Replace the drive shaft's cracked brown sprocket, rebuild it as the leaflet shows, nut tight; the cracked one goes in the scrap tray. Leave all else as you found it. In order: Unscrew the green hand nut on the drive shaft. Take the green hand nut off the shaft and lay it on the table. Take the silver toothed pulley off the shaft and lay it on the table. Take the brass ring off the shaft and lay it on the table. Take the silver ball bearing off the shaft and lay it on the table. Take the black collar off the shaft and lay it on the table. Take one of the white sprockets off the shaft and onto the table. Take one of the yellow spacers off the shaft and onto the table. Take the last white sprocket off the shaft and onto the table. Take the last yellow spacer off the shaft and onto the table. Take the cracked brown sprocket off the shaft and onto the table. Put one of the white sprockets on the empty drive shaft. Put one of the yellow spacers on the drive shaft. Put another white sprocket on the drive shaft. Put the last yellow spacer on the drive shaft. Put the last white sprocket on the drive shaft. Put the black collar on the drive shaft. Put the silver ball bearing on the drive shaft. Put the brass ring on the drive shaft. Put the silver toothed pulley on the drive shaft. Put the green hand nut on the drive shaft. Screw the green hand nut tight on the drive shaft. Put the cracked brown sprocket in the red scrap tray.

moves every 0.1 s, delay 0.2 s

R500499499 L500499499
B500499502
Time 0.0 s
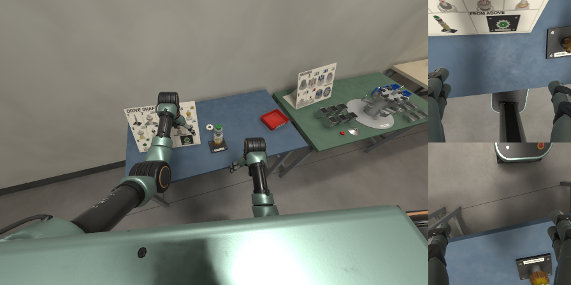C557 R542681321500600500400500491126t500425646i512574647m488574647e546631242 L455660364500600500600500509126t500575645i512426647m488426647e453609284

B499495507
B497490514
B495485522
B494480529
B493475536
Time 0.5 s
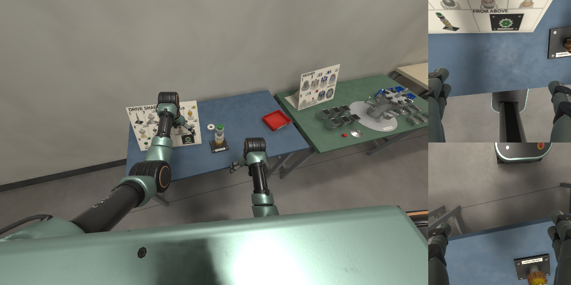C557 R542681321500600500400500491126t500425646i512574647m488574647e547631242 L456660363500600500600500509126t500575645i512426647m488426647e454609284

B492470543
B490465550
B490462555
B489458561
B488453567
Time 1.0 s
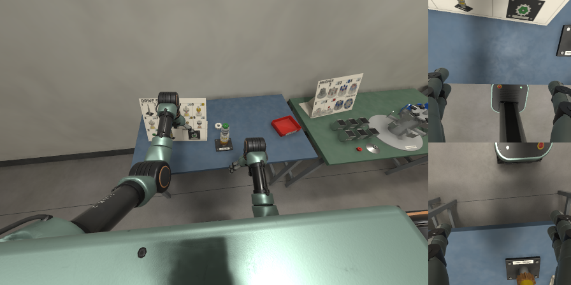C557 R542681321500600500400500491126t500425646i512574647m488574647e545631242 L455660364500600500600500509126t500575645i512426647m488426647e453609285

B487450571
B487447576
B487446579
B487444581
B486440587
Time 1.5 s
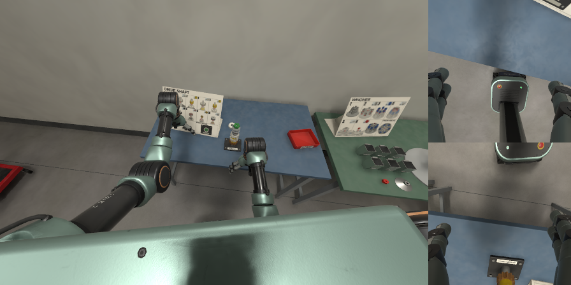C557 R542681322500600500400500491126t500425646i512574647m488574647e545631242 L455660364500600500600500509126t500575645i512426647m488426647e453609287

B486438588
B485438588
B485436591
B485437591
B486438590
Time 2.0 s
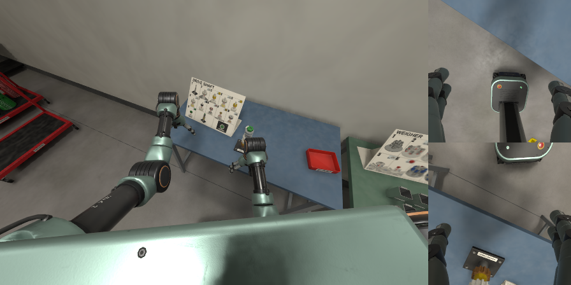C557 R542681322500600500400500491126t500425646i512574647m488574647e544631242 L455660364500600500600500509126t500575645i512426647m488426647e453609287

B486440586
B486439587
B486442583
B486442583
B487446577
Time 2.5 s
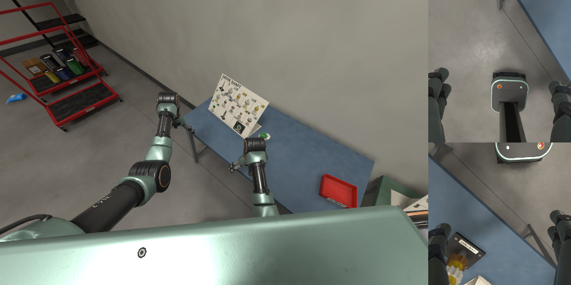C557 R542681322500600500400500491126t500425646i512574647m488574647e544631242 L455660364500600500600500509126t500575645i512426647m488426647e452608287

B487448574
B488453568
B489457563
B490460559
B491464552
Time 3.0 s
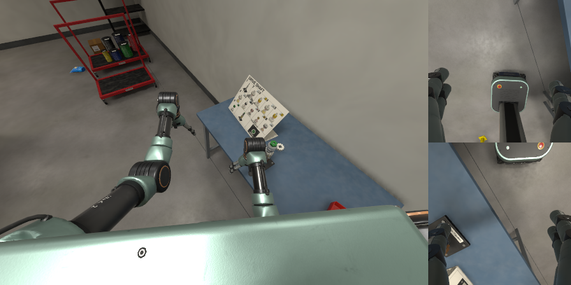C557 R541681322500600500400500491126t500425646i512574647m488574647e544631242 L455660364500600500600500509126t500575645i512426647m488426647e452609287

B491468547
B492473539
B493478533
B495483525
B497488518
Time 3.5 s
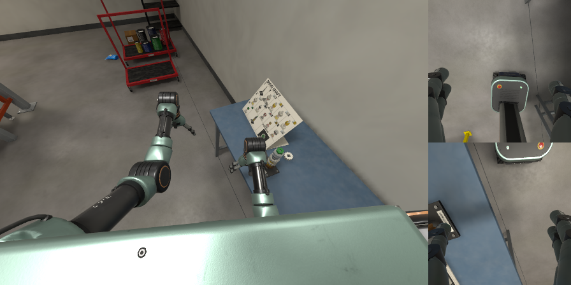C557 R541681321500600500400500491126t500425646i512574647m488574647e545631242 L455660364500600500600500509126t500575645i512426647m488426647e452609285

B498493510
hold
hold
hold
hold
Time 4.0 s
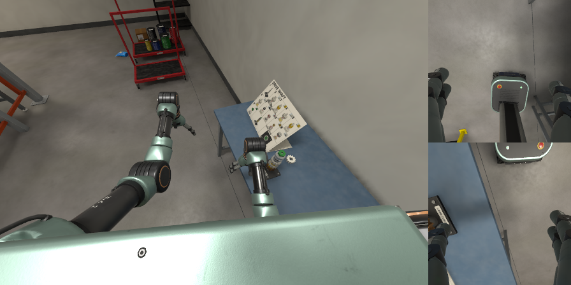C557 R541681321500600500400500491126t500425646i512574647m488574647e546631242 L455660364500600500600500509126t500575645i512426647m488426647e453609284

hold
hold
R507495501500513500500t500506500i500494500m500494500
R513490503500527500500t500512500i500488500m500488500
R520484506500541500500t500511500i500489500m500489500
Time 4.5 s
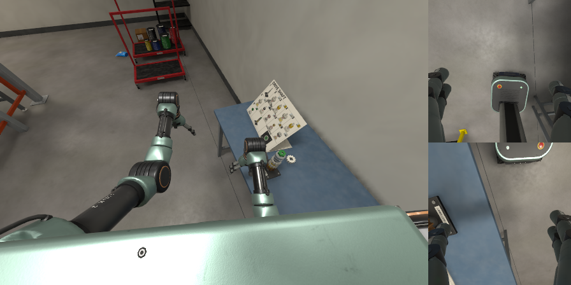C557 R542681321500600500400500493126t500425646i512574647m488574647e546631242 L455660364500600500600500509126t500575645i512426647m488426647e453609284

R525481507500550500500t500510499i500490499m500490499
R528479508500555500500t500507500i500489500m500489500
R528480508500555500500t500506500i500489500m500489500
R527479508500557500500t500505500i500488500m500488500
R527479508500557500500t500506500i500489500m500489500
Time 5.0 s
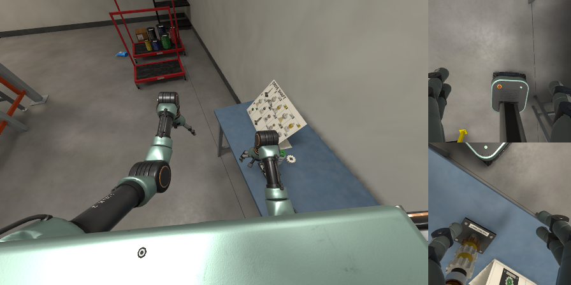C557 R553673325500600500425500566097t500441646i512556647m488556647e558632247 L455660364500600500600500509126t500575645i512426647m488426647e453609284

R527479508500557500500t500507500i500489500m500489500
R527480508500556500500t500508500i500488500m500488500
R527480507501556500500t500509500i500488500m500488500
R527480507502557500500t500509500i500495500m500495500
R526482507501556500500t500509500i500495500m500495500
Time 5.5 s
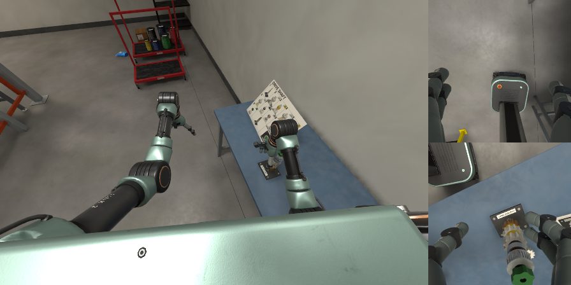C557 R567663330500600500514500599071t500451646i512539647m488539647e576629254 L455660364500600500600500509126t500575645i512426647m488426647e453609284

R525485507500556501500t500509500i500497500m500497500
R523489507500556501500t500500499i500499500m500499500
R522493506499557500500t500508498i500491498m500491498
R521496506499556500500t500504500i500498500m500498500
R520498506500555500500t500505500
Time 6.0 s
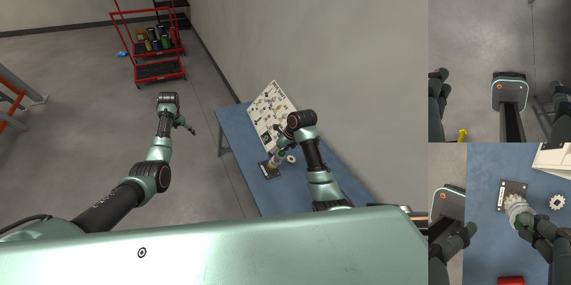C557 R580656334500600501590500543055t500460645i512533647m488533647e592623259 L455660364500600500600500509126t500575645i512426647m488426647e453609284

R518499504500549500500t500503500i500499500m500499500
R514499503500539500500t500502500i500502500m500502500
R507498501500523500500
hold
R499499499i500501500m500501500
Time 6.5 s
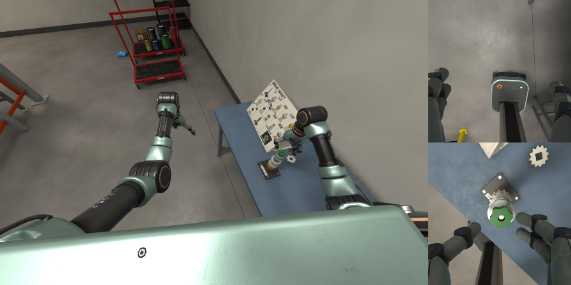C557 R589655337500600499593500462046t500467645i512530646m488530646e600618261 L455660364500600500600500509126t500575645i512426647m488426647e453609284

hold
R499500498501498500500
R498507498501489500500
R498516497500481499500
R498520497500483499500
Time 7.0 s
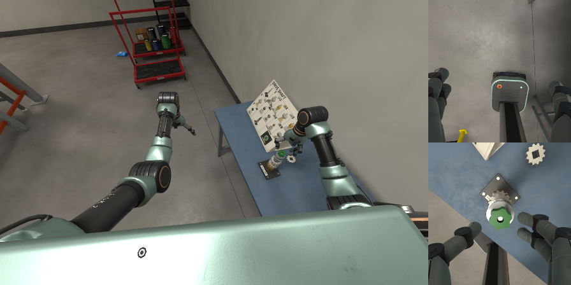C557 R589655337500600500592500461047t500467645i512531646m488531646e601618261 L455660364500600500600500509126t500575645i512426647m488426647e453609284

R499518498500491500500t500504500i500496500m500496500
R499511499t500511500i500488500m500488500
Rt500511500
Rt500511500i500489500m500489500
Rt500506498i500496498m500495498
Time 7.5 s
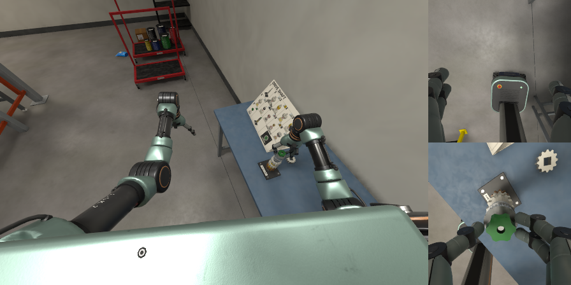C557 R589664336500600500598500480035t500473645i512525647m488525647e598620259 L455660364500600500600500509126t500575645i512426647m488426647e453609284

Rt500517493i500487495m500487495
Rt500528485i500478490m500478490
Rt500529485i500478491m500477491
Rt500531484i500475490m500475490
Rt500530485
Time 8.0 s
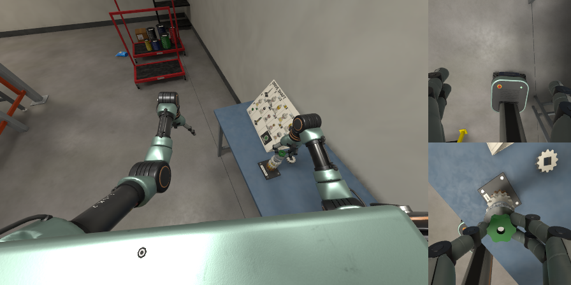C557 R589664336500600500598500479025t500479644i512521646m488521646e598620258 L455660364500600500600500509126t500575645i512426647m488426647e453609284

hold
R499497498
R499496497
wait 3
R499496497500493500500
R499496497500485500500
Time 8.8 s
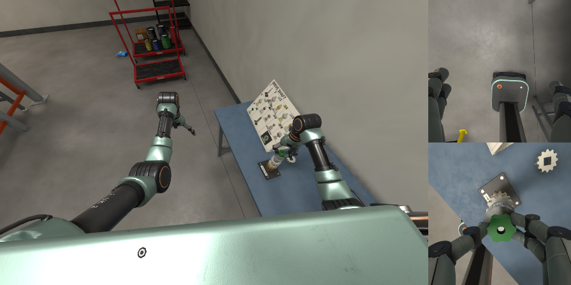C557 R589664336500600500598500479025t500479644i512521646m488521646e598620257 L455660363500600500600500509126t500575645i512426647m488426647e453609283

R499496497500475500500
R499496497500465500500
R499496496500453500500
R499496496500443500500
R499496496500439500500
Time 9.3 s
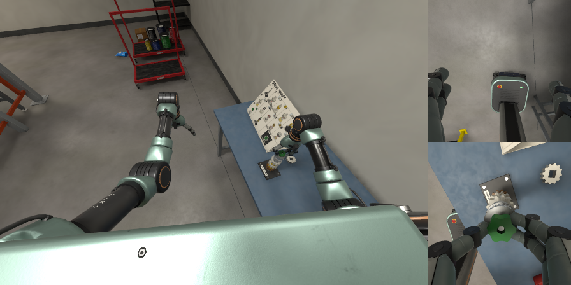C557 R589664336500600500598500517025t500479644i512521646m488521646e598620257 L455660363500600500600500509126t500575645i512426647m488426647e453609283

R500496496500438500500
R500496496500437500500
R500496496500438500500
R500496497500439500500
R500496497500438500500
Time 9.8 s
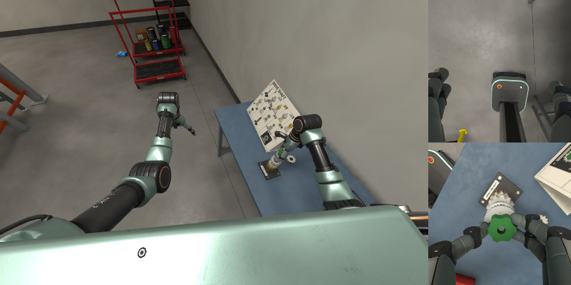C557 R589664335500600500543500590025t500479644i512521646m488521646e599620257 L455660363500600500600500509126t500575645i512426647m488426647e453609283

R500496497500438500500
R500496498500439499500
R500496498500439499500
R500496498499439499500
R500496498499439499500
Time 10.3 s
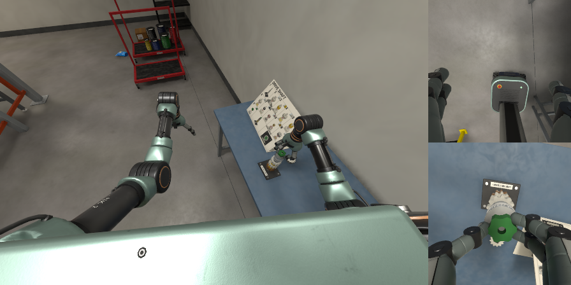C557 R589664335500600501433499575024t500480644i512521646m488522646e600619256 L455660363500600500600500509126t500575645i512426647m488426647e453609283

R500496498500438499500
R499496498500438500500
R499496498500439500500
R499496498500440499500
R499496498500438499500
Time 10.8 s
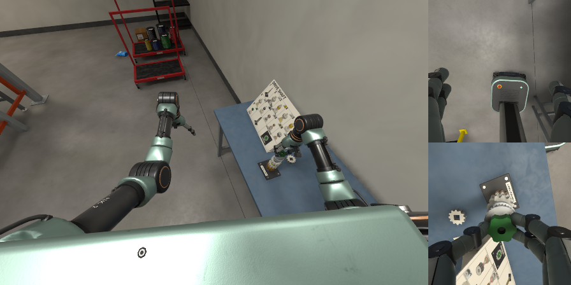C557 R590664336500600500402500479024t500479644i512521646m488522646e600619257 L455660363500600500600500509126t500575645i512426647m488426647e453609283

R498496498500438499500
R498496498500440499500
R498496497500449499500
R499496497500460499500t500523490i500481493m500480493
R499495497500476500500t500508497i500493498m500493498
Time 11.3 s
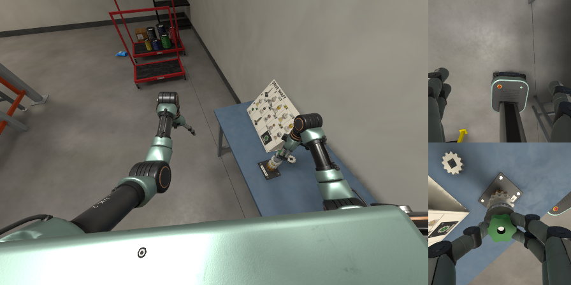C557 R589664336500600500461500408024t500479644i512521646m488521646e599620258 L455660363500600500600500509126t500575645i512426647m488426647e453609283

Rt500499500i500501500m500501500
Rt500499500i500502500m500503500
Rt500498500i500504500m500504500
Rt500498499i500505500m500504500
Rt500493500i500508500m500508500
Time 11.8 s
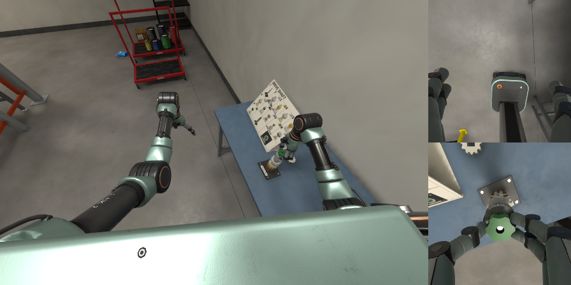C557 R589663336500600500498500400029t500476645i512522646m488523646e599620258 L455660363500600500600500509126t500575645i512426647m488426647e453609283

Rt500492500i500507500
hold
R499500500t500498500
hold
hold
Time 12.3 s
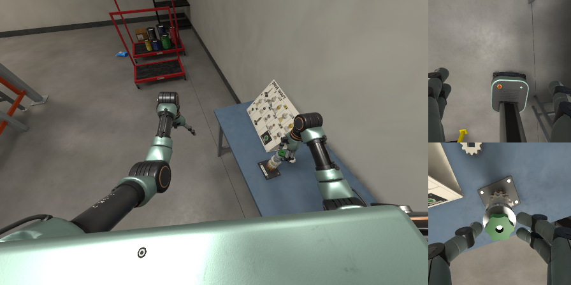C557 R589663336500600500498500400046t500468645i512530646m488531647e599620259 L455660364500600500600500509126t500575645i512426647m488426647e453609284

hold
R499499499501513500500
R500499500501529500500
R500499499500545500500
R500498498500554500500
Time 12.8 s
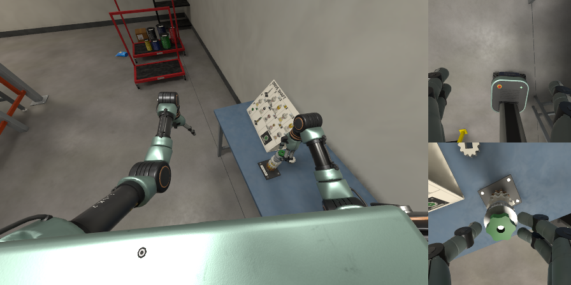C557 R589663337500600501479501402047t500467645i512531646m488532646e599620259 L455660364500600500600500509126t500575645i512426647m488426647e453609284

R500498498500560500500
R500499498500561500500
R500499498500561500500
R500499497500562500500
R499499497500562500500
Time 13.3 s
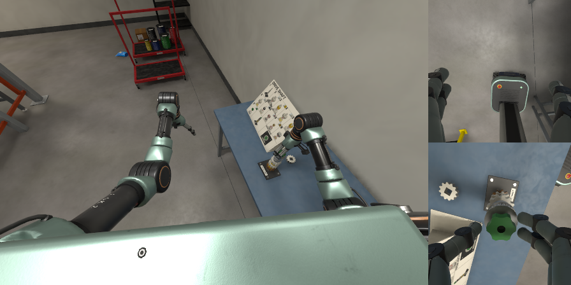C557 R590663337500600500406500466047t500467645i512531646m488532646e599620259 L455660364500600500600500509126t500575645i512426647m488426647e453609284

R499499497501560500500
R499498498501560500500
R499498498500561501500
R498499498500562501500
R498499498500561500500
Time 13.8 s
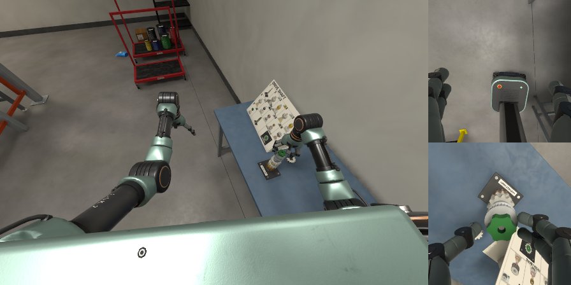C557 R590663336501600501419500559047t500467645i512531646m488532646e599620258 L455660364500600500600500509126t500575645i512426647m488426647e453609284

R498499498500561500500
R498498499501561500500
R498499499501561500500
R498499499500561500500
R498499499500562501500
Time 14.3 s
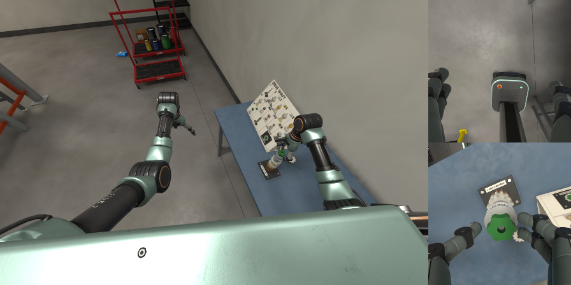C557 R589663336500600501513499599047t500467645i512531646m488532646e599620258 L455660364500600500600500509126t500575645i512426647m488426647e453609284

R498498500500560500500
R499499500500561500500
R499499500501560500500
R499499499501562500500
R499498499500559500500
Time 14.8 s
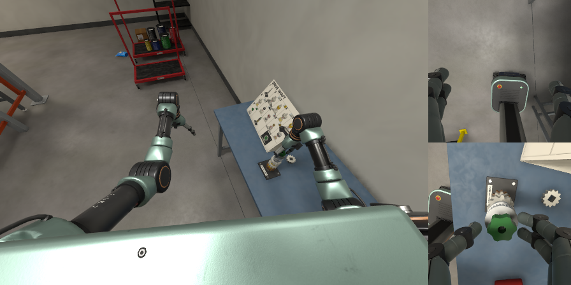C557 R589663336500600500594500535047t500467645i512531646m488532646e598620258 L455660364500600500600500509126t500575645i512426647m488426647e453609284

R500498500500552500500
R500499500500541500500t500504500i500496500m500496500
R499500499500523500500t500511500i500488500m500488500
R499500499500509500500t500511500
Rt500511500i500489500m500489500
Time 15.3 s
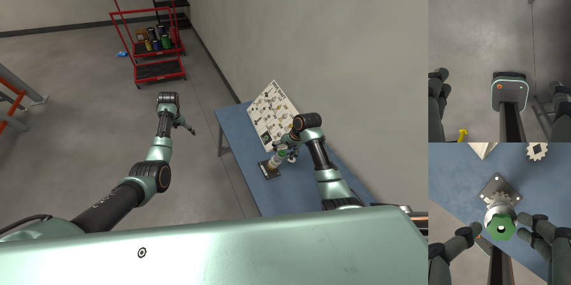C557 R589663337500600500587500450043t500469645i512530646m488530647e598620259 L455660364500600500600500509126t500575645i512426647m488426647e453609284

R499499499501498500500t500505498i500496498m500497498
R498499499501486500500t500516493i500487495m500489495
R498499499500471500500t500524488i500481492m500482492
R499498498500455500500t500518492i500484494m500486495
R499498498500446500500t500521492i500481494m500483495
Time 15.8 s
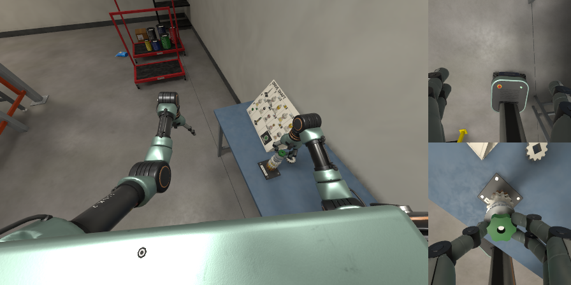C557 R589664337500600500594500465026t500479644i512522646m488521646e598620259 L455660364500600500600500509126t500575645i512426647m488426647e453609284

R499497498500439500500
R499497498500439499500
R499498498500439500500t500522490i500480493m500481493
R499498498500439500500t500522491m500482494
R500498498500438500500t500522490m500482493
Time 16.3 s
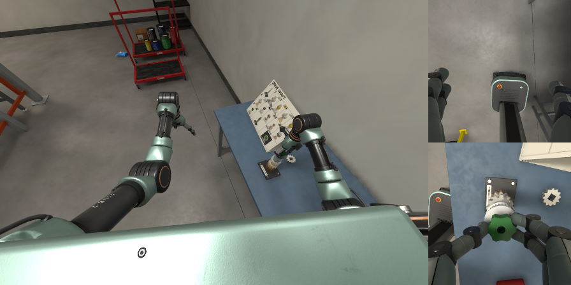C557 R589663336501600500585499552025t500479645i512522646m488521646e598620258 L455660364500600500600500509126t500575645i512426647m488426647e453609284

R500498498500440500500t500525488i500478492m500479492
R500498498500439500500m500480492
R500498498500439499500t500521491i500481494m500482494
R500498499500439499500t500522490i500480493
R500498499500439499500
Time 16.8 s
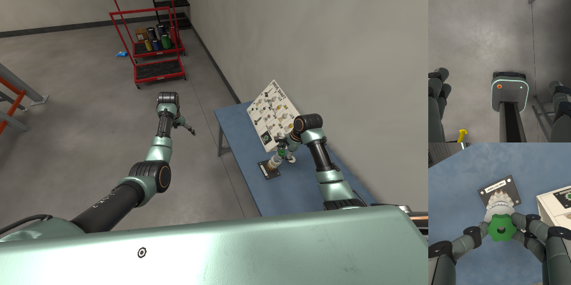C557 R589663336500600501483499599025t500479644i512522646m488521646e599620257 L455660364500600500600500509126t500575645i512426647m488426647e453609284

R500498499500438500500t500521491i500481493m500483494
R500498499499439500500t500524489i500479492m500480492
R499498499499438499500t500521492i500482494m500483494
R499498499500438499500t500524489i500479492m500480492
R499498499500439500500t500527487i500477491m500478491
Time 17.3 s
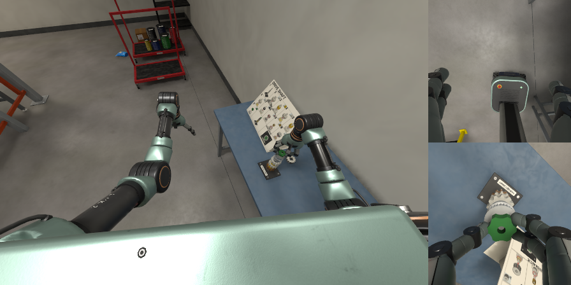C557 R590663336500600500409500542025t500479644i512522646m488521646e600619258 L455660363500600500600500509126t500575645i512426647m488426647e453609284

R499498499500439500500t500522490i500481493m500482493
R499498499500439499500
R499498499500439499500t500525488i500478492m500480492
R498498499500439499500t500528486i500476491m500477491
R498498499500440500500t500523489i500480492m500481493
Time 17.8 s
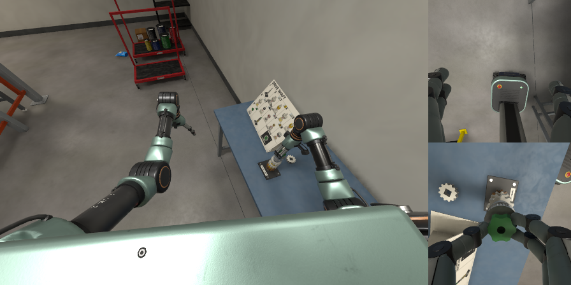C557 R590663337500600500420500440025t500479644i512522646m488521646e599619258 L455660363500600500600500509126t500575645i512426647m488426647e453609284

R499498499500448500500t500524489
R499498499500459500500t500520492i500484495m500485495
R499497499501478500500t500507498i500494499m500495499
R499497499501491500500t500499500i500501500m500501500
Rt500498500i500502500m500502500
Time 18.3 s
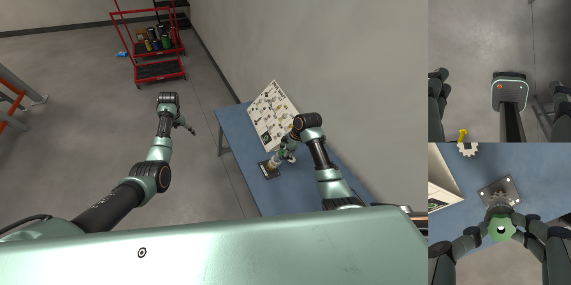C557 R589663337500600500497500400026t500479645i512522646m488521646e599620259 L455660363500600500600500509126t500575645i512426647m488426647e453609284

Rt500497500i500503500m500503500
Rt500496500i500503500m500504500
Rt500492500i500508500m500508500
Ri500506500
hold
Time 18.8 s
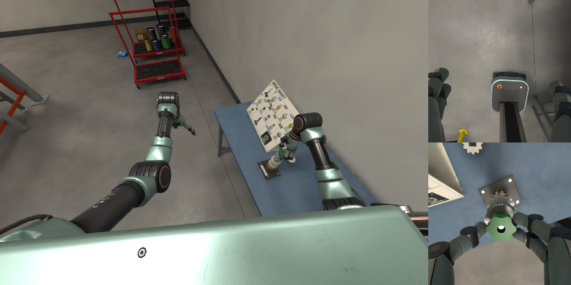C557 R589663337500600501498501400034t500474645i512526647m488525646e599620259 L455660364500600500600500509126t500575645i512426647m488426647e453609284

R500499498500502500500
R500499498500513500500
R500499499500527500500t500499500
R500498499500543500500
R500498498500554500500
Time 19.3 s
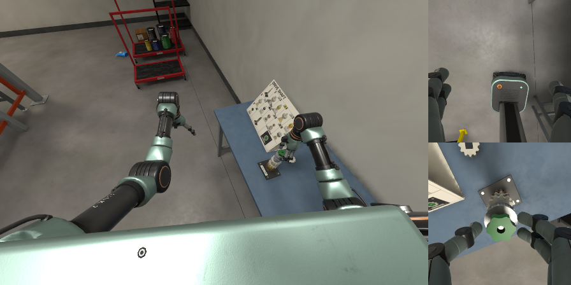C557 R589663337500600500486500401046t500468645i512531647m488531647e599620259 L455660364500600500600500509126t500575645i512426647m488426647e453609284

R500498498500560500500
R500499498500562500500
R500499498500561500500
R500499497500562500500
R499499497500563500500
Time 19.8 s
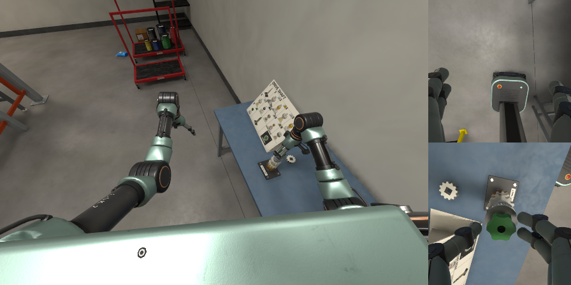C557 R590663337500600500411500455046t500468645i512531647m488531647e599619259 L455660364500600500600500509126t500575645i512426647m488426647e453609284

R499499497500563500500
R499499498500561500500
R499499498501561500500
R498499498501563500500
R498499498500562500500
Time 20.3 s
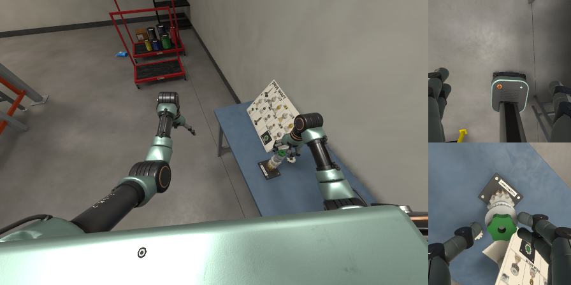C557 R590663336500600500418500558046t500468645i512531647m488531647e599619258 L455660364500600500600500509126t500575645i512426647m488426647e453609284

R498498498500562500500
R498498499500561500500
R498499499501561500500
R498499499501561500500
R498499499501563500500
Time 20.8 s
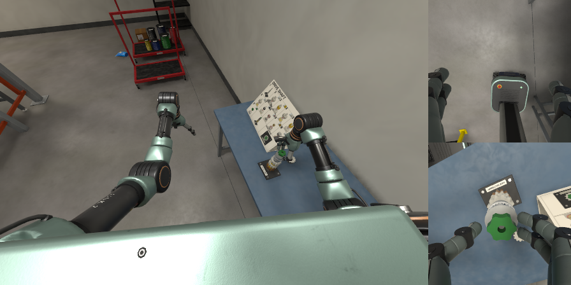C557 R589663336500600500513500599046t500468645i512531647m488531647e599620258 L455660364500600500600500509126t500575645i512426647m488426647e453609284

R498498499500561500500
R499498500500562500500
R499499500501561500500
R499499500501560500500
R499499500500560500500
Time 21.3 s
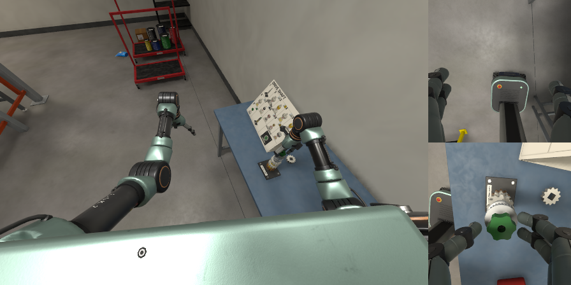C557 R589663336500600500594500533046t500468645i512531647m488531647e598620259 L455660364500600500600500509126t500575645i512426647m488426647e453609284

R500499500500553500500
R500499499500542500500t500503501i500496500m500497500
R499499499501525500500t500511501i500488500m500488500
Rt500511500i500488500
R499499499t500511500i500489500m500489500
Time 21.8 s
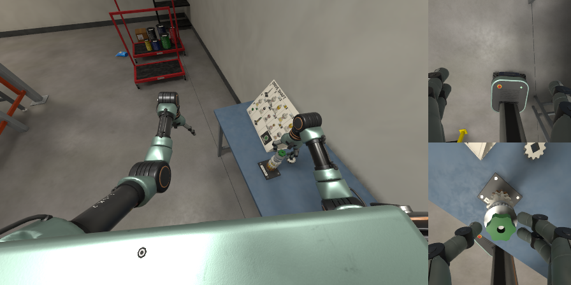C557 R589663337500600500585500447044t500469645i512530647m488530647e598620259 L455660364500600500600500509126t500575645i512426647m488426647e453609284

R499499499500498500500t500506498i500495498m500496499
R499499499500487500500t500518492i500486494m500488495
R499500498500473500500t500528485i500478490m500479491
R499499498500457500500t500528486i500477491m500479491
R499498498500446500500t500529485i500476490m500478491
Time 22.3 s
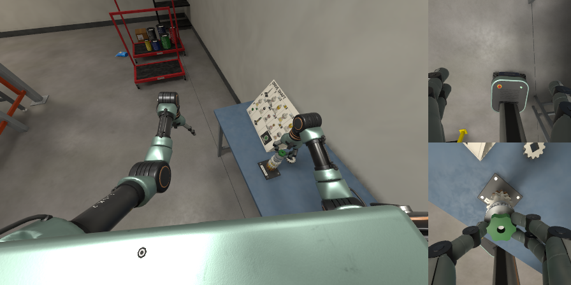C557 R589663337500600500592500460026t500478645i512522646m488522646e598620259 L455660364500600500600500509126t500575645i512426647m488426647e453609284

R499498498500439500500t500524489i500479492m500482493
R499498498500438500500t500520492i500482494m500485495
R500498498500439500500t500523490i500480493m500483494
R500498498500438500500t500520492i500482494m500485495
R500498498500437500500
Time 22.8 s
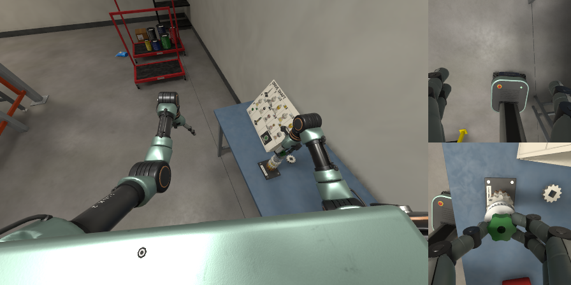C557 R589663336500600500588500547026t500479645i512522646m488521646e598620258 L455660364500600500600500509126t500575645i512426647m488426647e453609284

R500498498500437500500t500523489i500480492m500483493
R500498498500438500500t500526487i500477491m500480492
R500498498500438500500t500523489i500480492m500482493
R500498498500438499500t500526487i500477491m500480492
R500498499500439499500t500525488
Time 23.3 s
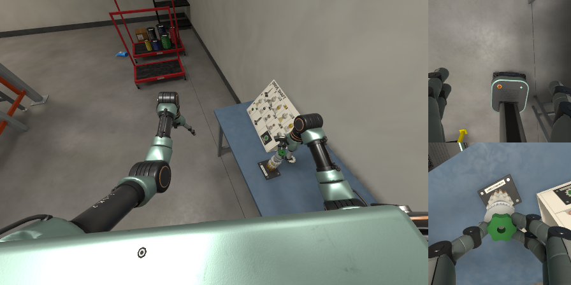C557 R589663336500600500498500600026t500479644i512522646m488521646e599620258 L455660364500600500600500509126t500575645i512426647m488426647e453609284

R499498499499437499500t500519492i500482494m500485495
R499498499499438500500t500522490i500479492m500482493
R499498499500438500500t500526488i500477491m500480492
R500498499500438500500t500529486i500475490m500478491
R499498499500438499500t500527487i500476491m500479492
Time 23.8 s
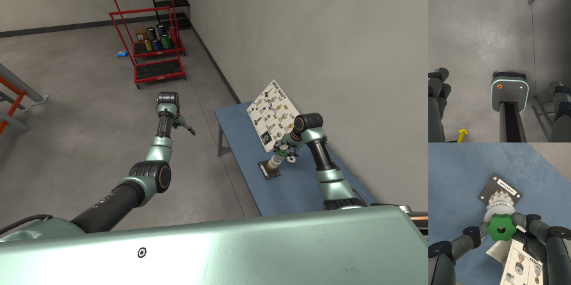C557 R590663336500600500411500546026t500479644i512522646m488521646e599619258 L455660363500600500600500509126t500575645i512426647m488426647e453609284

R499498499500438499500t500521491i500481493m500484494
R499498499500437499500t500524489i500478492m500482493
R499498499500438499500t500527487i500476491m500479492
R499498499500437499500t500529486i500475490m500478491
R499498499500439500500
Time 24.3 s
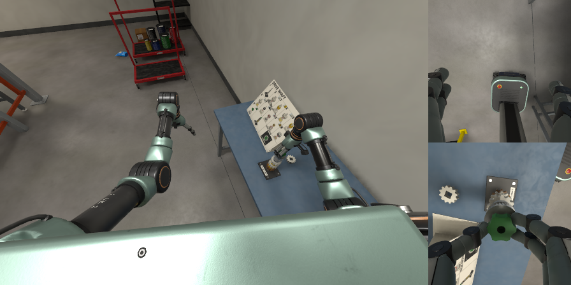C557 R590663337500600500425500434026t500479644i512522646m488521646e599620258 L455660363500600500600500509126t500575645i512426647m488426647e453609284

R499498498500447500500
R499498498500457500500t500523489i500479492m500482493
R500497498500475499500t500509497i500492498m500493498
Rt500499500i500501500m500501500
R500497499t500498500i500502500m500502500
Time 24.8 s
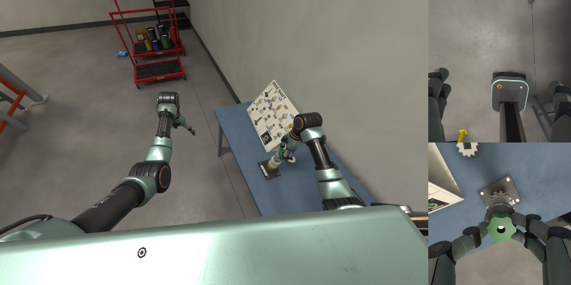C557 R589663337500600500495500400026t500478644i512522646m488521646e599620259 L455660363500600500600500509126t500575645i512426647m488426647e453609284

Rt500498500i500503500m500503500
Rt500497500i500504500m500504500
Rt500493500i500507500m500508500
Rt500493500
hold
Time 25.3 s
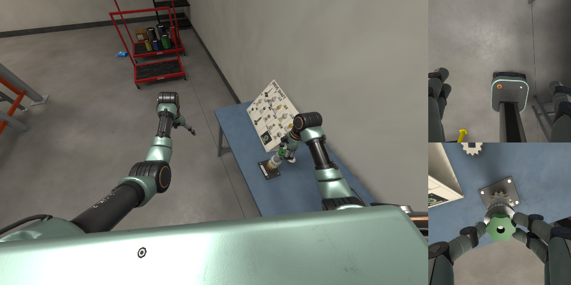C557 R589662337501600500498500400034t500474645i512526646m488525646e598620259 L455660364500600500600500509126t500575645i512426647m488426647e453609284

R499499499500501500500
R499499499501511500500
R499498499501525501500
R500498498500542501500t500500501m500500501
R501499498500554500500
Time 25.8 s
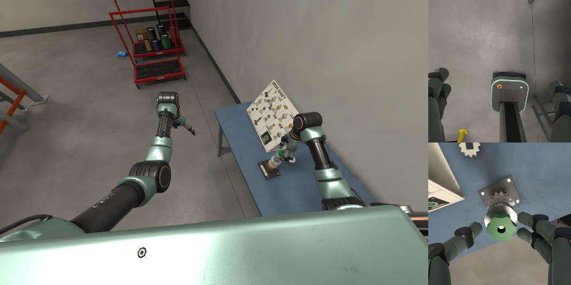C557 R589662337500600501482501402046t500468645i512531646m488531646e599620259 L455660364500600500600500509126t500575645i512426647m488426647e453609284

R500499498500560500500
R499499498500561500500
R500499498500562500500
R500499497500563500500
R500499497500562500500
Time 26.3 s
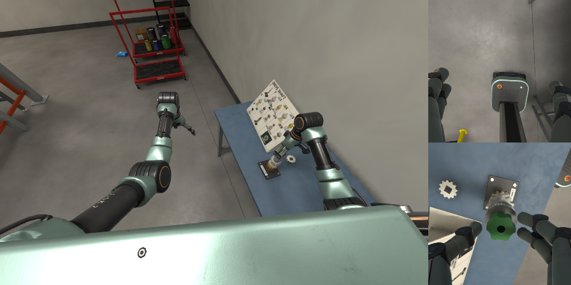C557 R590662337500600500411500454046t500468646i512531646m488531647e599619259 L455660364500600500600500509126t500575645i512426647m488426647e453609284

R499499497500562500500
R499499498500562500500
R498499498500562500500
R498498498500561500500
R498498498501562500500
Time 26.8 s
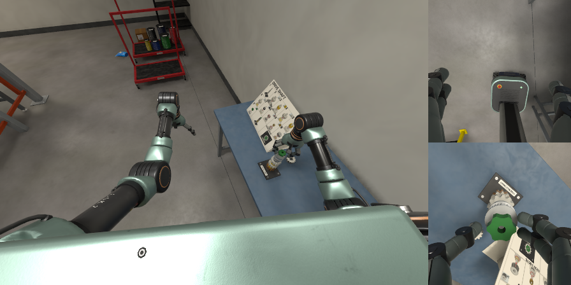C557 R590662336500600500418500558046t500468646i512531646m488531647e599619258 L455660364500600500600500509126t500575645i512426647m488426647e453609284

R498499498501562500500
R498499498500563500500
R498499499500561501500
R498498499500561500500
R499499499500561500500
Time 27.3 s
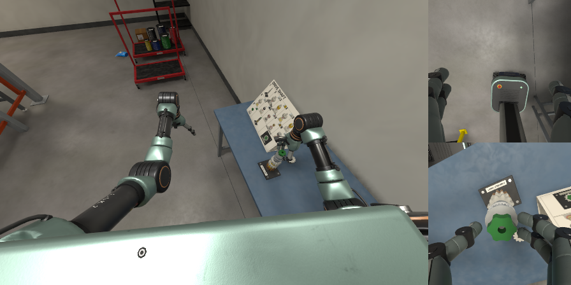C557 R589662336500600500514500599046t500468646i512531646m488531647e599620258 L455660364500600500600500509126t500575645i512426647m488426647e453609284

R498499500501561500500
R499499500501563500500
R499498500500561500500
R499498500500562500500
R499499500500562500500
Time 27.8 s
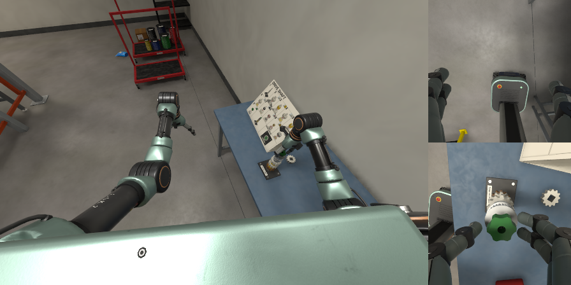C557 R589662336500600500594500535046t500468646i512531646m488531647e599620258 L455660364500600500600500509126t500575645i512426647m488426647e453609284

R499499500500555500500
R499499499500544500500t500503500i500498500m500497500
R499499499500526500500t500512500i500489500m500488500
R500500499500511500500t500513500i500488500m500487500
Rt500508500i500488500m500489500
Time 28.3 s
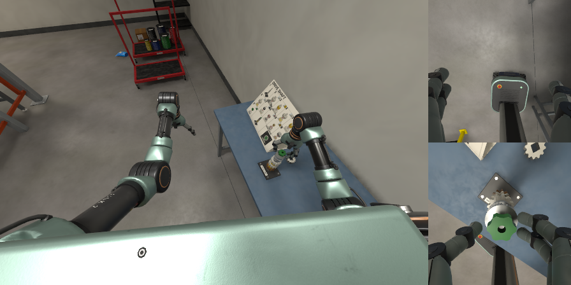C557 R589663337500600500583500445040t500471646i512529647m488528647e598620259 L455660364500600500600500509126t500575645i512426647m488426647e453609284

R499499499501499500500i500499500m500499499
R499499499501488500500t500511496i500494498m500491497
R498499499500474500500t500522490i500485494m500483493
R499499498500458500500t500528486i500479492m500477491
R499498498500447500500
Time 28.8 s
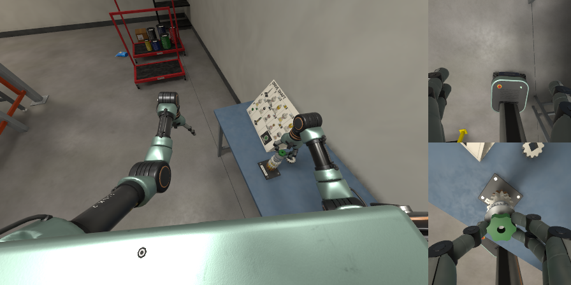C557 R589663337500600500588500452027t500478646i512523647m488523647e598620259 L455660364500600500600500509126t500575645i512426647m488426647e453609284

R499498497500441500500t500528487i500478492m500476491
R500498498500439500500t500528486i500477491m500475490
R500498498500438500500
R500498498501439500500
R500498498501438500500
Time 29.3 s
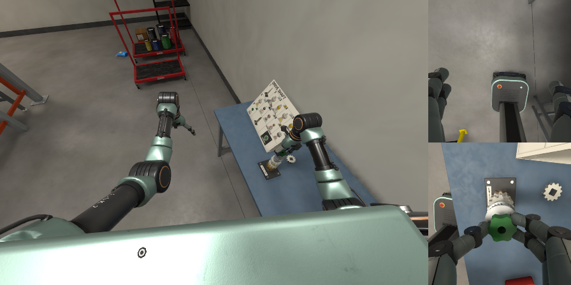C557 R589663336500600500584500554025t500480645i512522646m488522646e599620258 L455660364500600500600500509126t500575645i512426647m488426647e453609284

R500498498500438500500
R500498498500437499500
R500498499500438499500
R500498499500438500500
R500498499499439500500
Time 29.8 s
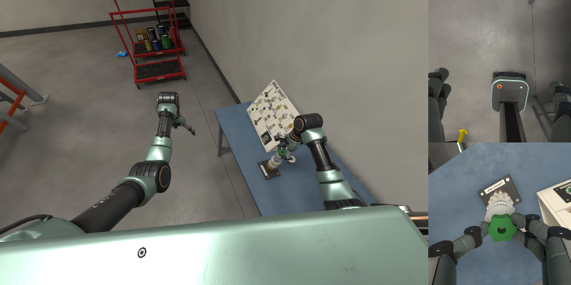C557 R589663336500600501501499600025t500480645i512522646m488522646e599620258 L455660364500600500600500509126t500575645i512426647m488426647e453609284

R500498499500438500500
R500498499500437500500
R499498499500437499500
R499498500500437499500
R499498500500437500500
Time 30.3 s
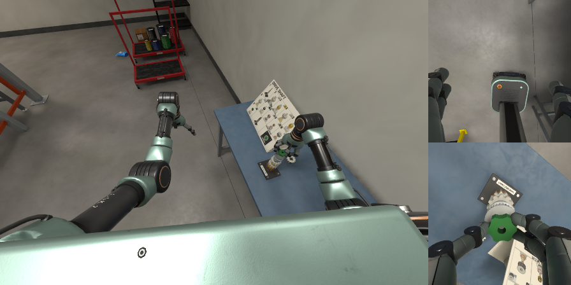C557 R590663336500600500408500539025t500480645i512522646m488522646e600619258 L455660364500600500600500509126t500575645i512426647m488426647e453609284

R499498499500439500500
R498498499500438499500
R498498499500438499500
R498498499500439500500
R498498499500438500500
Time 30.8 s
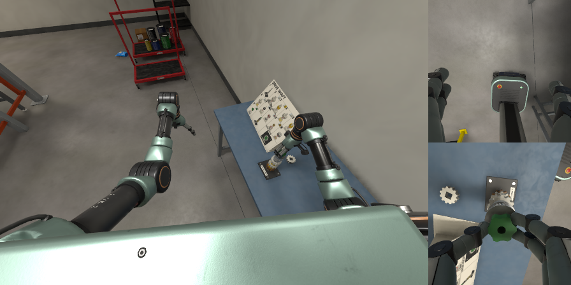C557 R590663337500600500417500445025t500480645i512522646m488521646e599619258 L455660363500600500600500509126t500575645i512426647m488426647e453609284

R498498499501445500500
R498498498501457499500t500524489i500481493m500479493
R499497498500473499500t500511497i500492498m500491498
R499497498500489500500t500499500i500501500m500501500
Rt500498500i500502500m500502500
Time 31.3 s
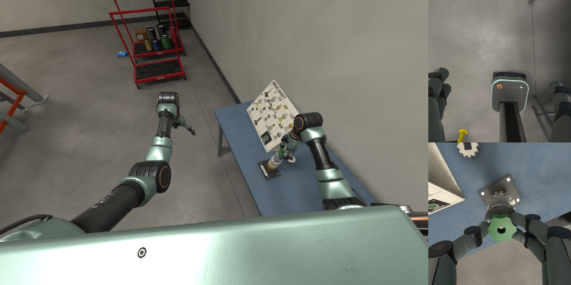C557 R589663337500600500494500400025t500479645i512522646m488522647e599620259 L455660363500600500600500509126t500575645i512426647m488426647e453609284

Rt500498500i500503500m500503500
Rt500497500i500504500m500504500
Rt500491500i500508500m500509500
Rt500490500i500506500m500507500
Rt500494500
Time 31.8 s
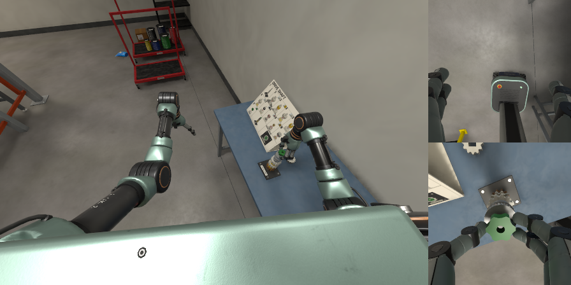C557 R589662337500600500498500400034t500475646i512526647m488526647e599619259 L455660364500600500600500509126t500575645i512426647m488426647e453609284

R499499499500501500500i500502500
R500499499500512500500
R500498499500526499500
R500498499500542499500
R500498499500553500500
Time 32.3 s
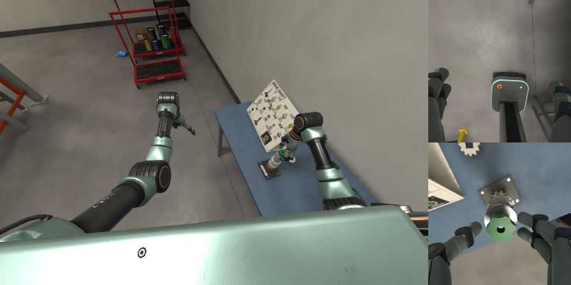C557 R589662337500600500488500401047t500467646i512531647m488532647e599619259 L455660364500600500600500509126t500575645i512426647m488426647e453609284

R500499498500559500500
R500499498501560500500
R500499498501561500500
R500499498500561500500
R500499497500562500500
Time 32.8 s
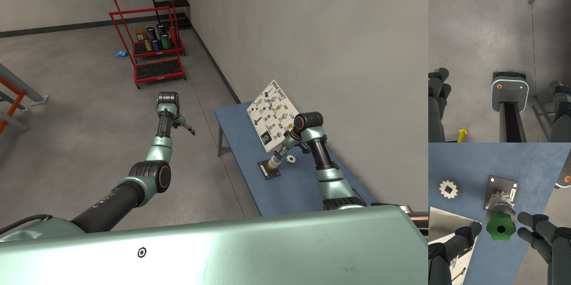C557 R590662337500600501407501462047t500467646i512531647m488532647e599619259 L455660364500600500600500509126t500575645i512426647m488426647e453609284

R499499497500562500500
R499498497500561500500
R498499498500561500500
R498499498501562500500
R498499498501561500500
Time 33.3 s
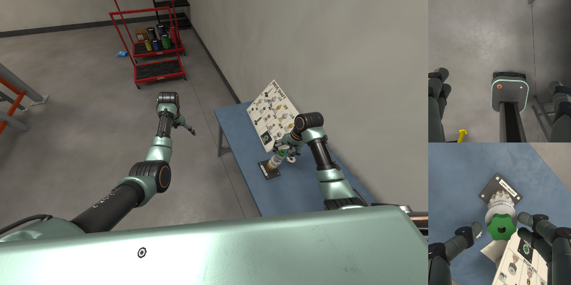C557 R590662336500600500417501555047t500467646i512531647m488532647e600619259 L455660364500600500600500509126t500575645i512426647m488426647e453609284

R499498498501562500500
R498498498500560500500
R498499499500560500500
R498499499500561500500
R498499499501561500500
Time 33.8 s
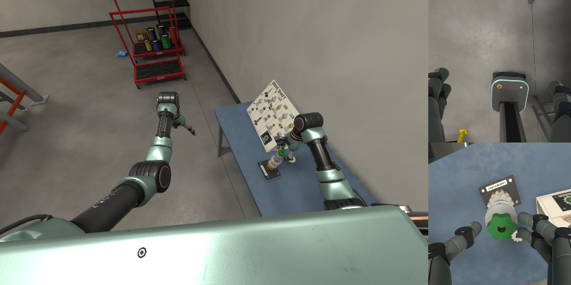C557 R589662336500600500520500598047t500467646i512531647m488532647e599620258 L455660364500600500600500509126t500575645i512426647m488426647e453609284

R498499499501562500500
R498499500501560500500
R499498500500561500500
R499498500500561500500
R499499500500561500500
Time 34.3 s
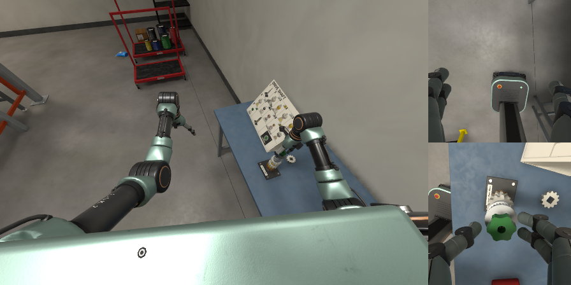C557 R589662336500600500592499540047t500467646i512531647m488532647e599620258 L455660364500600500600500509126t500575645i512426647m488426647e453609284

R499499500501552500500
R500499500501542500500t500503500i500497500m500497500
R500499499500526500500t500511500i500489500m500488500
Rt500513500i500488500m500487500
R499499499500502500500t500511500i500489500m500488500
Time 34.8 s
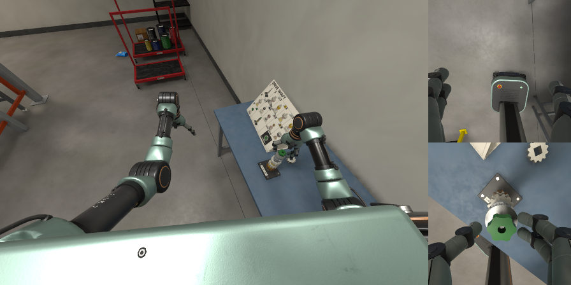C557 R589662337500600500588500452044t500469646i512530647m488531647e598620259 L455660364500600500600500509126t500575645i512426647m488426647e453609284

R499499499501499500500t500506498i500495499m500495498
R499499499500489500500t500516493i500488495m500488495
R499500499500475500500t500525487i500480491m500480491
R499499498500459500500t500525488
R499498498500447500500t500528486i500478492m500478491
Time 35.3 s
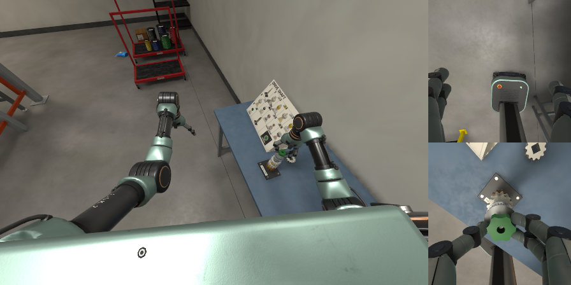C557 R589662337500600500590500457026t500478645i512522646m488521646e598620259 L455660364500600500600500509126t500575645i512426647m488426647e453609284

R499498498500441500500t500529485i500477491m500477490
R499498498500441500500
R500498498500440500500m500476490
R500498498500439500500
R500498498500439500500
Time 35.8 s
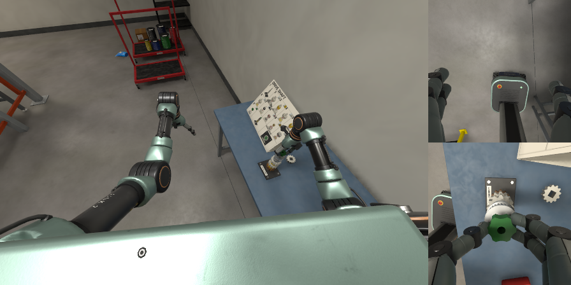C557 R589662336500600500588500548024t500479645i512521646m488521646e598620259 L455660364500600500600500509126t500575645i512426647m488426647e453609284

R500498498500439500500
R500498498500438500500
R500498498500440500500
R500498499500440500500
R500498499500439500500
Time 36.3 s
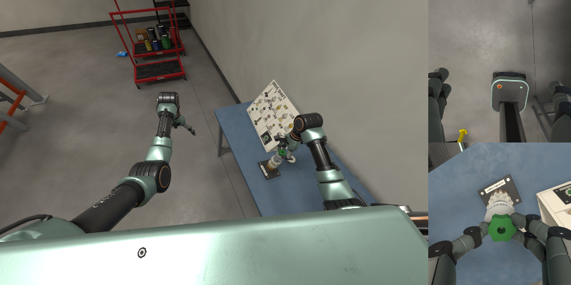C557 R589662336500600500500500600024t500479644i512521646m488521646e599620258 L455660364500600500600500509126t500575645i512426647m488426647e453609284

R500498499500440500500
R500498499500440499500
R500498500500439499500
R500498500499440499500
R500498500499439500500
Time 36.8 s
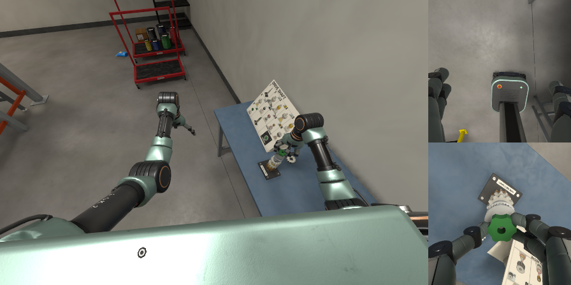C557 R590662336500600501413500549024t500479644i512521646m488521646e600619258 L455660364500600500600500509126t500575645i512426647m488426647e453609284

R499498500500440500500
R499498500500439500500
R499498500501440499500
R499498500500447499500
R499498499500457499500
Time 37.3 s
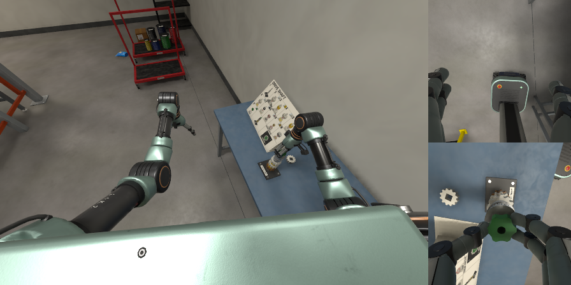C557 R590662337500600500415499447024t500480644i512522646m488521646e599619259 L455660364500600500600500509126t500575645i512426647m488426647e453609284

R499496499500474500500
R499494499
hold
hold
R499498498500500500500
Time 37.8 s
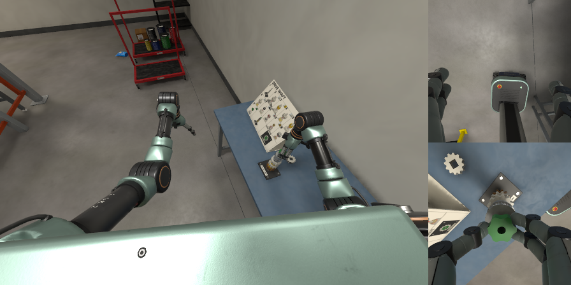C557 R590661337500600500453500412024t500480644i512522646m488521646e599619259 L455660364500600500600500509126t500575645i512426647m488426647e453609284

hold
hold
R500493498500501500500
R502487496500503500500
R508488487501510500500
R515494475500520500500
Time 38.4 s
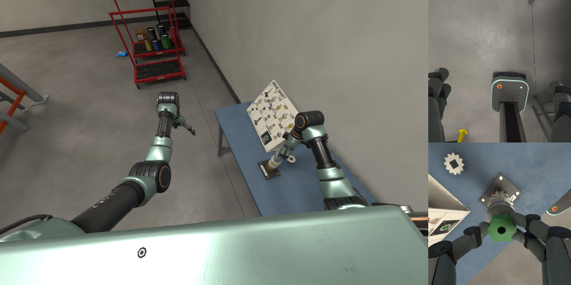C557 R590660337500600500452500412024t500480644i512522646m488521646e600619259 L455660364500600500600500509126t500575645i512426647m488426647e453609284

R521507466500528500500
R523518462500532500500
R523533463500533500500
R521544466500533500500
R519550469500532500500
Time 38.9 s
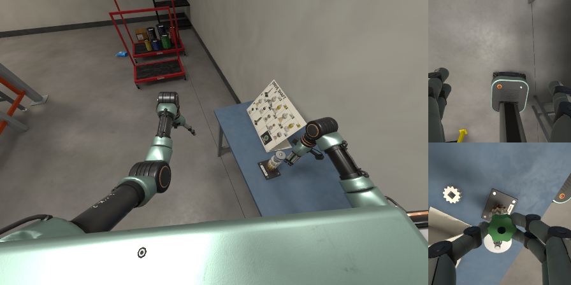C557 R598661325500600500425501434024t500480644i512522646m488521646e616610248 L455660364500600500600500509126t500575645i512426647m488426647e453609284

R519551469500531500500
R520551468500531500500
R520550468501531500500
R520551468501531500500
R518548471501528500500
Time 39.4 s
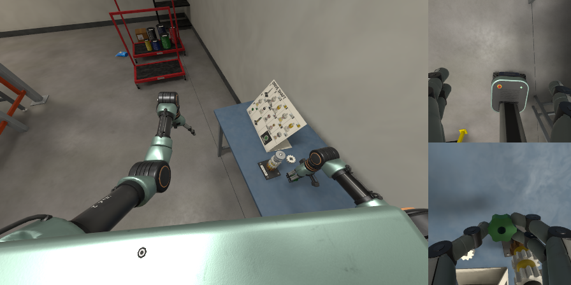C557 R608686309500600500401500485024t500480644i512521646m488521646e620606233 L455660364500600500600500509126t500575645i512426647m488426647e453609284

R513541478500521500500
R507531488500512500500
R502522495
R500515498t500524489i500479492m500479492
R499507499500500499500t500511496i500491497m500491497
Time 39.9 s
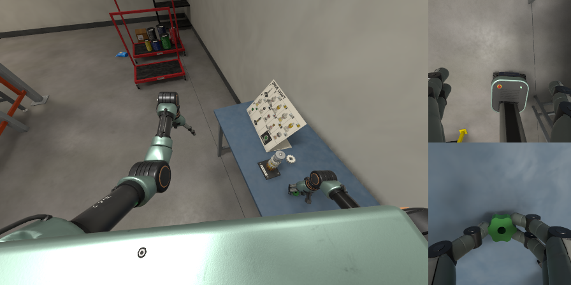C557 R617710297500600500404500528024t500480644i512521646m488521646e612613228 L455660364500600500600500509126t500575645i512426647m488426647e453609285

Rt500499500i500501500m500501500
Rt500498500i500502500m500502500
R499498498t500498500i500503500m500503500
Rt500497500i500504500m500503500
Rt500492500i500508500m500508500
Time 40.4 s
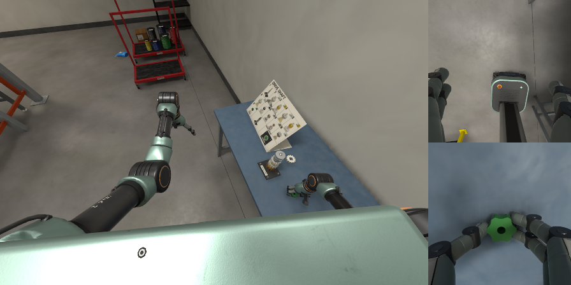C557 R617713297500600500404500528028t500477645i512523646m488523646e610614229 L455660364500600500600500509126t500575645i512426647m488426647e453609284

Rt500492500
hold
R499498499
R499489500
R498478500t500496500i500503500m500503500
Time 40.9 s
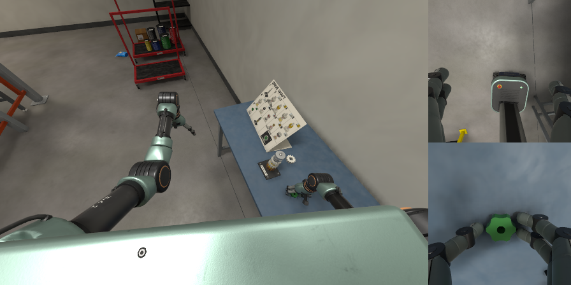C557 R617713297500600500404500528045t500469645i512531646m488531646e611614228 L455660364500600500600500509126t500575645i512426647m488426647e453609284

R491466506t500493500i500506500m500506500
R481459514500500501500t500493501m500506500
R472453523
R466452528500500501500
R463451530501500501500
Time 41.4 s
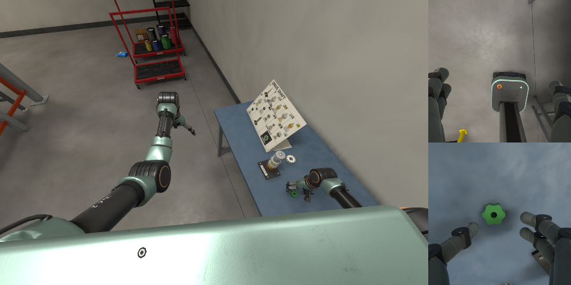C557 R613701300500600500404500528056t500463645i512536646m488536646e616609228 L455660364500600500600500509126t500575645i512426647m488426647e453609285

R462451531
R463453529500500501500
R463453530
R472464529500500501500
R482476529
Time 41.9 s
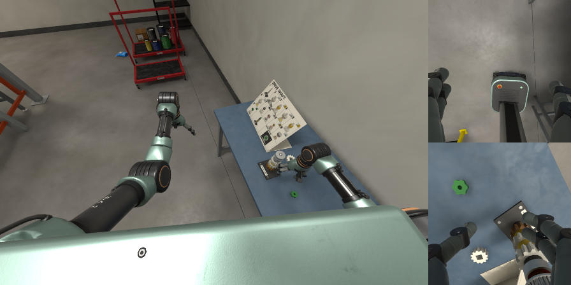C557 R593674317498600501404498528060t500461646i512537646m488538646e611615240 L455660364500600500600500509126t500575645i512426647m488426647e453609284

R494491529
R502502529
R506507525
R506506519t500503500i500498501m500498500
R503503511t500511500i500489501m500489500
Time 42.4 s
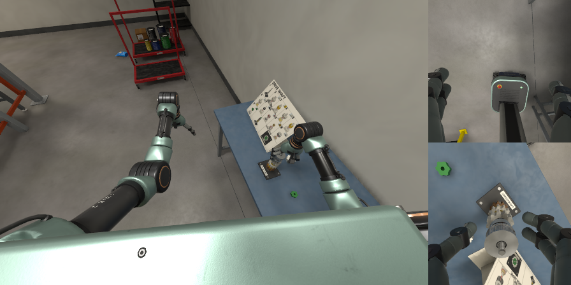C557 R588668332497600501404497528060t500461646i512537646m488538646e600620254 L455660364500600500600500509126t500575645i512426647m488426647e453609284

R501501504t500512500i500488500m500488500
Rt500502500i500499500m500499500
Rt500505498i500497499m500497499
Rt500511497i500493498m500493498
Rt500517495i500487497m500487497
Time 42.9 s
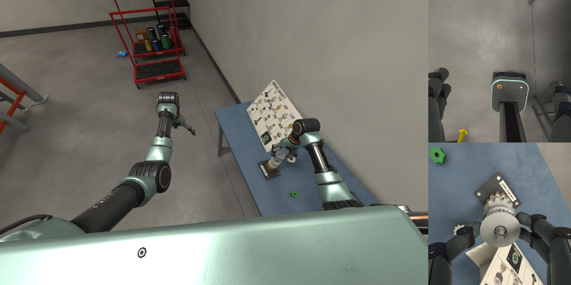C557 R589669336497600501404497528044t500469646i512530647m488530647e598620257 L455660364500600500600500509126t500575645i512426647m488426647e453609284

Rt500515496
Rt500515496m500487497
hold
R499494499
R499488499
R499480499
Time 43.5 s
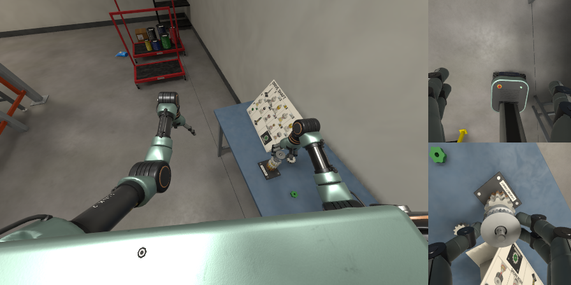C557 R590669336498600501404497528041t500471645i512528646m488529646e598620257 L455660364500600500600500509126t500575645i512426647m488426647e453609284

R499475498
R499475498
R499479498
R499487499
hold
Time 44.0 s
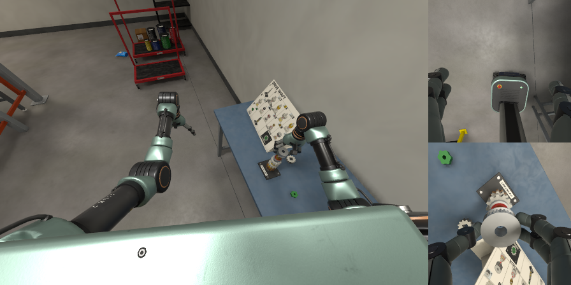C557 R590660336498600501404497528041t500471645i512528646m488529646e602618258 L455660364500600500600500509126t500575645i512426647m488426647e453609284

hold
R500499489
R501500478
R503504466
R504511460
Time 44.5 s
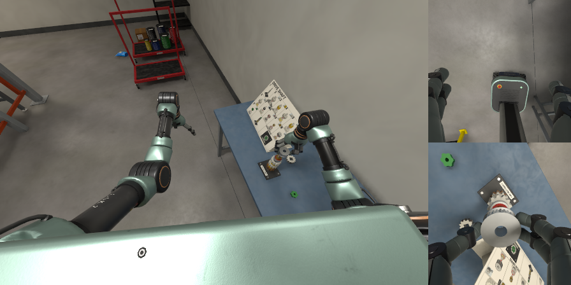C557 R590658334498600501404498528041t500471645i512528646m488529646e604617257 L455660363500600500600500509126t500575645i512426647m488426647e453609284

R503527463
R502541470
R500552475
R500555478
R501556477
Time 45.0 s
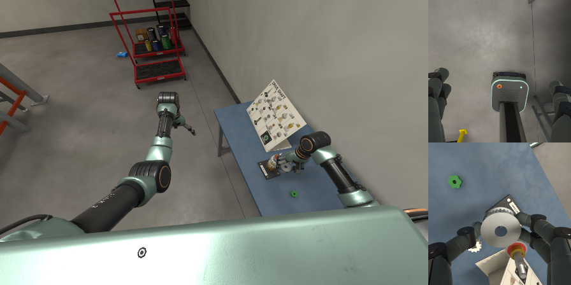C557 R591671318498600501404497528041t500471645i512528646m488529646e612613241 L455660364500600500600500509126t500575645i512426647m488426647e453609285

R502557476500500500500
R502554476
R501549480
R500541485
R499531492
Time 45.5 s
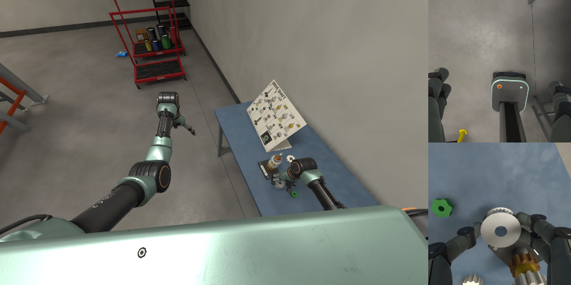C557 R593702306497600501404497528041t500471645i512528646m488529646e601621229 L455660364500600500600500509126t500575645i512426647m488426647e453609284

R499520497
R499513499t500511497i500491498m500491498
R500505499t500504499i500497499m500497499
Rt500499500i500501500m500501500
Rt500498500i500502500m500502500
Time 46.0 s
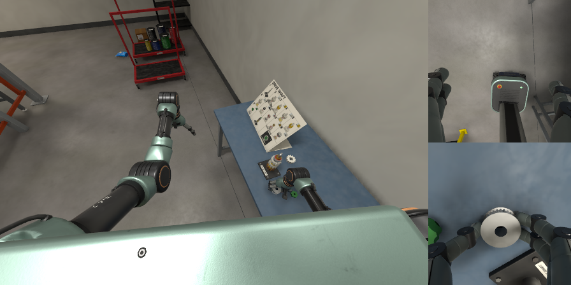C557 R593713304497600501404497528041t500471645i512528646m488529646e596624229 L455660364500600500600500509126t500575645i512426647m488426647e453609284

Rt500497500i500503500m500503500
Rt500496500i500504500m500504500
Rt500493500i500507500m500507500
Rm500505500
hold
R499497499
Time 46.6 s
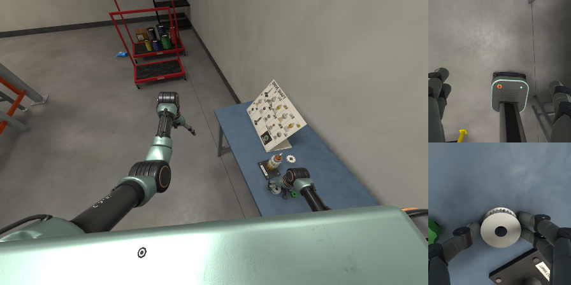C557 R593713304498600501404497528054t500464645i512535646m488536646e596624229 L455660364500600500600500509126t500575645i512426647m488426647e453609284

R499487499
R499475501t500504500i500496500m500496500
R497461508t500507501i500494501m500494501
R494451516t500504500i500497500m500497500
R491443525500500501500t500502500i500498500m500498500
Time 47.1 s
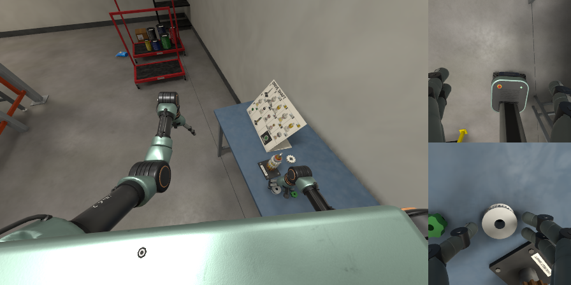C557 R593707304498600501404497528055t500463645i512536646m488536646e598622228 L455660364500600500600500509126t500575645i512426647m488426647e453609284

R490442529t500505500i500495500m500495500
R489443530500500501500
R489445529i500495500
R494458528t500503500
R498474529t500508498i500493499m500494499
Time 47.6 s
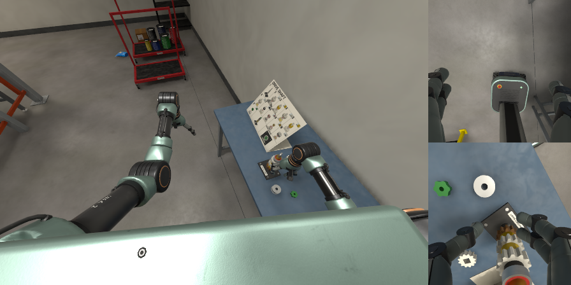C557 R588679318496600501404496528041t500471645i512529647m488529646e605619237 L455660364500600500600500509126t500575645i512426647m488426647e453609284

R503492529t500502500i500498500m500498500
R506503528t500499500i500501500
R506506523t500496501i500502500
R504504518t500503500i500496500m500497500
R502502509t500511500i500488500m500489500
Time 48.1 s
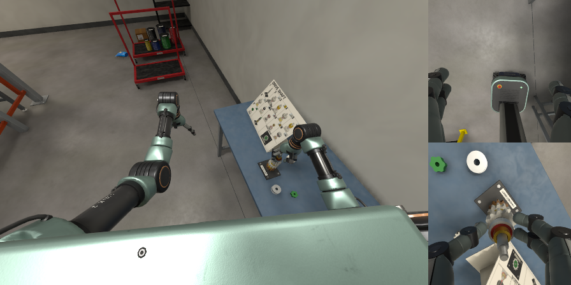C557 R589671332496600501404496528035t500474645i512526646m488526646e601620252 L455660364500600500600500509126t500575645i512426647m488426647e453609284

R501501502m500488500
Rt500502500i500499500m500498500
Rt500506498i500496498m500496498
R500499499500500500500t500510496i500492497m500493497
Rt500511496m500491497
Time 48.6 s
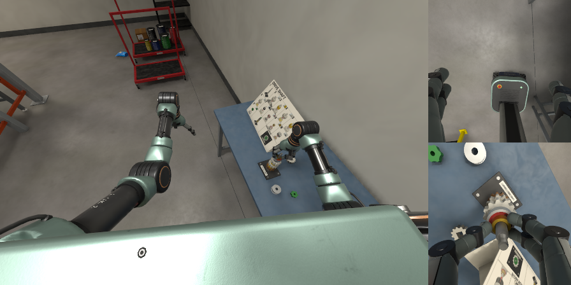C557 R590673336496600501404496528020t500481645i512519647m488518647e598621256 L455660364500600500600500509126t500575645i512426647m488426647e453609284

R499499499t500507497i500494498m500494498
Ri500494498m500494498
hold
hold
hold
R499498498
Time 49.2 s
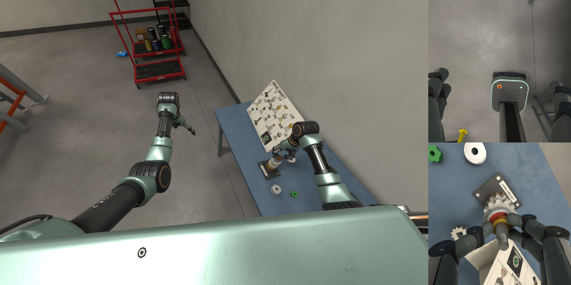C557 R590673336496600501404496528016t500483644i512517646m488517646e598621256 L455660364500600500600500509126t500575645i512426647m488426647e453609284

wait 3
R500492499
R500484499
R499474499
R499467498
R499469498
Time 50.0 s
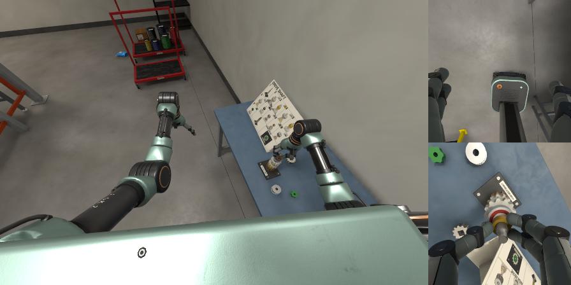C557 R590669336496600501404496528016t500483644i512517646m488517646e600620256 L455660364500600500600500509126t500575645i512426647m488426647e453609284

R499477499
R499488499
hold
R499498499
hold
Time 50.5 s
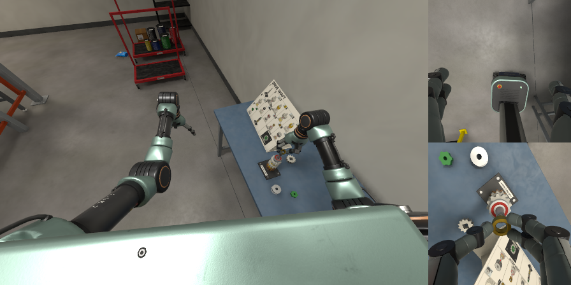C557 R590658336496600501404496528016t500483644i512517646m488517646e604617258 L455660364500600500600500509126t500575645i512426647m488426647e453609284

R498499497
R493499491
R487500483
R479504474
R475512469
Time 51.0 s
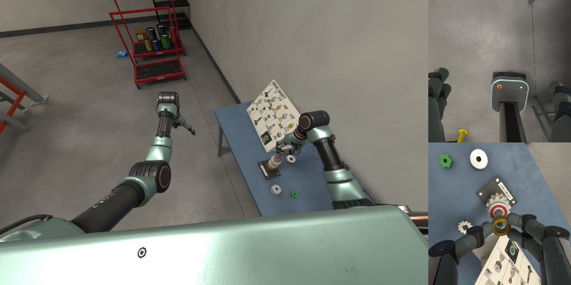C557 R588658334496600501404496528016t500483644i512517646m488517646e604617257 L455660364500600500600500509126t500575645i512426647m488426647e453609284

R478526471
R481541476500500501500
R484551480
R485555482t500508497i500493498m500493498
R485558482t500509497i500492498m500492498
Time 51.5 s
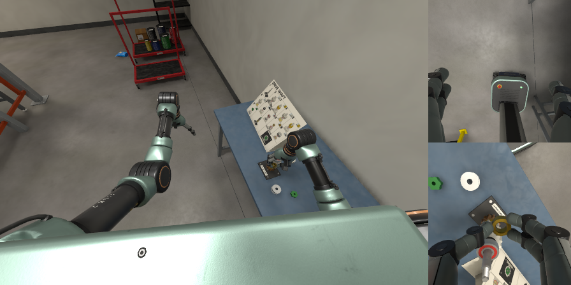C557 R578671321495600501404495528016t500483644i512517646m488517646e598623245 L455660364500600500600500509126t500575645i512426647m488426647e453609284

R485556482t500511496i500491497m500491497
R486554482
R487550483t500512496i500491497m500491497
R491541488
R495530494
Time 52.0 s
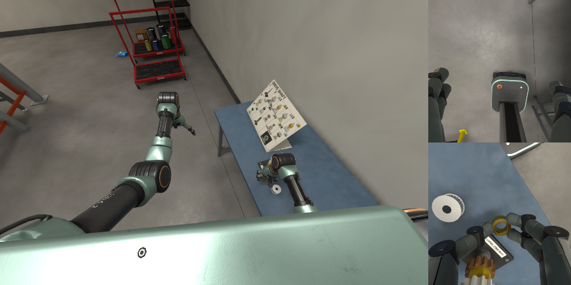C557 R571700313495600501404495528016t500484644i512516646m488517646e583629234 L455660364500600500600500509126t500575645i512426647m488426647e453609284

R499520498
R500513499t500509497i500493498m500493498
Rt500503499i500498499m500498499
Rt500499500i500501500m500501500
Rt500498500i500502500m500502500
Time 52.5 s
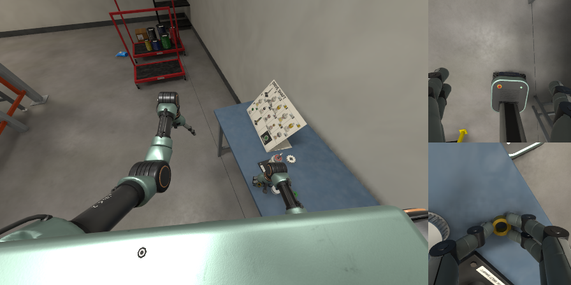C557 R569714310495600501404495528016t500484645i512516646m488517646e577630234 L455660364500600500600500509126t500575645i512426647m488426647e453609284

Rt500497500i500503500m500503500
Rt500496500i500504500m500504500
Rt500491500i500508500m500508500
hold
hold
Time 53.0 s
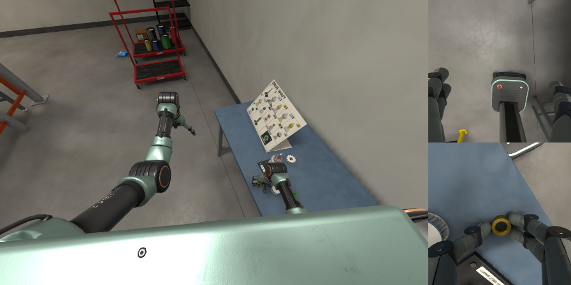C557 R569713310495600501404495528024t500479645i512521646m488521646e577631234 L455660364500600500600500509126t500575645i512426647m488426647e453609284

hold
hold
R500499500
hold
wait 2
R500488499
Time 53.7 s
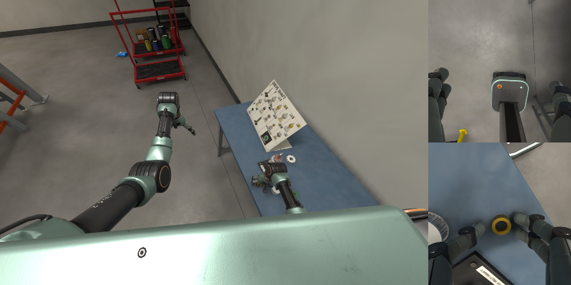C557 R570713311495600501404495528037t500472645i512527646m488527646e577631234 L455660364500600500600500509126t500575645i512426647m488426647e453609284

R501475500t500495500i500505500m500505500
R507462504500500499500t500492500i500508500m500508500
R514454509
R521447515
R525444519
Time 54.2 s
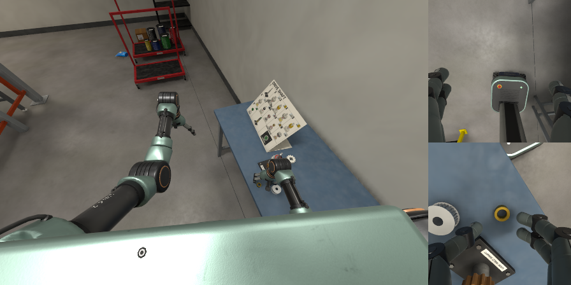C557 R571703312496600501404496528047t500467645i512532646m488532646e580630233 L455660364500600500600500509126t500575645i512426647m488426647e453609284

R525447520
R525449520500500499500
R520464521
R516478523
R511494526
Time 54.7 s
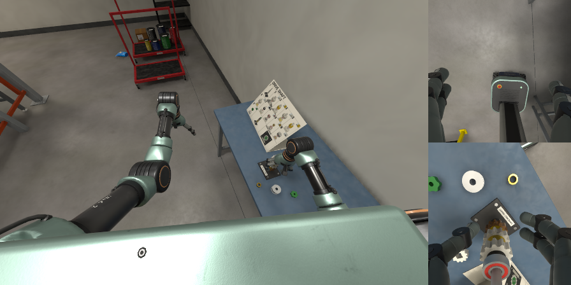C557 R584676322497600502404497528052t500465645i512534646m488534646e597623241 L455660364500600500600500509126t500575645i512426647m488426647e453609284

R509503526
R506507523
R505505517t500504500i500496500m500496500
R502503509t500511500i500488500m500489500
Rt500512500m500489500
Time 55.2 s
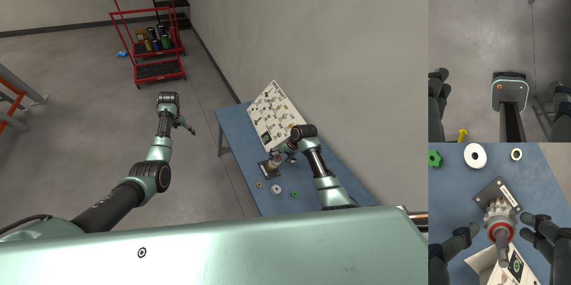C557 R589675334497600501404497528052t500465645i512534646m488534646e598621253 L455660364500600500600500509126t500575645i512426647m488426647e453609284

Rt500502500i500499500m500499500
Rt500505498i500497499m500496499
Rt500511497i500492498m500492498
Rt500515495i500488497m500488497
Rt500514496
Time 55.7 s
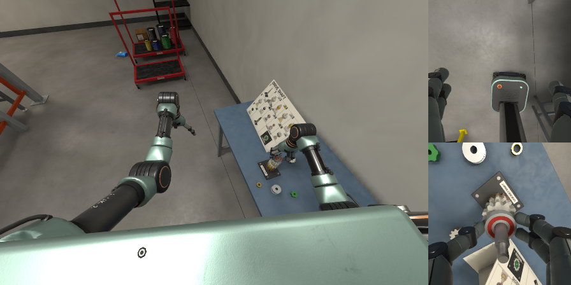C557 R590676336497600501404497528035t500474645i512526646m488527646e596622256 L455660364500600500600500509126t500575645i512426647m488426647e453609284

R499499499t500514496i500489497m500488497
R499497499
R499490499
R499481499
R499468499
R499461498
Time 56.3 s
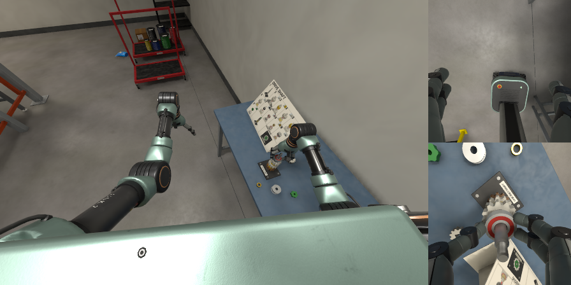C557 R590675336497600501404497528033t500475645i512525646m488526646e597621256 L455660364500600500600500509126t500575645i512426647m488426647e453609284

R500462499
R499471499
R499483499
hold
hold
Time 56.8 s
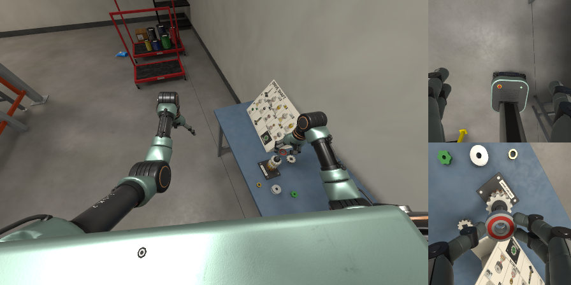C557 R590659336497600502404497528033t500475645i512525646m488526646e603618258 L455660364500600500600500509126t500575645i512426647m488426647e453609284

hold
R507499493
R517499486
R530503476
R537510471
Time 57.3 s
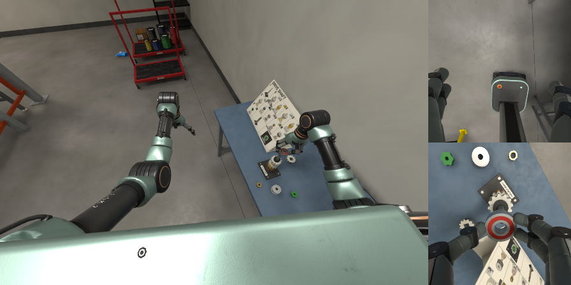C557 R593658334497600501404497528033t500475645i512525646m488526646e608615256 L455660363500600500600500509126t500575645i512426647m488426647e453609284

R536524472499500500500
R529538478
R523550482
R520556484
R520558484
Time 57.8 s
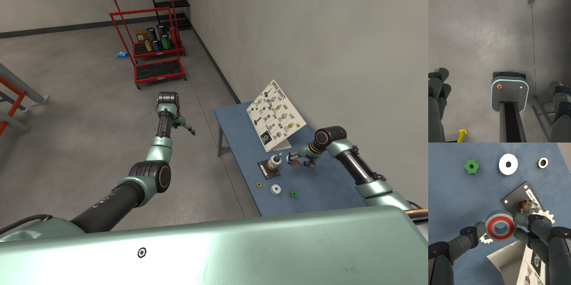C557 R608670324497600500404497528033t500475645i512525646m488526646e620605246 L455660364500600500600500509126t500575645i512426647m488426647e453609284

R520557483
R519554484
R517551485
R512543489
R506532494
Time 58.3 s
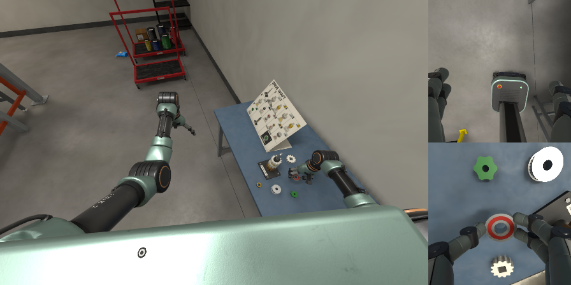C557 R618700316497600500404497528033t500475645i512525646m488526646e613612241 L455660364500600500600500509126t500575645i512426647m488426647e453609284

R502520499
R500513499t500510497i500492498m500491498
R499505499t500504499i500497499m500497499
Rt500499500i500501500m500501500
Rt500498500i500502500m500502500
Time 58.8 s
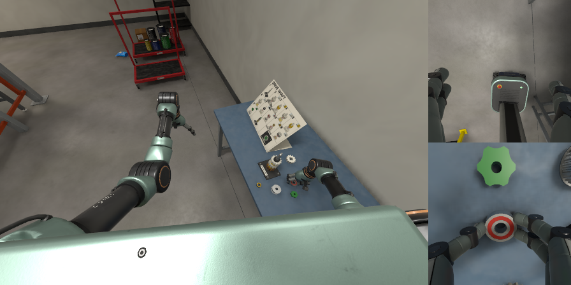C557 R621714314497600500404497528033t500474645i512525646m488526646e607617245 L455660364500600500600500509126t500575645i512426647m488426647e453609284

Rt500497500i500503500m500503500
Rt500496500i500504500m500504500
Rt500493500i500508500m500507500
Rt500493500
hold
R500497499
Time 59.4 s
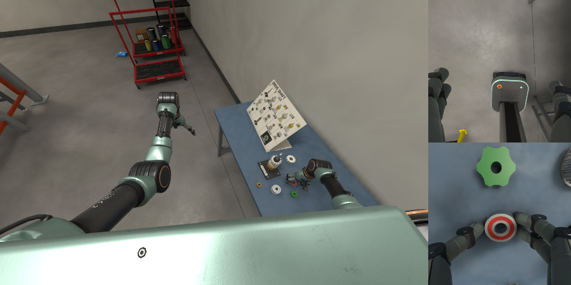C557 R621714314497600500404497528047t500468645i512531646m488532646e606618245 L455660364500600500600500509126t500575645i512426647m488426647e453609284

R499488499
R497477499501500500500t500503501i500497501m500497501
R487467501t500503500i500498500m500498500
R475461502t500502500i500498500m500498500
R462457505t500504500i500497500m500497500
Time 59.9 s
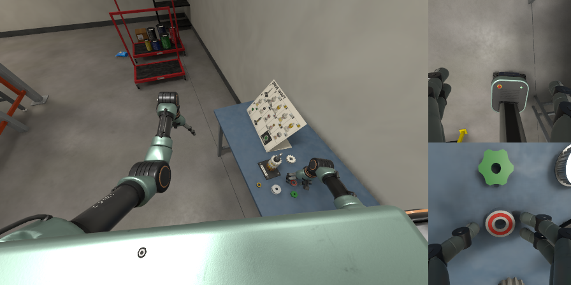C557 R621708314497600501404497528051t500465645i512534646m488534647e610615241 L455660364500600500600500509126t500575645i512426647m488426647e453609284

R454456506t500509498i500493499m500493499
R449456507500500501500t500502500i500499500m500499500
R450457507t500498500
R455461509
R462467511t500497501
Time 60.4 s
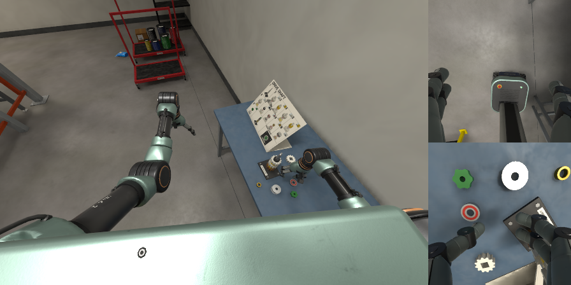C557 R602689317497600502404497528039t500472644i512528646m488529646e611614238 L455660364500600500600500509126t500575645i512426647m488426647e453609284

R476481518
R490493525
R501503529
R506506528
R507506524
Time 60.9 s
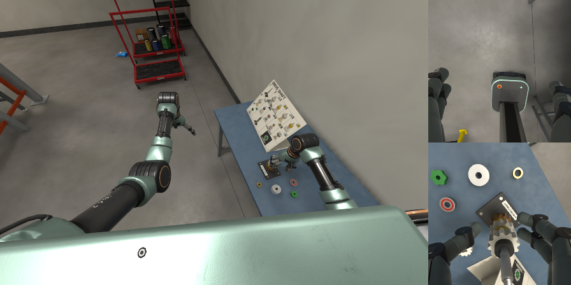C557 R587676325497600501404497528046t500468646i512531646m488531646e601621245 L455660364500600500600500509126t500575645i512426647m488426647e453609284

R505505518t500504500i500497500m500497500
R503502510t500512500i500489500m500489500
R501501502t500512500
Rt500502499i500499500m500499500
Rt500506498i500496499m500496499
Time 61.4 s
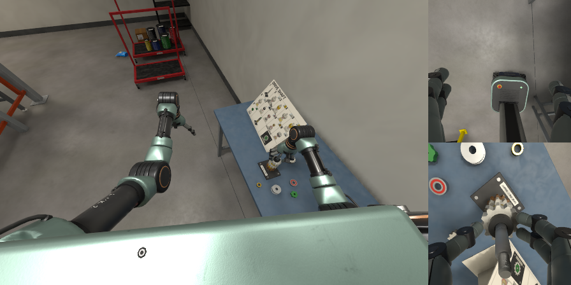C557 R590679336496600501404496528039t500471646i512528646m488528646e596622255 L455660363500600500600500509126t500575645i512426647m488426647e453609284

Rt500510496i500493498m500493498
Rt500513496i500490497m500489497
Rt500508498i500494499m500493499
Rt500508498m500493498
Ri500494499
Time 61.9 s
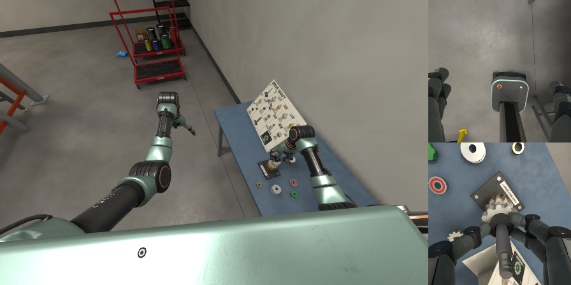C557 R590679336497600501404496528025t500479645i512521646m488522646e596622255 L455660364500600500600500509126t500575645i512426647m488426647e453609284

Rt500509497m500492498
R499496499
R499490499t500510497i500493498m500491498
R499482499
R499472499t500511497i500492498
R499465499t500511496m500491497
R499463499t500512496m500490497
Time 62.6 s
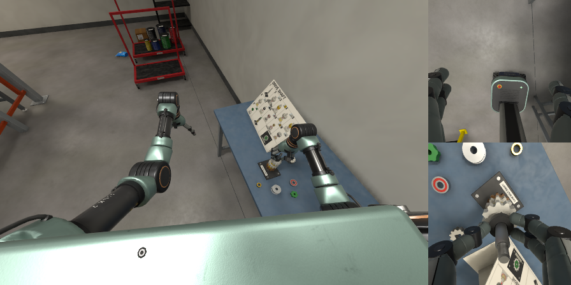C557 R590675336497600501404496528024t500480645i512521646m488522646e597621255 L455660364500600500600500509126t500575645i512426647m488426647e453609284

R499466499t500513495i500491497m500489497
R499473499
R499482499
hold
R500497498
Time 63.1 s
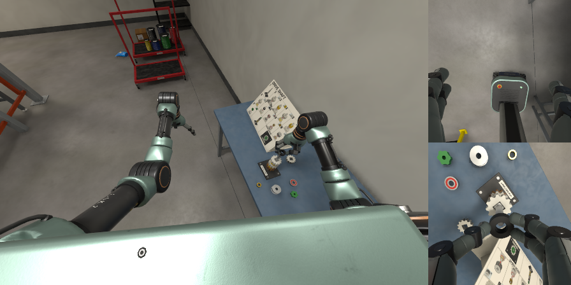C557 R590659336497600502404496528024t500480645i512520646m488522646e603618258 L455660364500600500600500509126t500575645i512426647m488426647e453609284

hold
hold
R498499488
R497500476
R495504460
R495512450
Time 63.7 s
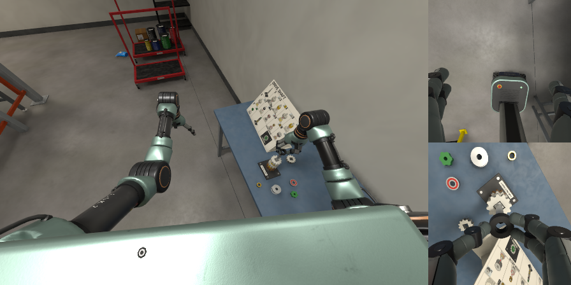C557 R590658335497600501404496528024t500480645i512520646m488522646e604617257 L455660364500600500600500509126t500575645i512426647m488426647e453609284

R495525447
R494536448
R494541451499500501500
R494541453
R494542453
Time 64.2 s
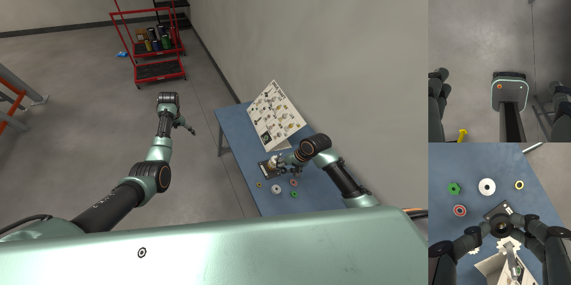C557 R587668312497600502404497528024t500480645i512520646m488522647e615611236 L455660364500600500600500509126t500575645i512426647m488426647e453609284

R494543451
R495541452
R495542451
R495542452
R495539457
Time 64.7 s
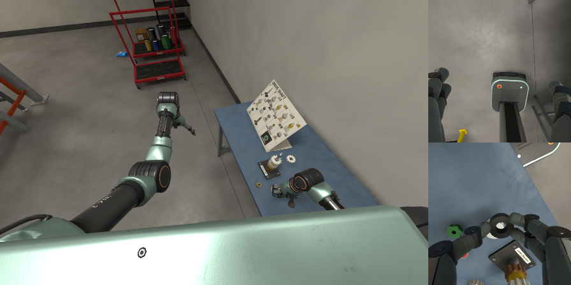C557 R585690288496600501404496528024t500480645i512520646m488522647e610610214 L455660364500600500600500509126t500575645i512426647m488426647e453609284

R496535469
R498528483
R499520494
R499514498t500509497i500493498m500492498
Rt500503499i500498499m500497499
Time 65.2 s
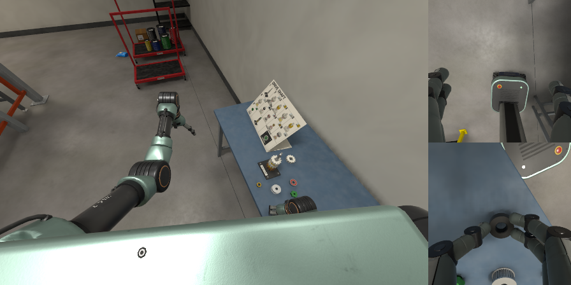C557 R583709271496600501404496528024t500480645i512520646m488522647e598612202 L455660364500600500600500509126t500575645i512426647m488426647e453608285

R500500499t500499500i500501500m500501500
Rt500498500i500502500m500502500
Rt500497500i500503500m500503500
Rt500496500i500504500m500504500
Rt500491500i500508500m500508500
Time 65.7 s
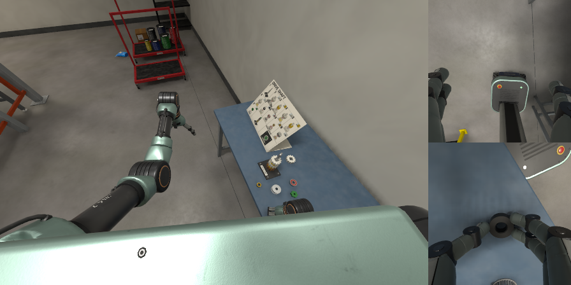C557 R583713270496600501404496528027t500478645i512522646m488523647e596614202 L455660364500600500600500509126t500575645i512426647m488426647e453608285

Rm500506500
hold
R499497499
R499489499
R499479501501500500500t500496500i500505500m500504500
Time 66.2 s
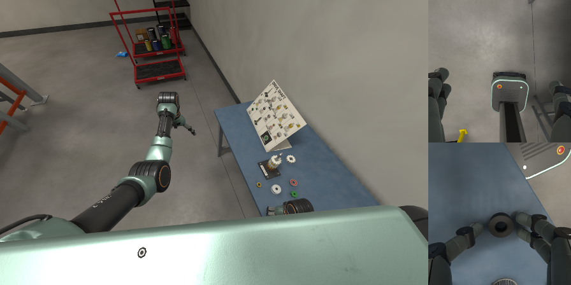C557 R583713270496600501404496528044t500469645i512530646m488531647e596614202 L455660364500600500600500509126t500575645i512426647m488426647e453608285

R500473510503500499500t500489500i500512500m500511500
R501470521506500499500
R501471536509500498500t500492500
R501471547511500497500i500503500
R501472554512500496500
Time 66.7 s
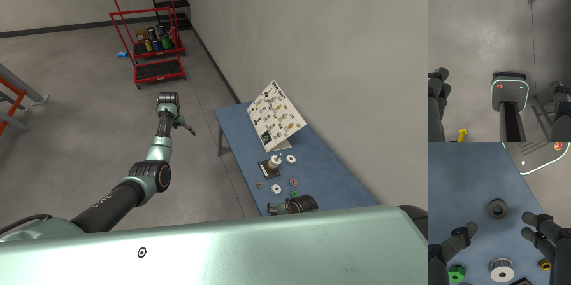C557 R584703274497600505404496528061t500460645i512539646m488539647e602610202 L455660364500600500600500509126t500575645i512426647m488426647e453608285

R502471555513500496500
R501472554513500497500
R502472553514500497500
R502472552513500497500
R502475550512500496500
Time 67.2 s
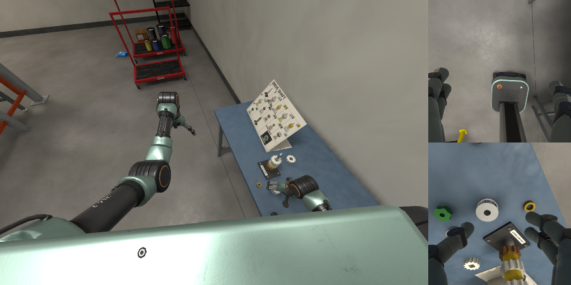C557 R585689301502597525404495527067t500457645i512542646m488542647e605613212 L455660364500600500600500509126t500575645i512426647m488426647e453608284

R503485543509500497500
R504495535
R506502529502500500500
R507506526
R506506521
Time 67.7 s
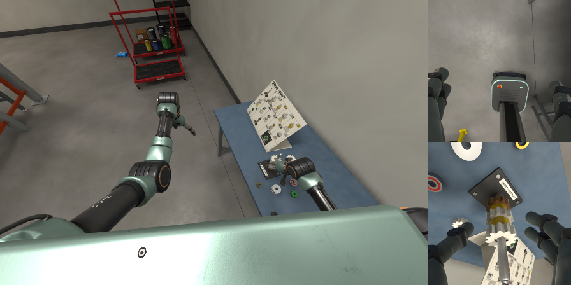C557 R587680325507591541404495526067t500457645i512542646m488542647e601620224 L455660364500600500600500509126t500575645i512426647m488426647e453609284

R504505516t500504500i500496500m500496500
R502502508t500512500i500488500m500488500
Rt500512500i500488500
R500499499t500503500i500498500m500498500
Rt500507499i500495499m500495499
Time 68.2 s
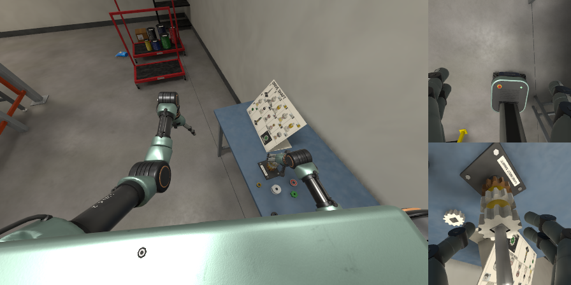C557 R589683335506591542404495526060t500461645i512538647m488538647e598623232 L455660364500600500600500509126t500575645i512426647m488426647e453609284

Rt500513497i500491498m500491498
Rt500515497i500488498m500488498
Rt500516496i500487498m500486497
hold
R499498499
R499491499
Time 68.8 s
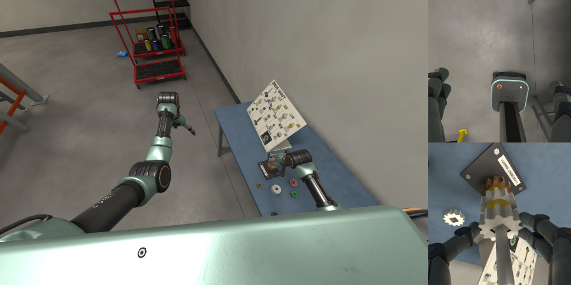C557 R589683336506591542404495526048t500467645i512532646m488533647e598623233 L455660364500600500600500509126t500575645i512426647m488426647e453609284

R499483499
R499471499
R499462498
R500457498
R500458498
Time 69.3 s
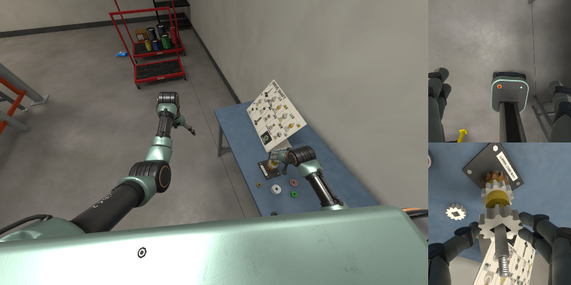C557 R589675336506591542404495526048t500467645i512532646m488533646e601621233 L455660364500600500600500509126t500575645i512426647m488426647e453609284

R499464499
R499473499
R499485499
hold
hold
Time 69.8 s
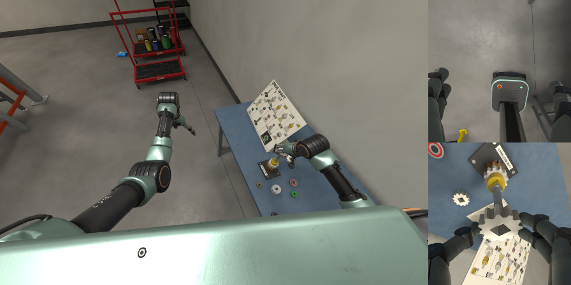C557 R589658335506591542404495526048t500467645i512532646m488532646e613613236 L455660364500600500600500509126t500575645i512426647m488426647e453609284

hold
R510499497
R523499495
R536500493500499499500
R542502492
R541508492
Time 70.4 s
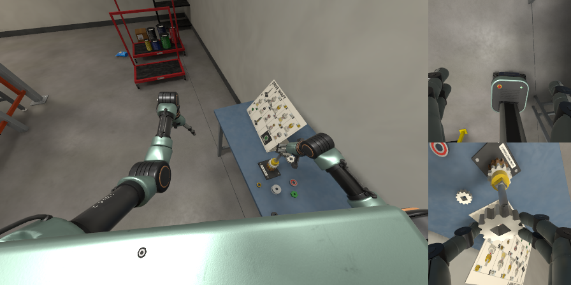C557 R594657335507591542404495526048t500467645i512532646m488532646e620606236 L455660364500600500600500509126t500575645i512426647m488426647e453609284

R538520492
R532535493
R525549495
R520559495
R517563495
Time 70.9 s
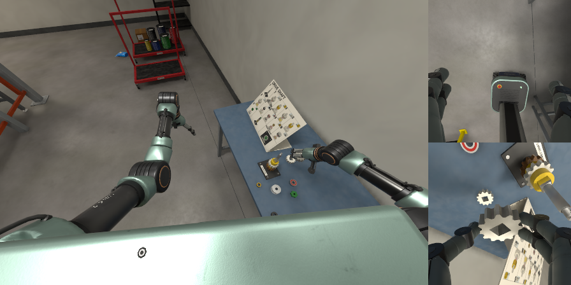C557 R615669332506591542403495525048t500467645i512532646m488532646e630591234 L455660364500600500600500509126t500575645i512426647m488426647e453609284

R516562496
R515559497
R512555496
R507543497
R503531498
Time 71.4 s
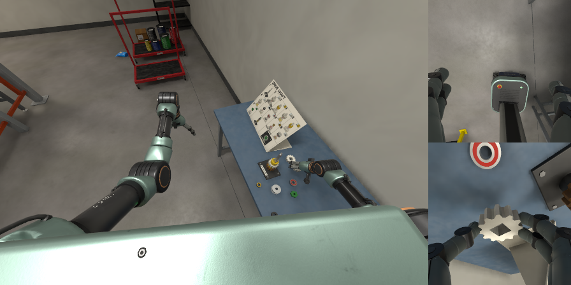C557 R623697331506591542403495525048t500467645i512532646m488532646e615611234 L455660364500600500600500509126t500575645i512426647m488426647e453609284

R501520499
R500510499t500509498i500493499m500493499
Rt500501500i500499500m500499500
Rt500499500i500501500m500501500
Rt500498500i500503500m500503500
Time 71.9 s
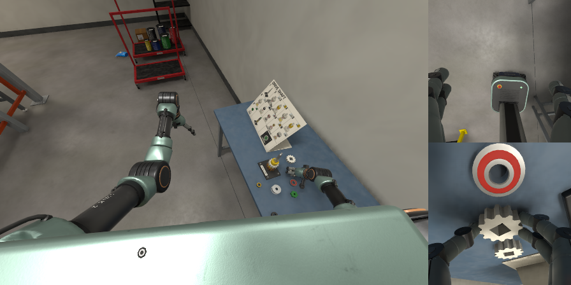C557 R626713330506591542403495525048t500467645i512532646m488533646e606618239 L455660364500600500600500509126t500575645i512426647m488426647e453609284

Rt500497500i500504500m500504500
Rt500493500i500508500m500507500
Rt500492500i500511500m500507500
Rt500494500i500510500
Ri500508500
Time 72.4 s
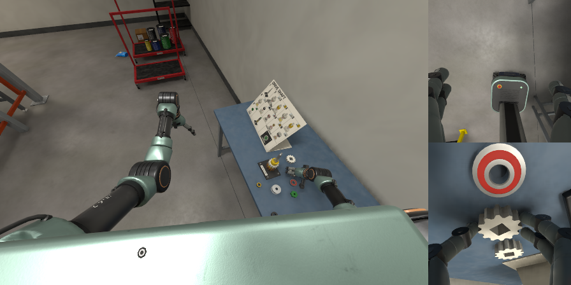C557 R626713330507591542403495525059t500461645i512537646m488538647e606618239 L455660364500600500600500509126t500575645i512426647m488426647e453609284

R499494499i500501500
R499484499501501500500i500498500
R494474497t500505500i500493500m500495500
R483470493i500495500
R470469488t500505500i500495500m500495500
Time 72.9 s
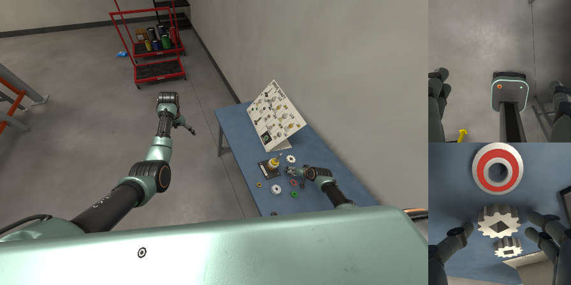C557 R626709330507590542404495526069t500457645i512544646m488542647e609616236 L455660364500600500600500509126t500575645i512426647m488426647e453609284

R456470483500499501500t500505500i500495500m500495500
R446469479i500495500
R442470478t500502500i500499500m500498500
R445471479500500501500t500507499i500495500m500495499
R449473481500499502500t500501500i500499500m500499500
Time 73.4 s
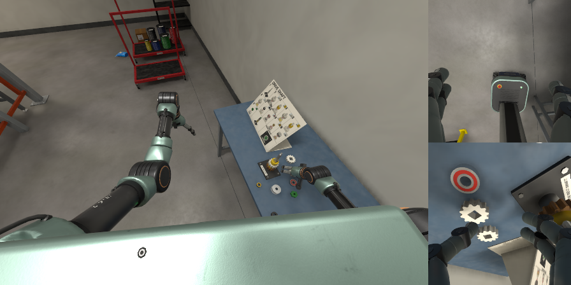C557 R609696324506590542403495525055t500464645i512536646m488535647e612612225 L455660364500600500600500509126t500575645i512426647m488426647e453609284

R458478488i500498500
R473487502
R487495516m500501500
R499503525
R506507529
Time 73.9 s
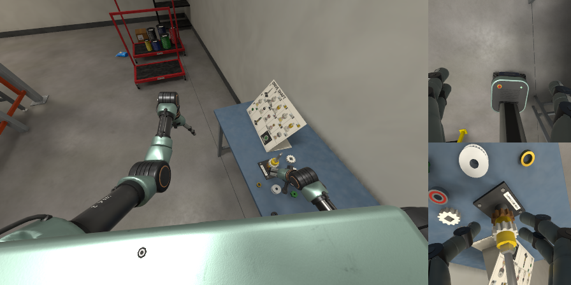C557 R586684318505590543403493525051t500466645i512534646m488533647e602618219 L455660364500600500600500509126t500575645i512426647m488426647e453609285

R508508529
R508506527
R506504522500500500500
R504503515t500507500i500493500m500493500
R502502506t500512500i500488500m500488500
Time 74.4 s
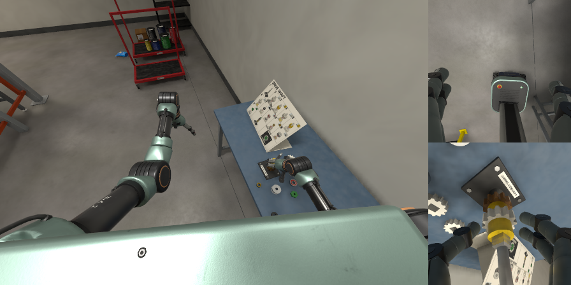C557 R588687331504591542403493524051t500465645i512534646m488534647e598622228 L455660364500600500600500509126t500575645i512426647m488426647e453609284

R500501501i500488500m500488500
Rt500503499i500497499m500497499
R500499499t500507497i500495498m500495498
Rt500513495i500491497m500491497
Rt500514495i500490497m500489497
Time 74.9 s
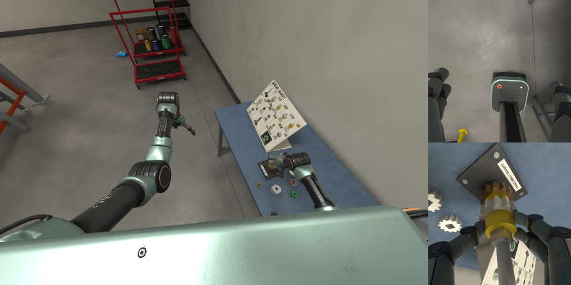C557 R590688336504591542403493524034t500474646i512525647m488526647e597623233 L455660364500600500600500509126t500575645i512426647m488426647e453609284

Rt500514496i500490498m500488497
hold
R499495498
R499486498
R499475499
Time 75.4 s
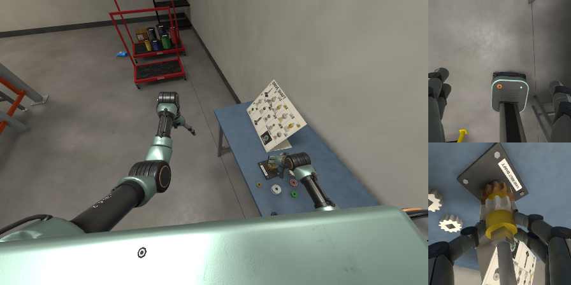C557 R590689336504591542403493524032t500476644i512525646m488525646e597623233 L455660364500600500600500509126t500575645i512426647m488426647e453609284

R500462499
R500453498
R499448498
R499451499
R499460499
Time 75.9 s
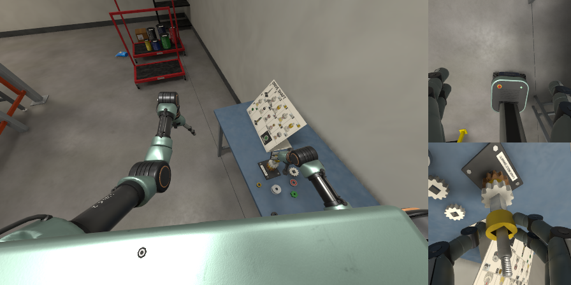C557 R590672335504590542403493524032t500476645i512525646m488525646e608616234 L455660364500600500600500509126t500575645i512426647m488426647e453609284

R499473499
R499486499
hold
hold
hold
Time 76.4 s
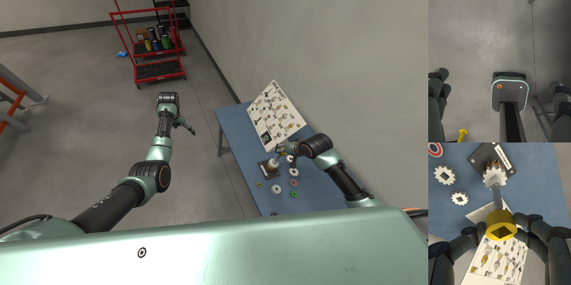C557 R589657335504591542403493524032t500476645i512524646m488525646e616610237 L455660364500600500600500509126t500575645i512426647m488426647e453609284

R490498503
R479499508
R466503513
R459508516
R459522516
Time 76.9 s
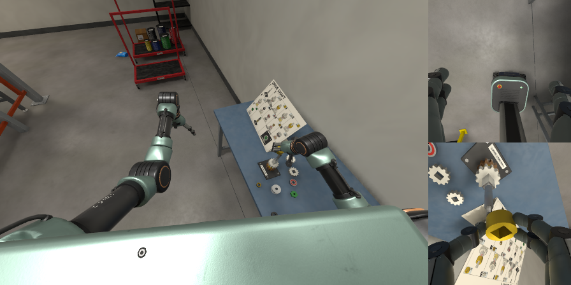C557 R584658338504591542403493524032t500476645i512524646m488525646e609615238 L455660364500600500600500509126t500575645i512426647m488426647e453609284

R466537513
R473549509
R477555508
R479558508
R478559508
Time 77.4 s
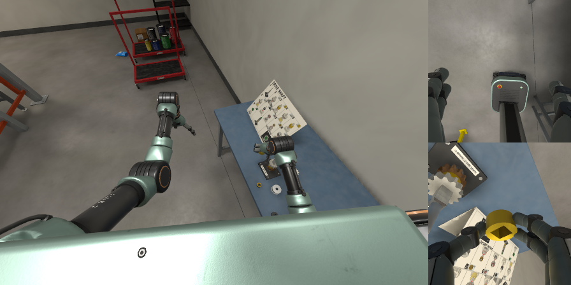C557 R567675345504591542403493524032t500476645i512524646m488525646e577631242 L455660364500600500600500509126t500575645i512426647m488426647e454609284

R479556508
R481553508
R488543505
R494534501
R499522499
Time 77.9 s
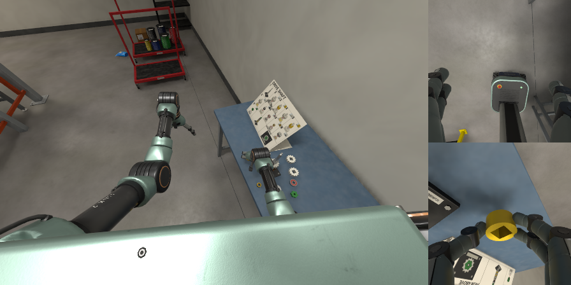C557 R556704350504591542403493524032t500476645i512524646m488525646e562632247 L455660364500600500600500509126t500575645i512426647m488426647e454609284

R500515498t500510497i500492498m500491498
R500506500t500504499i500497499m500496499
Rt500499500i500501500m500501500
R500498499t500498500i500502500m500502500
Rt500497500i500503500m500503500
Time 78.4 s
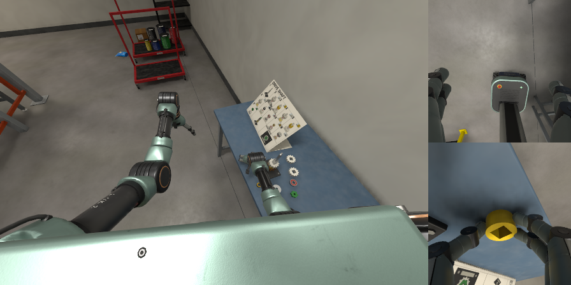C557 R555713350504591542403493524033t500475645i512525646m488525646e559631251 L455660364500600500600500509126t500575645i512426647m488426647e453609284

Rt500496500i500504500m500504500
Rt500493500i500507500m500507500
hold
Rt500495500m500504500
hold
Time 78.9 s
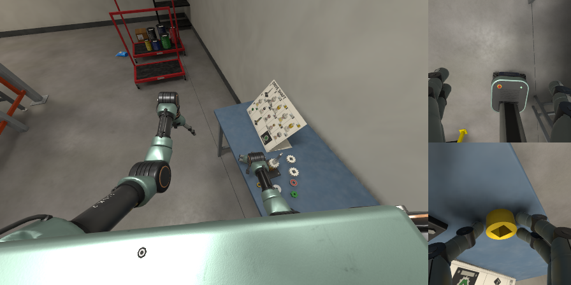C557 R555713350504591542403493524045t500469645i512531646m488531646e560631251 L455660364500600500600500509126t500575645i512426647m488426647e453609284

R500490499i500501500
R501479498t500497500i500503500m500503500
R506472489t500491500i500509500m500508500
R513472477
R522473463
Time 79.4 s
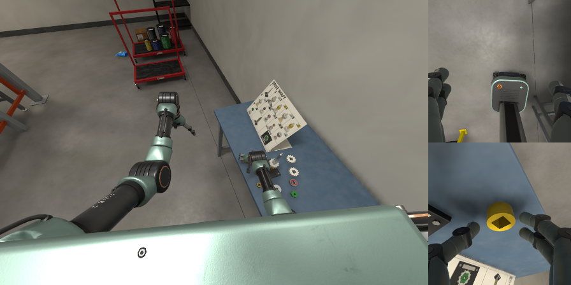C557 R556708350504591542403493524053t500464645i512534646m488535646e560631249 L455660364500600500600500509126t500575645i512426647m488426647e453609284

R530474453500501499500
R533475446
R534476444500501499500
R532477448
R530479453500500499500
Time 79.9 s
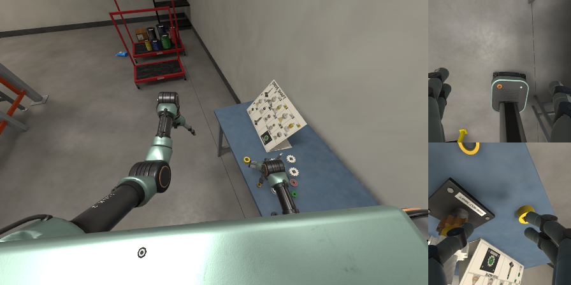C557 R571693326505590542404494526067t500457645i512542646m488541646e577629223 L455660364500600500600500509126t500575645i512426647m488426647e453609284

R526484468
R522492488
R517499509
R512504523
R509506530
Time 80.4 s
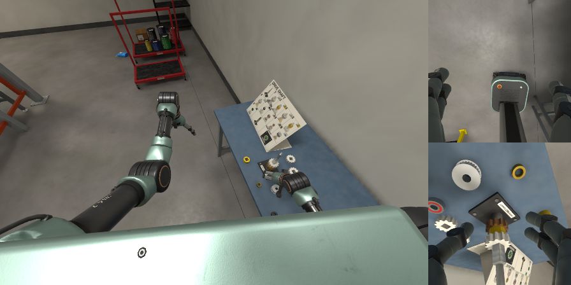C557 R582687314506590542403495526067t500457645i512542646m488541646e595619213 L455660364500600500600500509126t500575645i512426647m488426647e453608285

R508507530
R508507529
R508507528500500499500
R507506524
R505504519t500503500i500497500m500497500
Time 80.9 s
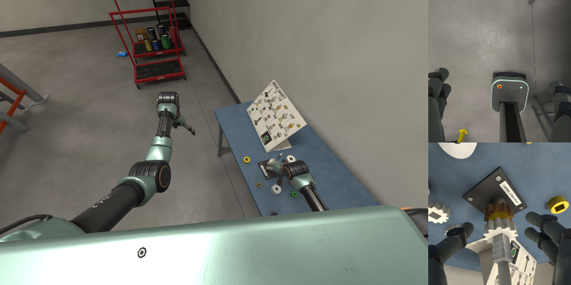C557 R588691329506591542403495526067t500457645i512542646m488541646e596623225 L455660364500600500600500509126t500575645i512426647m488426647e453609284

R503502511t500511500i500489500m500489500
R501501504t500512500i500488500m500488500
Rt500502500i500498500m500498500
Rt500505500i500497500m500496500
Rt500510498i500493499m500493499
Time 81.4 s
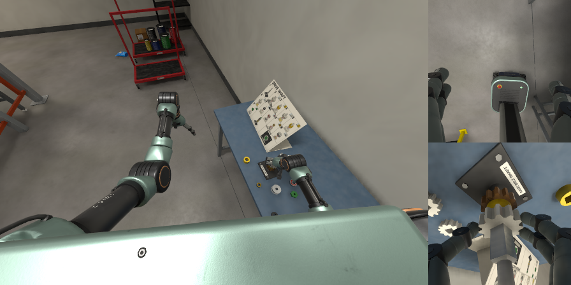C557 R590693336507591542403495526051t500466645i512534646m488533646e593625233 L455660364500600500600500509126t500575645i512426647m488426647e453609284

Rt500515497i500489498m500489498
Rm500489498
Rt500515497i500487498m500486498
hold
R499493498
R500485498
R500472499
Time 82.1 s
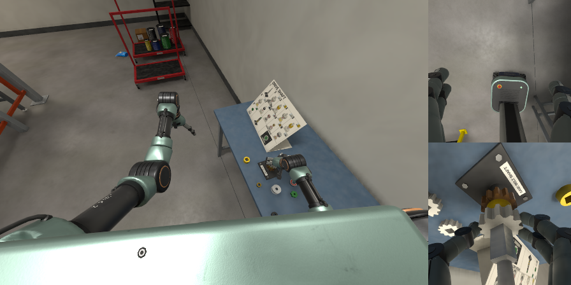C557 R590693336507591542403495526048t500467645i512533646m488532647e594625233 L455660364500600500600500509126t500575645i512426647m488426647e453609284

R500462499
R499456499
R500454499
R500454499
R499455499
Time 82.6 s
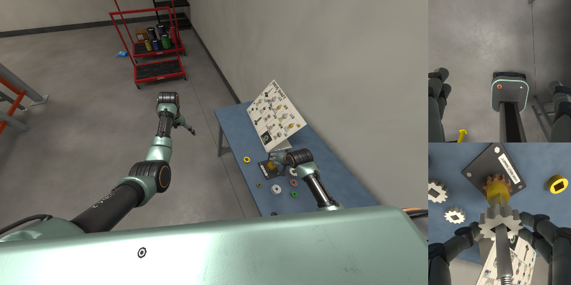C557 R590679336507590542403495526048t500467645i512533647m488532647e600621233 L455660364500600500600500509126t500575645i512426647m488426647e453609284

R499461499
R499471499
R499483499
hold
hold
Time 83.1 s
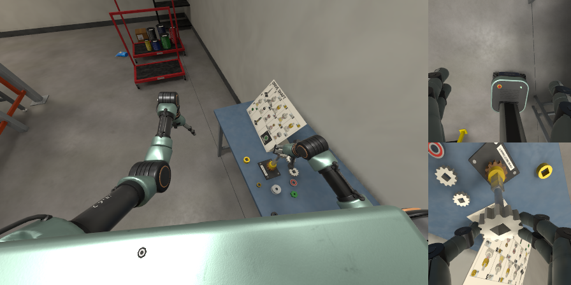C557 R590658336507591542403495526048t500467645i512532647m488532647e613612237 L455660364500600500600500509126t500575645i512426647m488426647e453609284

hold
R499499488
R499500475
R498506461
R497514453
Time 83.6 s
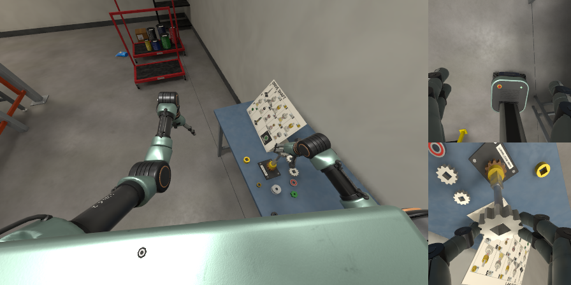C557 R590658333507591542403496526048t500467645i512532647m488532647e618608233 L455660364500600500600500509126t500575645i512426647m488426647e453609284

R497530452
R497543456
R497551460
R497551461
R497553459
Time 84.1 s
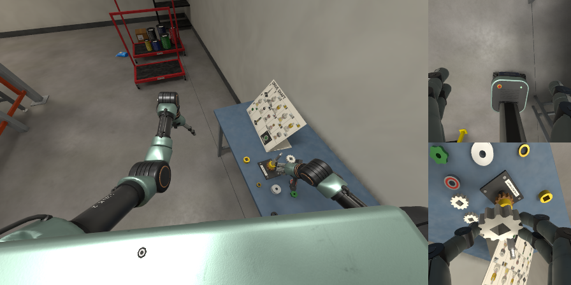C557 R589670313507590542403495526048t500467645i512532647m488532647e620602219 L455660364500600500600500509126t500575645i512426647m488426647e453609284

R498552460
R498551461
R498547464
R498542473
R498532485
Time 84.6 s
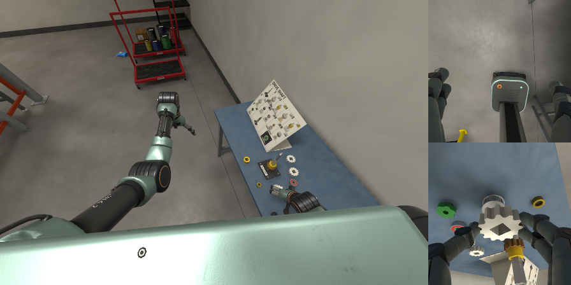C557 R588696294507590542403495526048t500467645i512532647m488532647e602609200 L455660364500600500600500509126t500575645i512426647m488426647e453609285

R499522494
R499515497t500511497i500491498m500490498
Rt500504499i500497499m500497499
Rt500499500i500501500m500501500
R500499499t500498500i500503500m500503500
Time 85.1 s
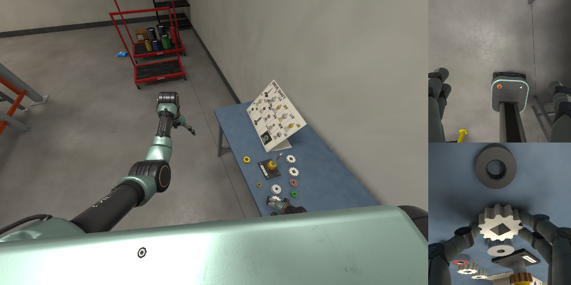C557 R587713287507590542403495526048t500467645i512532646m488532647e592614198 L455660364500600500600500509126t500575645i512426647m488426647e453608285

Rt500497500i500504500m500503500
Rt500496500i500505500m500504500
Rt500492500i500509500m500508500
Rt500494500i500507500
Ri500504500m500505500
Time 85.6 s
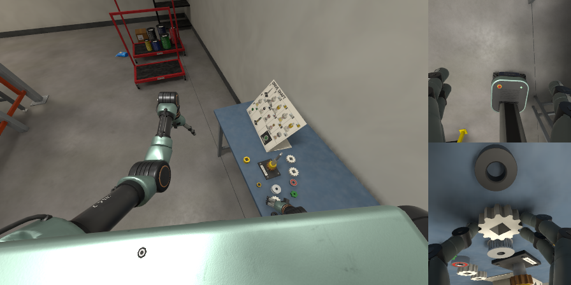C557 R588713287507591542403495526057t500462645i512537646m488536647e592614198 L455660364500600500600500509126t500575645i512426647m488426647e453608285

R500498499
R500489499t500499500
R499479501t500504500i500497500m500497500
R499474511t500505500i500495500m500495500
R499475525500500501500t500505500
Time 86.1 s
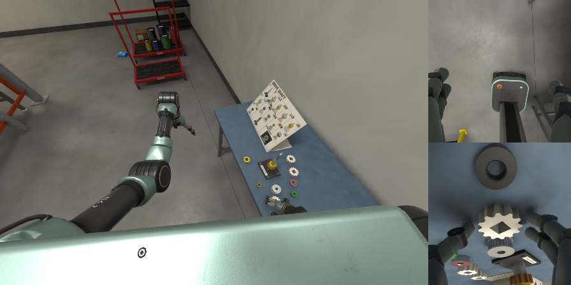C557 R588711287507590542403495526067t500457645i512542646m488542647e593613197 L455660364500600500600500509126t500575645i512426647m488426647e453608285

R498477542t500505500i500495500m500495500
R497479556500500501500t500501500i500499500m500499500
R497480561500500501500t500506499i500495500m500495499
R498481560500499501500t500502500i500499500m500498500
R500487551500499501500t500507499i500494499m500494499
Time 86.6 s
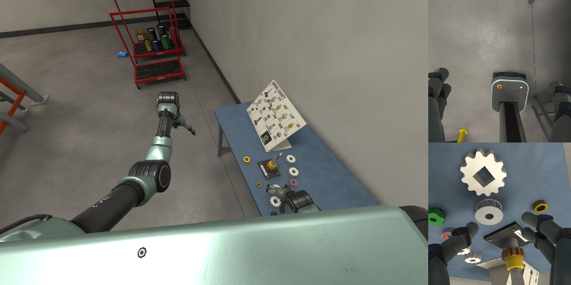C557 R587700303506591542403494526056t500463645i512536646m488537647e597615206 L455660364500600500600500509126t500575645i512426647m488426647e453608285

R502495542t500499500i500499500m500499500
R505502534
R507506529t500497501
R507507524
R505505518t500503500i500497500m500497500
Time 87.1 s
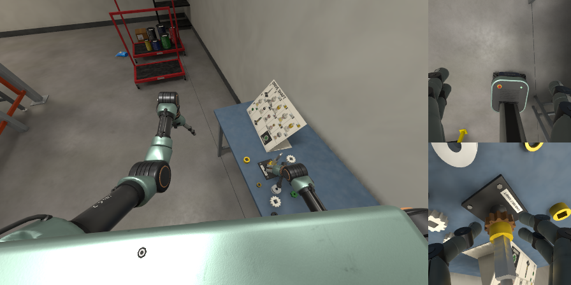C557 R588696327504591542403493525049t500467645i512533646m488533646e595624226 L455660364500600500600500509126t500575645i512426647m488426647e453609284

R502503510t500511500i500489500m500489500
Rt500512500i500488500m500488500
Rt500501500i500499500m500499500
Rt500504499i500497499m500497499
Rt500510497i500494498m500493498
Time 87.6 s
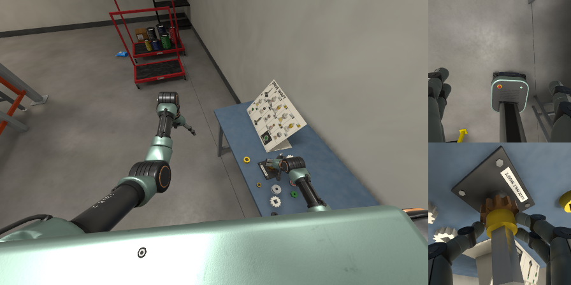C557 R590698336504591542403493525034t500474646i512526647m488525647e592625234 L455660364500600500600500509126t500575645i512426647m488426647e453609284

R500499499t500516495i500488497m500487497
R500499499
Ri500488497m500487497
R500498499t500513496
R500490499
R500480499
R500467499
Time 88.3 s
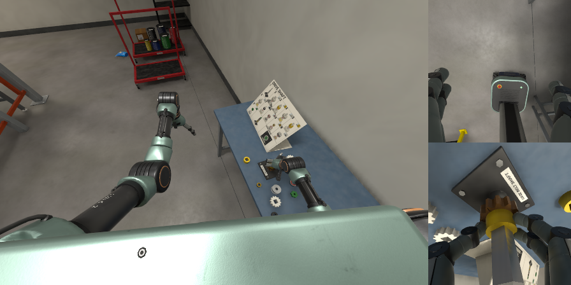C557 R590698336504591542403493525032t500476645i512525646m488525646e593625234 L455660364500600500600500509126t500575645i512426647m488426647e453609284

R500456499
R500450499
R500448499
R500449499
R500448499
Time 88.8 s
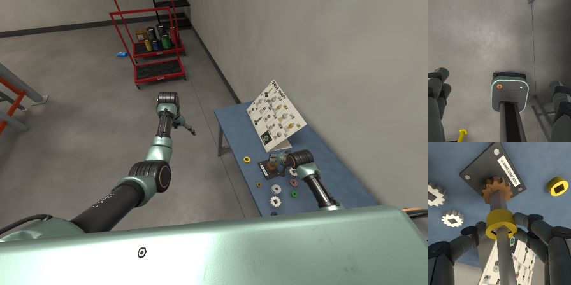C557 R590681336504591542403493525032t500476645i512525646m488525646e601621233 L455660364500600500600500509126t500575645i512426647m488426647e453609284

R499456499
R499467498
R499482498
R499492499
R499498499
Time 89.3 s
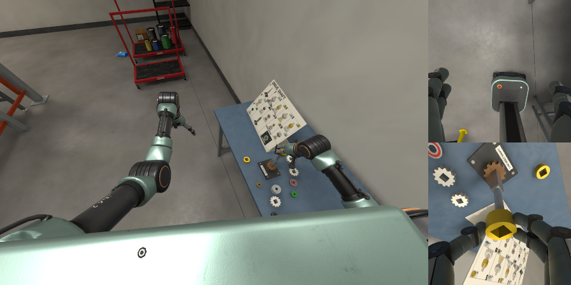C557 R590658335504591542403493525031t500476645i512524646m488525646e616610237 L455660364500600500600500509126t500575645i512426647m488426647e453609284

hold
R499499499
R493499506
R486499514
R476504524
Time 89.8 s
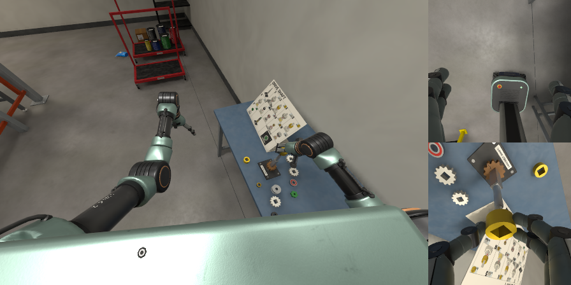C557 R590657336504591542403493525031t500476645i512524646m488525646e616610237 L455660364500600500600500509126t500575645i512426647m488426647e453609284

R470512529
R468527530
R473541526
R476550523
R477553522501500500500
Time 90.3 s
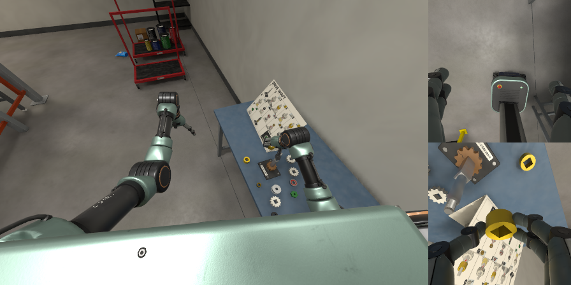C557 R578665349504591541403493525031t500476645i512524646m488525646e591626246 L455660364500600500600500509126t500575645i512426647m488426647e453609284

R477555522
R477556523
R479552522
R481549520
R486542514
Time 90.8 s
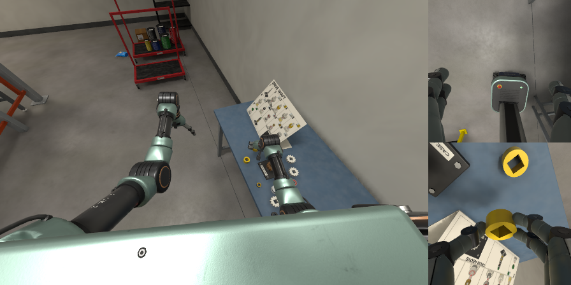C557 R565693361504591541403493525031t500476645i512524646m488525646e569630257 L455660364500600500600500509126t500575645i512426647m488426647e453609284

R492534507
R499523501
R501514499t500511496i500492498m500490497
R502506499t500504499i500497499m500496499
R501501499t500499500i500501500m500501500
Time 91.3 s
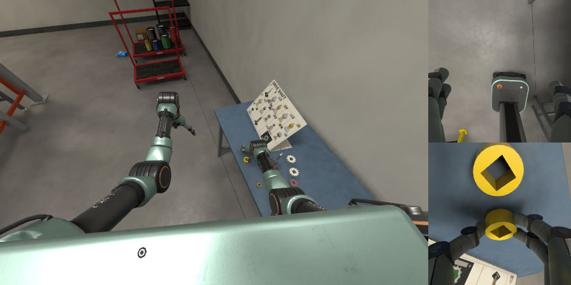C557 R560712367504591542403493524031t500476645i512524646m488525646e562626268 L455660363500600500600500509126t500575645i512426647m488426647e453609284

Rt500498500i500502500m500502500
Rt500497500i500503500m500503500
Rt500496500i500504500m500504500
Rt500493500i500508500m500507500
Ri500506500
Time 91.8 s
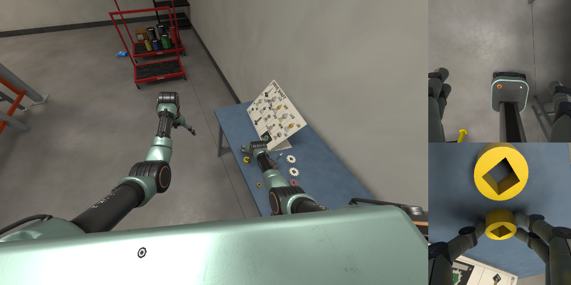C557 R560713367504591542403493525037t500472645i512527646m488527647e562626270 L455660363500600500600500509126t500575645i512426647m488426647e453609284

Rt500495500
R500497499i500502500
R500489499
R500480497t500496500i500504500m500504500
R501475488t500492500i500509500m500509500
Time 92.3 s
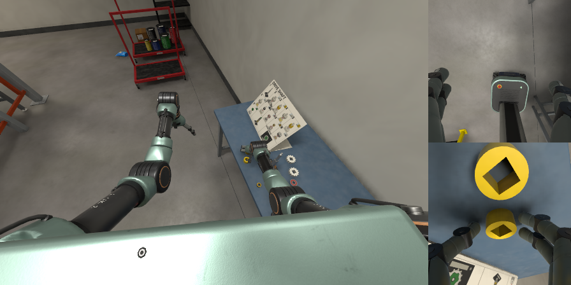C557 R560712367504591542403493525051t500465645i512533646m488533647e562626269 L455660363500600500600500509126t500575645i512426647m488426647e453609284

R503475477m500508500
R505478461
R507481449500501499500
R509483440
R511483439
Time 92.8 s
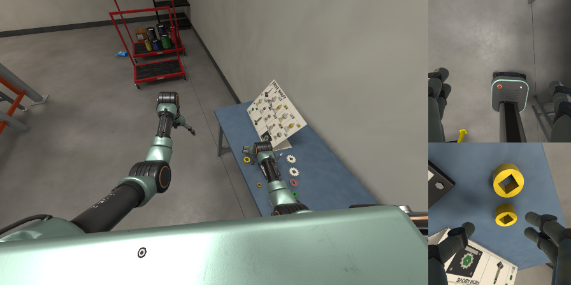C557 R562700353504591542403493525067t500458645i512542646m488541647e565631250 L455660363500600500600500509126t500575645i512426647m488426647e453609284

R519488445500500499500
R528495453
R539503463500500499500
R544508475
R539510491
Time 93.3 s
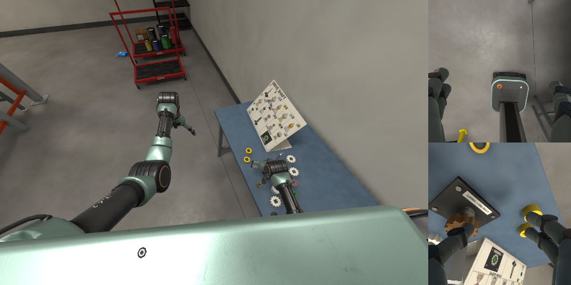C557 R575696328506591542403495526067t500457645i512542646m488542646e580629225 L455660364500600500600500509126t500575645i512426647m488426647e453609285

R530511505
R518510517
R510508523
R505506522
R504504517t500504500i500496500m500497500
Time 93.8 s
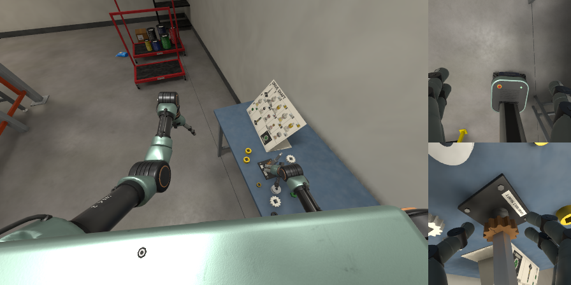C557 R588701329506591542403494526067t500457645i512542646m488542646e590625227 L455660364500600500600500509126t500575645i512426647m488426647e453609285

R503502509t500512500i500488500m500488500
R501501503
R500500499t500502500i500498500m500498500
Rt500506499i500496500m500496499
Rt500512498i500491499m500492499
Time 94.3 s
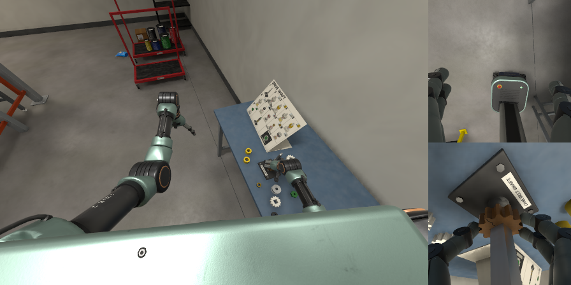C557 R589703336506591542403495525050t500466645i512534646m488534647e589627235 L455660364500600500600500509126t500575645i512426647m488426647e453609284

Rt500515497i500488498m500488498
hold
Rt500516496i500487498m500487498
R500498499
R499492499
R499483499
R500471499
R500461499
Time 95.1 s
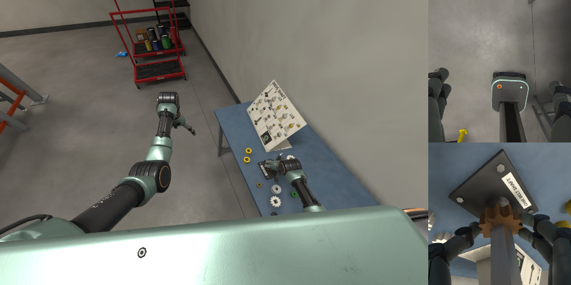C557 R590702336506591542403495526048t500468645i512532646m488533647e590627234 L455660364500600500600500509126t500575645i512426647m488426647e453609284

R500455499
R500453499
R499453499
R499453499
R500452499
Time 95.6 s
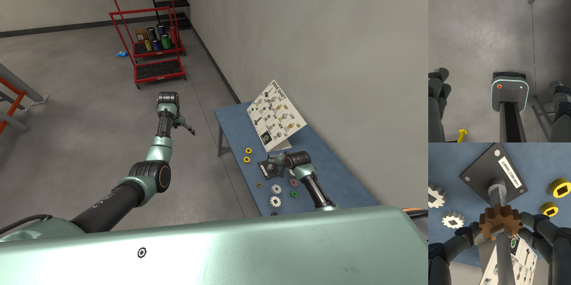C557 R590683336506591542403495526048t500468645i512533647m488533647e599622232 L455660364500600500600500509126t500575645i512426647m488426647e453609284

R500455499
R499462499
R499471499
R499484499
R499493499
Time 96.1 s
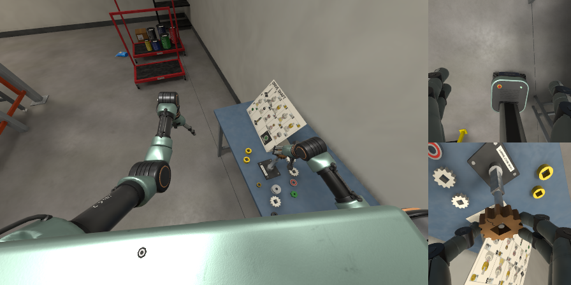C557 R590661336506590542403495526048t500468645i512532647m488533647e612614236 L455660364500600500600500509126t500575645i512426647m488426647e453609284

hold
hold
R509499497
R521499494500500499500
R535502491
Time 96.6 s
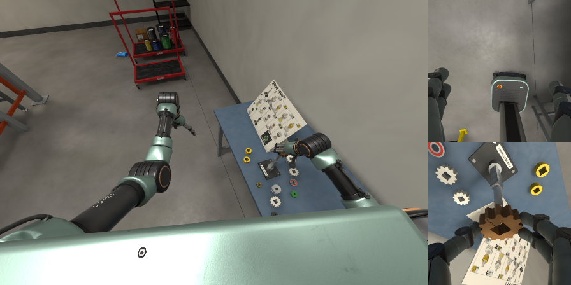C557 R590658336506591542403495526048t500468645i512532647m488533647e614611237 L455660364500600500600500509126t500575645i512426647m488426647e453609284

R543506489
R546516488
R546528488
R543537489
R542541490
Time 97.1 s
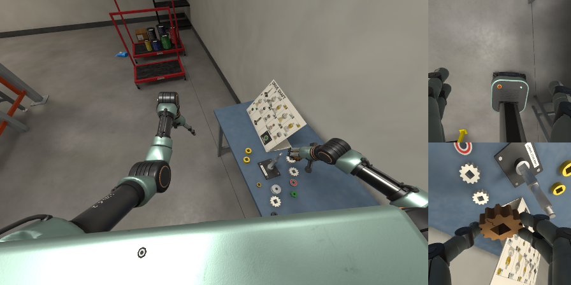C557 R611665331507591542403495526048t500468645i512532647m488533647e634584237 L455660364500600500600500509126t500575645i512426647m488426647e453609284

R541545489
R540545489
R540546489
R539544490
R538544490
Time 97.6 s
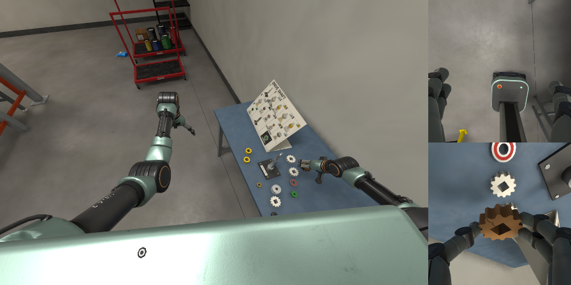C557 R633688326506591542403495525048t500468645i512532647m488533647e627596232 L455660364500600500600500509126t500575645i512426647m488426647e453609284

R536542491
R526536493
R515531495
R505521498
R501515498t500514497i500489498m500489498
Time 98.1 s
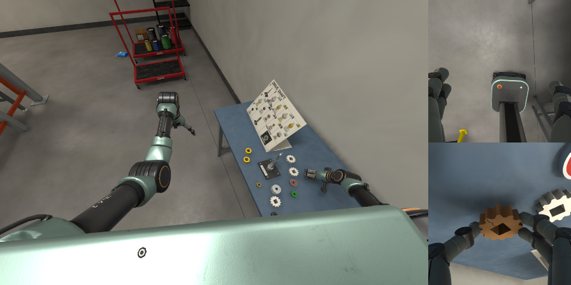C557 R648707323506591542403495526048t500468645i512532647m488533647e618607238 L455660364500600500600500509126t500575645i512426647m488426647e453609284

R500507499t500506499i500495499m500495499
R499501499t500499500i500501500m500501500
Rt500498500i500502500m500502500
Rt500497500i500503500m500503500
Rt500497500i500504500m500504500
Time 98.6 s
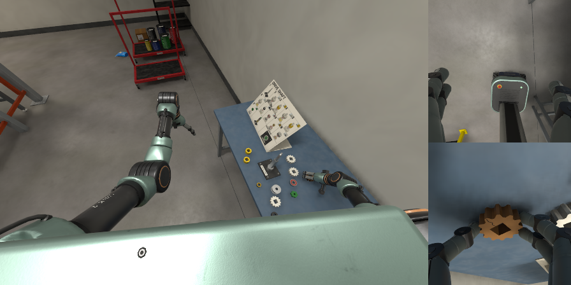C557 R649713323507591542403495525050t500466645i512533647m488534647e614612243 L455660364500600500600500509126t500575645i512426647m488426647e453609284

Rt500492500i500509500m500508500
Ri500510500
Ri500506500m500504500
Ri500501500
R499497499
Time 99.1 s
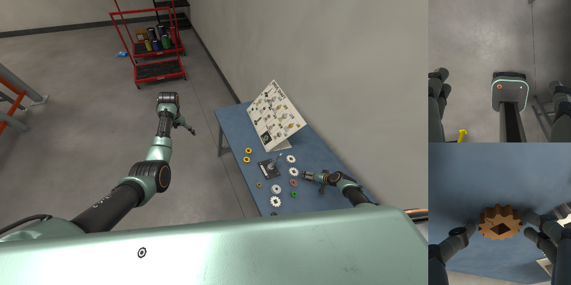C557 R649713323507591542403495526068t500458645i512543647m488542647e614612243 L455660364500600500600500509126t500575645i512426647m488426647e453609284

hold
hold
hold
R499489499
R498479500
R492476507
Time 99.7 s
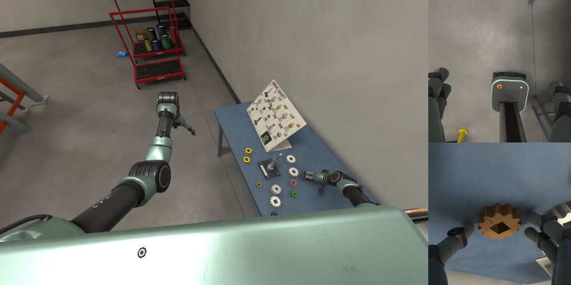C557 R649712323507591542403495526067t500457645i512542647m488542647e614612242 L455660364500600500600500509126t500575645i512426647m488426647e453609284

R484482516
R474489530
R466495540
R461498546
R464499543
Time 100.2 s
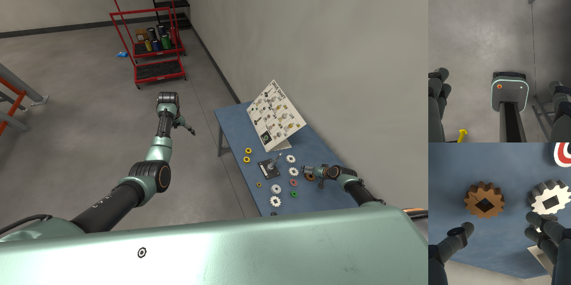C557 R642704332507591542403495526068t500457645i512542647m488542647e613612244 L455660364500600500600500509126t500575645i512426647m488426647e453609285

R471498533
R480498522
R490498509
R496498503
hold
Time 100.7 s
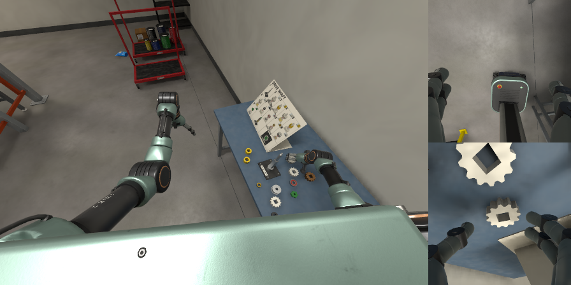C557 R628704349507591542403495526068t500457645i512542647m488542647e604618255 L455660363500600500600500509126t500575645i512426647m488426647e453609284

hold
R500503502500506500500
R501508505500511500500
R501513506501512500500
R500516504501510500500
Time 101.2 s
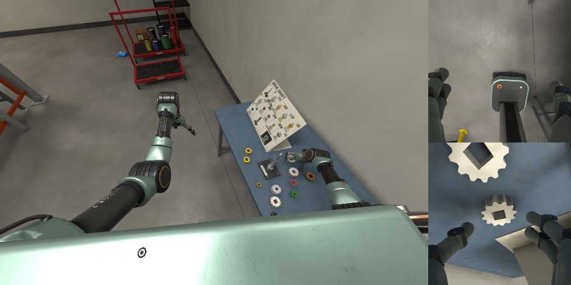C557 R627705351509591541405495531068t500457645i512542647m488542647e601618258 L455660364500600500600500509126t500575645i512426647m488426647e453609284

R500515501
R499511500t500504500i500496500m500496500
R500505499t500512500i500488500m500488500
R499502498t500512500i500488500m500488500
Rt500502500i500498500m500499500
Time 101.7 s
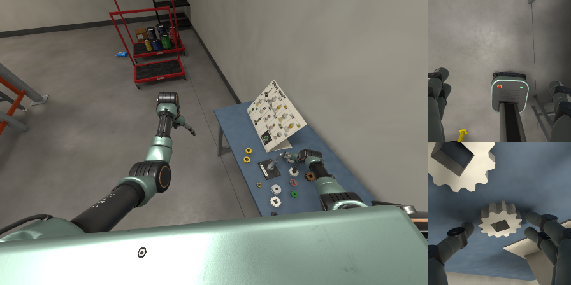C557 R628712352513590541409495541067t500458645i512542647m488541647e597619263 L455660364500600500600500509126t500575645i512426647m488426647e453609284

Rt500506499i500495499m500496499
Rt500512497i500492498m500491498
Rt500516497i500488498m500488498
Rt500514497m500489498
Rt500515497i500487498m500487498
R500497499i500486498
R500489499
R498478499i500487498
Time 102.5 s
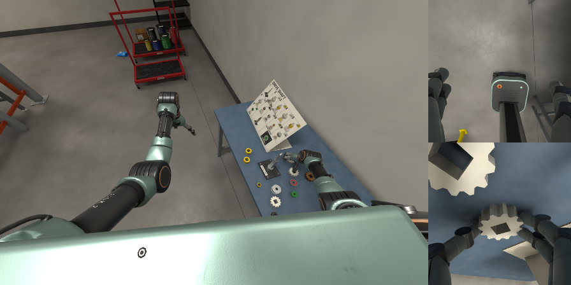C557 R628713352513590541409495541048t500468645i512534646m488533646e597619264 L455660364500600500600500509126t500575645i512426647m488426647e453609284

R493464496500497500500
R488453493500494500500
R482445491500491500500
R479442491500490500500
R479442491500490500500
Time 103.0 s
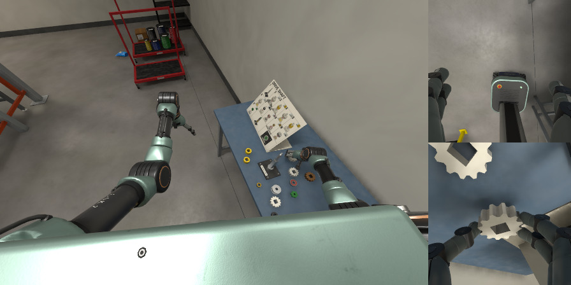C557 R625698350511590541407495536048t500467645i512533647m488532647e606617250 L455660364500600500600500509126t500575645i512426647m488426647e453609284

R479442491500490500500
R478442490500489500500
R476445489500489501500
R471455487500490501500
R463466484500491501500
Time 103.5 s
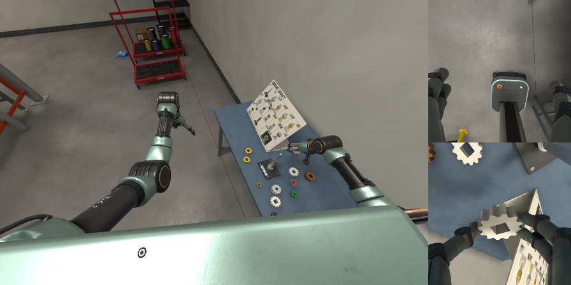C557 R614669346505590543402496519048t500467645i512533647m488532647e623603242 L455660364500600500600500509126t500575645i512426647m488426647e453609284

R456481481499491500500
R454491480500492500500
R461497483500494500500
R473498488
R487499494500498501500
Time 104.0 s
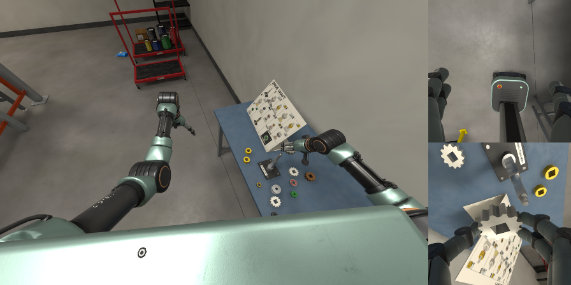C557 R596658339498590543400496505048t500467645i512533647m488532647e625600239 L455660364500600500600500509126t500575645i512426647m488426647e453609284

hold
R500499499
hold
hold
hold
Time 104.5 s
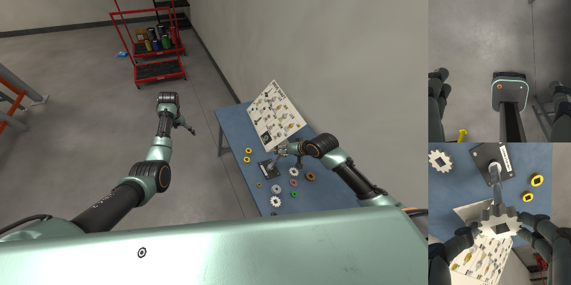C557 R590657336496590543400495501048t500467645i512533647m488532647e622604237 L455660364500600500600500509126t500575645i512426647m488426647e453609284

R499499498
R499499498
hold
hold
R499510499
R499523499500499499500
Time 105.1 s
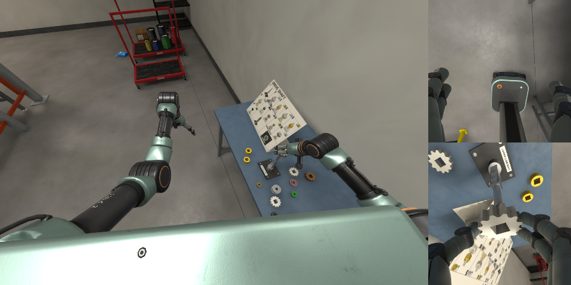C557 R590658336496590543400495501048t500467645i512533647m488532647e622604237 L455660364500600500600500509126t500575645i512426647m488426647e453609284

R499536499
R499540499
R499537498500500500500
R499529498
R499522499
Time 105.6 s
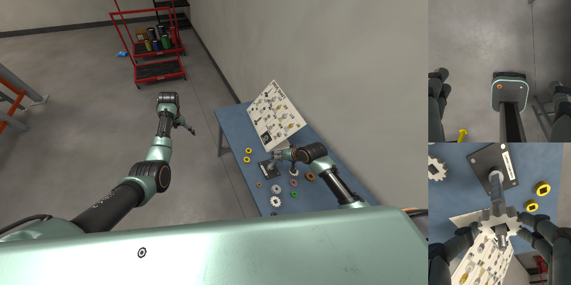C557 R590673336496591542400495501048t500467645i512533647m488532647e612613234 L455660364500600500600500509126t500575645i512426647m488426647e453609284

R499519499
R500526499
R500535498
R499541498
R499539498
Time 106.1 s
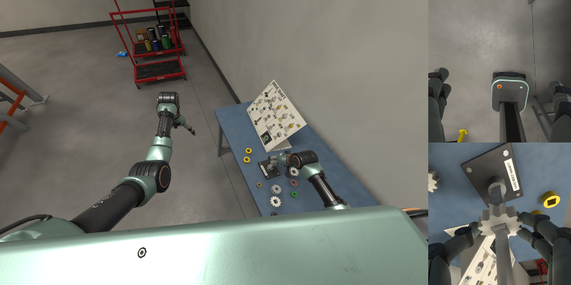C557 R590687336496591542400495500048t500467645i512533647m488532647e603620233 L455660364500600500600500509126t500575645i512426647m488426647e453609284

R499531498
R500520498
R500509499
hold
hold
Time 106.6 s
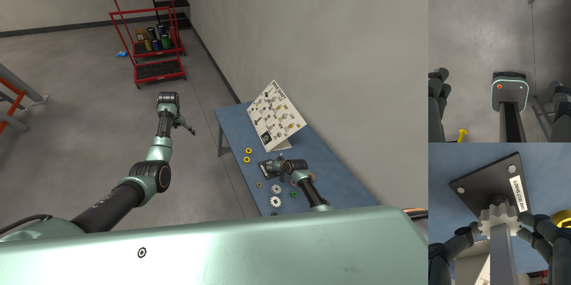C557 R590703336496590542400495500048t500467645i512533647m488532647e594625235 L455660364500600500600500509126t500575645i512426647m488426647e453609284

hold
Rt500512497i500491498m500491498
R500498498t500504499i500497499m500497499
R500496498t500499500i500501500m500501500
R500494497t500498500i500502500m500502500
R499493489t500497500i500503500m500503500
R498493479t500496500i500504500m500504500
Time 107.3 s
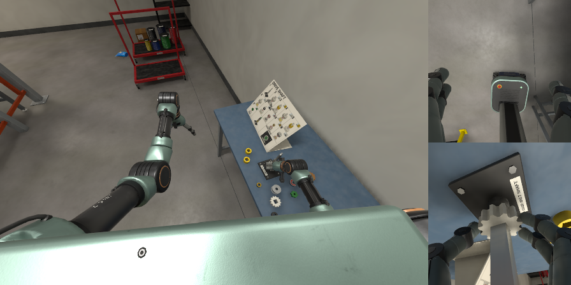C557 R590703336496591542400495500050t500466645i512534647m488533647e594625235 L455660364500600500600500509126t500575645i512426647m488426647e453609284

R495493471500501500500t500492500i500507500m500508500
R491491470500502500500t500501500i500499500m500499500
R477487479500505501500t500507499i500494499m500494499
R461484491500508501500t500503500i500497500m500497500
R451483504500511501500t500503500i500497500m500497500
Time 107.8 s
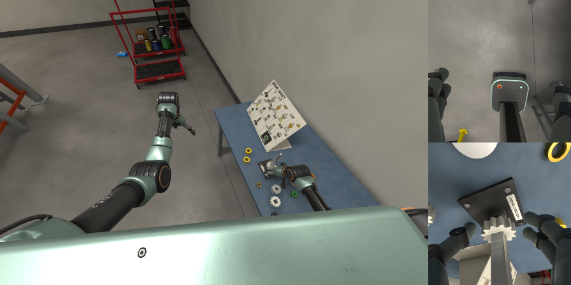C557 R588699326497591542400496502062t500460645i512539647m488539647e597622226 L455660364500600500600500509126t500575645i512426647m488426647e453609284

R450485513500511501500t500499500m500500501
R460493527500508501500
R473503541500505501500
R485512554
R491517561500501500500
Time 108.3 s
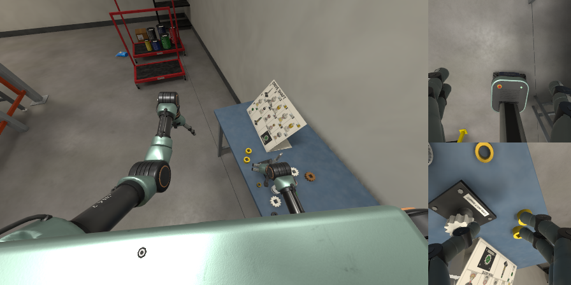C557 R568693329502591542402494518052t500465645i512534646m488534647e576630226 L455660364500600500600500509126t500575645i512426647m488426647e454609285

R494518561500501500500
R493517559
R495512544
R496507530
R498503513
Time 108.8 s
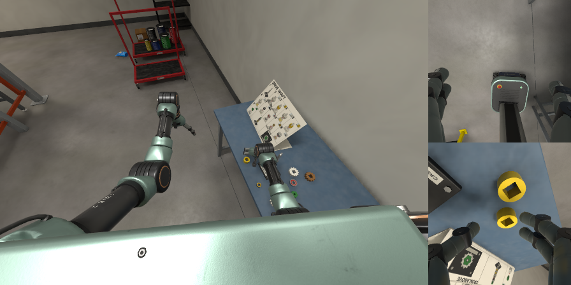C557 R561702358502591542402493521052t500465645i512534646m488534647e565630256 L455660364500600500600500509126t500575645i512426647m488426647e453609284

hold
hold
hold
hold
hold
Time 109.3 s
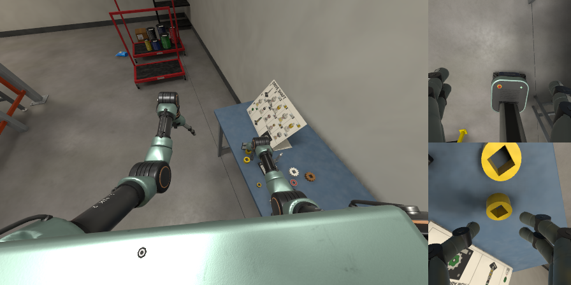C557 R561704367502591542402493521052t500465645i512534646m488534647e563627266 L455660363500600500600500509126t500575645i512426647m488426647e453609284

R500500499
R501500500
hold
hold
hold
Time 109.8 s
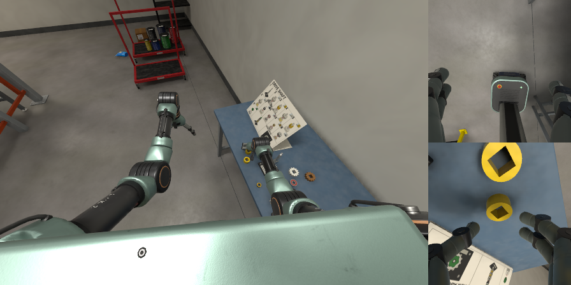C557 R561704367503591542402493521052t500465645i512534646m488534647e563627266 L455660364500600500600500509126t500575645i512426647m488426647e453609284

R499508498500503500500
R499517498500505500500
R498520498
R499516499t500504500i500496500m500495499
R500510499t500511500i500488500m500487499
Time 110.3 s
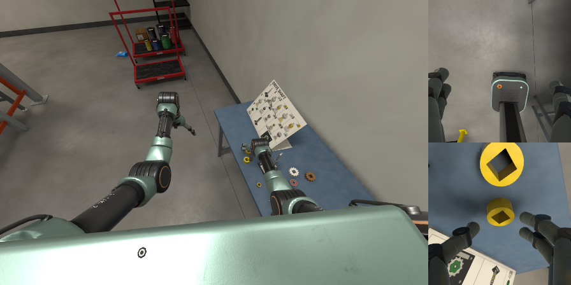C557 R561709367504591542403493525052t500465645i512534646m488534647e562626269 L455660364500600500600500509126t500575645i512426647m488426647e453609284

R501504499t500511500i500488500
Rt500501500i500499500m500499500
Rt500504499i500497499m500497499
Rt500510497i500493498m500493498
Rt500516496i500488497m500487497
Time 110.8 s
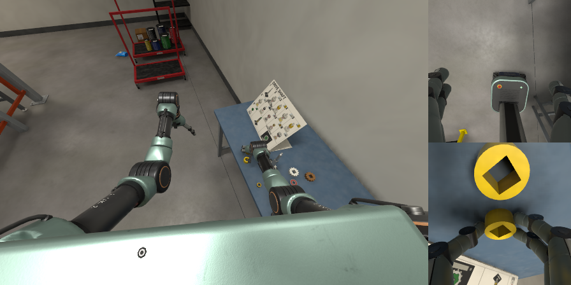C557 R561713367504591542403493525035t500473645i512526647m488525647e562626270 L455660364500600500600500509126t500575645i512426647m488426647e453609284

hold
Ri500488497m500488497
R500497499t500509497i500492498m500492498
R500488498
R502475497
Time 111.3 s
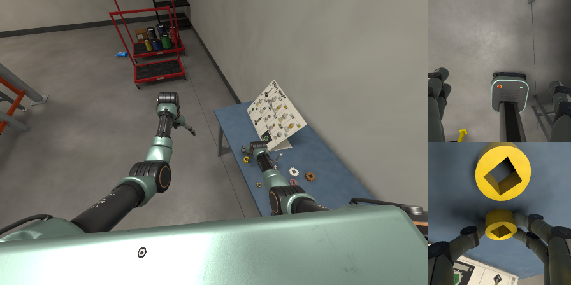C557 R561713367504591542403493525032t500475645i512524646m488524646e562626270 L455660364500600500600500509126t500575645i512426647m488426647e453609284

R508461491
R514452483t500511497i500491498m500491498
R519445477t500512496m500490497
R523442475500501500500t500514496i500489498m500488497
R524441474i500489497
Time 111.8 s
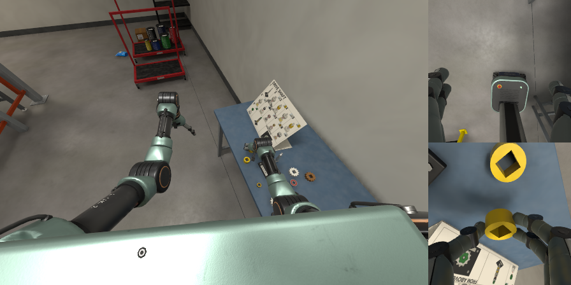C557 R564699363504591542403493525032t500475645i512524646m488524646e566629261 L455660363500600500600500509126t500575645i512426647m488426647e454609284

R524442474
R523443474
R524445474
R527458470
R530473467
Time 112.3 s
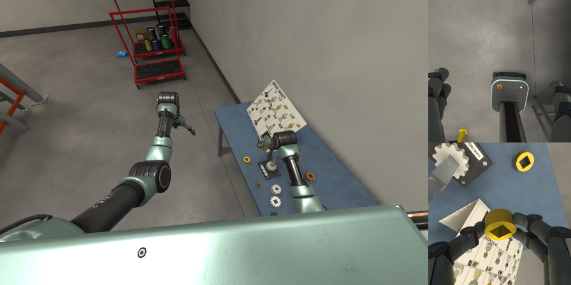C557 R576670351505591542404493526032t500475645i512524646m488523646e583628248 L455660364500600500600500509126t500575645i512426647m488426647e453609284

R528486469
R521494476
R511499486t500512496i500491498m500490497
Rt500510497i500493498m500492498
hold
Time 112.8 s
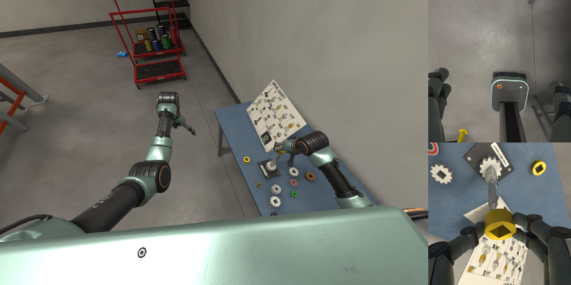C557 R589657337505591542404493526032t500475645i512524646m488523646e613613238 L455660364500600500600500509126t500575645i512426647m488426647e453609284

hold
hold
hold
R501498497
hold
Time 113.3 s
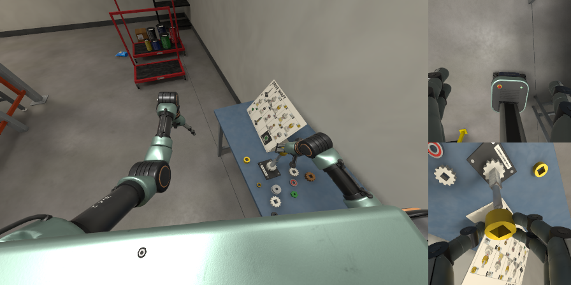C557 R590658336505591542404493526032t500475645i512524646m488524646e616610237 L455660364500600500600500509126t500575645i512426647m488426647e453609284

hold
hold
R498508499
R497519500500499500500
R497532499
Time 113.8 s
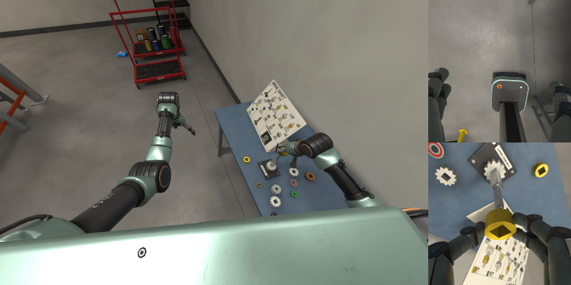C557 R590657335505591542404493526032t500475645i512524646m488524646e616610237 L455660364500600500600500509126t500575645i512426647m488426647e453609284

R499539499
R499539498t500511497i500492498
R499531499t500512497i500491498m500490498
R499523499t500514496i500490498m500489497
R499517499t500512496i500491498m500490497
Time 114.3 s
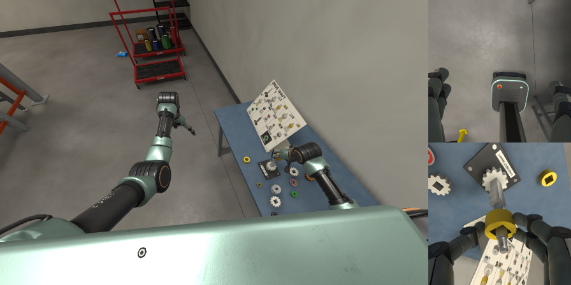C557 R590673336504591542403493525032t500475645i512524646m488524646e605618234 L455660364500600500600500509126t500575645i512426647m488426647e453609284

R499520498t500510497i500493498m500492498
R500527498
R500534498i500492498m500491498
R500536498t500512496i500491497m500490497
R499528498t500513495i500489497m500488496
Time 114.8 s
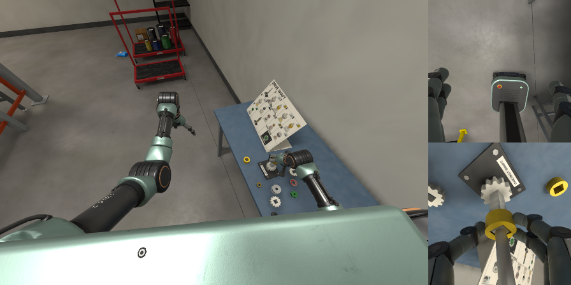C557 R589686336504591542403493525032t500475645i512524646m488524647e598623233 L455660364500600500600500509126t500575645i512426647m488426647e453609284

R499518498t500514495
R500508498
hold
hold
Rt500511497i500492498m500491498
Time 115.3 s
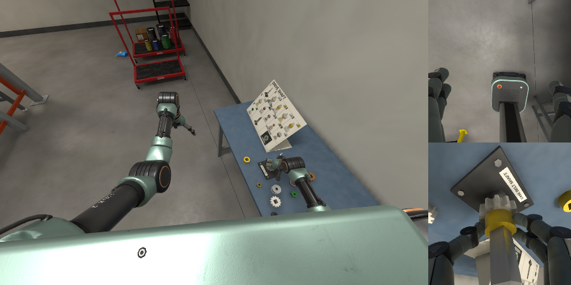C557 R589698336504591542403493525031t500475645i512524646m488524646e592626234 L455660364500600500600500509126t500575645i512426647m488426647e453609284

R500498498t500504499i500497499m500497499
R500496498t500499500i500501500m500501500
R499494497t500498500i500502500m500502500
R497493490t500497500i500503500m500503500
R495494482t500496500i500504500m500504500
R492495471t500492500i500507500m500508499
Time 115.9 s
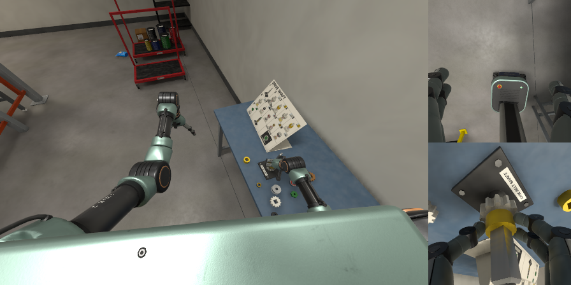C557 R589697335504591542403493525036t500473645i512526646m488526647e593625233 L455660364500600500600500509126t500575645i512426647m488426647e453609284

R491495463t500496500i500504500m500504500
R494501454t500489500i500511500m500510500
R497507447500500499500t500490500i500511500m500510500
R500511444
R501512443500501499500
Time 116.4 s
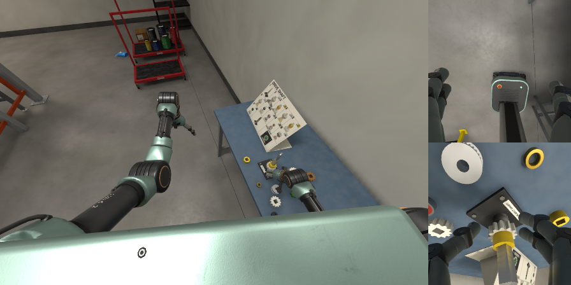C557 R587697318504591542403493525054t500464645i512535647m488535647e595622220 L455660364500600500600500509126t500575645i512426647m488426647e453609284

R501512446
R500511450500501499500
R501508460
R501505473
R500502487
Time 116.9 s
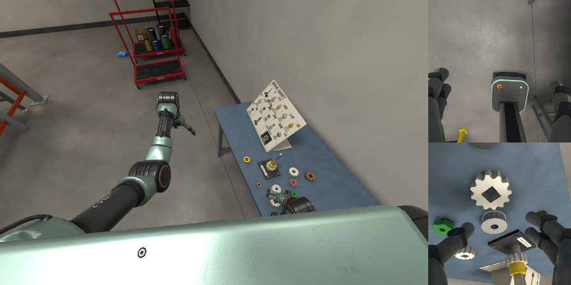C557 R587703289507591541404495526067t500457645i512542646m488542646e597610198 L455660364500600500600500509126t500575645i512426647m488426647e453608285

hold
hold
hold
hold
hold
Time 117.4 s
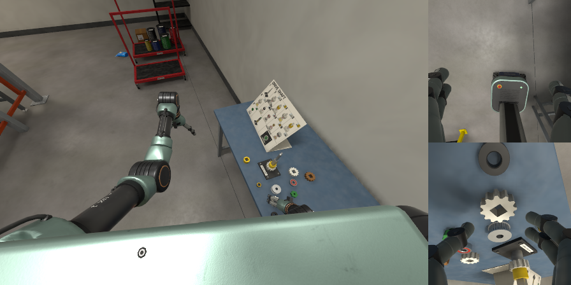C557 R587704286507591541404495526067t500457645i512542646m488542646e597609195 L455660364500600500600500509126t500575645i512426647m488426647e453608285

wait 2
R499500500
hold
R499499499
hold
R500504499
R500513499
R500520499
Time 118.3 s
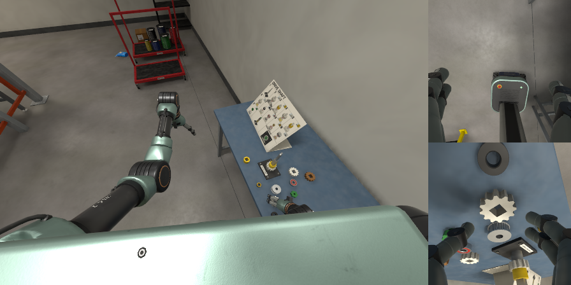C557 R587704286507591541404495526067t500457645i512542646m488542646e597609196 L455660364500600500600500509126t500575645i512426647m488426647e453608285

R499520499501500500500
R499514499t500509500i500492500m500492500
R499507499t500512500i500488500m500488500
R500502499i500488500m500488500
Rt500503500i500497500m500497500
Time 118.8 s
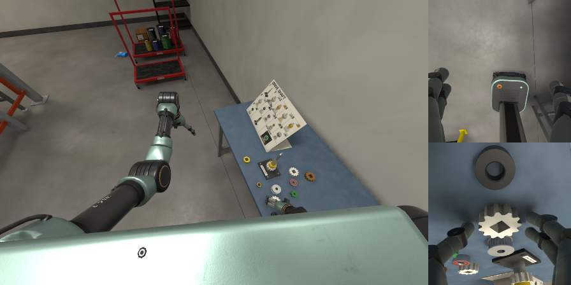C557 R587712286507590542404495526065t500459645i512541646m488541646e592613197 L455660364500600500600500509126t500575645i512426647m488426647e453608285

Rt500508499i500494499m500494499
Rt500514497i500490498m500490498
Rt500515497i500489498m500489498
Rt500516496i500487498m500487498
hold
R499494499
R499485500
R500473506
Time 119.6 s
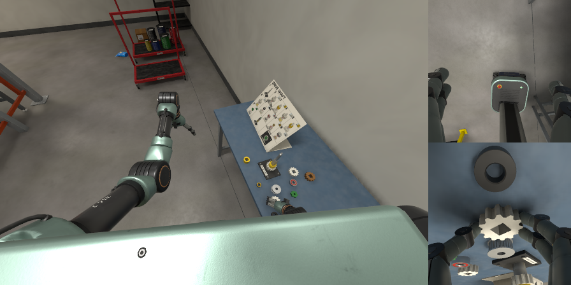C557 R588713286507590542404495526048t500468645i512533646m488533647e592613198 L455660364500600500600500509126t500575645i512426647m488426647e453608285

R501463515
R501456525
R501451532
R501450535
R500450535
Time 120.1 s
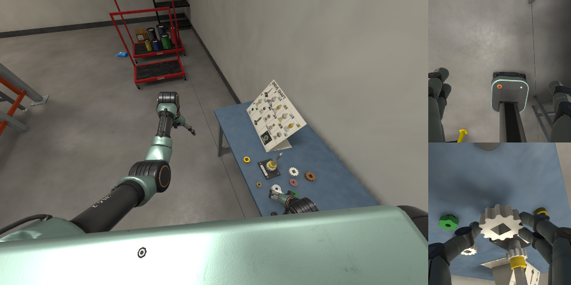C557 R588696294507590542404495526048t500468645i512532647m488533647e600609199 L455660364500600500600500509126t500575645i512426647m488426647e453608285

R500450536
R501449536
R501451535
R501453535
R501460539
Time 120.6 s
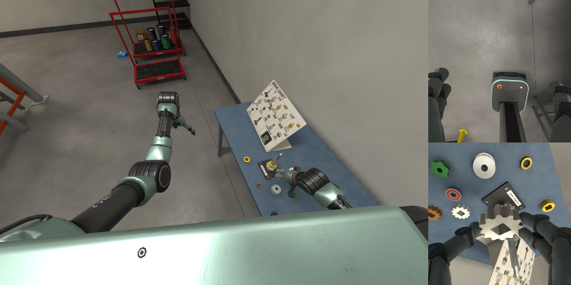C557 R588671312507591542404495526048t500468645i512532647m488533647e618603215 L455660364500600500600500509126t500575645i512426647m488426647e453608285

R501474542500499499500
R500487540
R499495531
R500498518
R500498507
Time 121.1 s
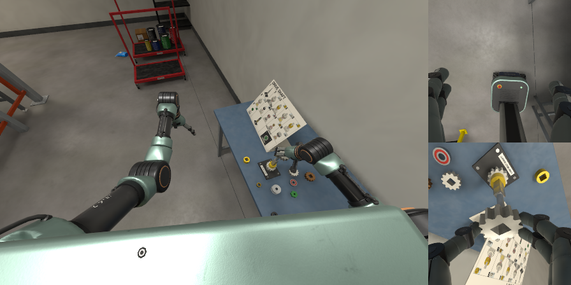C557 R589658332507591542403495525048t500468645i512532647m488533647e618608233 L455660364500600500600500509126t500575645i512426647m488426647e453609284

hold
hold
hold
R499510499
R499523499
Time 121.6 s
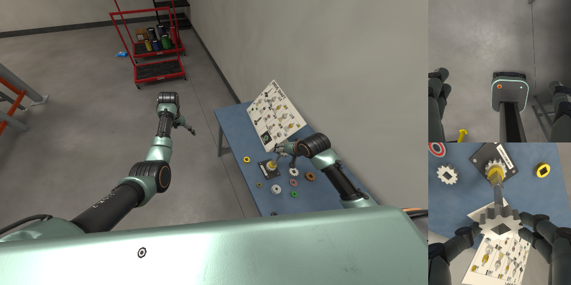C557 R589657335507591542403496525048t500468645i512532647m488533647e614612237 L455660364500600500600500509126t500575645i512426647m488426647e453609284

R499536498500501500500
R499540498
R499537498
R499529498
R500521499
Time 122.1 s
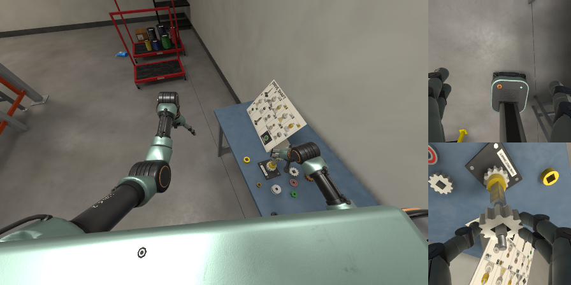C557 R589674335507591542404495526048t500468645i512532647m488533647e603620233 L455660364500600500600500509126t500575645i512426647m488426647e453609284

R500519499
R499524499
R499530499
R499527499
R500519499
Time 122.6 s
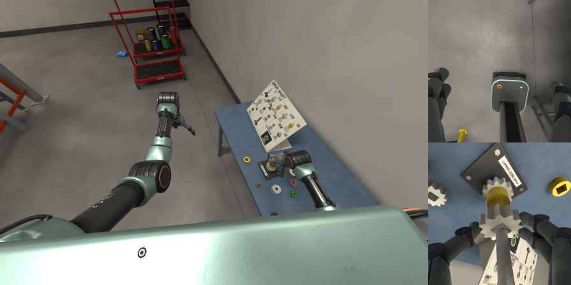C557 R589686335507591542404495526047t500468645i512532647m488533647e597623232 L455660364500600500600500509126t500575645i512426647m488426647e453609284

R500508498
R499502498
hold
hold
Rt500512497i500491498m500490498
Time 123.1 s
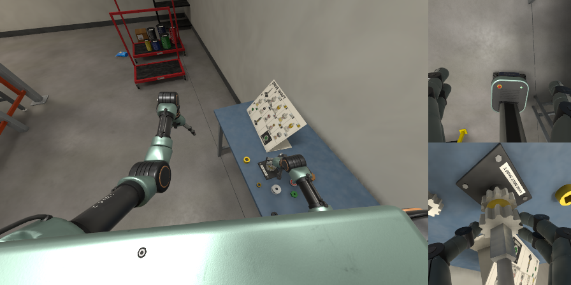C557 R589693336507590542404495526047t500468645i512532647m488533647e593625233 L455660364500600500600500509126t500575645i512426647m488426647e453609284

R500498499t500504499i500497499m500497499
R500496499t500499500i500501500m500501500
R499495498t500498500i500502500m500502500
R497494490t500497500i500503500m500503500
R494494481t500496500i500504500m500504500
R491493470t500492500i500508500m500507500
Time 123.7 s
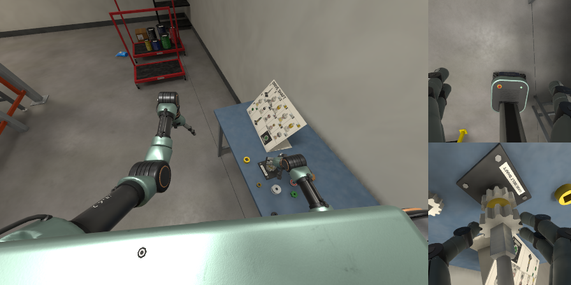C557 R589692335507591542404495526052t500465645i512534647m488535647e594625232 L455660364500600500600500509126t500575645i512426647m488426647e453609284

R488492462
R486493461i500504500
R484495468t500505500i500495500m500495500
R481501487t500505500i500495500m500495500
R478507508500500501500t500505500i500495500m500495500
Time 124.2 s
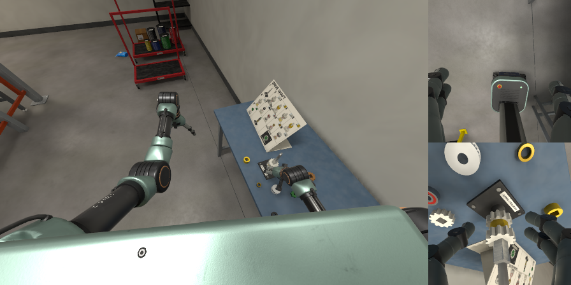C557 R583689318507590542404496526065t500459645i512541647m488541647e595621217 L455660364500600500600500509126t500575645i512426647m488426647e453609285

R472513527t500501500i500499500m500499500
R469516539500499501500t500505500i500496500m500496500
R466518545t500502500i500497500m500498500
R466518545t500506499i500495499m500495499
R466517544500500501500t500499500i500499500m500499500
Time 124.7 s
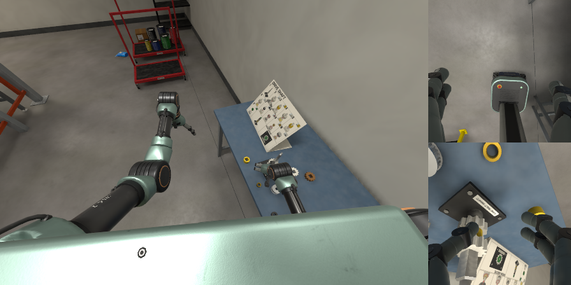C557 R571695329506591542403494526053t500465645i512536647m488535647e579629224 L455660364500600500600500509126t500575645i512426647m488426647e453608284

R469516540t500499500
R476512531
R484508520500499501500
R493503509
R498500502
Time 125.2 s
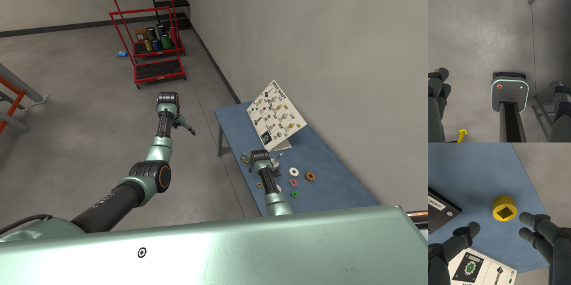C557 R557703349505591542403494525051t500465645i512534647m488534647e561632245 L455660364500600500600500509126t500575645i512426647m488426647e454609284

hold
hold
R500509498
R500518498
R500521498
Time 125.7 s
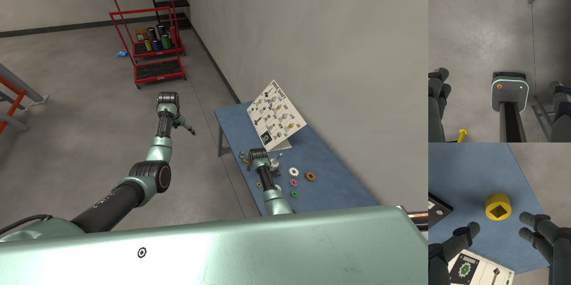C557 R555704351504591542403493525051t500465645i512534647m488534647e560632249 L455660364500600500600500509126t500575645i512426647m488426647e453609284

R500517499t500504500i500496500m500496500
R500511499t500512500i500488500m500488500
R500504499i500488500m500488500
Rt500502500i500498500m500498500
Rt500506499i500495499m500495499
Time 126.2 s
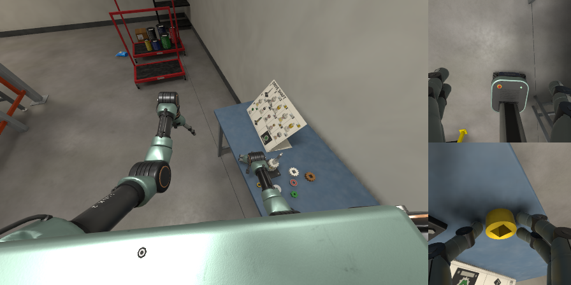C557 R555713350504591542403493525039t500472645i512528647m488528647e560631251 L455660364500600500600500509126t500575645i512426647m488426647e453609284

Rt500511496i500492497m500492497
Rt500513496i500490497m500490497
Rt500513496i500490497m500489497
Rt500510497i500492498m500492498
R500497499
R500488499
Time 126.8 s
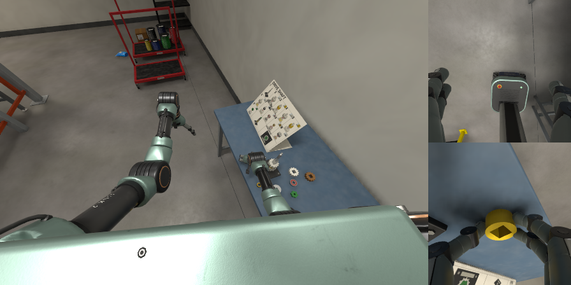C557 R555713350504591542403493525032t500475645i512524646m488525646e560631251 L455660364500600500600500509126t500575645i512426647m488426647e453609284

R502476498
R508460496
R515448493
R520440490501501499500t500512497i500491498m500491498
R522438489t500513496i500490497m500489497
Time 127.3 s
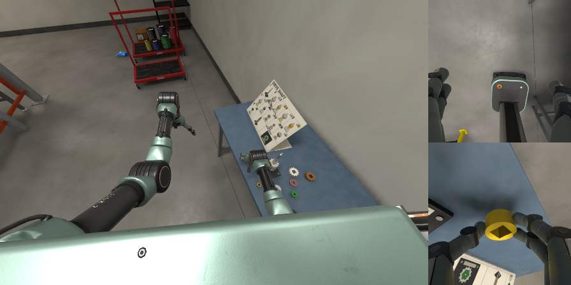C557 R557704349504591542403493525032t500475645i512524646m488525646e561632248 L455660364500600500600500509126t500575645i512426647m488426647e453609284

R523438489t500515495i500488497m500488497
R524439489
R526442488
R530449487i500489497
R537463484
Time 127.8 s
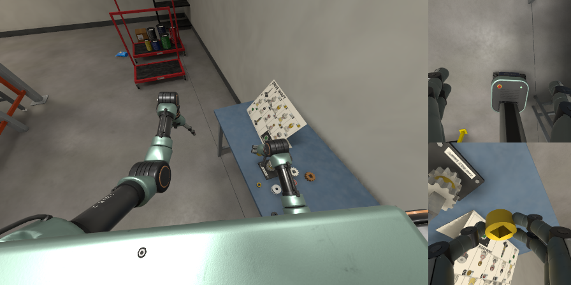C557 R568673345505590543404493525031t500475645i512524646m488524646e575631241 L455660364500600500600500509126t500575645i512426647m488426647e453609284

R542479481
R538490483t500513496i500490497m500489497
R529496487t500510497i500492498m500492498
R516498492
R505499496
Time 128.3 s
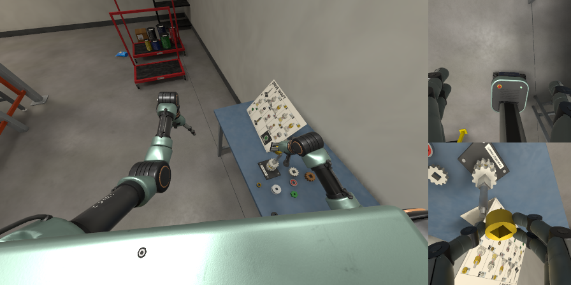C557 R585658337505590543404493525032t500475645i512524646m488524646e608616238 L455660364500600500600500509126t500575645i512426647m488426647e453609284

hold
hold
R499508499499500500500
R500519499
R499531499
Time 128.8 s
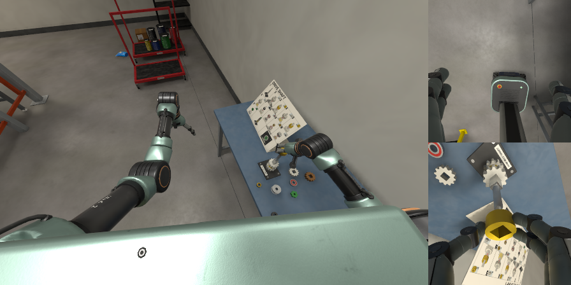C557 R590657335505590542404493526032t500475645i512524646m488524646e616610236 L455660364500600500600500509126t500575645i512426647m488426647e453609284

R499538499
R498538498t500511497
R499532498t500513496i500491498m500490498
R499523498t500514495i500490497m500489497
R499517499t500510497i500493498m500492498
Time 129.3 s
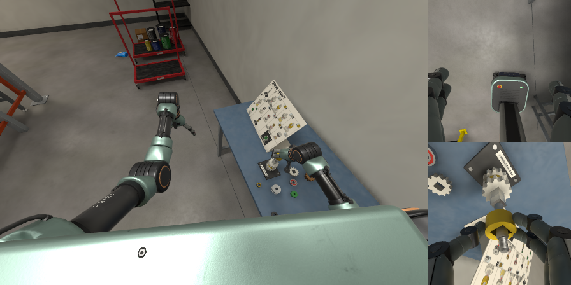C557 R590673335504591541404493526032t500475645i512524646m488524646e605618234 L455660364500600500600500509126t500575645i512426647m488426647e453609284

R500516499
R500521498i500492498
R499520498t500511497m500491498
R499515498t500512496i500490497m500489497
R500507498t500514496i500489497m500488497
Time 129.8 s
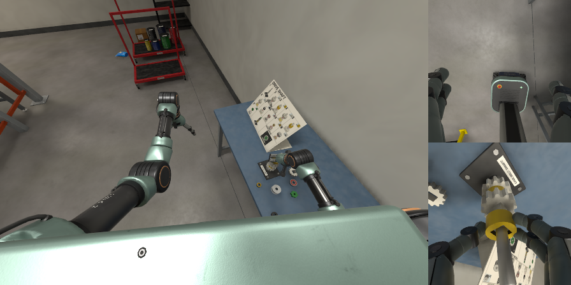C557 R590684335504591542404493526032t500475645i512524646m488525646e599622233 L455660364500600500600500509126t500575645i512426647m488426647e453609284

hold
hold
R500500498500500500500t500514495
hold
Rt500511497i500492498m500491498
R500499498t500504499i500497499m500497499
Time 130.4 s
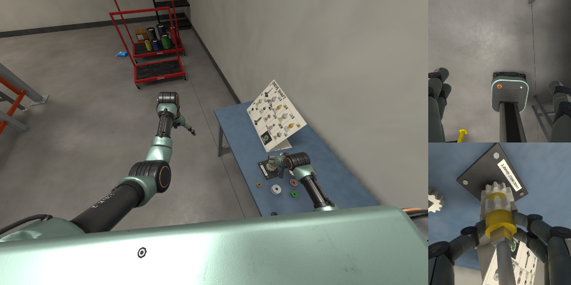C557 R590689336504591542404493525031t500475645i512524646m488525647e597623233 L455660364500600500600500509126t500575645i512426647m488426647e453609284

R500498498t500499500i500501500m500501500
R500496498t500498500i500502500m500502500
R499494497t500496500i500503500m500503500
R497493491t500496500i500504500m500504500
R494494481t500492500i500507500m500507499
R490494469
R487492460m500504500
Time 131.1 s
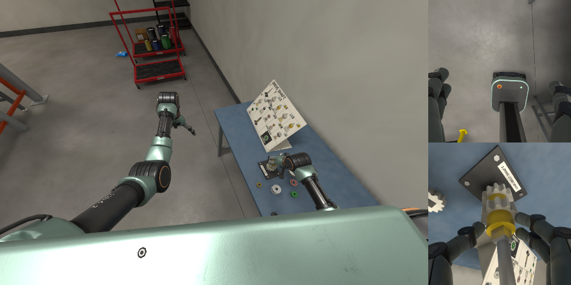C557 R589687332505591542404493526043t500470645i512529646m488530647e598622229 L455660364500600500600500509126t500575645i512426647m488426647e453609284

R486491455
R487491453
R495495463
R505501478t500495500i500505500m500504500
R520509497t500491500i500509500m500507500
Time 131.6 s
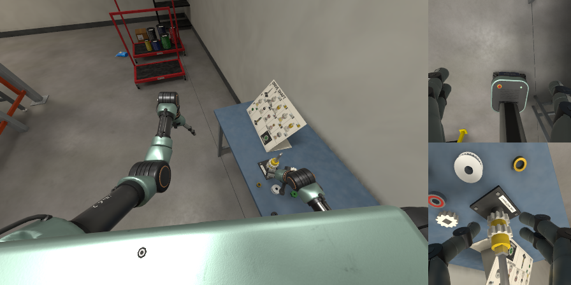C557 R583683313505591542404493526051t500465645i512533646m488535647e602617215 L455660364500600500600500509126t500575645i512426647m488426647e453609285

R533516511m500507500
R544521520500500499500
R548522524
R549522524
R550522524500501499500
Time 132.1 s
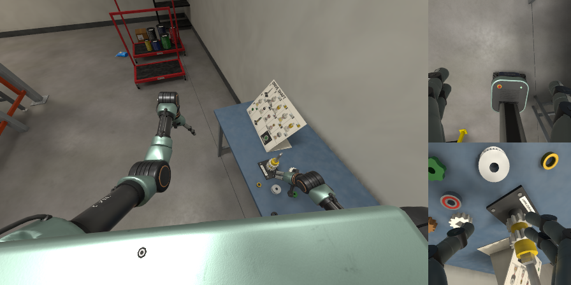C557 R598691315505591542404494526067t500457645i512542646m488541647e611610216 L455660364500600500600500509126t500575645i512426647m488426647e453608284

R547522523
R543520521
R534515516501500499500
R523509510
R510504504
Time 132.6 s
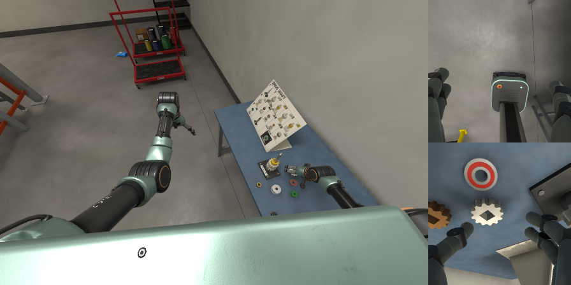C557 R622702328506591542404494526068t500457645i512542646m488542647e613612231 L455660364500600500600500509126t500575645i512426647m488426647e453609284

R503501500500500499500
hold
hold
R499508500
R499517500
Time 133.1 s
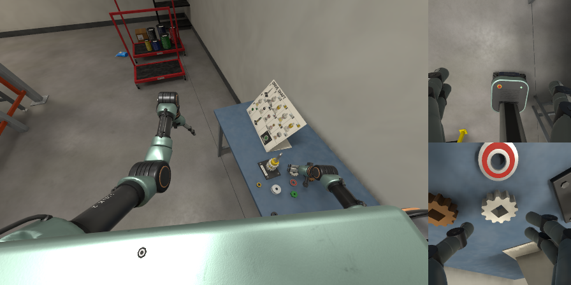C557 R626704330507590542404495526068t500457645i512542646m488542647e612613235 L455660364500600500600500509126t500575645i512426647m488426647e453609284

R498520500
R498517499t500504500i500496500m500496500
R499510499t500512500i500488500m500488500
R500504499t500512500m500488500
R500499499t500503500i500498500m500498500
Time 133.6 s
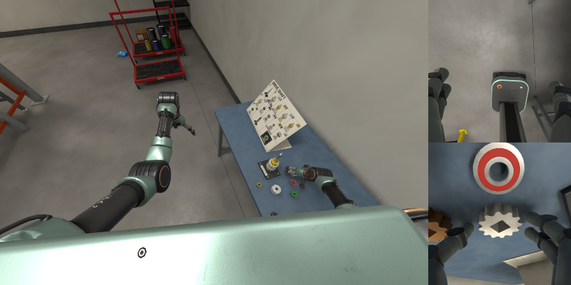C557 R626713330506591542404495526060t500460645i512538646m488538647e606618239 L455660364500600500600500509126t500575645i512426647m488426647e453609284

Rt500507499i500495500m500495499
Rt500512498i500491499m500490498
Rt500515496i500489498m500488497
Rt500514497i500489498m500488498
Rt500515497i500487498m500486498
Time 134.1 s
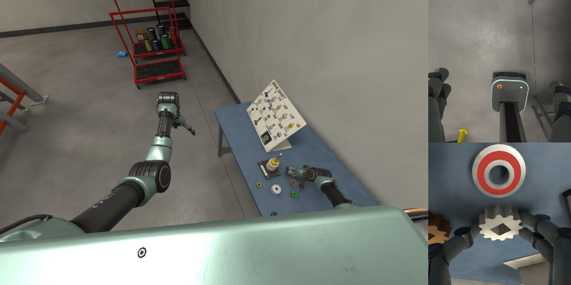C557 R626713330506590542404495526048t500468645i512533646m488533646e606618239 L455660364500600500600500509126t500575645i512426647m488426647e453609284

R500498499
R500490499
R498479500
R494464501
R489453501
R486444501
R483442502
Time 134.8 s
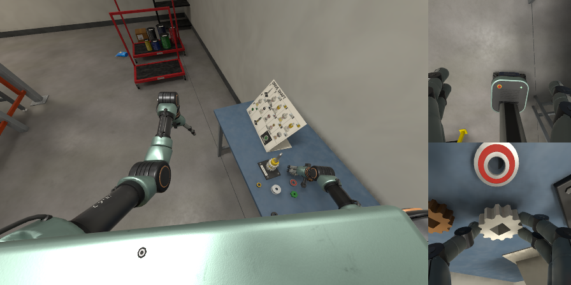C557 R625703330507590542404495526048t500467645i512532647m488532647e613612234 L455660364500600500600500509126t500575645i512426647m488426647e453609284

R482440502
R482442502
R481442502
R479446503
R472457503
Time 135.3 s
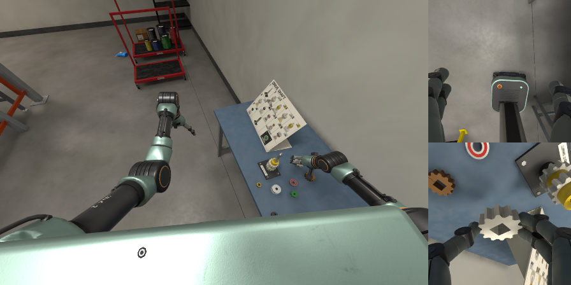C557 R617677331507590542404495526048t500467645i512532647m488532647e627596233 L455660364500600500600500509126t500575645i512426647m488426647e453609284

R464468504
R459483505
R457492506500500500500
R460497505
R469498504
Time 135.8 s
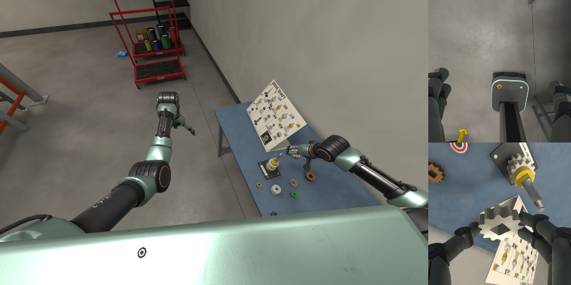C557 R602658333507590542404495526048t500467645i512532647m488532647e630591237 L455660364500600500600500509126t500575645i512426647m488426647e453609284

R481499502
R492500500
hold
hold
hold
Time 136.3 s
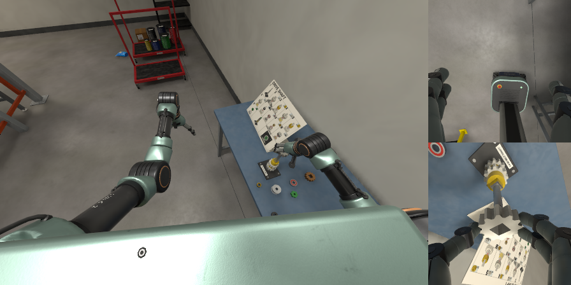C557 R589657336507591542404495526048t500467645i512532647m488532647e614612237 L455660364500600500600500509126t500575645i512426647m488426647e453609284

hold
R499508499
R499519498
R499531498
R499538498
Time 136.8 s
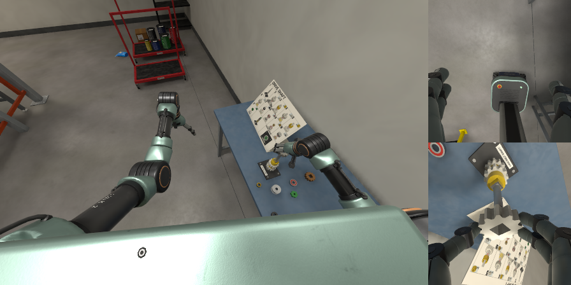C557 R589660336507591542404495526048t500467645i512532647m488532647e611614236 L455660364500600500600500509126t500575645i512426647m488426647e453609284

R499538498
R499532499
R499523499
R499515499
R499511499
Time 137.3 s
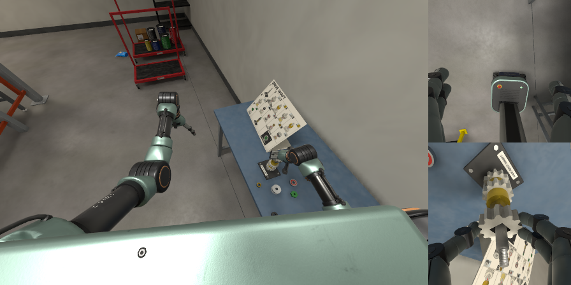C557 R589677336507591542404495526048t500467645i512532647m488532647e602621233 L455660364500600500600500509126t500575645i512426647m488426647e453609284

R499510499
R499505499
hold
hold
Rt500509498i500494499m500493499
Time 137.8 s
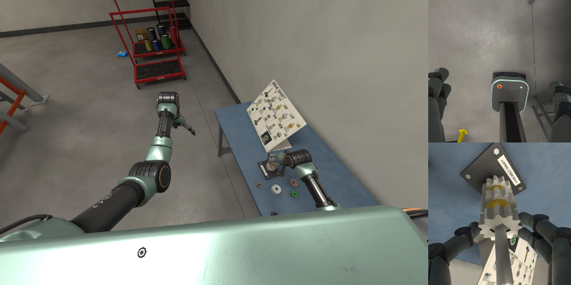C557 R589683336507591542404495526048t500467645i512532647m488532647e598623233 L455660364500600500600500509126t500575645i512426647m488426647e453609284

R500499499t500501500i500499500m500499500
R500496499t500499500i500501500m500501500
R499494497t500497500i500503500m500503500
R497494490t500497500i500504500m500504500
R494495480t500493500i500507500m500507500
R491496467499500500500t500493500i500508500m500507500
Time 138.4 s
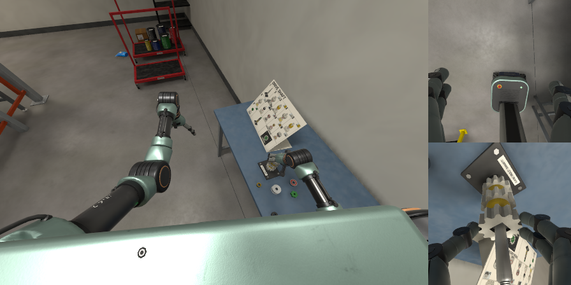C557 R589682335507591542404495526053t500464645i512534647m488535647e599622232 L455660364500600500600500509126t500575645i512426647m488426647e453609284

R490498458498500501500t500505500i500495500m500495500
R492508450494500502500t500505500i500495500m500495500
R495518446490500503500i500495500
R496525443487500503500
R497526443487500503500t500505499i500497499m500496499
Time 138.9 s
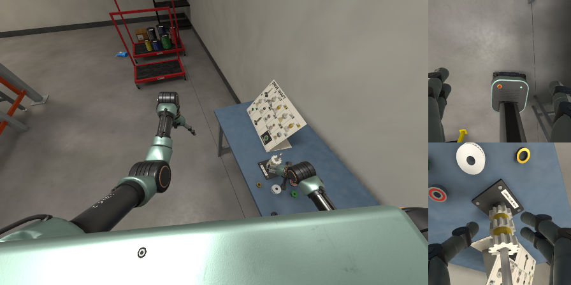C557 R586683316505593536404495527053t500464646i512535647m488535647e603618220 L455660364500600500600500509126t500575645i512426647m488426647e453609284

R496527440486500504500t500503500i500497500
R497526441486500504500t500505499i500496499m500496499
R497526441486500504500t500510498i500492499m500492499
R497525445487500503500t500502500i500498500m500499500
R497519458490500502500t500498501i500501501
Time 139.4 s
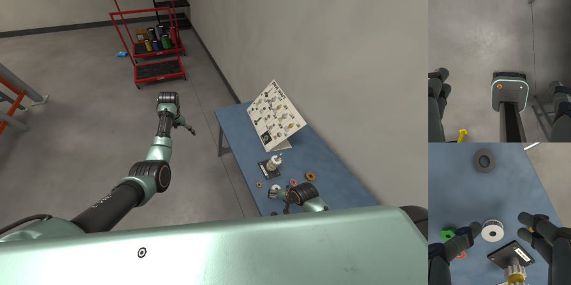C557 R584697286500599514404496528045t500469645i512531646m488531646e604612207 L455660364500600500600500509126t500575645i512426647m488426647e453609285

R498513471493500502500m500503501
R499506485
hold
Rt500499500
hold
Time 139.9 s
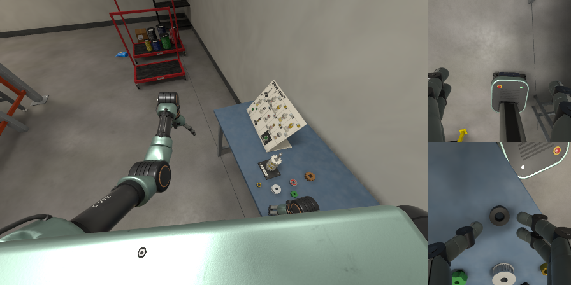C557 R583705270496600501404496528045t500469645i512531647m488531647e602609201 L455660364500600500600500509126t500575645i512426647m488426647e453608285

R499500499
R499508499
R499517499
R500521499
R500518499t500504500i500495500m500495500
R499511499t500512500i500488500m500488500
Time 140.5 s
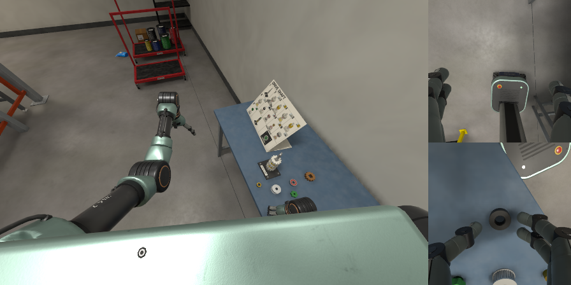C557 R583709270496600501404496528045t500468645i512531647m488531647e599611201 L455660364500600500600500509126t500575645i512426647m488426647e453608285

R499505499t500512500i500488500m500488500
Rt500503499i500498499m500498499
Rt500506498i500495498m500495498
R500500499500500500500t500511496i500492497m500491497
Rt500514496i500489497m500489497
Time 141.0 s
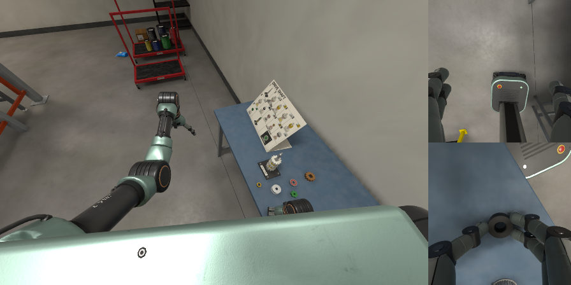C557 R583714270496600501404496528028t500477645i512522647m488522647e596614202 L455660364500600500600500509126t500575645i512426647m488426647e453608285

hold
Rm500490497
R499497500
R499488501i500490497
R499477504
R501467515
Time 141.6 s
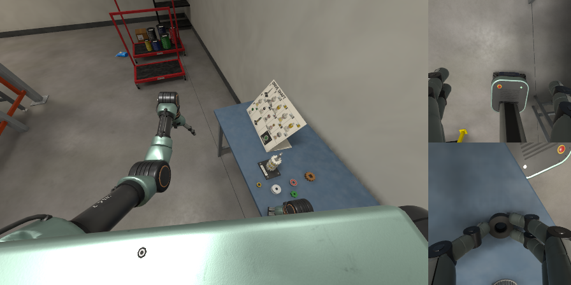C557 R583713270496600501404496528024t500479645i512520646m488520646e597613202 L455660364500600500600500509126t500575645i512426647m488426647e453608285

R503461529
R504456542
R504455546
R504453549
R504453549
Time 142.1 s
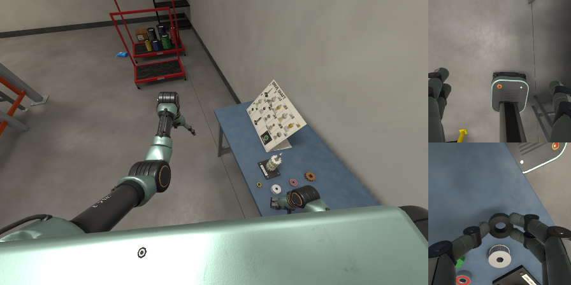C557 R584697281496600501404496528024t500479645i512520646m488520646e606611209 L455660364500600500600500509126t500575645i512426647m488426647e453608285

R504453548
R504453548
R504452550
R504456549
R505465551
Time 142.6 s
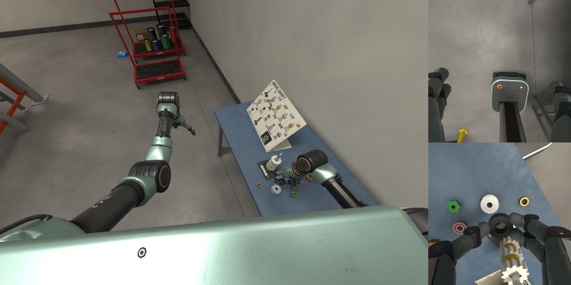C557 R587673306496600501404496528024t500479645i512520646m488520646e615611230 L455660364500600500600500509126t500575645i512426647m488426647e453609284

R504476553
R502487544
R501495530
R501499514
R500499503
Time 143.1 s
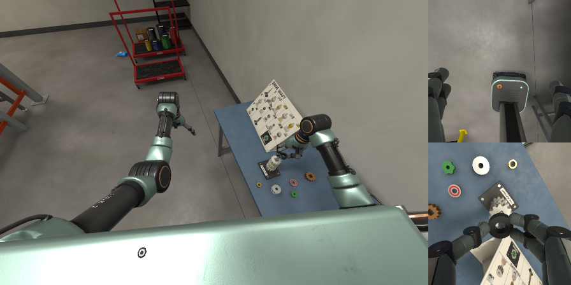C557 R589658332496600501404496528024t500479645i512520646m488520646e606616255 L455660364500600500600500509126t500575645i512426647m488426647e453609284

hold
hold
R499507499
R499514499
R499516499
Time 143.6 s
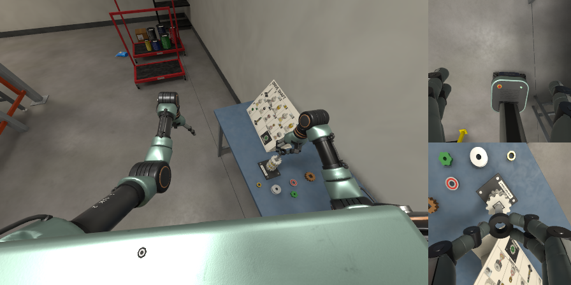C557 R589658336496600501404496528024t500479645i512520646m488520646e603617259 L455660364500600500600500509126t500575645i512426647m488426647e453609284

R499514499
R499516498
R500520498
R499526499
R499529499
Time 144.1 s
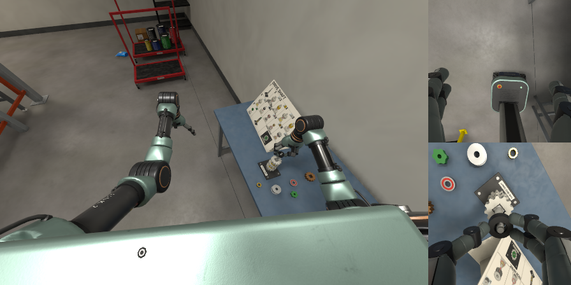C557 R590666336496600501404496528024t500479645i512520646m488520646e600619257 L455660364500600500600500509126t500575645i512426647m488426647e453609284

R499524499
R499515499
R500506499
hold
hold
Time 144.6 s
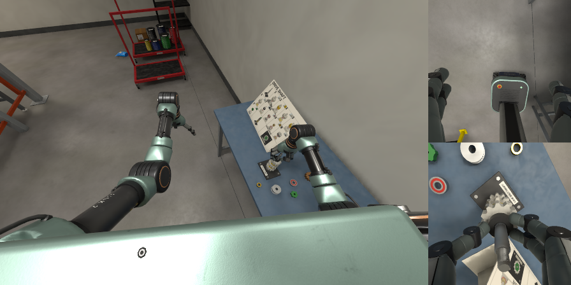C557 R590679336496600501404496528024t500479645i512520646m488520646e596622256 L455660364500600500600500509126t500575645i512426647m488426647e453609284

hold
R499499499t500509497i500493498m500493498
R499498499t500503499i500497499m500498499
R499496499t500499500i500501500m500501500
R499494498t500498500i500502500m500502500
R497494490t500497500i500503500m500503500
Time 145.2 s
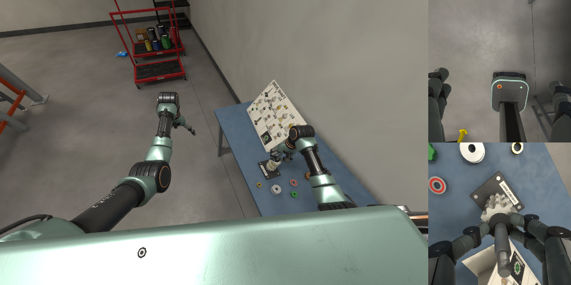C557 R590679336496600501404496528025t500478645i512520646m488521646e596622256 L455660364500600500600500509126t500575645i512426647m488426647e453609284

R494494480t500496500i500504500m500504500
R491493469t500492500i500509500m500509500
R491494463t500496500i500505500m500505500
R499500465t500491500i500510500m500509500
R511509473
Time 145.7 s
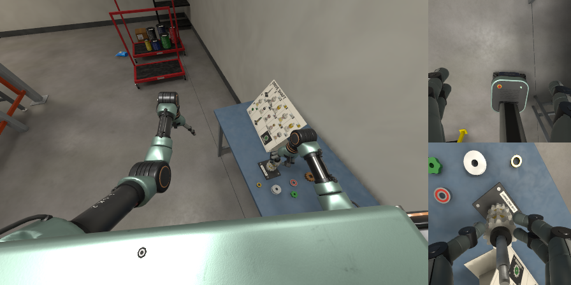C557 R587676327496600501404496528039t500471645i512527646m488528646e599622249 L455660363500600500600500509126t500575645i512426647m488426647e453609284

R526521482
R538531489
R545536492500500499500
R548538491500500499500
R547537491
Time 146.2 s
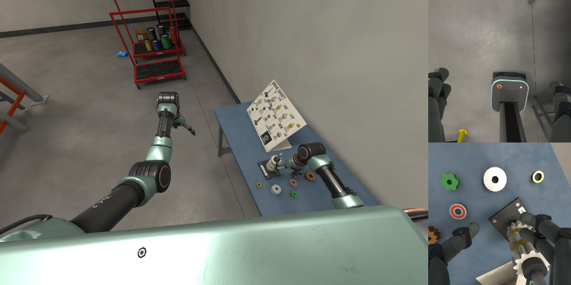C557 R598686318496600501404496528053t500464645i512534646m488534646e609616239 L455660364500600500600500509126t500575645i512426647m488426647e453609284

R544534492
R534526493
R522517495
R510507498
hold
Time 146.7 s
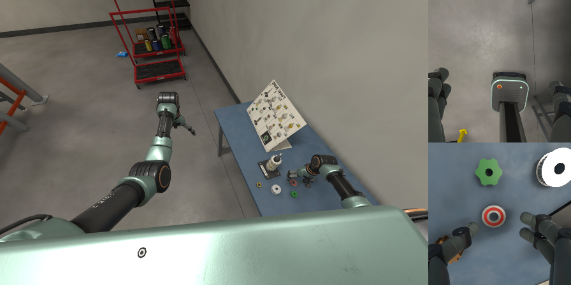C557 R620704314497600501404497528053t500464645i512535646m488534646e612614241 L455660364500600500600500509126t500575645i512426647m488426647e453609284

R499499498
hold
hold
hold
R499508499
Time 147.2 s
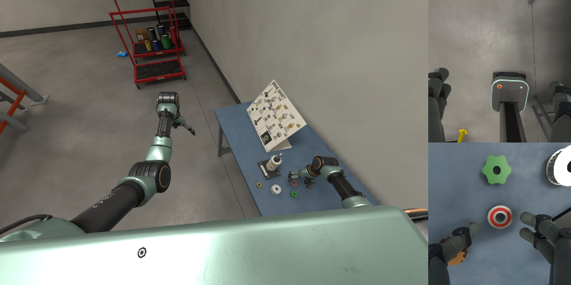C557 R621705314497600501404497528053t500464645i512535646m488534646e612614241 L455660364500600500600500509126t500575645i512426647m488426647e453609284

R499517499
R498521499
R499517500t500504500i500496500m500496500
R499511499t500512500i500489500m500489500
R500504499i500489500m500489500
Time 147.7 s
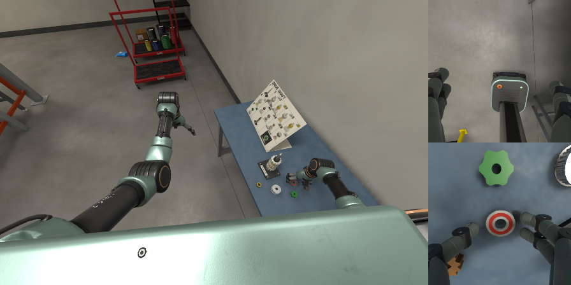C557 R621712314497600501404497528053t500464645i512535646m488534646e608616243 L455660364500600500600500509126t500575645i512426647m488426647e453609284

Rt500501500i500499500m500499500
Rt500505499i500497500m500497500
Rt500510497i500493498m500492498
R499499499t500516495i500488497m500487497
Rt500514496
Rt500514496i500489498m500488497
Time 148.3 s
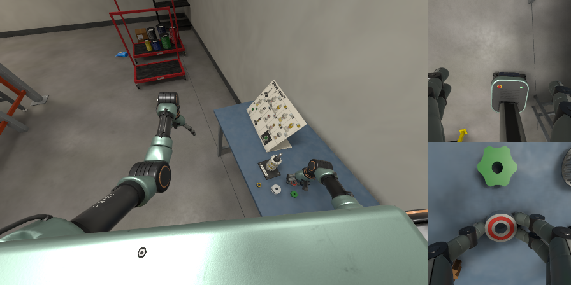C557 R622714314497600501404497528035t500474645i512526646m488527646e606618245 L455660364500600500600500509126t500575645i512426647m488426647e453609284

R499497499
R499487499
R498475501
R492460505
R485448509
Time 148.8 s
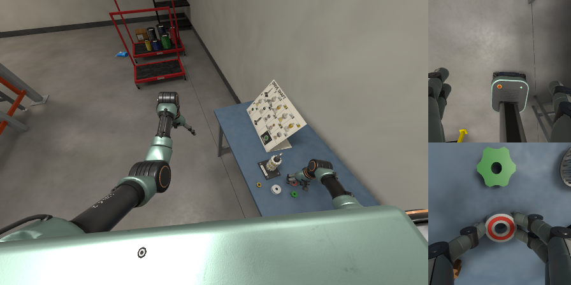C557 R621712314497600501404497528033t500475645i512525646m488526646e607617244 L455660364500600500600500509126t500575645i512426647m488426647e453609284

R479440513
R477438514
R477438515
R478439515
R476442517
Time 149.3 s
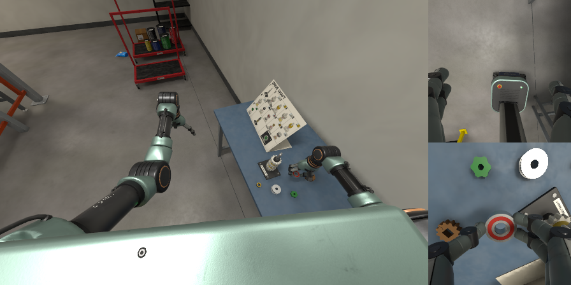C557 R613684320498600501404497528033t500475645i512525646m488526646e619607242 L455660364500600500600500509126t500575645i512426647m488426647e453609284

R472447519
R465462523
R460477527
R464491524
R473496517
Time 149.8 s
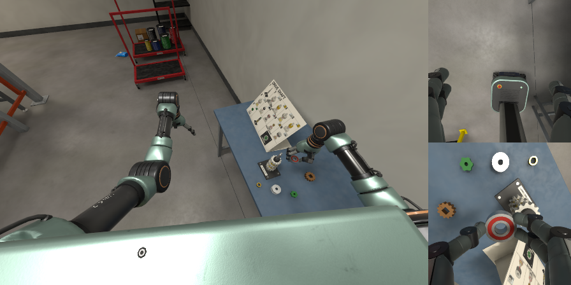C557 R598659330497600501404497528033t500475645i512525646m488526646e612612253 L455660364500600500600500509126t500575645i512426647m488426647e453609284

R486499508
hold
hold
hold
hold
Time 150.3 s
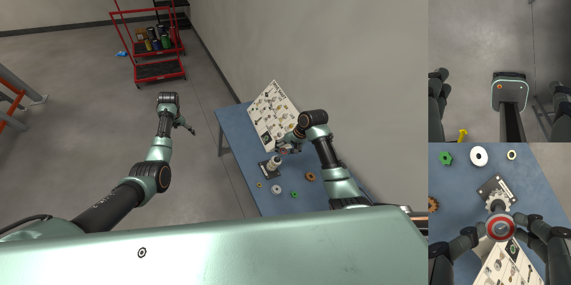C557 R590658336497600501404497528033t500475645i512525646m488526646e603617258 L455660363500600500600500509126t500575645i512426647m488426647e454609284

hold
R498506499
R499513499
R499515498
R500513498
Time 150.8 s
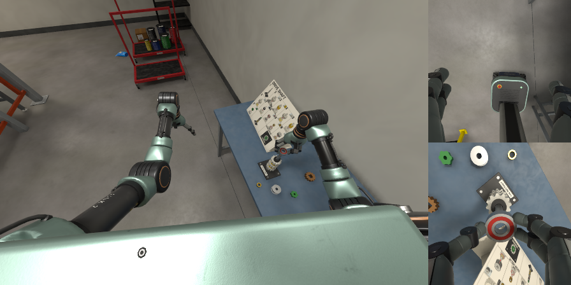C557 R590659336497600501404497528033t500475645i512525646m488526646e602618258 L455660364500600500600500509126t500575645i512426647m488426647e453609284

R499513498
R499515499
R499520499
R499524499
R499521499
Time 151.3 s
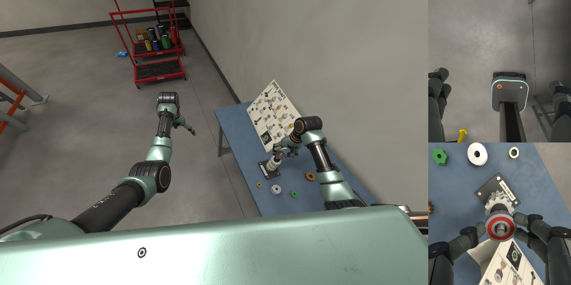C557 R590668336497600501404497528033t500475645i512524646m488526646e599620257 L455660364500600500600500509126t500575645i512426647m488426647e453609284

R499513499
R499505499
R499501499
hold
hold
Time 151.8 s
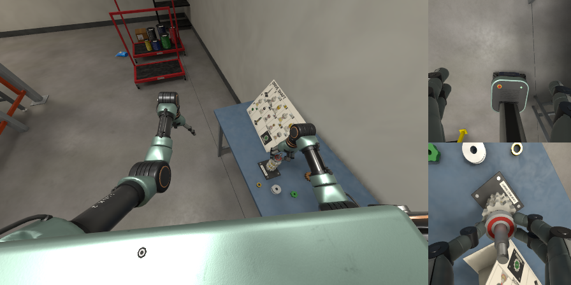C557 R590676336497600501404497528033t500475645i512524646m488526646e596622256 L455660364500600500600500509126t500575645i512426647m488426647e453609284

Rt500507498i500495499m500494499
R499498499t500499500i500499500m500499500
R499496499t500498500i500502500m500502500
R499495498t500498500i500503500m500503500
R497494491t500497500i500504500m500504500
R494494481t500493500i500509500m500507500
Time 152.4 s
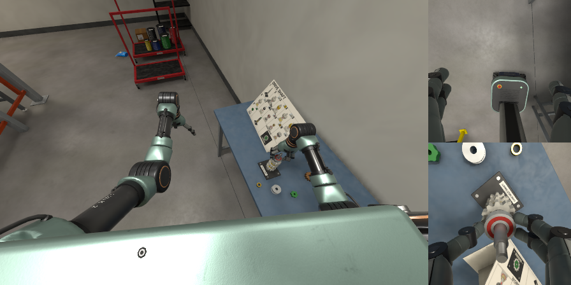C557 R589676336497600501404497528038t500472645i512526647m488527646e596622256 L455660364500600500600500509126t500575645i512426647m488426647e453609284

R492495472t500493500
R489499467t500499500i500499500m500500501
R485511470t500507500i500493500m500495500
R481525475t500503500i500497500m500497500
R477538479
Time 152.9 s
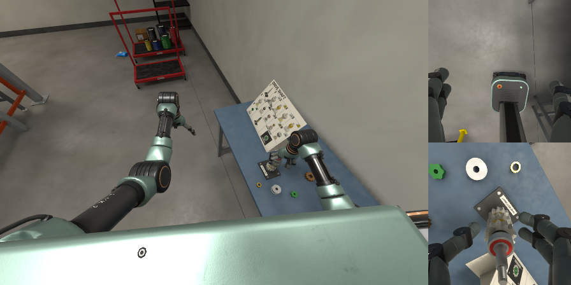C557 R586675325497600501404497528048t500467645i512532647m488532647e600622247 L455660364500600500600500509126t500575645i512426647m488426647e453609284

R474546478t500505499i500495499m500494499
R473549477500500501500t500502500i500498500m500498500
R474545478t500505499i500496499m500496499
R481533483t500499501i500501501m500500501
R487523488i500501500
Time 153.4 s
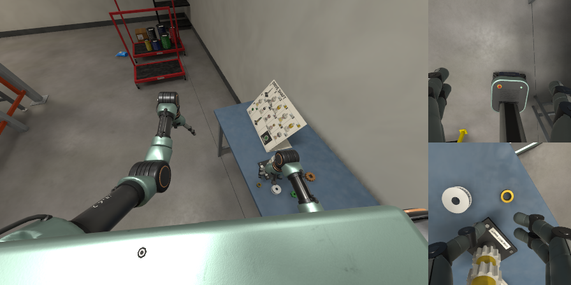C557 R574696314496600501404496528036t500473645i512526646m488527646e586628236 L455660364500600500600500509126t500575645i512426647m488426647e453609284

R494511494
hold
R499499499m500500499
hold
R499500499
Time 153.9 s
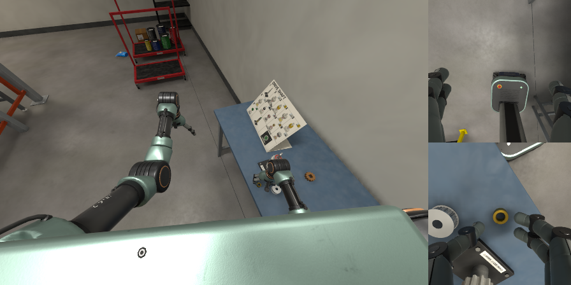C557 R569705310496600501404496528038t500472646i512527646m488527647e578630232 L455660364500600500600500509126t500575645i512426647m488426647e453609284

R500508499
R500517499
R500521499
R499518500t500505500i500496500m500497500
R499511499t500512500i500489500m500489500
R500504499t500512500i500489501
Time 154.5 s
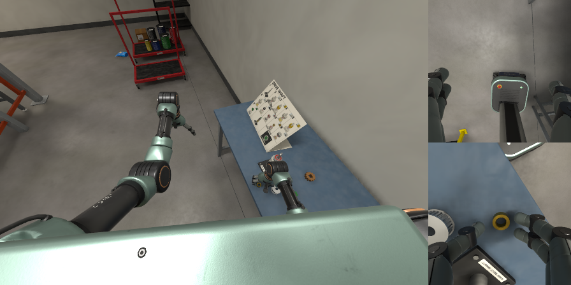C557 R569711310496600501404496528038t500472646i512527646m488527646e577630233 L455660364500600500600500509126t500575645i512426647m488426647e453609284

Rt500502499i500499500m500499500
Rt500505498i500497499m500497499
Rt500510496i500493497m500493498
Rt500515495i500488496m500489497
R499499499m500490497
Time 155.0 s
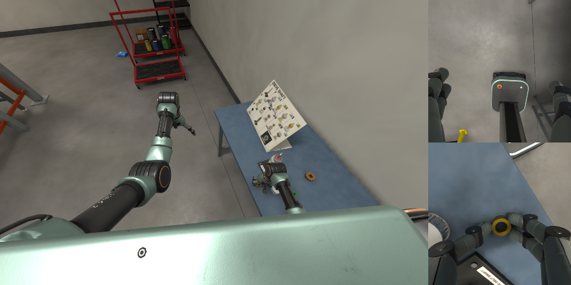C557 R570714311497600501404496528021t500481645i512519647m488520646e576631234 L455660364500600500600500509126t500575645i512426647m488426647e453609284

hold
R499497499
R500489499
R501477501
R505461506
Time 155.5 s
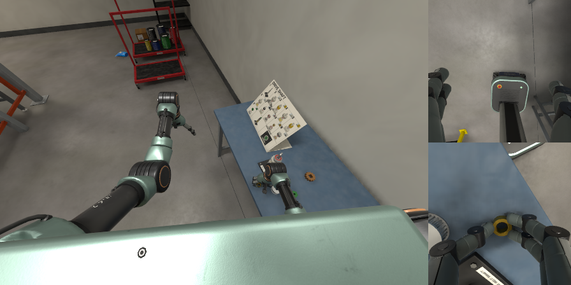C557 R569713310496600501404496528015t500484644i512517646m488517646e576631234 L455660364500600500600500509126t500575645i512426647m488426647e453609284

R509449511
R513442515
R514440517
R515439518
R514440518
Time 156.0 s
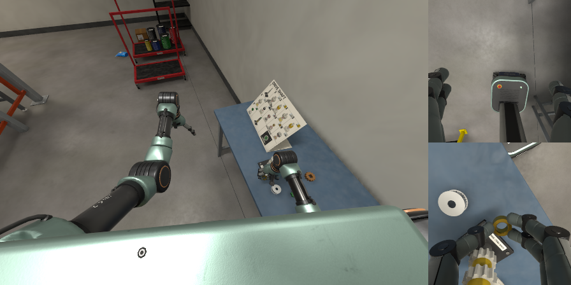C557 R574691315496600501404496528015t500485644i512517646m488517646e584629235 L455660364500600500600500509126t500575645i512426647m488426647e453609284

R515441519
R516447520
R520462524
R523475529
R522489527
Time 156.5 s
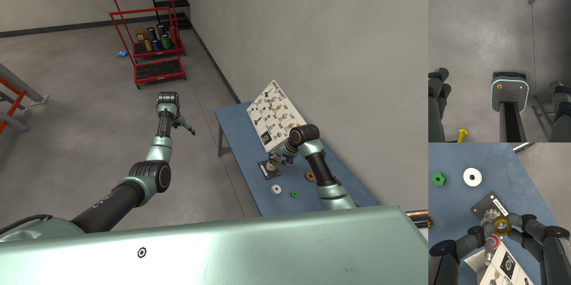C557 R583661327496600501404496528015t500485644i512517646m488517646e602620250 L455660364500600500600500509126t500575645i512426647m488426647e453609284

R516496521
R509499511
hold
hold
R499498498
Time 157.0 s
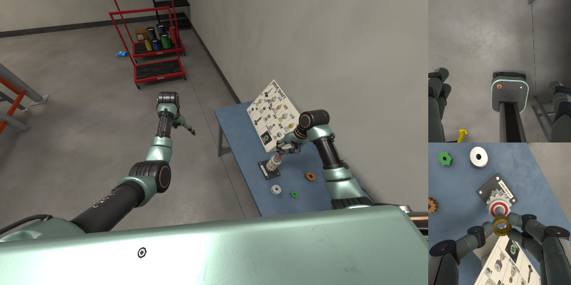C557 R590658336496600501404496528015t500485644i512517646m488517646e603617258 L455660363500600500600500509126t500575645i512426647m488426647e453609284

R499500499
R500507499
R500515499
R500516498
R499515498
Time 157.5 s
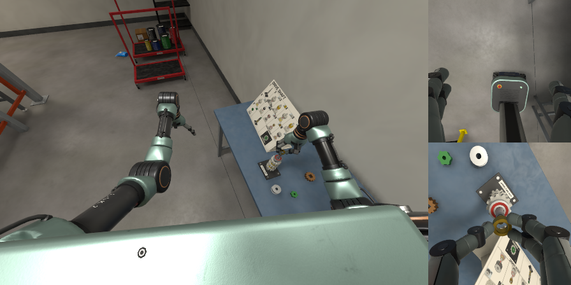C557 R590661336496600501404496528015t500485644i512517646m488517646e603618258 L455660364500600500600500509126t500575645i512426647m488426647e453609284

R499516498
R499519499501500500500
R499518499
R499514499
R499507499
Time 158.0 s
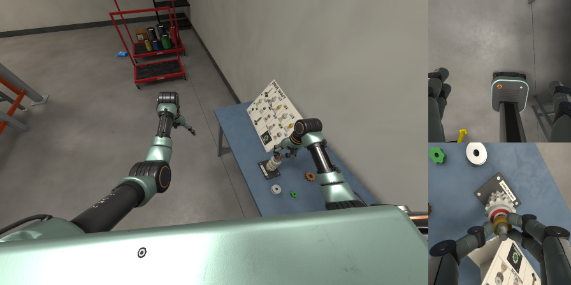C557 R590670336496600501404496528015t500485644i512517646m488517646e600620256 L455660364500600500600500509126t500575645i512426647m488426647e453609284

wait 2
Rt500506498i500495499m500495499
R499498499t500499500i500499500m500499500
R499496499t500498500i500501500m500501500
R499494497t500497500i500503500m500503500
R497493490t500497500i500504500m500504500
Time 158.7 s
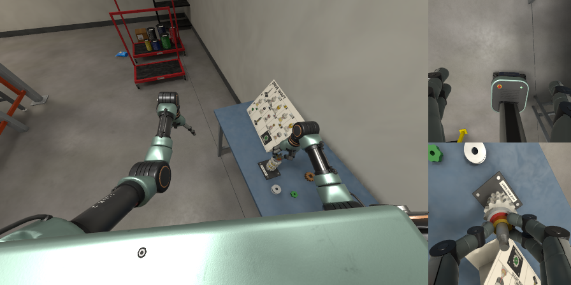C557 R590673336496600502404496528017t500484645i512518646m488518646e599621256 L455660364500600500600500509126t500575645i512426647m488426647e453609284

R494494480t500492500i500508500m500508500
R492496471t500492500m500508500
R492500466t500495500i500503500m500504500
R497514467t500490501i500509500m500509500
R502529470t500487501i500513500m500511500
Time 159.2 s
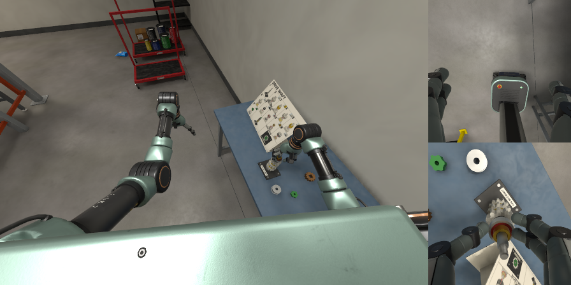C557 R588671330496600502404496528032t500476645i512524646m488525646e602620250 L455660363500600500600500509126t500575645i512426647m488426647e453609284

R506543471499500500500
R508550469i500507500
R509552468500500499500m500503500
R508548469
R506537475
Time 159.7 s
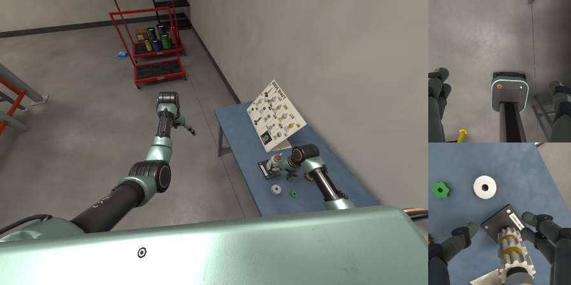C557 R590687314496600501404496528057t500462646i512537646m488537646e604620235 L455660364500600500600500509126t500575645i512426647m488426647e453609284

R504524483
R502512492
R500503497
hold
hold
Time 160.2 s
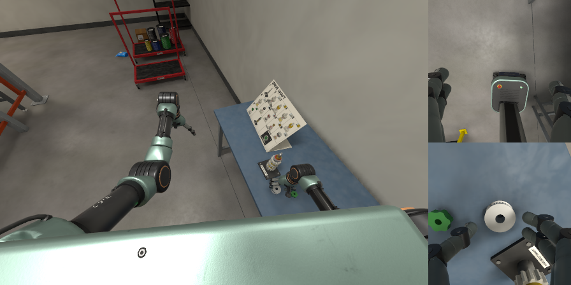C557 R593704304497600501404497528059t500461646i512537646m488538646e601621228 L455660364500600500600500509126t500575645i512426647m488426647e453609285

R499508498
R499517498499499499500
R499521499
R499517500t500504500i500496500m500496500
R499511500t500512500i500488500m500488500
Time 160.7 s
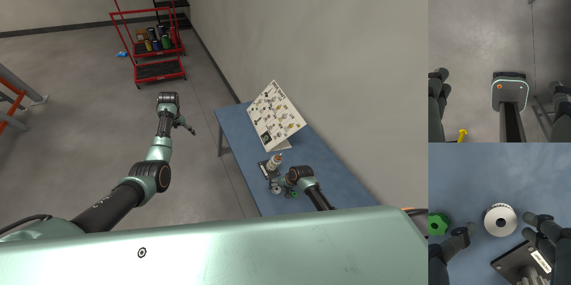C557 R593708303497600501404497528059t500461646i512537646m488538646e598622228 L455660364500600500600500509126t500575645i512426647m488426647e453609284

Rt500512500
Rt500503499i500498500m500498500
Rt500507498i500496499m500495499
Rt500513496i500492498m500491498
Rt500515496i500488497m500488497
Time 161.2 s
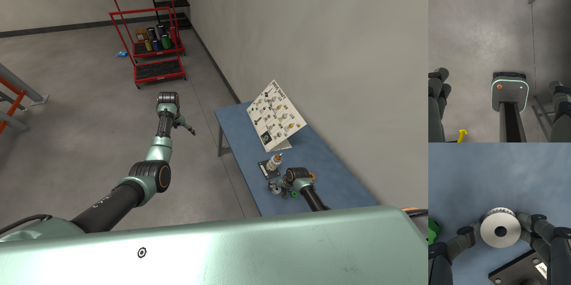C557 R593713304498600500404498527044t500469646i512530647m488531647e595624230 L455660364500600500600500509126t500575645i512426647m488426647e453609284

Rm500488497
R499499499t500515496i500488497m500486497
R499497499m500487497
R499488499
R499476501
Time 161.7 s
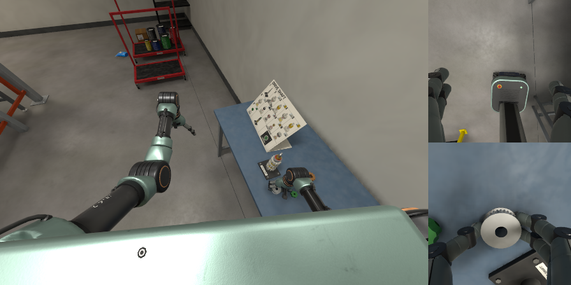C557 R593713304498600500404498527041t500471645i512528646m488529646e595624230 L455660364500600500600500509126t500575645i512426647m488426647e453609284

R499461507
R499450514
R498441520
R497440522
R497439522
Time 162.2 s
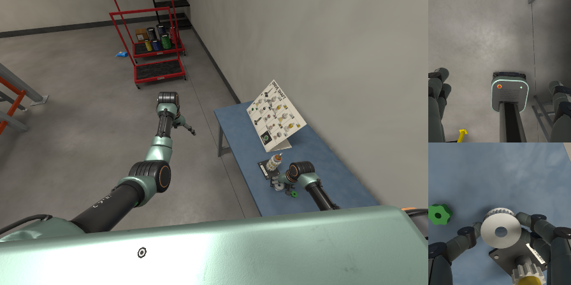C557 R592699307498600501404498527041t500471645i512528646m488529646e602620230 L455660364500600500600500509126t500575645i512426647m488426647e453609284

R497438523
R497442523
R496447525
R495461531
R495476537
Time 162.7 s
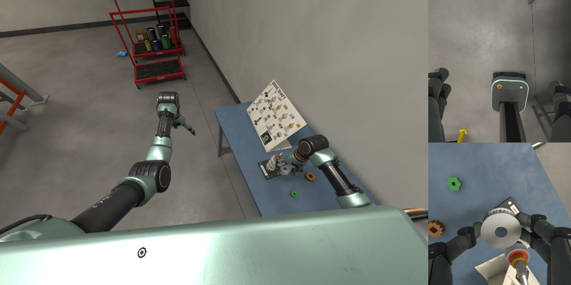C557 R591666320498600501404498527040t500471645i512528646m488529646e612613244 L455660364500600500600500509126t500575645i512426647m488426647e453609284

R495489535
R496496527
R498499514
hold
hold
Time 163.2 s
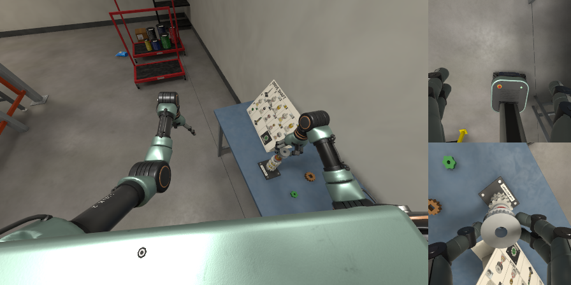C557 R589658335498600500404498527040t500471645i512528646m488529646e603617258 L455660364500600500600500509126t500575645i512426647m488426647e453609284

hold
R499506499501501500500
R499513499
R499516498
R499513498
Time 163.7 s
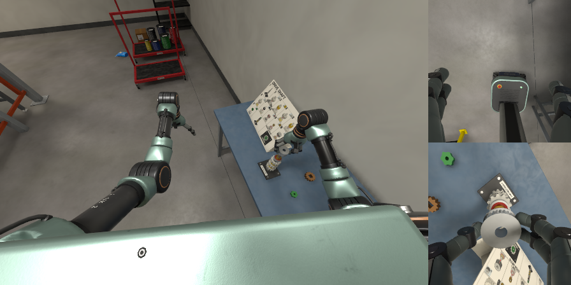C557 R589659337498600501404498528040t500471645i512528646m488529646e602618259 L455660364500600500600500509126t500575645i512426647m488426647e453609284

R500513498
R500513499
R499512499
R499510499
R499505499
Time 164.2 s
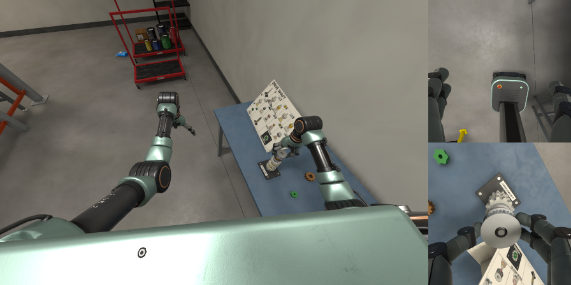C557 R590667336498600501404498528040t500471645i512528646m488530646e599620257 L455660364500600500600500509126t500575645i512426647m488426647e453609284

R499501499
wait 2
Rt500507498i500494499m500493499
R499498499t500499500i500499500m500499500
R499496499t500498500i500502500m500502500
R499494498t500498500i500503500m500503500
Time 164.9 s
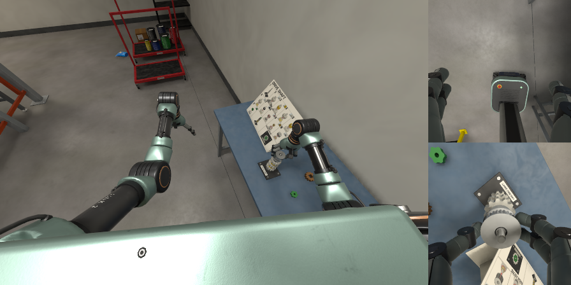C557 R589670336498600501404497528041t500470645i512528646m488530646e598620257 L455660364500600500600500509126t500575645i512426647m488426647e453609284

R497493490t500497500i500504500m500504500
R494494479t500493500i500507500m500507500
R493496470i500507500
R495500465t500501500i500500501m500499500
R506511467t500508500i500494500m500494500
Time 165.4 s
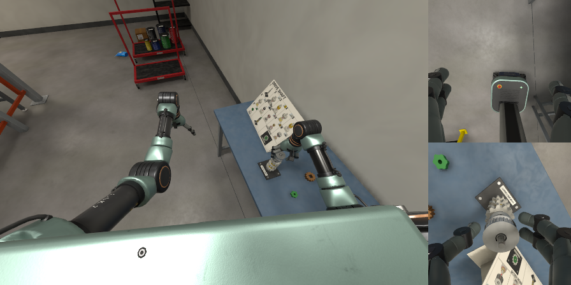C557 R588668331498600501404498528053t500464645i512534646m488535646e600620253 L455660363500600500600500509126t500575645i512426647m488426647e453609284

R518524470500501500500t500503500i500497500m500497500
R529535470500502500500t500503500i500497500m500497500
R534541468500502499500t500499500
R536543467
R535542466500501499500
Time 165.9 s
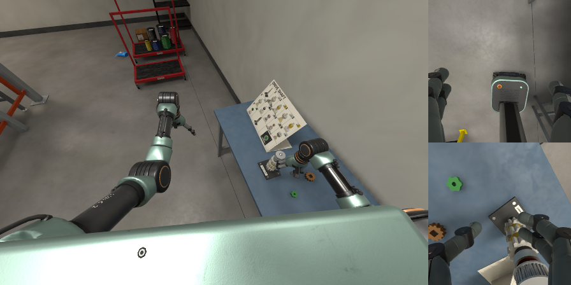C557 R596679315498600501405498530047t500468645i512532646m488532647e611614238 L455660364500600500600500509126t500575645i512426647m488426647e453609284

R534541467500502499500
R532540468i500501500
R525531475500501499500
R517519483
R508509492
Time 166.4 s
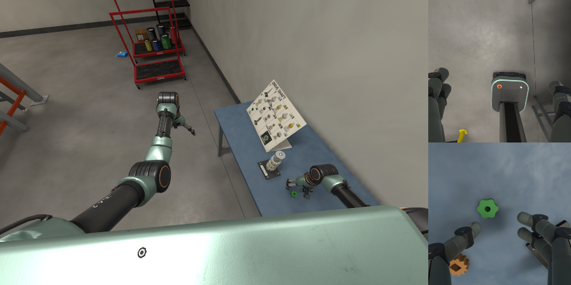C557 R614700300500600501405499532047t500467645i512531647m488532647e617608228 L455660364500600500600500509126t500575645i512426647m488426647e453609284

hold
hold
hold
hold
R499508498
R499517498
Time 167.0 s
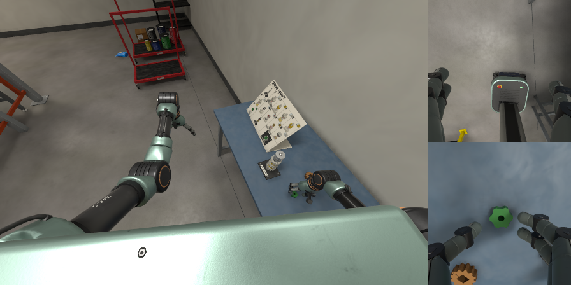C557 R617704297500600500405500532047t500467645i512532647m488532647e617607226 L455660364500600500600500509126t500575645i512426647m488426647e453609284

R498521499
R499517500t500504500i500496500m500496500
R499510499t500512500i500488500m500488500
R500504499i500488500m500488500
R500500499i500492500m500492500
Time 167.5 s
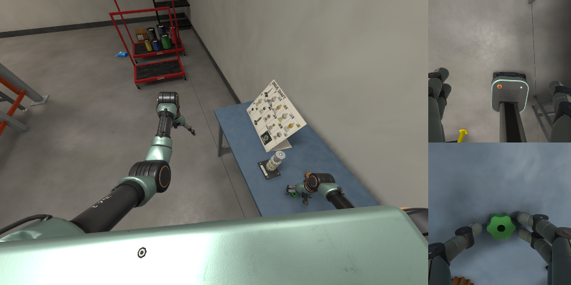C557 R617712297500600500405500532044t500469645i512530647m488530647e612613228 L455660364500600500600500509126t500575645i512426647m488426647e453609284

Rt500508497i500494498m500494498
Rt500520492i500486495m500485495
R499499499t500530485i500477490m500476490
Rt500530484i500476490m500475489
Rt500531484i500475490m500473489
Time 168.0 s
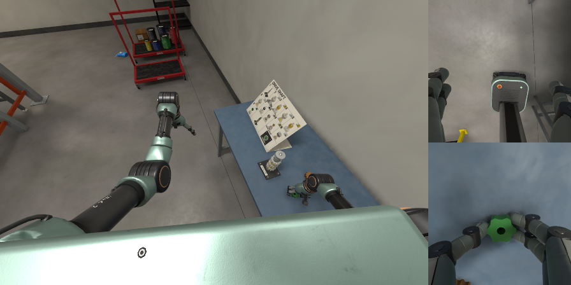C557 R617713297500600500405500532026t500479645i512521646m488522646e611614228 L455660364500600500600500509126t500575645i512426647m488426647e453609284

R499497499t500530485
R499489499
R498479501500499500500
R494467508500493500500
R488459516499487500500
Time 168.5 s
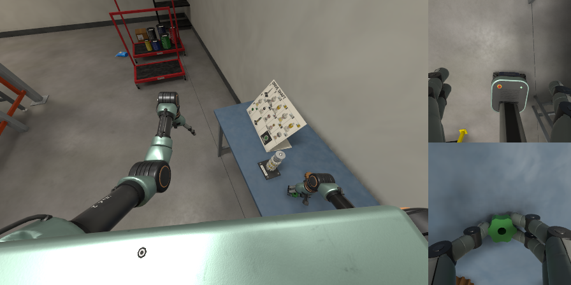C557 R617711297500600501405500532024t500480644i512521646m488522646e612613227 L455660364500600500600500509126t500575645i512426647m488426647e453609284

R483453523500481500500
R480450527500478500500
R479449529500477500500
R480449529500477500500
R480449528500476500500
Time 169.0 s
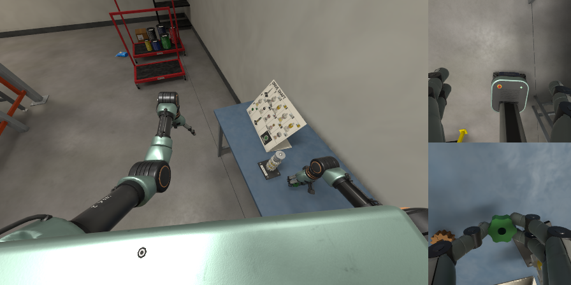C557 R610689307500600500400500504024t500480644i512521646m488522646e619606231 L455660364500600500600500509126t500575645i512426647m488426647e453609284

R480450528499476500500
R479451529499476500500
R478457530500477500500
R476469533500475500500
R475481535500475500500
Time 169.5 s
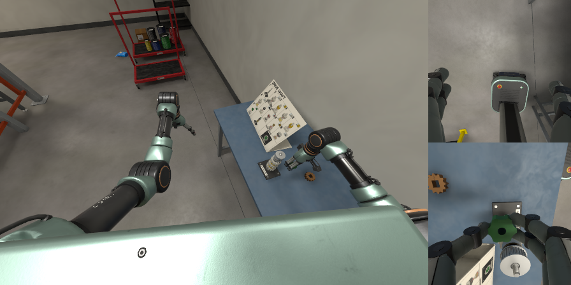C557 R600664322500600500407500463024t500480644i512521646m488522646e619607243 L455660364500600500600500509126t500575645i512426647m488426647e453609284

R478492528500480500500
R484497519500486500500
R492499509500492500500
R498499502
hold
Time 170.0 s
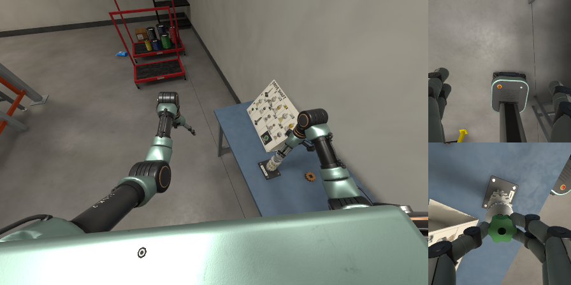C557 R590657336500600499426499433024t500480644i512521646m488522646e601618260 L455660363500600500600500509126t500575645i512426647m488426647e453609284

R500499498501500499500
hold
hold
R499505499
R500510498
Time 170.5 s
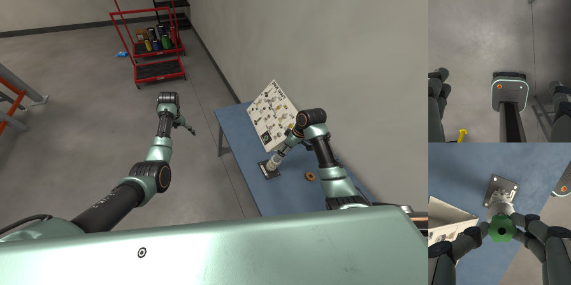C557 R590658337500600500426500432024t500480644i512521646m488522646e600618260 L455660364500600500600500509126t500575645i512426647m488426647e453609284

R500512498
R500508499
R499505499
R499501499500500500500
hold
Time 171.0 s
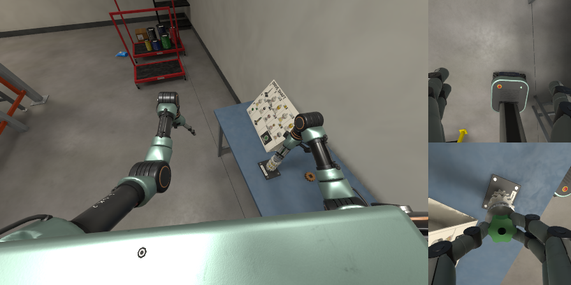C557 R590662337500600500426500432024t500480644i512521646m488522646e599619259 L455660364500600500600500509126t500575645i512426647m488426647e453609284

hold
R499499498500507500500
R499499498500515500500
R499499498501526499500
R499499498501535499500
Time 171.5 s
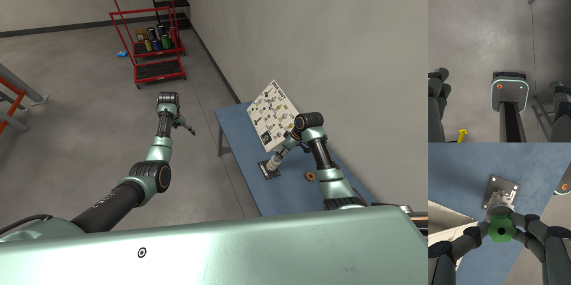C557 R590662337499600499420499440024t500479644i512521646m488521646e599619259 L455660364500600500600500509126t500575645i512426647m488426647e453609284

R499499498500546500500
R499499498500555500500
R498499498500559499500
R498499498500560499500
R498499498500560500500
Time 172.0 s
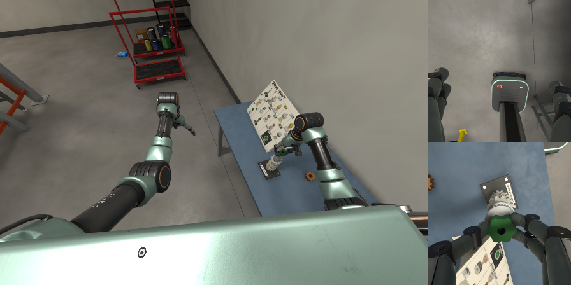C557 R590662336500600500400500507024t500479644i512521646m488521646e600619259 L455660364500600500600500509126t500575645i512426647m488426647e453609284

R498499498500561500500
R498499499500561499500
R498499499500561499500
R498499499500561500500
R498499500500560500500
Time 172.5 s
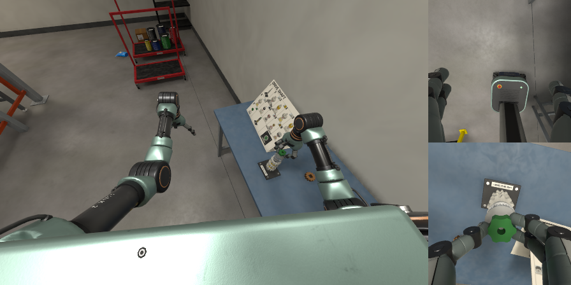C557 R589663336500600500467500594024t500479644i512520646m488521646e599620258 L455660364500600500600500509126t500575645i512426647m488426647e453609284

R498499500500561500500
R498499500500559500500
R498499500500560500500
R499499500500560500500
R499499500500560500500
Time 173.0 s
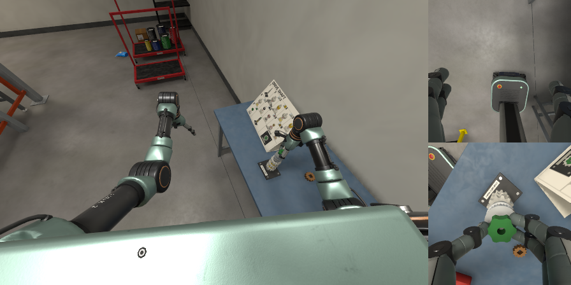C557 R589663336500600500557500582024t500479644i512520646m488521646e599620259 L455660364500600500600500509126t500575645i512426647m488426647e453609284

R499499500500560500500
R500499500500560500500
R500499500501561500500
R500499500501558500500
R500498500501550500500
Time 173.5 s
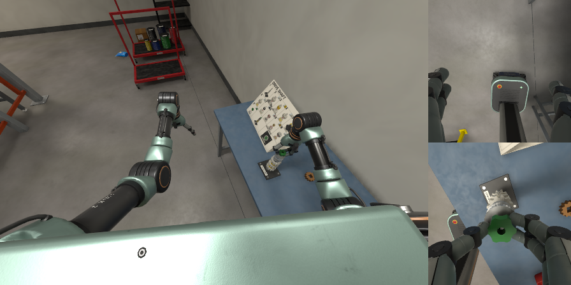C557 R589663337500600500600499491024t500479644i512520646m488521646e598620259 L455660364500600500600500509126t500575645i512426647m488426647e453609284

R500498500500539501500t500522491i500482494m500480493
R500498499500522501500t500507498i500495499m500494499
Rt500499500i500501500m500501500
R499498499t500498500i500502500m500502500
Rt500497500i500503500m500503500
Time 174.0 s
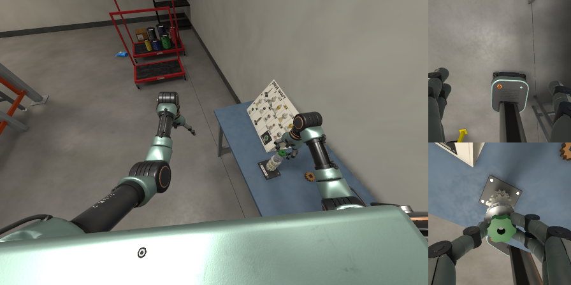C557 R589662337500600500572500431026t500478645i512521646m488522647e598620259 L455660364500600500600500509126t500575645i512426647m488426647e453609284

Rt500496500i500505500m500504500
Rt500492500i500509500m500508500
Ri500508500
Ri500505500
R499498499500497500500m500502500
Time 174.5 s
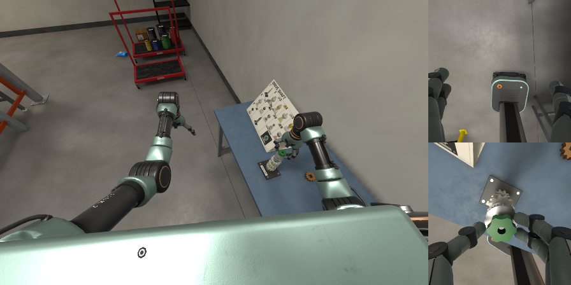C557 R589662337500600500572500431040t500471645i512528647m488529647e598620259 L455660364500600500600500509126t500575645i512426647m488426647e453609284

R499498498500485500500
R499498498500470499500
R499498497500455499500t500499501
R498499497500446500500
R499499497500441500500
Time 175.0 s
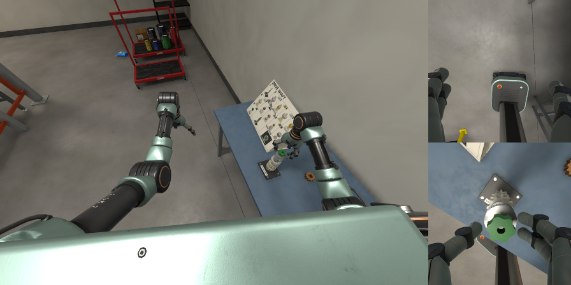C557 R589662337500600500589500454046t500468645i512531647m488532647e598620259 L455660364500600500600500509126t500575645i512426647m488426647e453609284

R499499498500439500500
R500499498500439500500
R500499497500440500500
R500499497500439500500
R500498498500438500500
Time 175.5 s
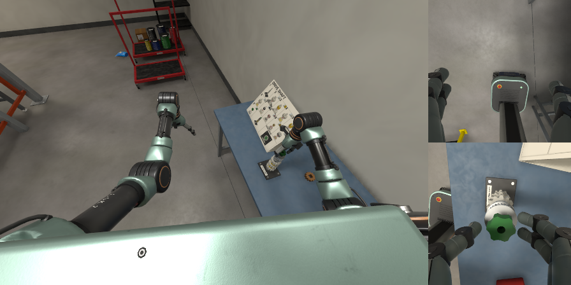C557 R589662336500600500585500553047t500467646i512531647m488532647e599620259 L455660364500600500600500509126t500575645i512426647m488426647e453609284

R500499499500439500500
R501499499500439500500
R501499499500439500500
R500498499500440499500
R500499499500439499500
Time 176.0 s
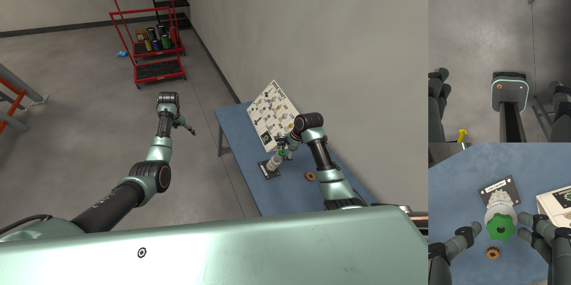C557 R589662336500600500493500600047t500467646i512531647m488532647e600619258 L455660364500600500600500509126t500575645i512426647m488426647e453609284

R500499499500440500500
R500499499500440500500
R500499500500439500500
R500499500500439500500
R499498500500440500500
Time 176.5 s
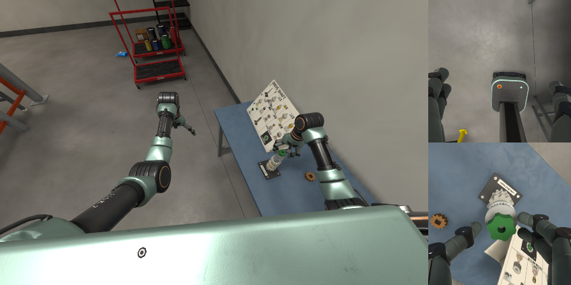C557 R590662336500600500409500542047t500467646i512531647m488532647e600619258 L455660364500600500600500509126t500575645i512426647m488426647e453609284

R499498500500439499500
R498499500500439499500
R498499500500439500500
R498499499500442500500
R499498499500450500500
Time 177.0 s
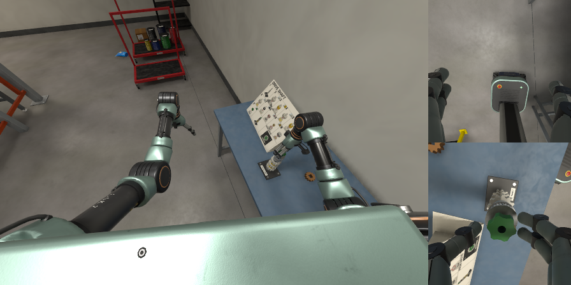C557 R590662337500600500426500433047t500467646i512531647m488532647e599619259 L455660364500600500600500509126t500575645i512426647m488426647e453609284

R499499499500463500500t500506500i500495500m500495500
R499499499500479500500t500513500i500488500m500488500
Rt500513500i500488500m500488500
R499499499t500502499i500496500m500496500
R499499499501503499500t500509497i500494498m500493498
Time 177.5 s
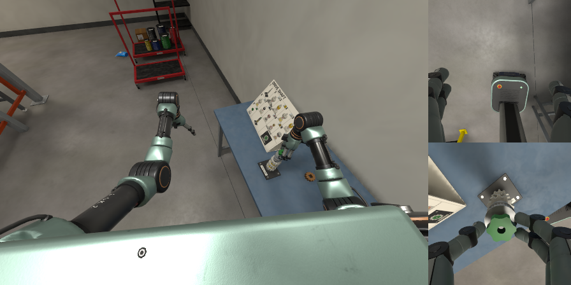C557 R589662337500600500473500404033t500475646i512525647m488525647e599619259 L455660364500600500600500509126t500575645i512426647m488426647e453609284

R500499499500515500500t500520491i500486495m500485494
R500499499500530500500t500530485i500478491m500477490
R500499499500546500500t500531484i500477491m500476490
R500498498501555500500t500531484i500475490m500474490
R500498498501560500500
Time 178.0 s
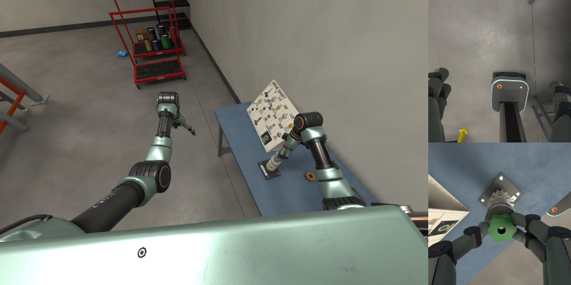C557 R590663337500600500447500415025t500480644i512521646m488522646e599619259 L455660364500600500600500509126t500575645i512426647m488426647e453609284

R500498498500560500500
R499498498500561500500
R499498498500561500500
R499498498500561499500
R499498498500561499500
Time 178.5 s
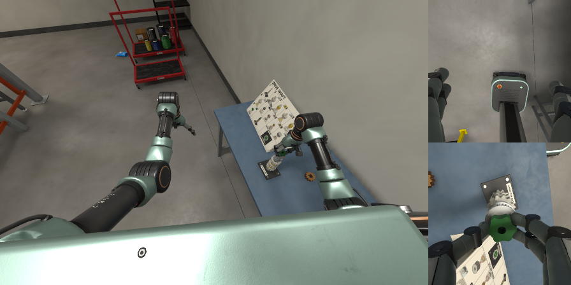C557 R590663336500600500401500514024t500480644i512521646m488522646e600619258 L455660364500600500600500509126t500575645i512426647m488426647e453609284

R499498498500562500500
R499498498501562500500
R499498498500561500500
R498498499500561500500
R498498499500561500500
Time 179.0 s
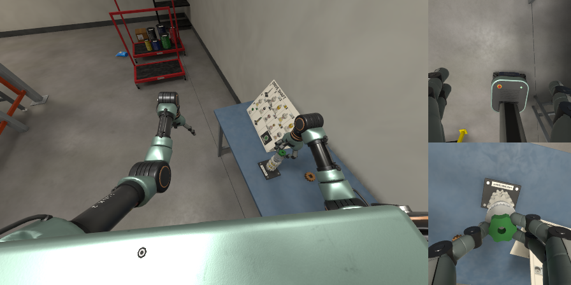C557 R590663336500600500455500589024t500480644i512521646m488522646e600619258 L455660364500600500600500509126t500575645i512426647m488426647e453609284

R499498499500560499500
R499498499500560500500
R499498500500561500500
R499498500500561500500
R499498500500560500500
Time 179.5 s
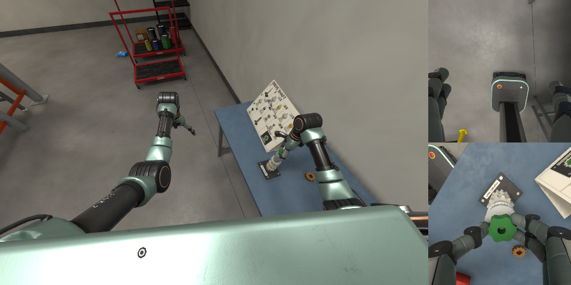C557 R589663336500600500557500582024t500480644i512521646m488522646e599620258 L455660364500600500600500509126t500575645i512426647m488426647e453609284

R499498500500561500500
R500498500500561500500
R500498500500562500500
R500498500501558500500
R500498499501550500500
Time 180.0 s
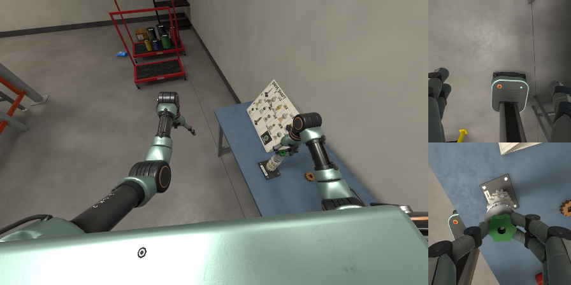C557 R589663336500600500600500490024t500480644i512521646m488522646e598620259 L455660364500600500600500509126t500575645i512426647m488426647e453609284

R500498499500539500500t500522491i500482494m500482494
R500498499500521500500t500507498i500495499m500494499
R499497499t500499500i500501500m500501500
Rt500498500i500502500m500502500
R499498499500500500500t500497500i500503500m500503500
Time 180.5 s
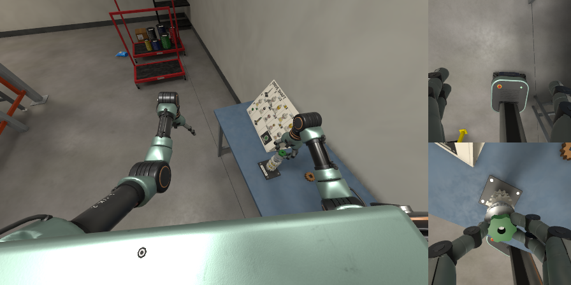C557 R589663337500600500572500431026t500479645i512522646m488523647e598620259 L455660364500600500600500509126t500575645i512426647m488426647e453609284

Rt500496500i500504500m500504500
Rt500491500i500508500m500508500
Rm500506500
hold
R499499498500498500500i500502500
R499499498500486500500
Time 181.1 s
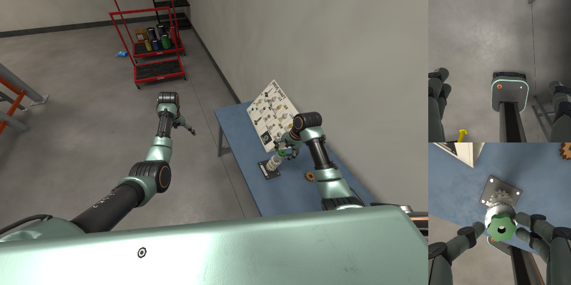C557 R589662337500600500572500430043t500470645i512530646m488530647e598620259 L455660364500600500600500509126t500575645i512426647m488426647e453609284

R499499498500471500500
R499498498500455500500
R499498497500445500500
R499499497500440500500
R500499497500439500500
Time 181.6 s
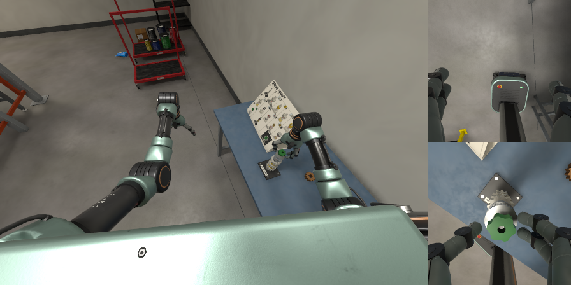C557 R589662337500600500592500461047t500468645i512531646m488532647e598620259 L455660364500600500600500509126t500575645i512426647m488426647e453609284

R500499498500437500500
R500499498500437500500
R500499498500438500500
R500499498500439500500
R500498498500438500500
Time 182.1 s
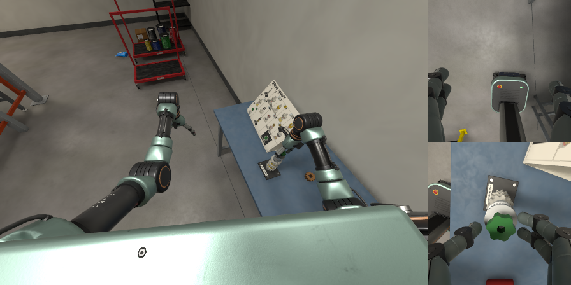C557 R589662336500600500578500563047t500468645i512531646m488532647e599620258 L455660364500600500600500509126t500575645i512426647m488426647e453609284

R501499498500439500500
R501499499500439500500
R500499499500439500500
R500498499500437500500
R500498499500437499500
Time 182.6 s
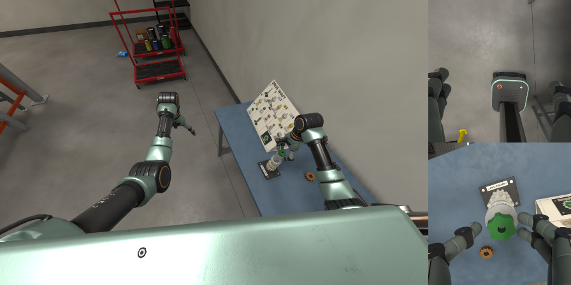C557 R590663336500600500482500598047t500468645i512531646m488532647e600619258 L455660364500600500600500509126t500575645i512426647m488426647e453609284

R500499500500438499500
R499499500500438500500
R500499500500438500500
R500499500500438500500
R499499500500438500500
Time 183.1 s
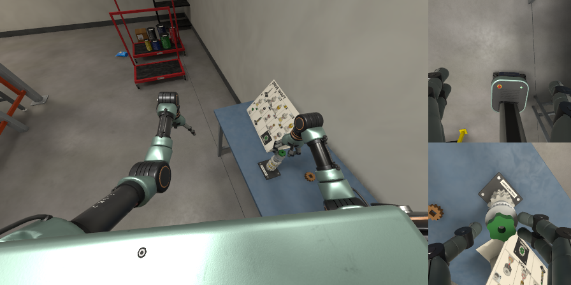C557 R590662336500600500404500528047t500468645i512531646m488532647e599619258 L455660364500600500600500509126t500575645i512426647m488426647e453609284

R498498500500438500500
R498498500500438500500
R498498500500439500500
R499499499500447500500
R499499499501461500500t500503500i500496500m500496500
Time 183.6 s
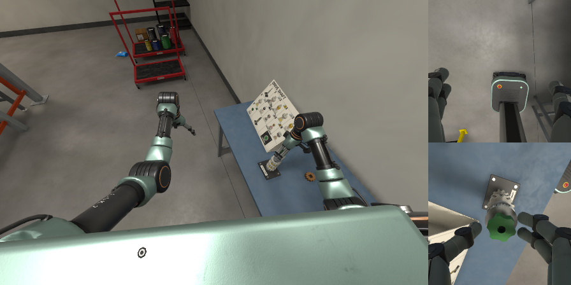C557 R590662337500600500430500429047t500468645i512531646m488532647e599619259 L455660364500600500600500509126t500575645i512426647m488426647e453609284

R499499499501478500500t500511500i500488500m500488500
R499499499500491499500m500488500
Rt500511500i500489500m500489500
R499499499500503500500t500505498i500496498m500495498
R500500499501515500500t500517493i500487495m500486495
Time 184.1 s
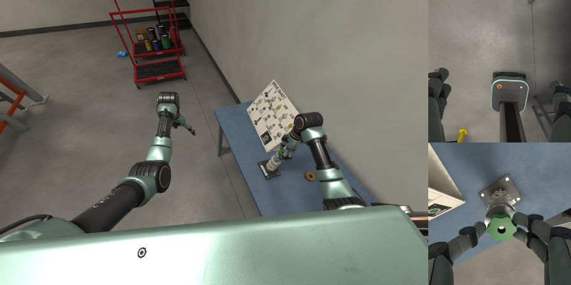C557 R589663337500600500482500402031t500475645i512524647m488524647e599619259 L455660364500600500600500509126t500575645i512426647m488426647e453609284

R500500499500529500500t500528486i500478491m500478490
R500499499500544500500t500529486i500477491m500476490
R500499499500556500500t500530485i500475490m500473489
R500498498501561500500t500527488i500478492m500476491
R500498498501561500500t500530485i500476490m500473489
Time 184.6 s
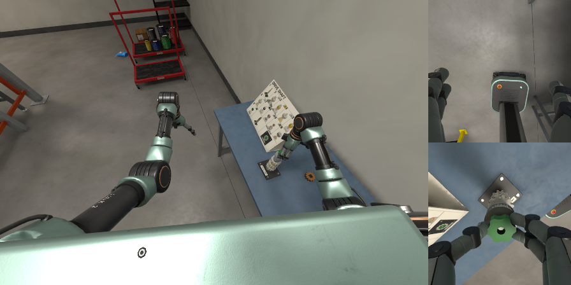C557 R590663337500600500440500420026t500479644i512521646m488522646e599619259 L455660364500600500600500509126t500575645i512426647m488426647e453609284

R500499499500562500500
R500499499500563500500
R500498498500561499500
R500498498500561499500
R500499498500563500500
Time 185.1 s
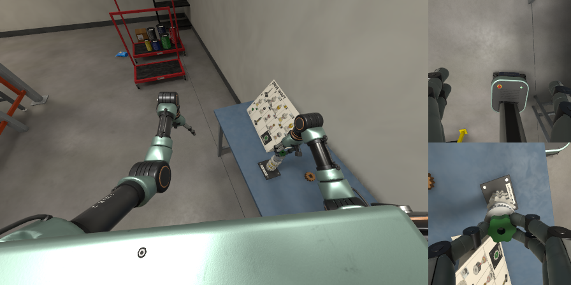C557 R590663336500600500400500505025t500479644i512521646m488522646e600619259 L455660364500600500600500509126t500575645i512426647m488426647e453609284

R500499498501563500500
R500498498500562499500
R499498498500562499500
R499499499500563500500
R500499498500562500500
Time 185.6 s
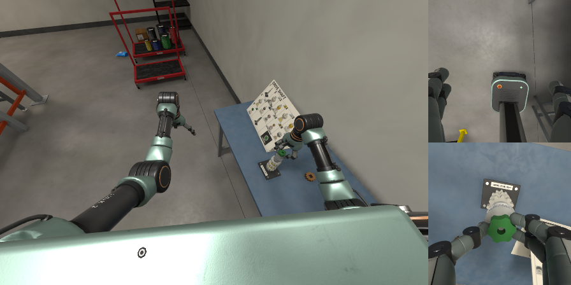C557 R589663336500600500457500590025t500479644i512521646m488522646e600619258 L455660364500600500600500509126t500575645i512426647m488426647e453609284

R500498498500562500500
R499498499500562500500
R499499499500563500500
R500499498500563500500
R500498498500561500500
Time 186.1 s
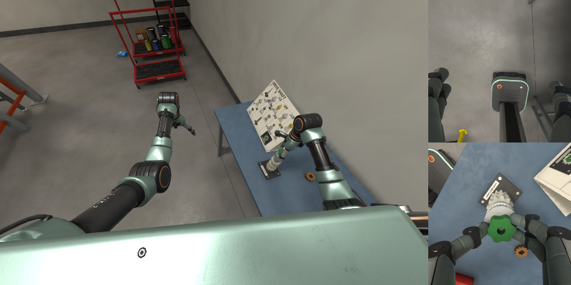C557 R589663336500600500560500580025t500479644i512521646m488522646e599620258 L455660363500600500600500509126t500575645i512426647m488426647e453609284

R499498499500563500500t500527488i500479492m500476491
R499499499500562500500t500530485i500476490m500473489
R499498498500561500500
R499498498500552500500
R499498498500539500500t500523490i500482494m500479493
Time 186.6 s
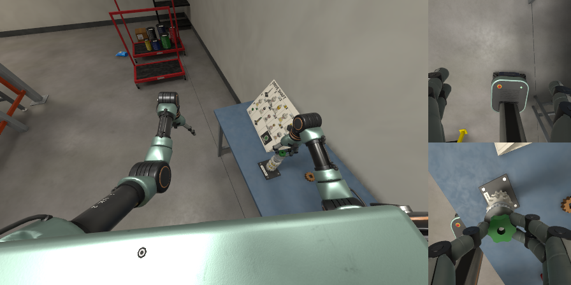C557 R589663336500600500599500483025t500479644i512521646m488522646e598620258 L455660363500600500600500509126t500575645i512426647m488426647e453609284

R499498498500523500500t500508497i500494498m500493498
R499497498t500499500i500501500m500501500
Rt500498500i500502500m500502500
Rt500498500i500503500m500503500
Rt500497500i500504500m500504500
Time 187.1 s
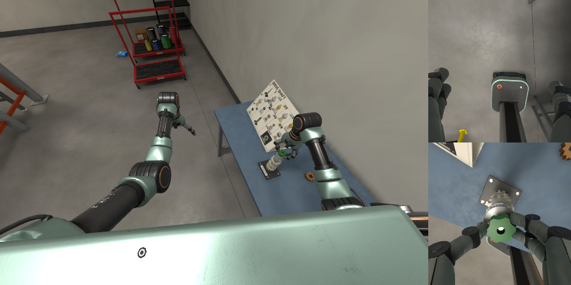C557 R589663337500600500572499431028t500477644i512521646m488523647e598620259 L455660363500600500600500509126t500575645i512426647m488426647e453609284

Rt500492500i500508500m500507500
Rt500492501
Rt500495501
R499499499501499500500
R499499499501488500500
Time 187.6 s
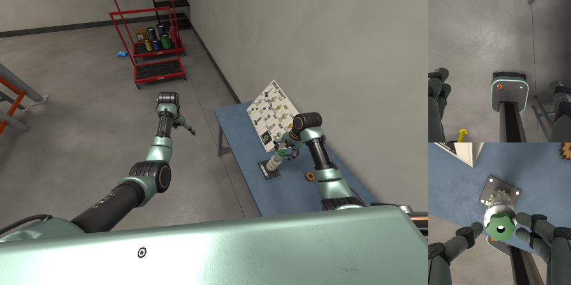C557 R589663337500600500572500431044t500468645i512530646m488530647e598620259 L455660364500600500600500509126t500575645i512426647m488426647e453609284

R499499498500473500500
R499499498500457500500
R499499498500446500500
R499499498500439500500
R499499497500439500500
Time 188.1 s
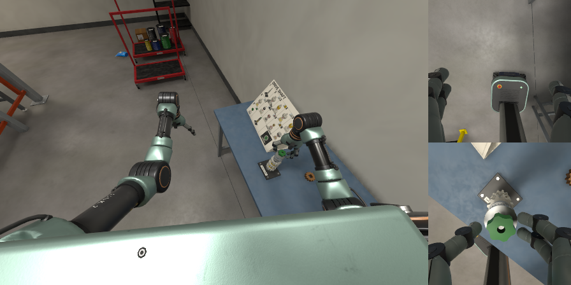C557 R589663337500600500598500479046t500468646i512531646m488531647e599620259 L455660364500600500600500509126t500575645i512426647m488426647e453609284

R499499497500439500500
R500499497500438499500
R500499498500438499500
R500499498500439500500
R500498498500438500500
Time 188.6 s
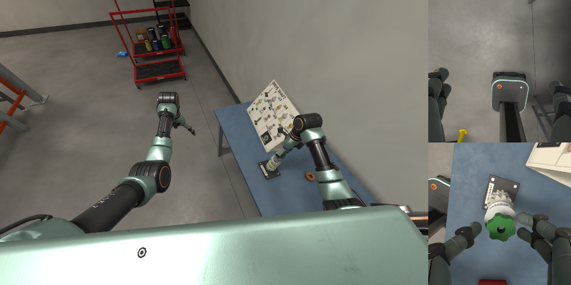C557 R589663336500600500565500576046t500468646i512531646m488531647e599620258 L455660364500600500600500509126t500575645i512426647m488426647e453609284

R501498498500439500500
R501499499500438500500
R501499499500439500500
R500499500500438499500
R500499500500438499500
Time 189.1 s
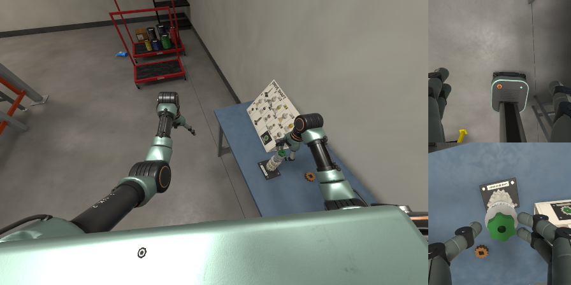C557 R590663336500600500473500596046t500468646i512531646m488531647e600619258 L455660364500600500600500509126t500575645i512426647m488426647e453609284

R499499500500438500500
R500498500500438500500
R500498500500437500500
R500499500500437499500
R499499499500438499500
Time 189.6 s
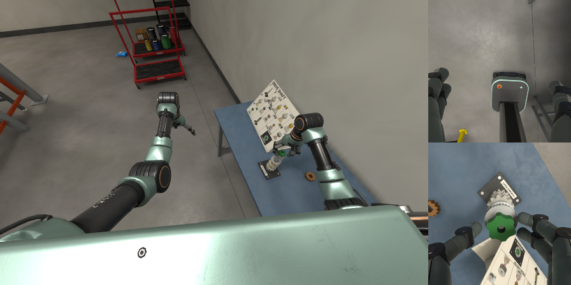C557 R590663336500600500402500521046t500468646i512531646m488531647e600619258 L455660364500600500600500509126t500575645i512426647m488426647e453609284

R498499499500439500500
R498498500500438500500
R498499500500439500500
R498499500500447500500
R499499499500458500500t500504500i500497501m500496500
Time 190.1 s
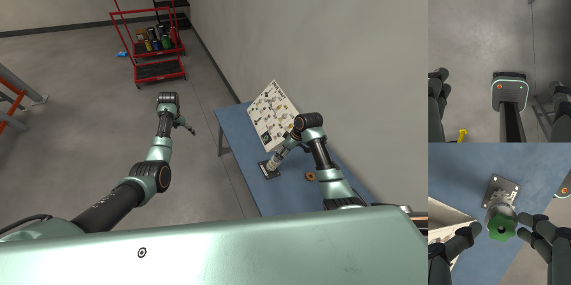C557 R590663337500600500444500417046t500468646i512531646m488531647e599619259 L455660364500600500600500509126t500575645i512426647m488426647e453609284

R499499499501476500500t500512500i500489501m500488500
R499499499501490500500t500512500i500489500m500488500
R499499498500498500500t500505500i500495500m500496500
R500499499500501499500t500506498i500495498m500495498
R500499499500513499500t500517493i500486495m500487495
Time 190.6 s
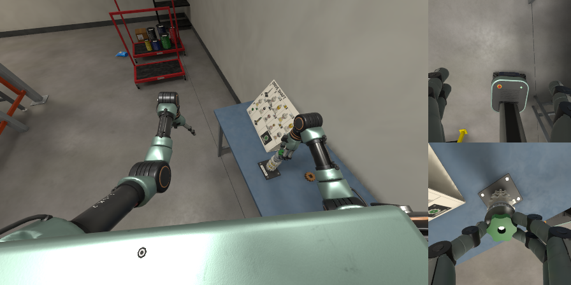C557 R589663337500600500481500402029t500477646i512524647m488523647e599620259 L455660364500600500600500509126t500575645i512426647m488426647e453609284

R500499499500528500500t500528486i500478491m500478491
R500498499500543500500t500529484i500476490m500476490
R500498498500554500500t500531484i500474490m500474490
R500498498501560500500t500530485
R500498497501562500500
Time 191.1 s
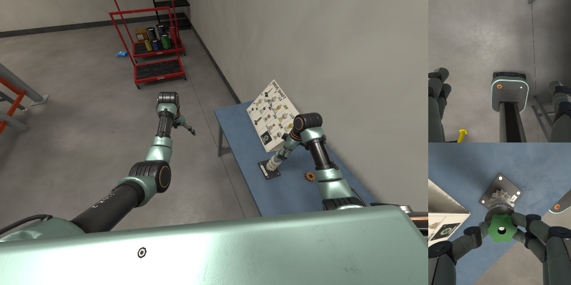C557 R590663337500600500441500419025t500480644i512522646m488522646e599620259 L455660364500600500600500509126t500575645i512426647m488426647e453609284

R500498497501562500500
R499498498500562500500
R499498498500563500500
R499498498500562500500
R499498498500562500500
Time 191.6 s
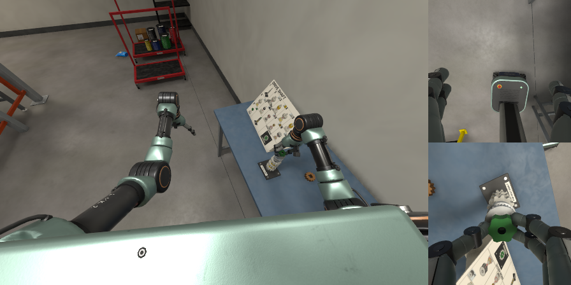C557 R590663336500600500401500515025t500480644i512522646m488522646e599619258 L455660364500600500600500509126t500575645i512426647m488426647e453609284

R499498498500562500500
R498498498500563500500
R498498499500561500500
R498498499500561500500
R498498499500561500500
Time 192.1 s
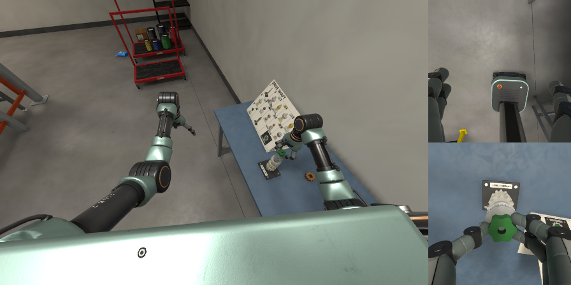C557 R590664336500600500467500595025t500480644i512522646m488521646e600619258 L455660364500600500600500509126t500575645i512426647m488426647e453609284

R498498499500563500500
R499498499500563500500
R499498500500561500500
R499498500500562500500
R499498500500562500500
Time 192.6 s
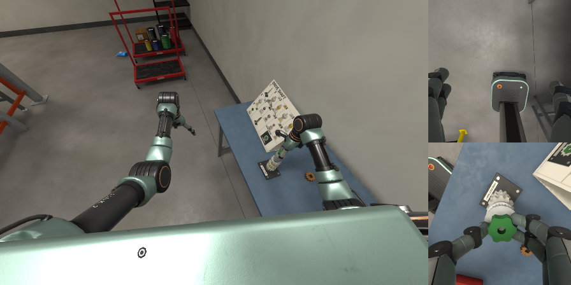C557 R589664336500600500568500573024t500480644i512522646m488521646e599620258 L455660364500600500600500509126t500575645i512426647m488426647e453609284

R499498500500562500500
R500498500500561500500
R500498500501560500500
R500498500501553500500
R500498499500542500500t500525489i500480493m500479493
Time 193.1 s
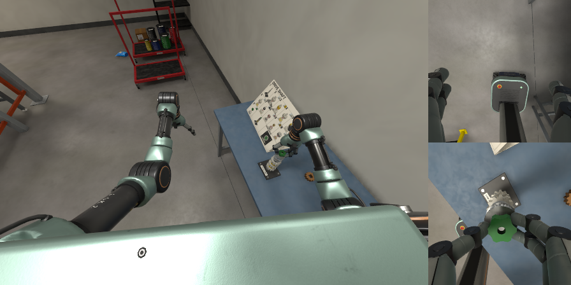C557 R589664337500600500593500464024t500480644i512522646m488521646e598620258 L455660364500600500600500509126t500575645i512426647m488426647e453609284

R500497499500525500500t500510497i500492498m500492498
R500497499500510500500t500499500i500501500m500501500
Rt500498500i500502500m500502500
Rt500497500i500503500m500503500
Rt500497500i500504500m500504500
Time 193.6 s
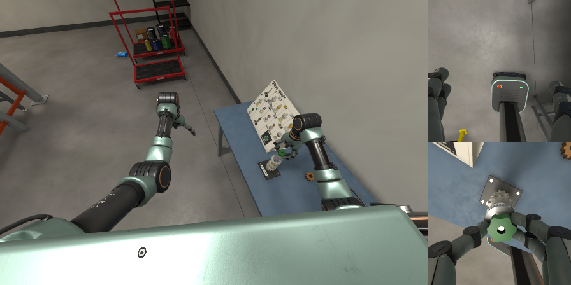C557 R589663337500600500572500430028t500477645i512523647m488523647e598620259 L455660364500600500600500509126t500575645i512426647m488426647e453609284

Rt500492500i500508500m500508500
Ri500506500m500506500
hold
R499499498500498500500t500497500m500502500
R498498498500487500500
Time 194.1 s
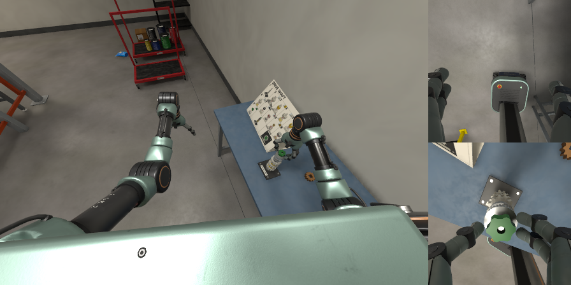C557 R589663337500600500572500430044t500469645i512530647m488530647e598620259 L455660364500600500600500509126t500575645i512426647m488426647e453609284

R498498498500473500500
R498498498500457500500
R499499498500446500500
R499499497500440500500
R499499497500438500500
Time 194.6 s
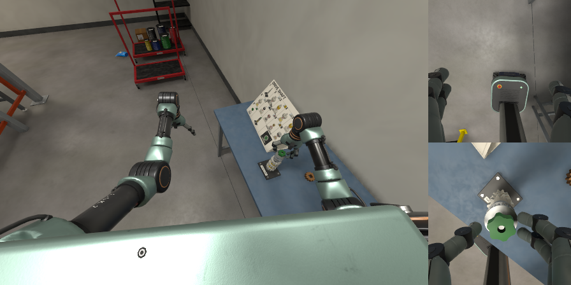C557 R589663337500600500595500468046t500468645i512531647m488531647e598620259 L455660364500600500600500509126t500575645i512426647m488426647e453609284

R500499497500439500500
R500499498500440500500
R500499498500439500500
R500499498500439500500
R501499498500439500500
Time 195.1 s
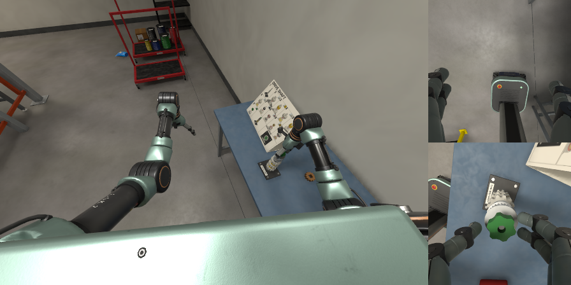C557 R589663336500600500573500568046t500468645i512531647m488531647e599620258 L455660364500600500600500509126t500575645i512426647m488426647e453609284

R501498498501440500500
R501498499500439500500
R500499499500438499500
R500499500500439499500
R500499499500439500500
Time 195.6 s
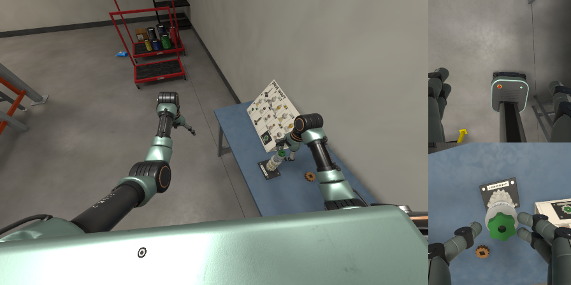C557 R590663336500600500475500597046t500468645i512531647m488531647e600619258 L455660364500600500600500509126t500575645i512426647m488426647e453609284

R500498500500439500500
R500499500500439500500
R500499500500439500500
R499499499500438500500
R499498500500439499500
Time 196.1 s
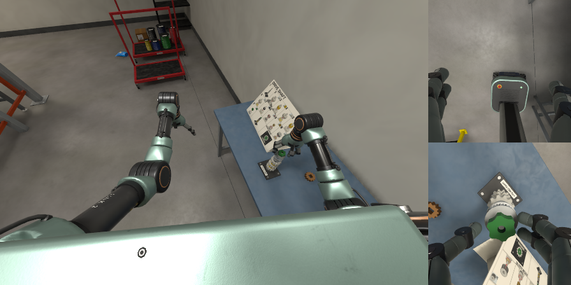C557 R590663336500600500403500524046t500468645i512531647m488531647e600619258 L455660364500600500600500509126t500575645i512426647m488426647e453609284

R498499500500438499500
R498499500500438500500
R498499499500439500500
R499498499500448500500
R499498499500458500500t500503500i500497500m500497500
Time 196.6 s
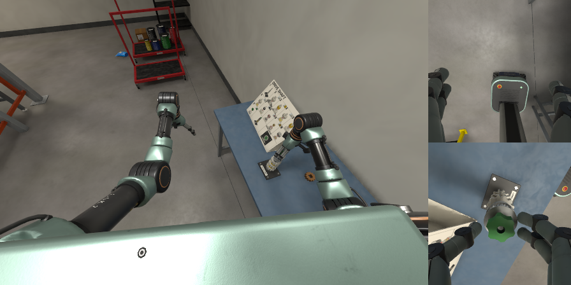C557 R590663337500600500441500419046t500468645i512531647m488531647e599620259 L455660364500600500600500509126t500575645i512426647m488426647e453609284

R499499499501476500500t500511500i500488500m500488500
R499500499501490500500i500488500m500488500
Rt500511500i500489500m500489500
R499499499500501500500t500505498i500496498m500495498
R500499499500512500500t500516493i500488495m500487495
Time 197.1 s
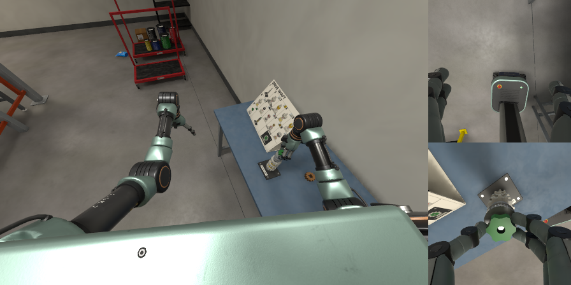C557 R589663337500600500477500403029t500476645i512522647m488523647e599620259 L455660364500600500600500509126t500575645i512426647m488426647e453609284

R500499499500526500500t500527487i500479491m500478491
R500499499500542500500t500529485i500477490m500477490
R500498498500552500500t500530485i500475490m500475490
R500498498500557500500m500474490
R500498498500558500500
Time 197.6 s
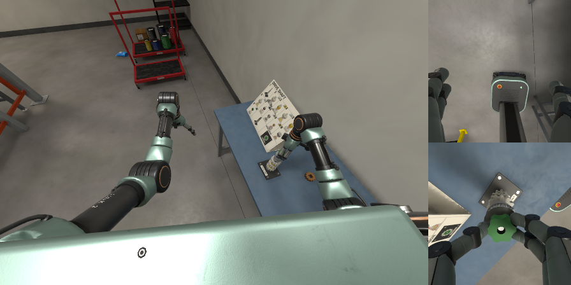C557 R590664337500600500438500421025t500479644i512521646m488521646e599620258 L455660364500600500600500509126t500575645i512426647m488426647e453609284

R500498498500560500500
R500498498500560500500
R499498498500560499500
R499498498500559499500
R499498498500559500500
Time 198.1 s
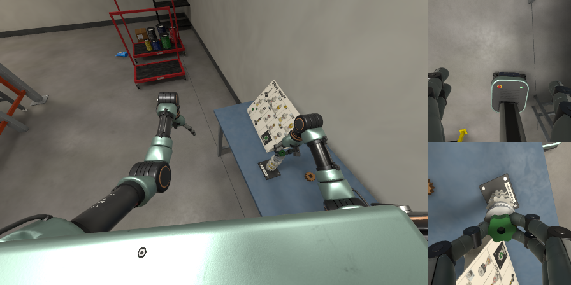C557 R590664336500600500401500513024t500479644i512521646m488521646e600619258 L455660364500600500600500509126t500575645i512426647m488426647e453609284

R499498498501558500500
R499498498500559500500
R499498498500559500500
R498498498500560500500
R498498498500560500500
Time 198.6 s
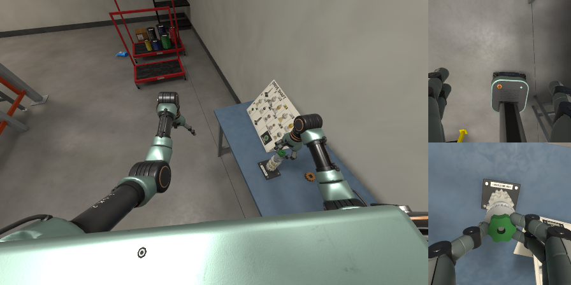C557 R590664336500600500460500592024t500479644i512521646m488521646e599620258 L455660364500600500600500509126t500575645i512426647m488426647e453609284

R498498498500559500500
R498498499500560500500
R498498499500560500500
R499498499500560500500
R499498499500560500500
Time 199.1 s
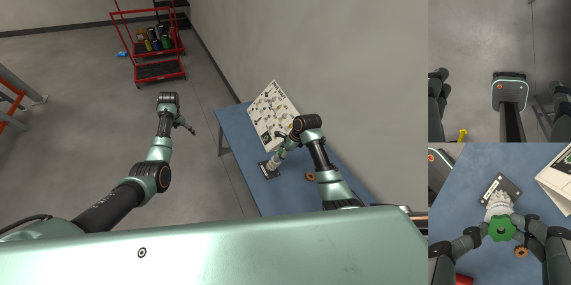C557 R589664336500600500560500580024t500479644i512521646m488521646e598620258 L455660363500600500600500509126t500575645i512426647m488426647e453609284

R499498499500558500500
R499498499501552500500
R499498499501544500500
R499498499500537500500
R499498499500531501500
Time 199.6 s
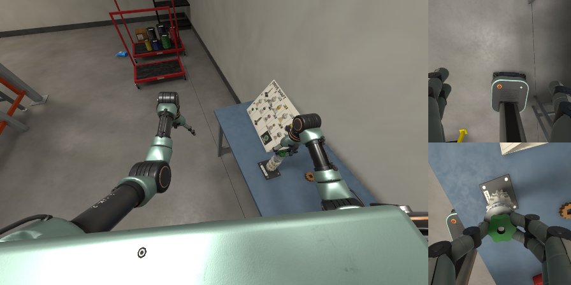C557 R589664336500600500600500496024t500479644i512520646m488521646e598620258 L455660363500600500600500509126t500575645i512426647m488426647e453609284

R499498499500524500500
R499498499501520500500
R499498499500517500500
R499498499500514500500
R499498498500509500500
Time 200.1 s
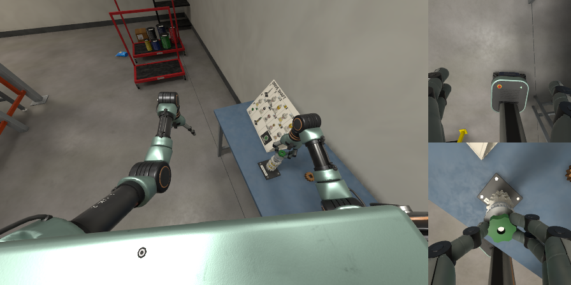C557 R589664337500600500587500451024t500479644i512520646m488521646e598620258 L455660363500600500600500509126t500575645i512426647m488426647e453609284

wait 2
Rt500524490i500481493m500478492
R498497497t500510497i500493498m500491498
R498495497t500499500i500501500m500501500
R498491498t500498500i500502500m500502500
R498482498t500497500i500503500m500503500
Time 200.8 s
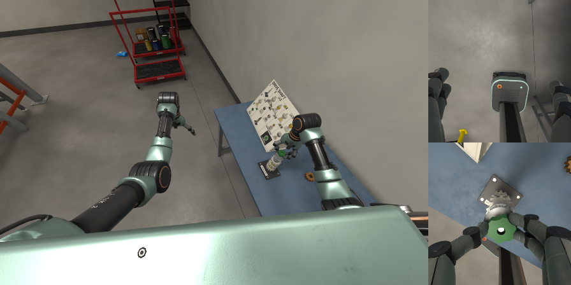C557 R589664337500600500583500444025t500478644i512520646m488522647e598620258 L455660363500600500600500509126t500575645i512426647m488426647e453609284

R498473498t500497499i500503499m500504499
R500466498500499500500t500492500i500508499m500508499
R504465498500496500500t500496501i500505500m500504500
R513478496499486501500t500489501i500512501m500510500
R524494494497475501500t500487501i500514501m500512501
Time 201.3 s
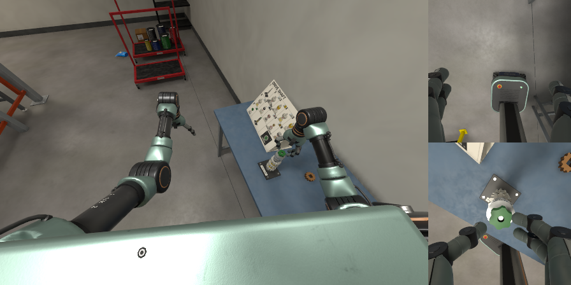C557 R589652337500600501583500444039t500472644i512527646m488529646e603616262 L455660364500600500600500509126t500575645i512426647m488426647e453609284

R535510491496463500500t500488500m500511500
R543517489496454500500m500507500
R547521488495449499500t500497500
R547521488495448498500
R547521488496447497500
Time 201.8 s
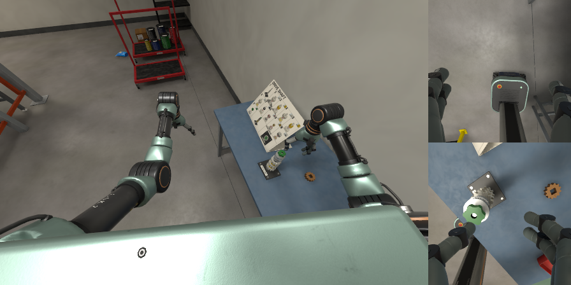C557 R605654333501600495600499499066t500458645i512541647m488541647e615608257 L455660364500600500600500509126t500575645i512426647m488426647e453609284

R547521488496447497500
R547522487497447496500
R549523486498445495500
R550524486499445494500
R545524488499449495500
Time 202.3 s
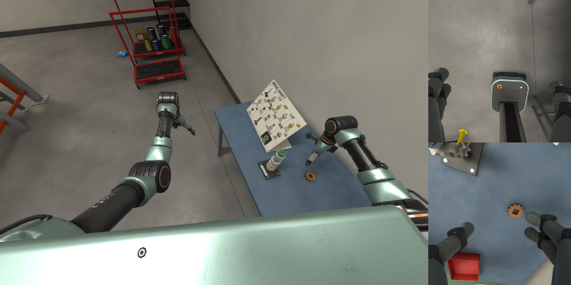C557 R627664328511599493568498573067t500457645i512542647m488542647e621602252 L455660364500600500600500509126t500575645i512426647m488426647e453609284

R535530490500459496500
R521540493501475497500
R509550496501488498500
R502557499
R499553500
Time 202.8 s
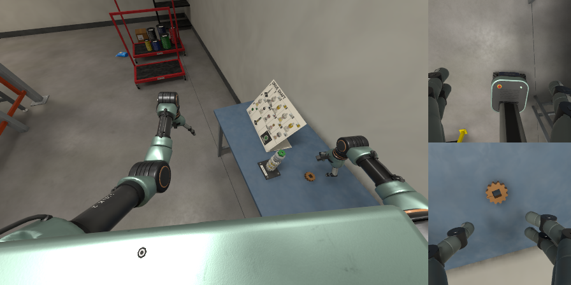C557 R648680324520598504498496600067t500457645i512542647m488542647e625599246 L455660364500600500600500509126t500575645i512426647m488426647e453609284

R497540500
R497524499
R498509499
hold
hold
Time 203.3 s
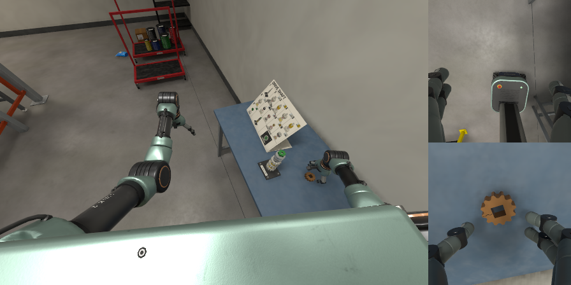C557 R649704323520598505493496600067t500457645i512542647m488542647e611612253 L455660364500600500600500509126t500575645i512426647m488426647e453609284

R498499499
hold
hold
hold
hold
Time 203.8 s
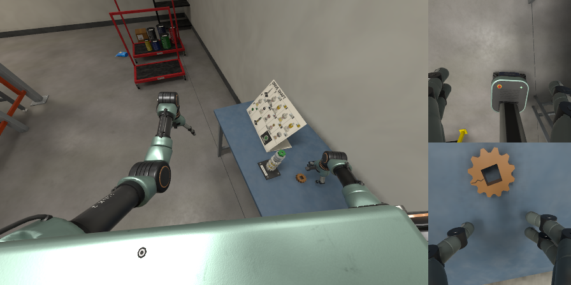C557 R649705323521598505494496600067t500457645i512542647m488542647e611613253 L455660364500600500600500509126t500575645i512426647m488426647e453609284

R490498498
R479498497
R465498496
R458498496
R461498496
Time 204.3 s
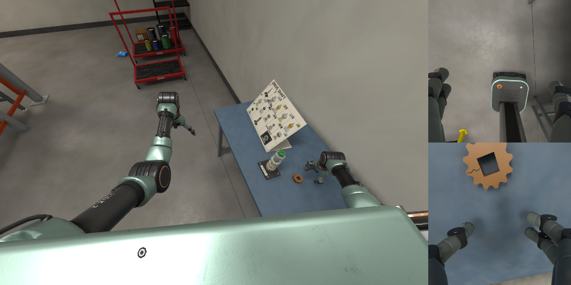C557 R645705323521598505494496600067t500457645i512542647m488542647e611613251 L455660364500600500600500509126t500575645i512426647m488426647e453609284

R472498497
R487499498
hold
R499499499
hold
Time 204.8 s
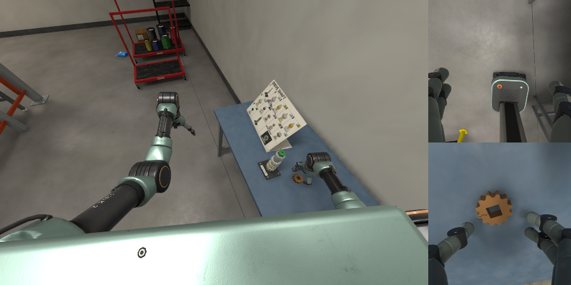C557 R630704322521598506494496600067t500457645i512542647m488542647e607617245 L455660364500600500600500509126t500575645i512426647m488426647e453609284

R499500499
R498508496
R496516493499499500500
R496520493
R498517497t500504500i500496500m500496500
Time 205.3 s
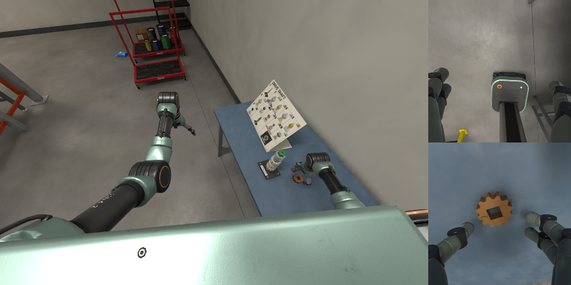C557 R630707321520598505494496600067t500457645i512542647m488542647e605618246 L455660364500600500600500509126t500575645i512426647m488426647e453609284

R499511498t500512500i500488500m500488500
R500503500t500512500m500488500
R500500499t500503500i500498500m500498500
Rt500507499i500495499m500495499
R499499498t500513497i500490498m500491498
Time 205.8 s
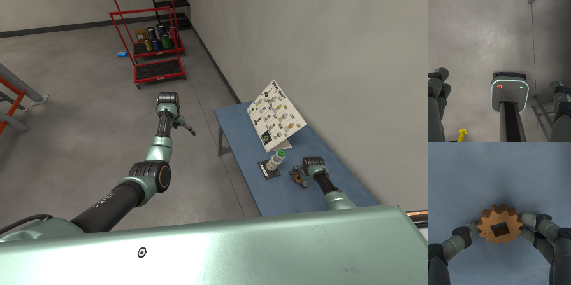C557 R629713320520598505493497600051t500465646i512534647m488533647e602620247 L455660364500600500600500509126t500575645i512426647m488426647e453609284

Rt500516496i500487497m500488497
hold
Rt500516496i500487497m500487497
R499497499i500487498m500487498
R499491499
R499483499
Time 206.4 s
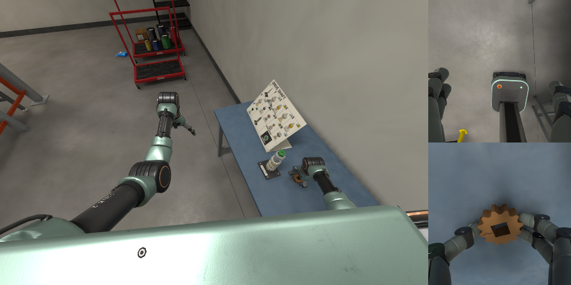C557 R629713320520598505493497600048t500467645i512533646m488532646e602620247 L455660364500600500600500509126t500575645i512426647m488426647e453609284

R499473499
R500464499
R500460499
R499460499
R499468499
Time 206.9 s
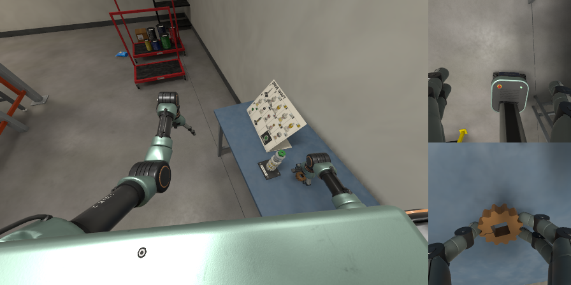C557 R629701320521598505493497600048t500467645i512533647m488532647e607617243 L455660364500600500600500509126t500575645i512426647m488426647e453609284

R499478499
R499488499
R499495499
hold
hold
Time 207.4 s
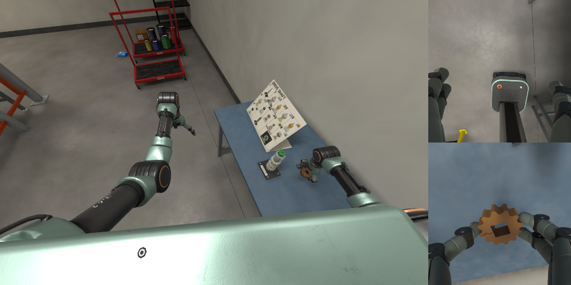C557 R629690320521598505493497600048t500467645i512533647m488532647e616610241 L455660364500600500600500509126t500575645i512426647m488426647e453609284

B498498496
B491494484
B481487468
B471481451
B463475438
B458473430
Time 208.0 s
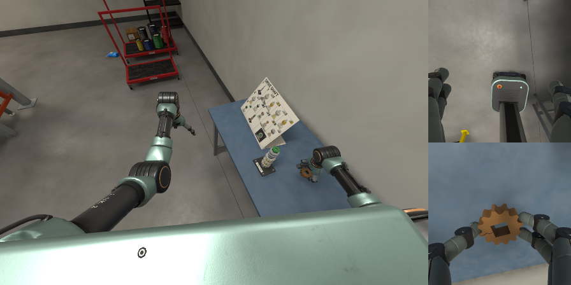C558 R630689319521598504493497600048t500467645i512533647m488532647e617610241 L456661362501600499600499509126t500575645i512426647m488426647e453609282

B456471427
B458473429
B464477438
B471481449
B479486463
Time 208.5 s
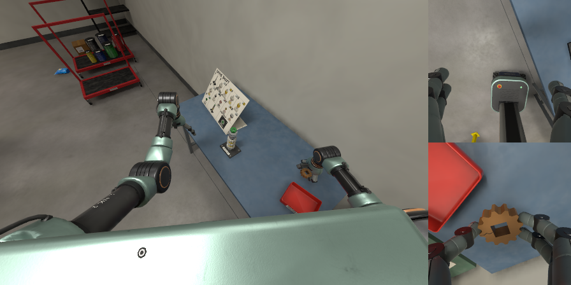C557 R628690320520598505493497600048t500467645i512532647m488532647e612610245 L454660364499600500600501509126t500575645i512426647m488426647e448609285

B489492480
hold
hold
hold
hold
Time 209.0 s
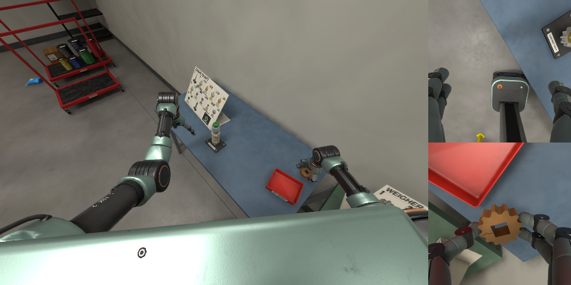C557 R628690321520598505493496600048t500467645i512532647m488532647e614611242 L454660364500600500600500509126t500575645i512426647m488426647e452608286

hold
hold
hold
hold
hold
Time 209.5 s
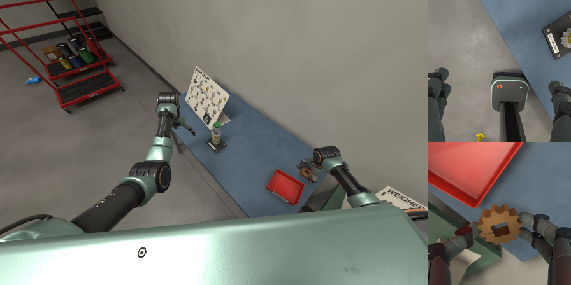C557 R629690320520598505493497600048t500467645i512532647m488532647e615610241 L455660364500600500600500509126t500575645i512426647m488426647e453609284

R491500495500492500500
R484503490501483500500 L500499498
R473507482501471500500
R464509477500460500500 L500498497
R458510475500455500500
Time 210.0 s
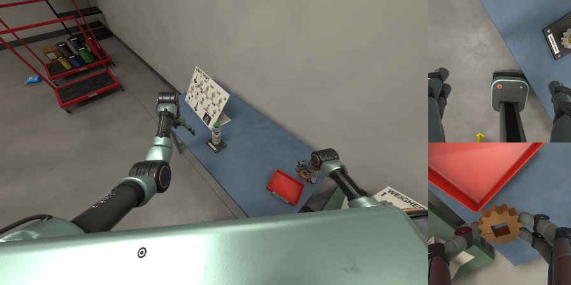C557 R625691318520598508478496597048t500467645i512532647m488532647e616610237 L455660363500600500600500509126t500575645i512426647m488426647e453609284

R459510477500457500500
R468507483500466500500
R479505488500477500500
R490502494500488500500
hold
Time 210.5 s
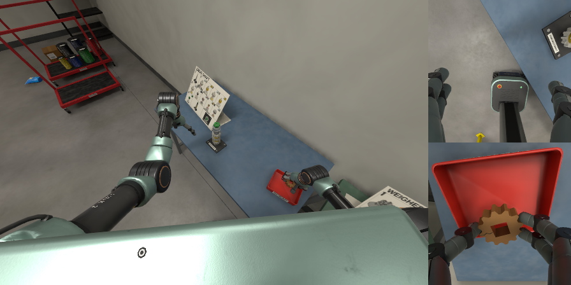C557 R607696308510598519420497560048t500467645i512532647m488532647e613611224 L455660364500600500600500509126t500575645i512426647m488426647e453609284

hold
hold
R500506499
R500514499500501500500
R500520499
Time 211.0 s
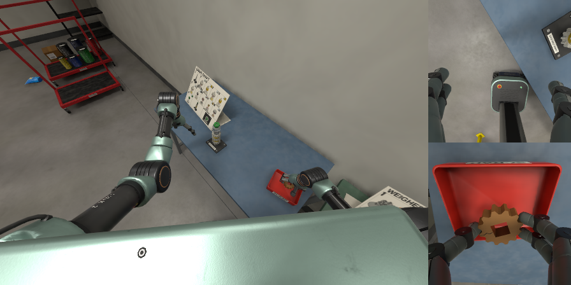C557 R605697307509598519417497555048t500467645i512532647m488532647e612611222 L455660364500600500600500509126t500575645i512426647m488426647e453609284

R499522499
R499523499
R499521499
R500515499
R500509499t500512497i500490498m500490498
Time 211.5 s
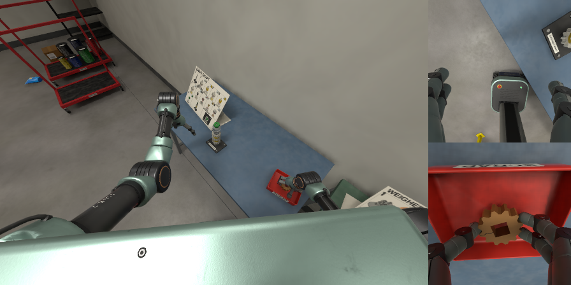C557 R606708307509598519417497556048t500467645i512532647m488532647e605617223 L455660364500600500600500509126t500575645i512426647m488426647e453609284

R499504499t500504499i500497499m500497499
R499500499t500499500i500501500m500501500
R499498499t500498500i500502500m500502500
Rt500497500i500503500m500503500
Rt500496500i500504500m500504500
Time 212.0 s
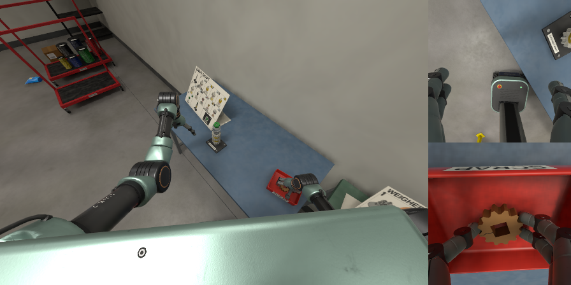C557 R606712307509598519417497556051t500465645i512534647m488534647e602619224 L455660364500600500600500509126t500575645i512426647m488426647e453609284

Rt500492500i500508500m500508500
hold
hold
R499489499t500497500i500503500m500503500
R499480499t500495500i500504500m500505500
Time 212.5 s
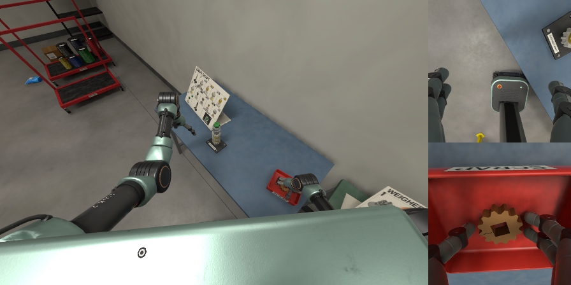C557 R606712307509598519417497556066t500458645i512541647m488541647e602619224 L455660364500600500600500509126t500575645i512426647m488426647e453609284

R498471499t500496500i500504500
R496467499t500497500
R488462498t500492500i500509500m500508500
R479458497i500508500
R472457496
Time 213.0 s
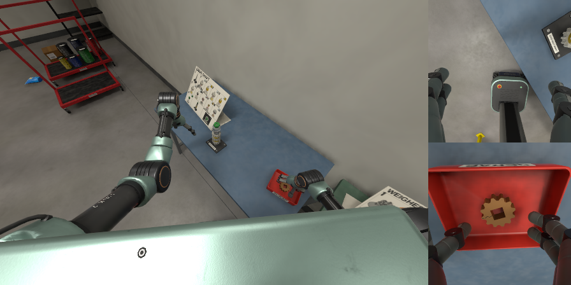C557 R605700307509598519417497556075t500453645i512546647m488546647e608614222 L455660364500600500600500509126t500575645i512426647m488426647e453609284

R470459496
R475466497
R483477497
R492489498
hold
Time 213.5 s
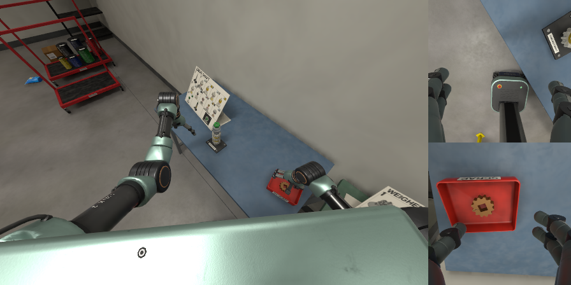C557 R592681306509598519417497556089t500446645i512553647m488552647e613610220 L455660364500600500600500509126t500575645i512426647m488426647e453609284

R499499499
hold
hold
hold
hold
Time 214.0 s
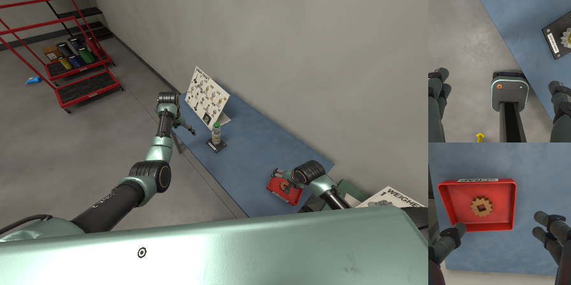C557 R591680305509598519417497556089t500446645i512553647m488552647e613610220 L455660364500600500600500509126t500575645i512426647m488426647e453609284

hold
hold
hold
hold
hold
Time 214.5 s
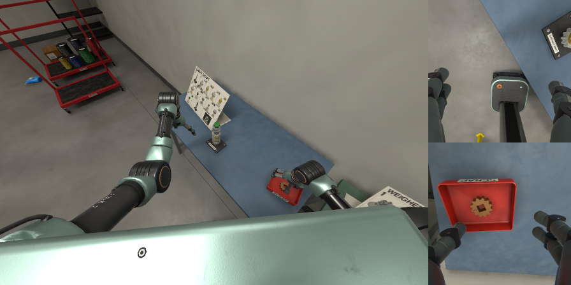C557 R591680305509598519417497556089t500446645i512553647m488552647e613610220 L455660364500600500600500509126t500575645i512426647m488426647e453609284

done
